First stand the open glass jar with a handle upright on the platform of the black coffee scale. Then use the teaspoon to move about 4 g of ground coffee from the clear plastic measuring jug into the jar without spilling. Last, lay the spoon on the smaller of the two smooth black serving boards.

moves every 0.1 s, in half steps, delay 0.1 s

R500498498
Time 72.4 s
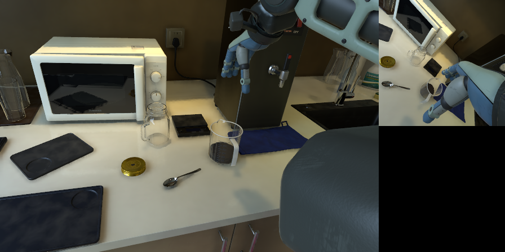C531 R527547376501600500474501597081t513490603i518589604m503589605r489590602l476588586e594535271

R493504505
R482512517500498500500
R469520533500496500500
R457528547500496500500
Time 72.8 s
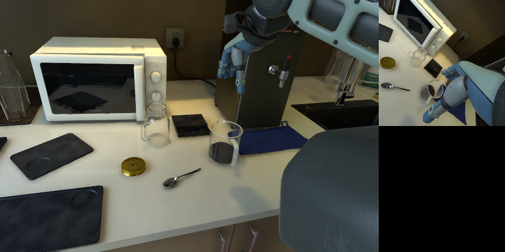C531 R525548379501600499473501596081t513490603i518589604m503589605r489590602l476588586e594535273

R447536559500496500500
R439542564500494500500
R438542567502494500500
R436542567502494502500
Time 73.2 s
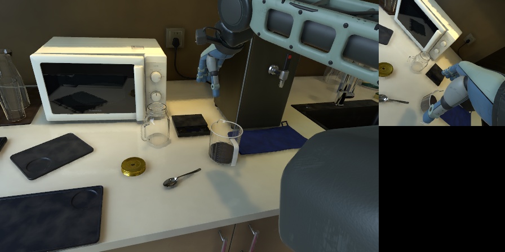C531 R513557392501600499469501595081t513490603i518589604m503589605r489590602l476588586e589531287

R435542565500494502500
R436544567500494502500
R438542567502494500500
R438542567502494500500
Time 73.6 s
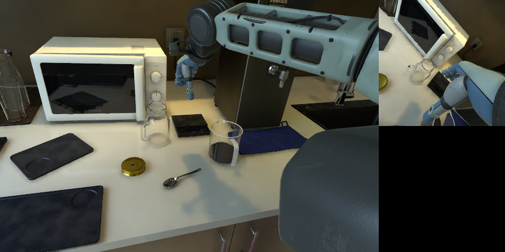C531 R499567407500600500465501594081t513490603i518589604m503589605r489590602l476588586e584529306

R436542567500494502500
R438542567500494502500
R441540564500494500500
R446538557500494500500
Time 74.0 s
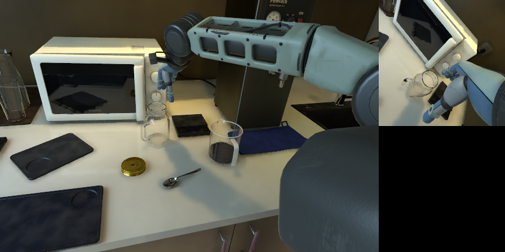C531 R485576422500600500460501592081t513490603i518589604m503589605r489590602l476588586e578531328

R455530546
R468520531502498502500
R482510517
hold
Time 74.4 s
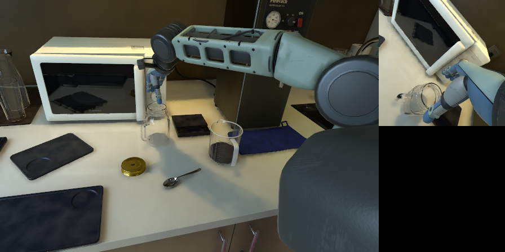C531 R476582431500600500458500591081t513490603i518589604m503589605r489590602l476588586e571535342

R500496500
hold
R502498498
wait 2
R503496495
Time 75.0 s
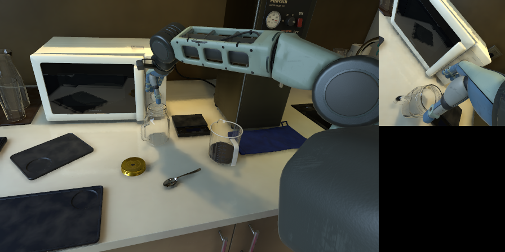C531 R476583432500600500458500591081t513490603i518589604m503589605r489590602l476588586e571536343

hold
R501496496
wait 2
R502510498
R504526499
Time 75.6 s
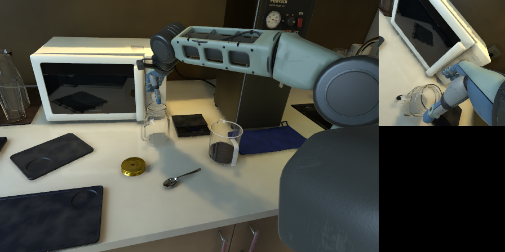C531 R476582432500600500458500591081t513490603i518589604m503589605r489590602l476588586e571535343

R506540499
R506544499
R506538499
R504530497
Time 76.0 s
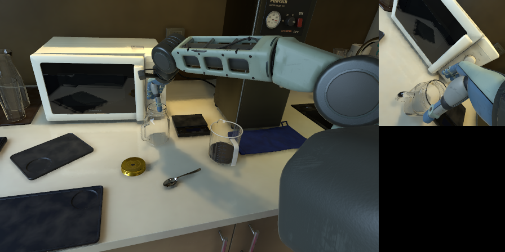C531 R477590432500600500458500591081t513490603i518589604m503589605r489590602l476588586e571535342

R502516498
hold
hold
R502496498
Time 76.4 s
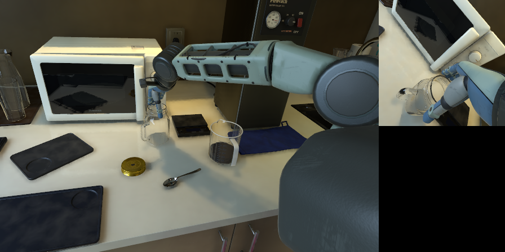C531 R477595432500600500458500591081t513490603i518589604m503589605r489590602l476588586e571535343

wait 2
Rt500504501i500495501m500495500r500495500l500497502
hold
Ri500494501m500495500r500495500l500497502
Rt500506500i500495500m500495500r500495500l500496502
Rt500506500i500495500m500495500r500495500
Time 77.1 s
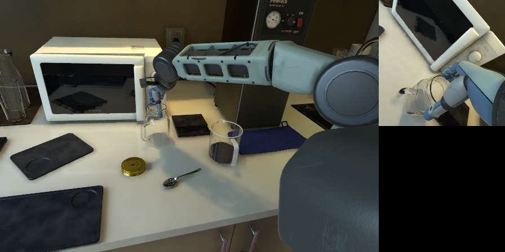C531 R478595432500600500458500591078t513493604i518583605m503585605r490585602l476585587e571535343

Rt500505500i500496500m500495500r500495500l500497502
Rt500505500i500496500m500495500r500495500
Rt500506500i500496500m500495500r500495500l501497501
Ri500496500m500495500r500495500l501495502
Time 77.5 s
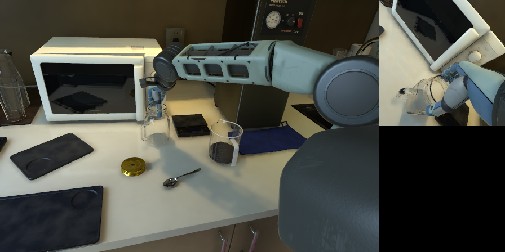C531 R478595432500600500458500591066t513500604i518578606m503579605r490579602l476581590e571535343

Rt500505500i500496500m500495500r500495500l500494502
Rt500505500i500498500m500499500r500496500
Rt500517499i500492500m500496499r500497500
Rt501529496i500486499m500493499
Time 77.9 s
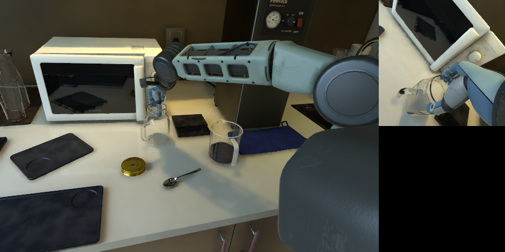C531 R477595432500600500458500591059t513504604i518575605m503576605r490572602l477573592e571535343

Rt502531495i499484499m500491499
Rt502532494i499482499m500489499r500495500l500498499
Rm500488499l500497499
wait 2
R500484498
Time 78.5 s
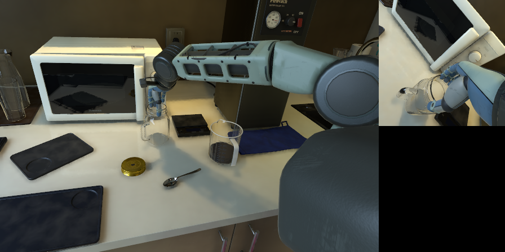C531 R477595432500600500458500591056t513506605i518574605m503576605r489571602l477570591e571535343

R500470498
R501454496
R501444496
R502448498
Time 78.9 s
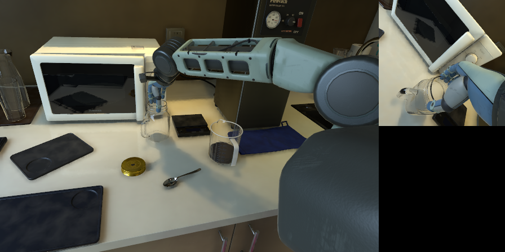C531 R477590432500600500458500591056t514506605i518573606m503576605r489572602l477570591e572535342

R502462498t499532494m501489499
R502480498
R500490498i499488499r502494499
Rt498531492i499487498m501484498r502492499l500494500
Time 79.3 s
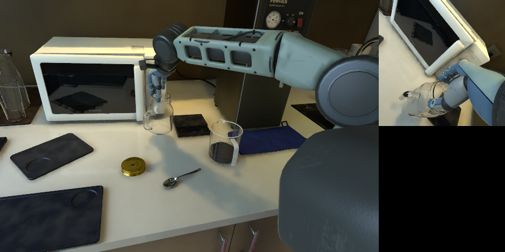C531 R478582432500600500458500591047t515511605i518566606m503574605r488574602l477570591e572535342

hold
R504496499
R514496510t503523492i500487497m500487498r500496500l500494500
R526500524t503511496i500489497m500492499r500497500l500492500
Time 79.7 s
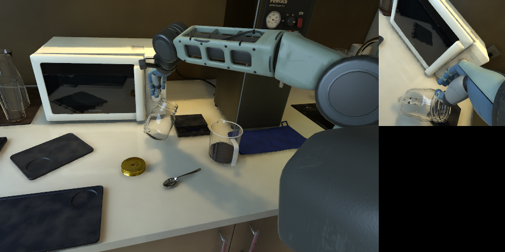C531 R478582432500600500458500591008t512537599i517555604m504560604r490567602l477564591e572535342

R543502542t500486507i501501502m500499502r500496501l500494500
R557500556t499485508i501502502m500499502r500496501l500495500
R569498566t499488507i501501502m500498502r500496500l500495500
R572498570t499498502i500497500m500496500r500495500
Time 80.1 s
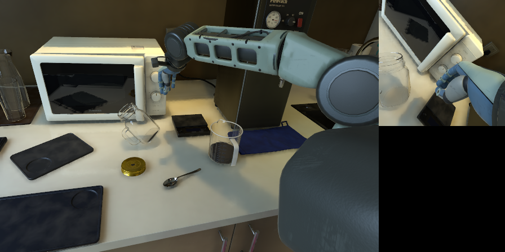C531 R486582441500600500458500591008t513533602i518552605m504555605r490563602l477557591e574535344

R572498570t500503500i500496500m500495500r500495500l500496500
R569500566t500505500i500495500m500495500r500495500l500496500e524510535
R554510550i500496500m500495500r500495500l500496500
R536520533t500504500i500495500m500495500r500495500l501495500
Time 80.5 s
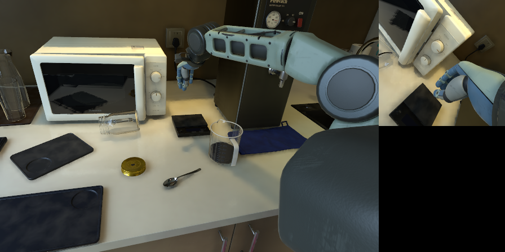C531 R502583456500600500458500591004t513532604i518548605m504550605r490557602l476551591e579537350

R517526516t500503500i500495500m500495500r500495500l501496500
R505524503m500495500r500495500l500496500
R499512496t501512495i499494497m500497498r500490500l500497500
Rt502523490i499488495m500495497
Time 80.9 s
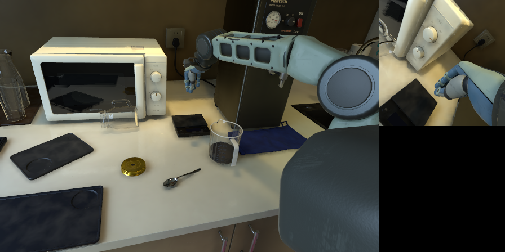C531 R506588461500600500458500591000t513535605i518544606m504544605r490551602l477546591e580538353

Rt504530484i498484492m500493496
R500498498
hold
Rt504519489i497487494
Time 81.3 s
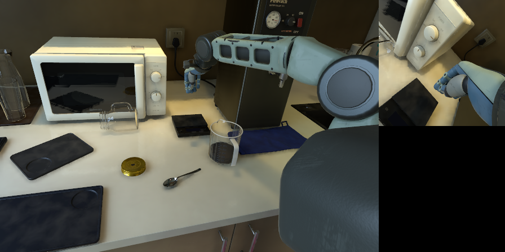C531 R506589461500600500458500591000t512545602i519541605m502543605r490543602l477544591e580538352

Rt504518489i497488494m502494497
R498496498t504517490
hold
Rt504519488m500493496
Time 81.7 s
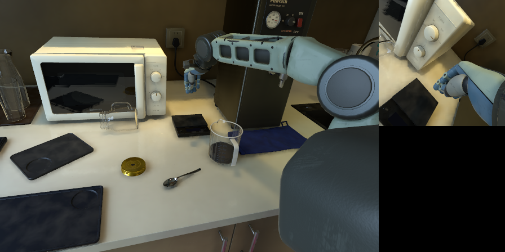C531 R506589461500600500458500591000t513546601i520539604m504543605r490543602l477544591e580538353

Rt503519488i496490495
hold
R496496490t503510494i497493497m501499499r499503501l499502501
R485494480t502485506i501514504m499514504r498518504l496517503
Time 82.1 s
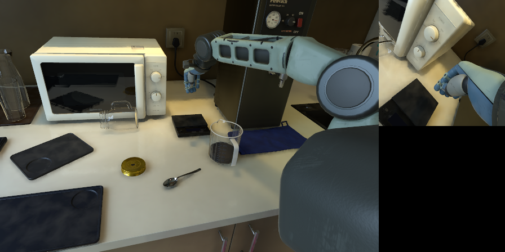C531 R506589461500600500458500591000t511551598i517539604m503540603r490543602l477544591e580538353

R468490465t500452508i501538504m499537505r499537503l498534499
R453486447t500443506i502544501m500546502r499538500l500537494
R440484439500500498500t502446504i501537499m499537500r502526497l502522494
R426486439501502496500t502472496i499519496m502518497r502513497l503510496
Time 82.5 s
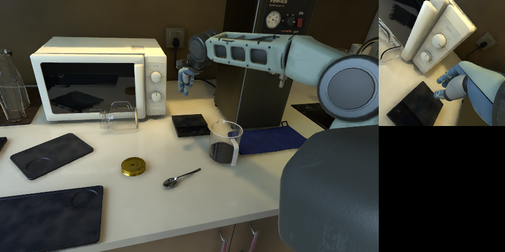C531 R499587454500600500458500591041t510517607i518570609m501571608r488575606l474575592e578537349

R412488445501506496500r501507497l502506497
R406492456501510496500i499506498
R402496467503510493500
R400498471503510493500r500501500
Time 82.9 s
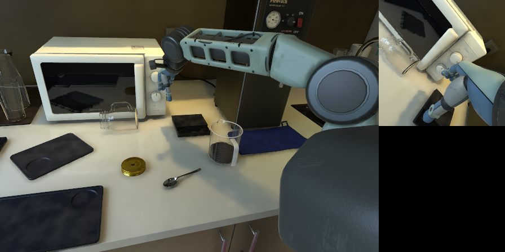C531 R481585443503600501462500593081t512490603i517588605m503589606r490589602l477586587e570538348

R399500473503512493500
R398504480503510493500
R401510491503508493500
R414518507
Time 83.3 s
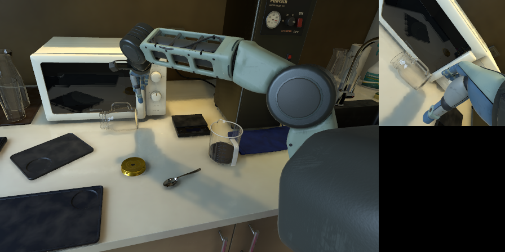C531 R459586438508600502470500595081t512489603i517588605m503589605r490590602l477587586e554544355

R432520517
R452516518
R471508511
R488502504
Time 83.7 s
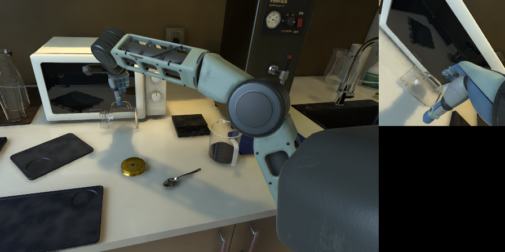C531 R444590441510599503472500596081t512489603i517588605m503589605r490590602l477587586e539554362

hold
R502498498
hold
hold
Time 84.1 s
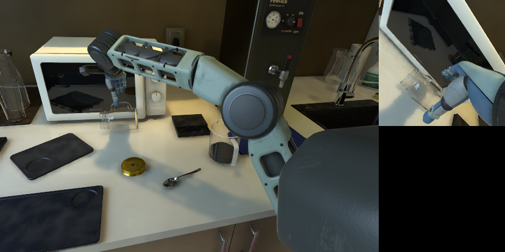C531 R442591442510599503471500596081t512489603i517588605m503589605r490590602l477587586e537556362

hold
R504496499
hold
hold
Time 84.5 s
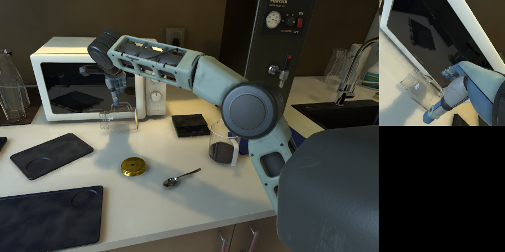C531 R442591442510599503471500596081t512489603i517588605m503589605r490590602l477587586e537556362

hold
Rt500512502i500492501m500493500r500493500l500494503
Rt500516502i500488501m500488500r500488500l500490505
Rt500514501i500490500m500489500r500488500l500490505
R502498500t500509500m500489500r500489500l500488502
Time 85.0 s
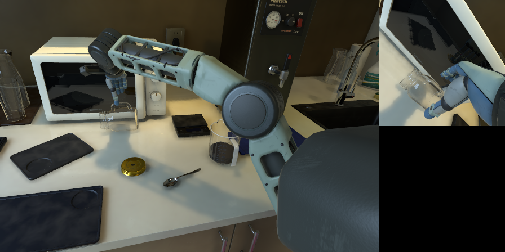C531 R443591442510599503471500596070t513499605i517580607m503583605r490583602l477581589e537556362

Rt500508499i500494499m500488500r500488500l500489501
Rt500509500i500490500m500488500r500488500l500495500
R502496498t500504500i500489500m500495500r500495500l500497500
Rt500504500i500496500m500495500r500496500l500498500
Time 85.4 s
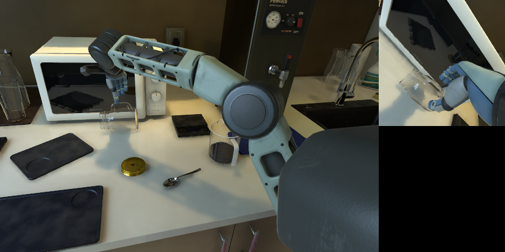C531 R443591442510599503471500596046t513510605i517570606m503568606r490568602l477568592e537556362

Rt500501500m500498500
Rt501511498i500495499m500495499
Rt500503500i500497500m500499500
Rt500499500i500499500
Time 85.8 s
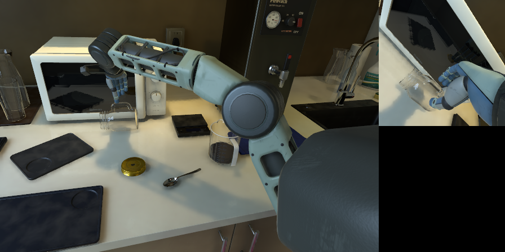C531 R443591442510599503471500596037t513515605i517565605m503564605r490565602l477566592e537556362

R500498502502500502500t500496500m500501500
R500500510505502505500t500498500
R497508519509502507500e505502507
R496518525511502506500
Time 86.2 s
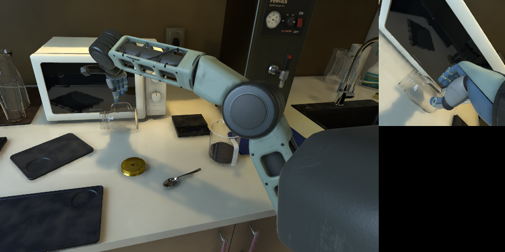C531 R442591443508600504472498596036t513515604i517564605m503563605r490564602l477566592e538555362

R497526523509502507500
R500528512
R501528504
R500528500
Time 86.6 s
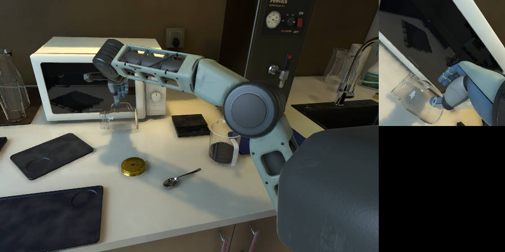C531 R441596448505599510473491596036t513515604i517564605m503563605r490564602l477566592e538556364

R502520500
hold
hold
hold
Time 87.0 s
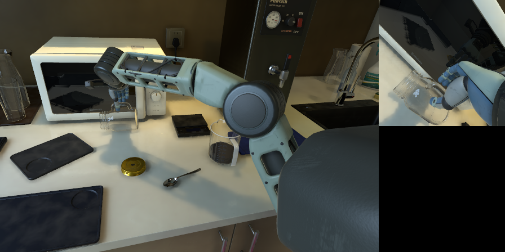C531 R441601448505599510473491596036t513515604i517564605m503563605r490564602l477566592e538556364

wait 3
R500498498
hold
hold
R500496498
hold
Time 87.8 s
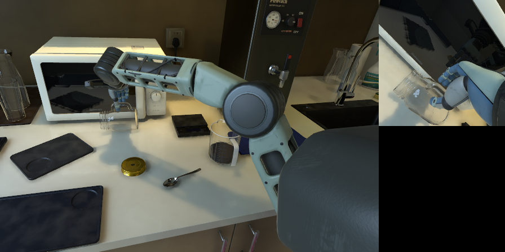C531 R441601448505599510473491596036t513515604i517564605m503563605r490564602l477566592e538556364

Rt500503500i500496500m500497500r500496500l500497500
Rt500505500i500495500m500495500r500495500l500495500
Ri500495500r500495500
Rt500504500i500495500m500495500r500495500l500495500
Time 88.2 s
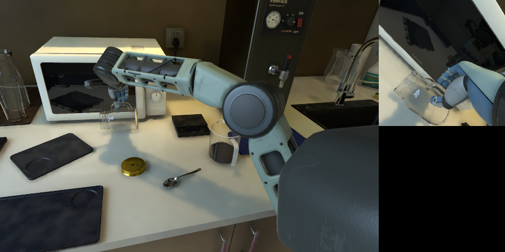C531 R441601448505599510473491596029t513518604i517560605m503560605r490560602l477562592e538556364

Rt500504500i500495500m500495500r500495500l500495500
Rt500504500i500495500m500495500r500495500l500495500
Rt500504500i500494500m500495500r500495500l500495500
Rt500504500i500494500m500495500r500495500l500495500
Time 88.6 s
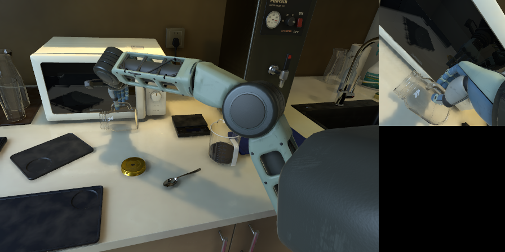C531 R441601448505599510473491596019t513523604i517554605m503554605r490554602l477556592e538556364

Rt500504500i500494500m500495500r500494500l500494500
Rt500504500i500494500m500495500r500494500l500494500
Rt500504500i500494500m500495500r500494500l501494500
Rt499501500i500494500m500495500r500500499l501494500
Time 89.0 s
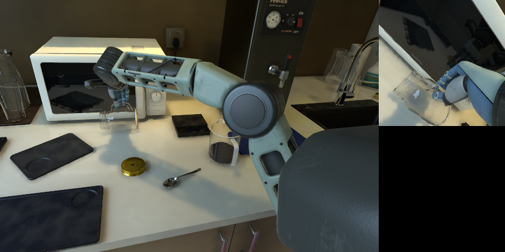C531 R441601448505599510473491596009t513527605i517547606m503548605r489548603l476549592e538556364

Rt499500500i500497500m500495500
Rt500509498i500495498m500499499r500498499l500495500
Rt502518494i500492496m500498498r500499500
Rt503525490i499489495m500497497r500498499
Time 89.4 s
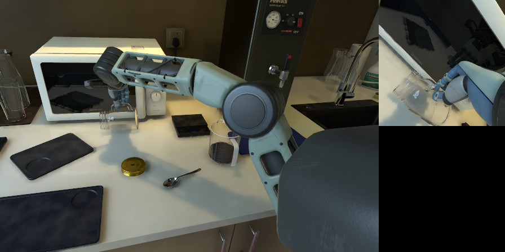C531 R441601448505599510473492596006t513526605i518544606m503546606r489548602l477543592e538556364

Rt502522491m500495497r500497499
Ri498487495m500494497l500499500
Rr501497499
Ri500486494r501497499
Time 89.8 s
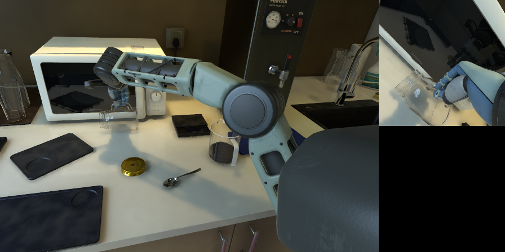C531 R441601448505599510473491596003t513530604i515545606m503546605r489547602l477541592e538556364

R502494498
hold
hold
R502494498
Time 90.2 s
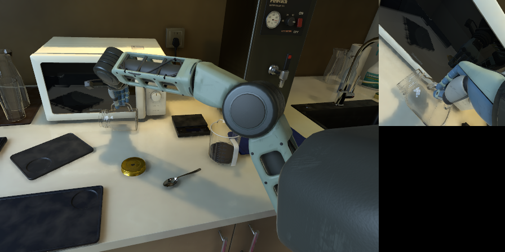C531 R441601448505599510473491596002t513530604i514545605m503545605r490546601l477541592e538556364

hold
R503492495
R502486489t501519493i503485494r500499500
R505484479
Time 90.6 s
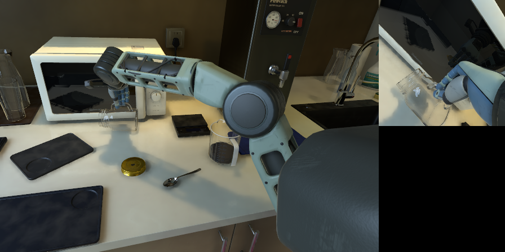C531 R441601448505599510473492596002t513530604i514545605m503545605r490545601l477541592e538556364

R506488471
R509490464
R509494464
R509496466
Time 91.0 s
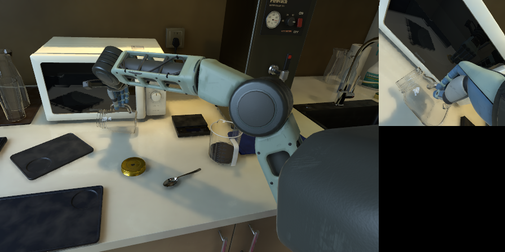C531 R442599441504599510473491596003t513530604i514545606m503545605r490545602l477541592e540553360

R506504475
R505506483t500519492m501496498
hold
hold
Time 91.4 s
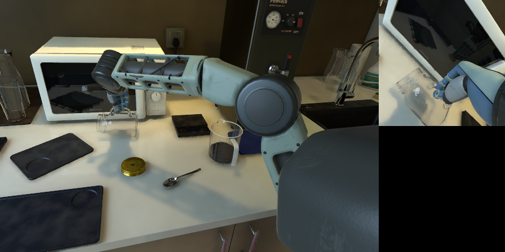C531 R443600437504599510473491596003t513530604i514545606m503545605r490546602l477541592e543550357

hold
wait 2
R502498498t500519492i502484493
R502500498
Ri501485494r500498499
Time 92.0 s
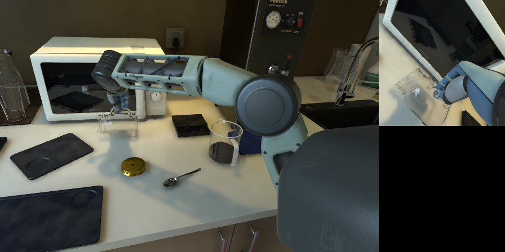C531 R443601437505599510473491596003t513530604i515545606m503545605r490546602l477541592e543550357

Ri498491496
hold
R500498500t500516495i499492497m500497499
Rt500506499i500496499m500499500r500499500
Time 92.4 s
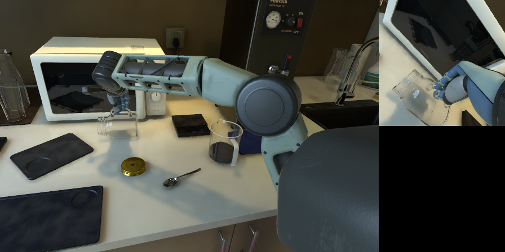C531 R443601437505599510473491596002t513530604i517544606m503545605r489547602l477541592e543550357

Rt500499500i501500500m500501500r500501500l500501500
Rt500498500i501500500m500502500r500502500l500502500
Rt500497499i501502499m500503499r500504500l500504500
Rt499497499i500503499m500504499r500505500l500505500
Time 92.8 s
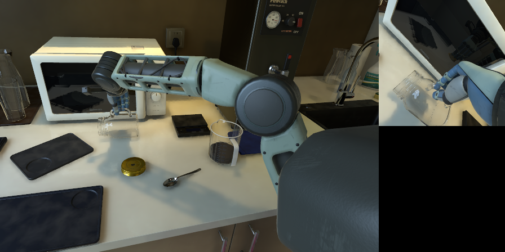C531 R443601437505599510473491596007t513527605i518546606m503547605r489548602l477542592e542550357

Rt499489500i500514499m500511500r500511500l499517500
R502496498t500481500i499521500m500518501r500516500l501520500
Rt500476500i499527500m500521501r500521500l500527499
Rt500475500i499527500m500523501r500526500l499525497
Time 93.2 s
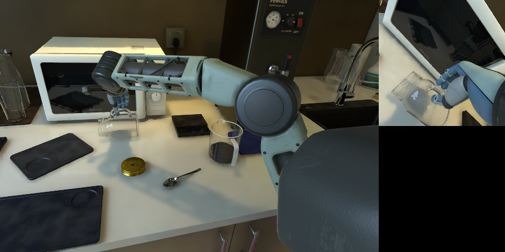C531 R443601437505599510473491596029t512517604i518558605m503558605r489559602l476557592e542550357

Rt500480499i500520500m500524500r500520500l500519495
Ri500511499m500518499r500513499l501511495
Ri500505499r500508499l501508496
Ri500503499l500503498
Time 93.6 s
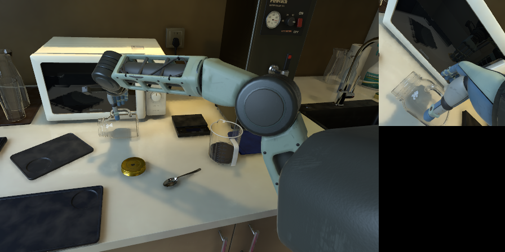C531 R443601437505599510473491596081t512491604i518586605m503587606r489585602l476583588e542550357

Rl500501499
Rl500501499
Rl500501500
Rl500500501
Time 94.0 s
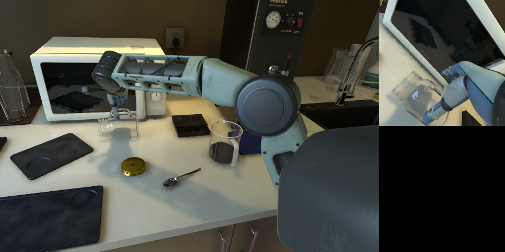C531 R443601437505599510473491596081t512489603i518589604m503590605r489590602l477587586e542550357

hold
Rl500501500
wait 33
R502496498498500500500
R502494498496498499500
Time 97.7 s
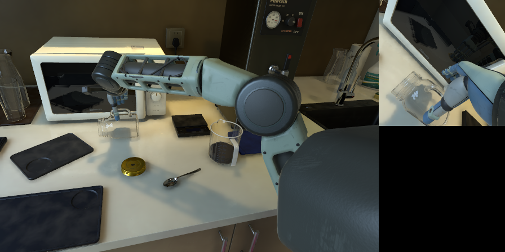C531 R443601437505599510473491596081t512489603i518589604m503590605r489590602l477587586e542550357

R502494500496496499500
R502494500494496499500
R500492498494498499500
R500494498494498499500
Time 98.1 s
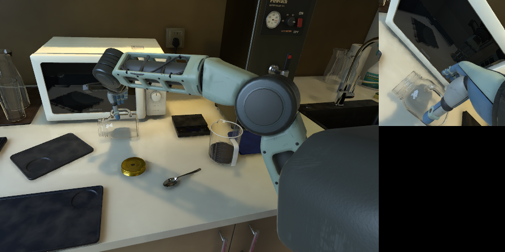C531 R443600437505600507471495596081t512489603i518589604m503590605r489590602l477587586e543550358

R502494498496496499500
R502494500496496499500
hold
hold
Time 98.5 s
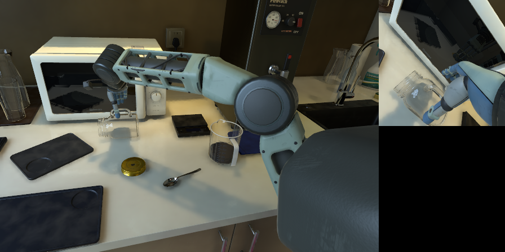C531 R443599437506600503469499595081t512489603i518589604m503590605r489590602l477587586e543551360

hold
R504502497500504498500
R503508495501508496500
R503512495501510496500
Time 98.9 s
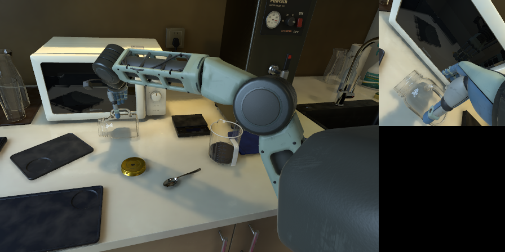C531 R444600437507600502471500596081t512489603i518589604m503590605r489590602l477587586e542552360

R505514495501510496500
R505516495502506498500
R503520495500504498500
R502520498
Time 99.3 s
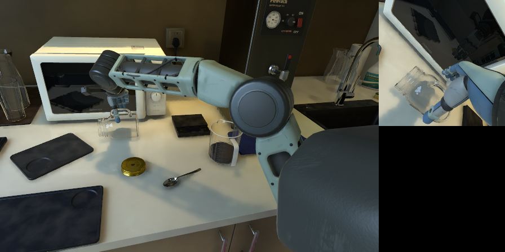C531 R444604436510599503476500597081t512489603i518589604m503590605r489590602l477587586e540552359

R500522500
R502520500
R502522498
R502518498
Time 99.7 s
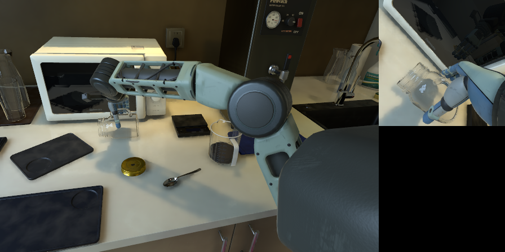C531 R444609436511599502477501597081t512489603i518589604m503590605r489590602l477587586e540553359

R500516498
hold
R502500498
hold
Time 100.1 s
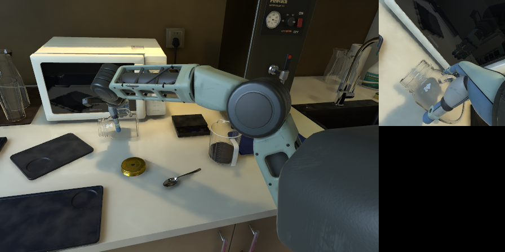C531 R444613436510599502477501597081t512489603i518589604m503590605r489590602l477587586e539553360

hold
R502500500
R502502500
hold
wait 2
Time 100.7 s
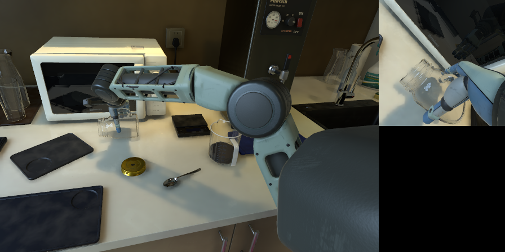C531 R444613436510599502477501597081t512489603i518589604m503590605r489590602l477587586e539553360

Rt500510501i500495501m500494500r500494500l500496502
hold
Ri500494501m500494500r500494500l500496502
R500498498t500502500i500500501m500499500r500494500l500495502
Rt500515502i500492502m500496501r500497501l500499501
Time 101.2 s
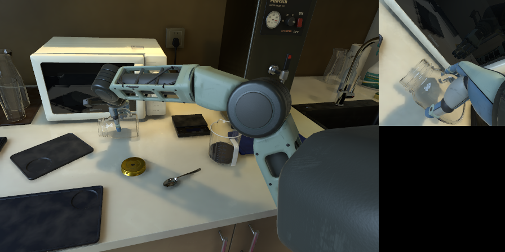C531 R444613436510599502477501597076t513497604i518585605m503585605r489584602l477580590e539553360

Rt501530500i500484503m500492501r501495501
Rt502542496i499478502m500489501r501494501
Rt502540495r501495501
Rm501489500r500494501
R502498500
hold
Rr501495501
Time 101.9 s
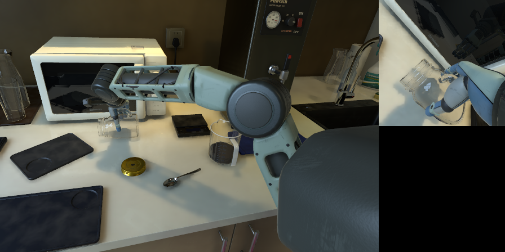C531 R444613436510599502477501597073t513499605i517584606m503584605r489584602l477579590e539553360

hold
R501494496
R503484491
R504474487e510492496
R504470485e512492496
R505476491
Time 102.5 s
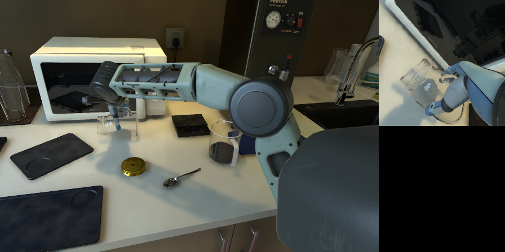C531 R445610435510599502477501597072t514499605i517584605m503584605r489584602l477579590e540552359

hold
R502492498
hold
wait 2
R498484484502498502500t500539495i500479502m500489500
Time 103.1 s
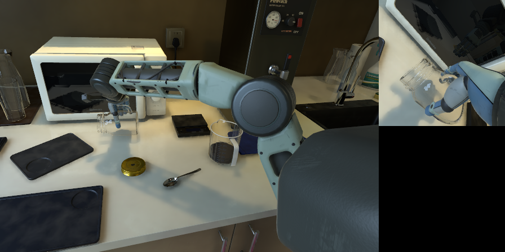C531 R445608434510599502477501597072t514499605i517584605m503584605r489584602l477579590e541551359

R494474473503496504500
R495468468500494512500
R500470474495492521500
R507470479490492528500
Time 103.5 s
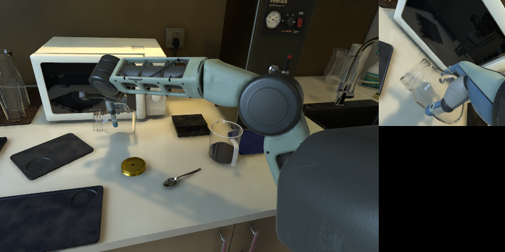C531 R444604429504600502474499596073t513499605i518584605m503584605r489584602l477579590e543549356

R510472484489494530500
R512476488491496532500
R513480490491498532500
R515480494491500534500
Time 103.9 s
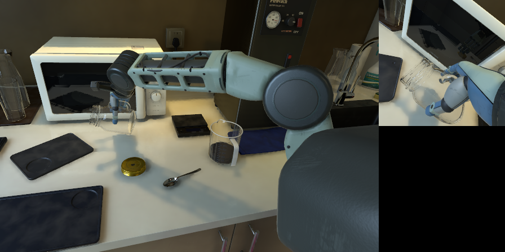C531 R444599426481598495470499595073t513499605i518584605m503584605r489584602l477579590e554544353

R517482495493502533500
R518484497493504533500
R518484499493504532500
R520486501495506531500
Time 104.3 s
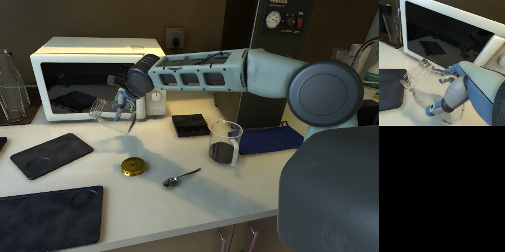C531 R447596425457590490472498596073t512499605i518584605m503584605r489584602l477579590e563539349

R520488501497510533500
R520488499497512531500
R522490501497512531500
R523490504499514531500
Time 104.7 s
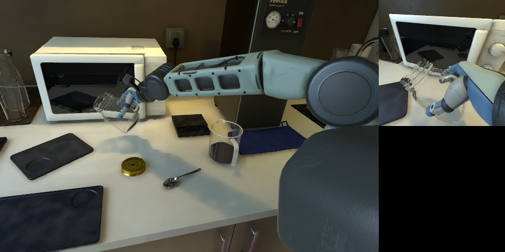C531 R450594425437577491480495598073t512499605i518584605m503584605r489584602l477579590e569536345

R523490504498516529500
R518490501500516524500
R516494501501514518500
R514494500501512516500
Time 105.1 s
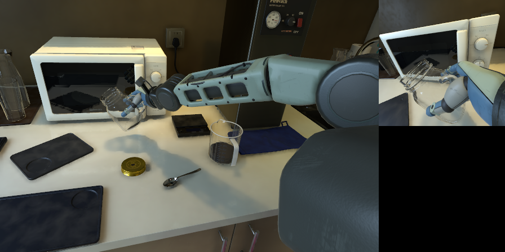C531 R454592427422563499493493599073t511499605i518584605m503584605r489584602l477579590e570534337

R514494502501510516500
R514492502502510514500
R515494504502512512500t503539495r500495501
R514494502500512512500
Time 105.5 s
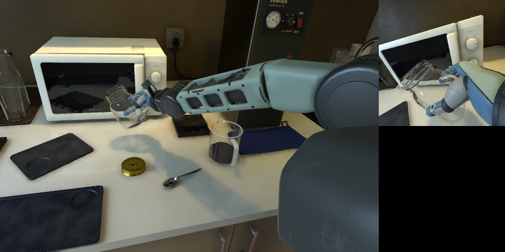C531 R457592428416554506501492600073t511499605i518584605m503584605r489584602l477579590e566533330

R519494505501516516500
R523492506503522520500
R525496506503526522500e481500471
R530496509503528522500t504539495
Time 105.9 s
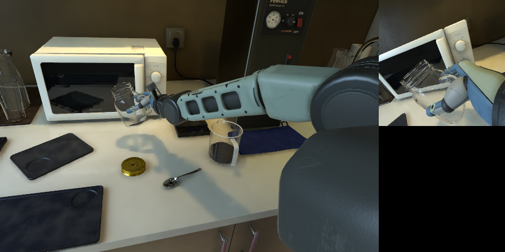C531 R460591429411543518516492598072t511499605i518584605m503584605r489584602l477579590e562533323

R530496513505528517500
R528498510504528515500
R530498511502530516500
R530498511502532516500
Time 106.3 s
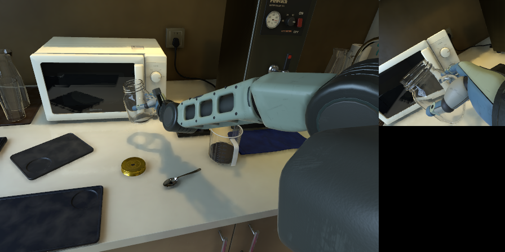C531 R467590433413530538538492592072t512499605i518584605m503584605r489584603l477579590e558533318

R530498511504532514500
R530498513504532512500e467510483
R522498509501522508500e473508486
hold
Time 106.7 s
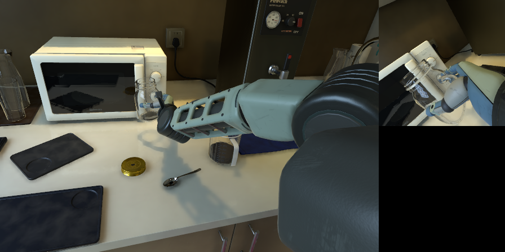C531 R474590437421521558558495581072t512499605i518584605m503584605r489584603l477579590e553535315

Rt505539495r500496500
hold
R502498500
R511498504502510502500i500478502r500495501
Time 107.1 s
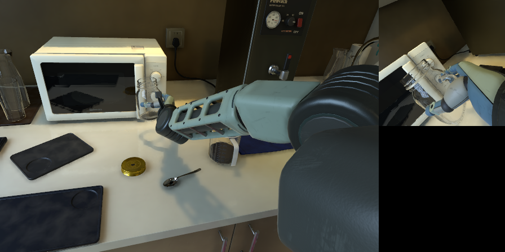C531 R474590437422521559560496580072t513499605i517584605m503584605r489584602l477579590e551535314

R524498510503524506500
R530500513501532508500
R535500517501534506500
R537502518501534504500
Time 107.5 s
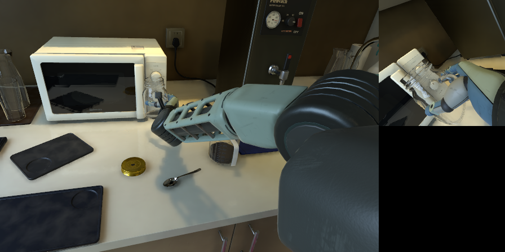C531 R479591440433517572573497568072t513499605i517584605m503584605r489584602l477579590e547537313

R537502518501532506500
R540502520501532504500t502539495
R542504522500534502500
R542504524500534502500e457522507
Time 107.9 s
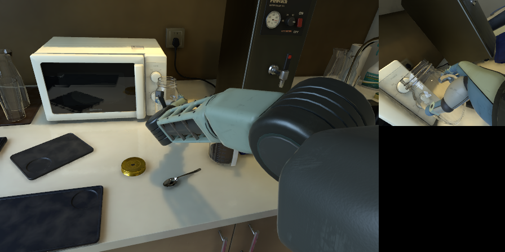C531 R489592445453515587588499548072t513499605i517584605m503584605r489584602l477579590e539540313

R544506525498534502500e457524511
R549508527498532502500
R549508529498526500500
R544508525500520498500
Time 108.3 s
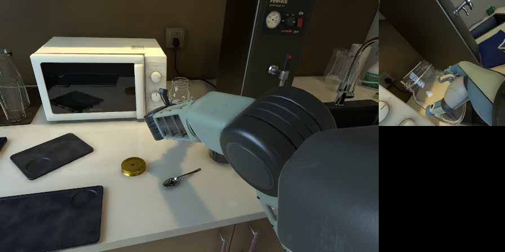C531 R499594452475516595597501525072t513499605i517584605m503584605r489584602l477579590e531545315

R535506519500512498500
R520502511
R511496504
hold
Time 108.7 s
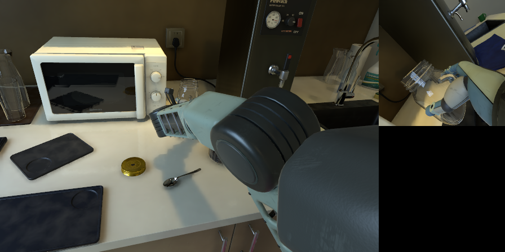C531 R506596456482517597598500518072t513499605i517584605m503584605r489584602l477579590e528547319

hold
R506508499
R512522502
R512526502
R510524500
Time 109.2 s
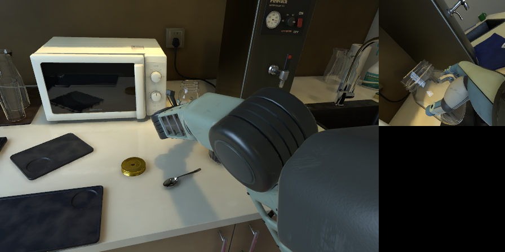C531 R507599456482517597598500518072t513499605i517584605m503584605r489584602l477579590e527547319

R504520499
R502514500t501539495r501495500
hold
R502500498
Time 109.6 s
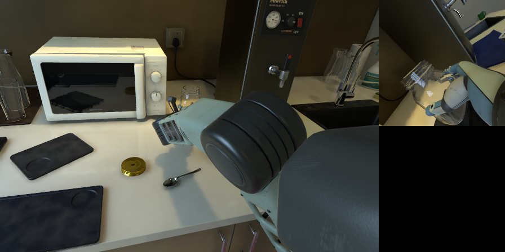C531 R508604457482517597598500518072t513499605i518584605m503584605r489584602l477579590e525549320

hold
hold
R502498500t501530498i500484502m500491500
R502500500t500510501i500495501m500497500r500498500l500501500
Rt500499500i500501500m500501500r500501500
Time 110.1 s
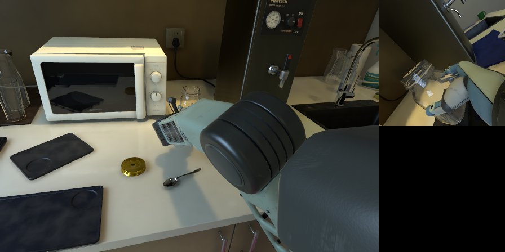C531 R508604457482517597598500518073t513499605i518584605m503584605r489584602l477579590e524549320

Rt500498500i500502500m500502500r500503500l500502499
Rt500498500i500503499m500504500r500504500l500503499
Rt500497500i500502499m500504500r500505500l500504498
Rt500494499i500501500r500504500l499508496
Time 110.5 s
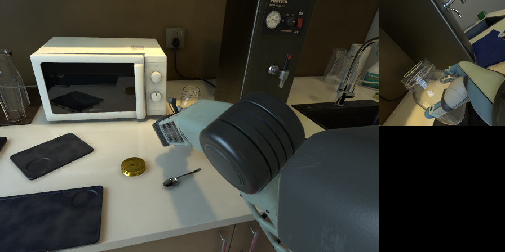C531 R508604457482517597598500518079t513495604i518588605m503586605r489587602l477581589e524549320

Rt500494498i500502499
R502496498t500497499i500503499l499505497
R504490487i500501500e502496488
R506482473e515488479
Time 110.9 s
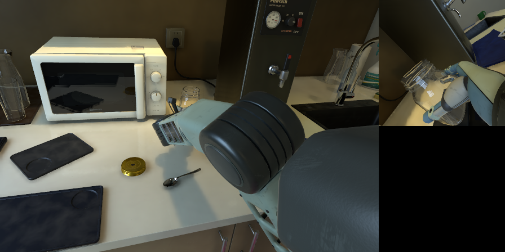C531 R508604457482517597598500518081t513490603i518589604m503589605r489591602l476588586e524549320

R505470465
R507462465l500499501
R506452463
R506444463l501500500
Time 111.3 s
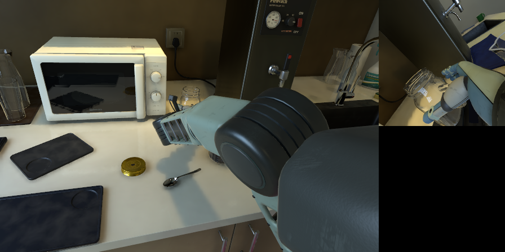C531 R509599450482517597598500518081t512490603i518589604m503589605r489591602l476588585e530545316

R503434465
R501426465l500501500
R501428467499496506500
R501436467496490513500
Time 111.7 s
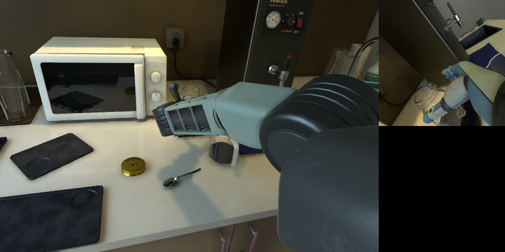C531 R509585443482517597598500518081t512490603i518589604m503589605r489591602l477587586e544538312

R504452471494480515500
R504470475492472515500
R505482479492468515500
R503486479492466513500
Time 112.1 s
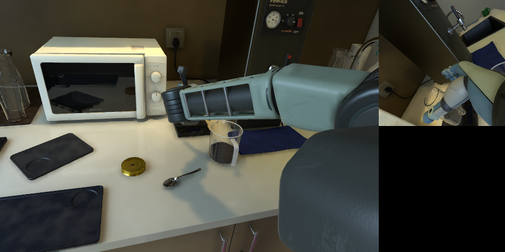C531 R509575436467519593594511531081t512490603i518589604m503589605r489591602l476588586e567531313

R503490479494464513500
R501492480496464513500e617502536
R503494479496464511500e615508539
R503496477497464509500e609514537
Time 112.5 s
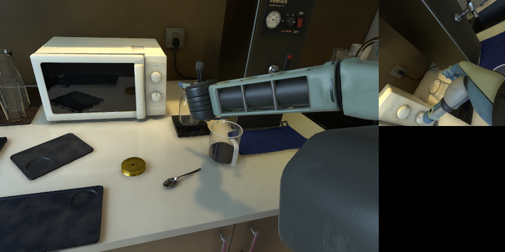C531 R509572432443518580582522553081t512490603i518589604m503589605r489591602l476588586e593530319

R502496475501462506500
R502498475503462504500
R500500474506464501500
R500502472508464499500e577526528
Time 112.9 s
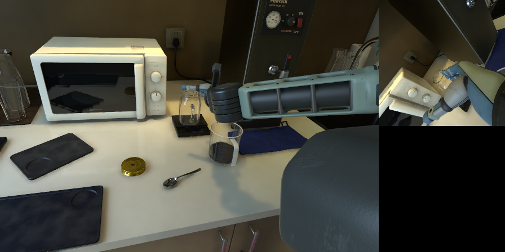C531 R508572426422515561563526574081t512490603i518589604m503589605r489591602l476588586e615533326

R500504472509464494500e576530531
R500504472511464492500
R499506470513466490500
R500508472512470488500
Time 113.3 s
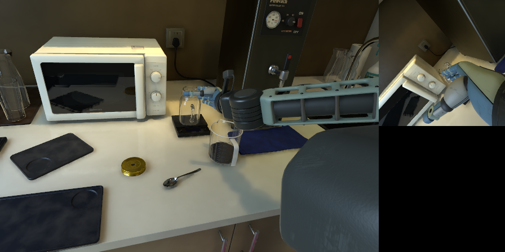C531 R508572420409515539541518589081t512490603i518589604m503589605r489591602l476588586e630539332

R499504482509480493500
hold
hold
R500498498
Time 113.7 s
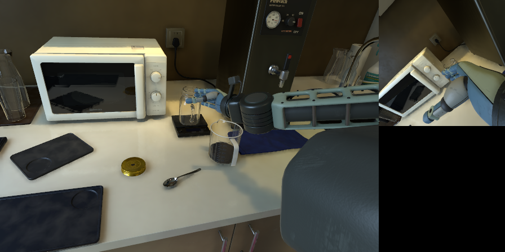C531 R508574416405518526528510595081t512490603i518589604m503589605r489591602l476588586e637543335

R500498498500500498500
R500502490503492493500e511506502
R499506478510478488500
R498510472513472482500
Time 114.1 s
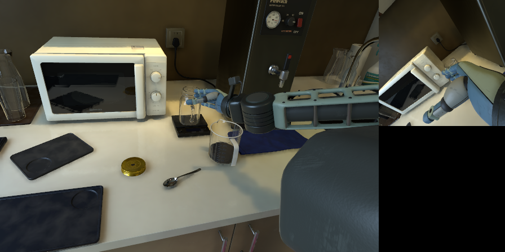C531 R508575414405521522524508597081t512490603i518589604m503589605r489591602l476588586e638543334

R497514470513472480500
R497514470513472478500
R498514472515472477500
R495516470514474475500
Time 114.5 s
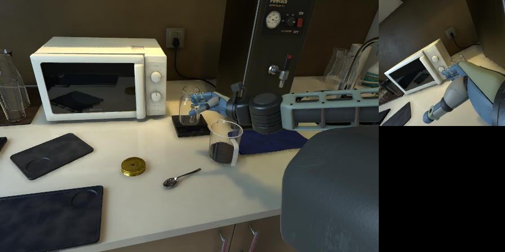C531 R507578408406534505503496600081t512490603i518589604m503589605r489591602l476588586e641544332

R498518472512476476500
R498518472512476474500
R498520472512478474500
R496520472512478472500
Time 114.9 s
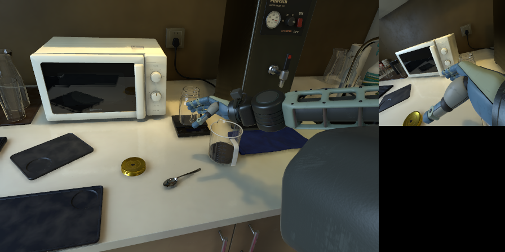C531 R507583402415552492483487598081t512490603i518589604m503589605r489591602l476588586e636540323

R496522474512478472500
R496524476512480472500
R496524476511480470500
R494528475511480470500
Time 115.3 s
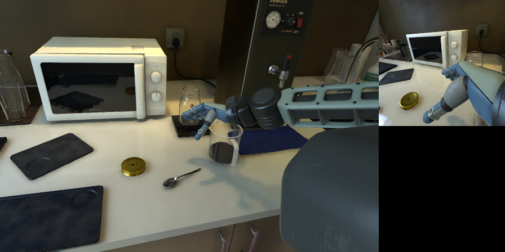C531 R507590396430569485465485593081t512490603i518589604m503589605r489591602l476588586e626535313

R494530475511482470500
R496532476511484468500
R497536478511484468500
R497538480509484468500
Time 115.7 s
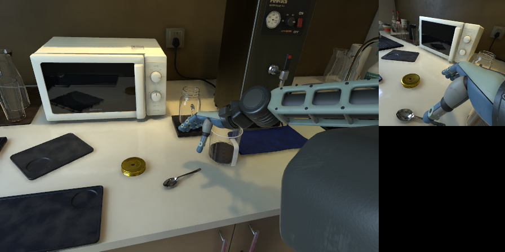C531 R507598392450585483450487586081t512490603i518589604m503589605r489591602l476588586e616532307

R497542480509486466500
R497544480509488468500
R497546480508490470500
R498542484504492477500
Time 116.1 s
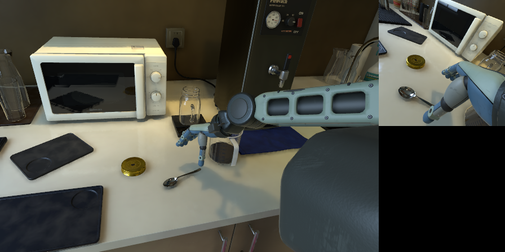C531 R507608388474595485439495579081t512490603i518589604m503589605r489591602l476588586e608531305

R498538488501496482500
R499524492
R499508496499500496500
hold
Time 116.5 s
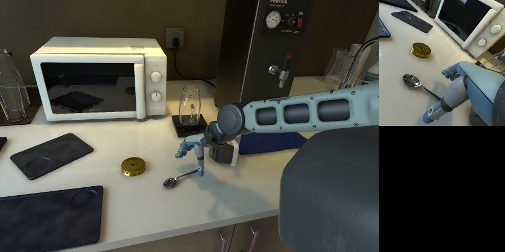C531 R507615386485598486437501578081t512490603i518589604m503589605r489591602l476588586e602530305

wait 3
Rm500499500
Ri498500500m500484499r500491502l500498501
Ri496500500m501463488r500468497l502480506
Ri495500500m502453468r502448476l505455498
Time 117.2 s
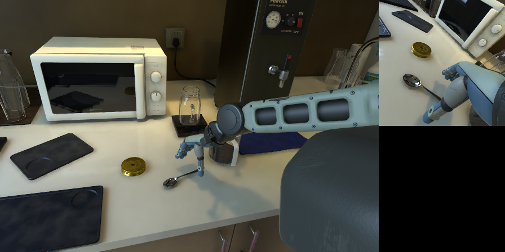C531 R507615386485598486437502578081t512490603i517589604m503579605r489585603l476586586e602530306

Rm502465463r503455455l506448475
Rl504467460
Rr501495479
Rm500499495l500500487
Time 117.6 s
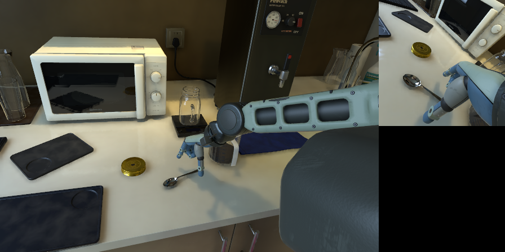C531 R507615386485598486437502578060t513489603i513587604m505537567r492533561l482531558e602530306

Rm500500496r500501496l500500496
R500504500t500507501i500494501l500500498
R496514503500498500500t500512498i500488495
R495524505500496500500t500515491i500488491m500500499
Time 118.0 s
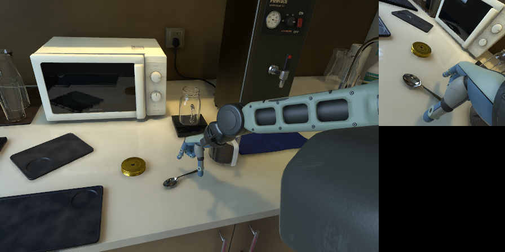C531 R507616386485598486437502578054t513493604i513583606m505536563r492534556l482532551e602530306

R494528503500496500500t500513487i500492488
R498526500t500510489i500492489
R500522498500498500500t501511494i501490494
R500516500t501511498i501490497
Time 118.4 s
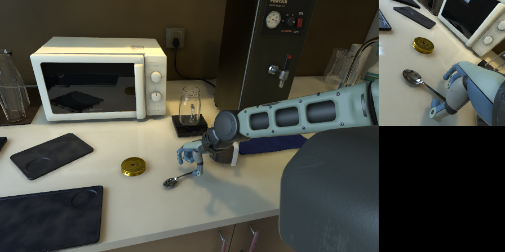C531 R506622387486598485435502576030t513510592i513568593m505536562r492534556l482532550e598529309

Rt501512500i501489500
R500500498t500503499i500497499
Rt499494500i500501500
Rt500501500i500497500
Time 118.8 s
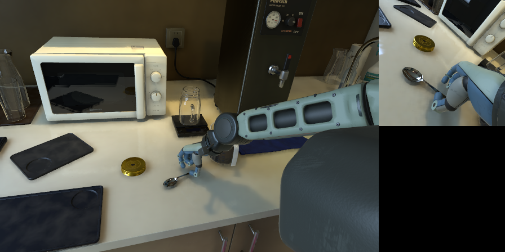C531 R506623387486598485435502576015t514520590i514559591m505536562r492534556l482532550e597529309

Rt500503499i501494498r500500499l500500499
Rt501514495i503484493m500500498r500500497l501500498
Rt501501500i500499501m500501500r500499500l501500500
R500502498t501501501i499503503m500500501r500500501l500500501
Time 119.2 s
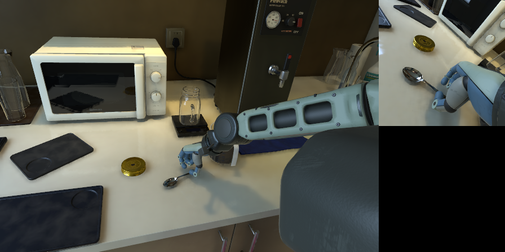C531 R506623387486598485435502576005t514525588i516549587m505536561r492534554l482532549e597529309

R502508498t501504500i500498501m500500499r499500500l500501500
R502514498t500499501i500502501m500500501r500500501l500501500
R502516498t500499501
R502516498m500500501r500500501l500500501
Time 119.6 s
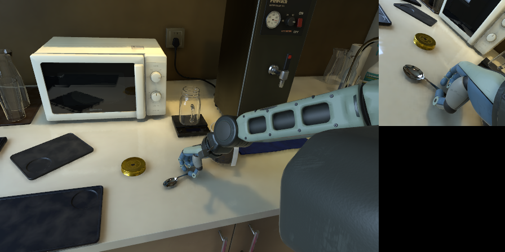C531 R506626387486598485435502576006t515526590i515552591m505537562r492534555l482533550e597529310

R502514498t500499500
R502512498
hold
Ri499501501
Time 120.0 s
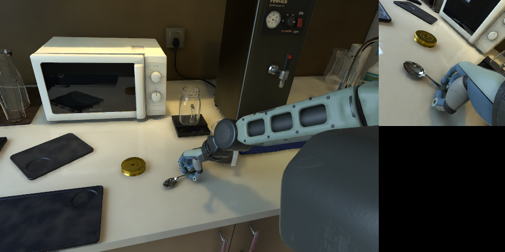C531 R507628387485598485435502576009t515524589i515554590m505537562r492534556l482533550e596529311

Rt499499501
Ri499501502
R500506498t499499502i499501502
R500502498500502500500
R500498498i499502502
Rt499499502i499502502
hold
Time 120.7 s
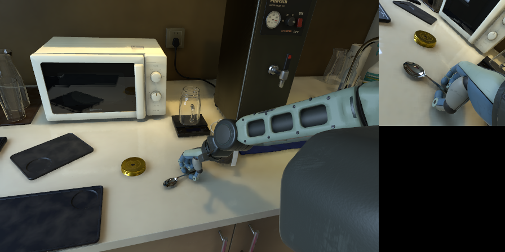C531 R506627387485598485435502576009t515524591i515554592m505537562r492534556l482533550e596529310

Rt499498501
Ri499502501
hold
Ri499503501
Rt500504500i501495500
hold
R500502498
Ri500495500
Rt500502500i500495500
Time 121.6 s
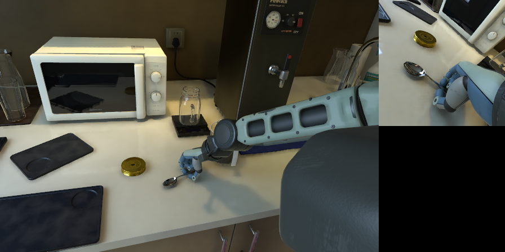C531 R506628387485598485435502576003t515527590i515550592m505537562r492534556l482533550e596529310

Ri500495500
Rt500496500i501495500
Rt500500499i500499500
Rt500503498i500498498m500500498r500500498l500500498
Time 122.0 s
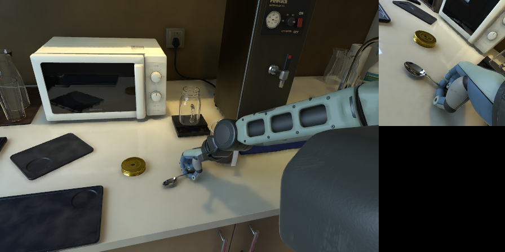C531 R506628387485598485435502576001t515527590i516545592m505536562r492534556l482533550e596529311

R500500498t500506498m500500497
Ri500497499r500500497l501500498
Rm500500497l501500498
Rt500502500i500498500r500500498
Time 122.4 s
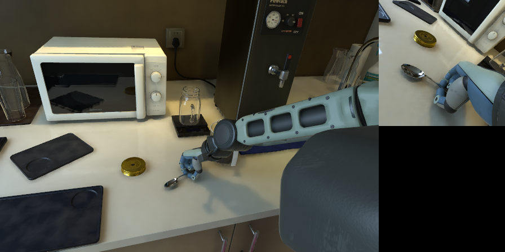C531 R506628387485598485435502576000t514529589i516545591m506537560r492534553l482533548e596529311

R500496498t501502500m500500497r500500498l500500498
Rt501503500i501497499r500500498l500500498
R500494498t501503500i501498499r500501498
R500490498i500498499l500501499
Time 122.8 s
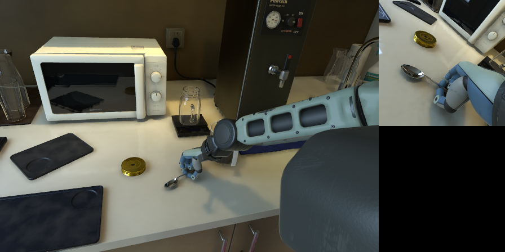C531 R506627387485598485435502576000t515529590i516545592m506537556r492534551l482533546e596529310

R500488500t500502499
R502486500t500501499i500498499m500500501
R502482498i500498500r500500501l500500501
R500480498t500501500
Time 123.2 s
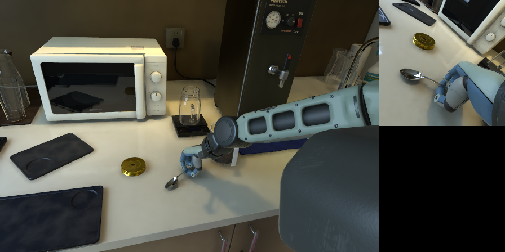C531 R506625387485598485435502576000t515531589i516543591m506536557r492534550l482534545e597529310

R500478498
R500476498t500502500
R500476498i501498499
R500480498
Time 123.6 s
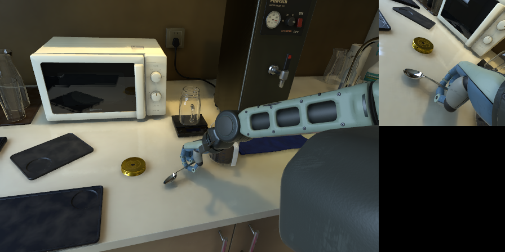C531 R506620387485598485435502576000t515532590i516543591m506536557r492534551l482534546e599529308

R500486498t500502499
R500492498i500498499
hold
hold
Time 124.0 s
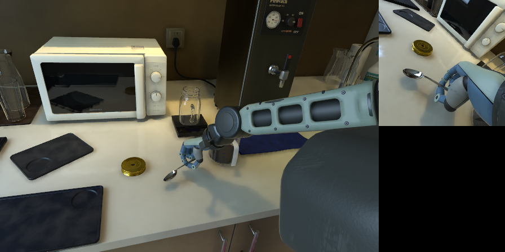C531 R506618387485598485435502576000t515532590i517542591m506537557r492534551l482534546e600530307

R502506500503500504500t500503499i500497499
R502514498507500505500r500500499
R499518496509500507500
R500518498509500507500
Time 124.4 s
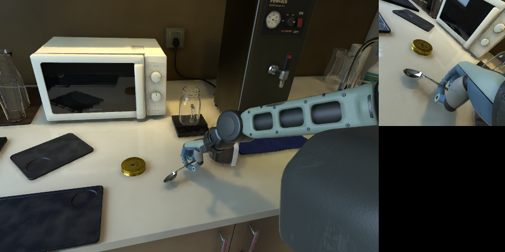C531 R506620387483598488435498576000t515532590i516542592m506537557r492534551l482534546e600530307

R500520498507500507500
R500520498507500507500
R500518498507500507500
R500514500507500507500
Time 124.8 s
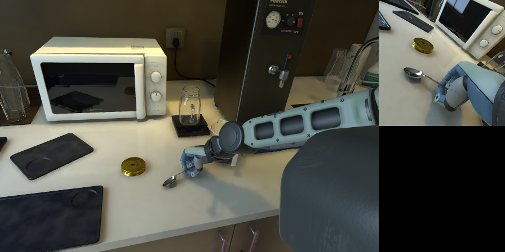C531 R506625387478597494436490576000t515532590i516542592m506537557r492534550l482534546e601530309

R502508498
R502502498502500502500
hold
hold
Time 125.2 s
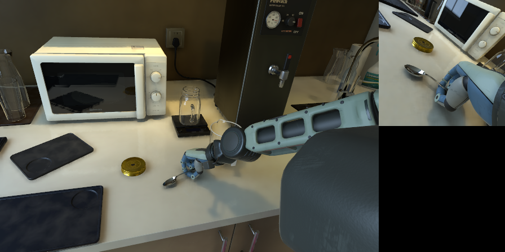C531 R506627387475597497436486575000t515532590i516542592m506537557r492534550l482534546e603530311

Ri500498498r500500501
Rt500499500i500502499m500500501l501500501
Rt500494500i499510500m500501503r500500502l500500501
Rt499490501i498514501l500500501
Rt500491501m500501503r500500502l500500501
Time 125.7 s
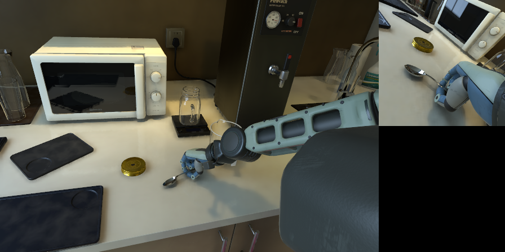C531 R506627387475597497436486575000t515531590i516545591m506537558r492534551l482534547e603530311

Ri499507500l500500501
Rt500498500m500499502r500500502l500500501
Rl500500501
Rr500500502
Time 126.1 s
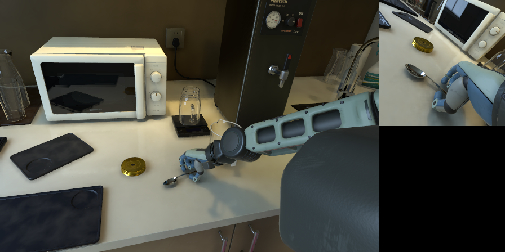C531 R506626387475597497436486575012t514522591i514557591m506537562r492534554l482534548e603530311

hold
Rl501499502
hold
Rl500499501
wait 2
R500492498497500496500t500502499i500499499
R500488498493500493500t501504499i501496499m500500498r500500498l501500498
R498484500488500490500t500501500i500499500m499500500r500499500l501500500
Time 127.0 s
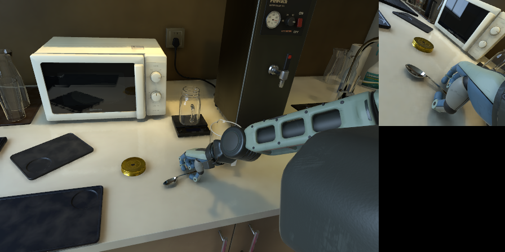C531 R506626387476597496436487575012t514522591i514557591m506537562r492534555l482533550e602530310

R498480498486500488500t500503499i500497499m500500499r500500499l500500499
R500482500488500490500t500498501i500501501m500500501r500500501l500500501
R500486500493500493500t500501500i500498500
R500492498495500497500t500499501i500501501
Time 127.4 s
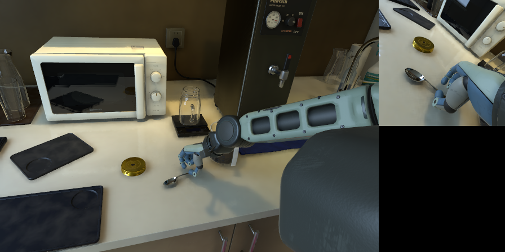C531 R506623387484598487435499576008t514525590i515554591m505536561r492534555l482533549e598529308

hold
Rt500499500
hold
R502500500
R506500501503500495500
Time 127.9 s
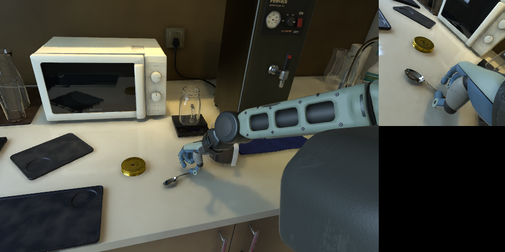C531 R506622387485598485435502576009t514524590i515555592m505536562r492534555l482533550e598529308

R512502502505500491500
R516502501507500491500
R518502501507500491500
R519502503506502489500
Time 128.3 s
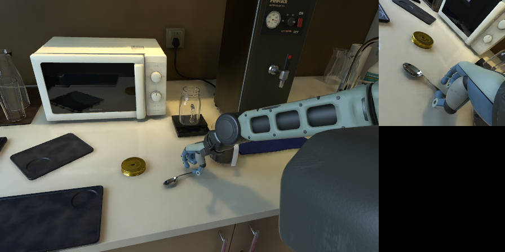C531 R509623387491599489435503576009t514524590i515555592m505536562r492534555l482533550e598529307

R519504503506502489500
R519504503506500489500
R519504503506500489500
R514508502505500491500
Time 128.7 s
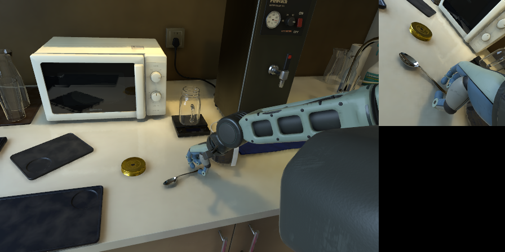C531 R514624389499600493436504577009t514524590i515555592m505536562r492534555l482533550e598529305

R512510500505500493500
R508512501503500495500
R504512499
hold
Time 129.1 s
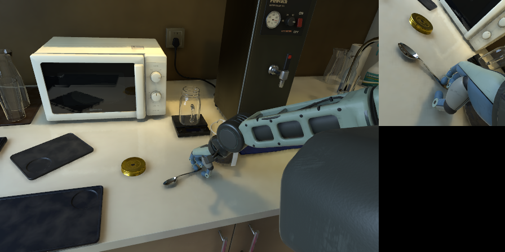C531 R516627389503600496436505577009t514524590i515555591m505536562r492534555l482533550e597529305

R500500498
R498490498
R495482497498500502500
R489484496495500507500
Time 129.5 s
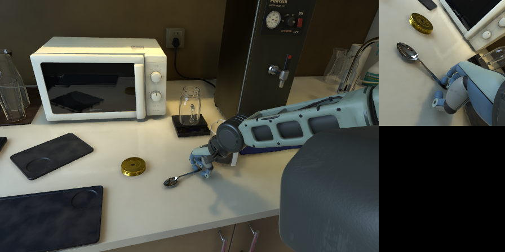C531 R516626389503600496436505577009t514524590i515555592m505536562r492534555l482533550e597529305

R485492496493500509500
R481498497494500511500
R481498497494500513500
R481498497494500513500
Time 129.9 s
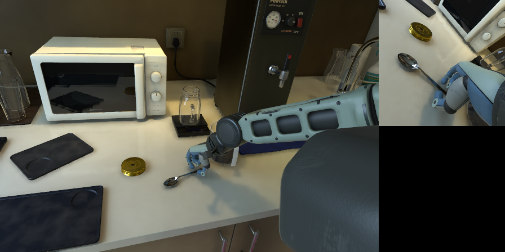C531 R512624389496600491436504577009t514524590i515555592m505536562r492534555l482533550e597529306

R481498497494502513500
R483498497494502511500
R485498496493500509500
hold
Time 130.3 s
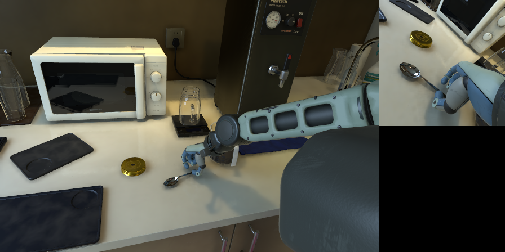C531 R508624388487598486436502577009t514524590i515555592m505536562r492534555l482533550e597529308

hold
hold
R501506496500502502500
R501512494
R501514494
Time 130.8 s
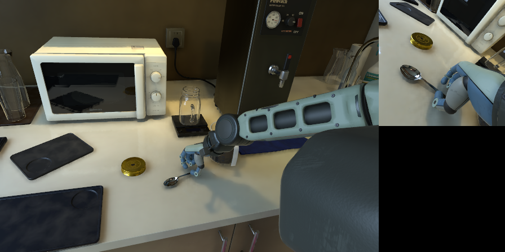C531 R507625388485598486437502577009t514524590i515555592m505536562r492534555l482533550e597529309

R500512498
R500506500
hold
hold
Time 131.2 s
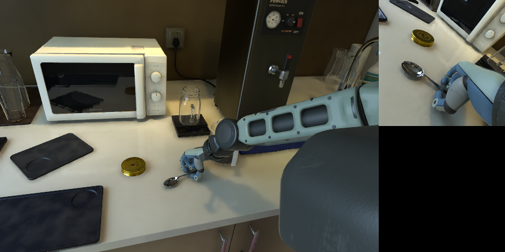C531 R507628387485598486437502577009t514524590i515555591m505536562r492534555l482533550e596529310

Rt500505500i500495500
hold
Ri500495500
Ri501495500
Ri501495500
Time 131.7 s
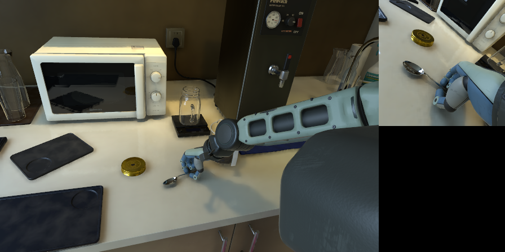C531 R508628387485598486437502578003t514528590i515551592m505536562r492534555l482533550e596529310

Rt500496500i501495500
Ri500497500
Rt500502499i500499499
Rt500506498i500497497m500500497r500500497l500500498
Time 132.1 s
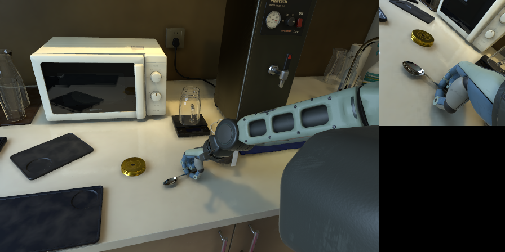C531 R508627387485598486437502578002t514526590i516545592m505536562r492534555l482533550e596529310

hold
Rl501500498
Ri501497499m500500497r500500498l501500498
R500496498r500500498
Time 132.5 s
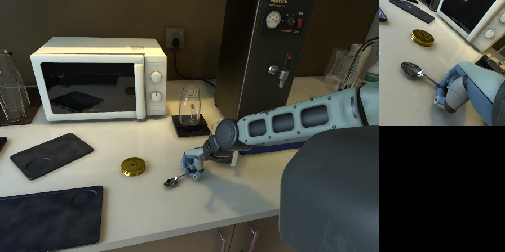C531 R508628387485598486437502578000t514529590i516545590m506537559r492534553l482533548e596529310

R500494498m500500497r500500498l500500498
R500494500t501504499m500500497r500500498l500500498
R500492500
R500490498
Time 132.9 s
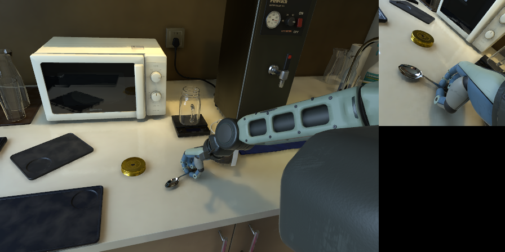C531 R507627388485598486437502578000t514529590i516545591m506537556r492534550l483533546e596529310

R500486498i500496498m500501499r499501499l500501499
R500484498
R500480498
R502478498
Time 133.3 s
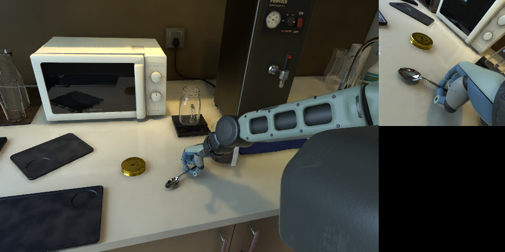C531 R507624388485598486437502578000t514529590i516545591m506537554r492534549l482534544e597529309

R502476498r500501499l500501499
R500476498
R500480498
R500484498
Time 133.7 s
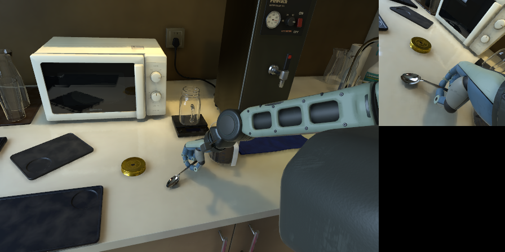C531 R507620387485598486437501577000t514529590i516545591m506538554r491535548l482535544e599530307

hold
hold
hold
R500510498502500502500
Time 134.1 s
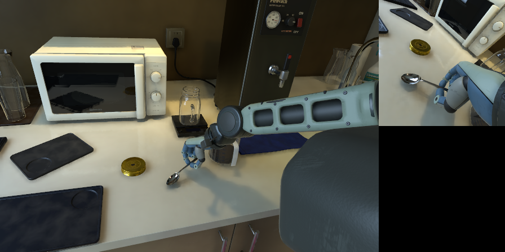C531 R507618387485598486437502578000t515529590i516545591m506538554r492535548l482535543e600530306

R500522498505500505500
R500528498507500505500
R502528500509500505500
R500528498509500507500
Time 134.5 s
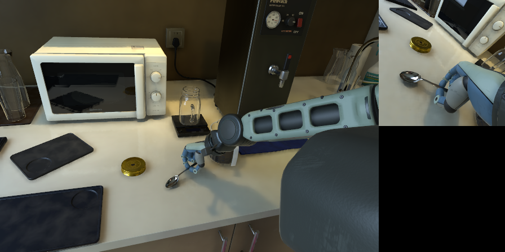C531 R507623388482598489437497577000t515529590i516545591m506538554r492535548l482535543e599530307

R500524498507500507500
R500514498
hold
hold
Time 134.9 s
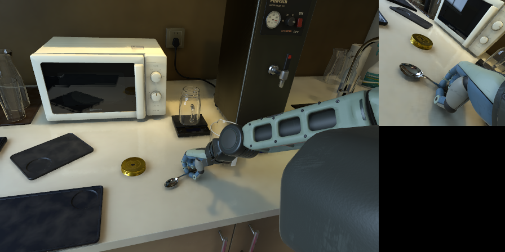C531 R507627388479597493437491577000t515529590i516545591m506538554r492535548l482535543e599530310

hold
Rt500502499i500498499
Rt499500500i500499500
Rt500498500i500502500
Rt501497500i500503500
Rt501496500i500504500
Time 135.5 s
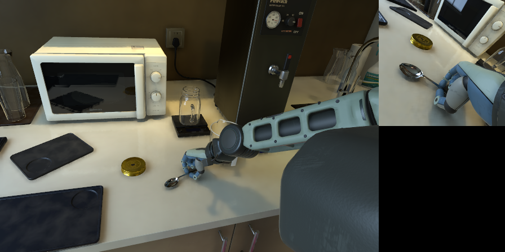C531 R507627388479597493437491577002t514528590i516546592m506538554r492535548l482535543e599530309

Rt500495500i499507500m500499502r500500502l500500501
Rt500497500i499507500m500499505l500498502
Rm500500505r500499505l501498503
Rm500500505l500499502
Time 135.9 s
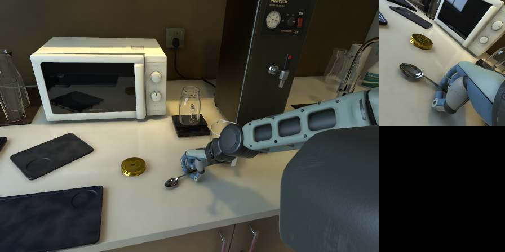C531 R507627388479597493437491577009t515523590i515554591m506537557r492535550l482534545e599530309

Rm500500504r500500503l500500502
Rr500500502
Rl500500501
R500496498495500497500l500500501
R500492498488500490500r500500501l500500501
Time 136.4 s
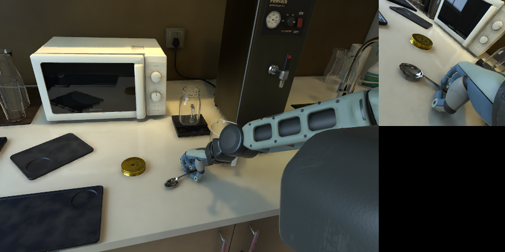C531 R507627388479597493437491577010t515523590i515555592m506537562r492534554l482533547e599530309

R500490500486500488500l501500501
R500490500r500499501l501500501
R500492498l500500501
Rl500500501
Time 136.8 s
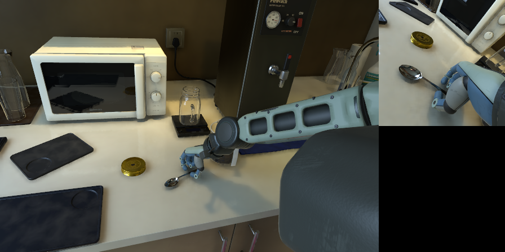C531 R507626388484598486437501578010t515523590i515555592m506537562r492534555l482533549e596529309

Rl500500501
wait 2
R500502498500496498500
R500504498500494498500
R500504498500494500500
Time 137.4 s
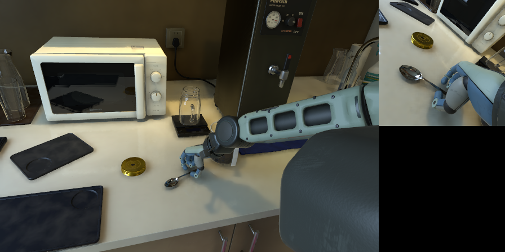C531 R507626387485598485436502577010t515523590i515555592m506537562r492533556l482533550e596529309

R500504498500496500500
R498504498500494500500
R498502498500494500500
R498502498500494500500
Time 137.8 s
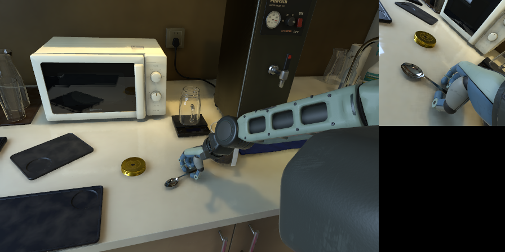C531 R507627387486598485433502574010t515523590i515555592m506537562r492533556l482533550e596529310

R498502498
R500502498500498500500
hold
hold
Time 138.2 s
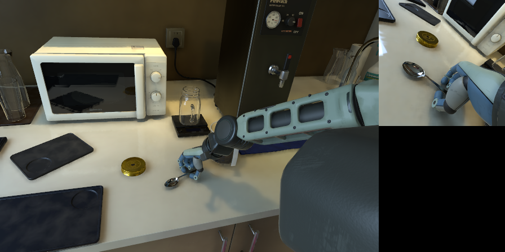C531 R507628387487598484431502572010t515523590i515555591m506537562r492533556l482533550e595529311

Rt500504500i500496500
Rt500505500
Ri501496500
Ri501496500
Ri501496500
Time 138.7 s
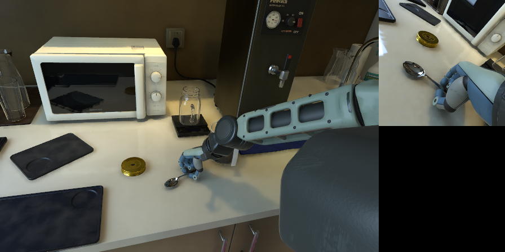C531 R507628387487598484430502572004t515527590i515552591m506537562r492533556l482533550e595529311

Rt500501500i500496500
Rt500502500i500496500
Rt500503501i500496501
Rt500499500i500500501
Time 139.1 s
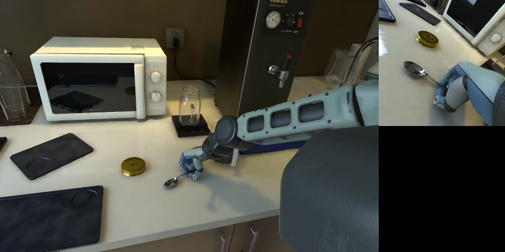C531 R507628387487598484430502572001t515529590i516547591m506537562r492533556l482533550e595529311

Rt500502499i500498499r500500499
Rt500503498i501497497m500500497r500500497l500500498
Rl501500498
Rt500505498i501496498
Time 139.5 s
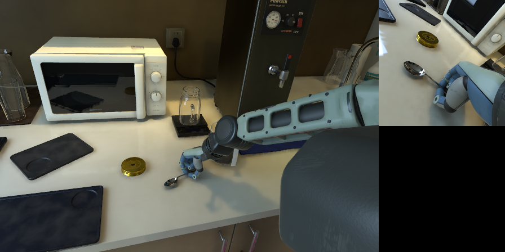C531 R507628387487598484430502572000t515529590i516546591m506537561r492533555l482533549e595529311

Rm500500497r500500498l501500498
Ri500497499r500500498
Rm500500497r500500498l500500498
R500496500
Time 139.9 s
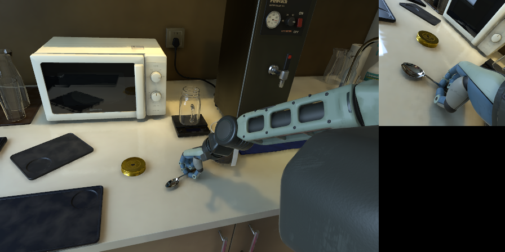C531 R507628387487598484430502572000t515530590i516546591m506537557r492533552l483533547e595529311

Rm500500498r500501498l500500498
R500496498
R500494498t501502499l500501499
R500490498i500498499m500500501r500501500l500501500
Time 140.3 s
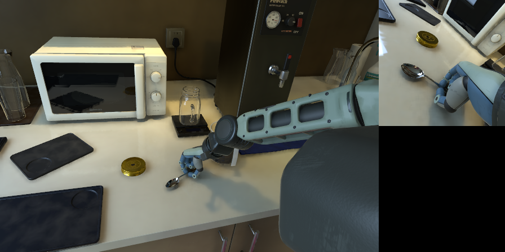C531 R507627387487598484430502572000t514530590i516546591m506537555r492534550l482533545e595529311

R502488498l500501501
R502486498m500500502r500501501
R500484500
R500480498
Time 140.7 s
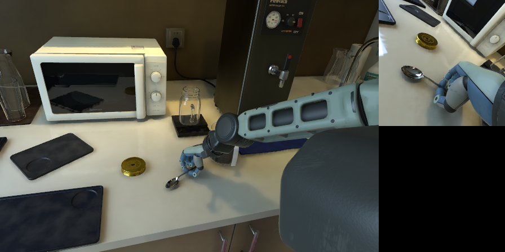C531 R507625387487598484430502572000t515530590i516546591m506537556r492535550l482534545e596529310

R500478498
R500476498
R500478498
R500480498
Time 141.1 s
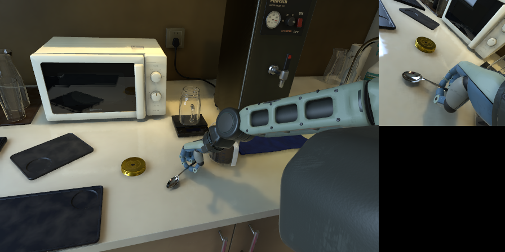C531 R507621387487598484430502572000t515530590i516546591m506537557r492535550l482534545e598529309

R500482498
hold
hold
hold
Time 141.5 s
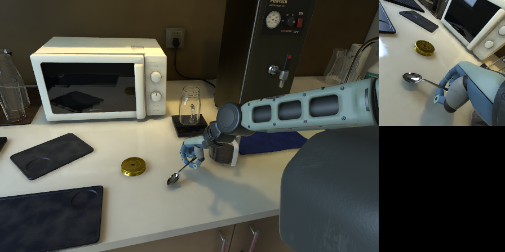C531 R507618387487598484430502572000t515530590i516546591m506537557r492535550l482534545e599530308

R506486501501506496500
R515472504503512491500
R526456508504520489500
R530444509506524485500e518502471
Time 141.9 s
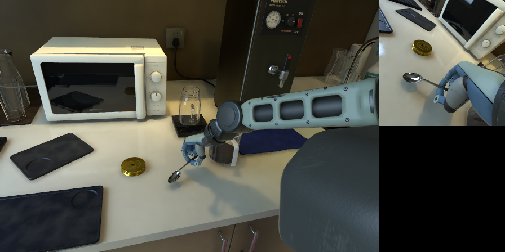C531 R508615388489598485434504575000t515530590i516546591m506537557r492535550l482534545e600530306

R534434511507528483500
R536430512509532482500
R538430512509532480500
R538432512507532481500
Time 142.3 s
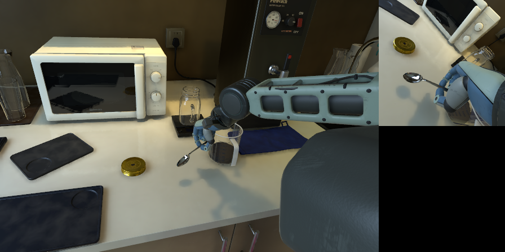C531 R516602391498600492451506587000t515530590i516546591m506537557r492535550l482534545e603530299

R534438513507530481500t500503499i501497498
R534444513507530481500i501496498m500500499r500500499
R534454513507530483500t500504499l500500499
R534462513507530483500m500501498r500500498
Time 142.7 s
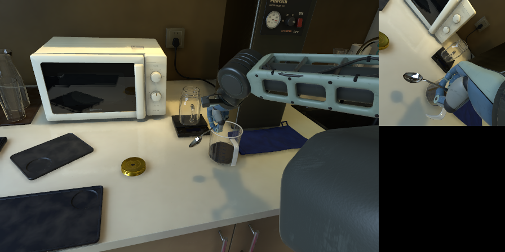C531 R524589394511599497474506596000t515530590i516546591m506537557r492535550l482534545e601530296

R532470511507528483500
R530476511507526483500l500500499
R532482511507526483500i500497499
R530486511505526483500t501503499
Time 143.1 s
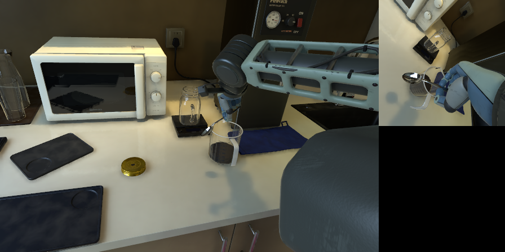C531 R532582398523597499496503600000t515530590i516546591m506538555r492535548l482534544e598530296

R530492511506526485500t501502499i500498499m500499501r500500501l501500501
R528496510506524485500m500499502r500500502
R528496510506524485500l500500502
R528498512506524485500
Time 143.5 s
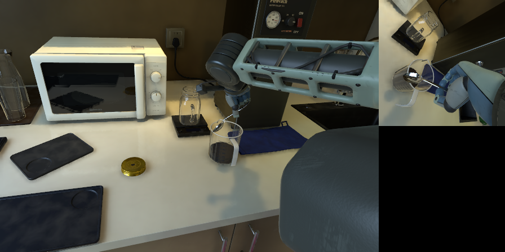C531 R539580400534594497515497599000t515530590i516546592m506537556r492535549l482534545e594530299

R528500510506524485500
R528500510506524485500
R528498510506522487500
R526500510506522487500
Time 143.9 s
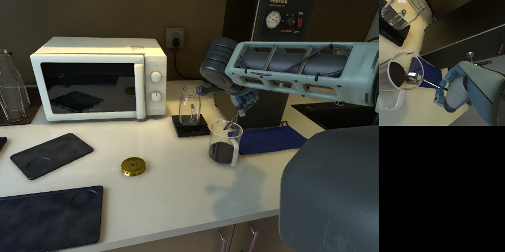C531 R545580403543590494532491594000t515530590i516546592m506537556r492535550l482534546e591529303

R522500509506518489500
R515500506503514491500
R509498503
R502498500502502498500
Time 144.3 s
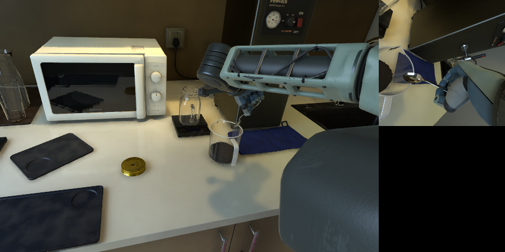C531 R550580405549587491543484589000t515530590i516546592m506537556r492535550l482534546e588529307

hold
hold
R496516501497502494500
R491538506494504489500
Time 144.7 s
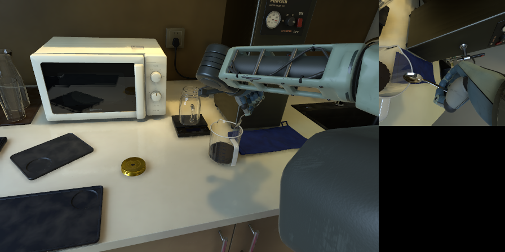C531 R551580405550586491544483588000t515530590i516546592m506537556r492535550l482534546e588529307

R483562511491506483500
R481572511491506481500
R481564511489506480500
R483550509489504480500
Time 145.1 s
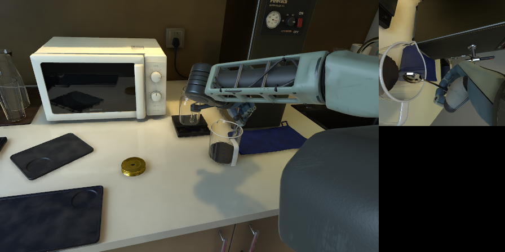C531 R548592407559579485545483588000t515530590i516546592m506537556r492535550l482534546e581530317

R485536508491502483500
R488524504492502487500
R490518504495502493500
R490518504500500498500
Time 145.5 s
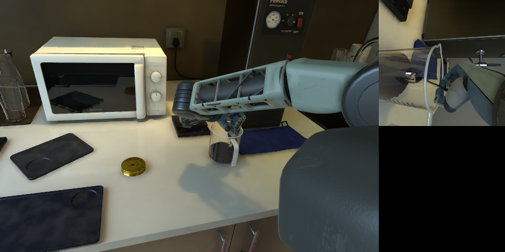C531 R545601409568570477545484588000t515530590i516546592m506537556r492535550l482534546e573532327

R494510501505500505500
R498504500506498511500
R500502500508498515500
R500504498508498515500
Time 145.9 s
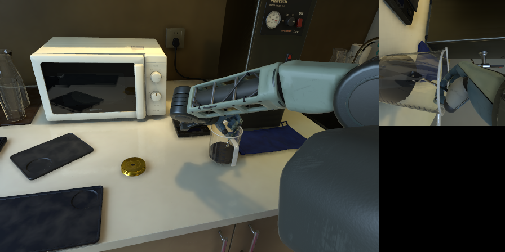C531 R544604410566572479546484588000t515530590i516546592m506537556r492535550l482534546e573532329

R500502498508500515500
R500502500508500515500
R500502500508498515500
R500502498508498513500
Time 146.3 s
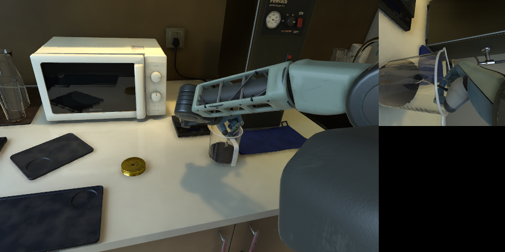C531 R543605410558580484547483587000t515530590i516546592m506537556r492535550l482534546e575531325

R498504500508498513500
R496504503508498515500
R494502501508500515500
R496502501508500515500
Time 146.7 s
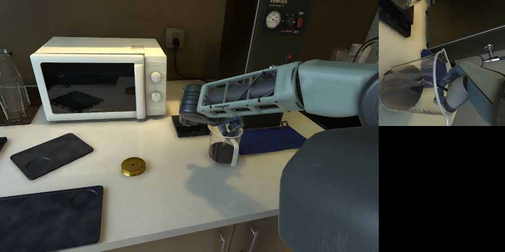C531 R542606411549586490547483586000t515530590i516546592m506537556r492535550l482534546e578530322

R498500500508498513500
R500496500508498513500
R504490497508500515500
R507484495508500515500
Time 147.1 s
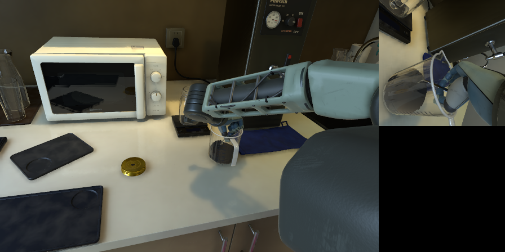C531 R541607411540591495549483586000t515530590i516546592m506537556r492535550l482534546e580530319

R509482494508498515500
R509482494509498517500
R509482493509498517500
R507480493511498517500
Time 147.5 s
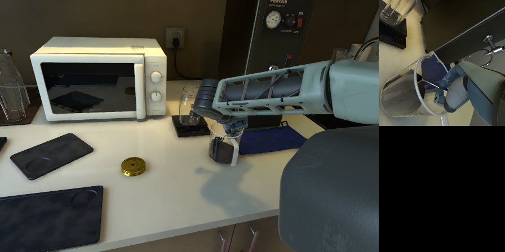C531 R543604411529596501550484585000t515530590i516546592m506537556r492535550l482534546e584529312

R507480493509498519500
R509480491507500521500
R511478490510500523500
R511482490510498523500
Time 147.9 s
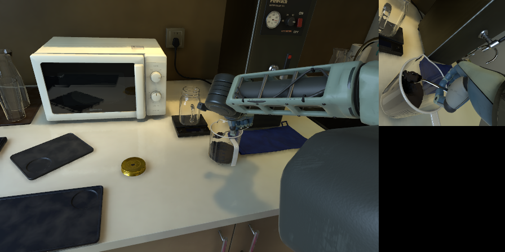C531 R544600410516598508551485584000t515530590i516546592m506537556r492535550l482534546e590529304

R511488490509498521500
R509494491509500521500
R509496491512500522500e530506469
R511498490512500522500t499502499
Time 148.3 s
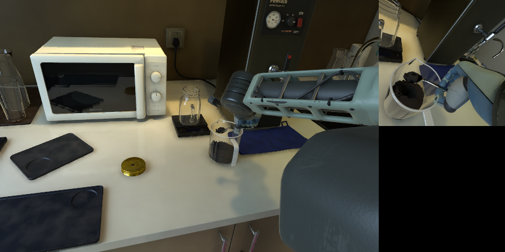C531 R545598408499599515553488584000t515530590i516546592m506537556r492535550l482534546e595530296

R511498490512498522500
R511500492511498520500
R511498490509500521500
R513492490509500521500
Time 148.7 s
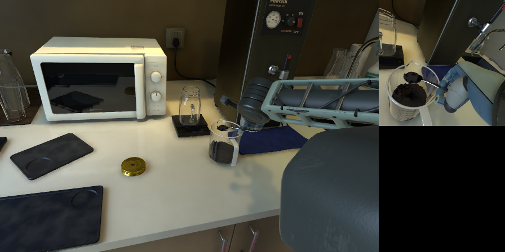C531 R547598407483596523554489583000t514530590i516546592m506537556r492535550l482534546e601531289

R516482487507500517500
R516474485504500512500
R510480488
R503492495500500502500
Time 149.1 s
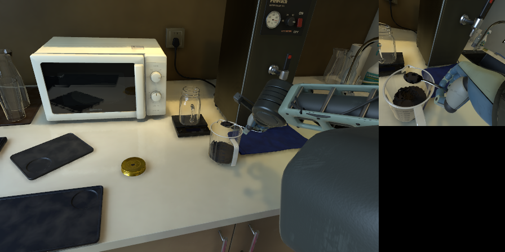C531 R549595405471592528556492583000t514530590i516546592m506537556r492535550l482534546e606534282

hold
hold
hold
hold
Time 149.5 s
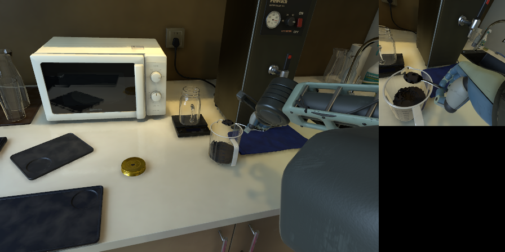C531 R550594404470591528556493583000t514530590i516546592m506537556r492535550l482534546e606534281

hold
R492490511502502500500
R482480525502504500500
R472474539502506498500
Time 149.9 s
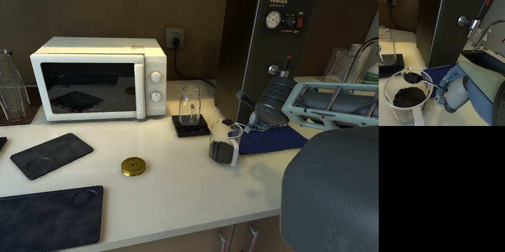C531 R549593405471591529556492582000t514530590i516546592m506537556r492535550l482534546e606533282

R465468546504508497500
R463466550504510497500
R461466551504510497500
R462468553504510497500
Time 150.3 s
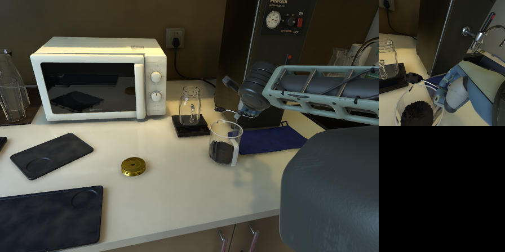C531 R543587415474591532561490579000t514530590i516546592m506537556r492535550l482534546e598531292

R462472555504508497500
R460478555504508497500
R458484555504510497500
R458488557504510499500
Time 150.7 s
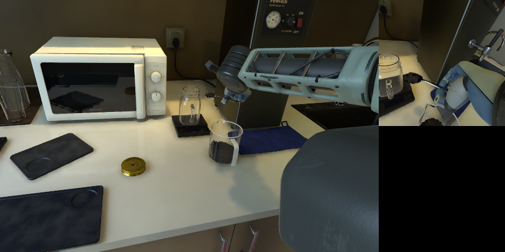C531 R534581428478591535566487574000t514530590i516546592m506537556r492535550l482534546e590529305

R458494557504510499500
R458496557504510497500
R458498555504510497500
R468498543504508497500
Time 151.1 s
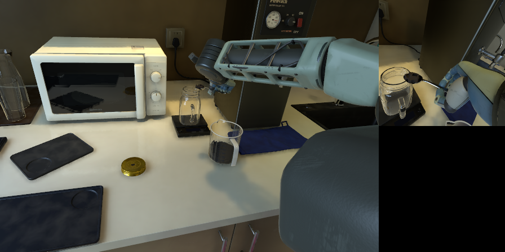C531 R525580441482591539571485569000t514530590i516546592m506537556r492535550l482534546e580530321

R478496530504504499500
R488496516502502500500
hold
hold
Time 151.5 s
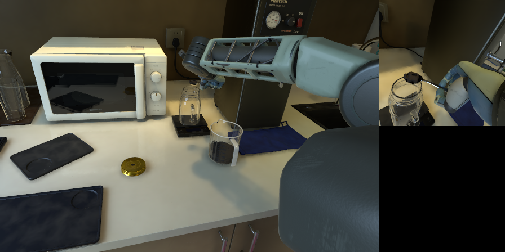C531 R520580449485590541574483565000t514530590i516546592m506537556r492535550l482534546e575532329

hold
hold
R500496498497500496500
R499494496492500489500
R501494496490498485500
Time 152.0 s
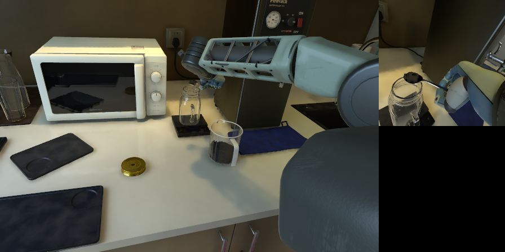C531 R520580449486591540573482566000t514530590i516546592m506537556r492535550l482534546e575532330

R502494498489498483500
R502494498487498482500t501503499
R500494498487498482500
R500492498487498484500
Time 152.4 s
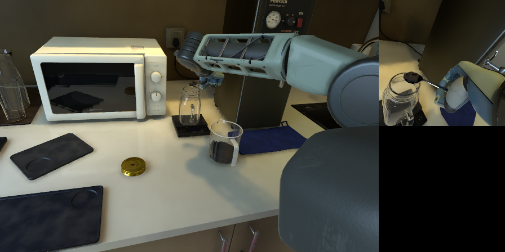C531 R520579448497595532570479568000t514530590i516546592m506537556r492535550l482534546e572533333

R500494500487496484500
R498492502487496482500
R497490505487496484500
R497492505485494484500
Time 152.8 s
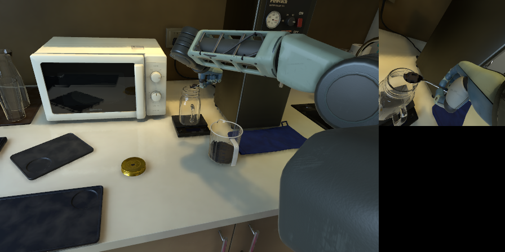C531 R521578448509597522566477572000t515530590i516546592m506537556r492535550l482534546e569534337

R499492504485494484500
R497492505485496484500
R495492505487496484500
R497492505487494484500
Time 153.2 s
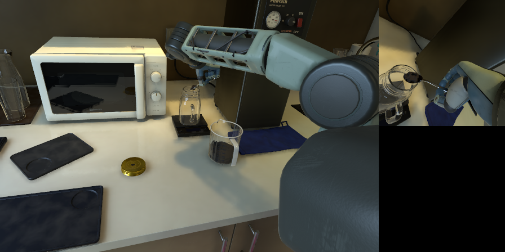C531 R520577450520597512560478577000t515530590i516546592m506537556r492535550l482534546e566536342

R497492505487494484500
R497492507487494484500
R495494507487492484500
R495492505487492484500
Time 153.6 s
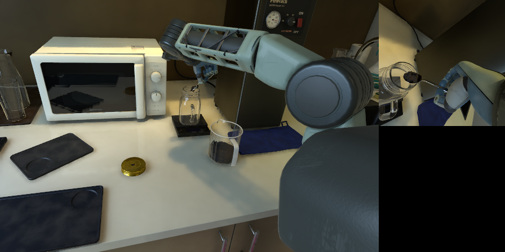C531 R520576451531595504554479582000t515530590i516546592m506537556r492535550l482534546e562539347

R495494505489492483500
R495494507489492481500
R493494505489492483500
R493492505489494483500
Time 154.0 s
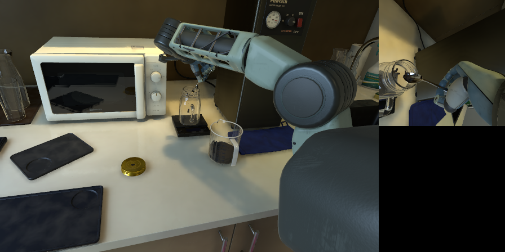C531 R519575453543590498546480587000t515530590i516546592m506537556r492535550l482534546e559541351

R493492505489494481500
R491494507489494481500
R489492506489494483500
R491494506490496485500
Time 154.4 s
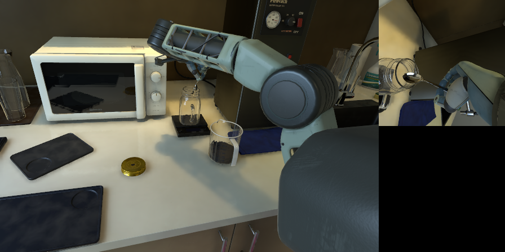C531 R517573454555583493539482590000t515530590i516546592m506537556r492535550l482534546e554545356

R494494503492498487500
R498496500497498492500
hold
hold
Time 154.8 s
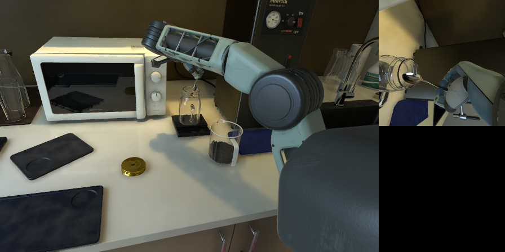C531 R516573455563577489535484592000t515530590i516546592m506537556r492535550l482534546e551547359

hold
hold
hold
hold
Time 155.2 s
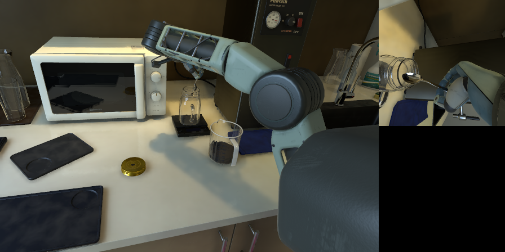C531 R516573455563577490535484592000t515530590i516546592m506537556r492535550l482534546e551547359

hold
R498498500497498496500
R494498503495496493500
R491498506492494487500
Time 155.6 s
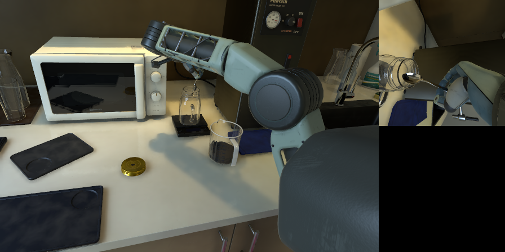C531 R516573456564576489534485593000t515530590i516546592m506537556r492535550l482534546e551547359

R489496508490492485500
R489496510489490483500
R489496508489490483500
R489498508489490483500
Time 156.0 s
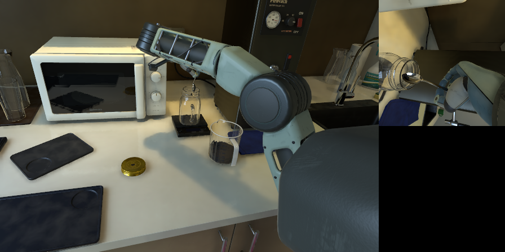C531 R514572458573567488526488596000t515530590i516546592m506537556r492535550l482534546e547550362

R491496507492492485500
R493496505494494489500
R492498503494494491500
hold
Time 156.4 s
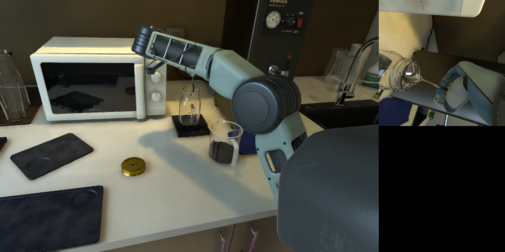C531 R512572460580559488520492598000t515530590i516546592m506537556r492535550l482534546e544553364

hold
hold
hold
hold
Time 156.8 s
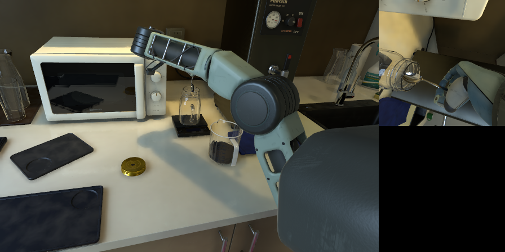C531 R511572460581558489519493598000t515530590i516546592m506537556r492535550l482534546e543554364

hold
hold
R507484495501502506500
R515468494502504514500
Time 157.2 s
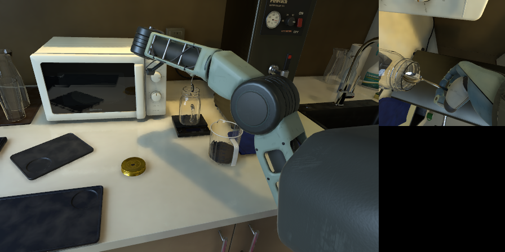C531 R511571460581558489519493598000t515530590i516546592m506537556r492535550l482534546e543554364

R523456492505504519500
R528454487505506521500
R536468470505508521500
R541490451503508518500
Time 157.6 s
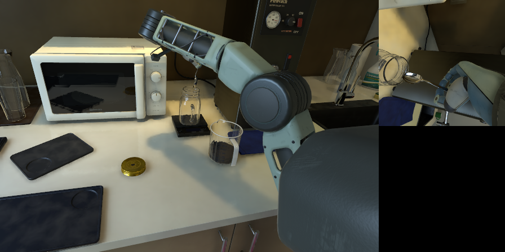C531 R516563458571569488524493597000t515530590i516546592m506537556r492535550l482534546e547551362

R543506439502510514500
R544516434502510510500
R544520432502510510500
R542520431502510510500
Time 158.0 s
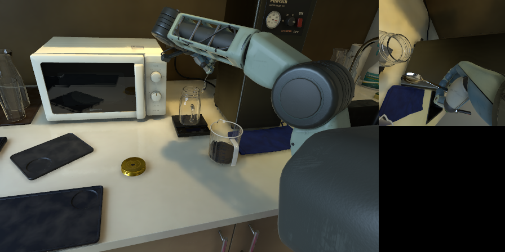C531 R525566444563576484531494595000t515530590i516546592m506537556r492535550l482534546e558541351

R542520433502510510500i501496498
R544520432500510510500t501504498m500500499l500500499
R544520432500510510500r499500499
R542520431502510510500m500501498r499500498
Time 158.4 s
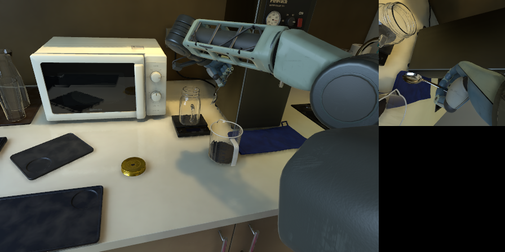C531 R534571430556580480539495592000t515530590i516546591m506537556r492535550l482534545e568534337

R540520433501510508500l500500499
R542518433501510508500
R542520433502510510500
R540518435500510510500
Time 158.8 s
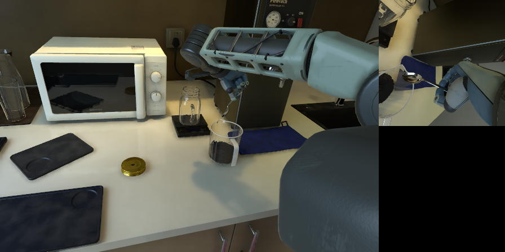C531 R543576415549584478546497589000t515530590i516546591m506538554r491535549l481534544e578531323

R532514448499508508500
R522510462501506506500
R513504478
Rt500502500i500497499m500500501r500500501l501500500
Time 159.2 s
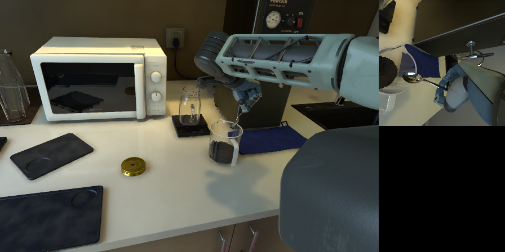C531 R549579405544587476550499586000t515530590i516546591m506538554r491535549l481534544e585529313

Rm500499502l501500501
hold
R500502498t500503498r500500501
R496518501497498496500
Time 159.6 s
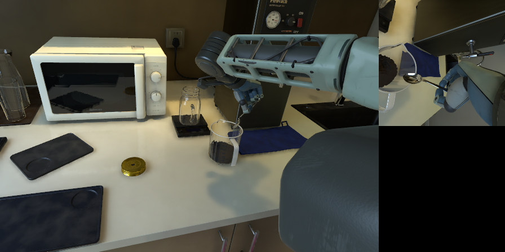C531 R549579405543587476550499586000t515529591i516546592m506537556r491535550l482534545e585529312

R492538503493496493500
R489560508490492487500
R487572508488492486500
R485568508485492484500
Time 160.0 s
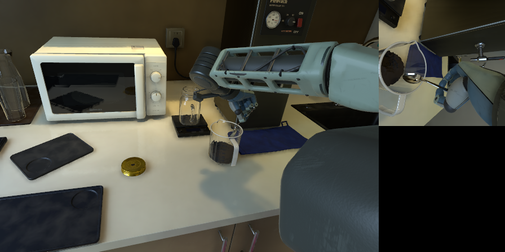C531 R548590406550582473547501588000t515530590i516546592m506537556r491535550l482534545e583529316

R485550508487494482500
R485534506489496483500
R487522506492496485500
R489518506492498485500
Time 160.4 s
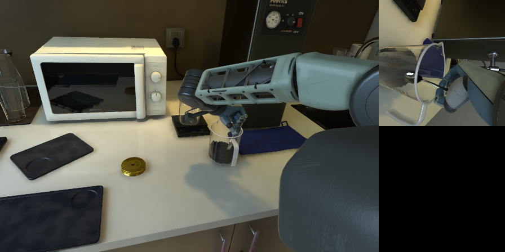C531 R545600408561572468543503590000t515530590i516546592m506537556r491535550l482534545e576531325

R489518506494498487500
R492514503499500496500
R498508498503502508500
R500504498506502513500
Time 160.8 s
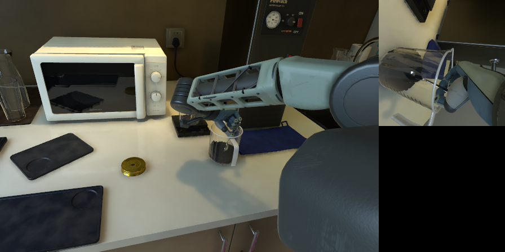C531 R543603409565568466543503590000t515530590i516546592m506537556r491535550l482534545e572532330

R500502498508502515500
R500502498508502515500
R502502498508502515500
R502502498508502515500
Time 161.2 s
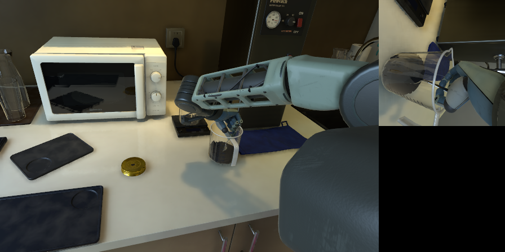C531 R542605409557576469544503590000t515530590i516546592m506537556r491535550l482534545e574532328

R502502498508502513500
R500502498508502513500
R498502498508502515500
R498502498508502515500
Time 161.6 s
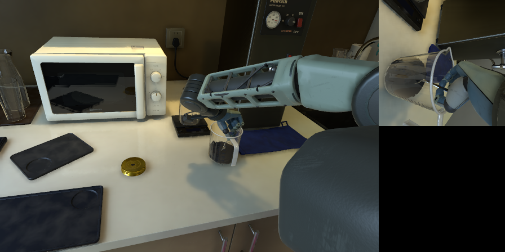C531 R542606409549583473545502589000t515530590i516546592m506537556r491535550l482534545e577531324

R496502499508502513500
R494502501508502513500
R494502501508502515500
R498496498508502515500
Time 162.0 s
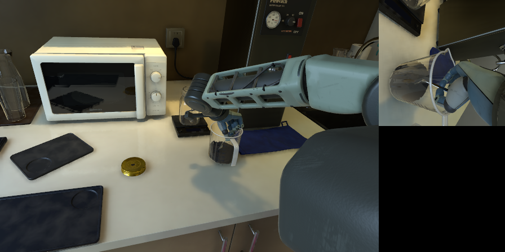C531 R541607410539589477546502589000t515530590i516546592m506537556r491535550l482534545e579530322

R503490495508502513500
R507484493510502513500
R507480493510502515500
R507472493510502515500
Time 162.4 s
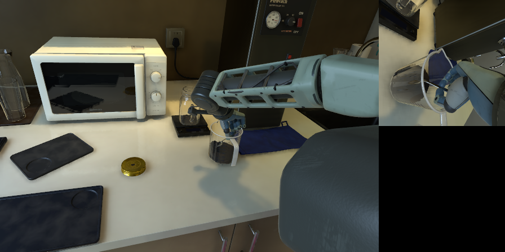C531 R541605409530594483548501588000t515530590i516546592m506537556r491535550l482534545e582530317

R509466494512504514500
R509472494515502516500
R507482493515502518500
R507488491515502518500
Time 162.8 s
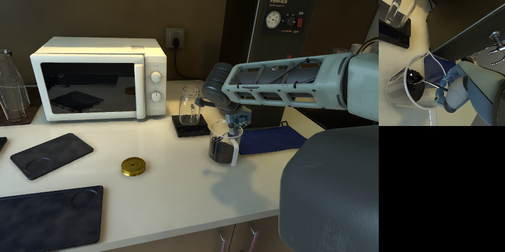C531 R542600409518598492549498587000t515530590i516546592m506537556r491535550l482534545e587529310

R509490493515502518500
R509492493517502518500
R509494493517502518500
R511496492515502518500
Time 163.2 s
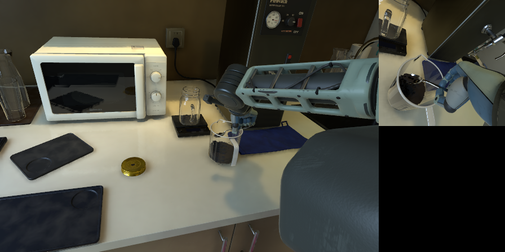C531 R544598408505600504551494586000t515530590i516546592m506537556r491535550l482534545e592529301

R511496492515502520500
R511498492515502520500
R509498493513500518500
R509498493513500518500
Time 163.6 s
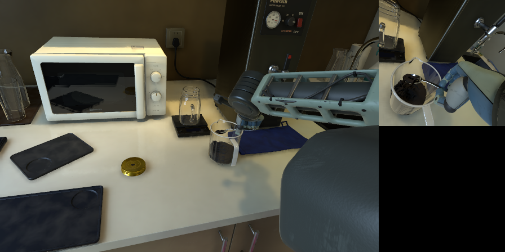C531 R545598407491599514553493584000t515530590i516546592m506537556r491535550l482534545e596530293

R511500492515502520500t501503500i501497498
R513498494515502520500
R513492492515500518500
R517482491512500512500t500503499
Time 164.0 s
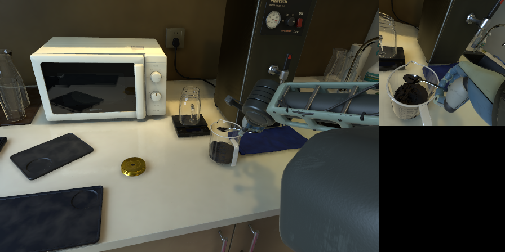C531 R547598406477594525555492583000t515530591i516545592m506537556r491535550l482534545e600532286

R519472491511500508500t500503499i501496498
R511480494t499503498i500497499
R503492495t500503498i500498499
Rt500503498i500498499m500501499r500500499l500500499
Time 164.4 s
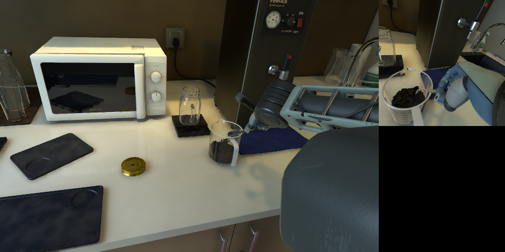C531 R550594405472591531555489583000t515532590i517543590m506537556r491535550l482534545e603534279

hold
hold
Rt500503499m500500499r500501499
hold
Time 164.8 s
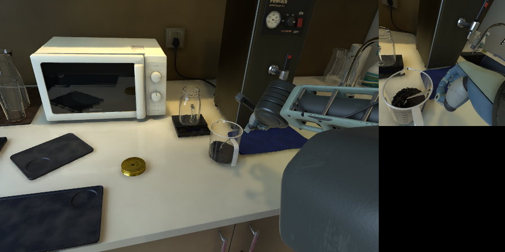C531 R550594405472591531555489583000t515533589i516542590m506538555r491535549l482534544e603534279

hold
Ri500497499
hold
Rl500500499
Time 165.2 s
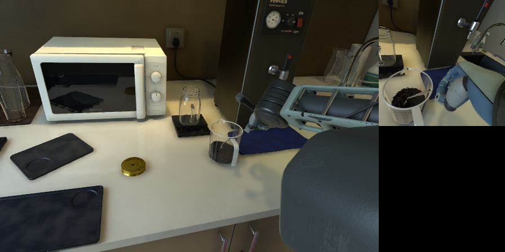C531 R550594405472591531555489583000t515533590i516542590m506537555r491536549l482534544e603534279

Rt500503499m500500499
hold
hold
hold
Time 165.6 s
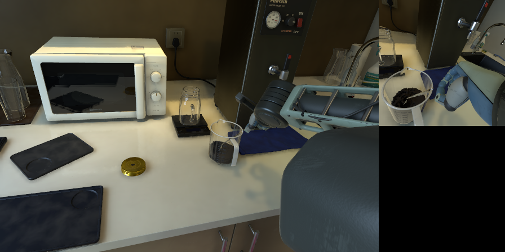C531 R550594405472591531555489583000t515533590i516542591m506537554r491536548l482534544e603534279

hold
hold
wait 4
R500482498
R500464498500500498500
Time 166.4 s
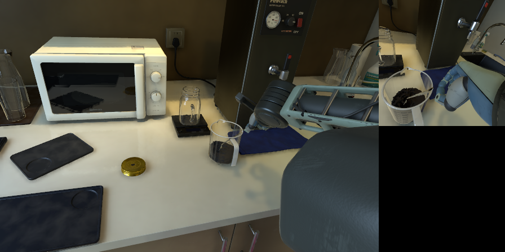C531 R550594405472591531555489583000t515533590i516542591m506537554r491536548l482534543e603534279

R496454501495500493500
R490456504490498485500
R485474506484496478500
R481494507482496473500
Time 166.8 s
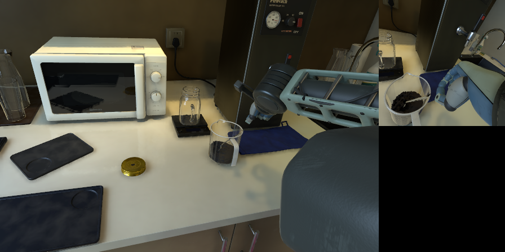C531 R549586405477594527554489583000t515533590i516542591m506537554r491536548l482534543e603533281

R479504507479496471500
R479506507479496471500
R479508509480496473500
R479506509479496471500
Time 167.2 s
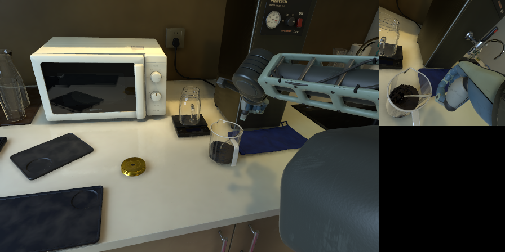C531 R546586407497599512550491586000t515533590i516542591m506537554r491536548l482534543e597531292

R479506507479496471500
R479506507481496471500
R479508507479494471500
R481508507480494473500
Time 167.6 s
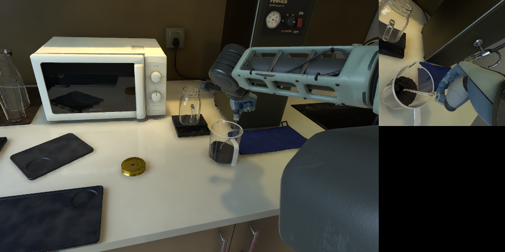C531 R542588408519598497545494589000t515533590i516542591m506537554r491536548l482534543e590529304

R483506507482496475500
R485506506484498476500
R486506504487498482500
R492502501492498487500
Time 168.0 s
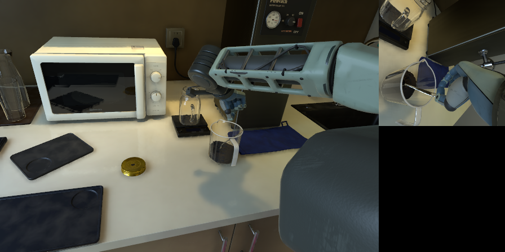C531 R539589410537591484542499591000t515533590i516542591m506537554r491536548l482534543e583529315

hold
R498500498498500498500
R500498498
hold
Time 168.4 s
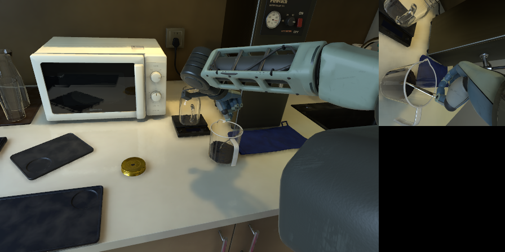C531 R538590410543588481541500591000t515533590i516542591m506537554r491536548l482534543e580530319

hold
Rt501502501i500500503
Rt501492509i497513512m500500502
Rt499475515i496532515r500499502l501500501
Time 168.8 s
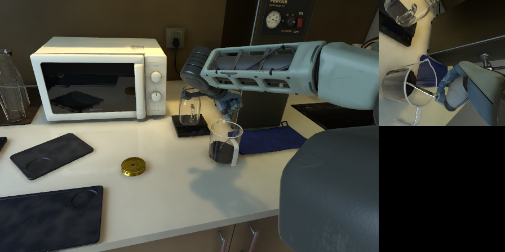C531 R538590410543588481541500591000t515533590i516542591m506537554r491536548l482534543e580530319

Rt497463512i497541509m499499507r500499503l501498502
Rt499465504m499499507r500498506l500500504
Rt499480499i501514498r500499504l500499503
Rt500490498i501506498r500499504
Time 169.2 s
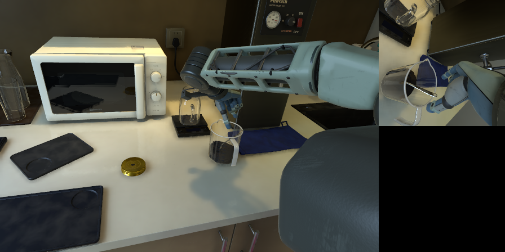C531 R538590410543588481541500591048t513499605i512583606m505536560r491534552l482533546e580530319

Rt499496499r500500502l500500501
Rt500502500i500499500l500500503
Rt500511501i500486501
Rt500513501i500483501
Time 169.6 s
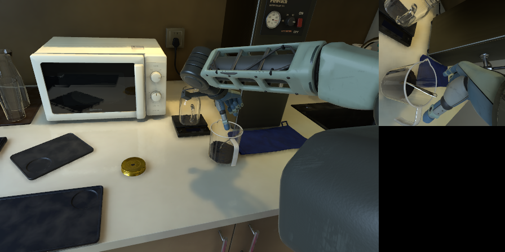C531 R538590410543588481541500591060t513490603i513588604m505536562r492534555l482533548e580530319

Ri500486501
Rt500507499i500487500
Rt500505499i500488500l501500500
Rt500510500i500488500
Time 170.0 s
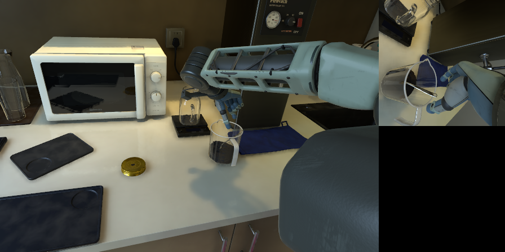C531 R538590410543588481541500591036t513504605i513569606m505536562r492534556l482533550e580530319

Rt500510500i500495500
Rt500510500i500496500
Rt500510500
Rt500501499i500494499
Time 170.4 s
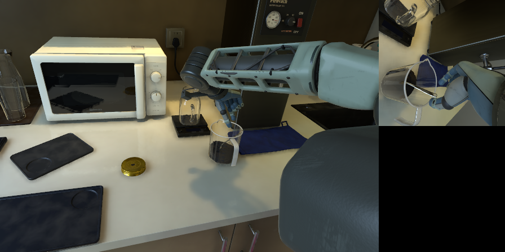C531 R538590410543588481541500591021t513514605i513559606m505536562r492534556l482533550e580530319

Rt500500499i500499500
Rt500502500i500499500
Rt500508499i500495499m500500499r500500499l500500499
Rt500510499i500493498m500500497r500500497l500500498
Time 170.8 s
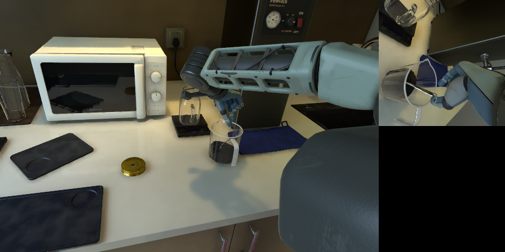C531 R538590410543588481541500591016t513518604i513556605m505536562r492534556l482533550e580530319

Rt499502500i499502500m500500501r501500500l500499500
Rr500500501l500500501
Rt500497501m500500502
hold
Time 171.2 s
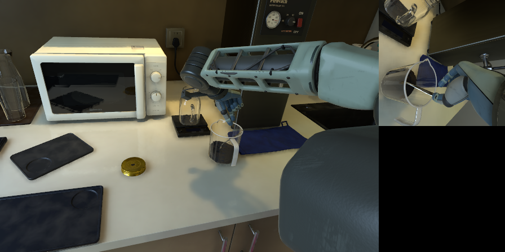C531 R538590410543588481541500591009t512524604i513555605m505536562r492534555l482532550e580530319

hold
hold
hold
hold
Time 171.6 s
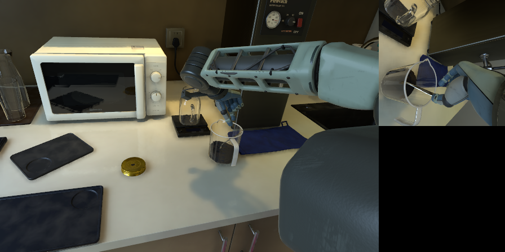C531 R538590410543588481541500591012t513522605i512556605m505536563r492534556l482533550e580530319

hold
hold
hold
hold
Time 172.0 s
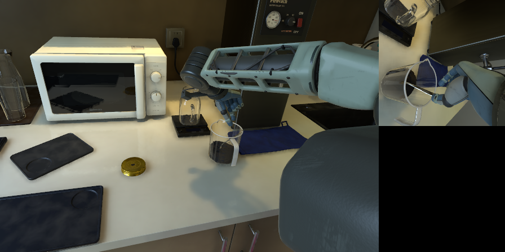C531 R538590410543588481541500591012t513522605i512556605m505536563r492534556l482533550e580530319

hold
R500500498
R504510497
R506520499
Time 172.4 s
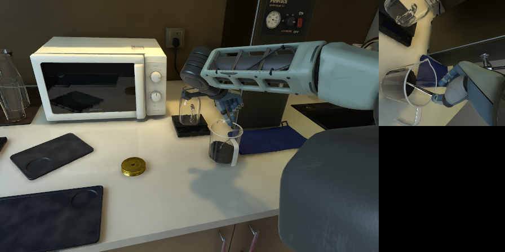C531 R538590410543588481541500591012t513522605i512556605m505536563r492534556l482533550e580530319

R508524499
R508528497
R508528497
R508528499
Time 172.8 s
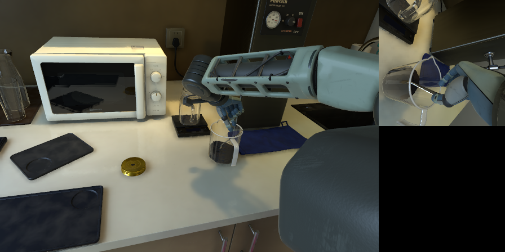C531 R539595410543588481541500591012t513522605i512556605m505536563r492534556l482533550e580530319

R506524499
R506520497
R504512497
hold
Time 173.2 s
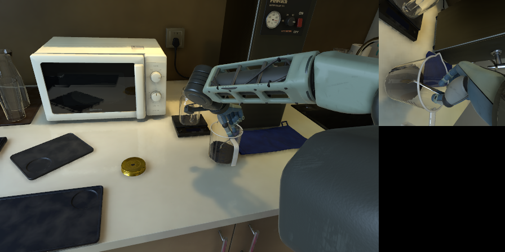C531 R540601410543588480541500591012t513522605i512556605m505536563r492534556l482533550e580530319

hold
hold
hold
hold
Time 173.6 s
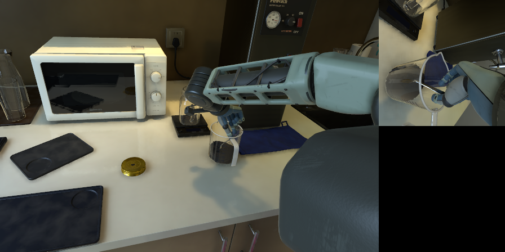C531 R541602410543588481541500591012t513522605i512556605m505536563r492534556l482533550e580530319

hold
hold
hold
R506508497
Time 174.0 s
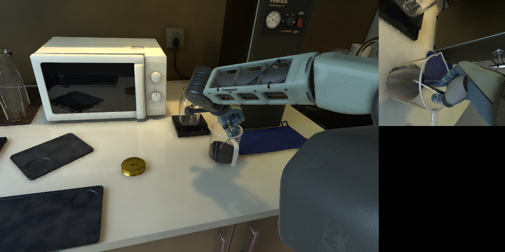C531 R541602410543588481541500591012t513522605i512556605m505536563r492534556l482533550e580530319

R509516494
R511518494
R510516496
R508510497
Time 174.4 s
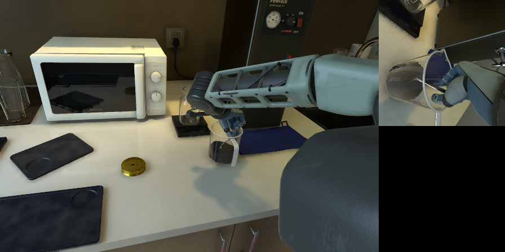C531 R542605409543588481541500591012t513522605i512556605m505536563r492534556l482533550e580530319

hold
hold
hold
Rt499506500i500496500
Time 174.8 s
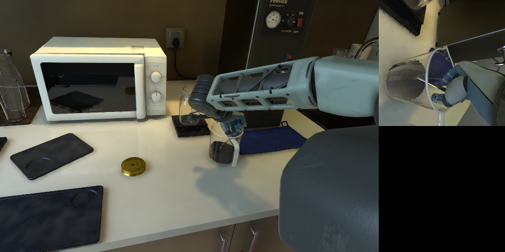C531 R543606409543588481541500591011t513522605i512556605m505536563r492534556l482533550e581530319

hold
Ri501495500
Rt500505500i500495500
Rt500505500i500495500
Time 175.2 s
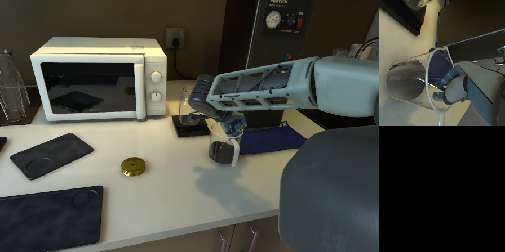C531 R543606409543588481541500591004t512528605i513553605m505536562r492534556l482533550e581530319

Rt500505500i500495500
Rt500505500i501495500
Rt500505500i501495500
Rt500502500
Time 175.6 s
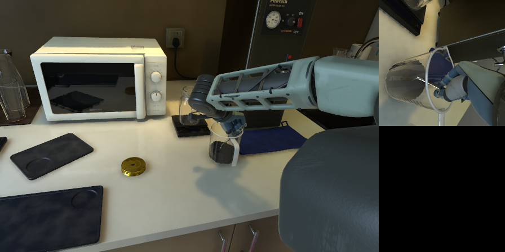C531 R543606409543588481541500591000t512533605i513547606m505536562r492534556l482533550e581530319

Rt501507498i501493498m500500499r500500499l500500499
Rt501509497i501491497m500500497r500500497l501500498
hold
Rt501510497i501492497m500500497l501500498
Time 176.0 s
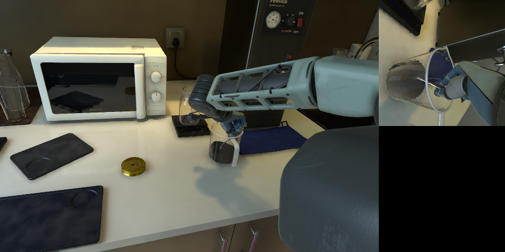C531 R543606409543588481541500591000t512535605i514544606m505536561r492534554l482533549e581530319

Rm500500497r500500498l500500498
Rr500500498l500500498
Rm500500497r500500498l500500498
R500494498r500500498l500500498
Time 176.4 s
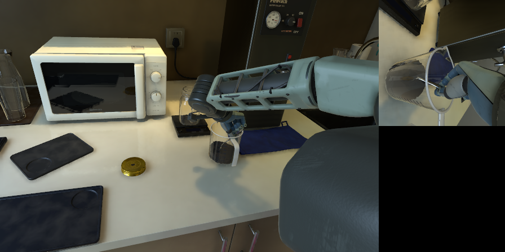C531 R543606409543588481541500591000t512535605i514544606m505536557r492534552l482533547e581530319

R500482498m500500498r500501498
R498472498m500501498l500501499
R496470501r500501499l500501499
R492470503r500501499
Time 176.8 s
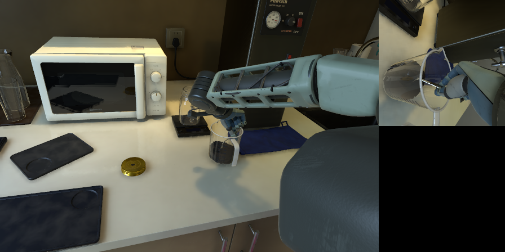C531 R543603409543588481541500591000t512536605i514544606m505537555r492534549l482533545e581530318

R486470504l500501499
R485474504
R481476505
R479478507
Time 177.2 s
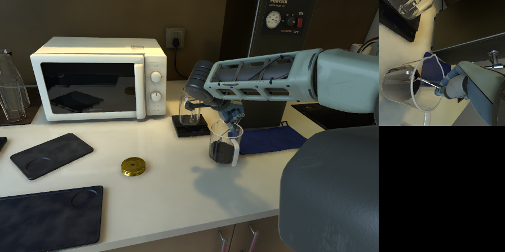C531 R540597411543588481541500591000t512536605i514544606m505537554r492535549l482535544e580530319

R475482510
R475488510
R479492507
R485492504
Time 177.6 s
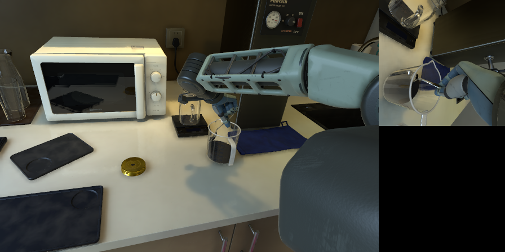C531 R535594413543588480541500591000t512536605i514544606m505537554r492535548l482535544e578530322

hold
hold
hold
hold
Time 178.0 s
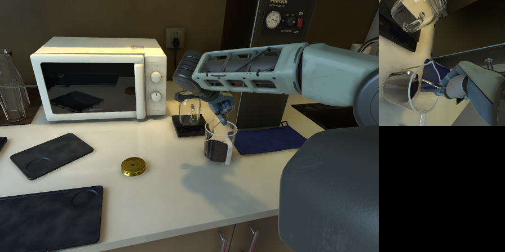C531 R533593414543588481541500591000t512536605i514544606m505537554r492535548l482535544e577531324

hold
hold
Rt502514495i503487495
Rt503519492i504481492
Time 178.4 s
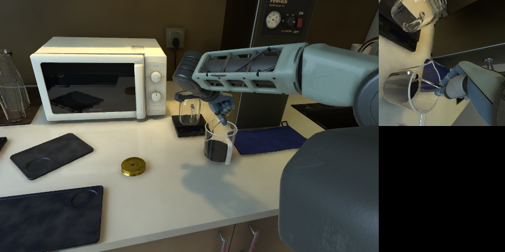C531 R533593414543588481541500591000t512536605i514544606m505537554r492535548l482535544e577531324

R500498498r500501499
Ri501481491m500500499l500500499
Rt504519491
hold
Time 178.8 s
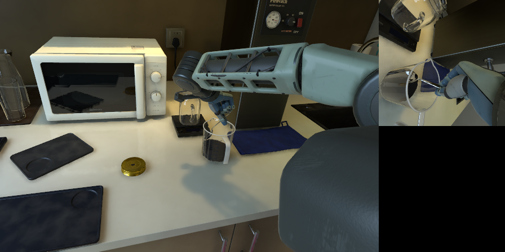C531 R533593414543588481541500591000t511536605i514544606m505537554r492536548l482535543e577531324

R502498498502500498500t503520492
R502496498503500495500
R503492495503500493500
R503492495502500489500
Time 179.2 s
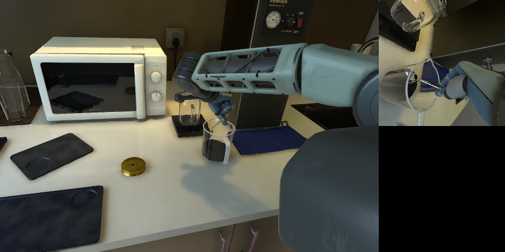C531 R533593414544588481541499591000t510536605i514542605m505537553r492536547l481535543e576531324

R503492495502502489500
R503492495502502489500
R503492495502500489500t505520491
R503494495502500489500
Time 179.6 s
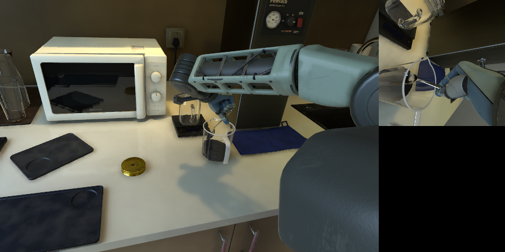C531 R534592413550585483541494591000t510536605i514542605m505537553r492536547l481535543e576531325

R503494495500500490500
R503494495500500490500i503483492
R503494495498500490500t504520492
R504496497496500490500
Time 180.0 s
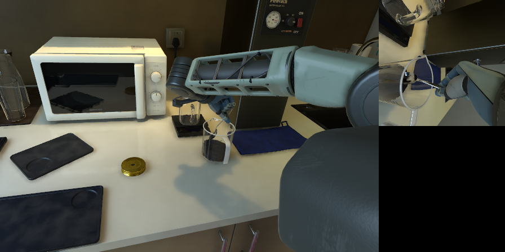C531 R535591413557580483541490591000t511536605i514543605m505537553r492536547l481535543e575531325

R504496497496500490500
R504496497496500490500
R502496498496500490500
R504496497496502490500
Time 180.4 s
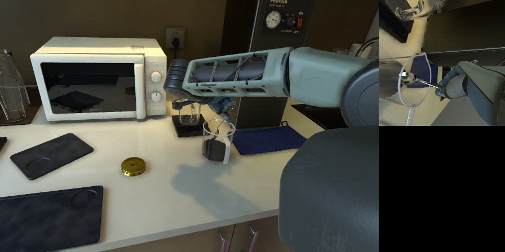C531 R536590412563576481540490591000t510536605i515543605m505537553r492536547l481535543e573532327

R503496495496500490500
R503496495496500490500
R502498498496500490500t505520492
R504498497496500490500
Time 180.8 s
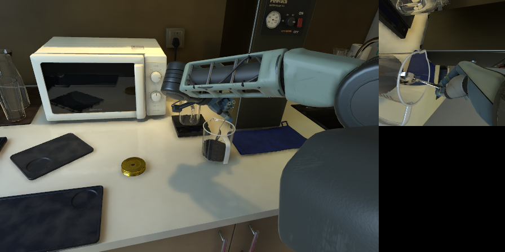C531 R536589412568570479539489591000t510536605i515543605m505537553r492536547l481535543e572532328

R504498497496500490500
R502498498496500490500
R502500498496500490500
R501502496497500492500t505520491
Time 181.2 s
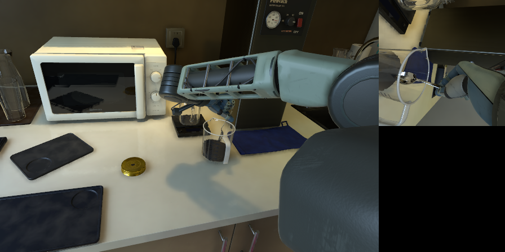C531 R537589412573565477538489592000t511536605i515543605m505537553r492536547l481535543e570533330

R500508498497500492500
R498512498497500492500
R498516498497500492500
R498516498497500492500
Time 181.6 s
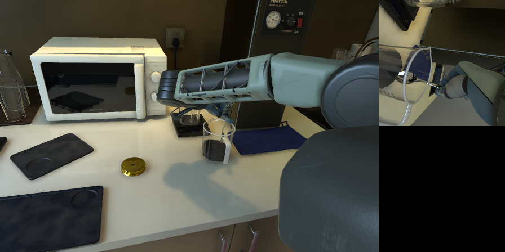C531 R537591412577560476538489592000t511537605i515543605m505537553r492536547l481535543e569533332

R498516500497500492500
R500514500497500492500
R500510498
R500504498
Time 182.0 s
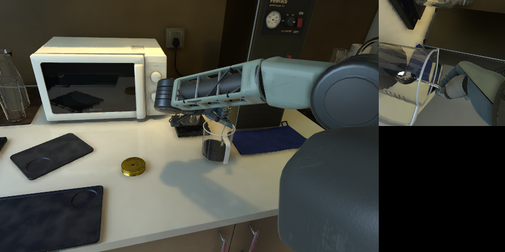C531 R537595412580554474537489592000t511537604i515543605m505537553r492536547l481535543e566534335

hold
hold
R502498498500506500500
R502500498500510502500
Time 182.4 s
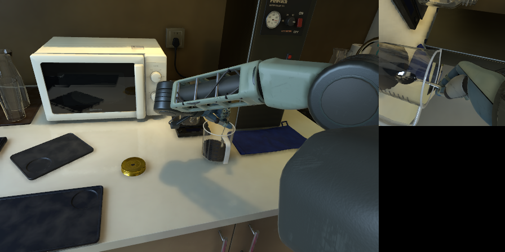C531 R537596412580554474537489592000t511537604i515543605m505537553r492536547l481535543e566534335

R500500498502510502500
R500500498502512502500
R502502498503512504500
R502502498503512504500
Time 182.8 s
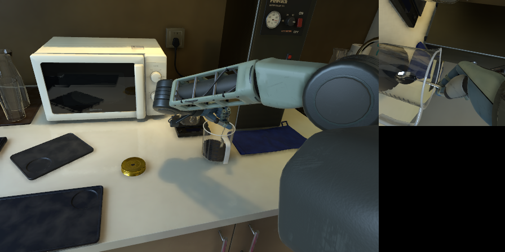C531 R536596412577555468544489589000t511537604i515543605m505537553r492536547l481535543e564535337

R502500498503514504500
R502500500500514502500
R502500498500512502500
R502502498503512504500
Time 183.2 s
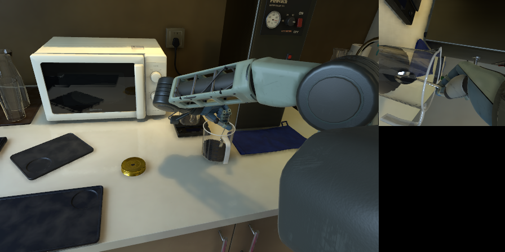C531 R537597411572557462553489584000t511537604i515543605m505537553r492536547l481535543e563536340

R502502498503512504500
R502502498502512502500
R500500498502512502500t506520491
R502500498503512504500
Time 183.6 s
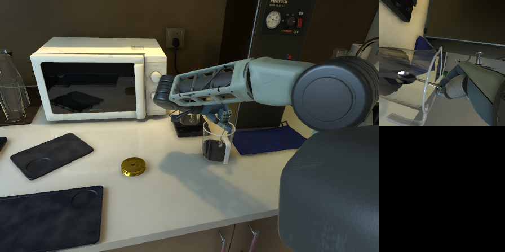C531 R537598411568559456561489579000t511537604i515543605m505537553r492536547l481535543e562537341

R502500498503512504500
R502502498503510506500t503519492i502483492
R502502498504506510500
R503502495506504511500
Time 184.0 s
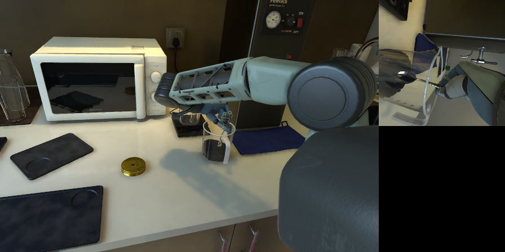C531 R536599411562562452568489573000t511537604i515543606m505537553r492536547l481535543e562537343

R503502495506502513500t505519492
R504502497506500513500i502484493
R502502498506498513500
R502502498506500513500
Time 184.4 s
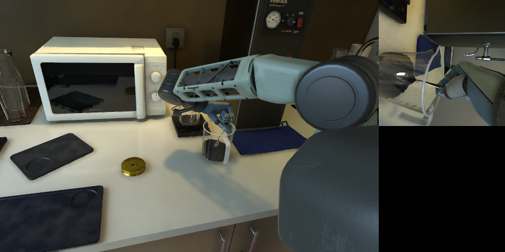C531 R537600411555569453570493571000t510537604i515543605m505537553r492536547l481535543e564536341

R504502497508500515500
R504502497508500515500
R502502498506500513500
R500502498506500513500
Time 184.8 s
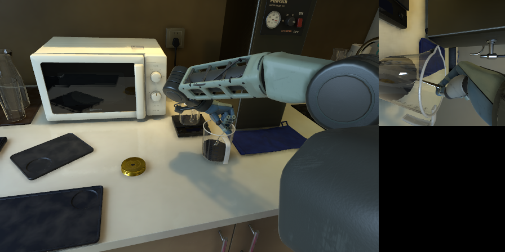C531 R537601411547577458570496571000t510537604i514544606m505537553r492536547l481535543e567535337

R500500498506500513500
R500500498506500513500
R500502498506500513500
R500502498506500513500
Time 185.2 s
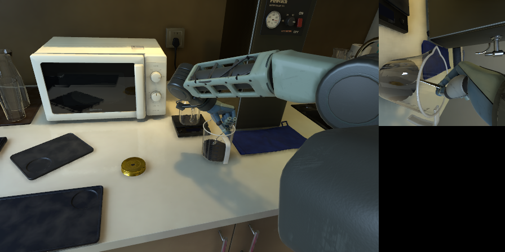C531 R536602411540583461570500571000t510537604i514544606m505537553r492536547l481535543e570533334

hold
hold
hold
R502498498503500506500
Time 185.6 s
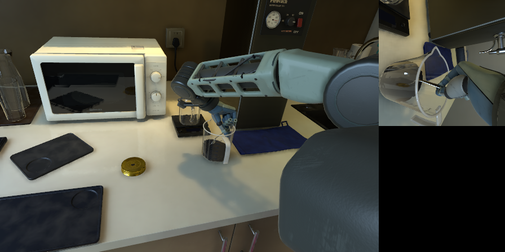C531 R536603411535586463570502571000t510537604i514544606m505537553r492536547l481535543e571533333

R502496498506500511500
R504492497508500513500
R504490497508500513500
R505488495506500513500
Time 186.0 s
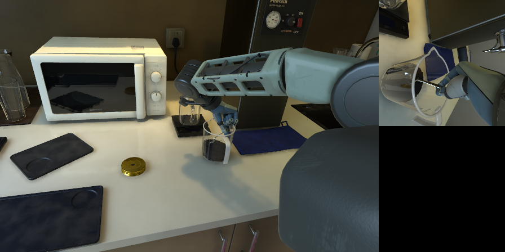C531 R536602411529589466570504571000t510537604i514544606m505537553r492536547l481535543e573532330

R505486495506500513500t506519492
R507484495506498513500
R509480493506500513500
R511478492506500515500
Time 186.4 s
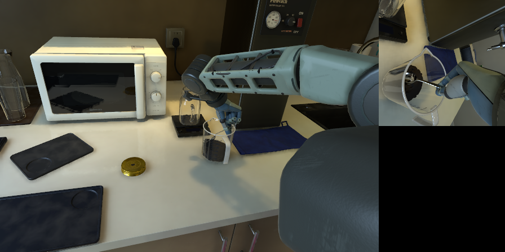C531 R537600411520593470569508572000t510537604i514544606m505537553r492536547l481535543e577531325

R509480494506500515500t504519492
R511482494506500513500
R511484494508500513500
R511486492508500515500t505519492
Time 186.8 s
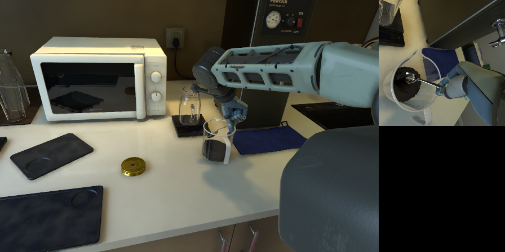C531 R539596410510596475568512572000t510537604i514544606m505537553r492536547l481535543e581530319

R511490492509500517500
R511496494507500517500
R511498494507500517500
R511498494509500517500
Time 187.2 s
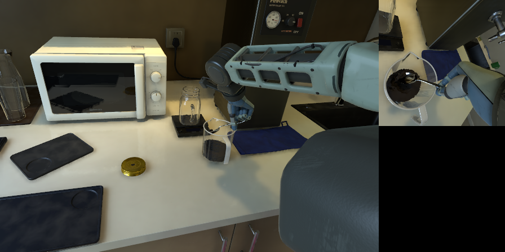C531 R541595409499598480567516573000t510537604i514544606m505537553r492536547l481535543e586529312

R511498492509500519500
R511500492509500519500
R509498494509500519500
R509500494509500517500
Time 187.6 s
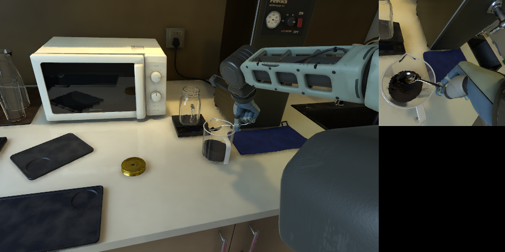C531 R543595408485598486564520574000t510537604i514544606m505537553r492536547l481535543e590529305

R511500494509500517500
R509500493509500517500
R509500493509500519500
R511500492509500519500
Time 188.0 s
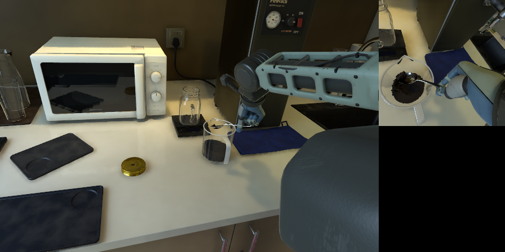C531 R544595407473596492561523575000t510537604i514544606m505537553r492536547l481535543e594530298

R513496494509500517500
R513492492506500515500
R515492492506500513500
R509494494
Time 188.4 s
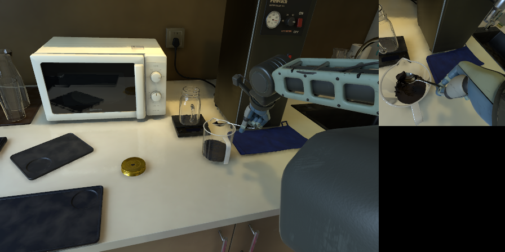C531 R547595406461592498558527577000t510537604i514544606m505537553r492536547l481535543e598531292

hold
hold
hold
hold
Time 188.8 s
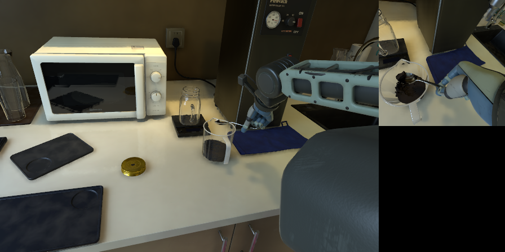C531 R548594406458591499557527577000t510537604i514544606m505537553r492536547l481535543e599531290

hold
R498496498499498492500
R494492499496498485500
R490488502492496475500
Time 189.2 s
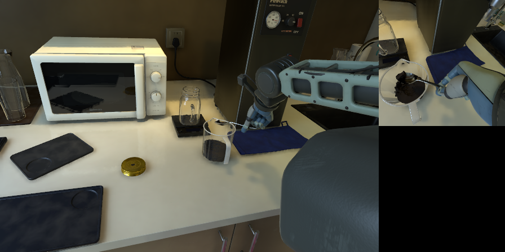C531 R548594406460592499558526577000t510537604i514544606m505537553r492536547l481535543e599531291

R488484504491496467500
R486482504490496463500
R485484504490494461500
R485484504490494461500
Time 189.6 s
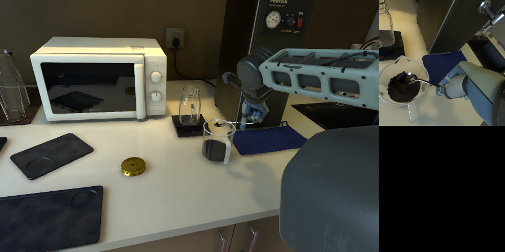C531 R546592407482598492560518578000t510537604i514544606m505537553r492536547l481535543e594530298

R485484504490496461500t506519492
R486486504490496459500
R486488504490494461500
R485494504490496463500t504519492
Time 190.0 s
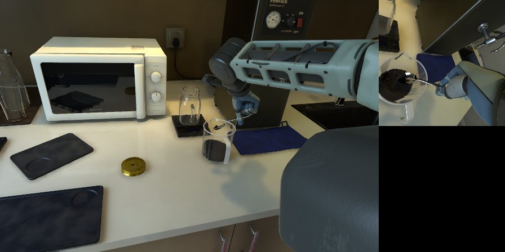C531 R544589408512598484561506579000t510537604i514544606m505537553r492536547l481535543e587529309

R485504504488498465500
R483514505487498468500t505519492
R483520505487498470500t506519492
R483526505487500472500
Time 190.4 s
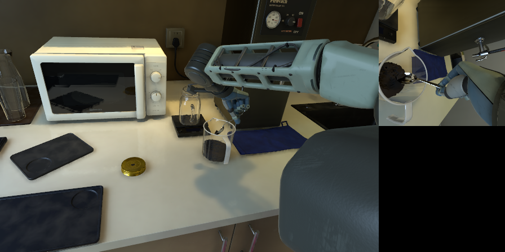C531 R541589409537590476559497581000t510537604i514544606m505537553r492536547l481535543e580530320

R485530506488500476500
R489536506491500483500t504519492
R490538504
R494532501502500502500
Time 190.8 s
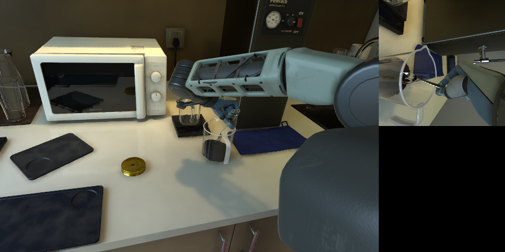C531 R538596410553579469558493581000t510537604i514544606m505537553r492536547l481535543e573532330

R496524499506500509500t506519492
R498516498506500513500
R498508500506500515500t505518492
R500504500507500517500
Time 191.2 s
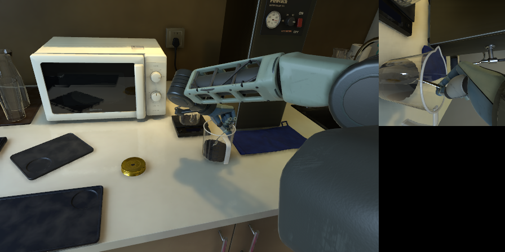C531 R537602411549582471558494581000t510537604i514544606m505537553r492536547l481535543e572532331

R500504498509500517500
R500504498509500517500t506518492
R500502498509500517500
R504498497509500517500
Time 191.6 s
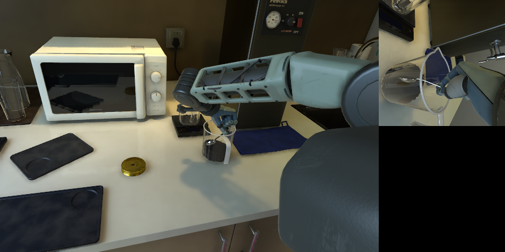C531 R536604411538589476559497581000t509539604i514544606m505537553r492536547l481535543e575531327

R506492497507500517500t506517493i504481491
R505486495507500517500
R507482495509500517500
R509482493509500519500
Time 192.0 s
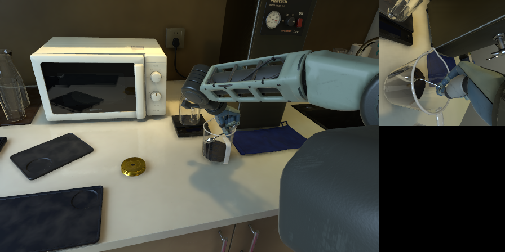C531 R537603411527595481559500581000t509539604i514543605m505537553r492536547l481535543e579530322

R511486492509500517500
R511484494509500517500
R511480494509500517500
R511476492507500517500
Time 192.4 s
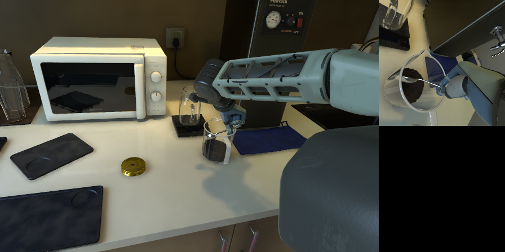C531 R538600410514598487559502581000t509538604i514542605m505537553r492536547l481535543e584529314

R509474493507500517500
R509480494508500515500
R511488494509500517500
R513494494509500517500
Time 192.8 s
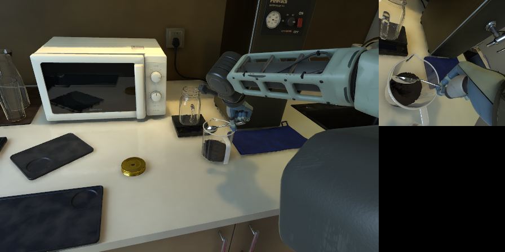C531 R540596409502600493559505581000t508539604i514541605m505537553r492536547l481535543e588529307

R511496492509500517500
R511498492509500519500
R513500492509500519500
R513502492509500519500
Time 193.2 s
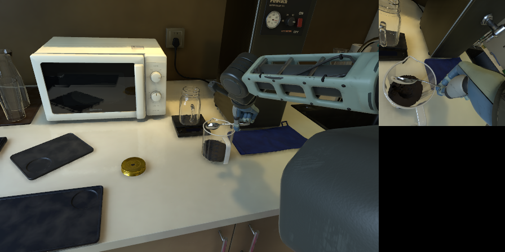C531 R542595408488599499558507581000t508539604i514541605m505537553r492536547l481535543e592529300

R513502492509500521500
R513502494509500521500
R515500492509500521500
R517494489509500519500
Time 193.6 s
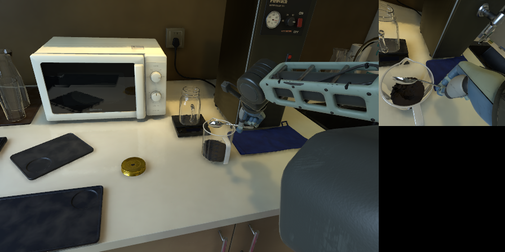C531 R544596407474596506557510582000t508539604i514541605m505537553r492536547l481535543e596531292

R520488489508500515500
R513490492
hold
hold
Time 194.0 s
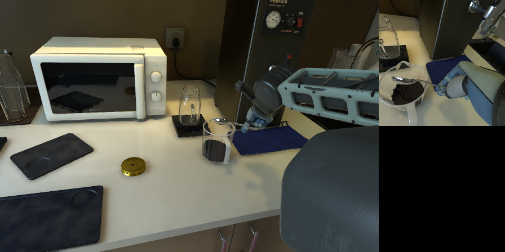C531 R547594406464593511555512582000t508539604i514541605m505537553r492536547l481535543e600532286

hold
R500498502501496496500t507515494i503485493
R499496506502492488500t507513495i502487494
R497496509505488479500t507511496i502489495
R498496511506484475500t506510497i501490496
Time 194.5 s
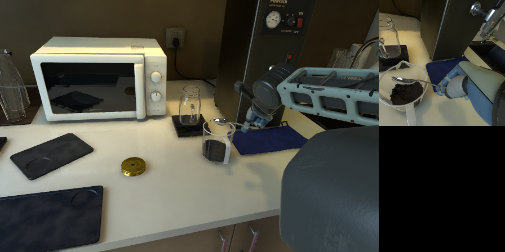C531 R548594407468594511553509584000t508539604i515541605m505537553r492536547l481535543e600532287

R496494513506482473500t505509497i499491496
R496494513506482473500t505508497i500492496
R496496513508482470500i502492497
R496496513508482470500
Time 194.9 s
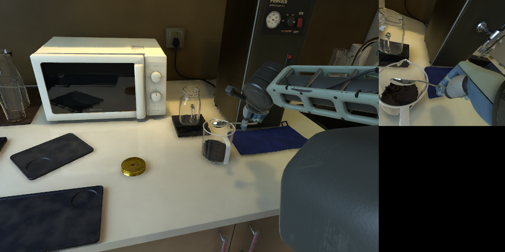C531 R547594410485598512542496590000t508538604i514542605m505537553r492536547l481535543e597531290

R496496513508482470500t506508498
R496496513508482470500i500492497
R496496511506482471500
R496496511506482473500
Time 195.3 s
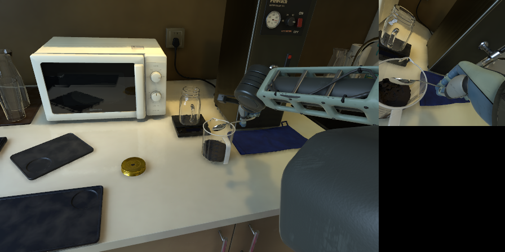C531 R547593413506598516527483595000t509538604i515542605m505537553r492536547l481535543e595530293

R493498509506482475500m500500501l501500501
R489500506506484475500
R486500504506486477500
R486502504505488479500
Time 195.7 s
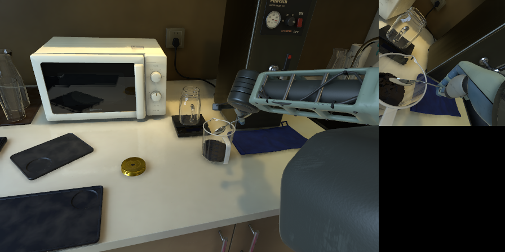C531 R546593416523595522510475596000t509537604i514542605m505537554r492536547l482535543e594530295

R486502502505488481500
R486502502505488481500
R484502502505486479500
R484502502505486479500
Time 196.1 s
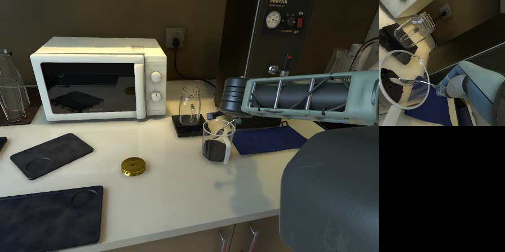C531 R544594417535589528497471596000t509537604i514542605m505537554r492536547l482535544e592530297

R486502502505488481500
R486502502505488481500
R486504502505488479500
R486504502505488479500
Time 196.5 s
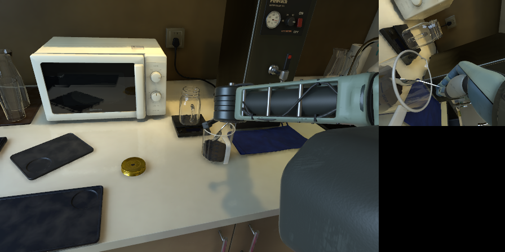C531 R541594418545582535482469594000t509537604i514542605m505537554r492536548l482535544e590529300

R486506500503488481500
R488510500504490485500
R488514500504490487500
R490516500504492487500
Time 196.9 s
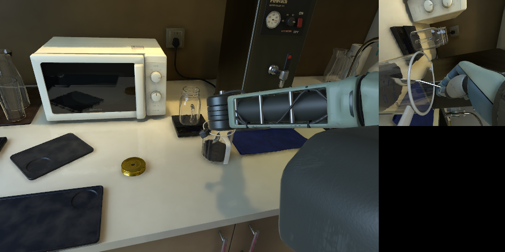C531 R538596419552574542470470591000t509537604i514542605m505537554r492536548l482535544e589529302

R489518498502492488500
R489518498502492488500
R490518500502494489500
R492516499503494491500
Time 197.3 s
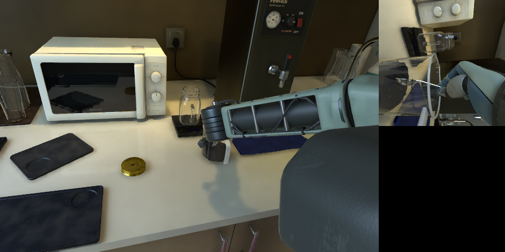C531 R536600419556568547462471588000t509537604i514542605m505537554r492536548l482535544e587529305

hold
hold
R500498498t504508497
hold
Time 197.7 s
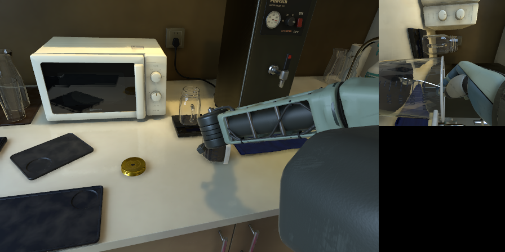C531 R535602419558565549458472586000t509537604i514542605m505537554r492536548l482535544e586529307

hold
R500498498500500498500t505508498i501493497
Rt505506499i501495498r500499501
Rt505505499i501496499m500500501l500500501
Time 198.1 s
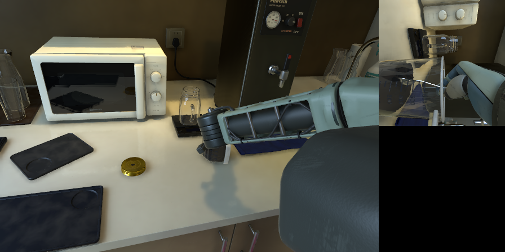C531 R535602419558565549458472586000t508537604i514542605m505537554r492536548l482535544e586529307

R502498498500502500500t505504499i501497499m500500502r500499502l500499502
R502498498500508498500i500497499m500499503r500499502l500499502
R501498496497514496500t504503499m500499503r500499503l500499502
R499498494495518495500t504502499i500498499m500500503l500500502
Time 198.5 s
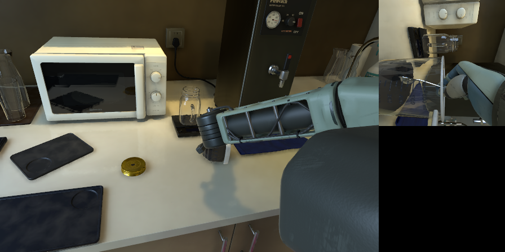C531 R535602419560565547460473588000t509537604i515543605m505537556r492535550l482534545e586529308

R499498492495522493500t504502500m500500503r500500502l500500502
R499498492495522495500r500500502
R499498494495522495500
R497496494495522495500
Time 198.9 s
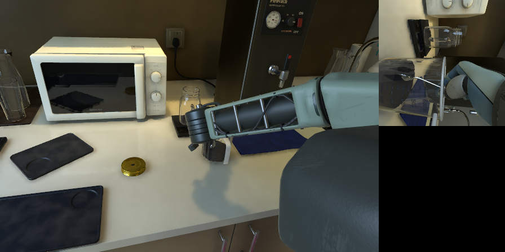C531 R535602417569564535473477594000t509536605i514543605m505536559r492534552l482534547e582529314

R497498492495522497500
R499498492496522499500l501499501
R499498494496522499500
R499498494495522497500m500500501
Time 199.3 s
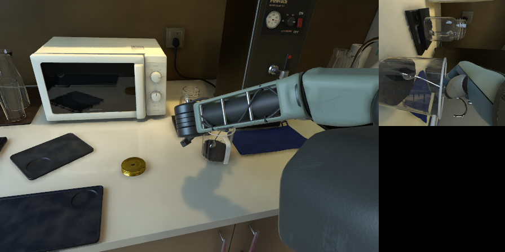C531 R535602416575563521488481598000t509536605i514543605m505536560r492534553l482533548e578530320

R499498492496522499500
R499498494498522500500
R499498494498522500500
R499498494496522501500
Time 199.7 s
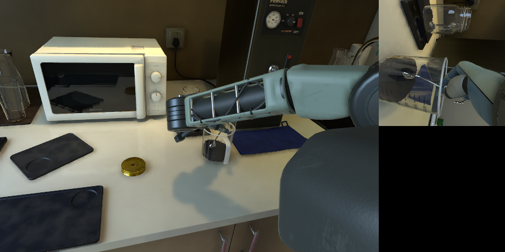C531 R535602414578563507504484599000t509536605i514543605m505536561r492534553l483533549e574531326

R499498494496522501500
R499498492496522503500
R499500492496522503500
R501498494496522503500
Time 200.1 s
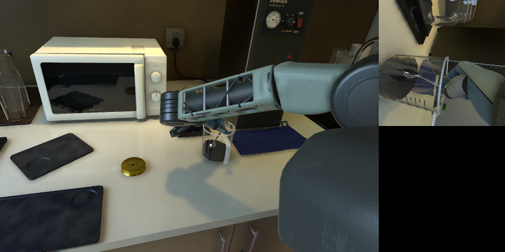C531 R534602413577564492521487597000t509536605i514543605m505536561r492534553l483533549e571533331

R501498494499522504500
R501498494499522504500
R499498494499520504500
R499500494499516504500
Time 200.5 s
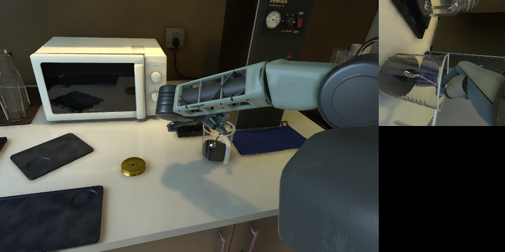C531 R534602411573565478537489592000t509536605i514543605m505536561r492534553l483533549e569534335

R501498496499512504500
R501498496
R500498498
hold
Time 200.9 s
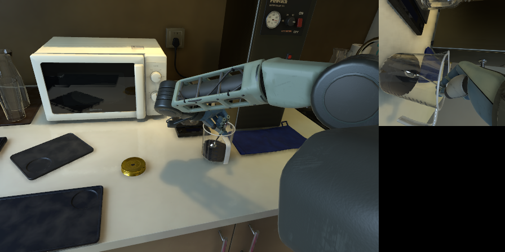C531 R534602411569567471545491589000t509536605i514543605m505536561r492534553l483533549e568534337

hold
hold
hold
hold
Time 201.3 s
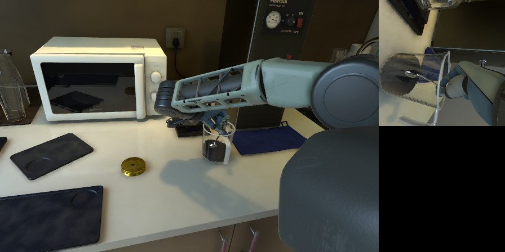C531 R534602411569567471545491589000t509536605i514543605m505536561r492534553l483533549e568535337

hold
hold
hold
hold
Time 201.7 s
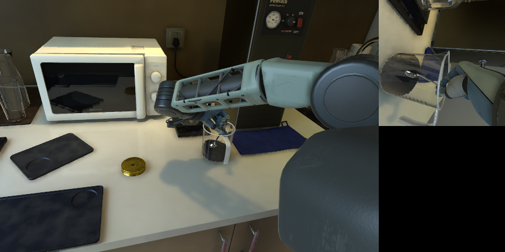C531 R534602411569567471545491589000t509536605i514543605m505536561r492534553l483533549e568535337

hold
hold
hold
hold
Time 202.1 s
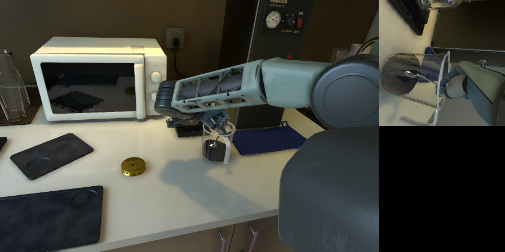C531 R534602411569567471545491589000t509536605i514543605m505536561r492534553l483533549e568535337

hold
hold
hold
hold
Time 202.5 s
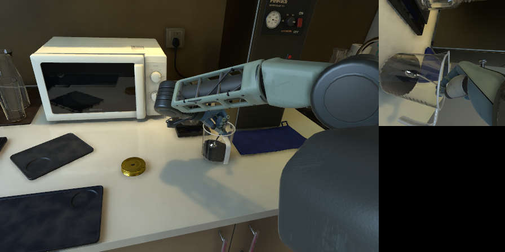C531 R534602411569567471545491589000t509536605i514543605m505536561r492534553l483533549e568535337

hold
hold
hold
hold
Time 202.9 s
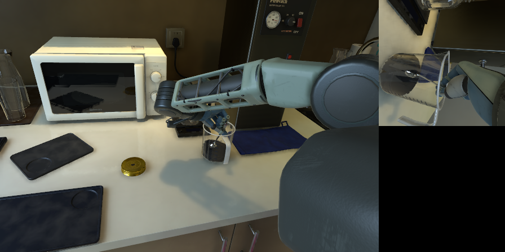C531 R534602411569567471545491589000t509536605i514543605m505536561r492534553l483533549e568535337

hold
hold
hold
hold
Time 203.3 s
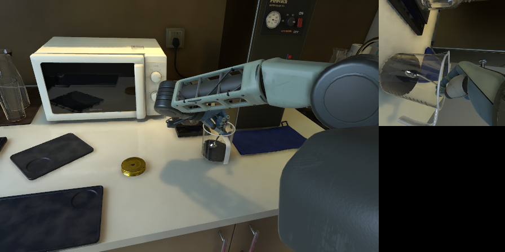C531 R534602411569567471545491589000t509536605i514543605m505536561r492534553l483533549e568535337

hold
hold
hold
hold
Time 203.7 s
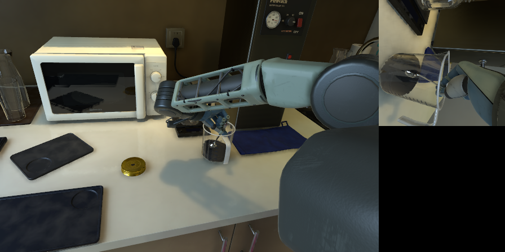C531 R534602411569567471545491589000t509536605i514543605m505536561r492534553l483533549e568535337

hold
hold
hold
hold
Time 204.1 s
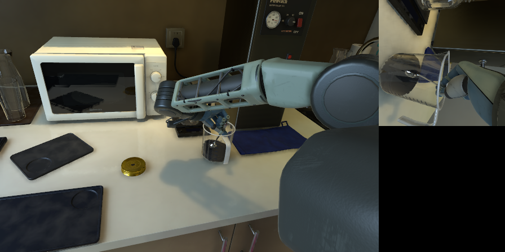C531 R534602411569567471545491589000t509536605i514543605m505536561r492534553l483533549e568535337

hold
hold
hold
hold
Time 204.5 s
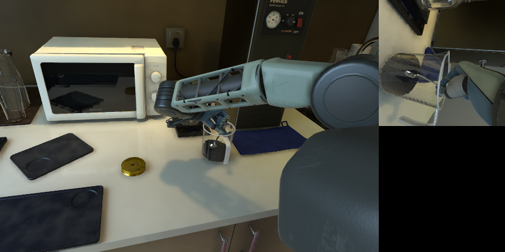C531 R534602411569567471545491589000t509536605i514543605m505536561r492534553l483533549e568535337

hold
hold
hold
hold
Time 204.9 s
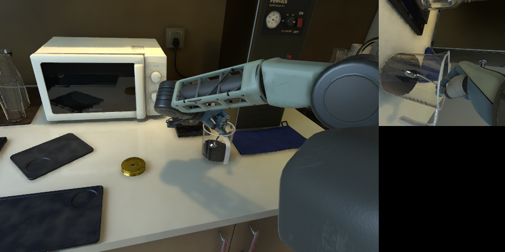C531 R534602411569567471545491589000t509536605i514543605m505536561r492534553l483533549e568535337

hold
hold
hold
hold
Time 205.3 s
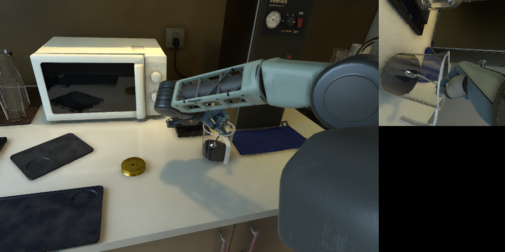C531 R534602411569567471545491589000t509536605i514543605m505536561r492534553l483533549e568535337

hold
hold
hold
hold
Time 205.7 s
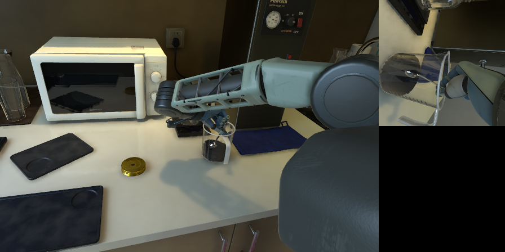C531 R534602411569567471545491589000t509536605i514543605m505536561r492534553l483533549e568535337

hold
hold
hold
R502496500500492500500
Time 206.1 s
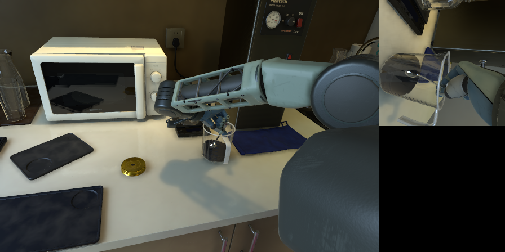C531 R534602411569567471545491589000t509536605i514543605m505536561r492534553l483533549e568535337

R504496501500484500500
R504494501500480500500
R505496503500476500500
R503494504502474500500
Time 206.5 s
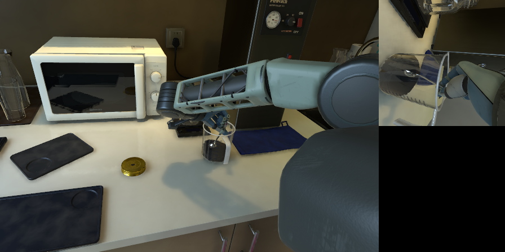C531 R534602411571567478536492593000t509536605i514543605m505536561r492534553l483533549e570534334

R503496504502474500500
R503498504500476500500
R505498503500476500500
R503498504500474500500
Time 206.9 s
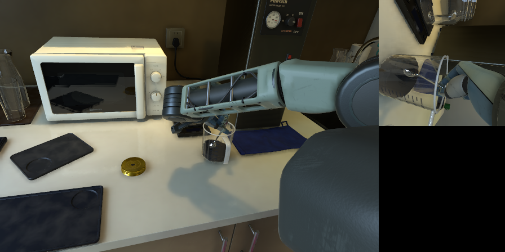C531 R535601413574567492518491598000t509536605i514543605m505536561r492534553l483533549e573532329

R503498504500474500500
R503498506500474500500
R503496506500474502500
R501498504500476502500
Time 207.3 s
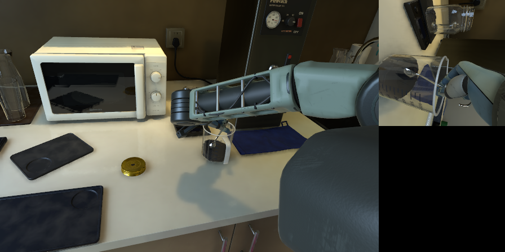C531 R535601415574566507499492600000t509536605i514543605m505536561r492534553l483533549e577531323

R501498504502476500500
R501498504500474500500
R501496504500474500500
R501498504500474500500
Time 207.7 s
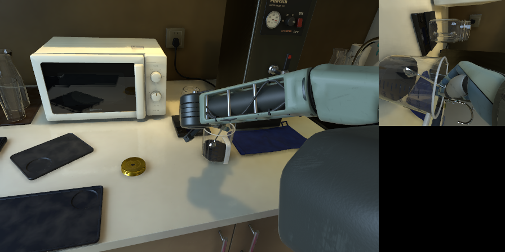C531 R535601417572567521480492598000t509536605i514543605m505536561r492534553l483533549e581530317

R501498504500474502500
R499498504500474502500
R499498504502476500500
R499498504502480500500
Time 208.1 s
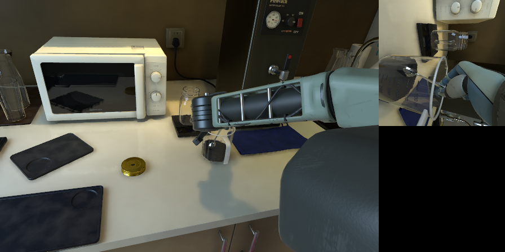C531 R535601419566567534461492592000t509536605i514543605m505536561r492534553l483533549e584529311

R498498502500482500500
R500498500
hold
hold
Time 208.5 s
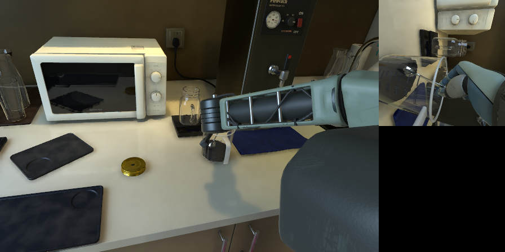C531 R534601420562567542450492586000t509536605i514543605m505536561r492534553l483533549e586529307

hold
R504488501500500502500
R507478503498500502500
R504478501493500507500
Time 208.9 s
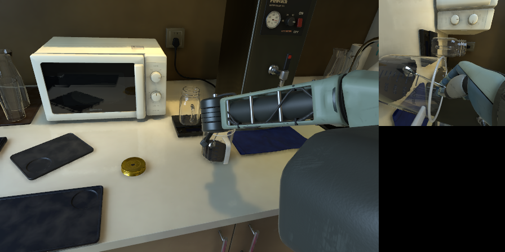C531 R535601420561567542450491586000t509536605i514543605m505536561r492534553l483533549e586529307

R502486500488500512500
R500490498486500514500
R498494498486500514500
R498494498484500515500
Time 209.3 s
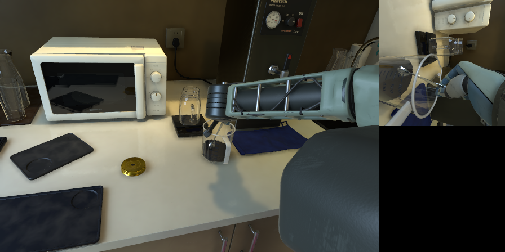C531 R535598420556575536451494587000t510536605i514543605m505536561r492534553l483533549e588529305

R500494498484502515500
R499494494488508516500
R499496492490514516500
R498496490492520513500
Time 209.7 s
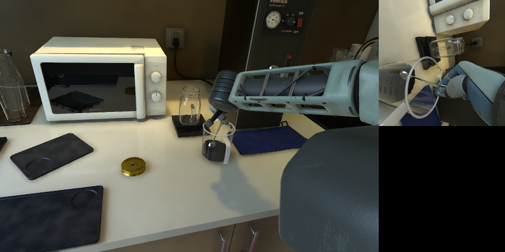C531 R534597420548584526454498589000t510536605i514543605m505536561r492534553l483533549e588529305

R498496490496524511500
R498496490498528511500
R500496488498528511500
R500496488498526511500
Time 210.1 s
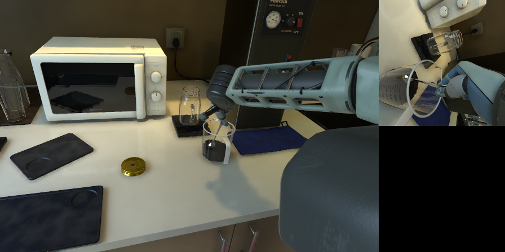C531 R534597417543589515470498595000t510536605i514543605m505536561r492534553l483533549e587529306

R500496490498526511500
R498496490498528511500
R498496488497528509500
R498498490497528507500
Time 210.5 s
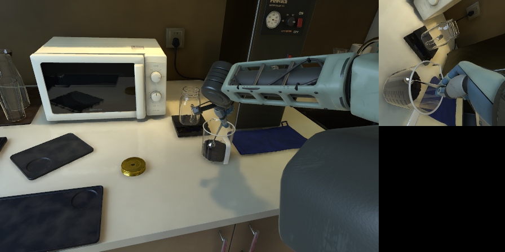C531 R534597415538592505491499600000t510536605i514543605m505536561r492534553l483533549e586529308

R501498492499528504500
R501498494500528502500
R499498494500528502500
R499498494500528502500
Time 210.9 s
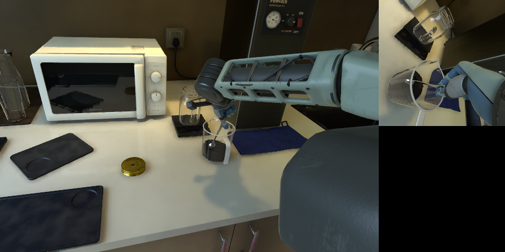C531 R534597413535594496512500599000t510536605i514543605m505536561r492534553l483533549e585529311

R499498494500530500500
R499498494500530500500
R499500494500528500500
R499498494500528500500
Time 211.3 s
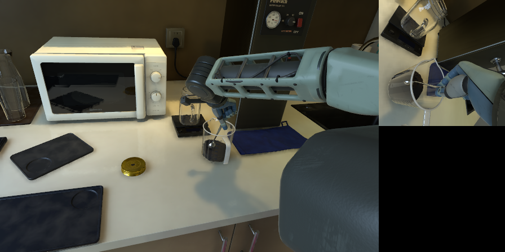C531 R533597412532594489533500594000t510536605i514543605m505536561r492534553l483533549e582530316

R499498494500530500500
R501500494500530500500
R501498494500528500500
R499498494498528500500
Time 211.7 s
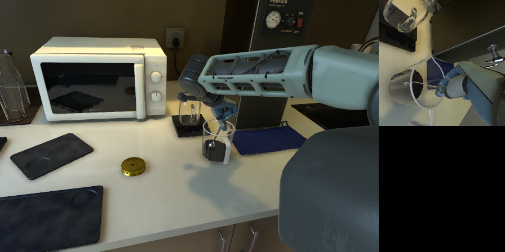C531 R533597411529594482553500585000t510536605i514543605m505536561r492534553l483533549e579530321

R499498494498528500500
R501498494500530498500
R501500494500528498500
R499498494500524500500
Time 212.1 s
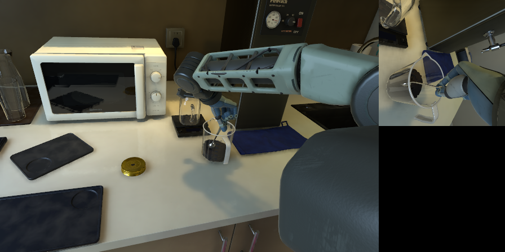C531 R533597410524594476570500571000t510536605i514543605m505536561r492534553l483533549e576531326

R499498496500520500500
R502498498500512500500
R502498498
hold
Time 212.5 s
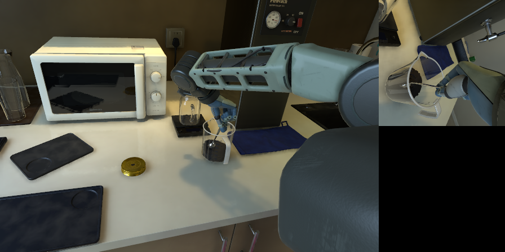C531 R533597409521594473580500560000t510536605i514543605m505536561r492534553l483533549e575532329

hold
hold
hold
hold
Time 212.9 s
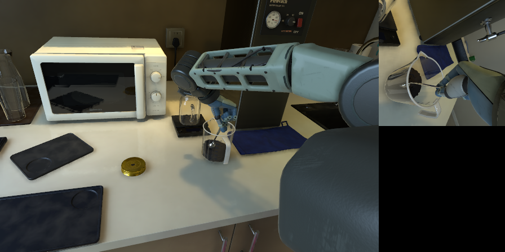C531 R533597409521594473580500560000t510536605i514543605m505536561r492534553l483533549e575532329

hold
hold
hold
hold
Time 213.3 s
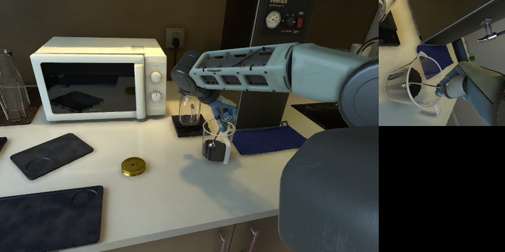C531 R533597409521594473580500560000t510536605i514543605m505536561r492534553l483533549e575532329

hold
hold
hold
hold
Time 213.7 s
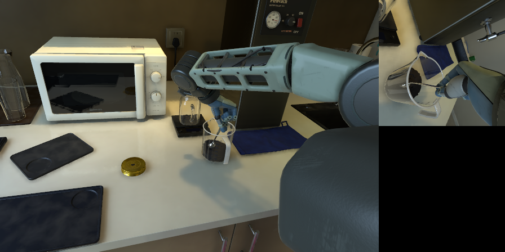C531 R533597409521594473580500560000t510536605i514543605m505536561r492534553l483533549e575532329

hold
hold
hold
hold
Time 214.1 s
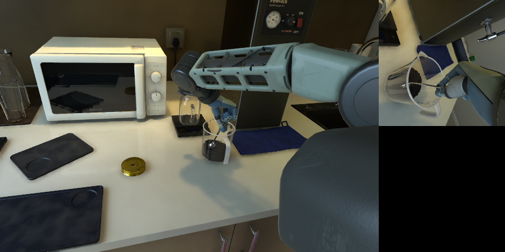C531 R533597409521594473580500560000t510536605i514543605m505536561r492534553l483533549e575532329

hold
hold
hold
hold
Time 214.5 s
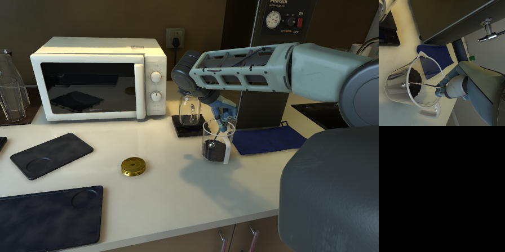C531 R533597409521594473580500560000t510536605i514543605m505536561r492534553l483533549e575532329

hold
hold
hold
hold
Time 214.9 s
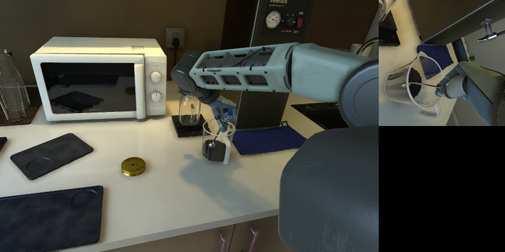C531 R533597409521594473580500560000t510536605i514543605m505536561r492534553l483533549e575532329

hold
hold
hold
hold
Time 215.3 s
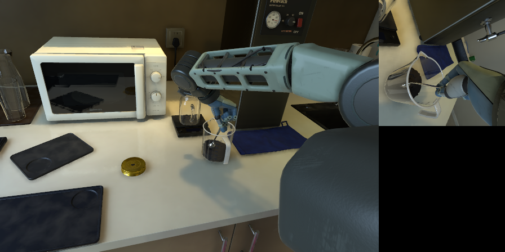C531 R533597409521594473580500560000t510536605i514543605m505536561r492534553l483533549e575532329

hold
hold
hold
hold
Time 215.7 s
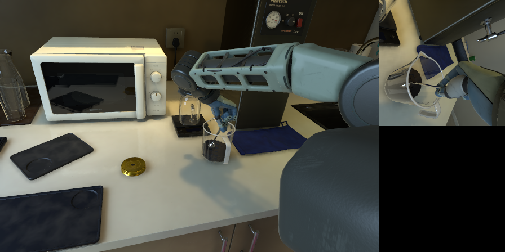C531 R533597409521594473580500560000t510536605i514543605m505536561r492534553l483533549e575532329

hold
hold
hold
hold
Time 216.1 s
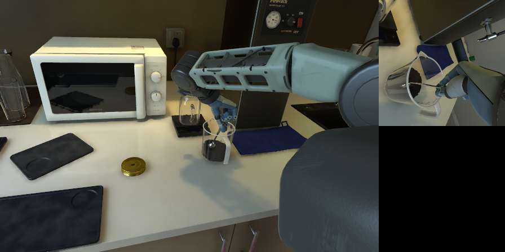C531 R533597409521594473580500560000t510536605i514543605m505536561r492534553l483533549e575532329

hold
hold
hold
hold
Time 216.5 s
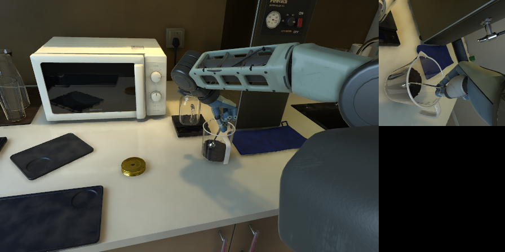C531 R533597409521594473580500560000t510536605i514543605m505536561r492534553l483533549e575532329

hold
hold
hold
hold
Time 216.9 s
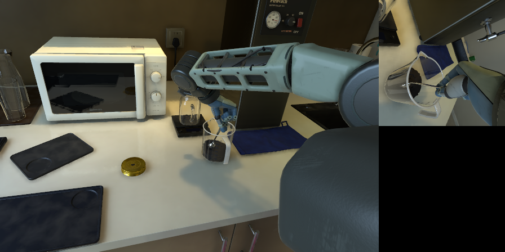C531 R533597409521594473580500560000t510536605i514543605m505536561r492534553l483533549e575532329

hold
hold
hold
hold
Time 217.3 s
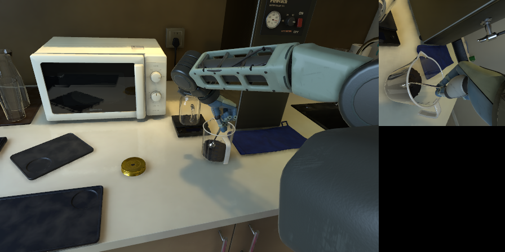C531 R533597409521594473580500560000t510536605i514543605m505536561r492534553l483533549e575532329

hold
R498498498500506502500
R495498497500514502500
R493498497498520502500
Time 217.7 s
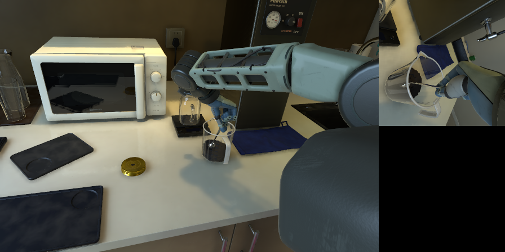C531 R533597409520594472581500559000t510536605i514543605m505536561r492534553l483533549e575532330

R493496497499522504500
R493498497499522504500
R493496495498522502500
R491496495498522502500
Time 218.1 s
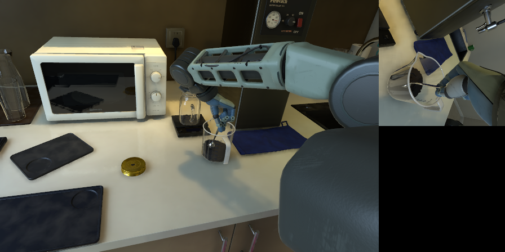C531 R531597409513594469589503545000t510536605i514543605m505536561r492534553l483533549e573533333

R493498497498524502500
R493498497499524504500
R493498497499522504500
R493496495498522502500
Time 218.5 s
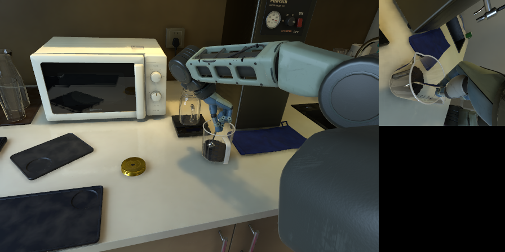C531 R529597408505594466596505529000t510536605i514543605m505536561r492534553l483533549e571534336

R493496497498522502500
R493498497499522504500
R496498499501522506500
R498496498501522506500
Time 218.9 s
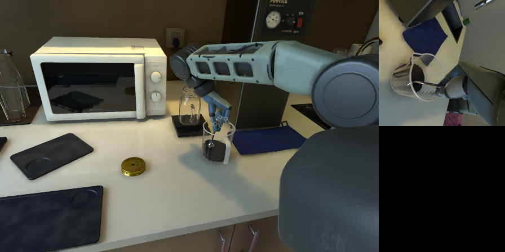C531 R527596408497594465599507512000t510536605i514543605m505536561r492534553l483533549e570535339

R498496500499522504500
R496498501499522504500
R496498501501522506500
R496496501501522506500
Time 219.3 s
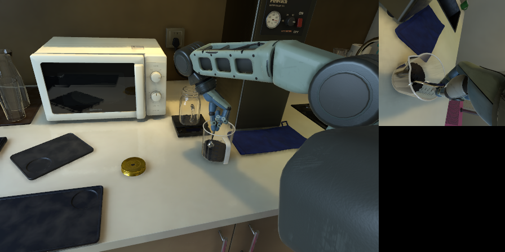C531 R526596408488593466599511496000t510536605i514543605m505536561r492534553l483533549e570535341

R498496500501522506500
R498498500501522506500t503503499
R496498499499522506500
R496498499499522506500
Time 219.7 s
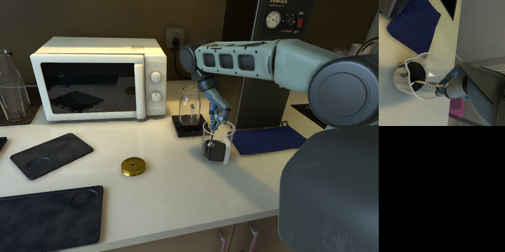C531 R525596409479593470597515479000t510535605i514543605m505536561r492534553l483533549e570535341

R498496500501522506500
R498496500501522506500
R496498501501522506500
R496498501501522506500
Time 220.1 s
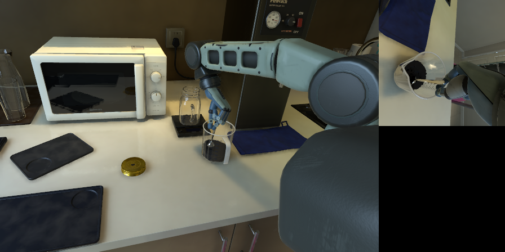C531 R524596409470592474591519463000t510535605i514543605m505536561r492534553l483533549e571535342

R498496500501522506500
R498496500501520506500
R496496503501518504500
R495498505501516504500
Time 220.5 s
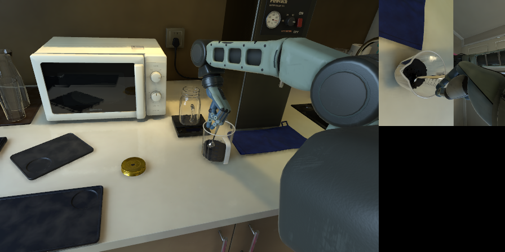C531 R523596410462591480583523449000t510535605i514543605m505536561r492534553l483533549e572535341

R495498507501514504500
R495496507503514504500
R495496507503512504500
R495498507503512504500
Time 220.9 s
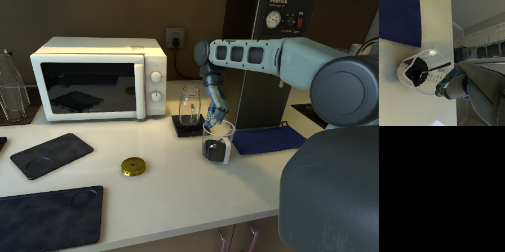C531 R521595412458590485576526440000t510535605i514543605m505536561r492534553l483533549e572535342

R495498507503512504500
R495498507502512502500
R497498505502510502500
R498498500502506502500
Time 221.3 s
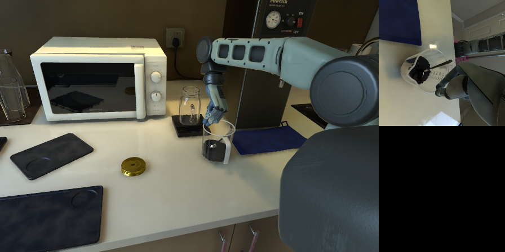C531 R520595414455589491570528434000t510535605i514543605m505536561r492534553l483533549e572535343

hold
hold
hold
hold
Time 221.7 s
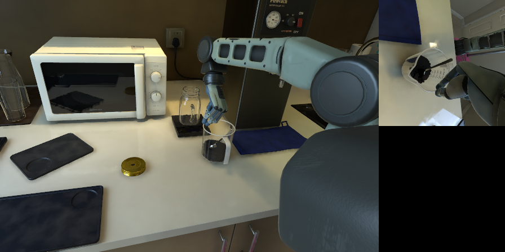C531 R520595415454589493568529432000t510535605i514543605m505536561r492534553l483533549e572535342

hold
hold
hold
hold
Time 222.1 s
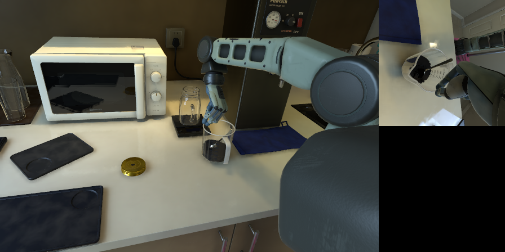C531 R520595415454589493568529432000t510535605i514543605m505536561r492534553l483533549e572535342

hold
R497482496
R494464491
R489446480502500500500
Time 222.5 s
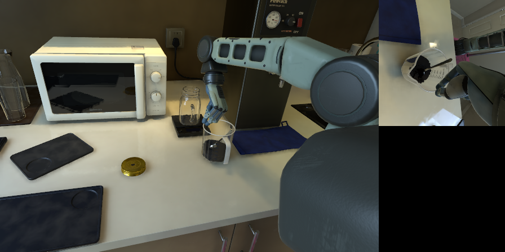C531 R520594415454589493568529432000t510535605i514543605m505536561r492534553l483533549e572535342

R483436468504502499500
R480434449510504498500
R479436430516504498500
R477438421518506497500
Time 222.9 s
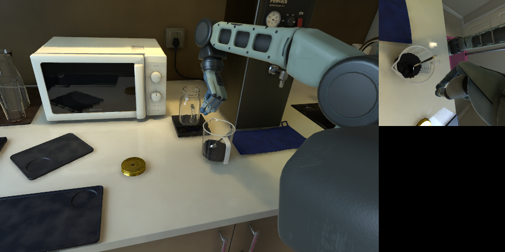C531 R516582408455589497567531433000t510535605i514543605m505536561r492534553l483533549e573533336

R480442424518506497500
R486458448512504498500
R491476471506502499500
R496488485504502499500
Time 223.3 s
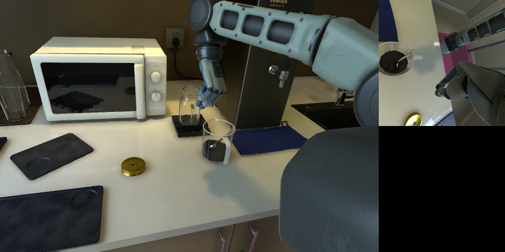C531 R512570394457590509565538434000t510535605i514543605m505536561r492534553l483533549e578531324

R498488484
R498488484502500500500
R496486485504500499500
R496488485
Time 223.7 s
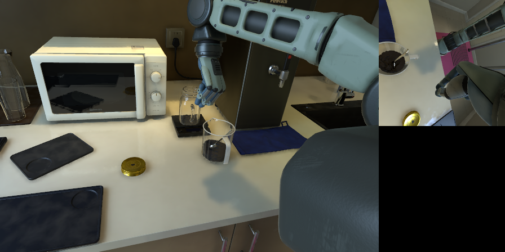C531 R511568391458590512565539435000t510535605i514543605m505536561r492534553l483533549e579530322

R496488485504502499500
R498488486e498498484
R498490490e496500486
R498492488e494500487
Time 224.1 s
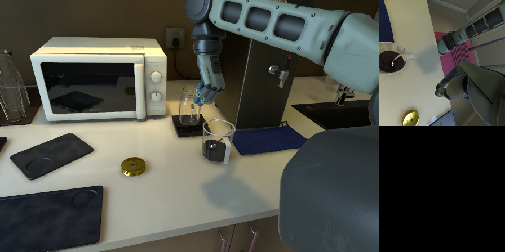C531 R510566389458590515564541435000t510535605i514543605m505536561r492534553l483533549e579530320

R498492490502500502500e496500488
R498492490e498500488
R500492490e498500490
R499494492502500500500e496500490
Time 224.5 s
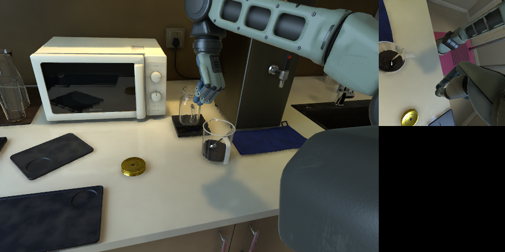C531 R510565387458589515564541436000t510535605i514543605m505536561r492534553l483533549e579530318

R499494492e494500491
R499494492e495500493
R499494494502502500500e497500492
R499494496e497500494
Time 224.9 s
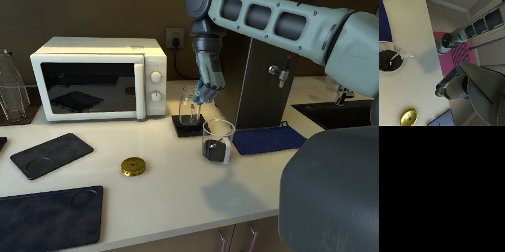C531 R509564386458589516564542436000t510535605i514543605m505536561r492534553l483533549e578530316

Re497500496
R502498498
hold
hold
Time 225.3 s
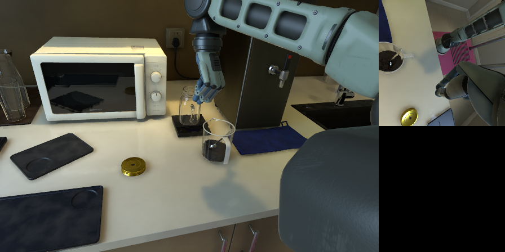C531 R509563385458589517564542436000t510535605i514543605m505536561r492534553l483533549e578530315

hold
R495500497500498502500
R489502496499496508500
R483504493498492514500
R476504492497490521500
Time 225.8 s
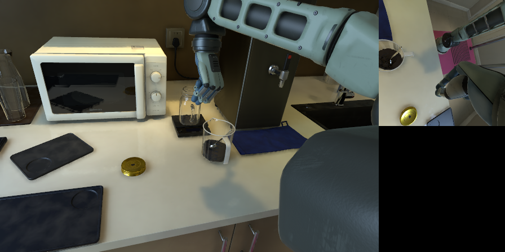C531 R508564385456588517564544437000t510535605i514543605m505536561r492534553l483533549e578530315

R468504491496488527500
R462504488495486531500
R453500483494484537500
R448494480495484543500
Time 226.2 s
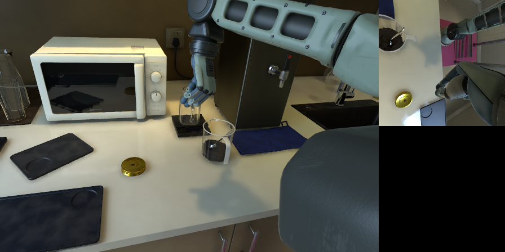C531 R500565383439579509560554441000t510535605i514543605m505536561r492534553l483533549e582530317

R444490478496486549500
R442482477495486556500
R441470473493488558500
R443460474494492562500
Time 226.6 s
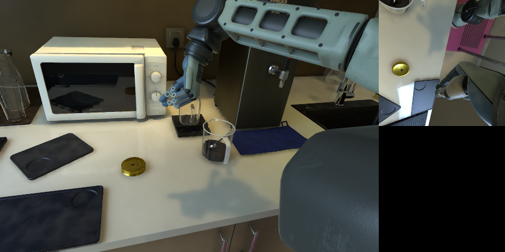C531 R487562378415552498544570444000t510535605i514543605m505536561r492534553l483533549e589530319

R446452478494498564500
R452442481494504566500
R464436488494510564500e560508521
R475434498492518564500e562510521
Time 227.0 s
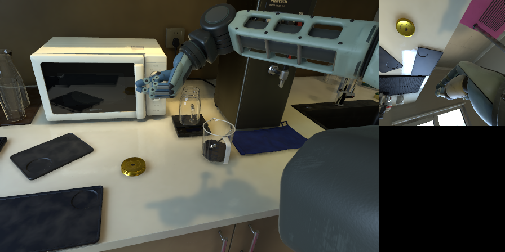C531 R475551374401509494510580441000t510535605i514543605m505536561r492534553l483533549e599530323

R485438508491524558500e564514522
R499444516488530553500e565516526
R508454523489536544500e565518526
R513464530491540534500e559520527
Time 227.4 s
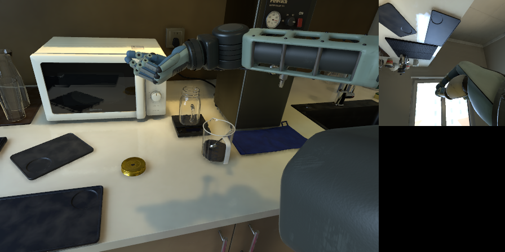C531 R471536376407466512466571438000t510535605i514543605m505536561r492534553l483533549e612533328

R511474531497542523500e547518529
R507482529506542513500e537518531
R504492524511542502500e528516534
R505504517511538490500e522516535
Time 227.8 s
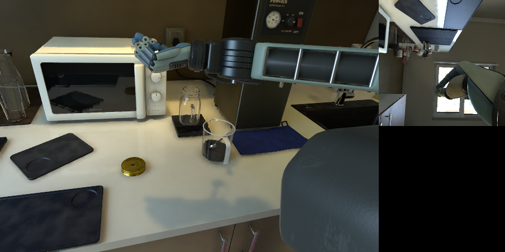C531 R474530384423450538437561453000t510535605i514543605m505536561r492534553l483533549e623537334

R508518513511534478500e518516536
R511532508509532470500e511514533
R513548506510530460500e504510526
R515564506508526450500e494502515
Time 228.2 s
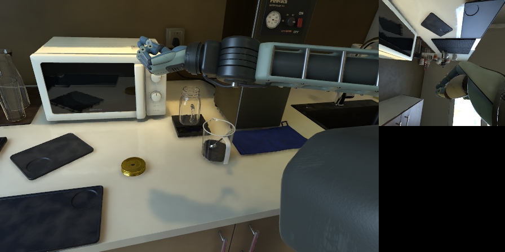C531 R476534388429456554436573476000t510535605i514543605m505536561r492534553l483533549e627540342

R520570509509526442500e482494501
R526574510508526436500
R533574507508526432500
R541570502506524432500
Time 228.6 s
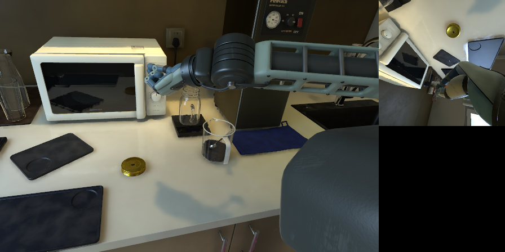C531 R481550391427482566469595492000t510535605i514543605m505536561r492534553l483533549e624540343

R548566496503522431500
R554558494501522429500
R556548495501524429500
R559538499501528431500
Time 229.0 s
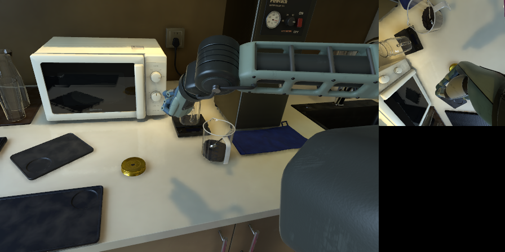C531 R492566391439515577519598496000t510535605i514543605m505536561r492534553l483533549e616535336

R557524505504532435500
R554512506505534443500
R549508502504536447500
R542502499503534453500
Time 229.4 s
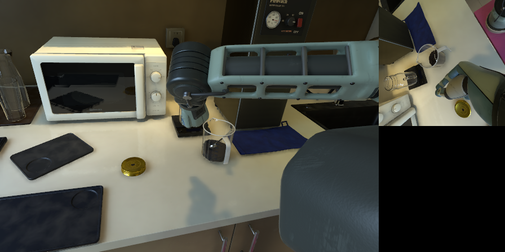C531 R505573392470537588562578488000t510535605i514543605m505536561r492534553l483533549e601531325

R536498494503532455500
R533496491501530457500
R528494487500528464500
R524492486499526466500
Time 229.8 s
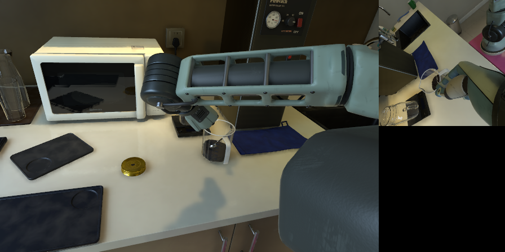C531 R514574391504541591580554472000t510535605i514543605m505536561r492534553l483533549e586529316

R518492485499524470500
R514492486500522474500
R510492484498520476500
R508494487497518480500
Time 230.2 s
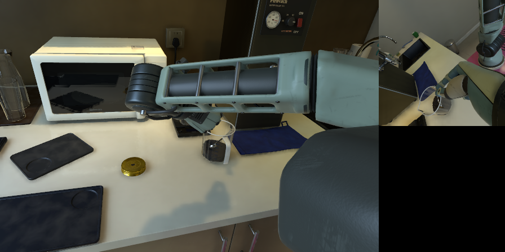C531 R520572388530538588584534457000t510535605i514543605m505536561r492534553l483533549e574530311

R506496489498514484500
R504496489498510488500
R503496491501508492500
R503496493501506494500
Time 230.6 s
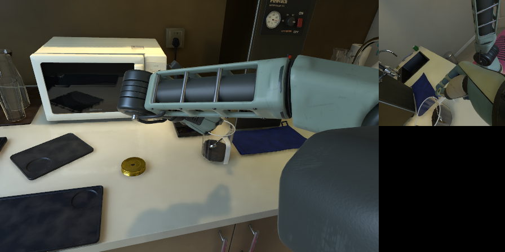C531 R521572385543535583582523448000t510535605i514543605m505536561r492534553l483533549e567531309

hold
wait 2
Rt503501500i500500501m500500501
Rt502490502i499513503m500500511r500500501
Rt501476502i501529502m499510529
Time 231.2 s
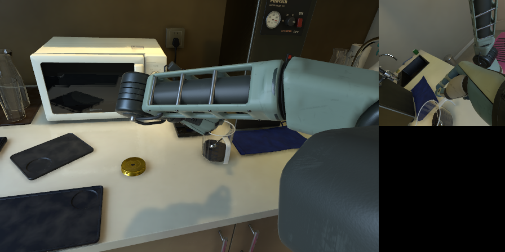C531 R521571385547533582581521446000t510535605i514544606m505536561r492534553l483533549e565531309

Rt501463500i504538499m499535541r500500501l500500501
Rt502469499i504532497m500552532r500500501
Rt501475496i505520496l500500501
Ri503511497m501521502
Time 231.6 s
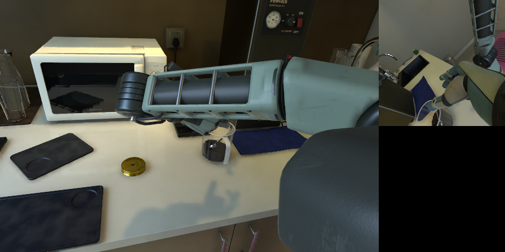C531 R521571385547533582581521446057t512503606i517578607m504566604r492534554l482533549e565531309

Rm501507499
Rt499500500i501502499m501501499
R507506505t500512501i500492500m500492499
R516518514t500516501i500489500m500488500
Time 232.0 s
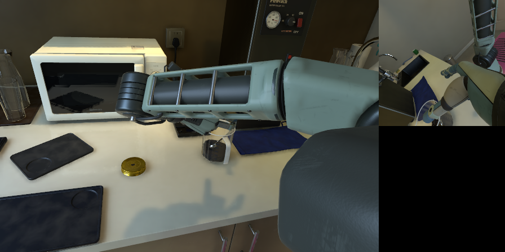C531 R521571385547533582581521446081t512490603i520586605m505588605r492534555l482533550e565531309

R524532523m500488500
R531540530t500510499i501492499m500488500
R534546533t500512500i500489500m500488500
R534544533t500514500i500488500m500488500
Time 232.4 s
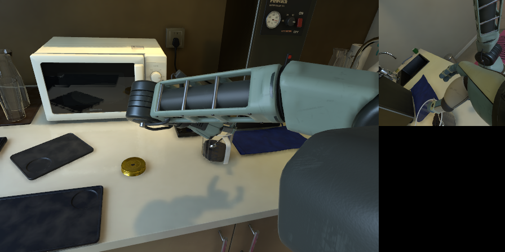C531 R526578390547533582581521445055t513507604i520574605m505574605r492534555l482533550e566531310

R527540530t500511500i500488500m500488500
R522534527t500502500i500499500m500499500
R518530524t501506499i500496499m500496499r500500499l500500499
R513524520t500499500i500499500m500499500r500500501l500500501
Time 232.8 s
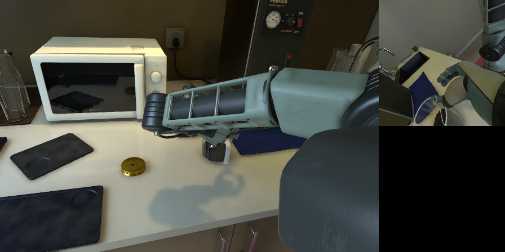C531 R532587397547533582581521445029t513519604i520561605m505561605r492534555l482533550e564532311

R508516513t500505499i500495499m500495499r499500500l500500499
Rt499500500i500497500m500498500r500500501l500500501
Rt500504500i500499500l500501500
Rt501509498i500497499m500497499r500500498l500501498
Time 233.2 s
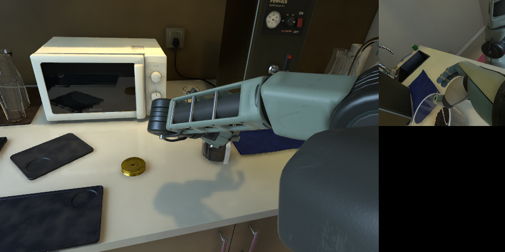C531 R534591400547533582581521445024t513522604i520558605m505558605r492534555l482533550e561532311

Rt500501500i500499500m500499500r500499500l501500500
Rt500505499i500497500m500496500r500500499l500500499
R502500500t499494501i500501501m500501501r500500501l500500501
R505506507l500500501
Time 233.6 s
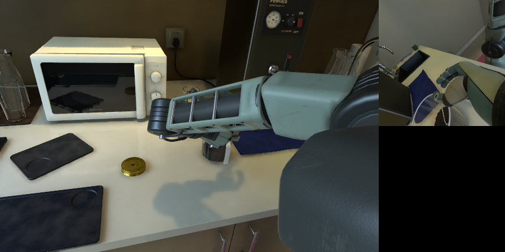C531 R534591400547533582581521445018t513526603i520556605m505556604r492534555l482533549e561532311

R506512515
R507514519i500501500
R508512515
R505504507
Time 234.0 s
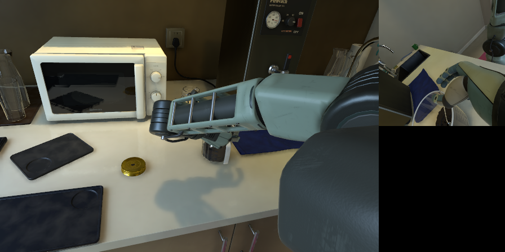C531 R535594403547533582581520445023t512522604i520557605m505557605r492534555l482533550e559533311

hold
hold
hold
hold
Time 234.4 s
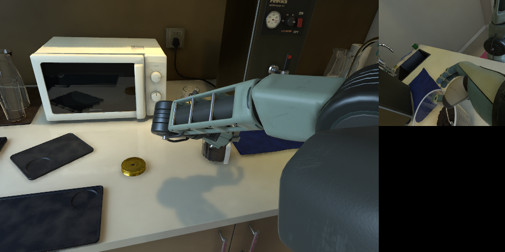C531 R536594405547533582581520445024t512521604i520557605m505557605r492534555l482533550e558533312

R494498503
R487496508
R483494509r499500501
R485492510
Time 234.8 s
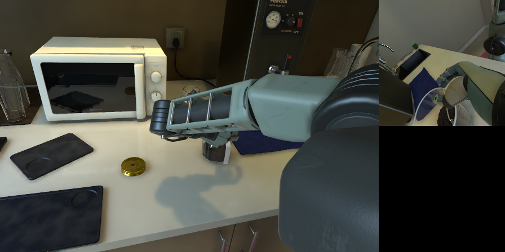C531 R534594406547533582581521445024t512521604i520557605m505557605r492534555l482533550e556534312

R485494510
R485496510
R485498510r501500500
R485498510
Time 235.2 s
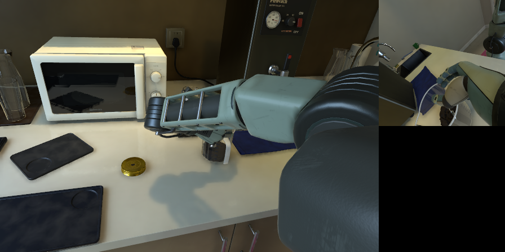C531 R531594408547533582581520445024t512521604i520557605m505557605r491534556l482533550e551535312

R487498508
R489498508
R493500505
hold
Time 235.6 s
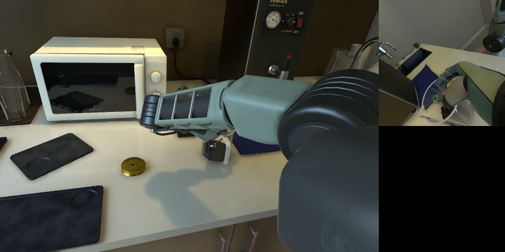C531 R528594411547534582581520445024t512521604i520557605m505557605r492534556l482533550e547537312

hold
hold
hold
hold
hold
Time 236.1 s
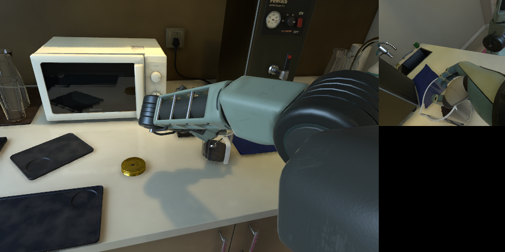C531 R527594411547534582581520445024t512521604i520557605m505557605r492534556l482533550e546537312

hold
hold
hold
hold
R496490486
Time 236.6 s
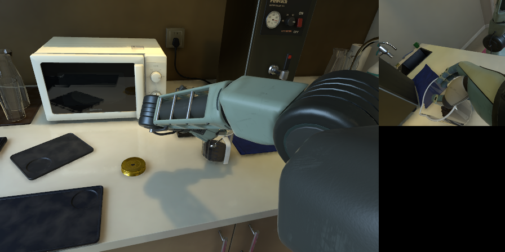C531 R527594411547534582581520445024t512521604i520557605m505557605r492534556l482533550e546537312

R492484477500502502500
R501486478497506505500
R512492484491508507500
R518494487489510510500
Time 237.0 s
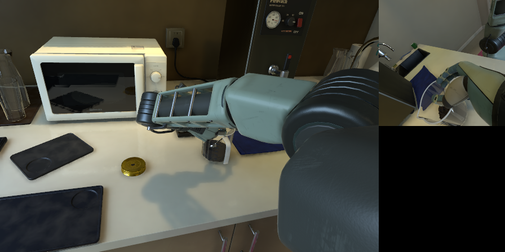C531 R527592407548536580579521443024t512521604i520557605m505557605r492534556l482533550e548536312

R521496491492510511500
R523498492491512509500
R525498492489512510500
R525500494489510510500
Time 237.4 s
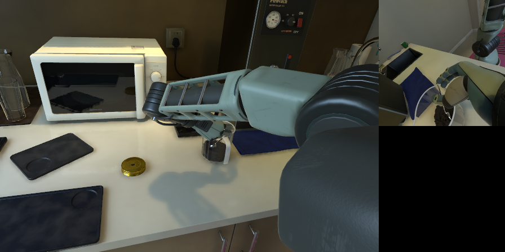C531 R531592405551545573573522435024t512521604i520557605m505557605r492534556l482533550e553535313

R524502498491510507500
R521506505495506505500
R518508511
R514510514e490504500
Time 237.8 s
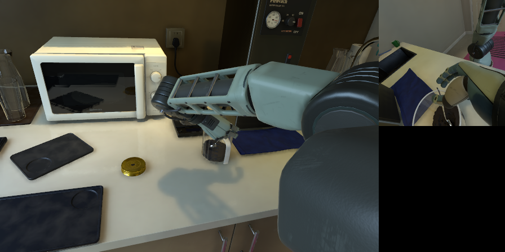C531 R536593406552552567568522430024t512521604i520557605m505557605r492534556l482533550e556534315

R510508513
R505504505
R504500501
hold
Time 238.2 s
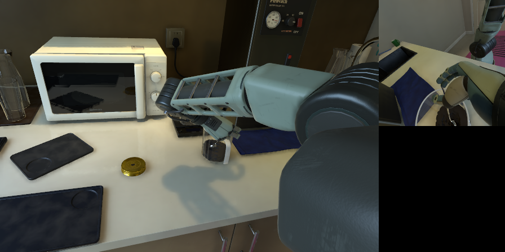C531 R538595408553552567568522430024t512521604i520557605m505557605r492534556l482533550e554535315

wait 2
R494496503
R487492506
R483490505
R482490503
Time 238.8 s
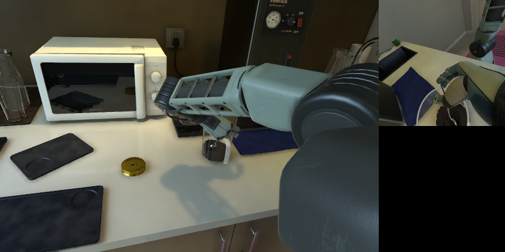C531 R537594409552552568568522430024t512521604i520557605m505557605r492534556l482533550e552535315

R482492503
R482492503
R482490503
R480492501
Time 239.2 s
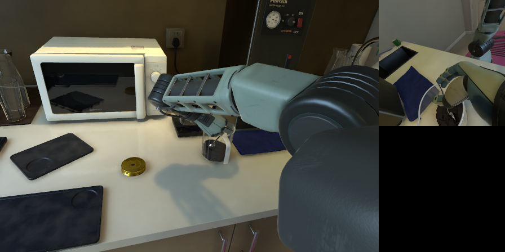C531 R533593410553552567568522430024t512521604i520558605m505557605r492534556l482533550e549536316

R482494501
R484492502
R492494501
hold
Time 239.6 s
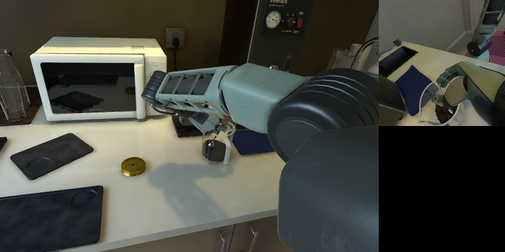C531 R528592411552552567568522430024t512521604i520558605m505557605r492534556l482533550e545538316

hold
hold
hold
hold
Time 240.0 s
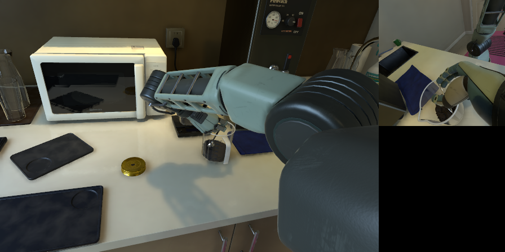C531 R528592411552552567568522430024t512521604i520558605m505557605r492534556l482533550e545538316

hold
hold
hold
hold
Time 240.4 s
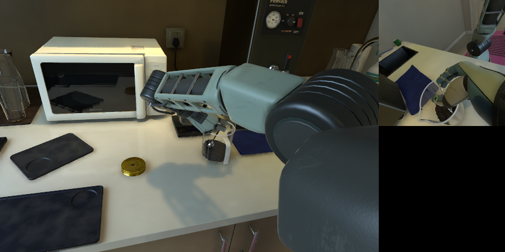C531 R528592411552552567568522430024t512521604i520558605m505557605r492534556l482533550e545538316

hold
hold
hold
hold
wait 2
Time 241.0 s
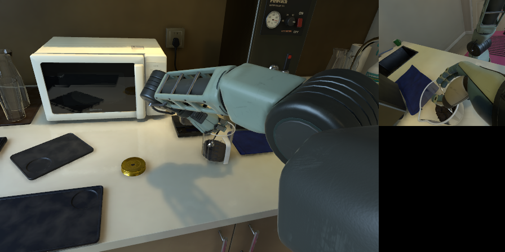C531 R528592411552552567568522430024t512521604i520558605m505557605r492534556l482533550e545538316

hold
hold
hold
hold
hold
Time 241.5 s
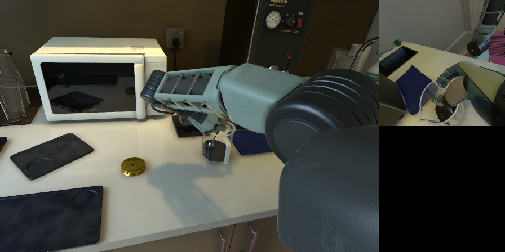C531 R528592411552552567568522430024t512521604i520558605m505557605r492534556l482533550e545538316

hold
hold
hold
hold
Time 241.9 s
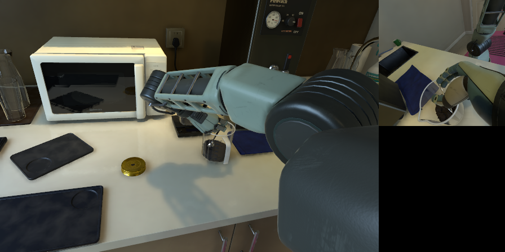C531 R528592411552552567568522430024t512521604i520558605m505557605r492534556l482533550e545538316

hold
hold
hold
hold
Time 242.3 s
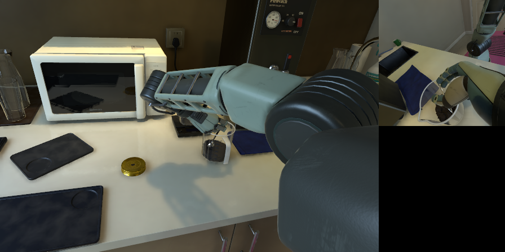C531 R528592411552552567568522430024t512521604i520558605m505557605r492534556l482533550e545538316

hold
hold
hold
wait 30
R500498500495500495500t501504500i500496500m500495500
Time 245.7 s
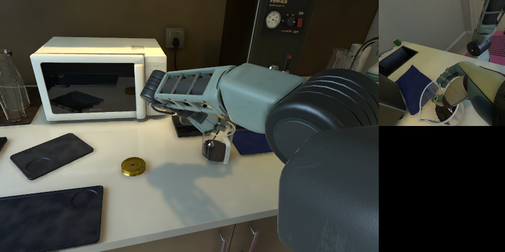C531 R528592411552552567568522430024t512521604i520558605m505557605r492534556l482533550e545538316

R500500500490500489500
R498500500488500488500i500496500
R498500500488500488500t500503500i500499500r500500499
Rt500501500i500499500
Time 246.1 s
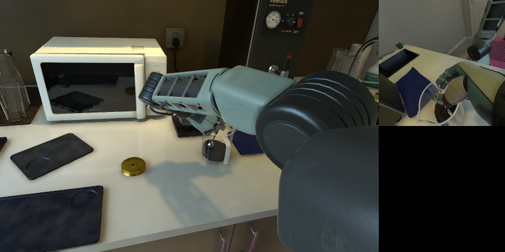C531 R528592411556553564569514429016t513525604i520554605m505553605r492534556l482533550e542539317

R502498498498500498500t500503499i500498499m500498499
Rt500499500i500501500m501500500
Rt500504499i500498499m500498499l500500499
Rt501509498i499496499m500496499r500500498l500500498
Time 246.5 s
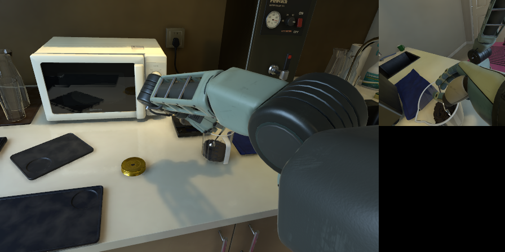C531 R528592411557553562569509428012t513527604i520552605m505551605r492534555l482533550e540540318

Rt501513496i499493498m499494498
Rr500500497l501500498
Rt499492503i501504502m500505502r500500502l500500501
Rr500500502
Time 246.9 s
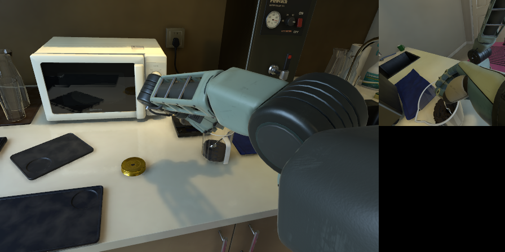C531 R528592411557553562569509428000t514538601i519547603m505546603r492534553l482533548e540540318

hold
Rl500500501
Rt500498500
hold
hold
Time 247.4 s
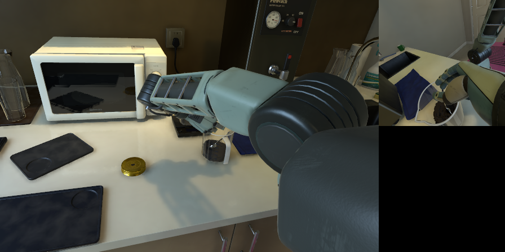C531 R528592411557553562569509428014t513526605i520553606m505553606r492534555l482533550e540540318

hold
hold
hold
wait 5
Rt500499500i500502500m500499499
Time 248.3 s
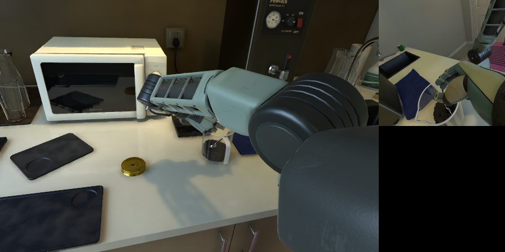C531 R528592411557553562569509428015t513526605i520553606m505553606r492534555l482533550e540540318

Rt500490502i499512502m499492493
Rt500480502i496524502m499484478
Rt500470499i495527499m500487467
Rt501475498i496523497m501493467
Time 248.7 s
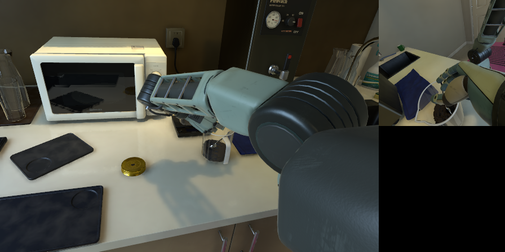C531 R528592411557553562569509428025t513517606i519565608m504544596r492534555l482533550e540540318

Rt500482497i496514496
hold
Rm500500497
hold
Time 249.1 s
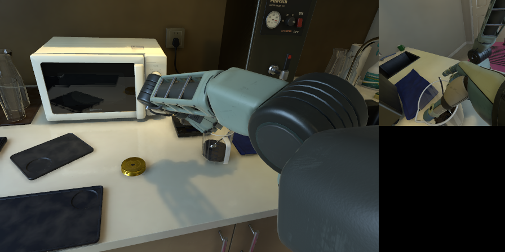C531 R528592411557553562569509428059t513491604i514588604m505537564r492534555l482533550e540540318

R503498495498500502500t500512501i499487501
R511498492497502509500t500516501i500483501
R516498487496502513500t500514501i500485501
R520496485496502515500t500511500i500487500
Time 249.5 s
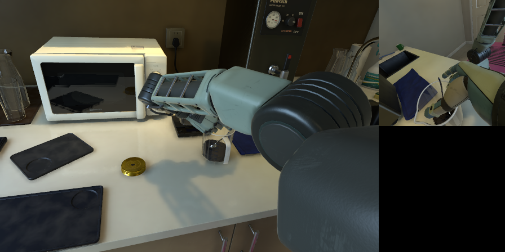C531 R529592410556555562569510428045t513500605i513577605m505537563r492534555l482533550e542539318

R520496485497502517500t500512500i500487500
R520498485495502519500t500512500i500488500
R520498485495502519500t500510500i500490500
R522496484495502519500t500508500i500496500
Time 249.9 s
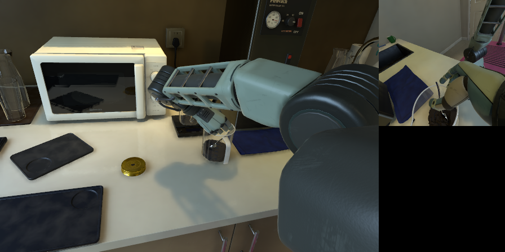C531 R532592407550564559566516427023t513514605i513562605m505537563r492534555l482533550e551536317

R522500484495502517500t500500499i500498500
R520504489496502515500t500505499i500493499m500500499l500500499
R518508497498500511500t500501500i500499500m500500499l501500500
R515512504499500506500t500507499i500495499l500500499
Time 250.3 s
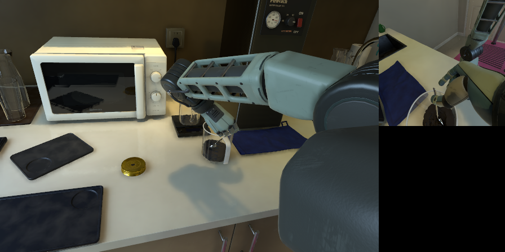C531 R536593405542571556562522425014t513520604i513556605m505537562r492534555l482533550e561533317

R511514508t500501500i500502500m500500501l500500501
R509512509t500503499i500496499m500500501l500499500
R507508505t500499501i500502501l500500501
hold
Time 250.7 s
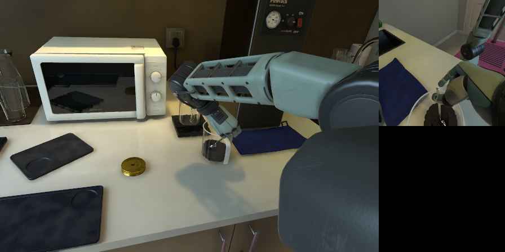C531 R539596406540573555562523425009t513524604i513554605m505536562r492534555l482533550e562532317

R500500500
hold
R500498498
hold
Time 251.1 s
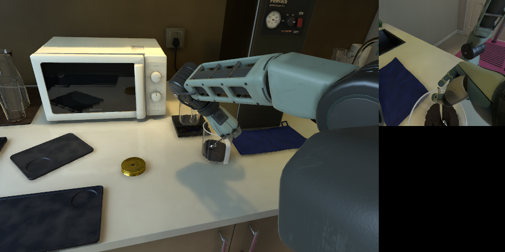C531 R539597407540573555562523425010t513523605i513555606m505537562r492534555l482533550e562533318

hold
hold
hold
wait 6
R499498496
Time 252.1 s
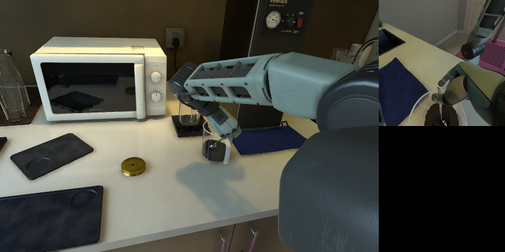C531 R539597407540573555562523425010t513523605i513555606m505537562r492534555l482533550e562533318

hold
hold
hold
Rt500506500i500494500
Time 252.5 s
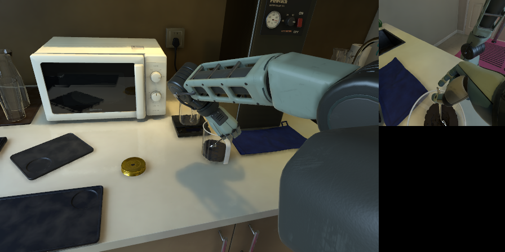C531 R539597407540573555562523425010t513523605i513555606m505537562r492534555l482533550e562533318

hold
Rt500506500i501493500
Rt500506500i501493500
Rt500506500i501494500
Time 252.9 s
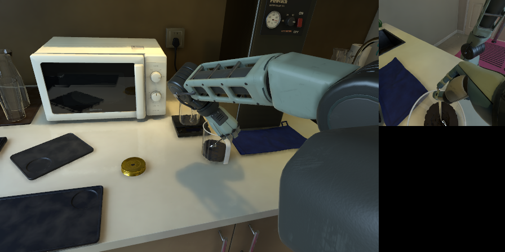C531 R539597407540573555562523425001t513529605i514549606m505537562r492534555l482533550e562533318

Rt500506500i501494499
Rt500503499
Rt500506497i501491497m500500499r500500499l500500499
Rt501509496i502489496m500500497r500500497l501500498
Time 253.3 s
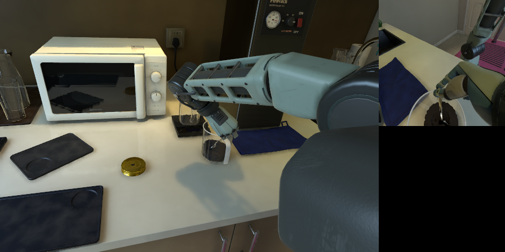C531 R539597407540573555562523425000t513533605i514545606m505537562r492534555l482533550e562533318

hold
Rt501511496i501490496m500500497l501500498
Rt501510497m500500497r499500498l500500498
Rr499500498l500500498
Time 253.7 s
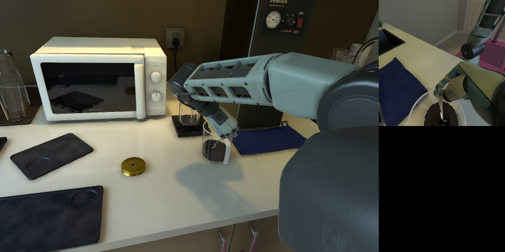C531 R539597407540573555562523425000t513533604i514544606m505537559r492534552l483533548e562533318

hold
Rm500500497r500500498l500500498
hold
hold
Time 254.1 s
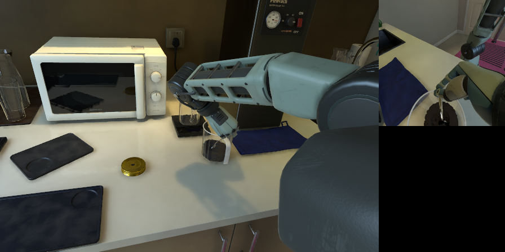C531 R539597407540573555562523425000t513533605i514544606m505537556r492534550l482533546e562533318

Rm500500498r500501498l500501498
hold
hold
Rm500501499r500501499l500501499
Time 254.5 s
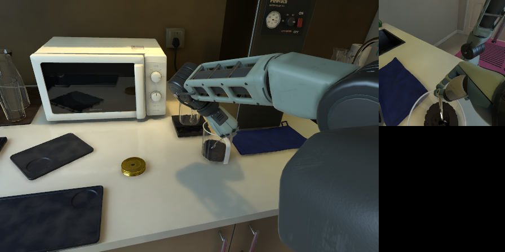C531 R539597407540573555562523425000t513533605i514544606m505537554r492534548l482534544e562533318

hold
hold
hold
hold
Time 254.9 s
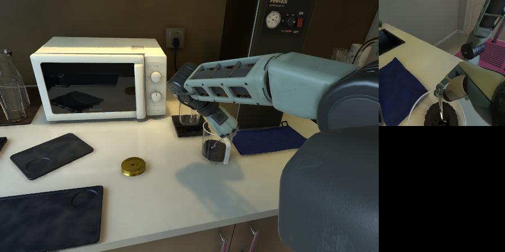C531 R539597407540573555562523425000t513533605i514544606m505538553r492535547l481535543e562533318

hold
hold
hold
hold
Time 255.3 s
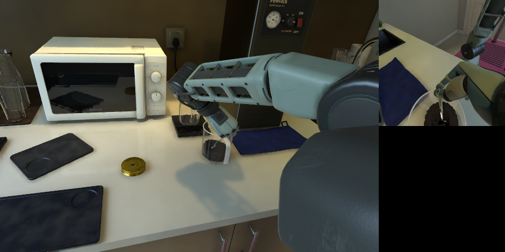C531 R539597407540573555562523425000t513533605i514544606m505538553r492535547l481535543e562533318

hold
hold
hold
hold
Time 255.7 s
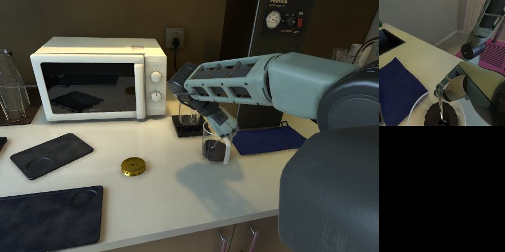C531 R539597407540573555562523425000t513533605i514544606m505538553r492535547l481535543e562533318

hold
hold
hold
hold
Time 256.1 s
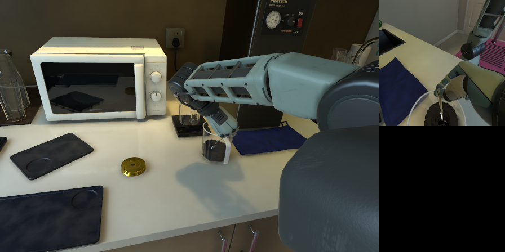C531 R539597407540573555562523425000t513533605i514544606m505538553r492535547l481535543e562533318

hold
hold
R490494502503496491500e477506496
R481488505503492483500
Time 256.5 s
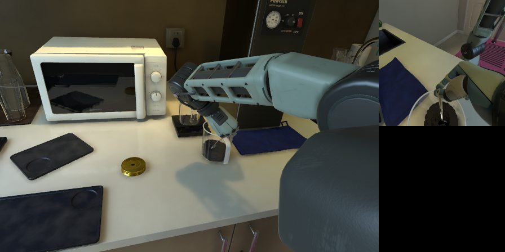C531 R539596407540573556562523425000t513533605i514544606m505538553r492535547l481535543e562533318

R475486508504490477500
R473486510504490475500
R469486511504490475500
R469488511502490475500
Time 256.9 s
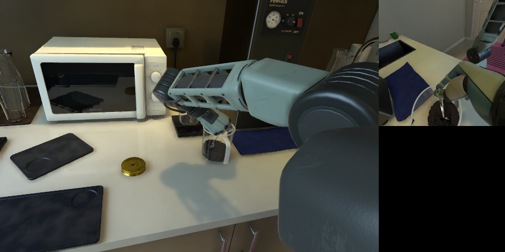C531 R533594409548563561571514431000t512533605i514544606m505538553r492535547l481535543e553535317

R471492511498488476500
R471494511496486476500
R473494510494486475500
R474494512490486475500
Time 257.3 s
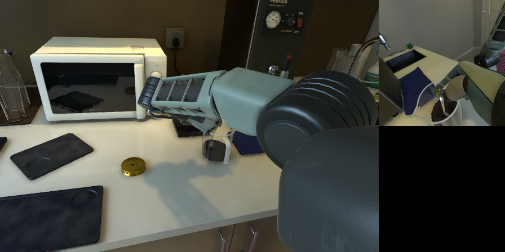C531 R527592412553555565578499438000t512533605i514543605m505538553r492535547l481535543e542539317

R474496512490486475500
R473498510490486475500
R475500510488486476500t503510497i502491497r500501500e465518497
R475502510488486478500e467518497
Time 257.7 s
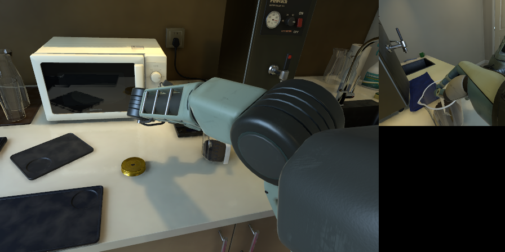C531 R521592415556551566582479447000t512533605i514543605m505538553r492535547l481535543e534543318

R479502509491488481500e475514498
R485502506492490485500
R492500503
R498498500
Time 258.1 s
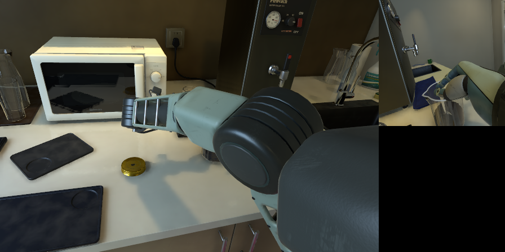C531 R517593417557548567582464456000t513534605i515544606m505538553r492536547l481535543e529546317

hold
hold
Rt502507497i500492497
Rt501502499i500497499
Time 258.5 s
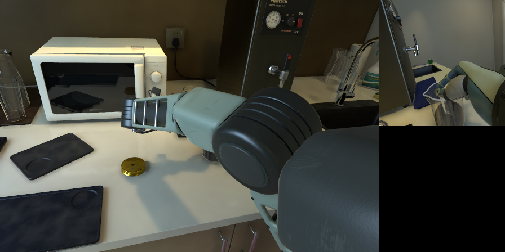C531 R517593417557548567582464456000t513534605i515544606m505538553r492536547l481535543e528546318

Rt500499500i500501500
Rt500498500i500502500
Rt500497500i500503500
Rt500496500i500504500
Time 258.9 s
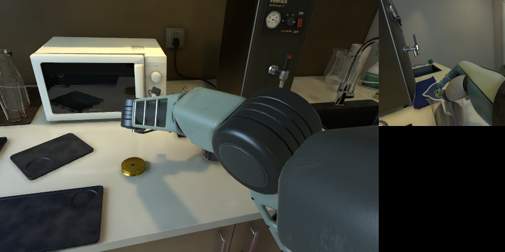C531 R517593417557548567582464456000t512531605i514545606m505538553r492536547l481535543e528546318

Rt500492500i499511500m500499504r500500501l500500501
Ri498509500m500499506r500498505l501498505
Rt500496500m500499504r500499504l500499503
Ri499501500m500500502l501498503
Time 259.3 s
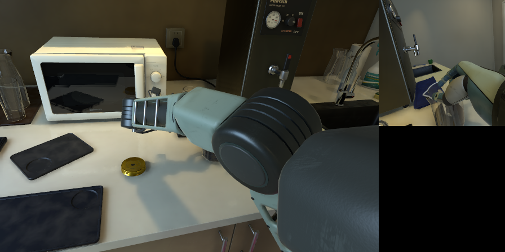C531 R517593417557548567582464456009t512524605i513555606m505537557r492535550l482534546e528546318

Rm500500502r500498503l501499502
Rr500498503l501499502
Rm500500502
Rm500500502l500500501
Rm500500502r500501501
Rm500500502l500500501
hold
Rr500500501
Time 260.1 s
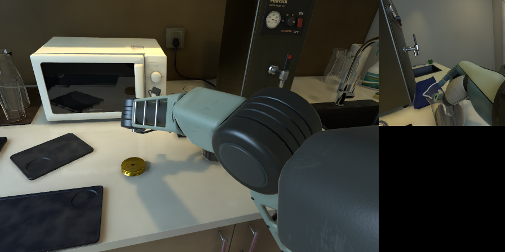C531 R517593417557548567582464456010t512524605i513555606m505536562r492534555l482532549e528546318

Rl500501501
hold
hold
hold
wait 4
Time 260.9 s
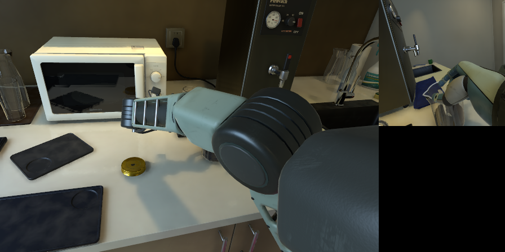C531 R517593417557548567582464456010t512524605i513555606m505536562r492533556l482533550e528546318

hold
R499498494504498497500
R496500488507494495500
R496502486511492492500
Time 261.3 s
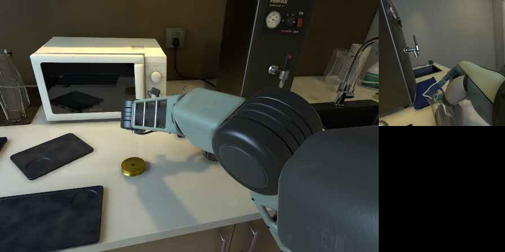C531 R516593417556546568582464456010t512524605i513555606m505536562r492533556l482533550e528546317

R496500486513494492500
R496500485513494492500
R498500486511494492500
R496502486511492494500
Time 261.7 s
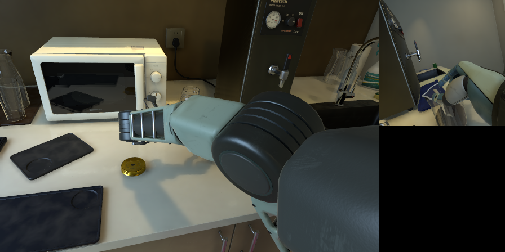C531 R515593414555537575583463458010t512524605i513555606m505536562r492533556l482533550e528546314

R496502486513492494500
R496500486511494494500
R498500490509496494500
R499500494
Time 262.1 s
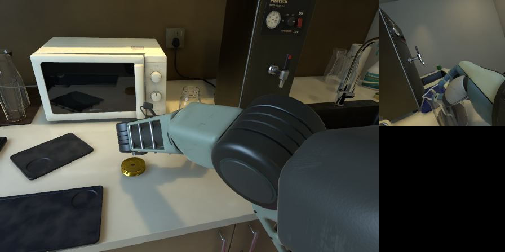C531 R514593412553528580583462459010t512524605i513555606m505536562r492533556l482533550e528546312

hold
R502498498
hold
hold
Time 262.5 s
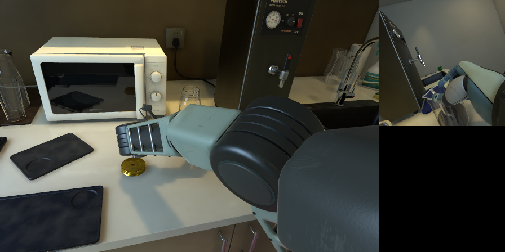C531 R513593412552526581583462459010t512524605i513555606m505536562r492533556l482533550e527547311

Rt500498500i500504500m500500502
Rt500489501i500514501m499502515
Rt500477501i502523501m498519535
Rt500471499i505527499m499537539
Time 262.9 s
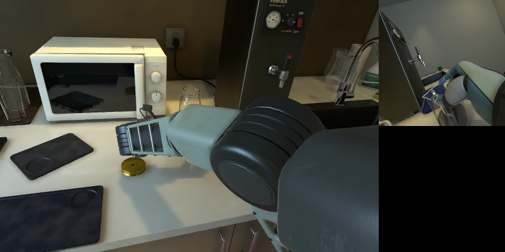C531 R513593412552526581583462459020t512518605i513564607m505536572r492533556l482533550e527547311

Rt500476497i505520497m500545526
Ri505511497m502537509
Rm501521501
hold
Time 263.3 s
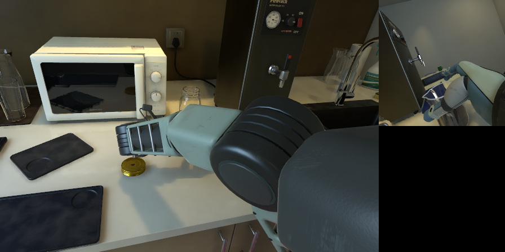C531 R514593412552526581583462459081t512491603i519586605m505584606r492533556l482533550e527547311

Rt500503501i501500500m500499500
Rt500515502i501492500m500489500
Rt500517502i500490500
Rt500513500i500492499m500489499
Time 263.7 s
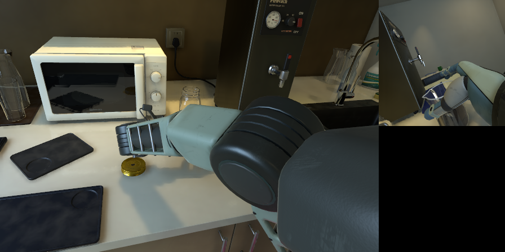C531 R514593412552526581583462459071t512498605i520580606m505582606r492533556l482533550e527547311

Rt500509499i500492499m500489499
Rt500511500i500490500m500488500
Rt500514500i500488500m500488500
Ri500488500m500488500
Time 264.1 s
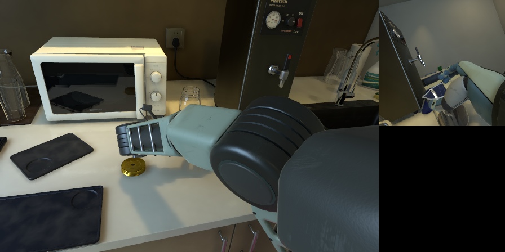C531 R514593412552526581583462459043t512512605i520568606m505568605r492533556l482533550e527547311

Rt500503500i500494500m500494500
Rt501504499i500497499r500500499l500500499
Rt500503500i500496500m500496500r499500500
Rt500503500i500497500m500498500
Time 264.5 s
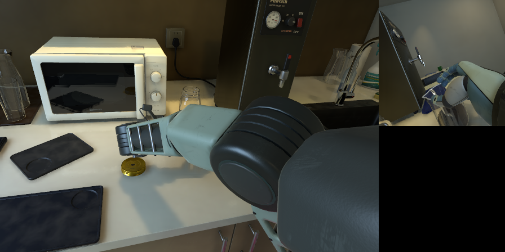C531 R514593412552526581583462459026t513521604i520559605m505560605r492533555l482533550e527547311

Rt500499500i500500501m500499500
Rt500502500i500499500m500499500
Rt501508498i500496499m500496499r500501499l500500499
R504498501t500501500i500498500m501500500r501500500l500500501
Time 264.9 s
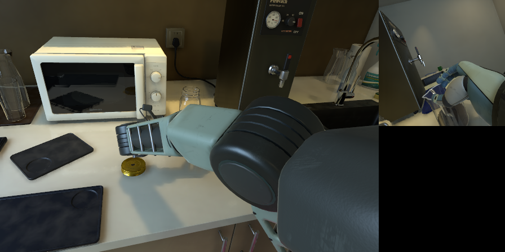C531 R514593412552526581583462459022t513523604i520557606m505557605r491533555l482533550e527547311

R507502507m500499500
R509504509
R507504509
R507502509
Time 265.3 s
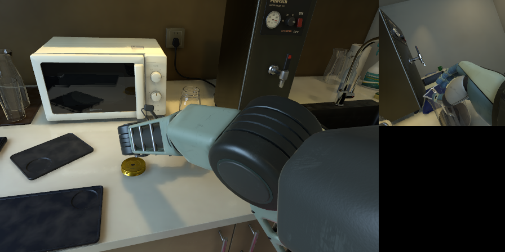C531 R515594413552526581583462459020t513524604i520556606m505556605r492533555l482533551e527547312

R509504509
R509504509
R507502509
R505500505
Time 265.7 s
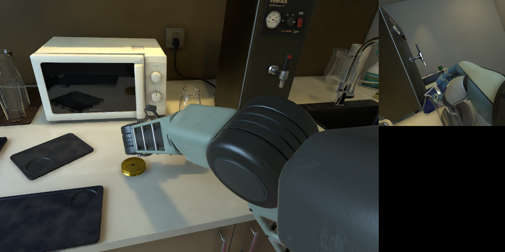C531 R516596416553526581583462458020t513523604i520556606m505556605r492533555l482533551e526547313

hold
hold
hold
hold
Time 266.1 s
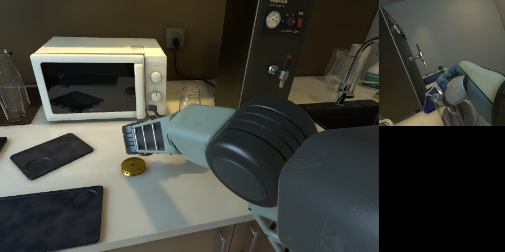C531 R517596416552526581583462459020t513523604i520556606m505556605r492533555l482533551e526547313

hold
hold
hold
hold
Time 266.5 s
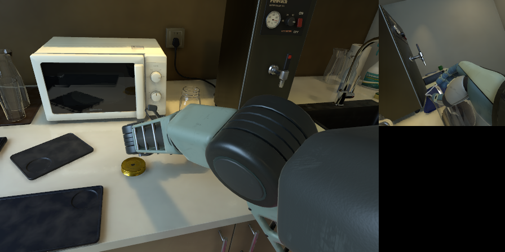C531 R517596416552526581583462459020t513523604i520556606m505556605r492533555l482533551e526547313

hold
R504496497
R506496497
hold
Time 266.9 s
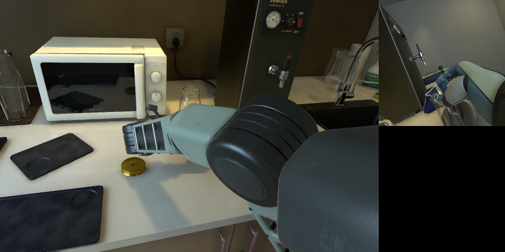C531 R517596416552526581583462459020t513523604i520556606m505556605r492533555l482533551e526547313

hold
hold
Rt500504500i500494499m500496500
hold
Rt500504500i500494500m500496500
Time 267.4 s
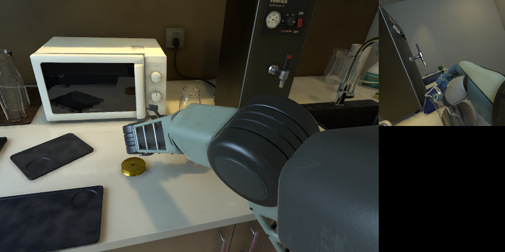C531 R517596416552526581583462459019t513524604i520555606m505555605r492533555l482533551e526547313

Rt500504500i500496500m500496500
Rt500504500i500496500m500496500
Rt500504500i500495500m500496500
Rt500504500i500495500m500496500
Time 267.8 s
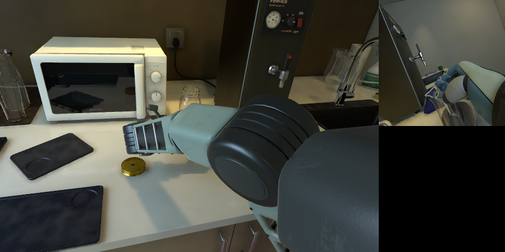C531 R517596416552526581583462459007t513529604i520548605m505549605r492533555l482533551e526547313

Rt500504500i500495500m500496500
Rt500504500i500498500m500495500
Rt500501499i499498499m501500500
Rt501507497i498495498m500498498r500501499l501500499
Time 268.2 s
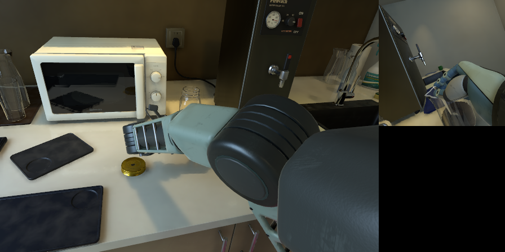C531 R517596416552526581583462459000t513532605i521545606m505545605r492533555l482533551e526547313

Rt501513495i498493497m500496497r500500497l501500498
Rt502515495i498492497m499494497
Rt502513495l500500498
Ri498491497r500500498l500500498
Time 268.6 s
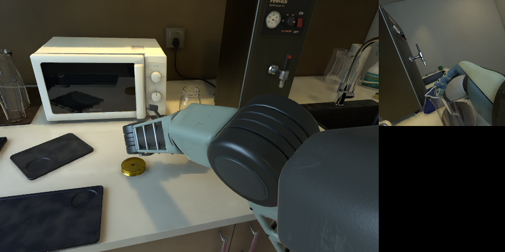C531 R517596416552526581583462459000t513534604i520544606m505544604r492534553l483533549e526547313

Rr500500498
Ri498491496r500500498l500500498
Rr500500498
hold
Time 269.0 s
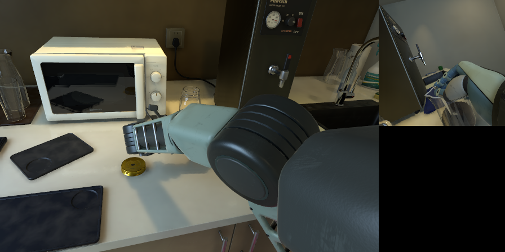C531 R517596416552526581583462459000t513534604i520543606m505544604r492533551l482533547e526547313

Rt501513495i498492497r499500498l500501498
hold
hold
Rr500501499l500501498
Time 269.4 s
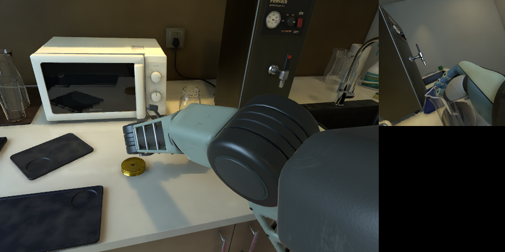C531 R517596416552526581583462459000t512534604i520544606m505544604r492533549l482534545e526547313

hold
hold
hold
Rt502513495m500496498r500501499
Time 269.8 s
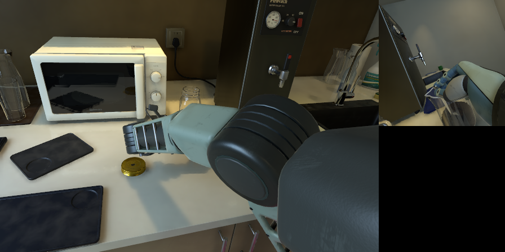C531 R517596416552526581583462459000t512534604i520544606m505544604r492534548l482535543e526547313

hold
hold
hold
hold
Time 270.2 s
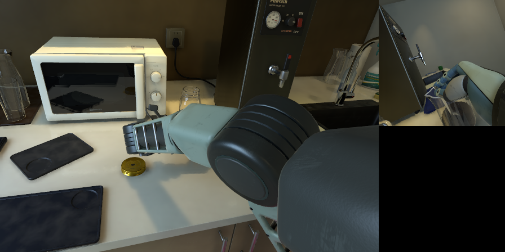C531 R517596416552526581583462459000t513534604i520544606m505544604r492535547l482535543e526547313

hold
hold
hold
hold
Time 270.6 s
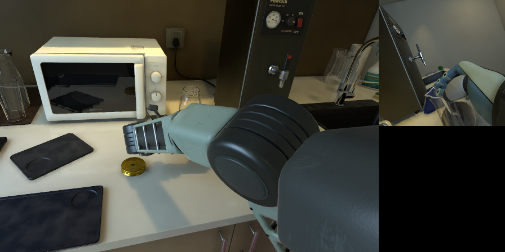C531 R517596416552526581583462459000t513534604i520544606m505544604r492535547l482535543e526547313

hold
hold
hold
hold
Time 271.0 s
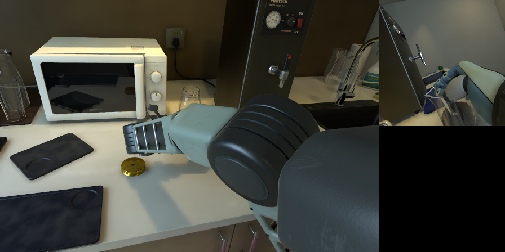C531 R517596416552526581583462459000t513534604i520544606m505544604r492535547l482535543e526547313

hold
hold
hold
hold
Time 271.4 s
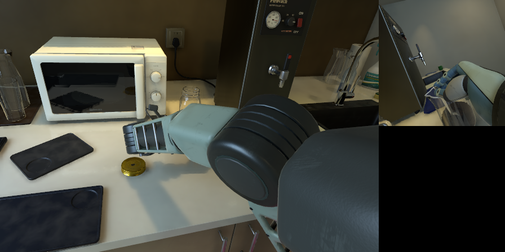C531 R517596416552526581583462459000t513534604i520544606m505544604r492535547l482535543e526547313

hold
hold
Ri497491496r500501500
hold
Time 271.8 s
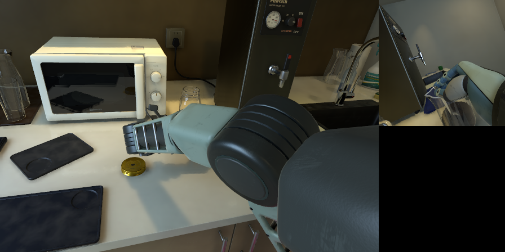C531 R517596416552526581583462459000t513534604i520544606m505544604r492535547l482535543e526547313

R506496499501500504500
R512494498500502510500
R520490499499504518500
R529488502498504525500
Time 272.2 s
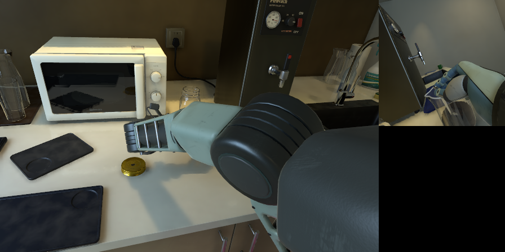C531 R518595416552528581584465458000t512534604i519544606m505544604r492536547l482535543e528546313

R533488501496506529500
R533490501497506531500
R533492501497504531500
R533492503497502531500e551478500
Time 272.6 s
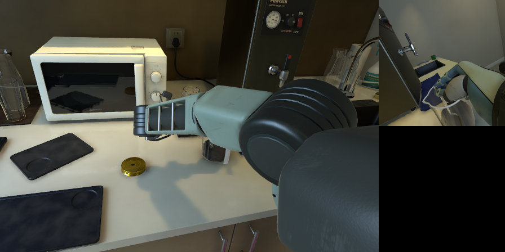C531 R524594417548540578588482455000t512534604i519544606m505544604r492536547l482535543e538541315

R531494503498502529500e549480500
R529496502498504529500
R526498500500504526500
R520498497502502524500
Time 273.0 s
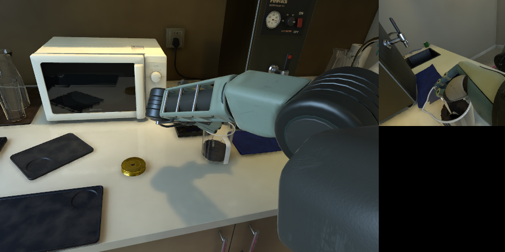C531 R530593417540551576588501453000t512534604i519543606m505544604r492536547l482535543e549536316

R515500496504502524500
R513498494505504521500
R509498494505502519500
R507498495505502519500
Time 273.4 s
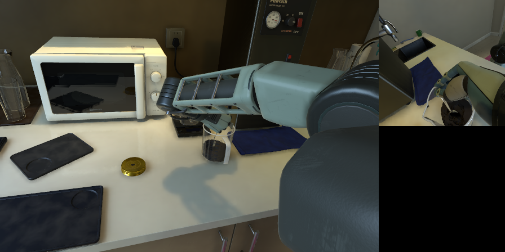C531 R534593417532555577586518452000t512534604i519543605m505545605r492536547l482535543e559533316

R509500494505502517500
R509500494504502515500
R509498494504502515500
R510498496504502515500
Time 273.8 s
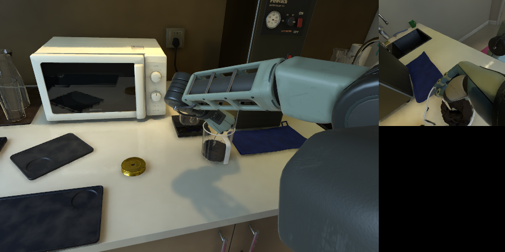C531 R535594416526556578582531451000t512534604i519543605m505545605r492536547l482535543e566531316

R511500494504504515500
R511500494504504515500
R511500494504502515500
R513500494502502516500
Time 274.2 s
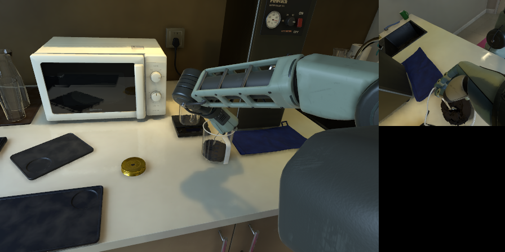C531 R537594415521556580576542451000t512534604i519543605m505545605r492536547l482535543e574530316

R515500494502502516500
R513500494504502514500
R509500494504502512500
hold
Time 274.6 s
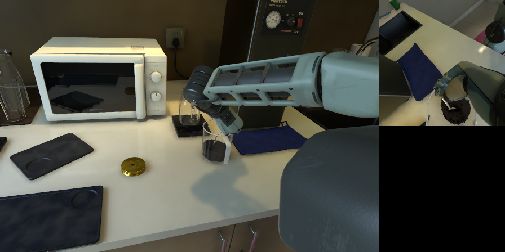C531 R540594414516556581570551451000t512534604i519543605m505545605r492536547l482535543e582529316

hold
hold
R506498497501500506500
R511498494504500510500
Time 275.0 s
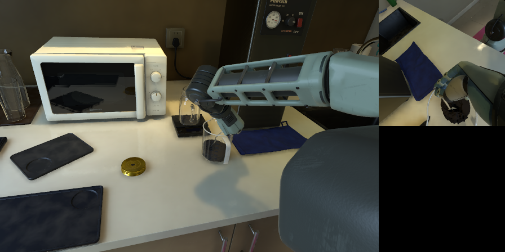C531 R540595414515556581569553451000t512534604i519543605m505545605r492536547l482535543e584529317

R513498492506502511500
R509500491506502513500
R509500491506502513500
R509500491506502511500t503513495i499493497m500494497
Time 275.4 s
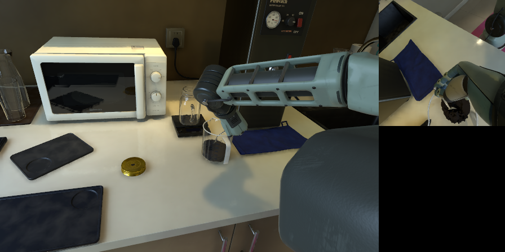C531 R542595413511554583563561452000t512534604i519543605m505545605r492536547l482535543e592529317

R509500491508502511500e542504508
R509500491510500511500
R507502491510500511500t503508497i499495498m499496498
R507502491509502509500
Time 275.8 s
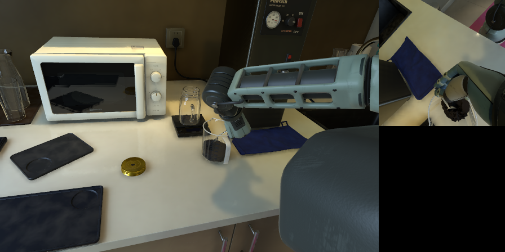C531 R544595412507550586558569455000t512534604i520543605m505545605r492536547l482535543e601530318

R509500491510502511500
R508500489510500513500i499496498m500497499
R511500490510500513500
R509500491512500512500
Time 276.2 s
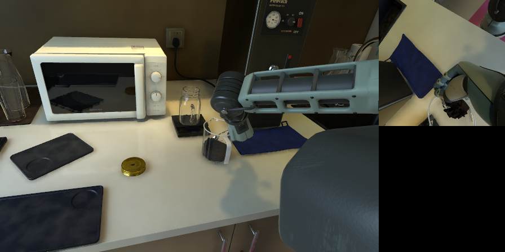C531 R546595410504544590551576460000t512534604i520543605m504544604r492536547l482535543e609531318

R509498493511500517500
R511498492507500519500
R513500494505502521500e555516503
R513500494508500523500
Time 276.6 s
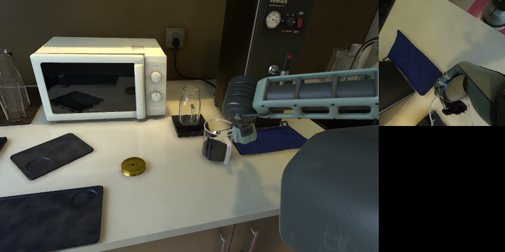C531 R547595409499537593542584466000t513534604i520543605m505544604r492536547l482535543e619533318

R515500494508500523500
R515500494506500525500
R515498496506500525500
R517498493506500525500
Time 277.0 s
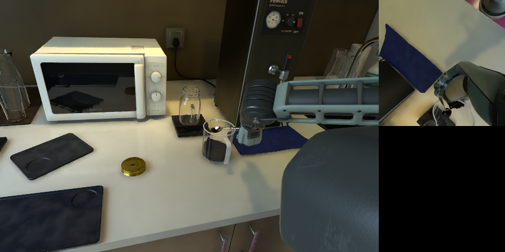C531 R550595408494532595525592471000t513534604i520544605m505544604r492536547l482535543e631537317

R517494493505500521500
R517490493504500515500e548524496
R509492494504500510500
R504496497
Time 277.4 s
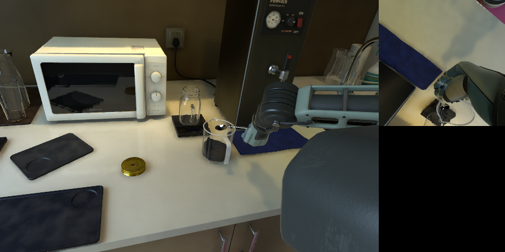C531 R554594407489527596510596475000t513534604i520543605m505545605r492536547l482535543e643542316

R500498498
hold
hold
hold
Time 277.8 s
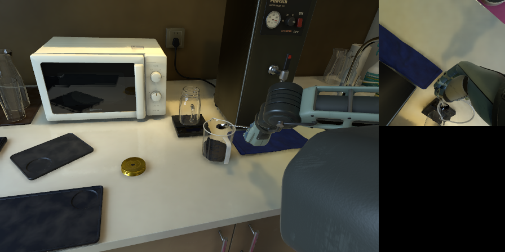C531 R555594407489526596509596475000t512534604i520543605m505545605r492536547l482535543e644543316

R498498498
hold
R498498498
hold
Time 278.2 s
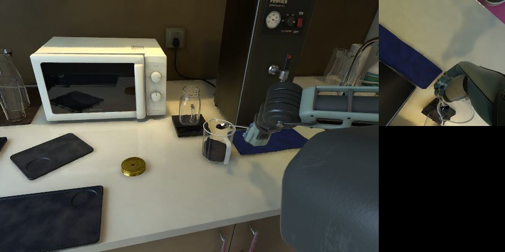C531 R554594407489526596509596475000t512534604i520543605m505545605r492536547l482535543e644543316

hold
R495494497494498499500
R491490497488494500500
R488486500484494501500
R488486500484494501500
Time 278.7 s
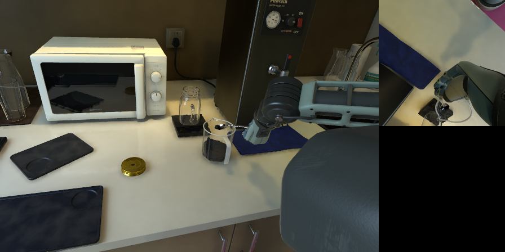C531 R553593407486532594510595469000t512534604i520543605m505545605r492536547l482535543e644543317

R488486500483492497500
R488486500483492495500t502507498m500496498
R488488504482492491500
R491488506484492488500
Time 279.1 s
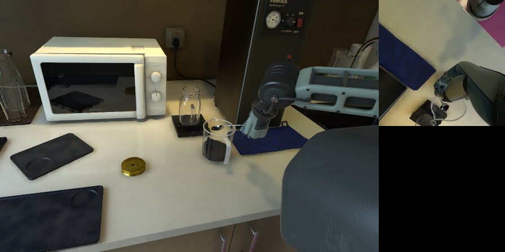C531 R551591407482544588514590458000t512534604i520543605m505545605r492536547l482535543e642543322

R491490507485490484500
R491490507485490484500e469490521
R491490506487492484500e467488521
R491490506487492484500
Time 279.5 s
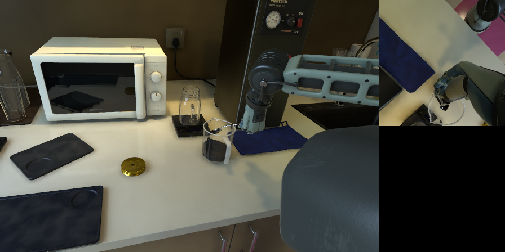C531 R549589409482556581527582449000t512534604i520543605m505545605r492536547l482535543e636540326

R489492508487492484500
R487494508489492483500
R485498506493494483500
R485500504495494483500
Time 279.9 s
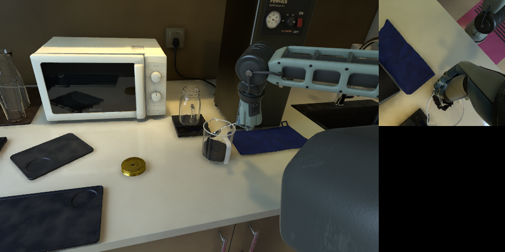C531 R547588410485565575540573444000t512534604i520543605m505545605r492536547l482535543e627537329

R485498504496494485500
R485498504496496485500
R485498504496496486500
R486498502496496488500
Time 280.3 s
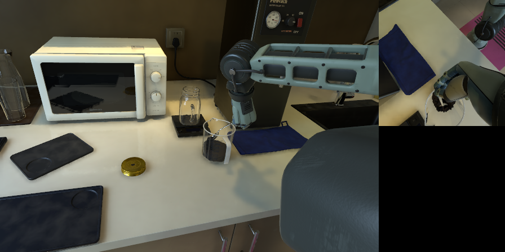C531 R543589412491569572551565444000t512534604i520543605m505545605r492536547l482535543e616534329

hold
hold
R500498500500500500500
hold
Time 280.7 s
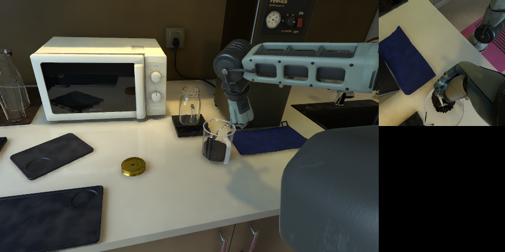C531 R542589412492571570554562443000t512534604i520543605m505544605r492536547l482535543e610533328

hold
hold
hold
hold
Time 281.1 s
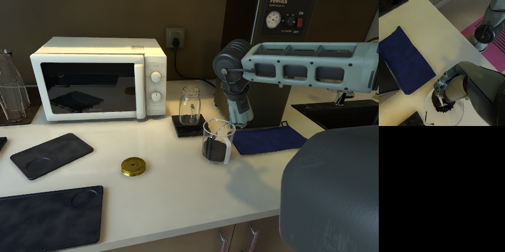C531 R542589412492571570554562443000t512534604i520543605m505544605r492536547l482535543e610532328

R493506495499498496500t503507498m500495497
R487516492499496494500
R485520492501496496500
R487520496
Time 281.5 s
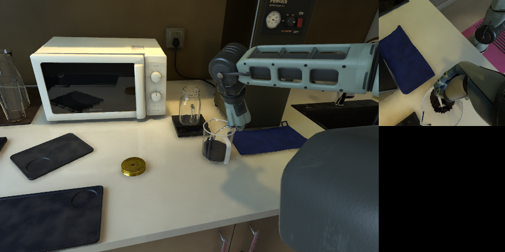C531 R540591412493571570557561444000t513534604i520543605m505544605r492536547l482535543e607532327

R491518497500500502500
R494516499499500504500
R502508498499502508500
R506500497500502510500t503509497i499496499e533508515
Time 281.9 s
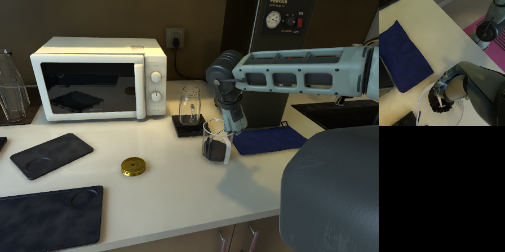C531 R539595411492571570556561444000t513533604i520543605m506543604r492536547l482535543e604531326

R510500496500504510500t503511496i499496499
R510500496500504510500t503512495i499495498m499495497
R510498496500502512500t503514495i499494498
R510498496500502512500
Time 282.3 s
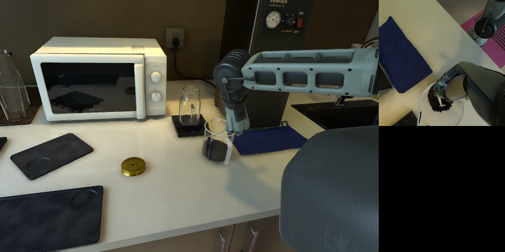C531 R540595411488571570549565442000t513534604i520542605m505543604r492536547l482535543e611533329

R510500498500504510500t504513495i498495498
R508500497500504510500
R508498497500502512500
R510498496502500512500
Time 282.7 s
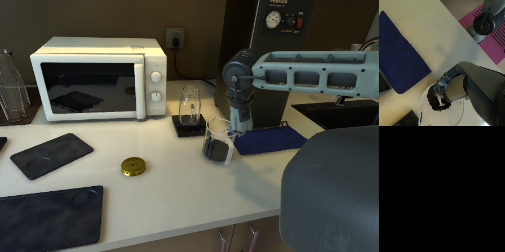C531 R542595411484570570542569441000t513534604i520542605m505544604r492536547l482535543e618535330

R510498496502500512500
R510498496502500512500
R510496498502500512500e540516508
R510494496502500514500e542516508
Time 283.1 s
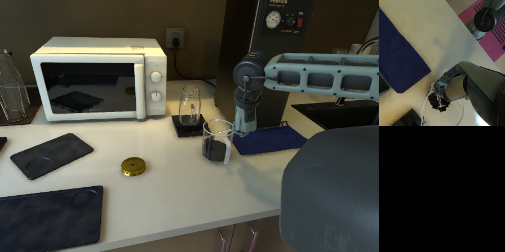C531 R544595411478567570536573442000t513535604i520543605m505544604r492536547l482535543e626537331

R510494496502500514500e541516504
R512496496502500514500e541518502
R512498496502500516500e543520501
R512498496502500516500e545520501
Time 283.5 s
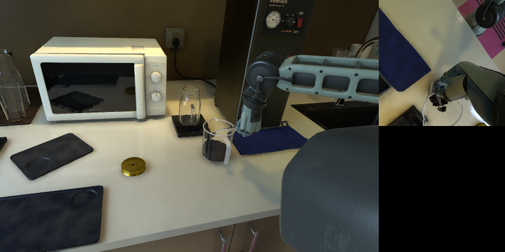C531 R546594410471563572528577443000t513535604i520543605m505544604r492536547l482535543e635541332

R512498496503500518500e547524501
R512500496503500520500e549526500
R511500494503500520500e548526498
R511498492505502519500e546526495
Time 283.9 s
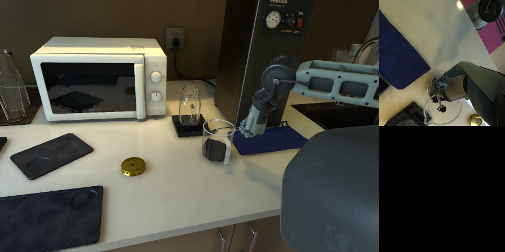C531 R549594410462557573517582445000t513535604i520543605m505544605r492536547l482535543e645546332

R513498490505506519500
R512498486503510520500
R510498484503512520500
R509498482505514519500
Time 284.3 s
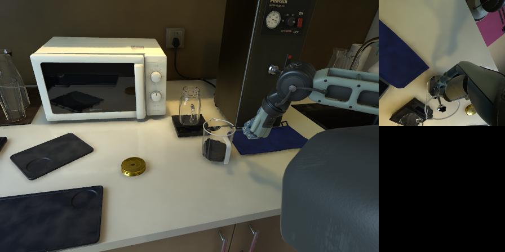C531 R551594408459549577501585447000t513535604i520543605m505544604r492536547l482535543e654551329

R507498483505516517500
R505498481504516515500
R503498479504516514500
R503496479504516510500
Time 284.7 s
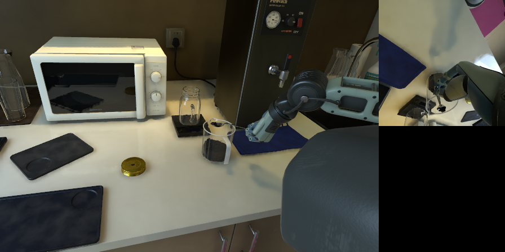C531 R553594405462541583485586451000t513535604i520543605m505544605r492536547l482535543e658553322

R499496482503514508500
R498496484503512506500
R498496490501508504500
hold
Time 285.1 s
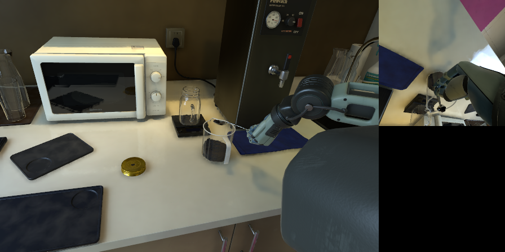C531 R553593402469538587475585454000t513535604i520543605m505544605r492536547l482535543e658552314

R500498498500500500500
hold
hold
R498496498499498492500
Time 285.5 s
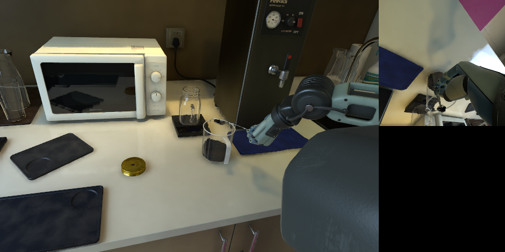C531 R553593402469538587475585454000t513535604i520543605m505544605r492536547l482535543e658552314

R496492499498496486500
R494488499497496480500
R494486501496494476500e470480517
R494486501496494474500e467480519
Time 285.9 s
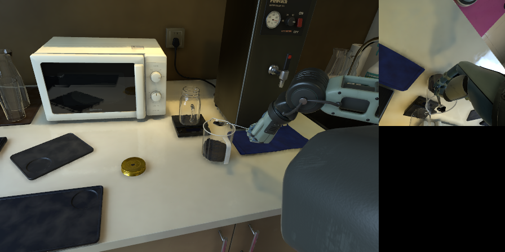C531 R553592402471543586486587452000t513535604i520543605m505544605r492536547l482535543e654549315

R492486503494494475500
R491486506494492473500
R489486508491492471500
R487486508491492471500
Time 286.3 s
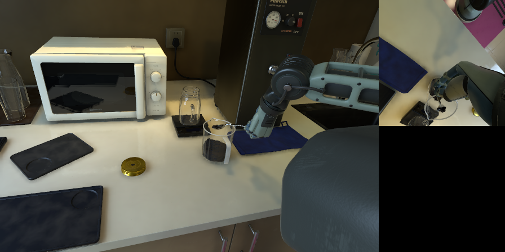C531 R552589403476552582506585448000t513535604i520543605m505544604r492536547l482535543e646545319

R485488508491490471500
R489488510491490471500t504511496i498493497
R487488510492492473500
R485490510494492473500t502510496i497491497m500497499
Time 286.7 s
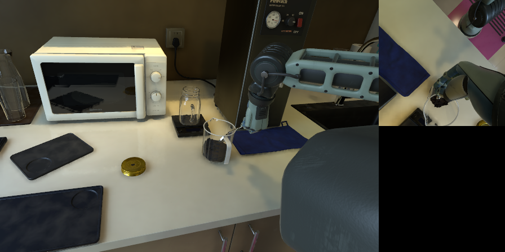C531 R549587405483562576528577443000t513536603i520543605m505542603r492536547l482535543e633539322

R481494509494490473500
R479498509494490475500
R479502509496490476500
R479504509496490476500
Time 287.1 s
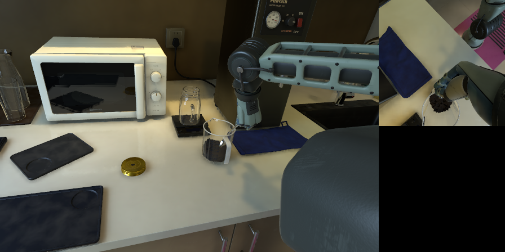C531 R545587408490569572546567442000t512536603i519543606m505542604r492536547l482535543e618534323

R477502510496490476500
R475506508496492476500t503511496i498490496m500496498
R475510508497494480500
R477516506498496484500
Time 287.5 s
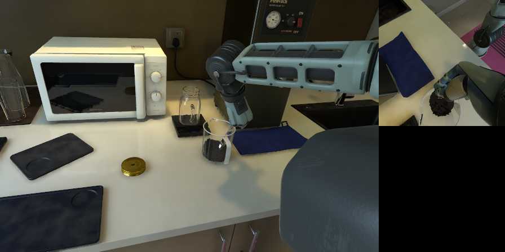C531 R541589410498572569561556444000t512536604i520542606m505542604r492536547l482535543e601530321

R478522503498498490500
R484524501500500500500
R492524499501500506500
R498518500501500508500
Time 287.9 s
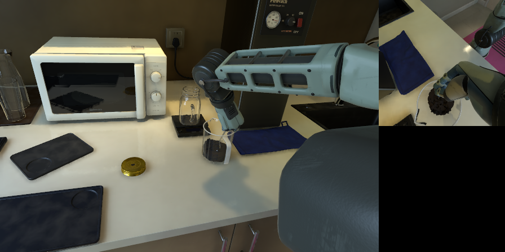C531 R537594411501573568564552444000t512536604i520542605m506541603r492536547l482535543e588529318

R498512498502502510500
R502504498500504512500t501511495i498496498m499496498
R506498497500502510500
hold
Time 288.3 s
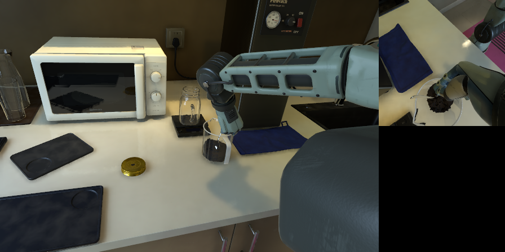C531 R536596411496573569559557443000t512538603i519539605m505542604r492536547l482535543e591529319

R502500498500500502500
R500500498
hold
hold
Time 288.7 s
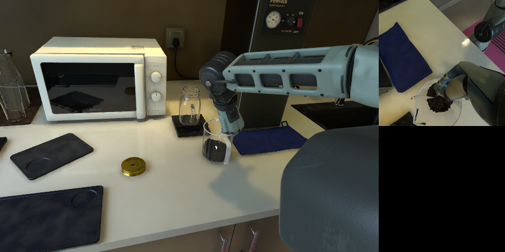C531 R537596411495573569558558443000t512538603i519540605m505541604r492536547l482535543e593530319

R504498497501502504500e522502509
R508496497502502510500e541504514
R510496496504502512500
R512496496504500510500
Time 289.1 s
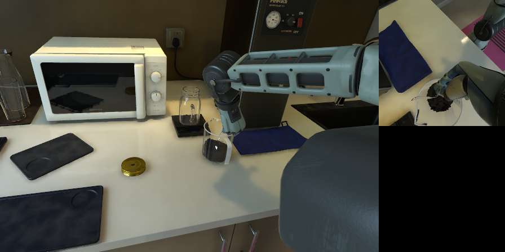C531 R538596411492572569555561443000t512538603i519540605m505542604r492536547l482535543e597530321

R512496496502500510500
R509496494500502512500
R509498494500502512500
R510498496502502510500
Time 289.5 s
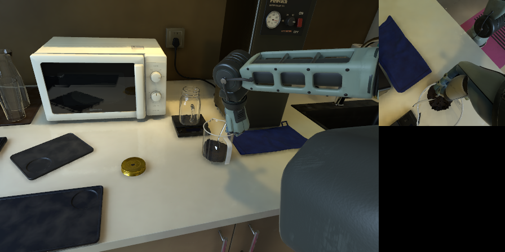C531 R540595410487570570549566443000t512538603i519540605m505542604r492536547l482535543e606531322

R508498497502504510500
R508498497502502510500
R510498496502500512500
R510498496502500512500
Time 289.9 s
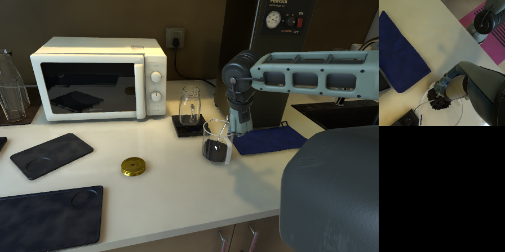C531 R541595410483568571543570443000t512538603i519540605m505542604r492536547l482535543e613533323

R509498494502500512500
R507498495502500512500
R510496496502500512500e540512508
R510496496504500512500e544514507
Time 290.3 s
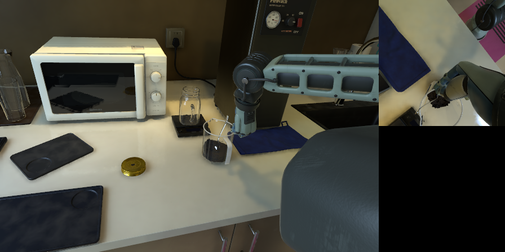C531 R543595409477566572536574444000t512538603i519540605m505542604r492536547l482535543e621535324

R510496496504500514500
R509496494504500515500
R511498494502500516500
R512498496502500516500
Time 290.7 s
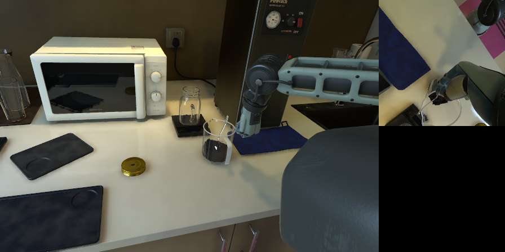C531 R545594409470560574528579446000t512538603i519540605m505542604r492536547l482535543e631538324

R510498496505500517500
R511500494505500519500
R513500494505502519500
R511498492505504519500
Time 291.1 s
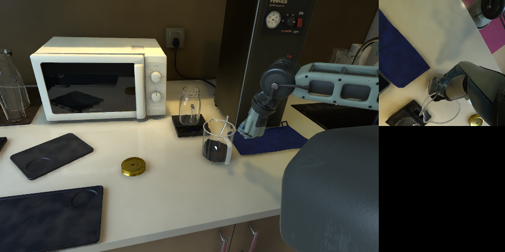C531 R548594408463554576517584449000t512538603i519540605m505542604r492536547l482535543e641542324

R510498488505508519500
R507498483505512519500
R507498481507516517500
R505498481507516517500
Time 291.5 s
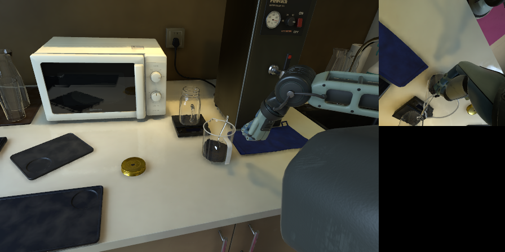C531 R550594406461545581500587452000t512538603i519540605m505542604r492536547l482535543e649546320

R503498481504516515500
R503496481504516514500e512506472
R501496480506518511500e505502469
R499496480506518509500e497498466
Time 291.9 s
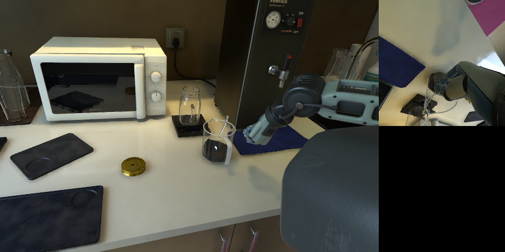C531 R551593403467537587485589456000t512538603i519540605m505542604r492536547l482535543e652548313

R497496480503516508500e491494469
R498496484503512506500e492496473
hold
R499498496500502502500
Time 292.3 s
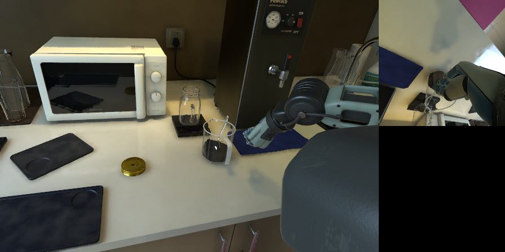C531 R551593399475534591476589461000t512538603i519540605m505542604r492536547l482535543e651547306

hold
hold
hold
hold
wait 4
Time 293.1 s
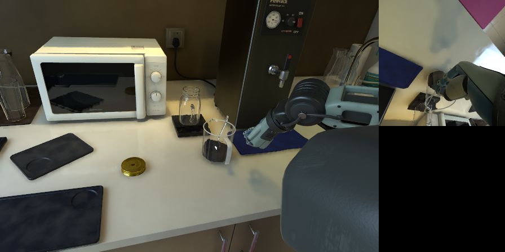C531 R551593399475534591475588461000t512538603i519540605m505542604r492536547l482535543e651547305

Rm500497499
Rt502507498i500499500m500497498
Rt501492503i502515504m499491489r500500501
Rt499472504i498534503m499489474l500500501
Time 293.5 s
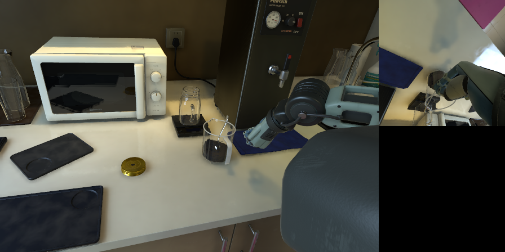C531 R551593399475534591475588461000t512538603i519542606m505543604r492536547l482535543e651547305

Rt499464503i496539500m500493465r500498505l501498504
Rt500461498i495530497m501502470r500498507l501498506
Rt501474496i496519495m501503486l500499503
Rt501485497i496510497l500500501
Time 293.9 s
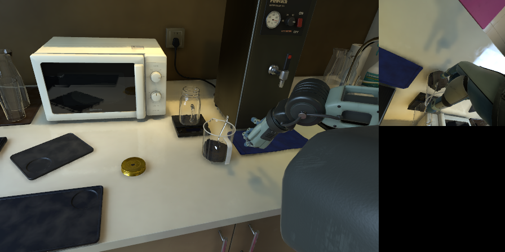C531 R551593399475534591475588461046t512499606i516581607m505535566r492534553l482533547e651547305

Rm500501498r500500502l500500501
Rt500502500i498499500l500500503
R498496500501498496500t500511501i500488501
R496492503500492490500t500514501i500489501
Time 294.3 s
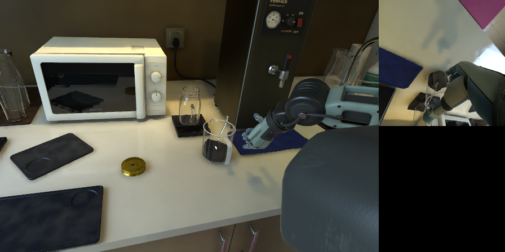C531 R551593399475534591475589461056t513492604i513586605m505536563r492534556l482533549e651547305

R495490505501488484500t500513500i500489500
R493488509501484478500t500512500i500490500
R492486511502480473500t500513500i500489500
R492484511502480473500t500513500i500489500
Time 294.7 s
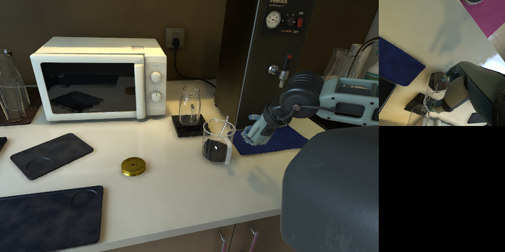C531 R550591401471537588492591459032t513509604i513570606m505536563r492534556l482533550e649545309

R494484511502480473500t500510500i500488500
R492484513502480471500t500508500i500494500
R492484513502480471500t500502500i500494500
R492484511502480473500t500503500
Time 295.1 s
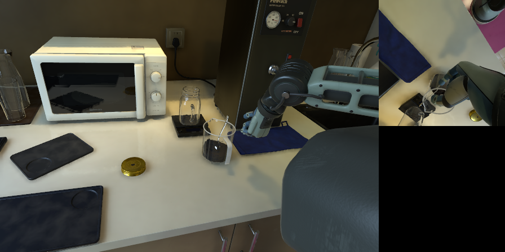C531 R548588404466543584517590461014t513521605i513559606m505536563r492534556l482533550e644543314

R492484511502480473500t500503499i500493498m500500499r500500499l500500499
R492484511502480473500t500502500i500499500l500499500
R492484511502480473500m501500500r499500500
R492484511502480473500m500500501e474490516
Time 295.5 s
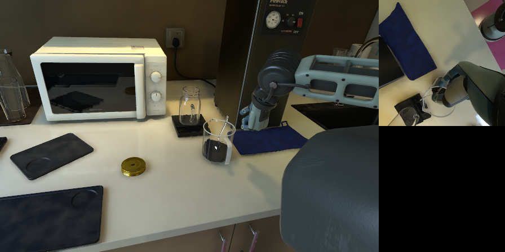C531 R547585407462549578541585466010t513523604i513554605m505536562r492534555l482533550e637540318

R492486513502480473500r500500501
R492490511502482475500
R493496509502484475500
R493498509503484477500
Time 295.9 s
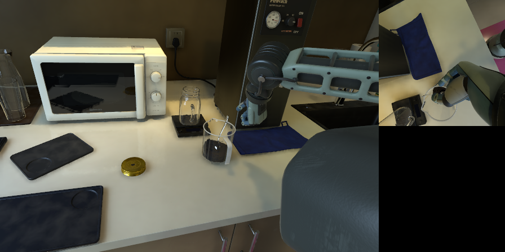C531 R545583410461556573561575475011t513523605i513556606m505536563r492534556l482532550e631538320

R491500509503482477500
R493502509503484477500
R493502509503484479500
R493502509501484480500
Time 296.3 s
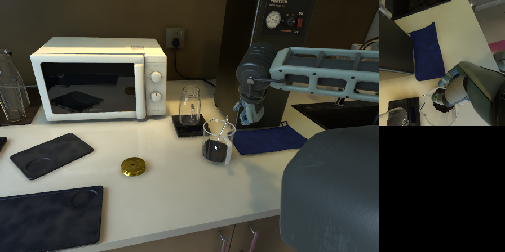C531 R544584412463562569575564484011t513523605i513556606m505536563r492534556l482532550e625536321

R493502509501484478500
R493502509503484477500
R493502509503484479500e479494505
R493502507501484480500e479496507
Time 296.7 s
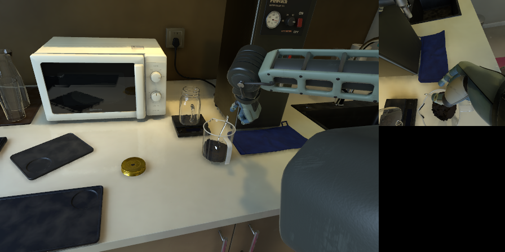C531 R542585414465567565586550495011t513523605i513556606m505536563r492534556l482532550e620534321

R491502507501484478500e476494504
R491502509503484477500
R493502509503484479500
R493502509503484479500
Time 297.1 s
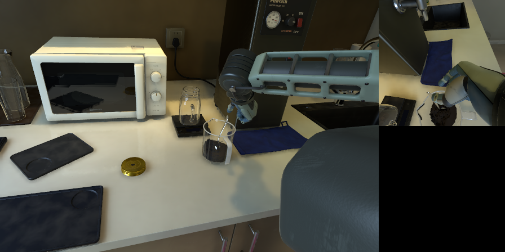C531 R541586417468572562593536506011t513523605i513556606m505536563r492534556l482532550e615533322

R491504509501484480500
R491504509501484480500
R492510511501488484500
R492520513502492488500
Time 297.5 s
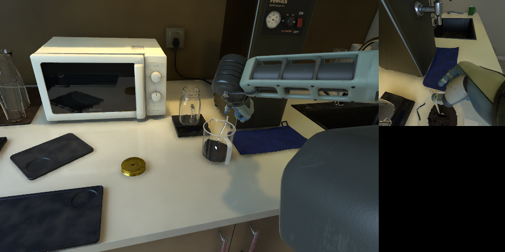C531 R539587419472576559596521518011t513523605i513556606m505536563r492534556l482532550e609532322

R492524513
R494522511
R496518511500500500500
R495516509
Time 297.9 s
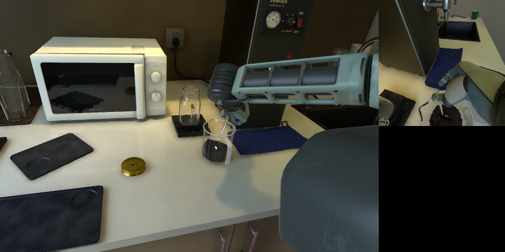C531 R538593422474577558596517520011t513523605i513556606m505536563r492534556l482532550e602530321

R497512505
hold
hold
hold
hold
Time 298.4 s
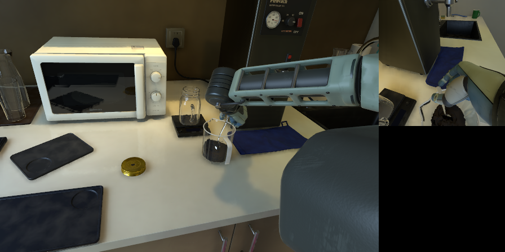C531 R537595424474577558596517520011t513523605i513556606m505536563r492534556l482532550e598530320

hold
hold
R501496496
hold
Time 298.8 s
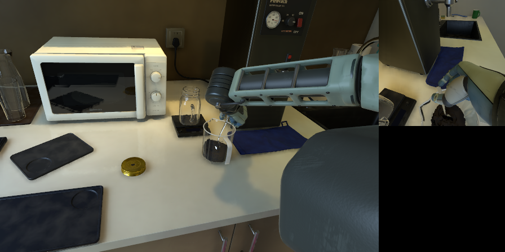C531 R537595423474577558596517520011t513523605i513556606m505536563r492534556l482532550e598530320

hold
hold
Rt499505500i500493500
hold
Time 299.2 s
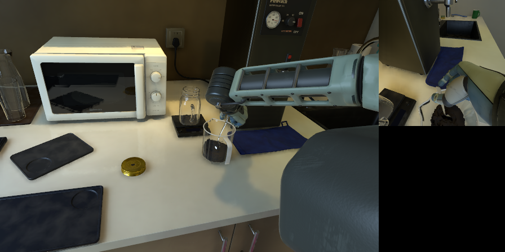C531 R537595423474577558596517520010t513523605i513556606m505536563r492534556l482532550e599530320

Rt500505500i501492500
Rt500505500i501492500
Rt500505500i501493499
Rt500505500
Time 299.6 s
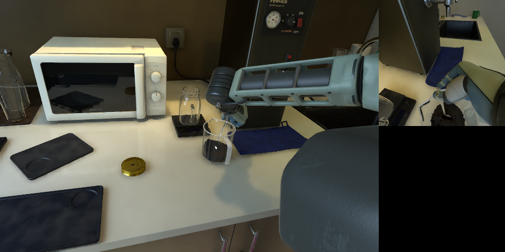C531 R537595423474577558596517520000t512530605i514546606m505536563r492534556l482532550e599530320

Rt500505500
Rt501504499i501496499m500500499r500500499
Rt501508497i501491497m500500498r500500498l501501498
Rt501508496i502489496m500500497r500500497
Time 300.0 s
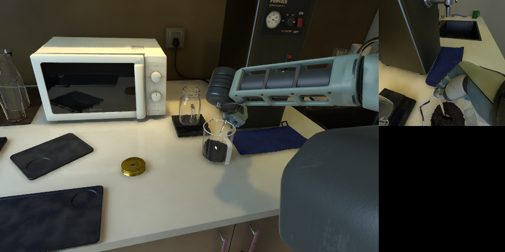C531 R537595423474577558596517520000t513532605i514544606m505536562r492534555l482532550e599530320

Rt501510497i502489496m500500497
Rt501510497m500500497r500500498l501500498
Rm500500497r500500498
Rr500500498l500500498
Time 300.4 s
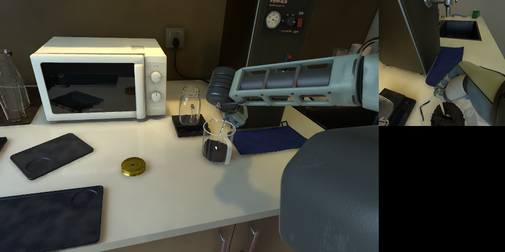C531 R537595423474577558596517520000t513532605i515543606m505537558r492534553l483533548e599530320

R501488496504500499500m500500497r500500498l500500498
R503478493508500499500
R505472493510500496500m500500498r500500498l500500498
R503472493512502496500m500500498r500500498
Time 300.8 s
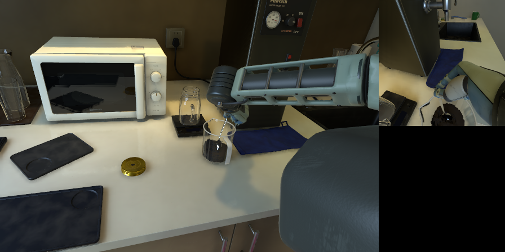C531 R538592423475575561597516521000t513532605i515543606m505537555r492533550l482533546e601530320

R502476488514502496500
R503480481515502496500e525504504
R505482479517502493500t502510496m500501499r500501499l500501499e523504504
R503484477519502491500
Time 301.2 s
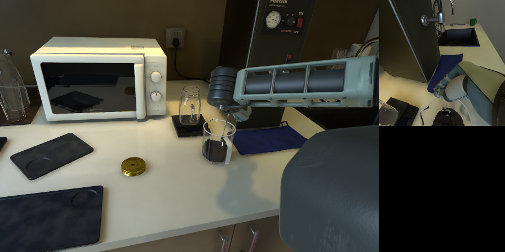C531 R539587420478569569597510521000t512533605i515543605m505537554r492533549l482533544e605531320

R503490477517502491500
R503494479517504493500
R505500481515506494500r499501499l500501499
R505508481511506494500
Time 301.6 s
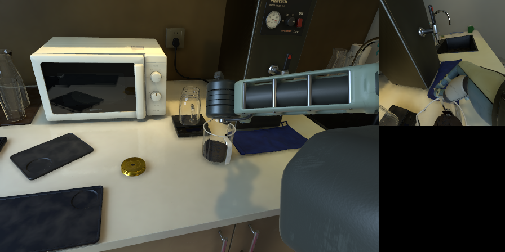C531 R540585416483560578598502520000t512533604i515543605m505538553r492534548l482534543e608531320

R506514487506504499500
R505516495
R506516497500500502500
R504514497
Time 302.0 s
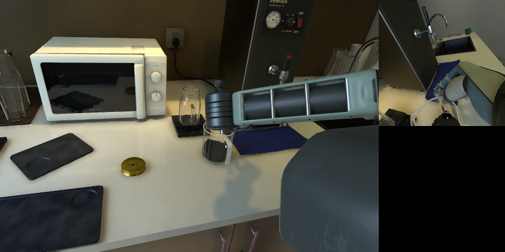C531 R541588415486558581598500517000t512533604i515543605m505538553r491535547l482535543e607531319

R504514499501500504500
R504512499
R504508497498500502500t503510497r500501500
hold
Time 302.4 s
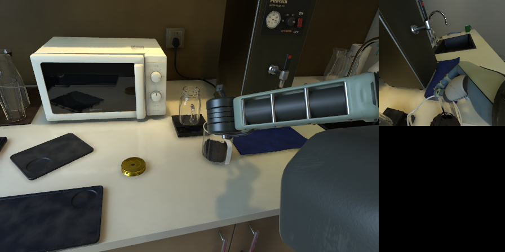C531 R542591415485557581598502517000t513533604i515543606m505538553r491535547l482535543e607531319

hold
hold
hold
hold
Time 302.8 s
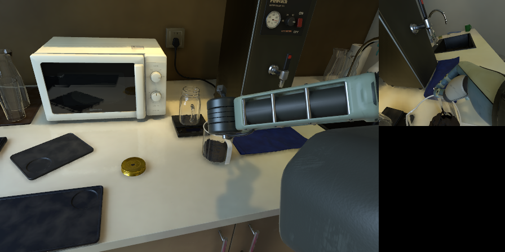C531 R542592415484558580598502517000t513533604i515543606m505538553r491536547l482535543e607531319

hold
hold
hold
hold
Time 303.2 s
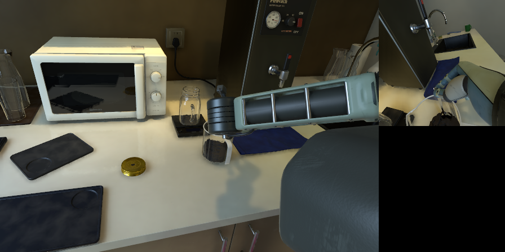C531 R542592415484558580598502517000t513533604i515543606m505538553r491536547l482535543e607531319

hold
hold
hold
hold
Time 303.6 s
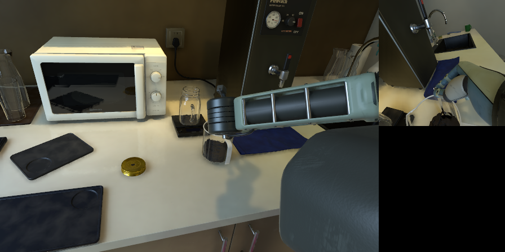C531 R542592415484558580598502517000t513533604i515543606m505538553r491536547l482535543e607531319

hold
hold
hold
hold
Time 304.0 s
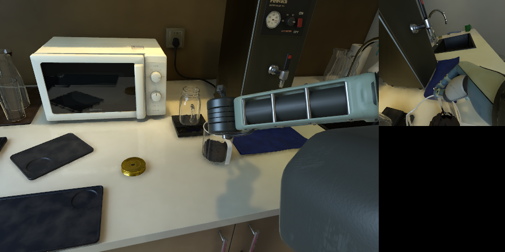C531 R542592415484558580598502517000t513533604i515543606m505538553r491536547l482535543e607531319

hold
hold
hold
hold
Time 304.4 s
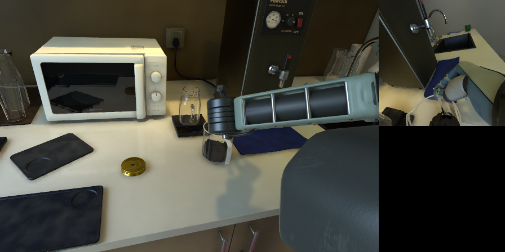C531 R542592415484558580598502517000t513533604i515543606m505538553r491536547l482535543e607531319

hold
hold
hold
hold
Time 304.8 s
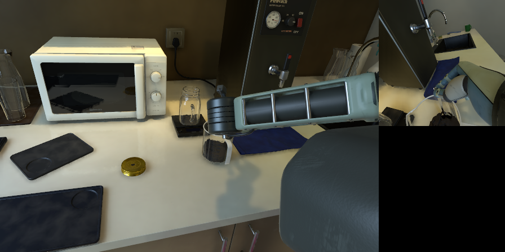C531 R542592415484558580598502517000t513533604i515543606m505538553r491536547l482535543e607531319

hold
hold
hold
hold
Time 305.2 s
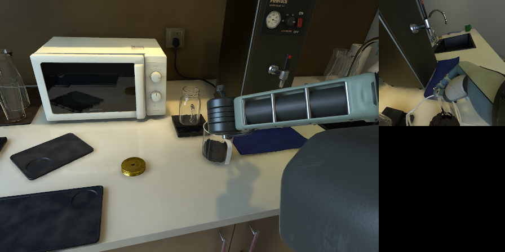C531 R542592415484558580598502517000t513533604i515543606m505538553r491536547l482535543e607531319

Rt503509498i501491497
Rt501504499i500496499
Rt500499500i500501500
Rt500498499i500502500
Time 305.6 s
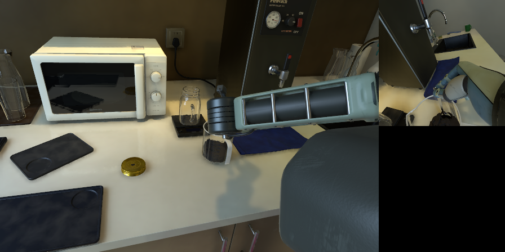C531 R542592415484558580598502517000t514532605i515543606m505538553r491536547l482535543e607531319

Rt500498499i500504500
Rt500497499i499506500
Rt500491500i498518501m500499503r500500501l500499503
Ri498515500m500499506r500498505
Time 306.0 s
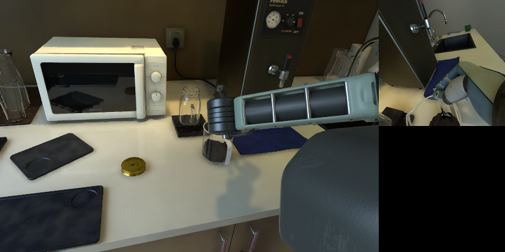C531 R542592415484558580598502517000t513528604i515544606m505538553r491536547l482535543e607531319

Rt499496500i498509498m500499506r500499504l501498505
Ri499501499l500500503
Rm500500502r500500502l500500502
Rt500501500m500500502l500500501
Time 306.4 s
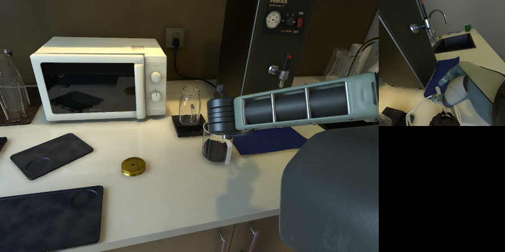C531 R542592415484558580598502517012t512522604i513556605m505536559r491535551l482534547e607531319

Rr500500502l500500501
Rm500500502r500500502
Rl501500501
hold
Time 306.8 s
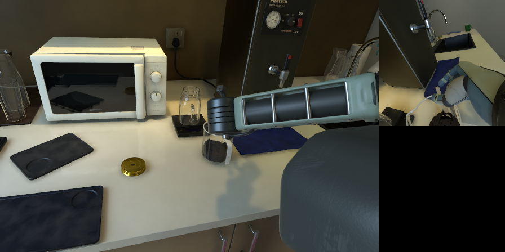C531 R542592415484558580598502517011t512523604i513556606m505536561r491534554l481534549e607531319

Rr500500501
Rl500499501
hold
Rr500499501
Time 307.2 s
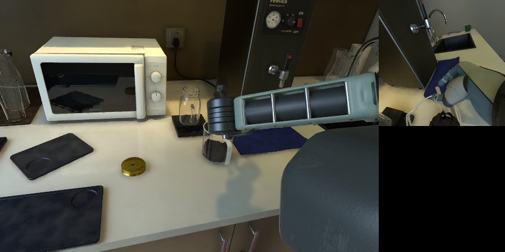C531 R542592415484558580598502517011t512523604i513556606m505536562r491534555l482533550e607531319

hold
hold
hold
hold
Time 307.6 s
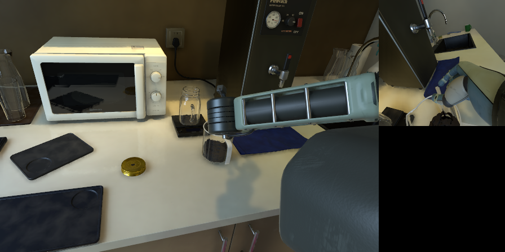C531 R542592415484558580598502517011t512523604i513556606m505536562r492533556l482533550e607531319

hold
hold
hold
hold
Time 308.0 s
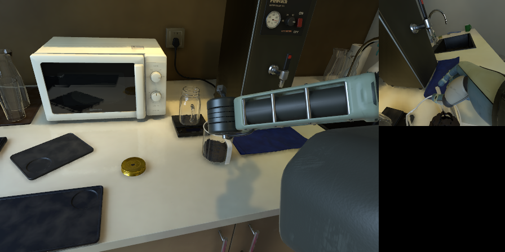C531 R542592415484558580598502517011t512523604i513556606m505536562r492533556l482533550e607531319

hold
R501496494504498501500
R502494489509498505500
R502492489511496506500e528506508
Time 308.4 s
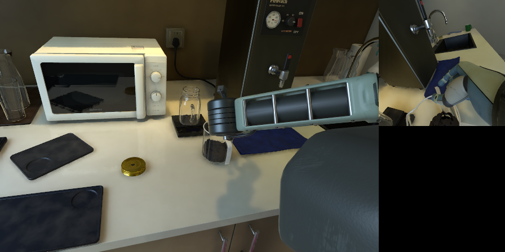C531 R542591414483556581598503518011t512523604i513556606m505536562r492533556l482533550e608531319

R502492489511496504500
R504492487513494506500
R504496487515494508500
R504502489518492509500
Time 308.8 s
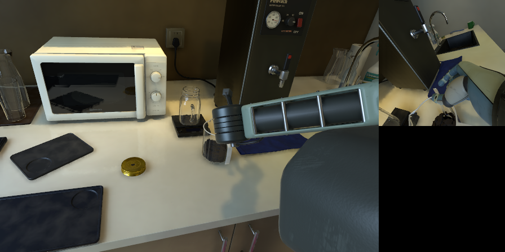C531 R543590412478547585597506522011t512523604i513556606m505536562r492533556l482533550e614532320

R507508491522490511500
R509510494526490512500
R509510494528490512500e519506503
R507510495526490512500
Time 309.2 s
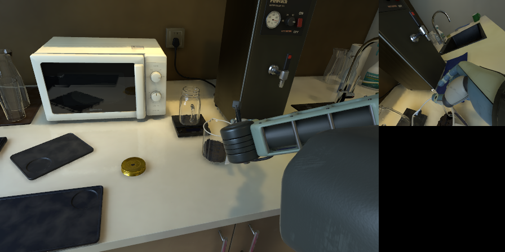C531 R544591411468530590595509530011t512523604i513556606m505536562r492533556l482533550e619534320

R507510495524488512500
R505508495520490511500
R504506497515494508500
R502502498
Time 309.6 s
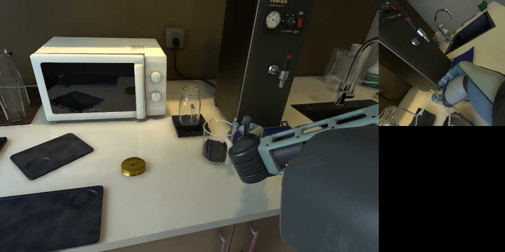C531 R545593410459511591591511539011t512523604i513556606m505536562r492533556l482533550e622534320

hold
hold
hold
hold
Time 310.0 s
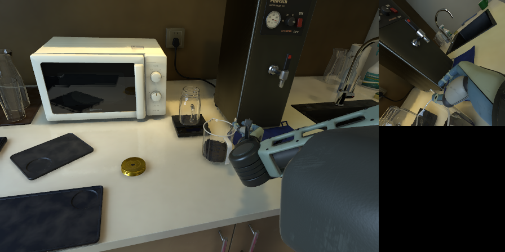C531 R545593410459509591591511540011t512523604i513556606m505536562r492533556l482533550e621534320

Rt500497501i500504501m500500504
Rt500488502i500515502m499502516
Rt500476501i502523501m498519535
Rt500472498i505525498m499540538
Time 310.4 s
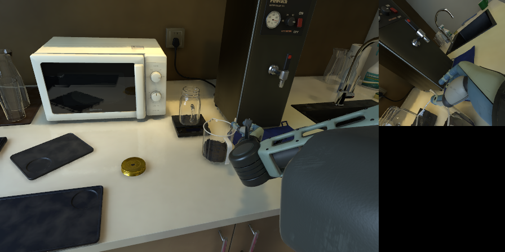C531 R545593410459509591591511540023t512516606i513566608m505536572r492533556l482533550e621534320

Rt500478497i505519497m500550526
Ri505510497m502534508
Ri503506498m502518500
hold
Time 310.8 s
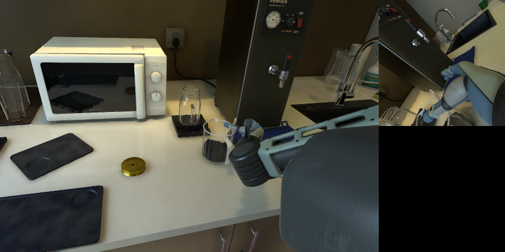C531 R545593410459509591591511540081t512490603i519588605m505585606r492533556l482533550e621534320

Rt500502501i501497501m500498500
Rt500510501i500485501m500488500
Rt500511501i500485501
Rt500511501i500489500m500488500
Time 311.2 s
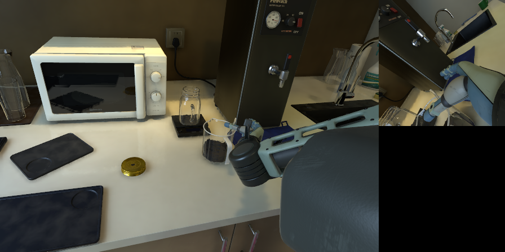C531 R545593410459509591591511540073t512494604i520579606m505581605r492533556l482533550e621534320

Ri500489500m500488500
Rt500504499i500488500m500488500
Rt500503498i500489500m500488500
Rt500507499i500488500m500488500
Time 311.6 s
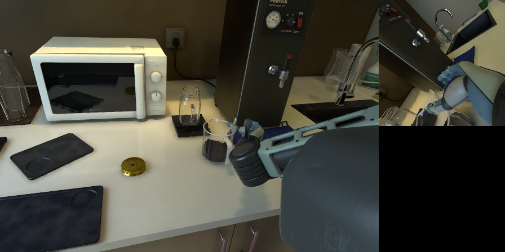C531 R545593410459509591591511540049t512504605i520565606m505566605r492533556l482533550e621534320

Rt500510500i500494500m500495500
Rt500512500i500494500m500494500
Rt500512500
Rt500505500m500499500
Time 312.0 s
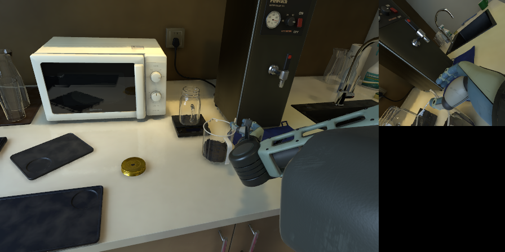C531 R545593410459509591591511540028t512515605i520556606m505557606r492533556l482533550e621534320

Rt501504499i500497499m500496499r500500499
Rt500505500i500500499m500499500r500501500
Rt500504499i500499499m500498499
R498500502t500501500i500502500m500501500
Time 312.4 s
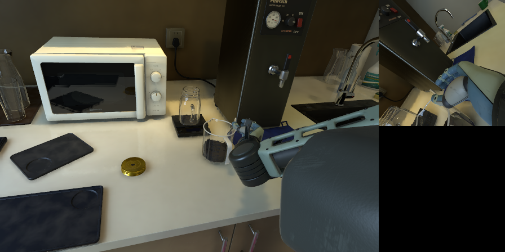C531 R545593410459509591591511540019t513522604i520553605m505554605r492534555l482533550e621534320

R495502509t500501500i500500501m500499500
R494502511t501506499i499498500m500498499r500500499l501500499
R493502509t500501500i500501500m500501500r500499500l501500500
R493502509i500501500
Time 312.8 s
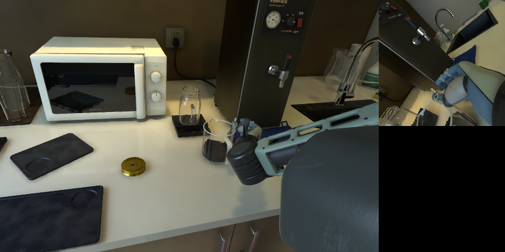C531 R544594412459509591591511540015t513526604i520553605m505553604r492534555l482533550e618533320

R494502511
R496502511
R495502509
R497500505
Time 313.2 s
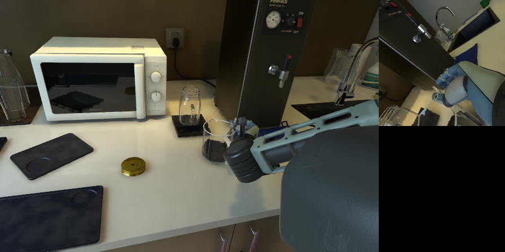C531 R543594415459510591591511540018t513524604i520555605m505555605r492533556l483533550e614532319

hold
hold
hold
hold
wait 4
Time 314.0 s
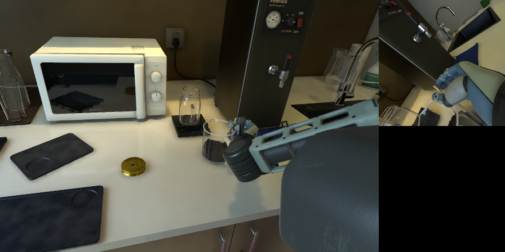C531 R543595416459510591591511540018t513524604i520555605m505555605r492533556l483533550e613532319

R498498500
R496498503
hold
hold
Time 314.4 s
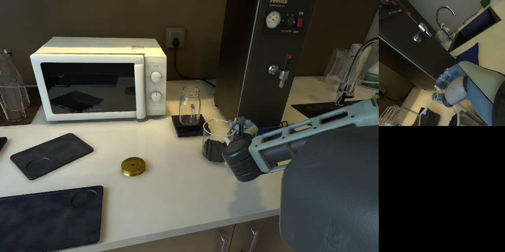C531 R543595416459510591591511540018t513524604i520555605m505555605r492533556l483533550e612532319

hold
Rt500504500i500495500m500496500
hold
Ri500495500m500496500
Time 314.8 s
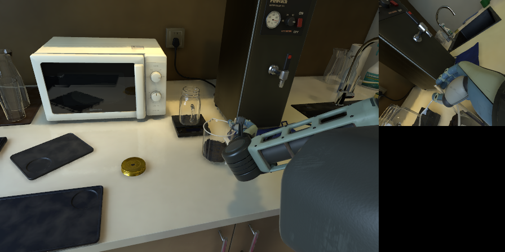C531 R542595416459510591591511540017t513525604i520554605m505554605r492533556l483533550e612532319

Rt500503500i500495500m500495500
Rt500503500i500495500
Rt500503500i500494500m500495500
Rt500503500i500495499m500495500
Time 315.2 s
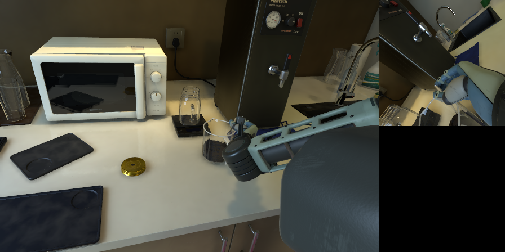C531 R542595416459510591591511540006t513529604i520547606m505548605r492533556l483533550e612532319

Rt500503500m500495500
Rt500499500i500499500m500499500
Rt500504499i499497500m500499499r500500499
Rt501509497i498495498m499498498r500500498l500500498
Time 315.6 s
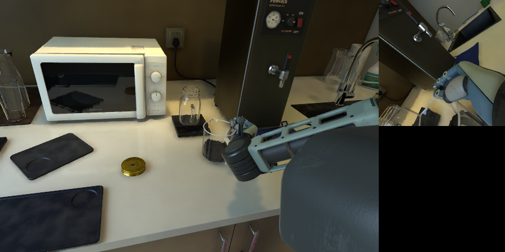C531 R542595416459510591591511540001t513530605i520544605m506544605r492533556l483533550e612532319

Rt501512496i498494497m499496497r500500497
hold
Ri499493497m500496498r500500498l501500498
Rr500500498
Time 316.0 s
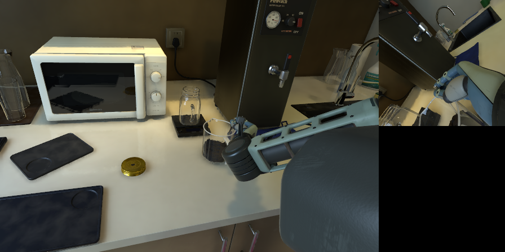C531 R542595416459510591591511540000t513532604i520543605m505543604r492533553l482533548e612532319

Ri498493498r500500498l501500498
Rr500500498l500500498
hold
Rr500500498l500500498
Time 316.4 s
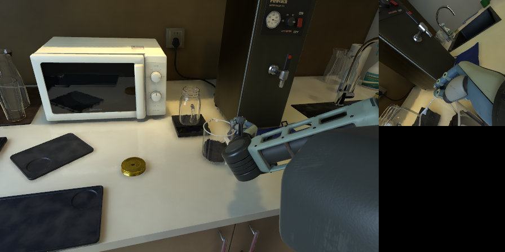C531 R542595416459510591591511540000t513532604i520543606m505543604r492533551l483533546e612532319

hold
hold
Rt501511496r500501499l500501499
hold
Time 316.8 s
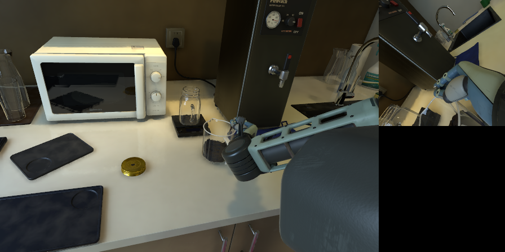C531 R542595416459509591591511540000t513532604i520543606m505543604r492533549l482533544e612532319

hold
hold
Rr500501499l500501500
hold
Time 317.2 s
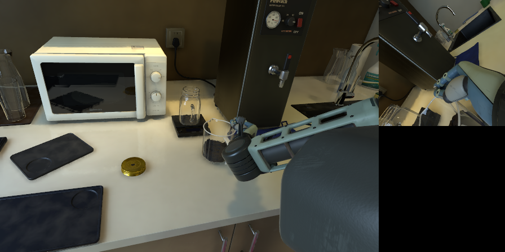C531 R542595416459509591591511540000t513532604i520543606m505543604r492534548l482534543e612532319

hold
hold
Rm500496499r499501499l500501499
hold
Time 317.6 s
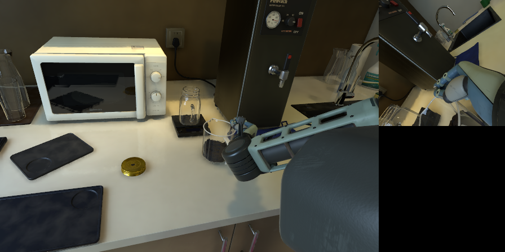C531 R542595416459509591591511540000t513532604i520543606m505543604r492535548l482534543e612532319

hold
hold
hold
hold
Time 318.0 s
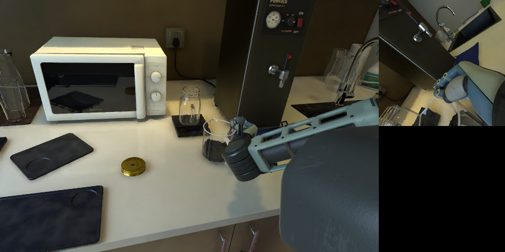C531 R542595416459510591591511540000t513532604i520543606m506543605r491536547l482535542e612532319

hold
hold
hold
hold
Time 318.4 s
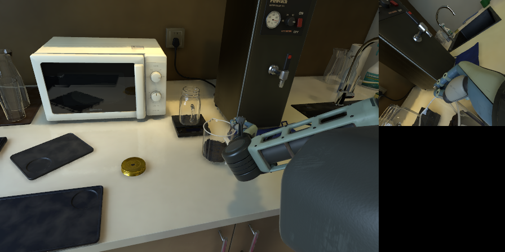C531 R542595416459510591591511540000t513532604i520543606m506543605r491536547l482535542e612532319

hold
hold
hold
hold
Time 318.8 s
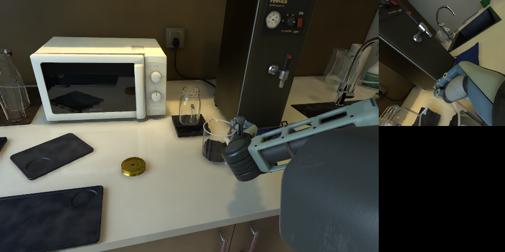C531 R542595416459510591591511540000t513532604i520543606m506543605r491536547l482535542e612532319

hold
hold
hold
hold
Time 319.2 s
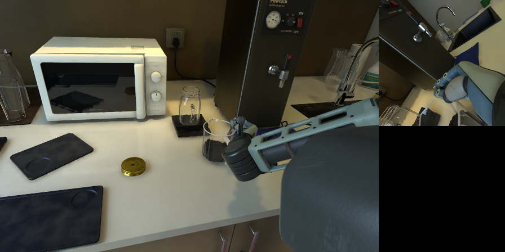C531 R542595416459510591591511540000t513532604i520543606m506543605r491536547l482535542e612532319

hold
hold
hold
hold
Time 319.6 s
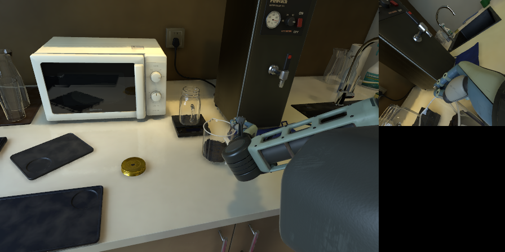C531 R542595416459510591591511540000t513532604i520543606m506543605r491536547l482535542e612532319

hold
hold
hold
hold
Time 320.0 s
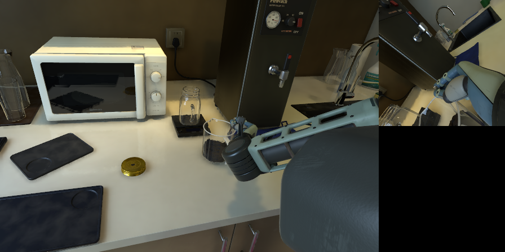C531 R542595416459510591591511540000t513532604i520543606m506543605r491536547l482535542e612532319

hold
hold
hold
hold
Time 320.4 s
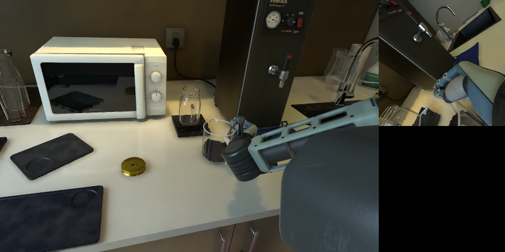C531 R542595416459510591591511540000t513532604i520543606m506543605r491536547l482535542e612532319

hold
hold
hold
hold
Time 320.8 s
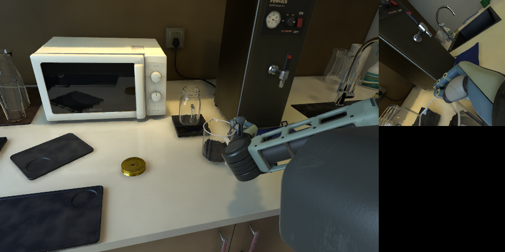C531 R542595416459510591591511540000t513532604i520543606m506543605r491536547l482535542e612532319

hold
hold
hold
hold
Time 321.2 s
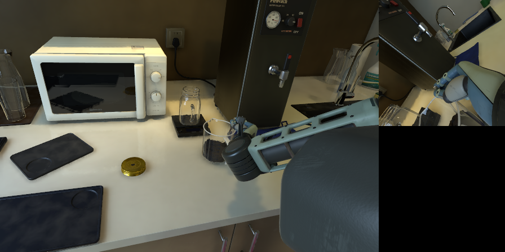C531 R542595416459510591591511540000t513532604i520543606m506543605r491536547l482535542e612532319

hold
hold
hold
hold
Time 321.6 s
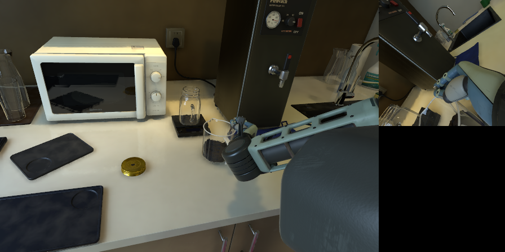C531 R542595416459510591591511540000t513532604i520543606m506543605r491536547l482535542e612532319

R499496496500506500500
R497494494500512502500
R495490493502516502500e468494501
R495490493500518502500
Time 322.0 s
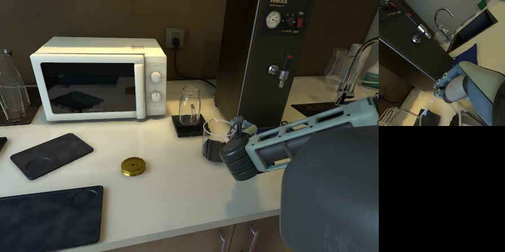C531 R542594416463509592593512536000t513532604i520543606m506543605r491536547l482535542e610531319

R495492493501518504500
R495494493501516504500
R499496492501514506500t501510497m499495497r500501500
R501498492502514510500
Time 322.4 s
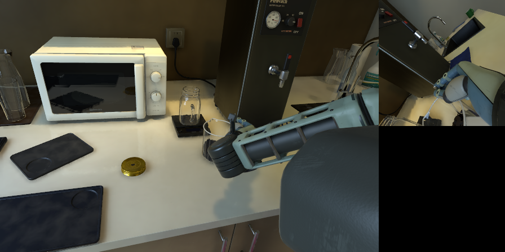C531 R542593415475508596596514524000t513532604i520542606m506543605r491536547l482535542e602530318

R500500490502512512500
R500500490502512512500
R503500491502512510500
R501500492500510510500
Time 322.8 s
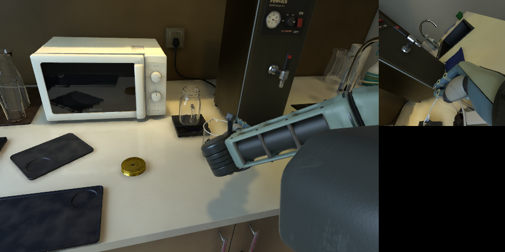C531 R542593413484505598597521515000t512532604i520542605m505543605r491536547l482535542e598530318

R499500494498508512500
R499502494498504512500
R497502496498500512500
R498500498496498513500
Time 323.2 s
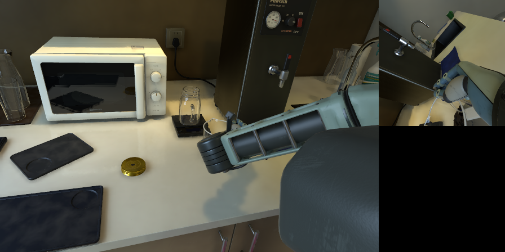C531 R542594412489505599595530509000t512532604i520542605m505543605r491536547l482535542e597530317

R498500498496498513500
R500498498496498513500
R500496500496498515500
R500496500496498515500
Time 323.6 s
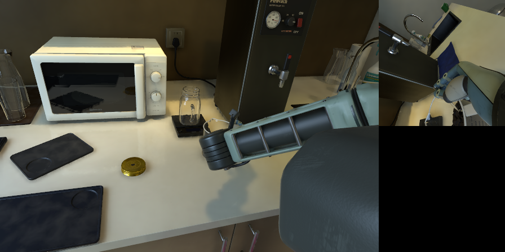C531 R542594412487507599592539509000t512532604i520542605m505543605r491536547l482535542e600530318

R502498500494498515500e532504511
R504498499495498517500
R504498501495496519500
R504498501495496519500
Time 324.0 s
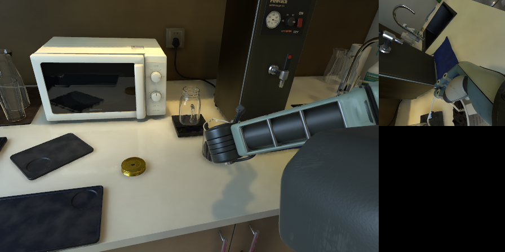C531 R542594412485509598586550509000t512532604i520542605m505543605r491536547l482535542e607531320

R504496501493496521500
R505494503492496524500
R507498505492496528500t502511496i499495498
R509502507490496528500e553516516
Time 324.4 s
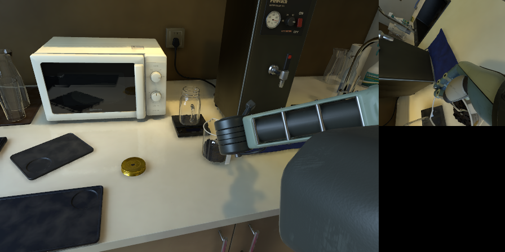C531 R543593413480511597577564508000t512532604i520542605m505543605r491536547l482535542e616533321

R512504510488494526500e560520519
R512504512488492524500e560522519
R512502512487492522500e557524517
R512500512487492522500e557526517
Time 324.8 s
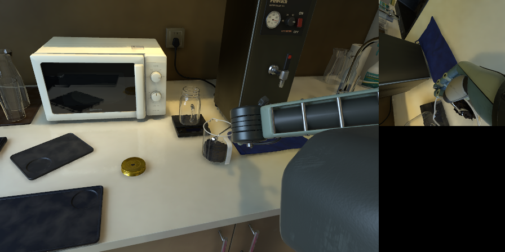C531 R545595416474514595562578505000t512532604i520542605m505544605r491536547l482535542e628537325

R514500510489494522500e555526516
R513498508492496524500
R513498504492498526500
R514498500494502525500
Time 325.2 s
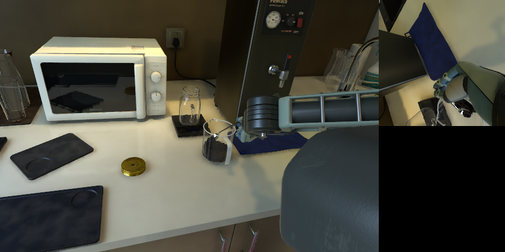C531 R548595418467517593548588501000t512532604i520542605m505544605r491536547l482535542e639542328

R515498496494508523500
R513496494493512521500e529516502
R513496492495514521500
R512498488495514521500
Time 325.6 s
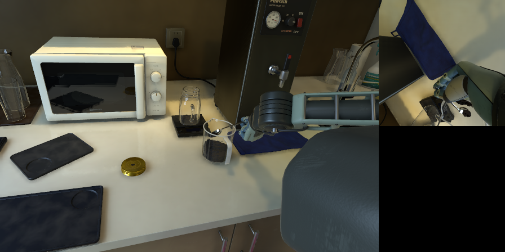C531 R551595418469516594531595494000t512532604i520542605m505544605r491536547l482535542e647546328

R512498486497516517500
R510496484498518514500
R506496485500516510500
R506498487499512508500e499498494
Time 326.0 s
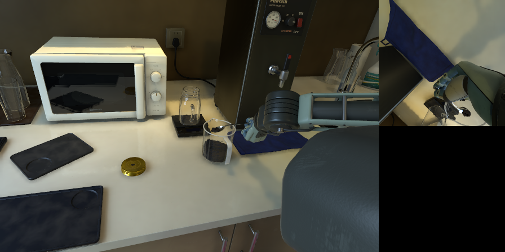C531 R554594416478514596517598489000t512532604i520542605m505544605r491536547l482535542e649547326

R503498491499508504500e502500500
R499498496
Rt503511496
hold
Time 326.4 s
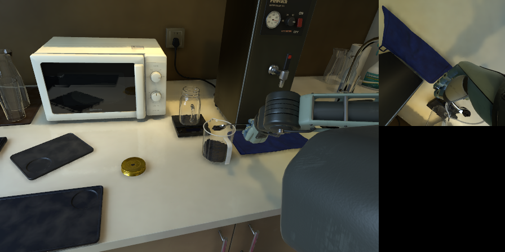C531 R555594414484514598512598488000t512532604i520542605m505544605r491536547l482535542e649547325

hold
hold
hold
hold
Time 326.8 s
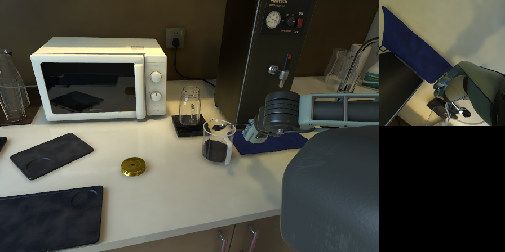C531 R555594414484514598513598488000t513532604i520542605m505544605r491536547l482535542e649547325

hold
R500496498501500504500
R499492496503502508500
R499484496504502512500
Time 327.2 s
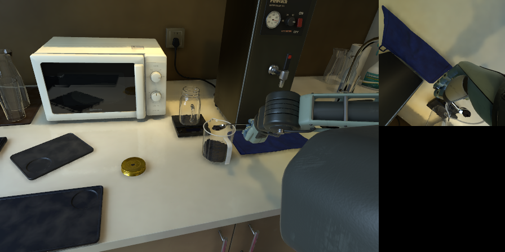C531 R555594414483514598512599488000t513532604i520542605m505544605r491536547l482535542e649547325

R498476498502504512500
R496458503502508512500
R491446507502512510500e486492500
R485446519501518506500e460476502
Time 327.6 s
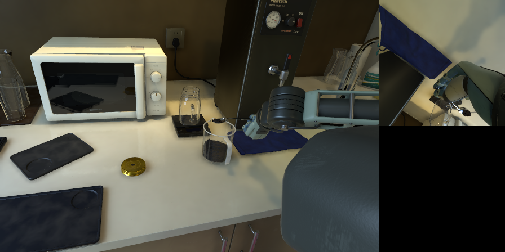C531 R555589414486511598503599489000t513532604i520542605m505544605r491536547l482535542e650548324

R476456528501524504500e431462499
R470464531500526502500
R471470533500526500500
R469474533500526500500
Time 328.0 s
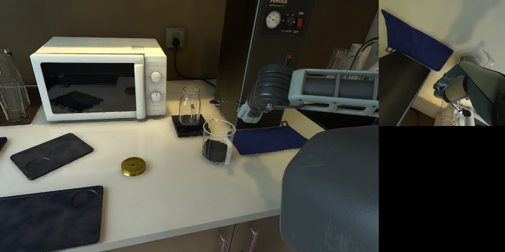C531 R551579420501511599497599489000t513532604i520542605m505544605r491536547l482535542e638541324

R467480534502524500500
R467488534502522500500
R465494534500520500500
R461500533500520500500
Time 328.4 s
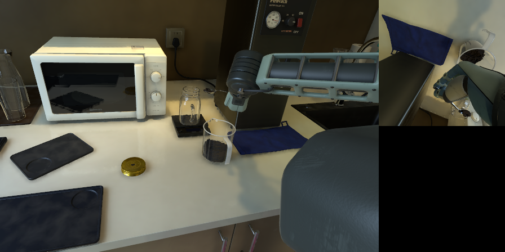C531 R545576428520510598496599490000t513532604i520542605m505544605r491536547l482535542e615533322

R462502530500518500500
R460504531500518500500
R462502530502516500500
R464502528502516500500t503511496m499493496
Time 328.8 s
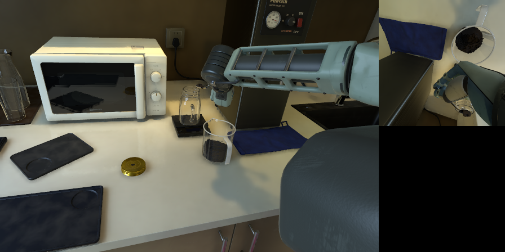C531 R537577435534511594494599490000t513532604i520542605m505544605r491536547l482535542e588529318

R470502527500514500500e383514488
R473502522500512500500
R480500513500508500500
R491500507
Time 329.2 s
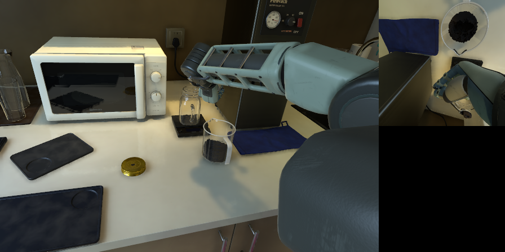C531 R530578442544511589494599491000t513532604i520542605m504543605r491536547l482535542e563532315

hold
hold
hold
hold
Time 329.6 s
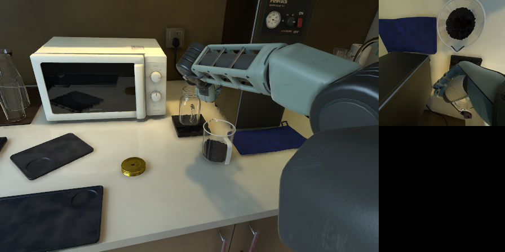C531 R529578443545511589494599491000t513532604i520542605m504543605r491536547l482535542e559533316

hold
R504496497
hold
hold
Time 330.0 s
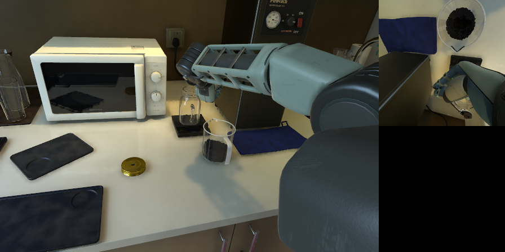C531 R529578443545511589494599491000t513532604i520542605m504543605r491536547l482535542e560533316

hold
R504500499497500494500
R508500501492498489500
R509496505489496483500
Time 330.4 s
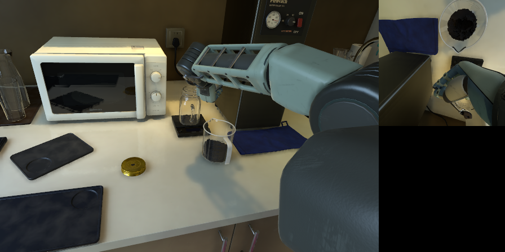C531 R530578443545511589497599489000t513532604i520542605m504543605r491536547l482535542e559533316

R507492505487496480500
R501486506487494480500m500494497
R497482507487494480500
R497478507488494478500
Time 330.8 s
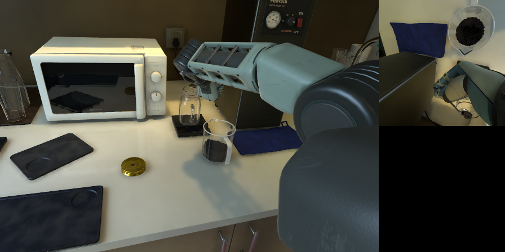C531 R530577445543514589512597480000t513532604i520542605m505543605r491536547l482535542e555534318

R497478507488494478500
R495480507488496478500
R495482507488496478500
R493484505489494480500
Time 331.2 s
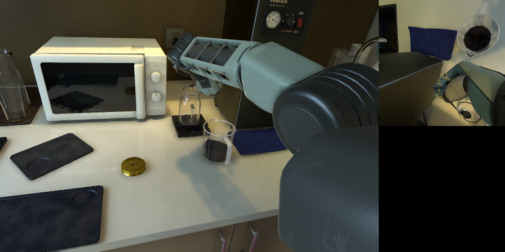C531 R529573447542515589529591471000t513532604i520542605m505544605r491536547l482535542e549537321

R493482507489494480500
R491482507488496478500
R493484507488496478500e465516512
R493484507488494478500
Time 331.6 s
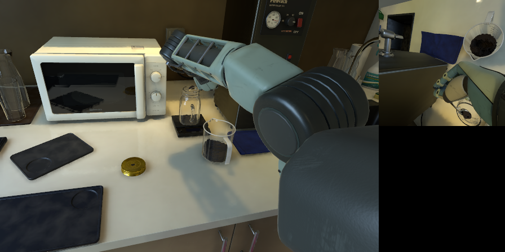C531 R527570449541517590544582465000t513532604i520542605m505543605r491536547l482535542e543539324

R491484507490494477500
R489486508490494477500
R487486508490494477500
R487486508490494477500
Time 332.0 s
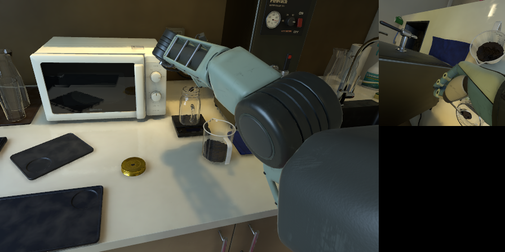C531 R525567451540517590559570460000t513532604i520542605m505543605r491536547l482535542e537542326

R489486508490496477500
R485488506490496477500
R483488507492494477500
R483488509492494477500
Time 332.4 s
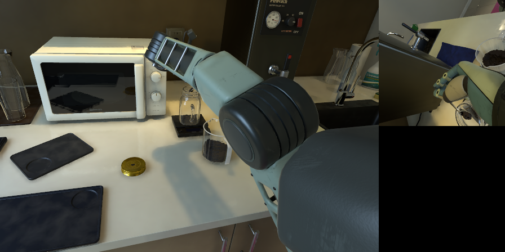C531 R522565453539517590571556458000t513532604i520542605m505543605r491536547l482535542e532546329

R481488507492494475500
R481490507492494475500
R479490507492494477500e471520509
R481488507492496477500t501511496m500495497e473520508
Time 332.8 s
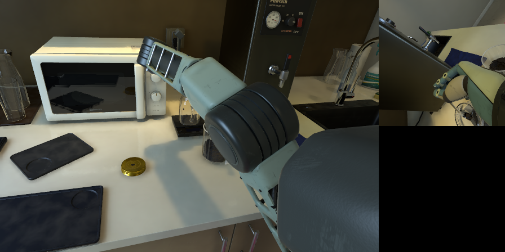C531 R517563455538516591582539459000t513532604i520542605m505543605r491536547l482535542e527549331

R481490507492496477500e477518508
R485490506493496481500e483514507
R488494504494496487500e486510504
R494494501497498492500
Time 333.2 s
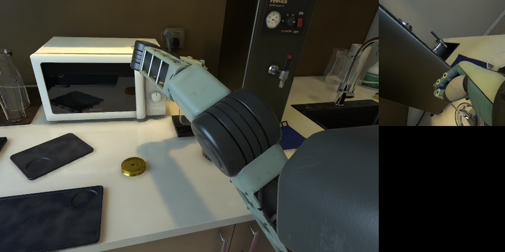C531 R513562457538516591588523459000t513532604i520542605m505543605r491536547l482535542e522553333

hold
hold
hold
hold
R506482497502500502500
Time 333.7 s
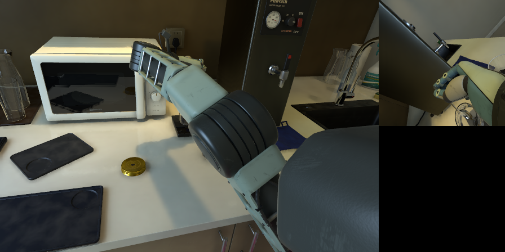C531 R513561458538516591589521460000t513532604i520542605m505543605r491536547l482535542e521554333

R507464495503500504500
R507448493501500506500
R500444490501498508500
R474458474502496514500
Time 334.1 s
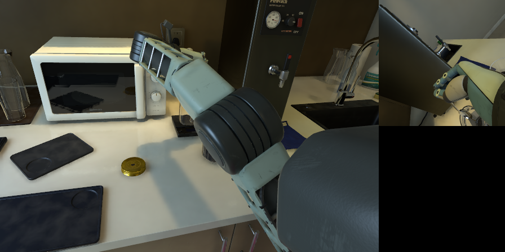C531 R513553457537516591588524460000t513532604i520542605m505543605r491536547l482535542e523553334

R441480457501494522500
R419492446500492526500e491502481
R414498443500492528500e487504480
R410500441503492530500e487504482
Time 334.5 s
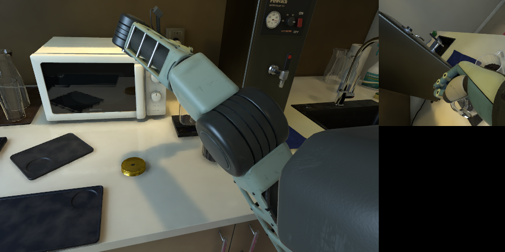C531 R499550448529521593585539464000t513532604i520542605m505544605r491536547l482535542e524552331

R412502443501492530500e488506486
R412508445499492531500e484510490
R412516445496494529500e486510500
R413528451494498527500e488512514
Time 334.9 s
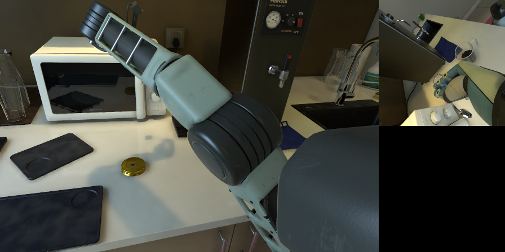C531 R479552436519527595576557469000t513532604i520542605m505544605r491536547l482535542e520553328

R418538454490500526500e488516526
R421546460488502526500e487520534
R421554460486502527500t502511496i498494498e484524541
R421556462484504525500e481530544
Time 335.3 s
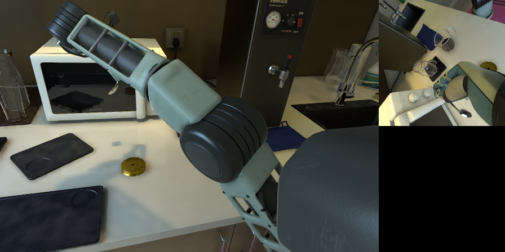C531 R460562426513537592563569464000t512532604i520542605m505544605r491536547l482535542e517556333

R423554461484504525500e477536544
R421556464486504525500e474540543
R423556461486504525500e472542541
R423556461486504525500e467548536
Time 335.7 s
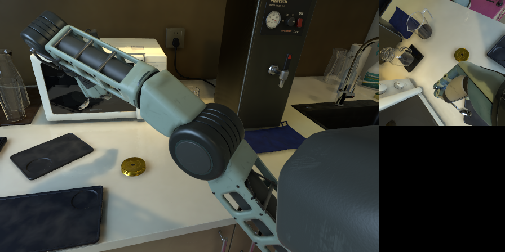C531 R443575418508549587549574454000t512532604i520542605m505544605r491536547l482535542e512564342

R423556461484504525500e462552528
R423554461484502525500e459558525
R423554461486502525500e458562519
R428556465486504525500e459560512
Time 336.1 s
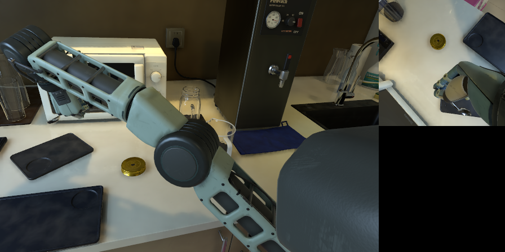C531 R425588410501560580533575443000t512532604i520542605m505544605r491536547l482535542e504575349

R432558468484504525500e467550509
R454552479483504521500e501512518
R478546487483502519500e529480532
R495536497484502515500e545468540
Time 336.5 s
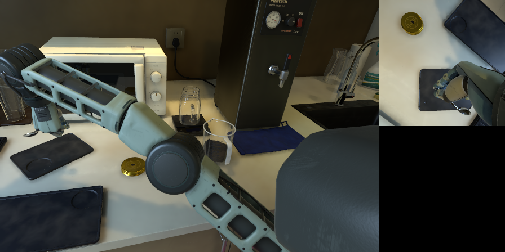C531 R413601404493569572519572433000t512532604i520541605m505544605r491536547l482535542e499585352

R502534500486502512500e543474542
R504534499486502512500e541480544
R504532499486502512500e539486544
R504528499487502510500e532494537
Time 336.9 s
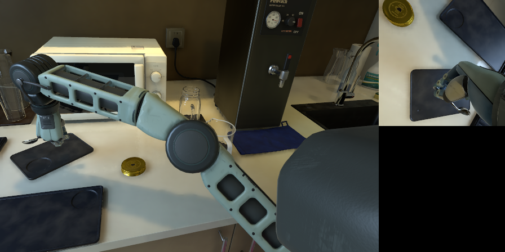C531 R412609404488575565511566426000t512532604i520541605m505544605r491536547l482535542e508579360

R504520499491502507500e523498529
R502510500495500505500
hold
hold
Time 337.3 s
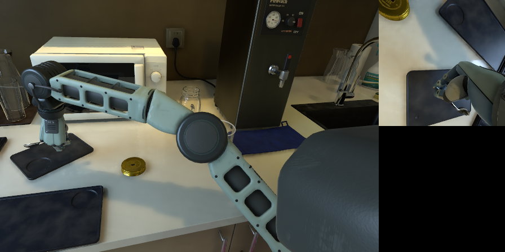C531 R412613404485578561507562422000t512532604i520541605m505544605r491536547l482535542e513578366

hold
hold
R504506497500500502500t503512496m500495498
R503514495e512498514
R501518496499500504500e513502518
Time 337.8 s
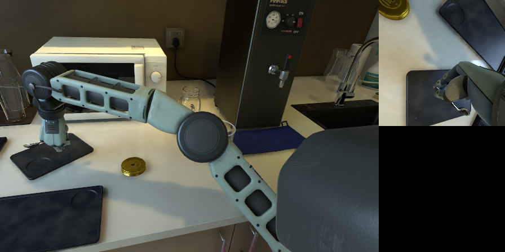C531 R412614403484578560507562422000t512532604i520542605m505544605r491536547l482535542e513578367

R499520494e511502517
R501518496501500504500e510500513
R501514496
R502508498
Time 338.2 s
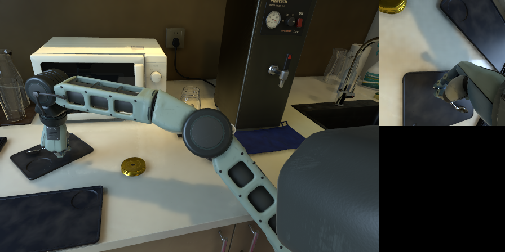C531 R412619403482578560506562422000t513532604i520542605m506544605r491536547l482535542e516578370

hold
hold
R502496498
Rt502509497i499496499m499495498
Rt501503499i500499499m500498499
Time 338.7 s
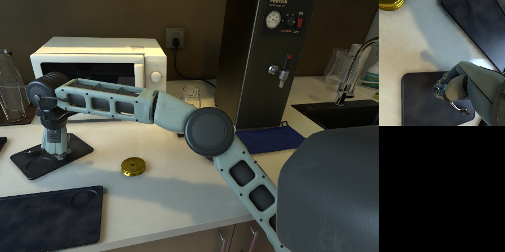C531 R412620402482578560505562422000t513532604i520542605m506544605r491536547l482535542e517578371

R502494498t500499500i500501500m500501500
R502492489t500498500i500502501m500502500
R505492481t500498500i500504501m500504500
R506488475t500497500i501506501m500505500
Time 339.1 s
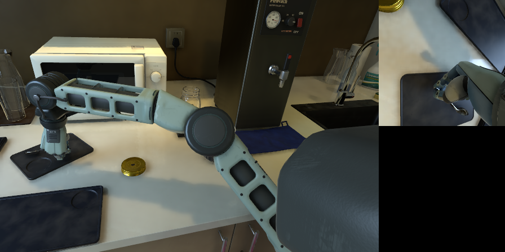C531 R412619401482578560505562422002t512529605i520542605m506545605r491536547l482535542e517577370

R506484471t501494500i500513500m500507500r500498502l500499503
R506482473i500512500r500499502l501497503
R506484477t500498500i500509500r500498505l500499504
R504490485t500501500i500502499r500499503l501498503
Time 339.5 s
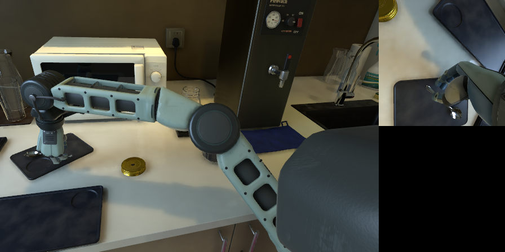C531 R413617396482578560505562422016t513524605i520552606m506552605r491535549l482533545e519574369

hold
Rr500500502l501499502
R502496500
Rr500500502
Rr500500502l500500501
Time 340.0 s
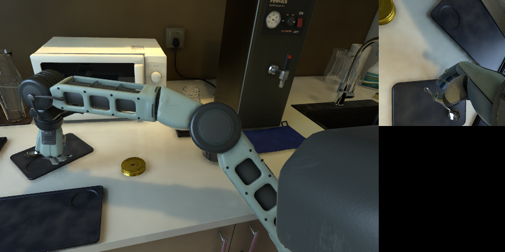C531 R413616395482578560505562422015t513526605i520553605m506553605r492534553l482532548e519573368

R502488498t500492500i500509500m500508500
R503472495t500483500i500517500m500517500r500500502l500500501
R505452491t500476500i500524500m500524500r500500501
R510434488502500500500t500477500i500523500m500523500l500501501
R518420485508500499500
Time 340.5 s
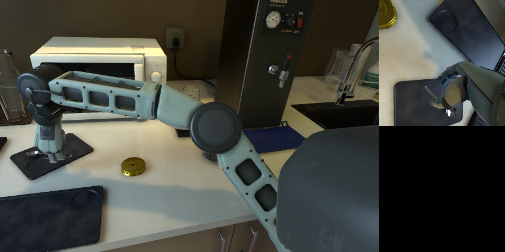C531 R413611394482578560505562422045t513511605i520569605m506569606r492534555l482532550e519572367

R531414481515498496500i500506500
R539416478521496495500
R541416475523496494500
R541420475521498495500
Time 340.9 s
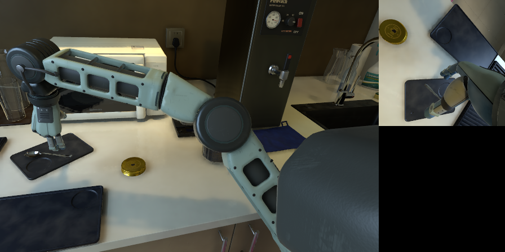C531 R419593391483572568508570429075t513496605i520583605m506583606r492534555l482533550e522565360

R539422478521498495500
R534436483517498495500
R526452484514498496500
R517472491
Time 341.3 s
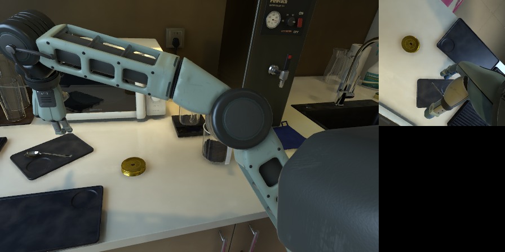C531 R427577387484561577512579440075t513496605i520583606m506583606r492534555l482533550e527557353

R505486495504500499500
R502494498
hold
hold
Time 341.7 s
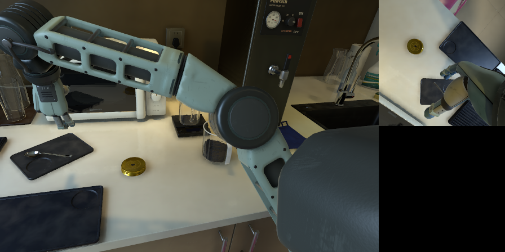C531 R428574386484558580514581443075t513496605i520583606m506583606r492534555l482533550e528555351

R502498498
hold
hold
hold
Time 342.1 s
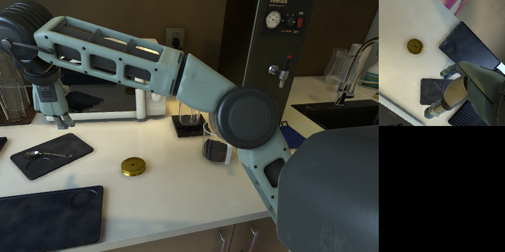C531 R428574386484558580514581443075t513496605i520583606m506583606r492534555l482533550e528555351

hold
hold
hold
hold
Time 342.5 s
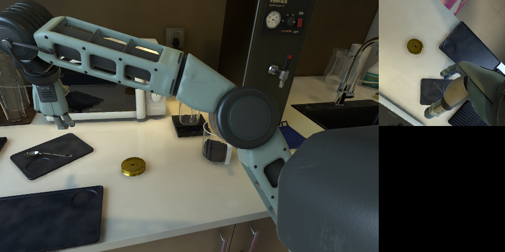C531 R428574386484558580514581443075t513496605i520583606m506583606r492534555l482533550e528555351

done
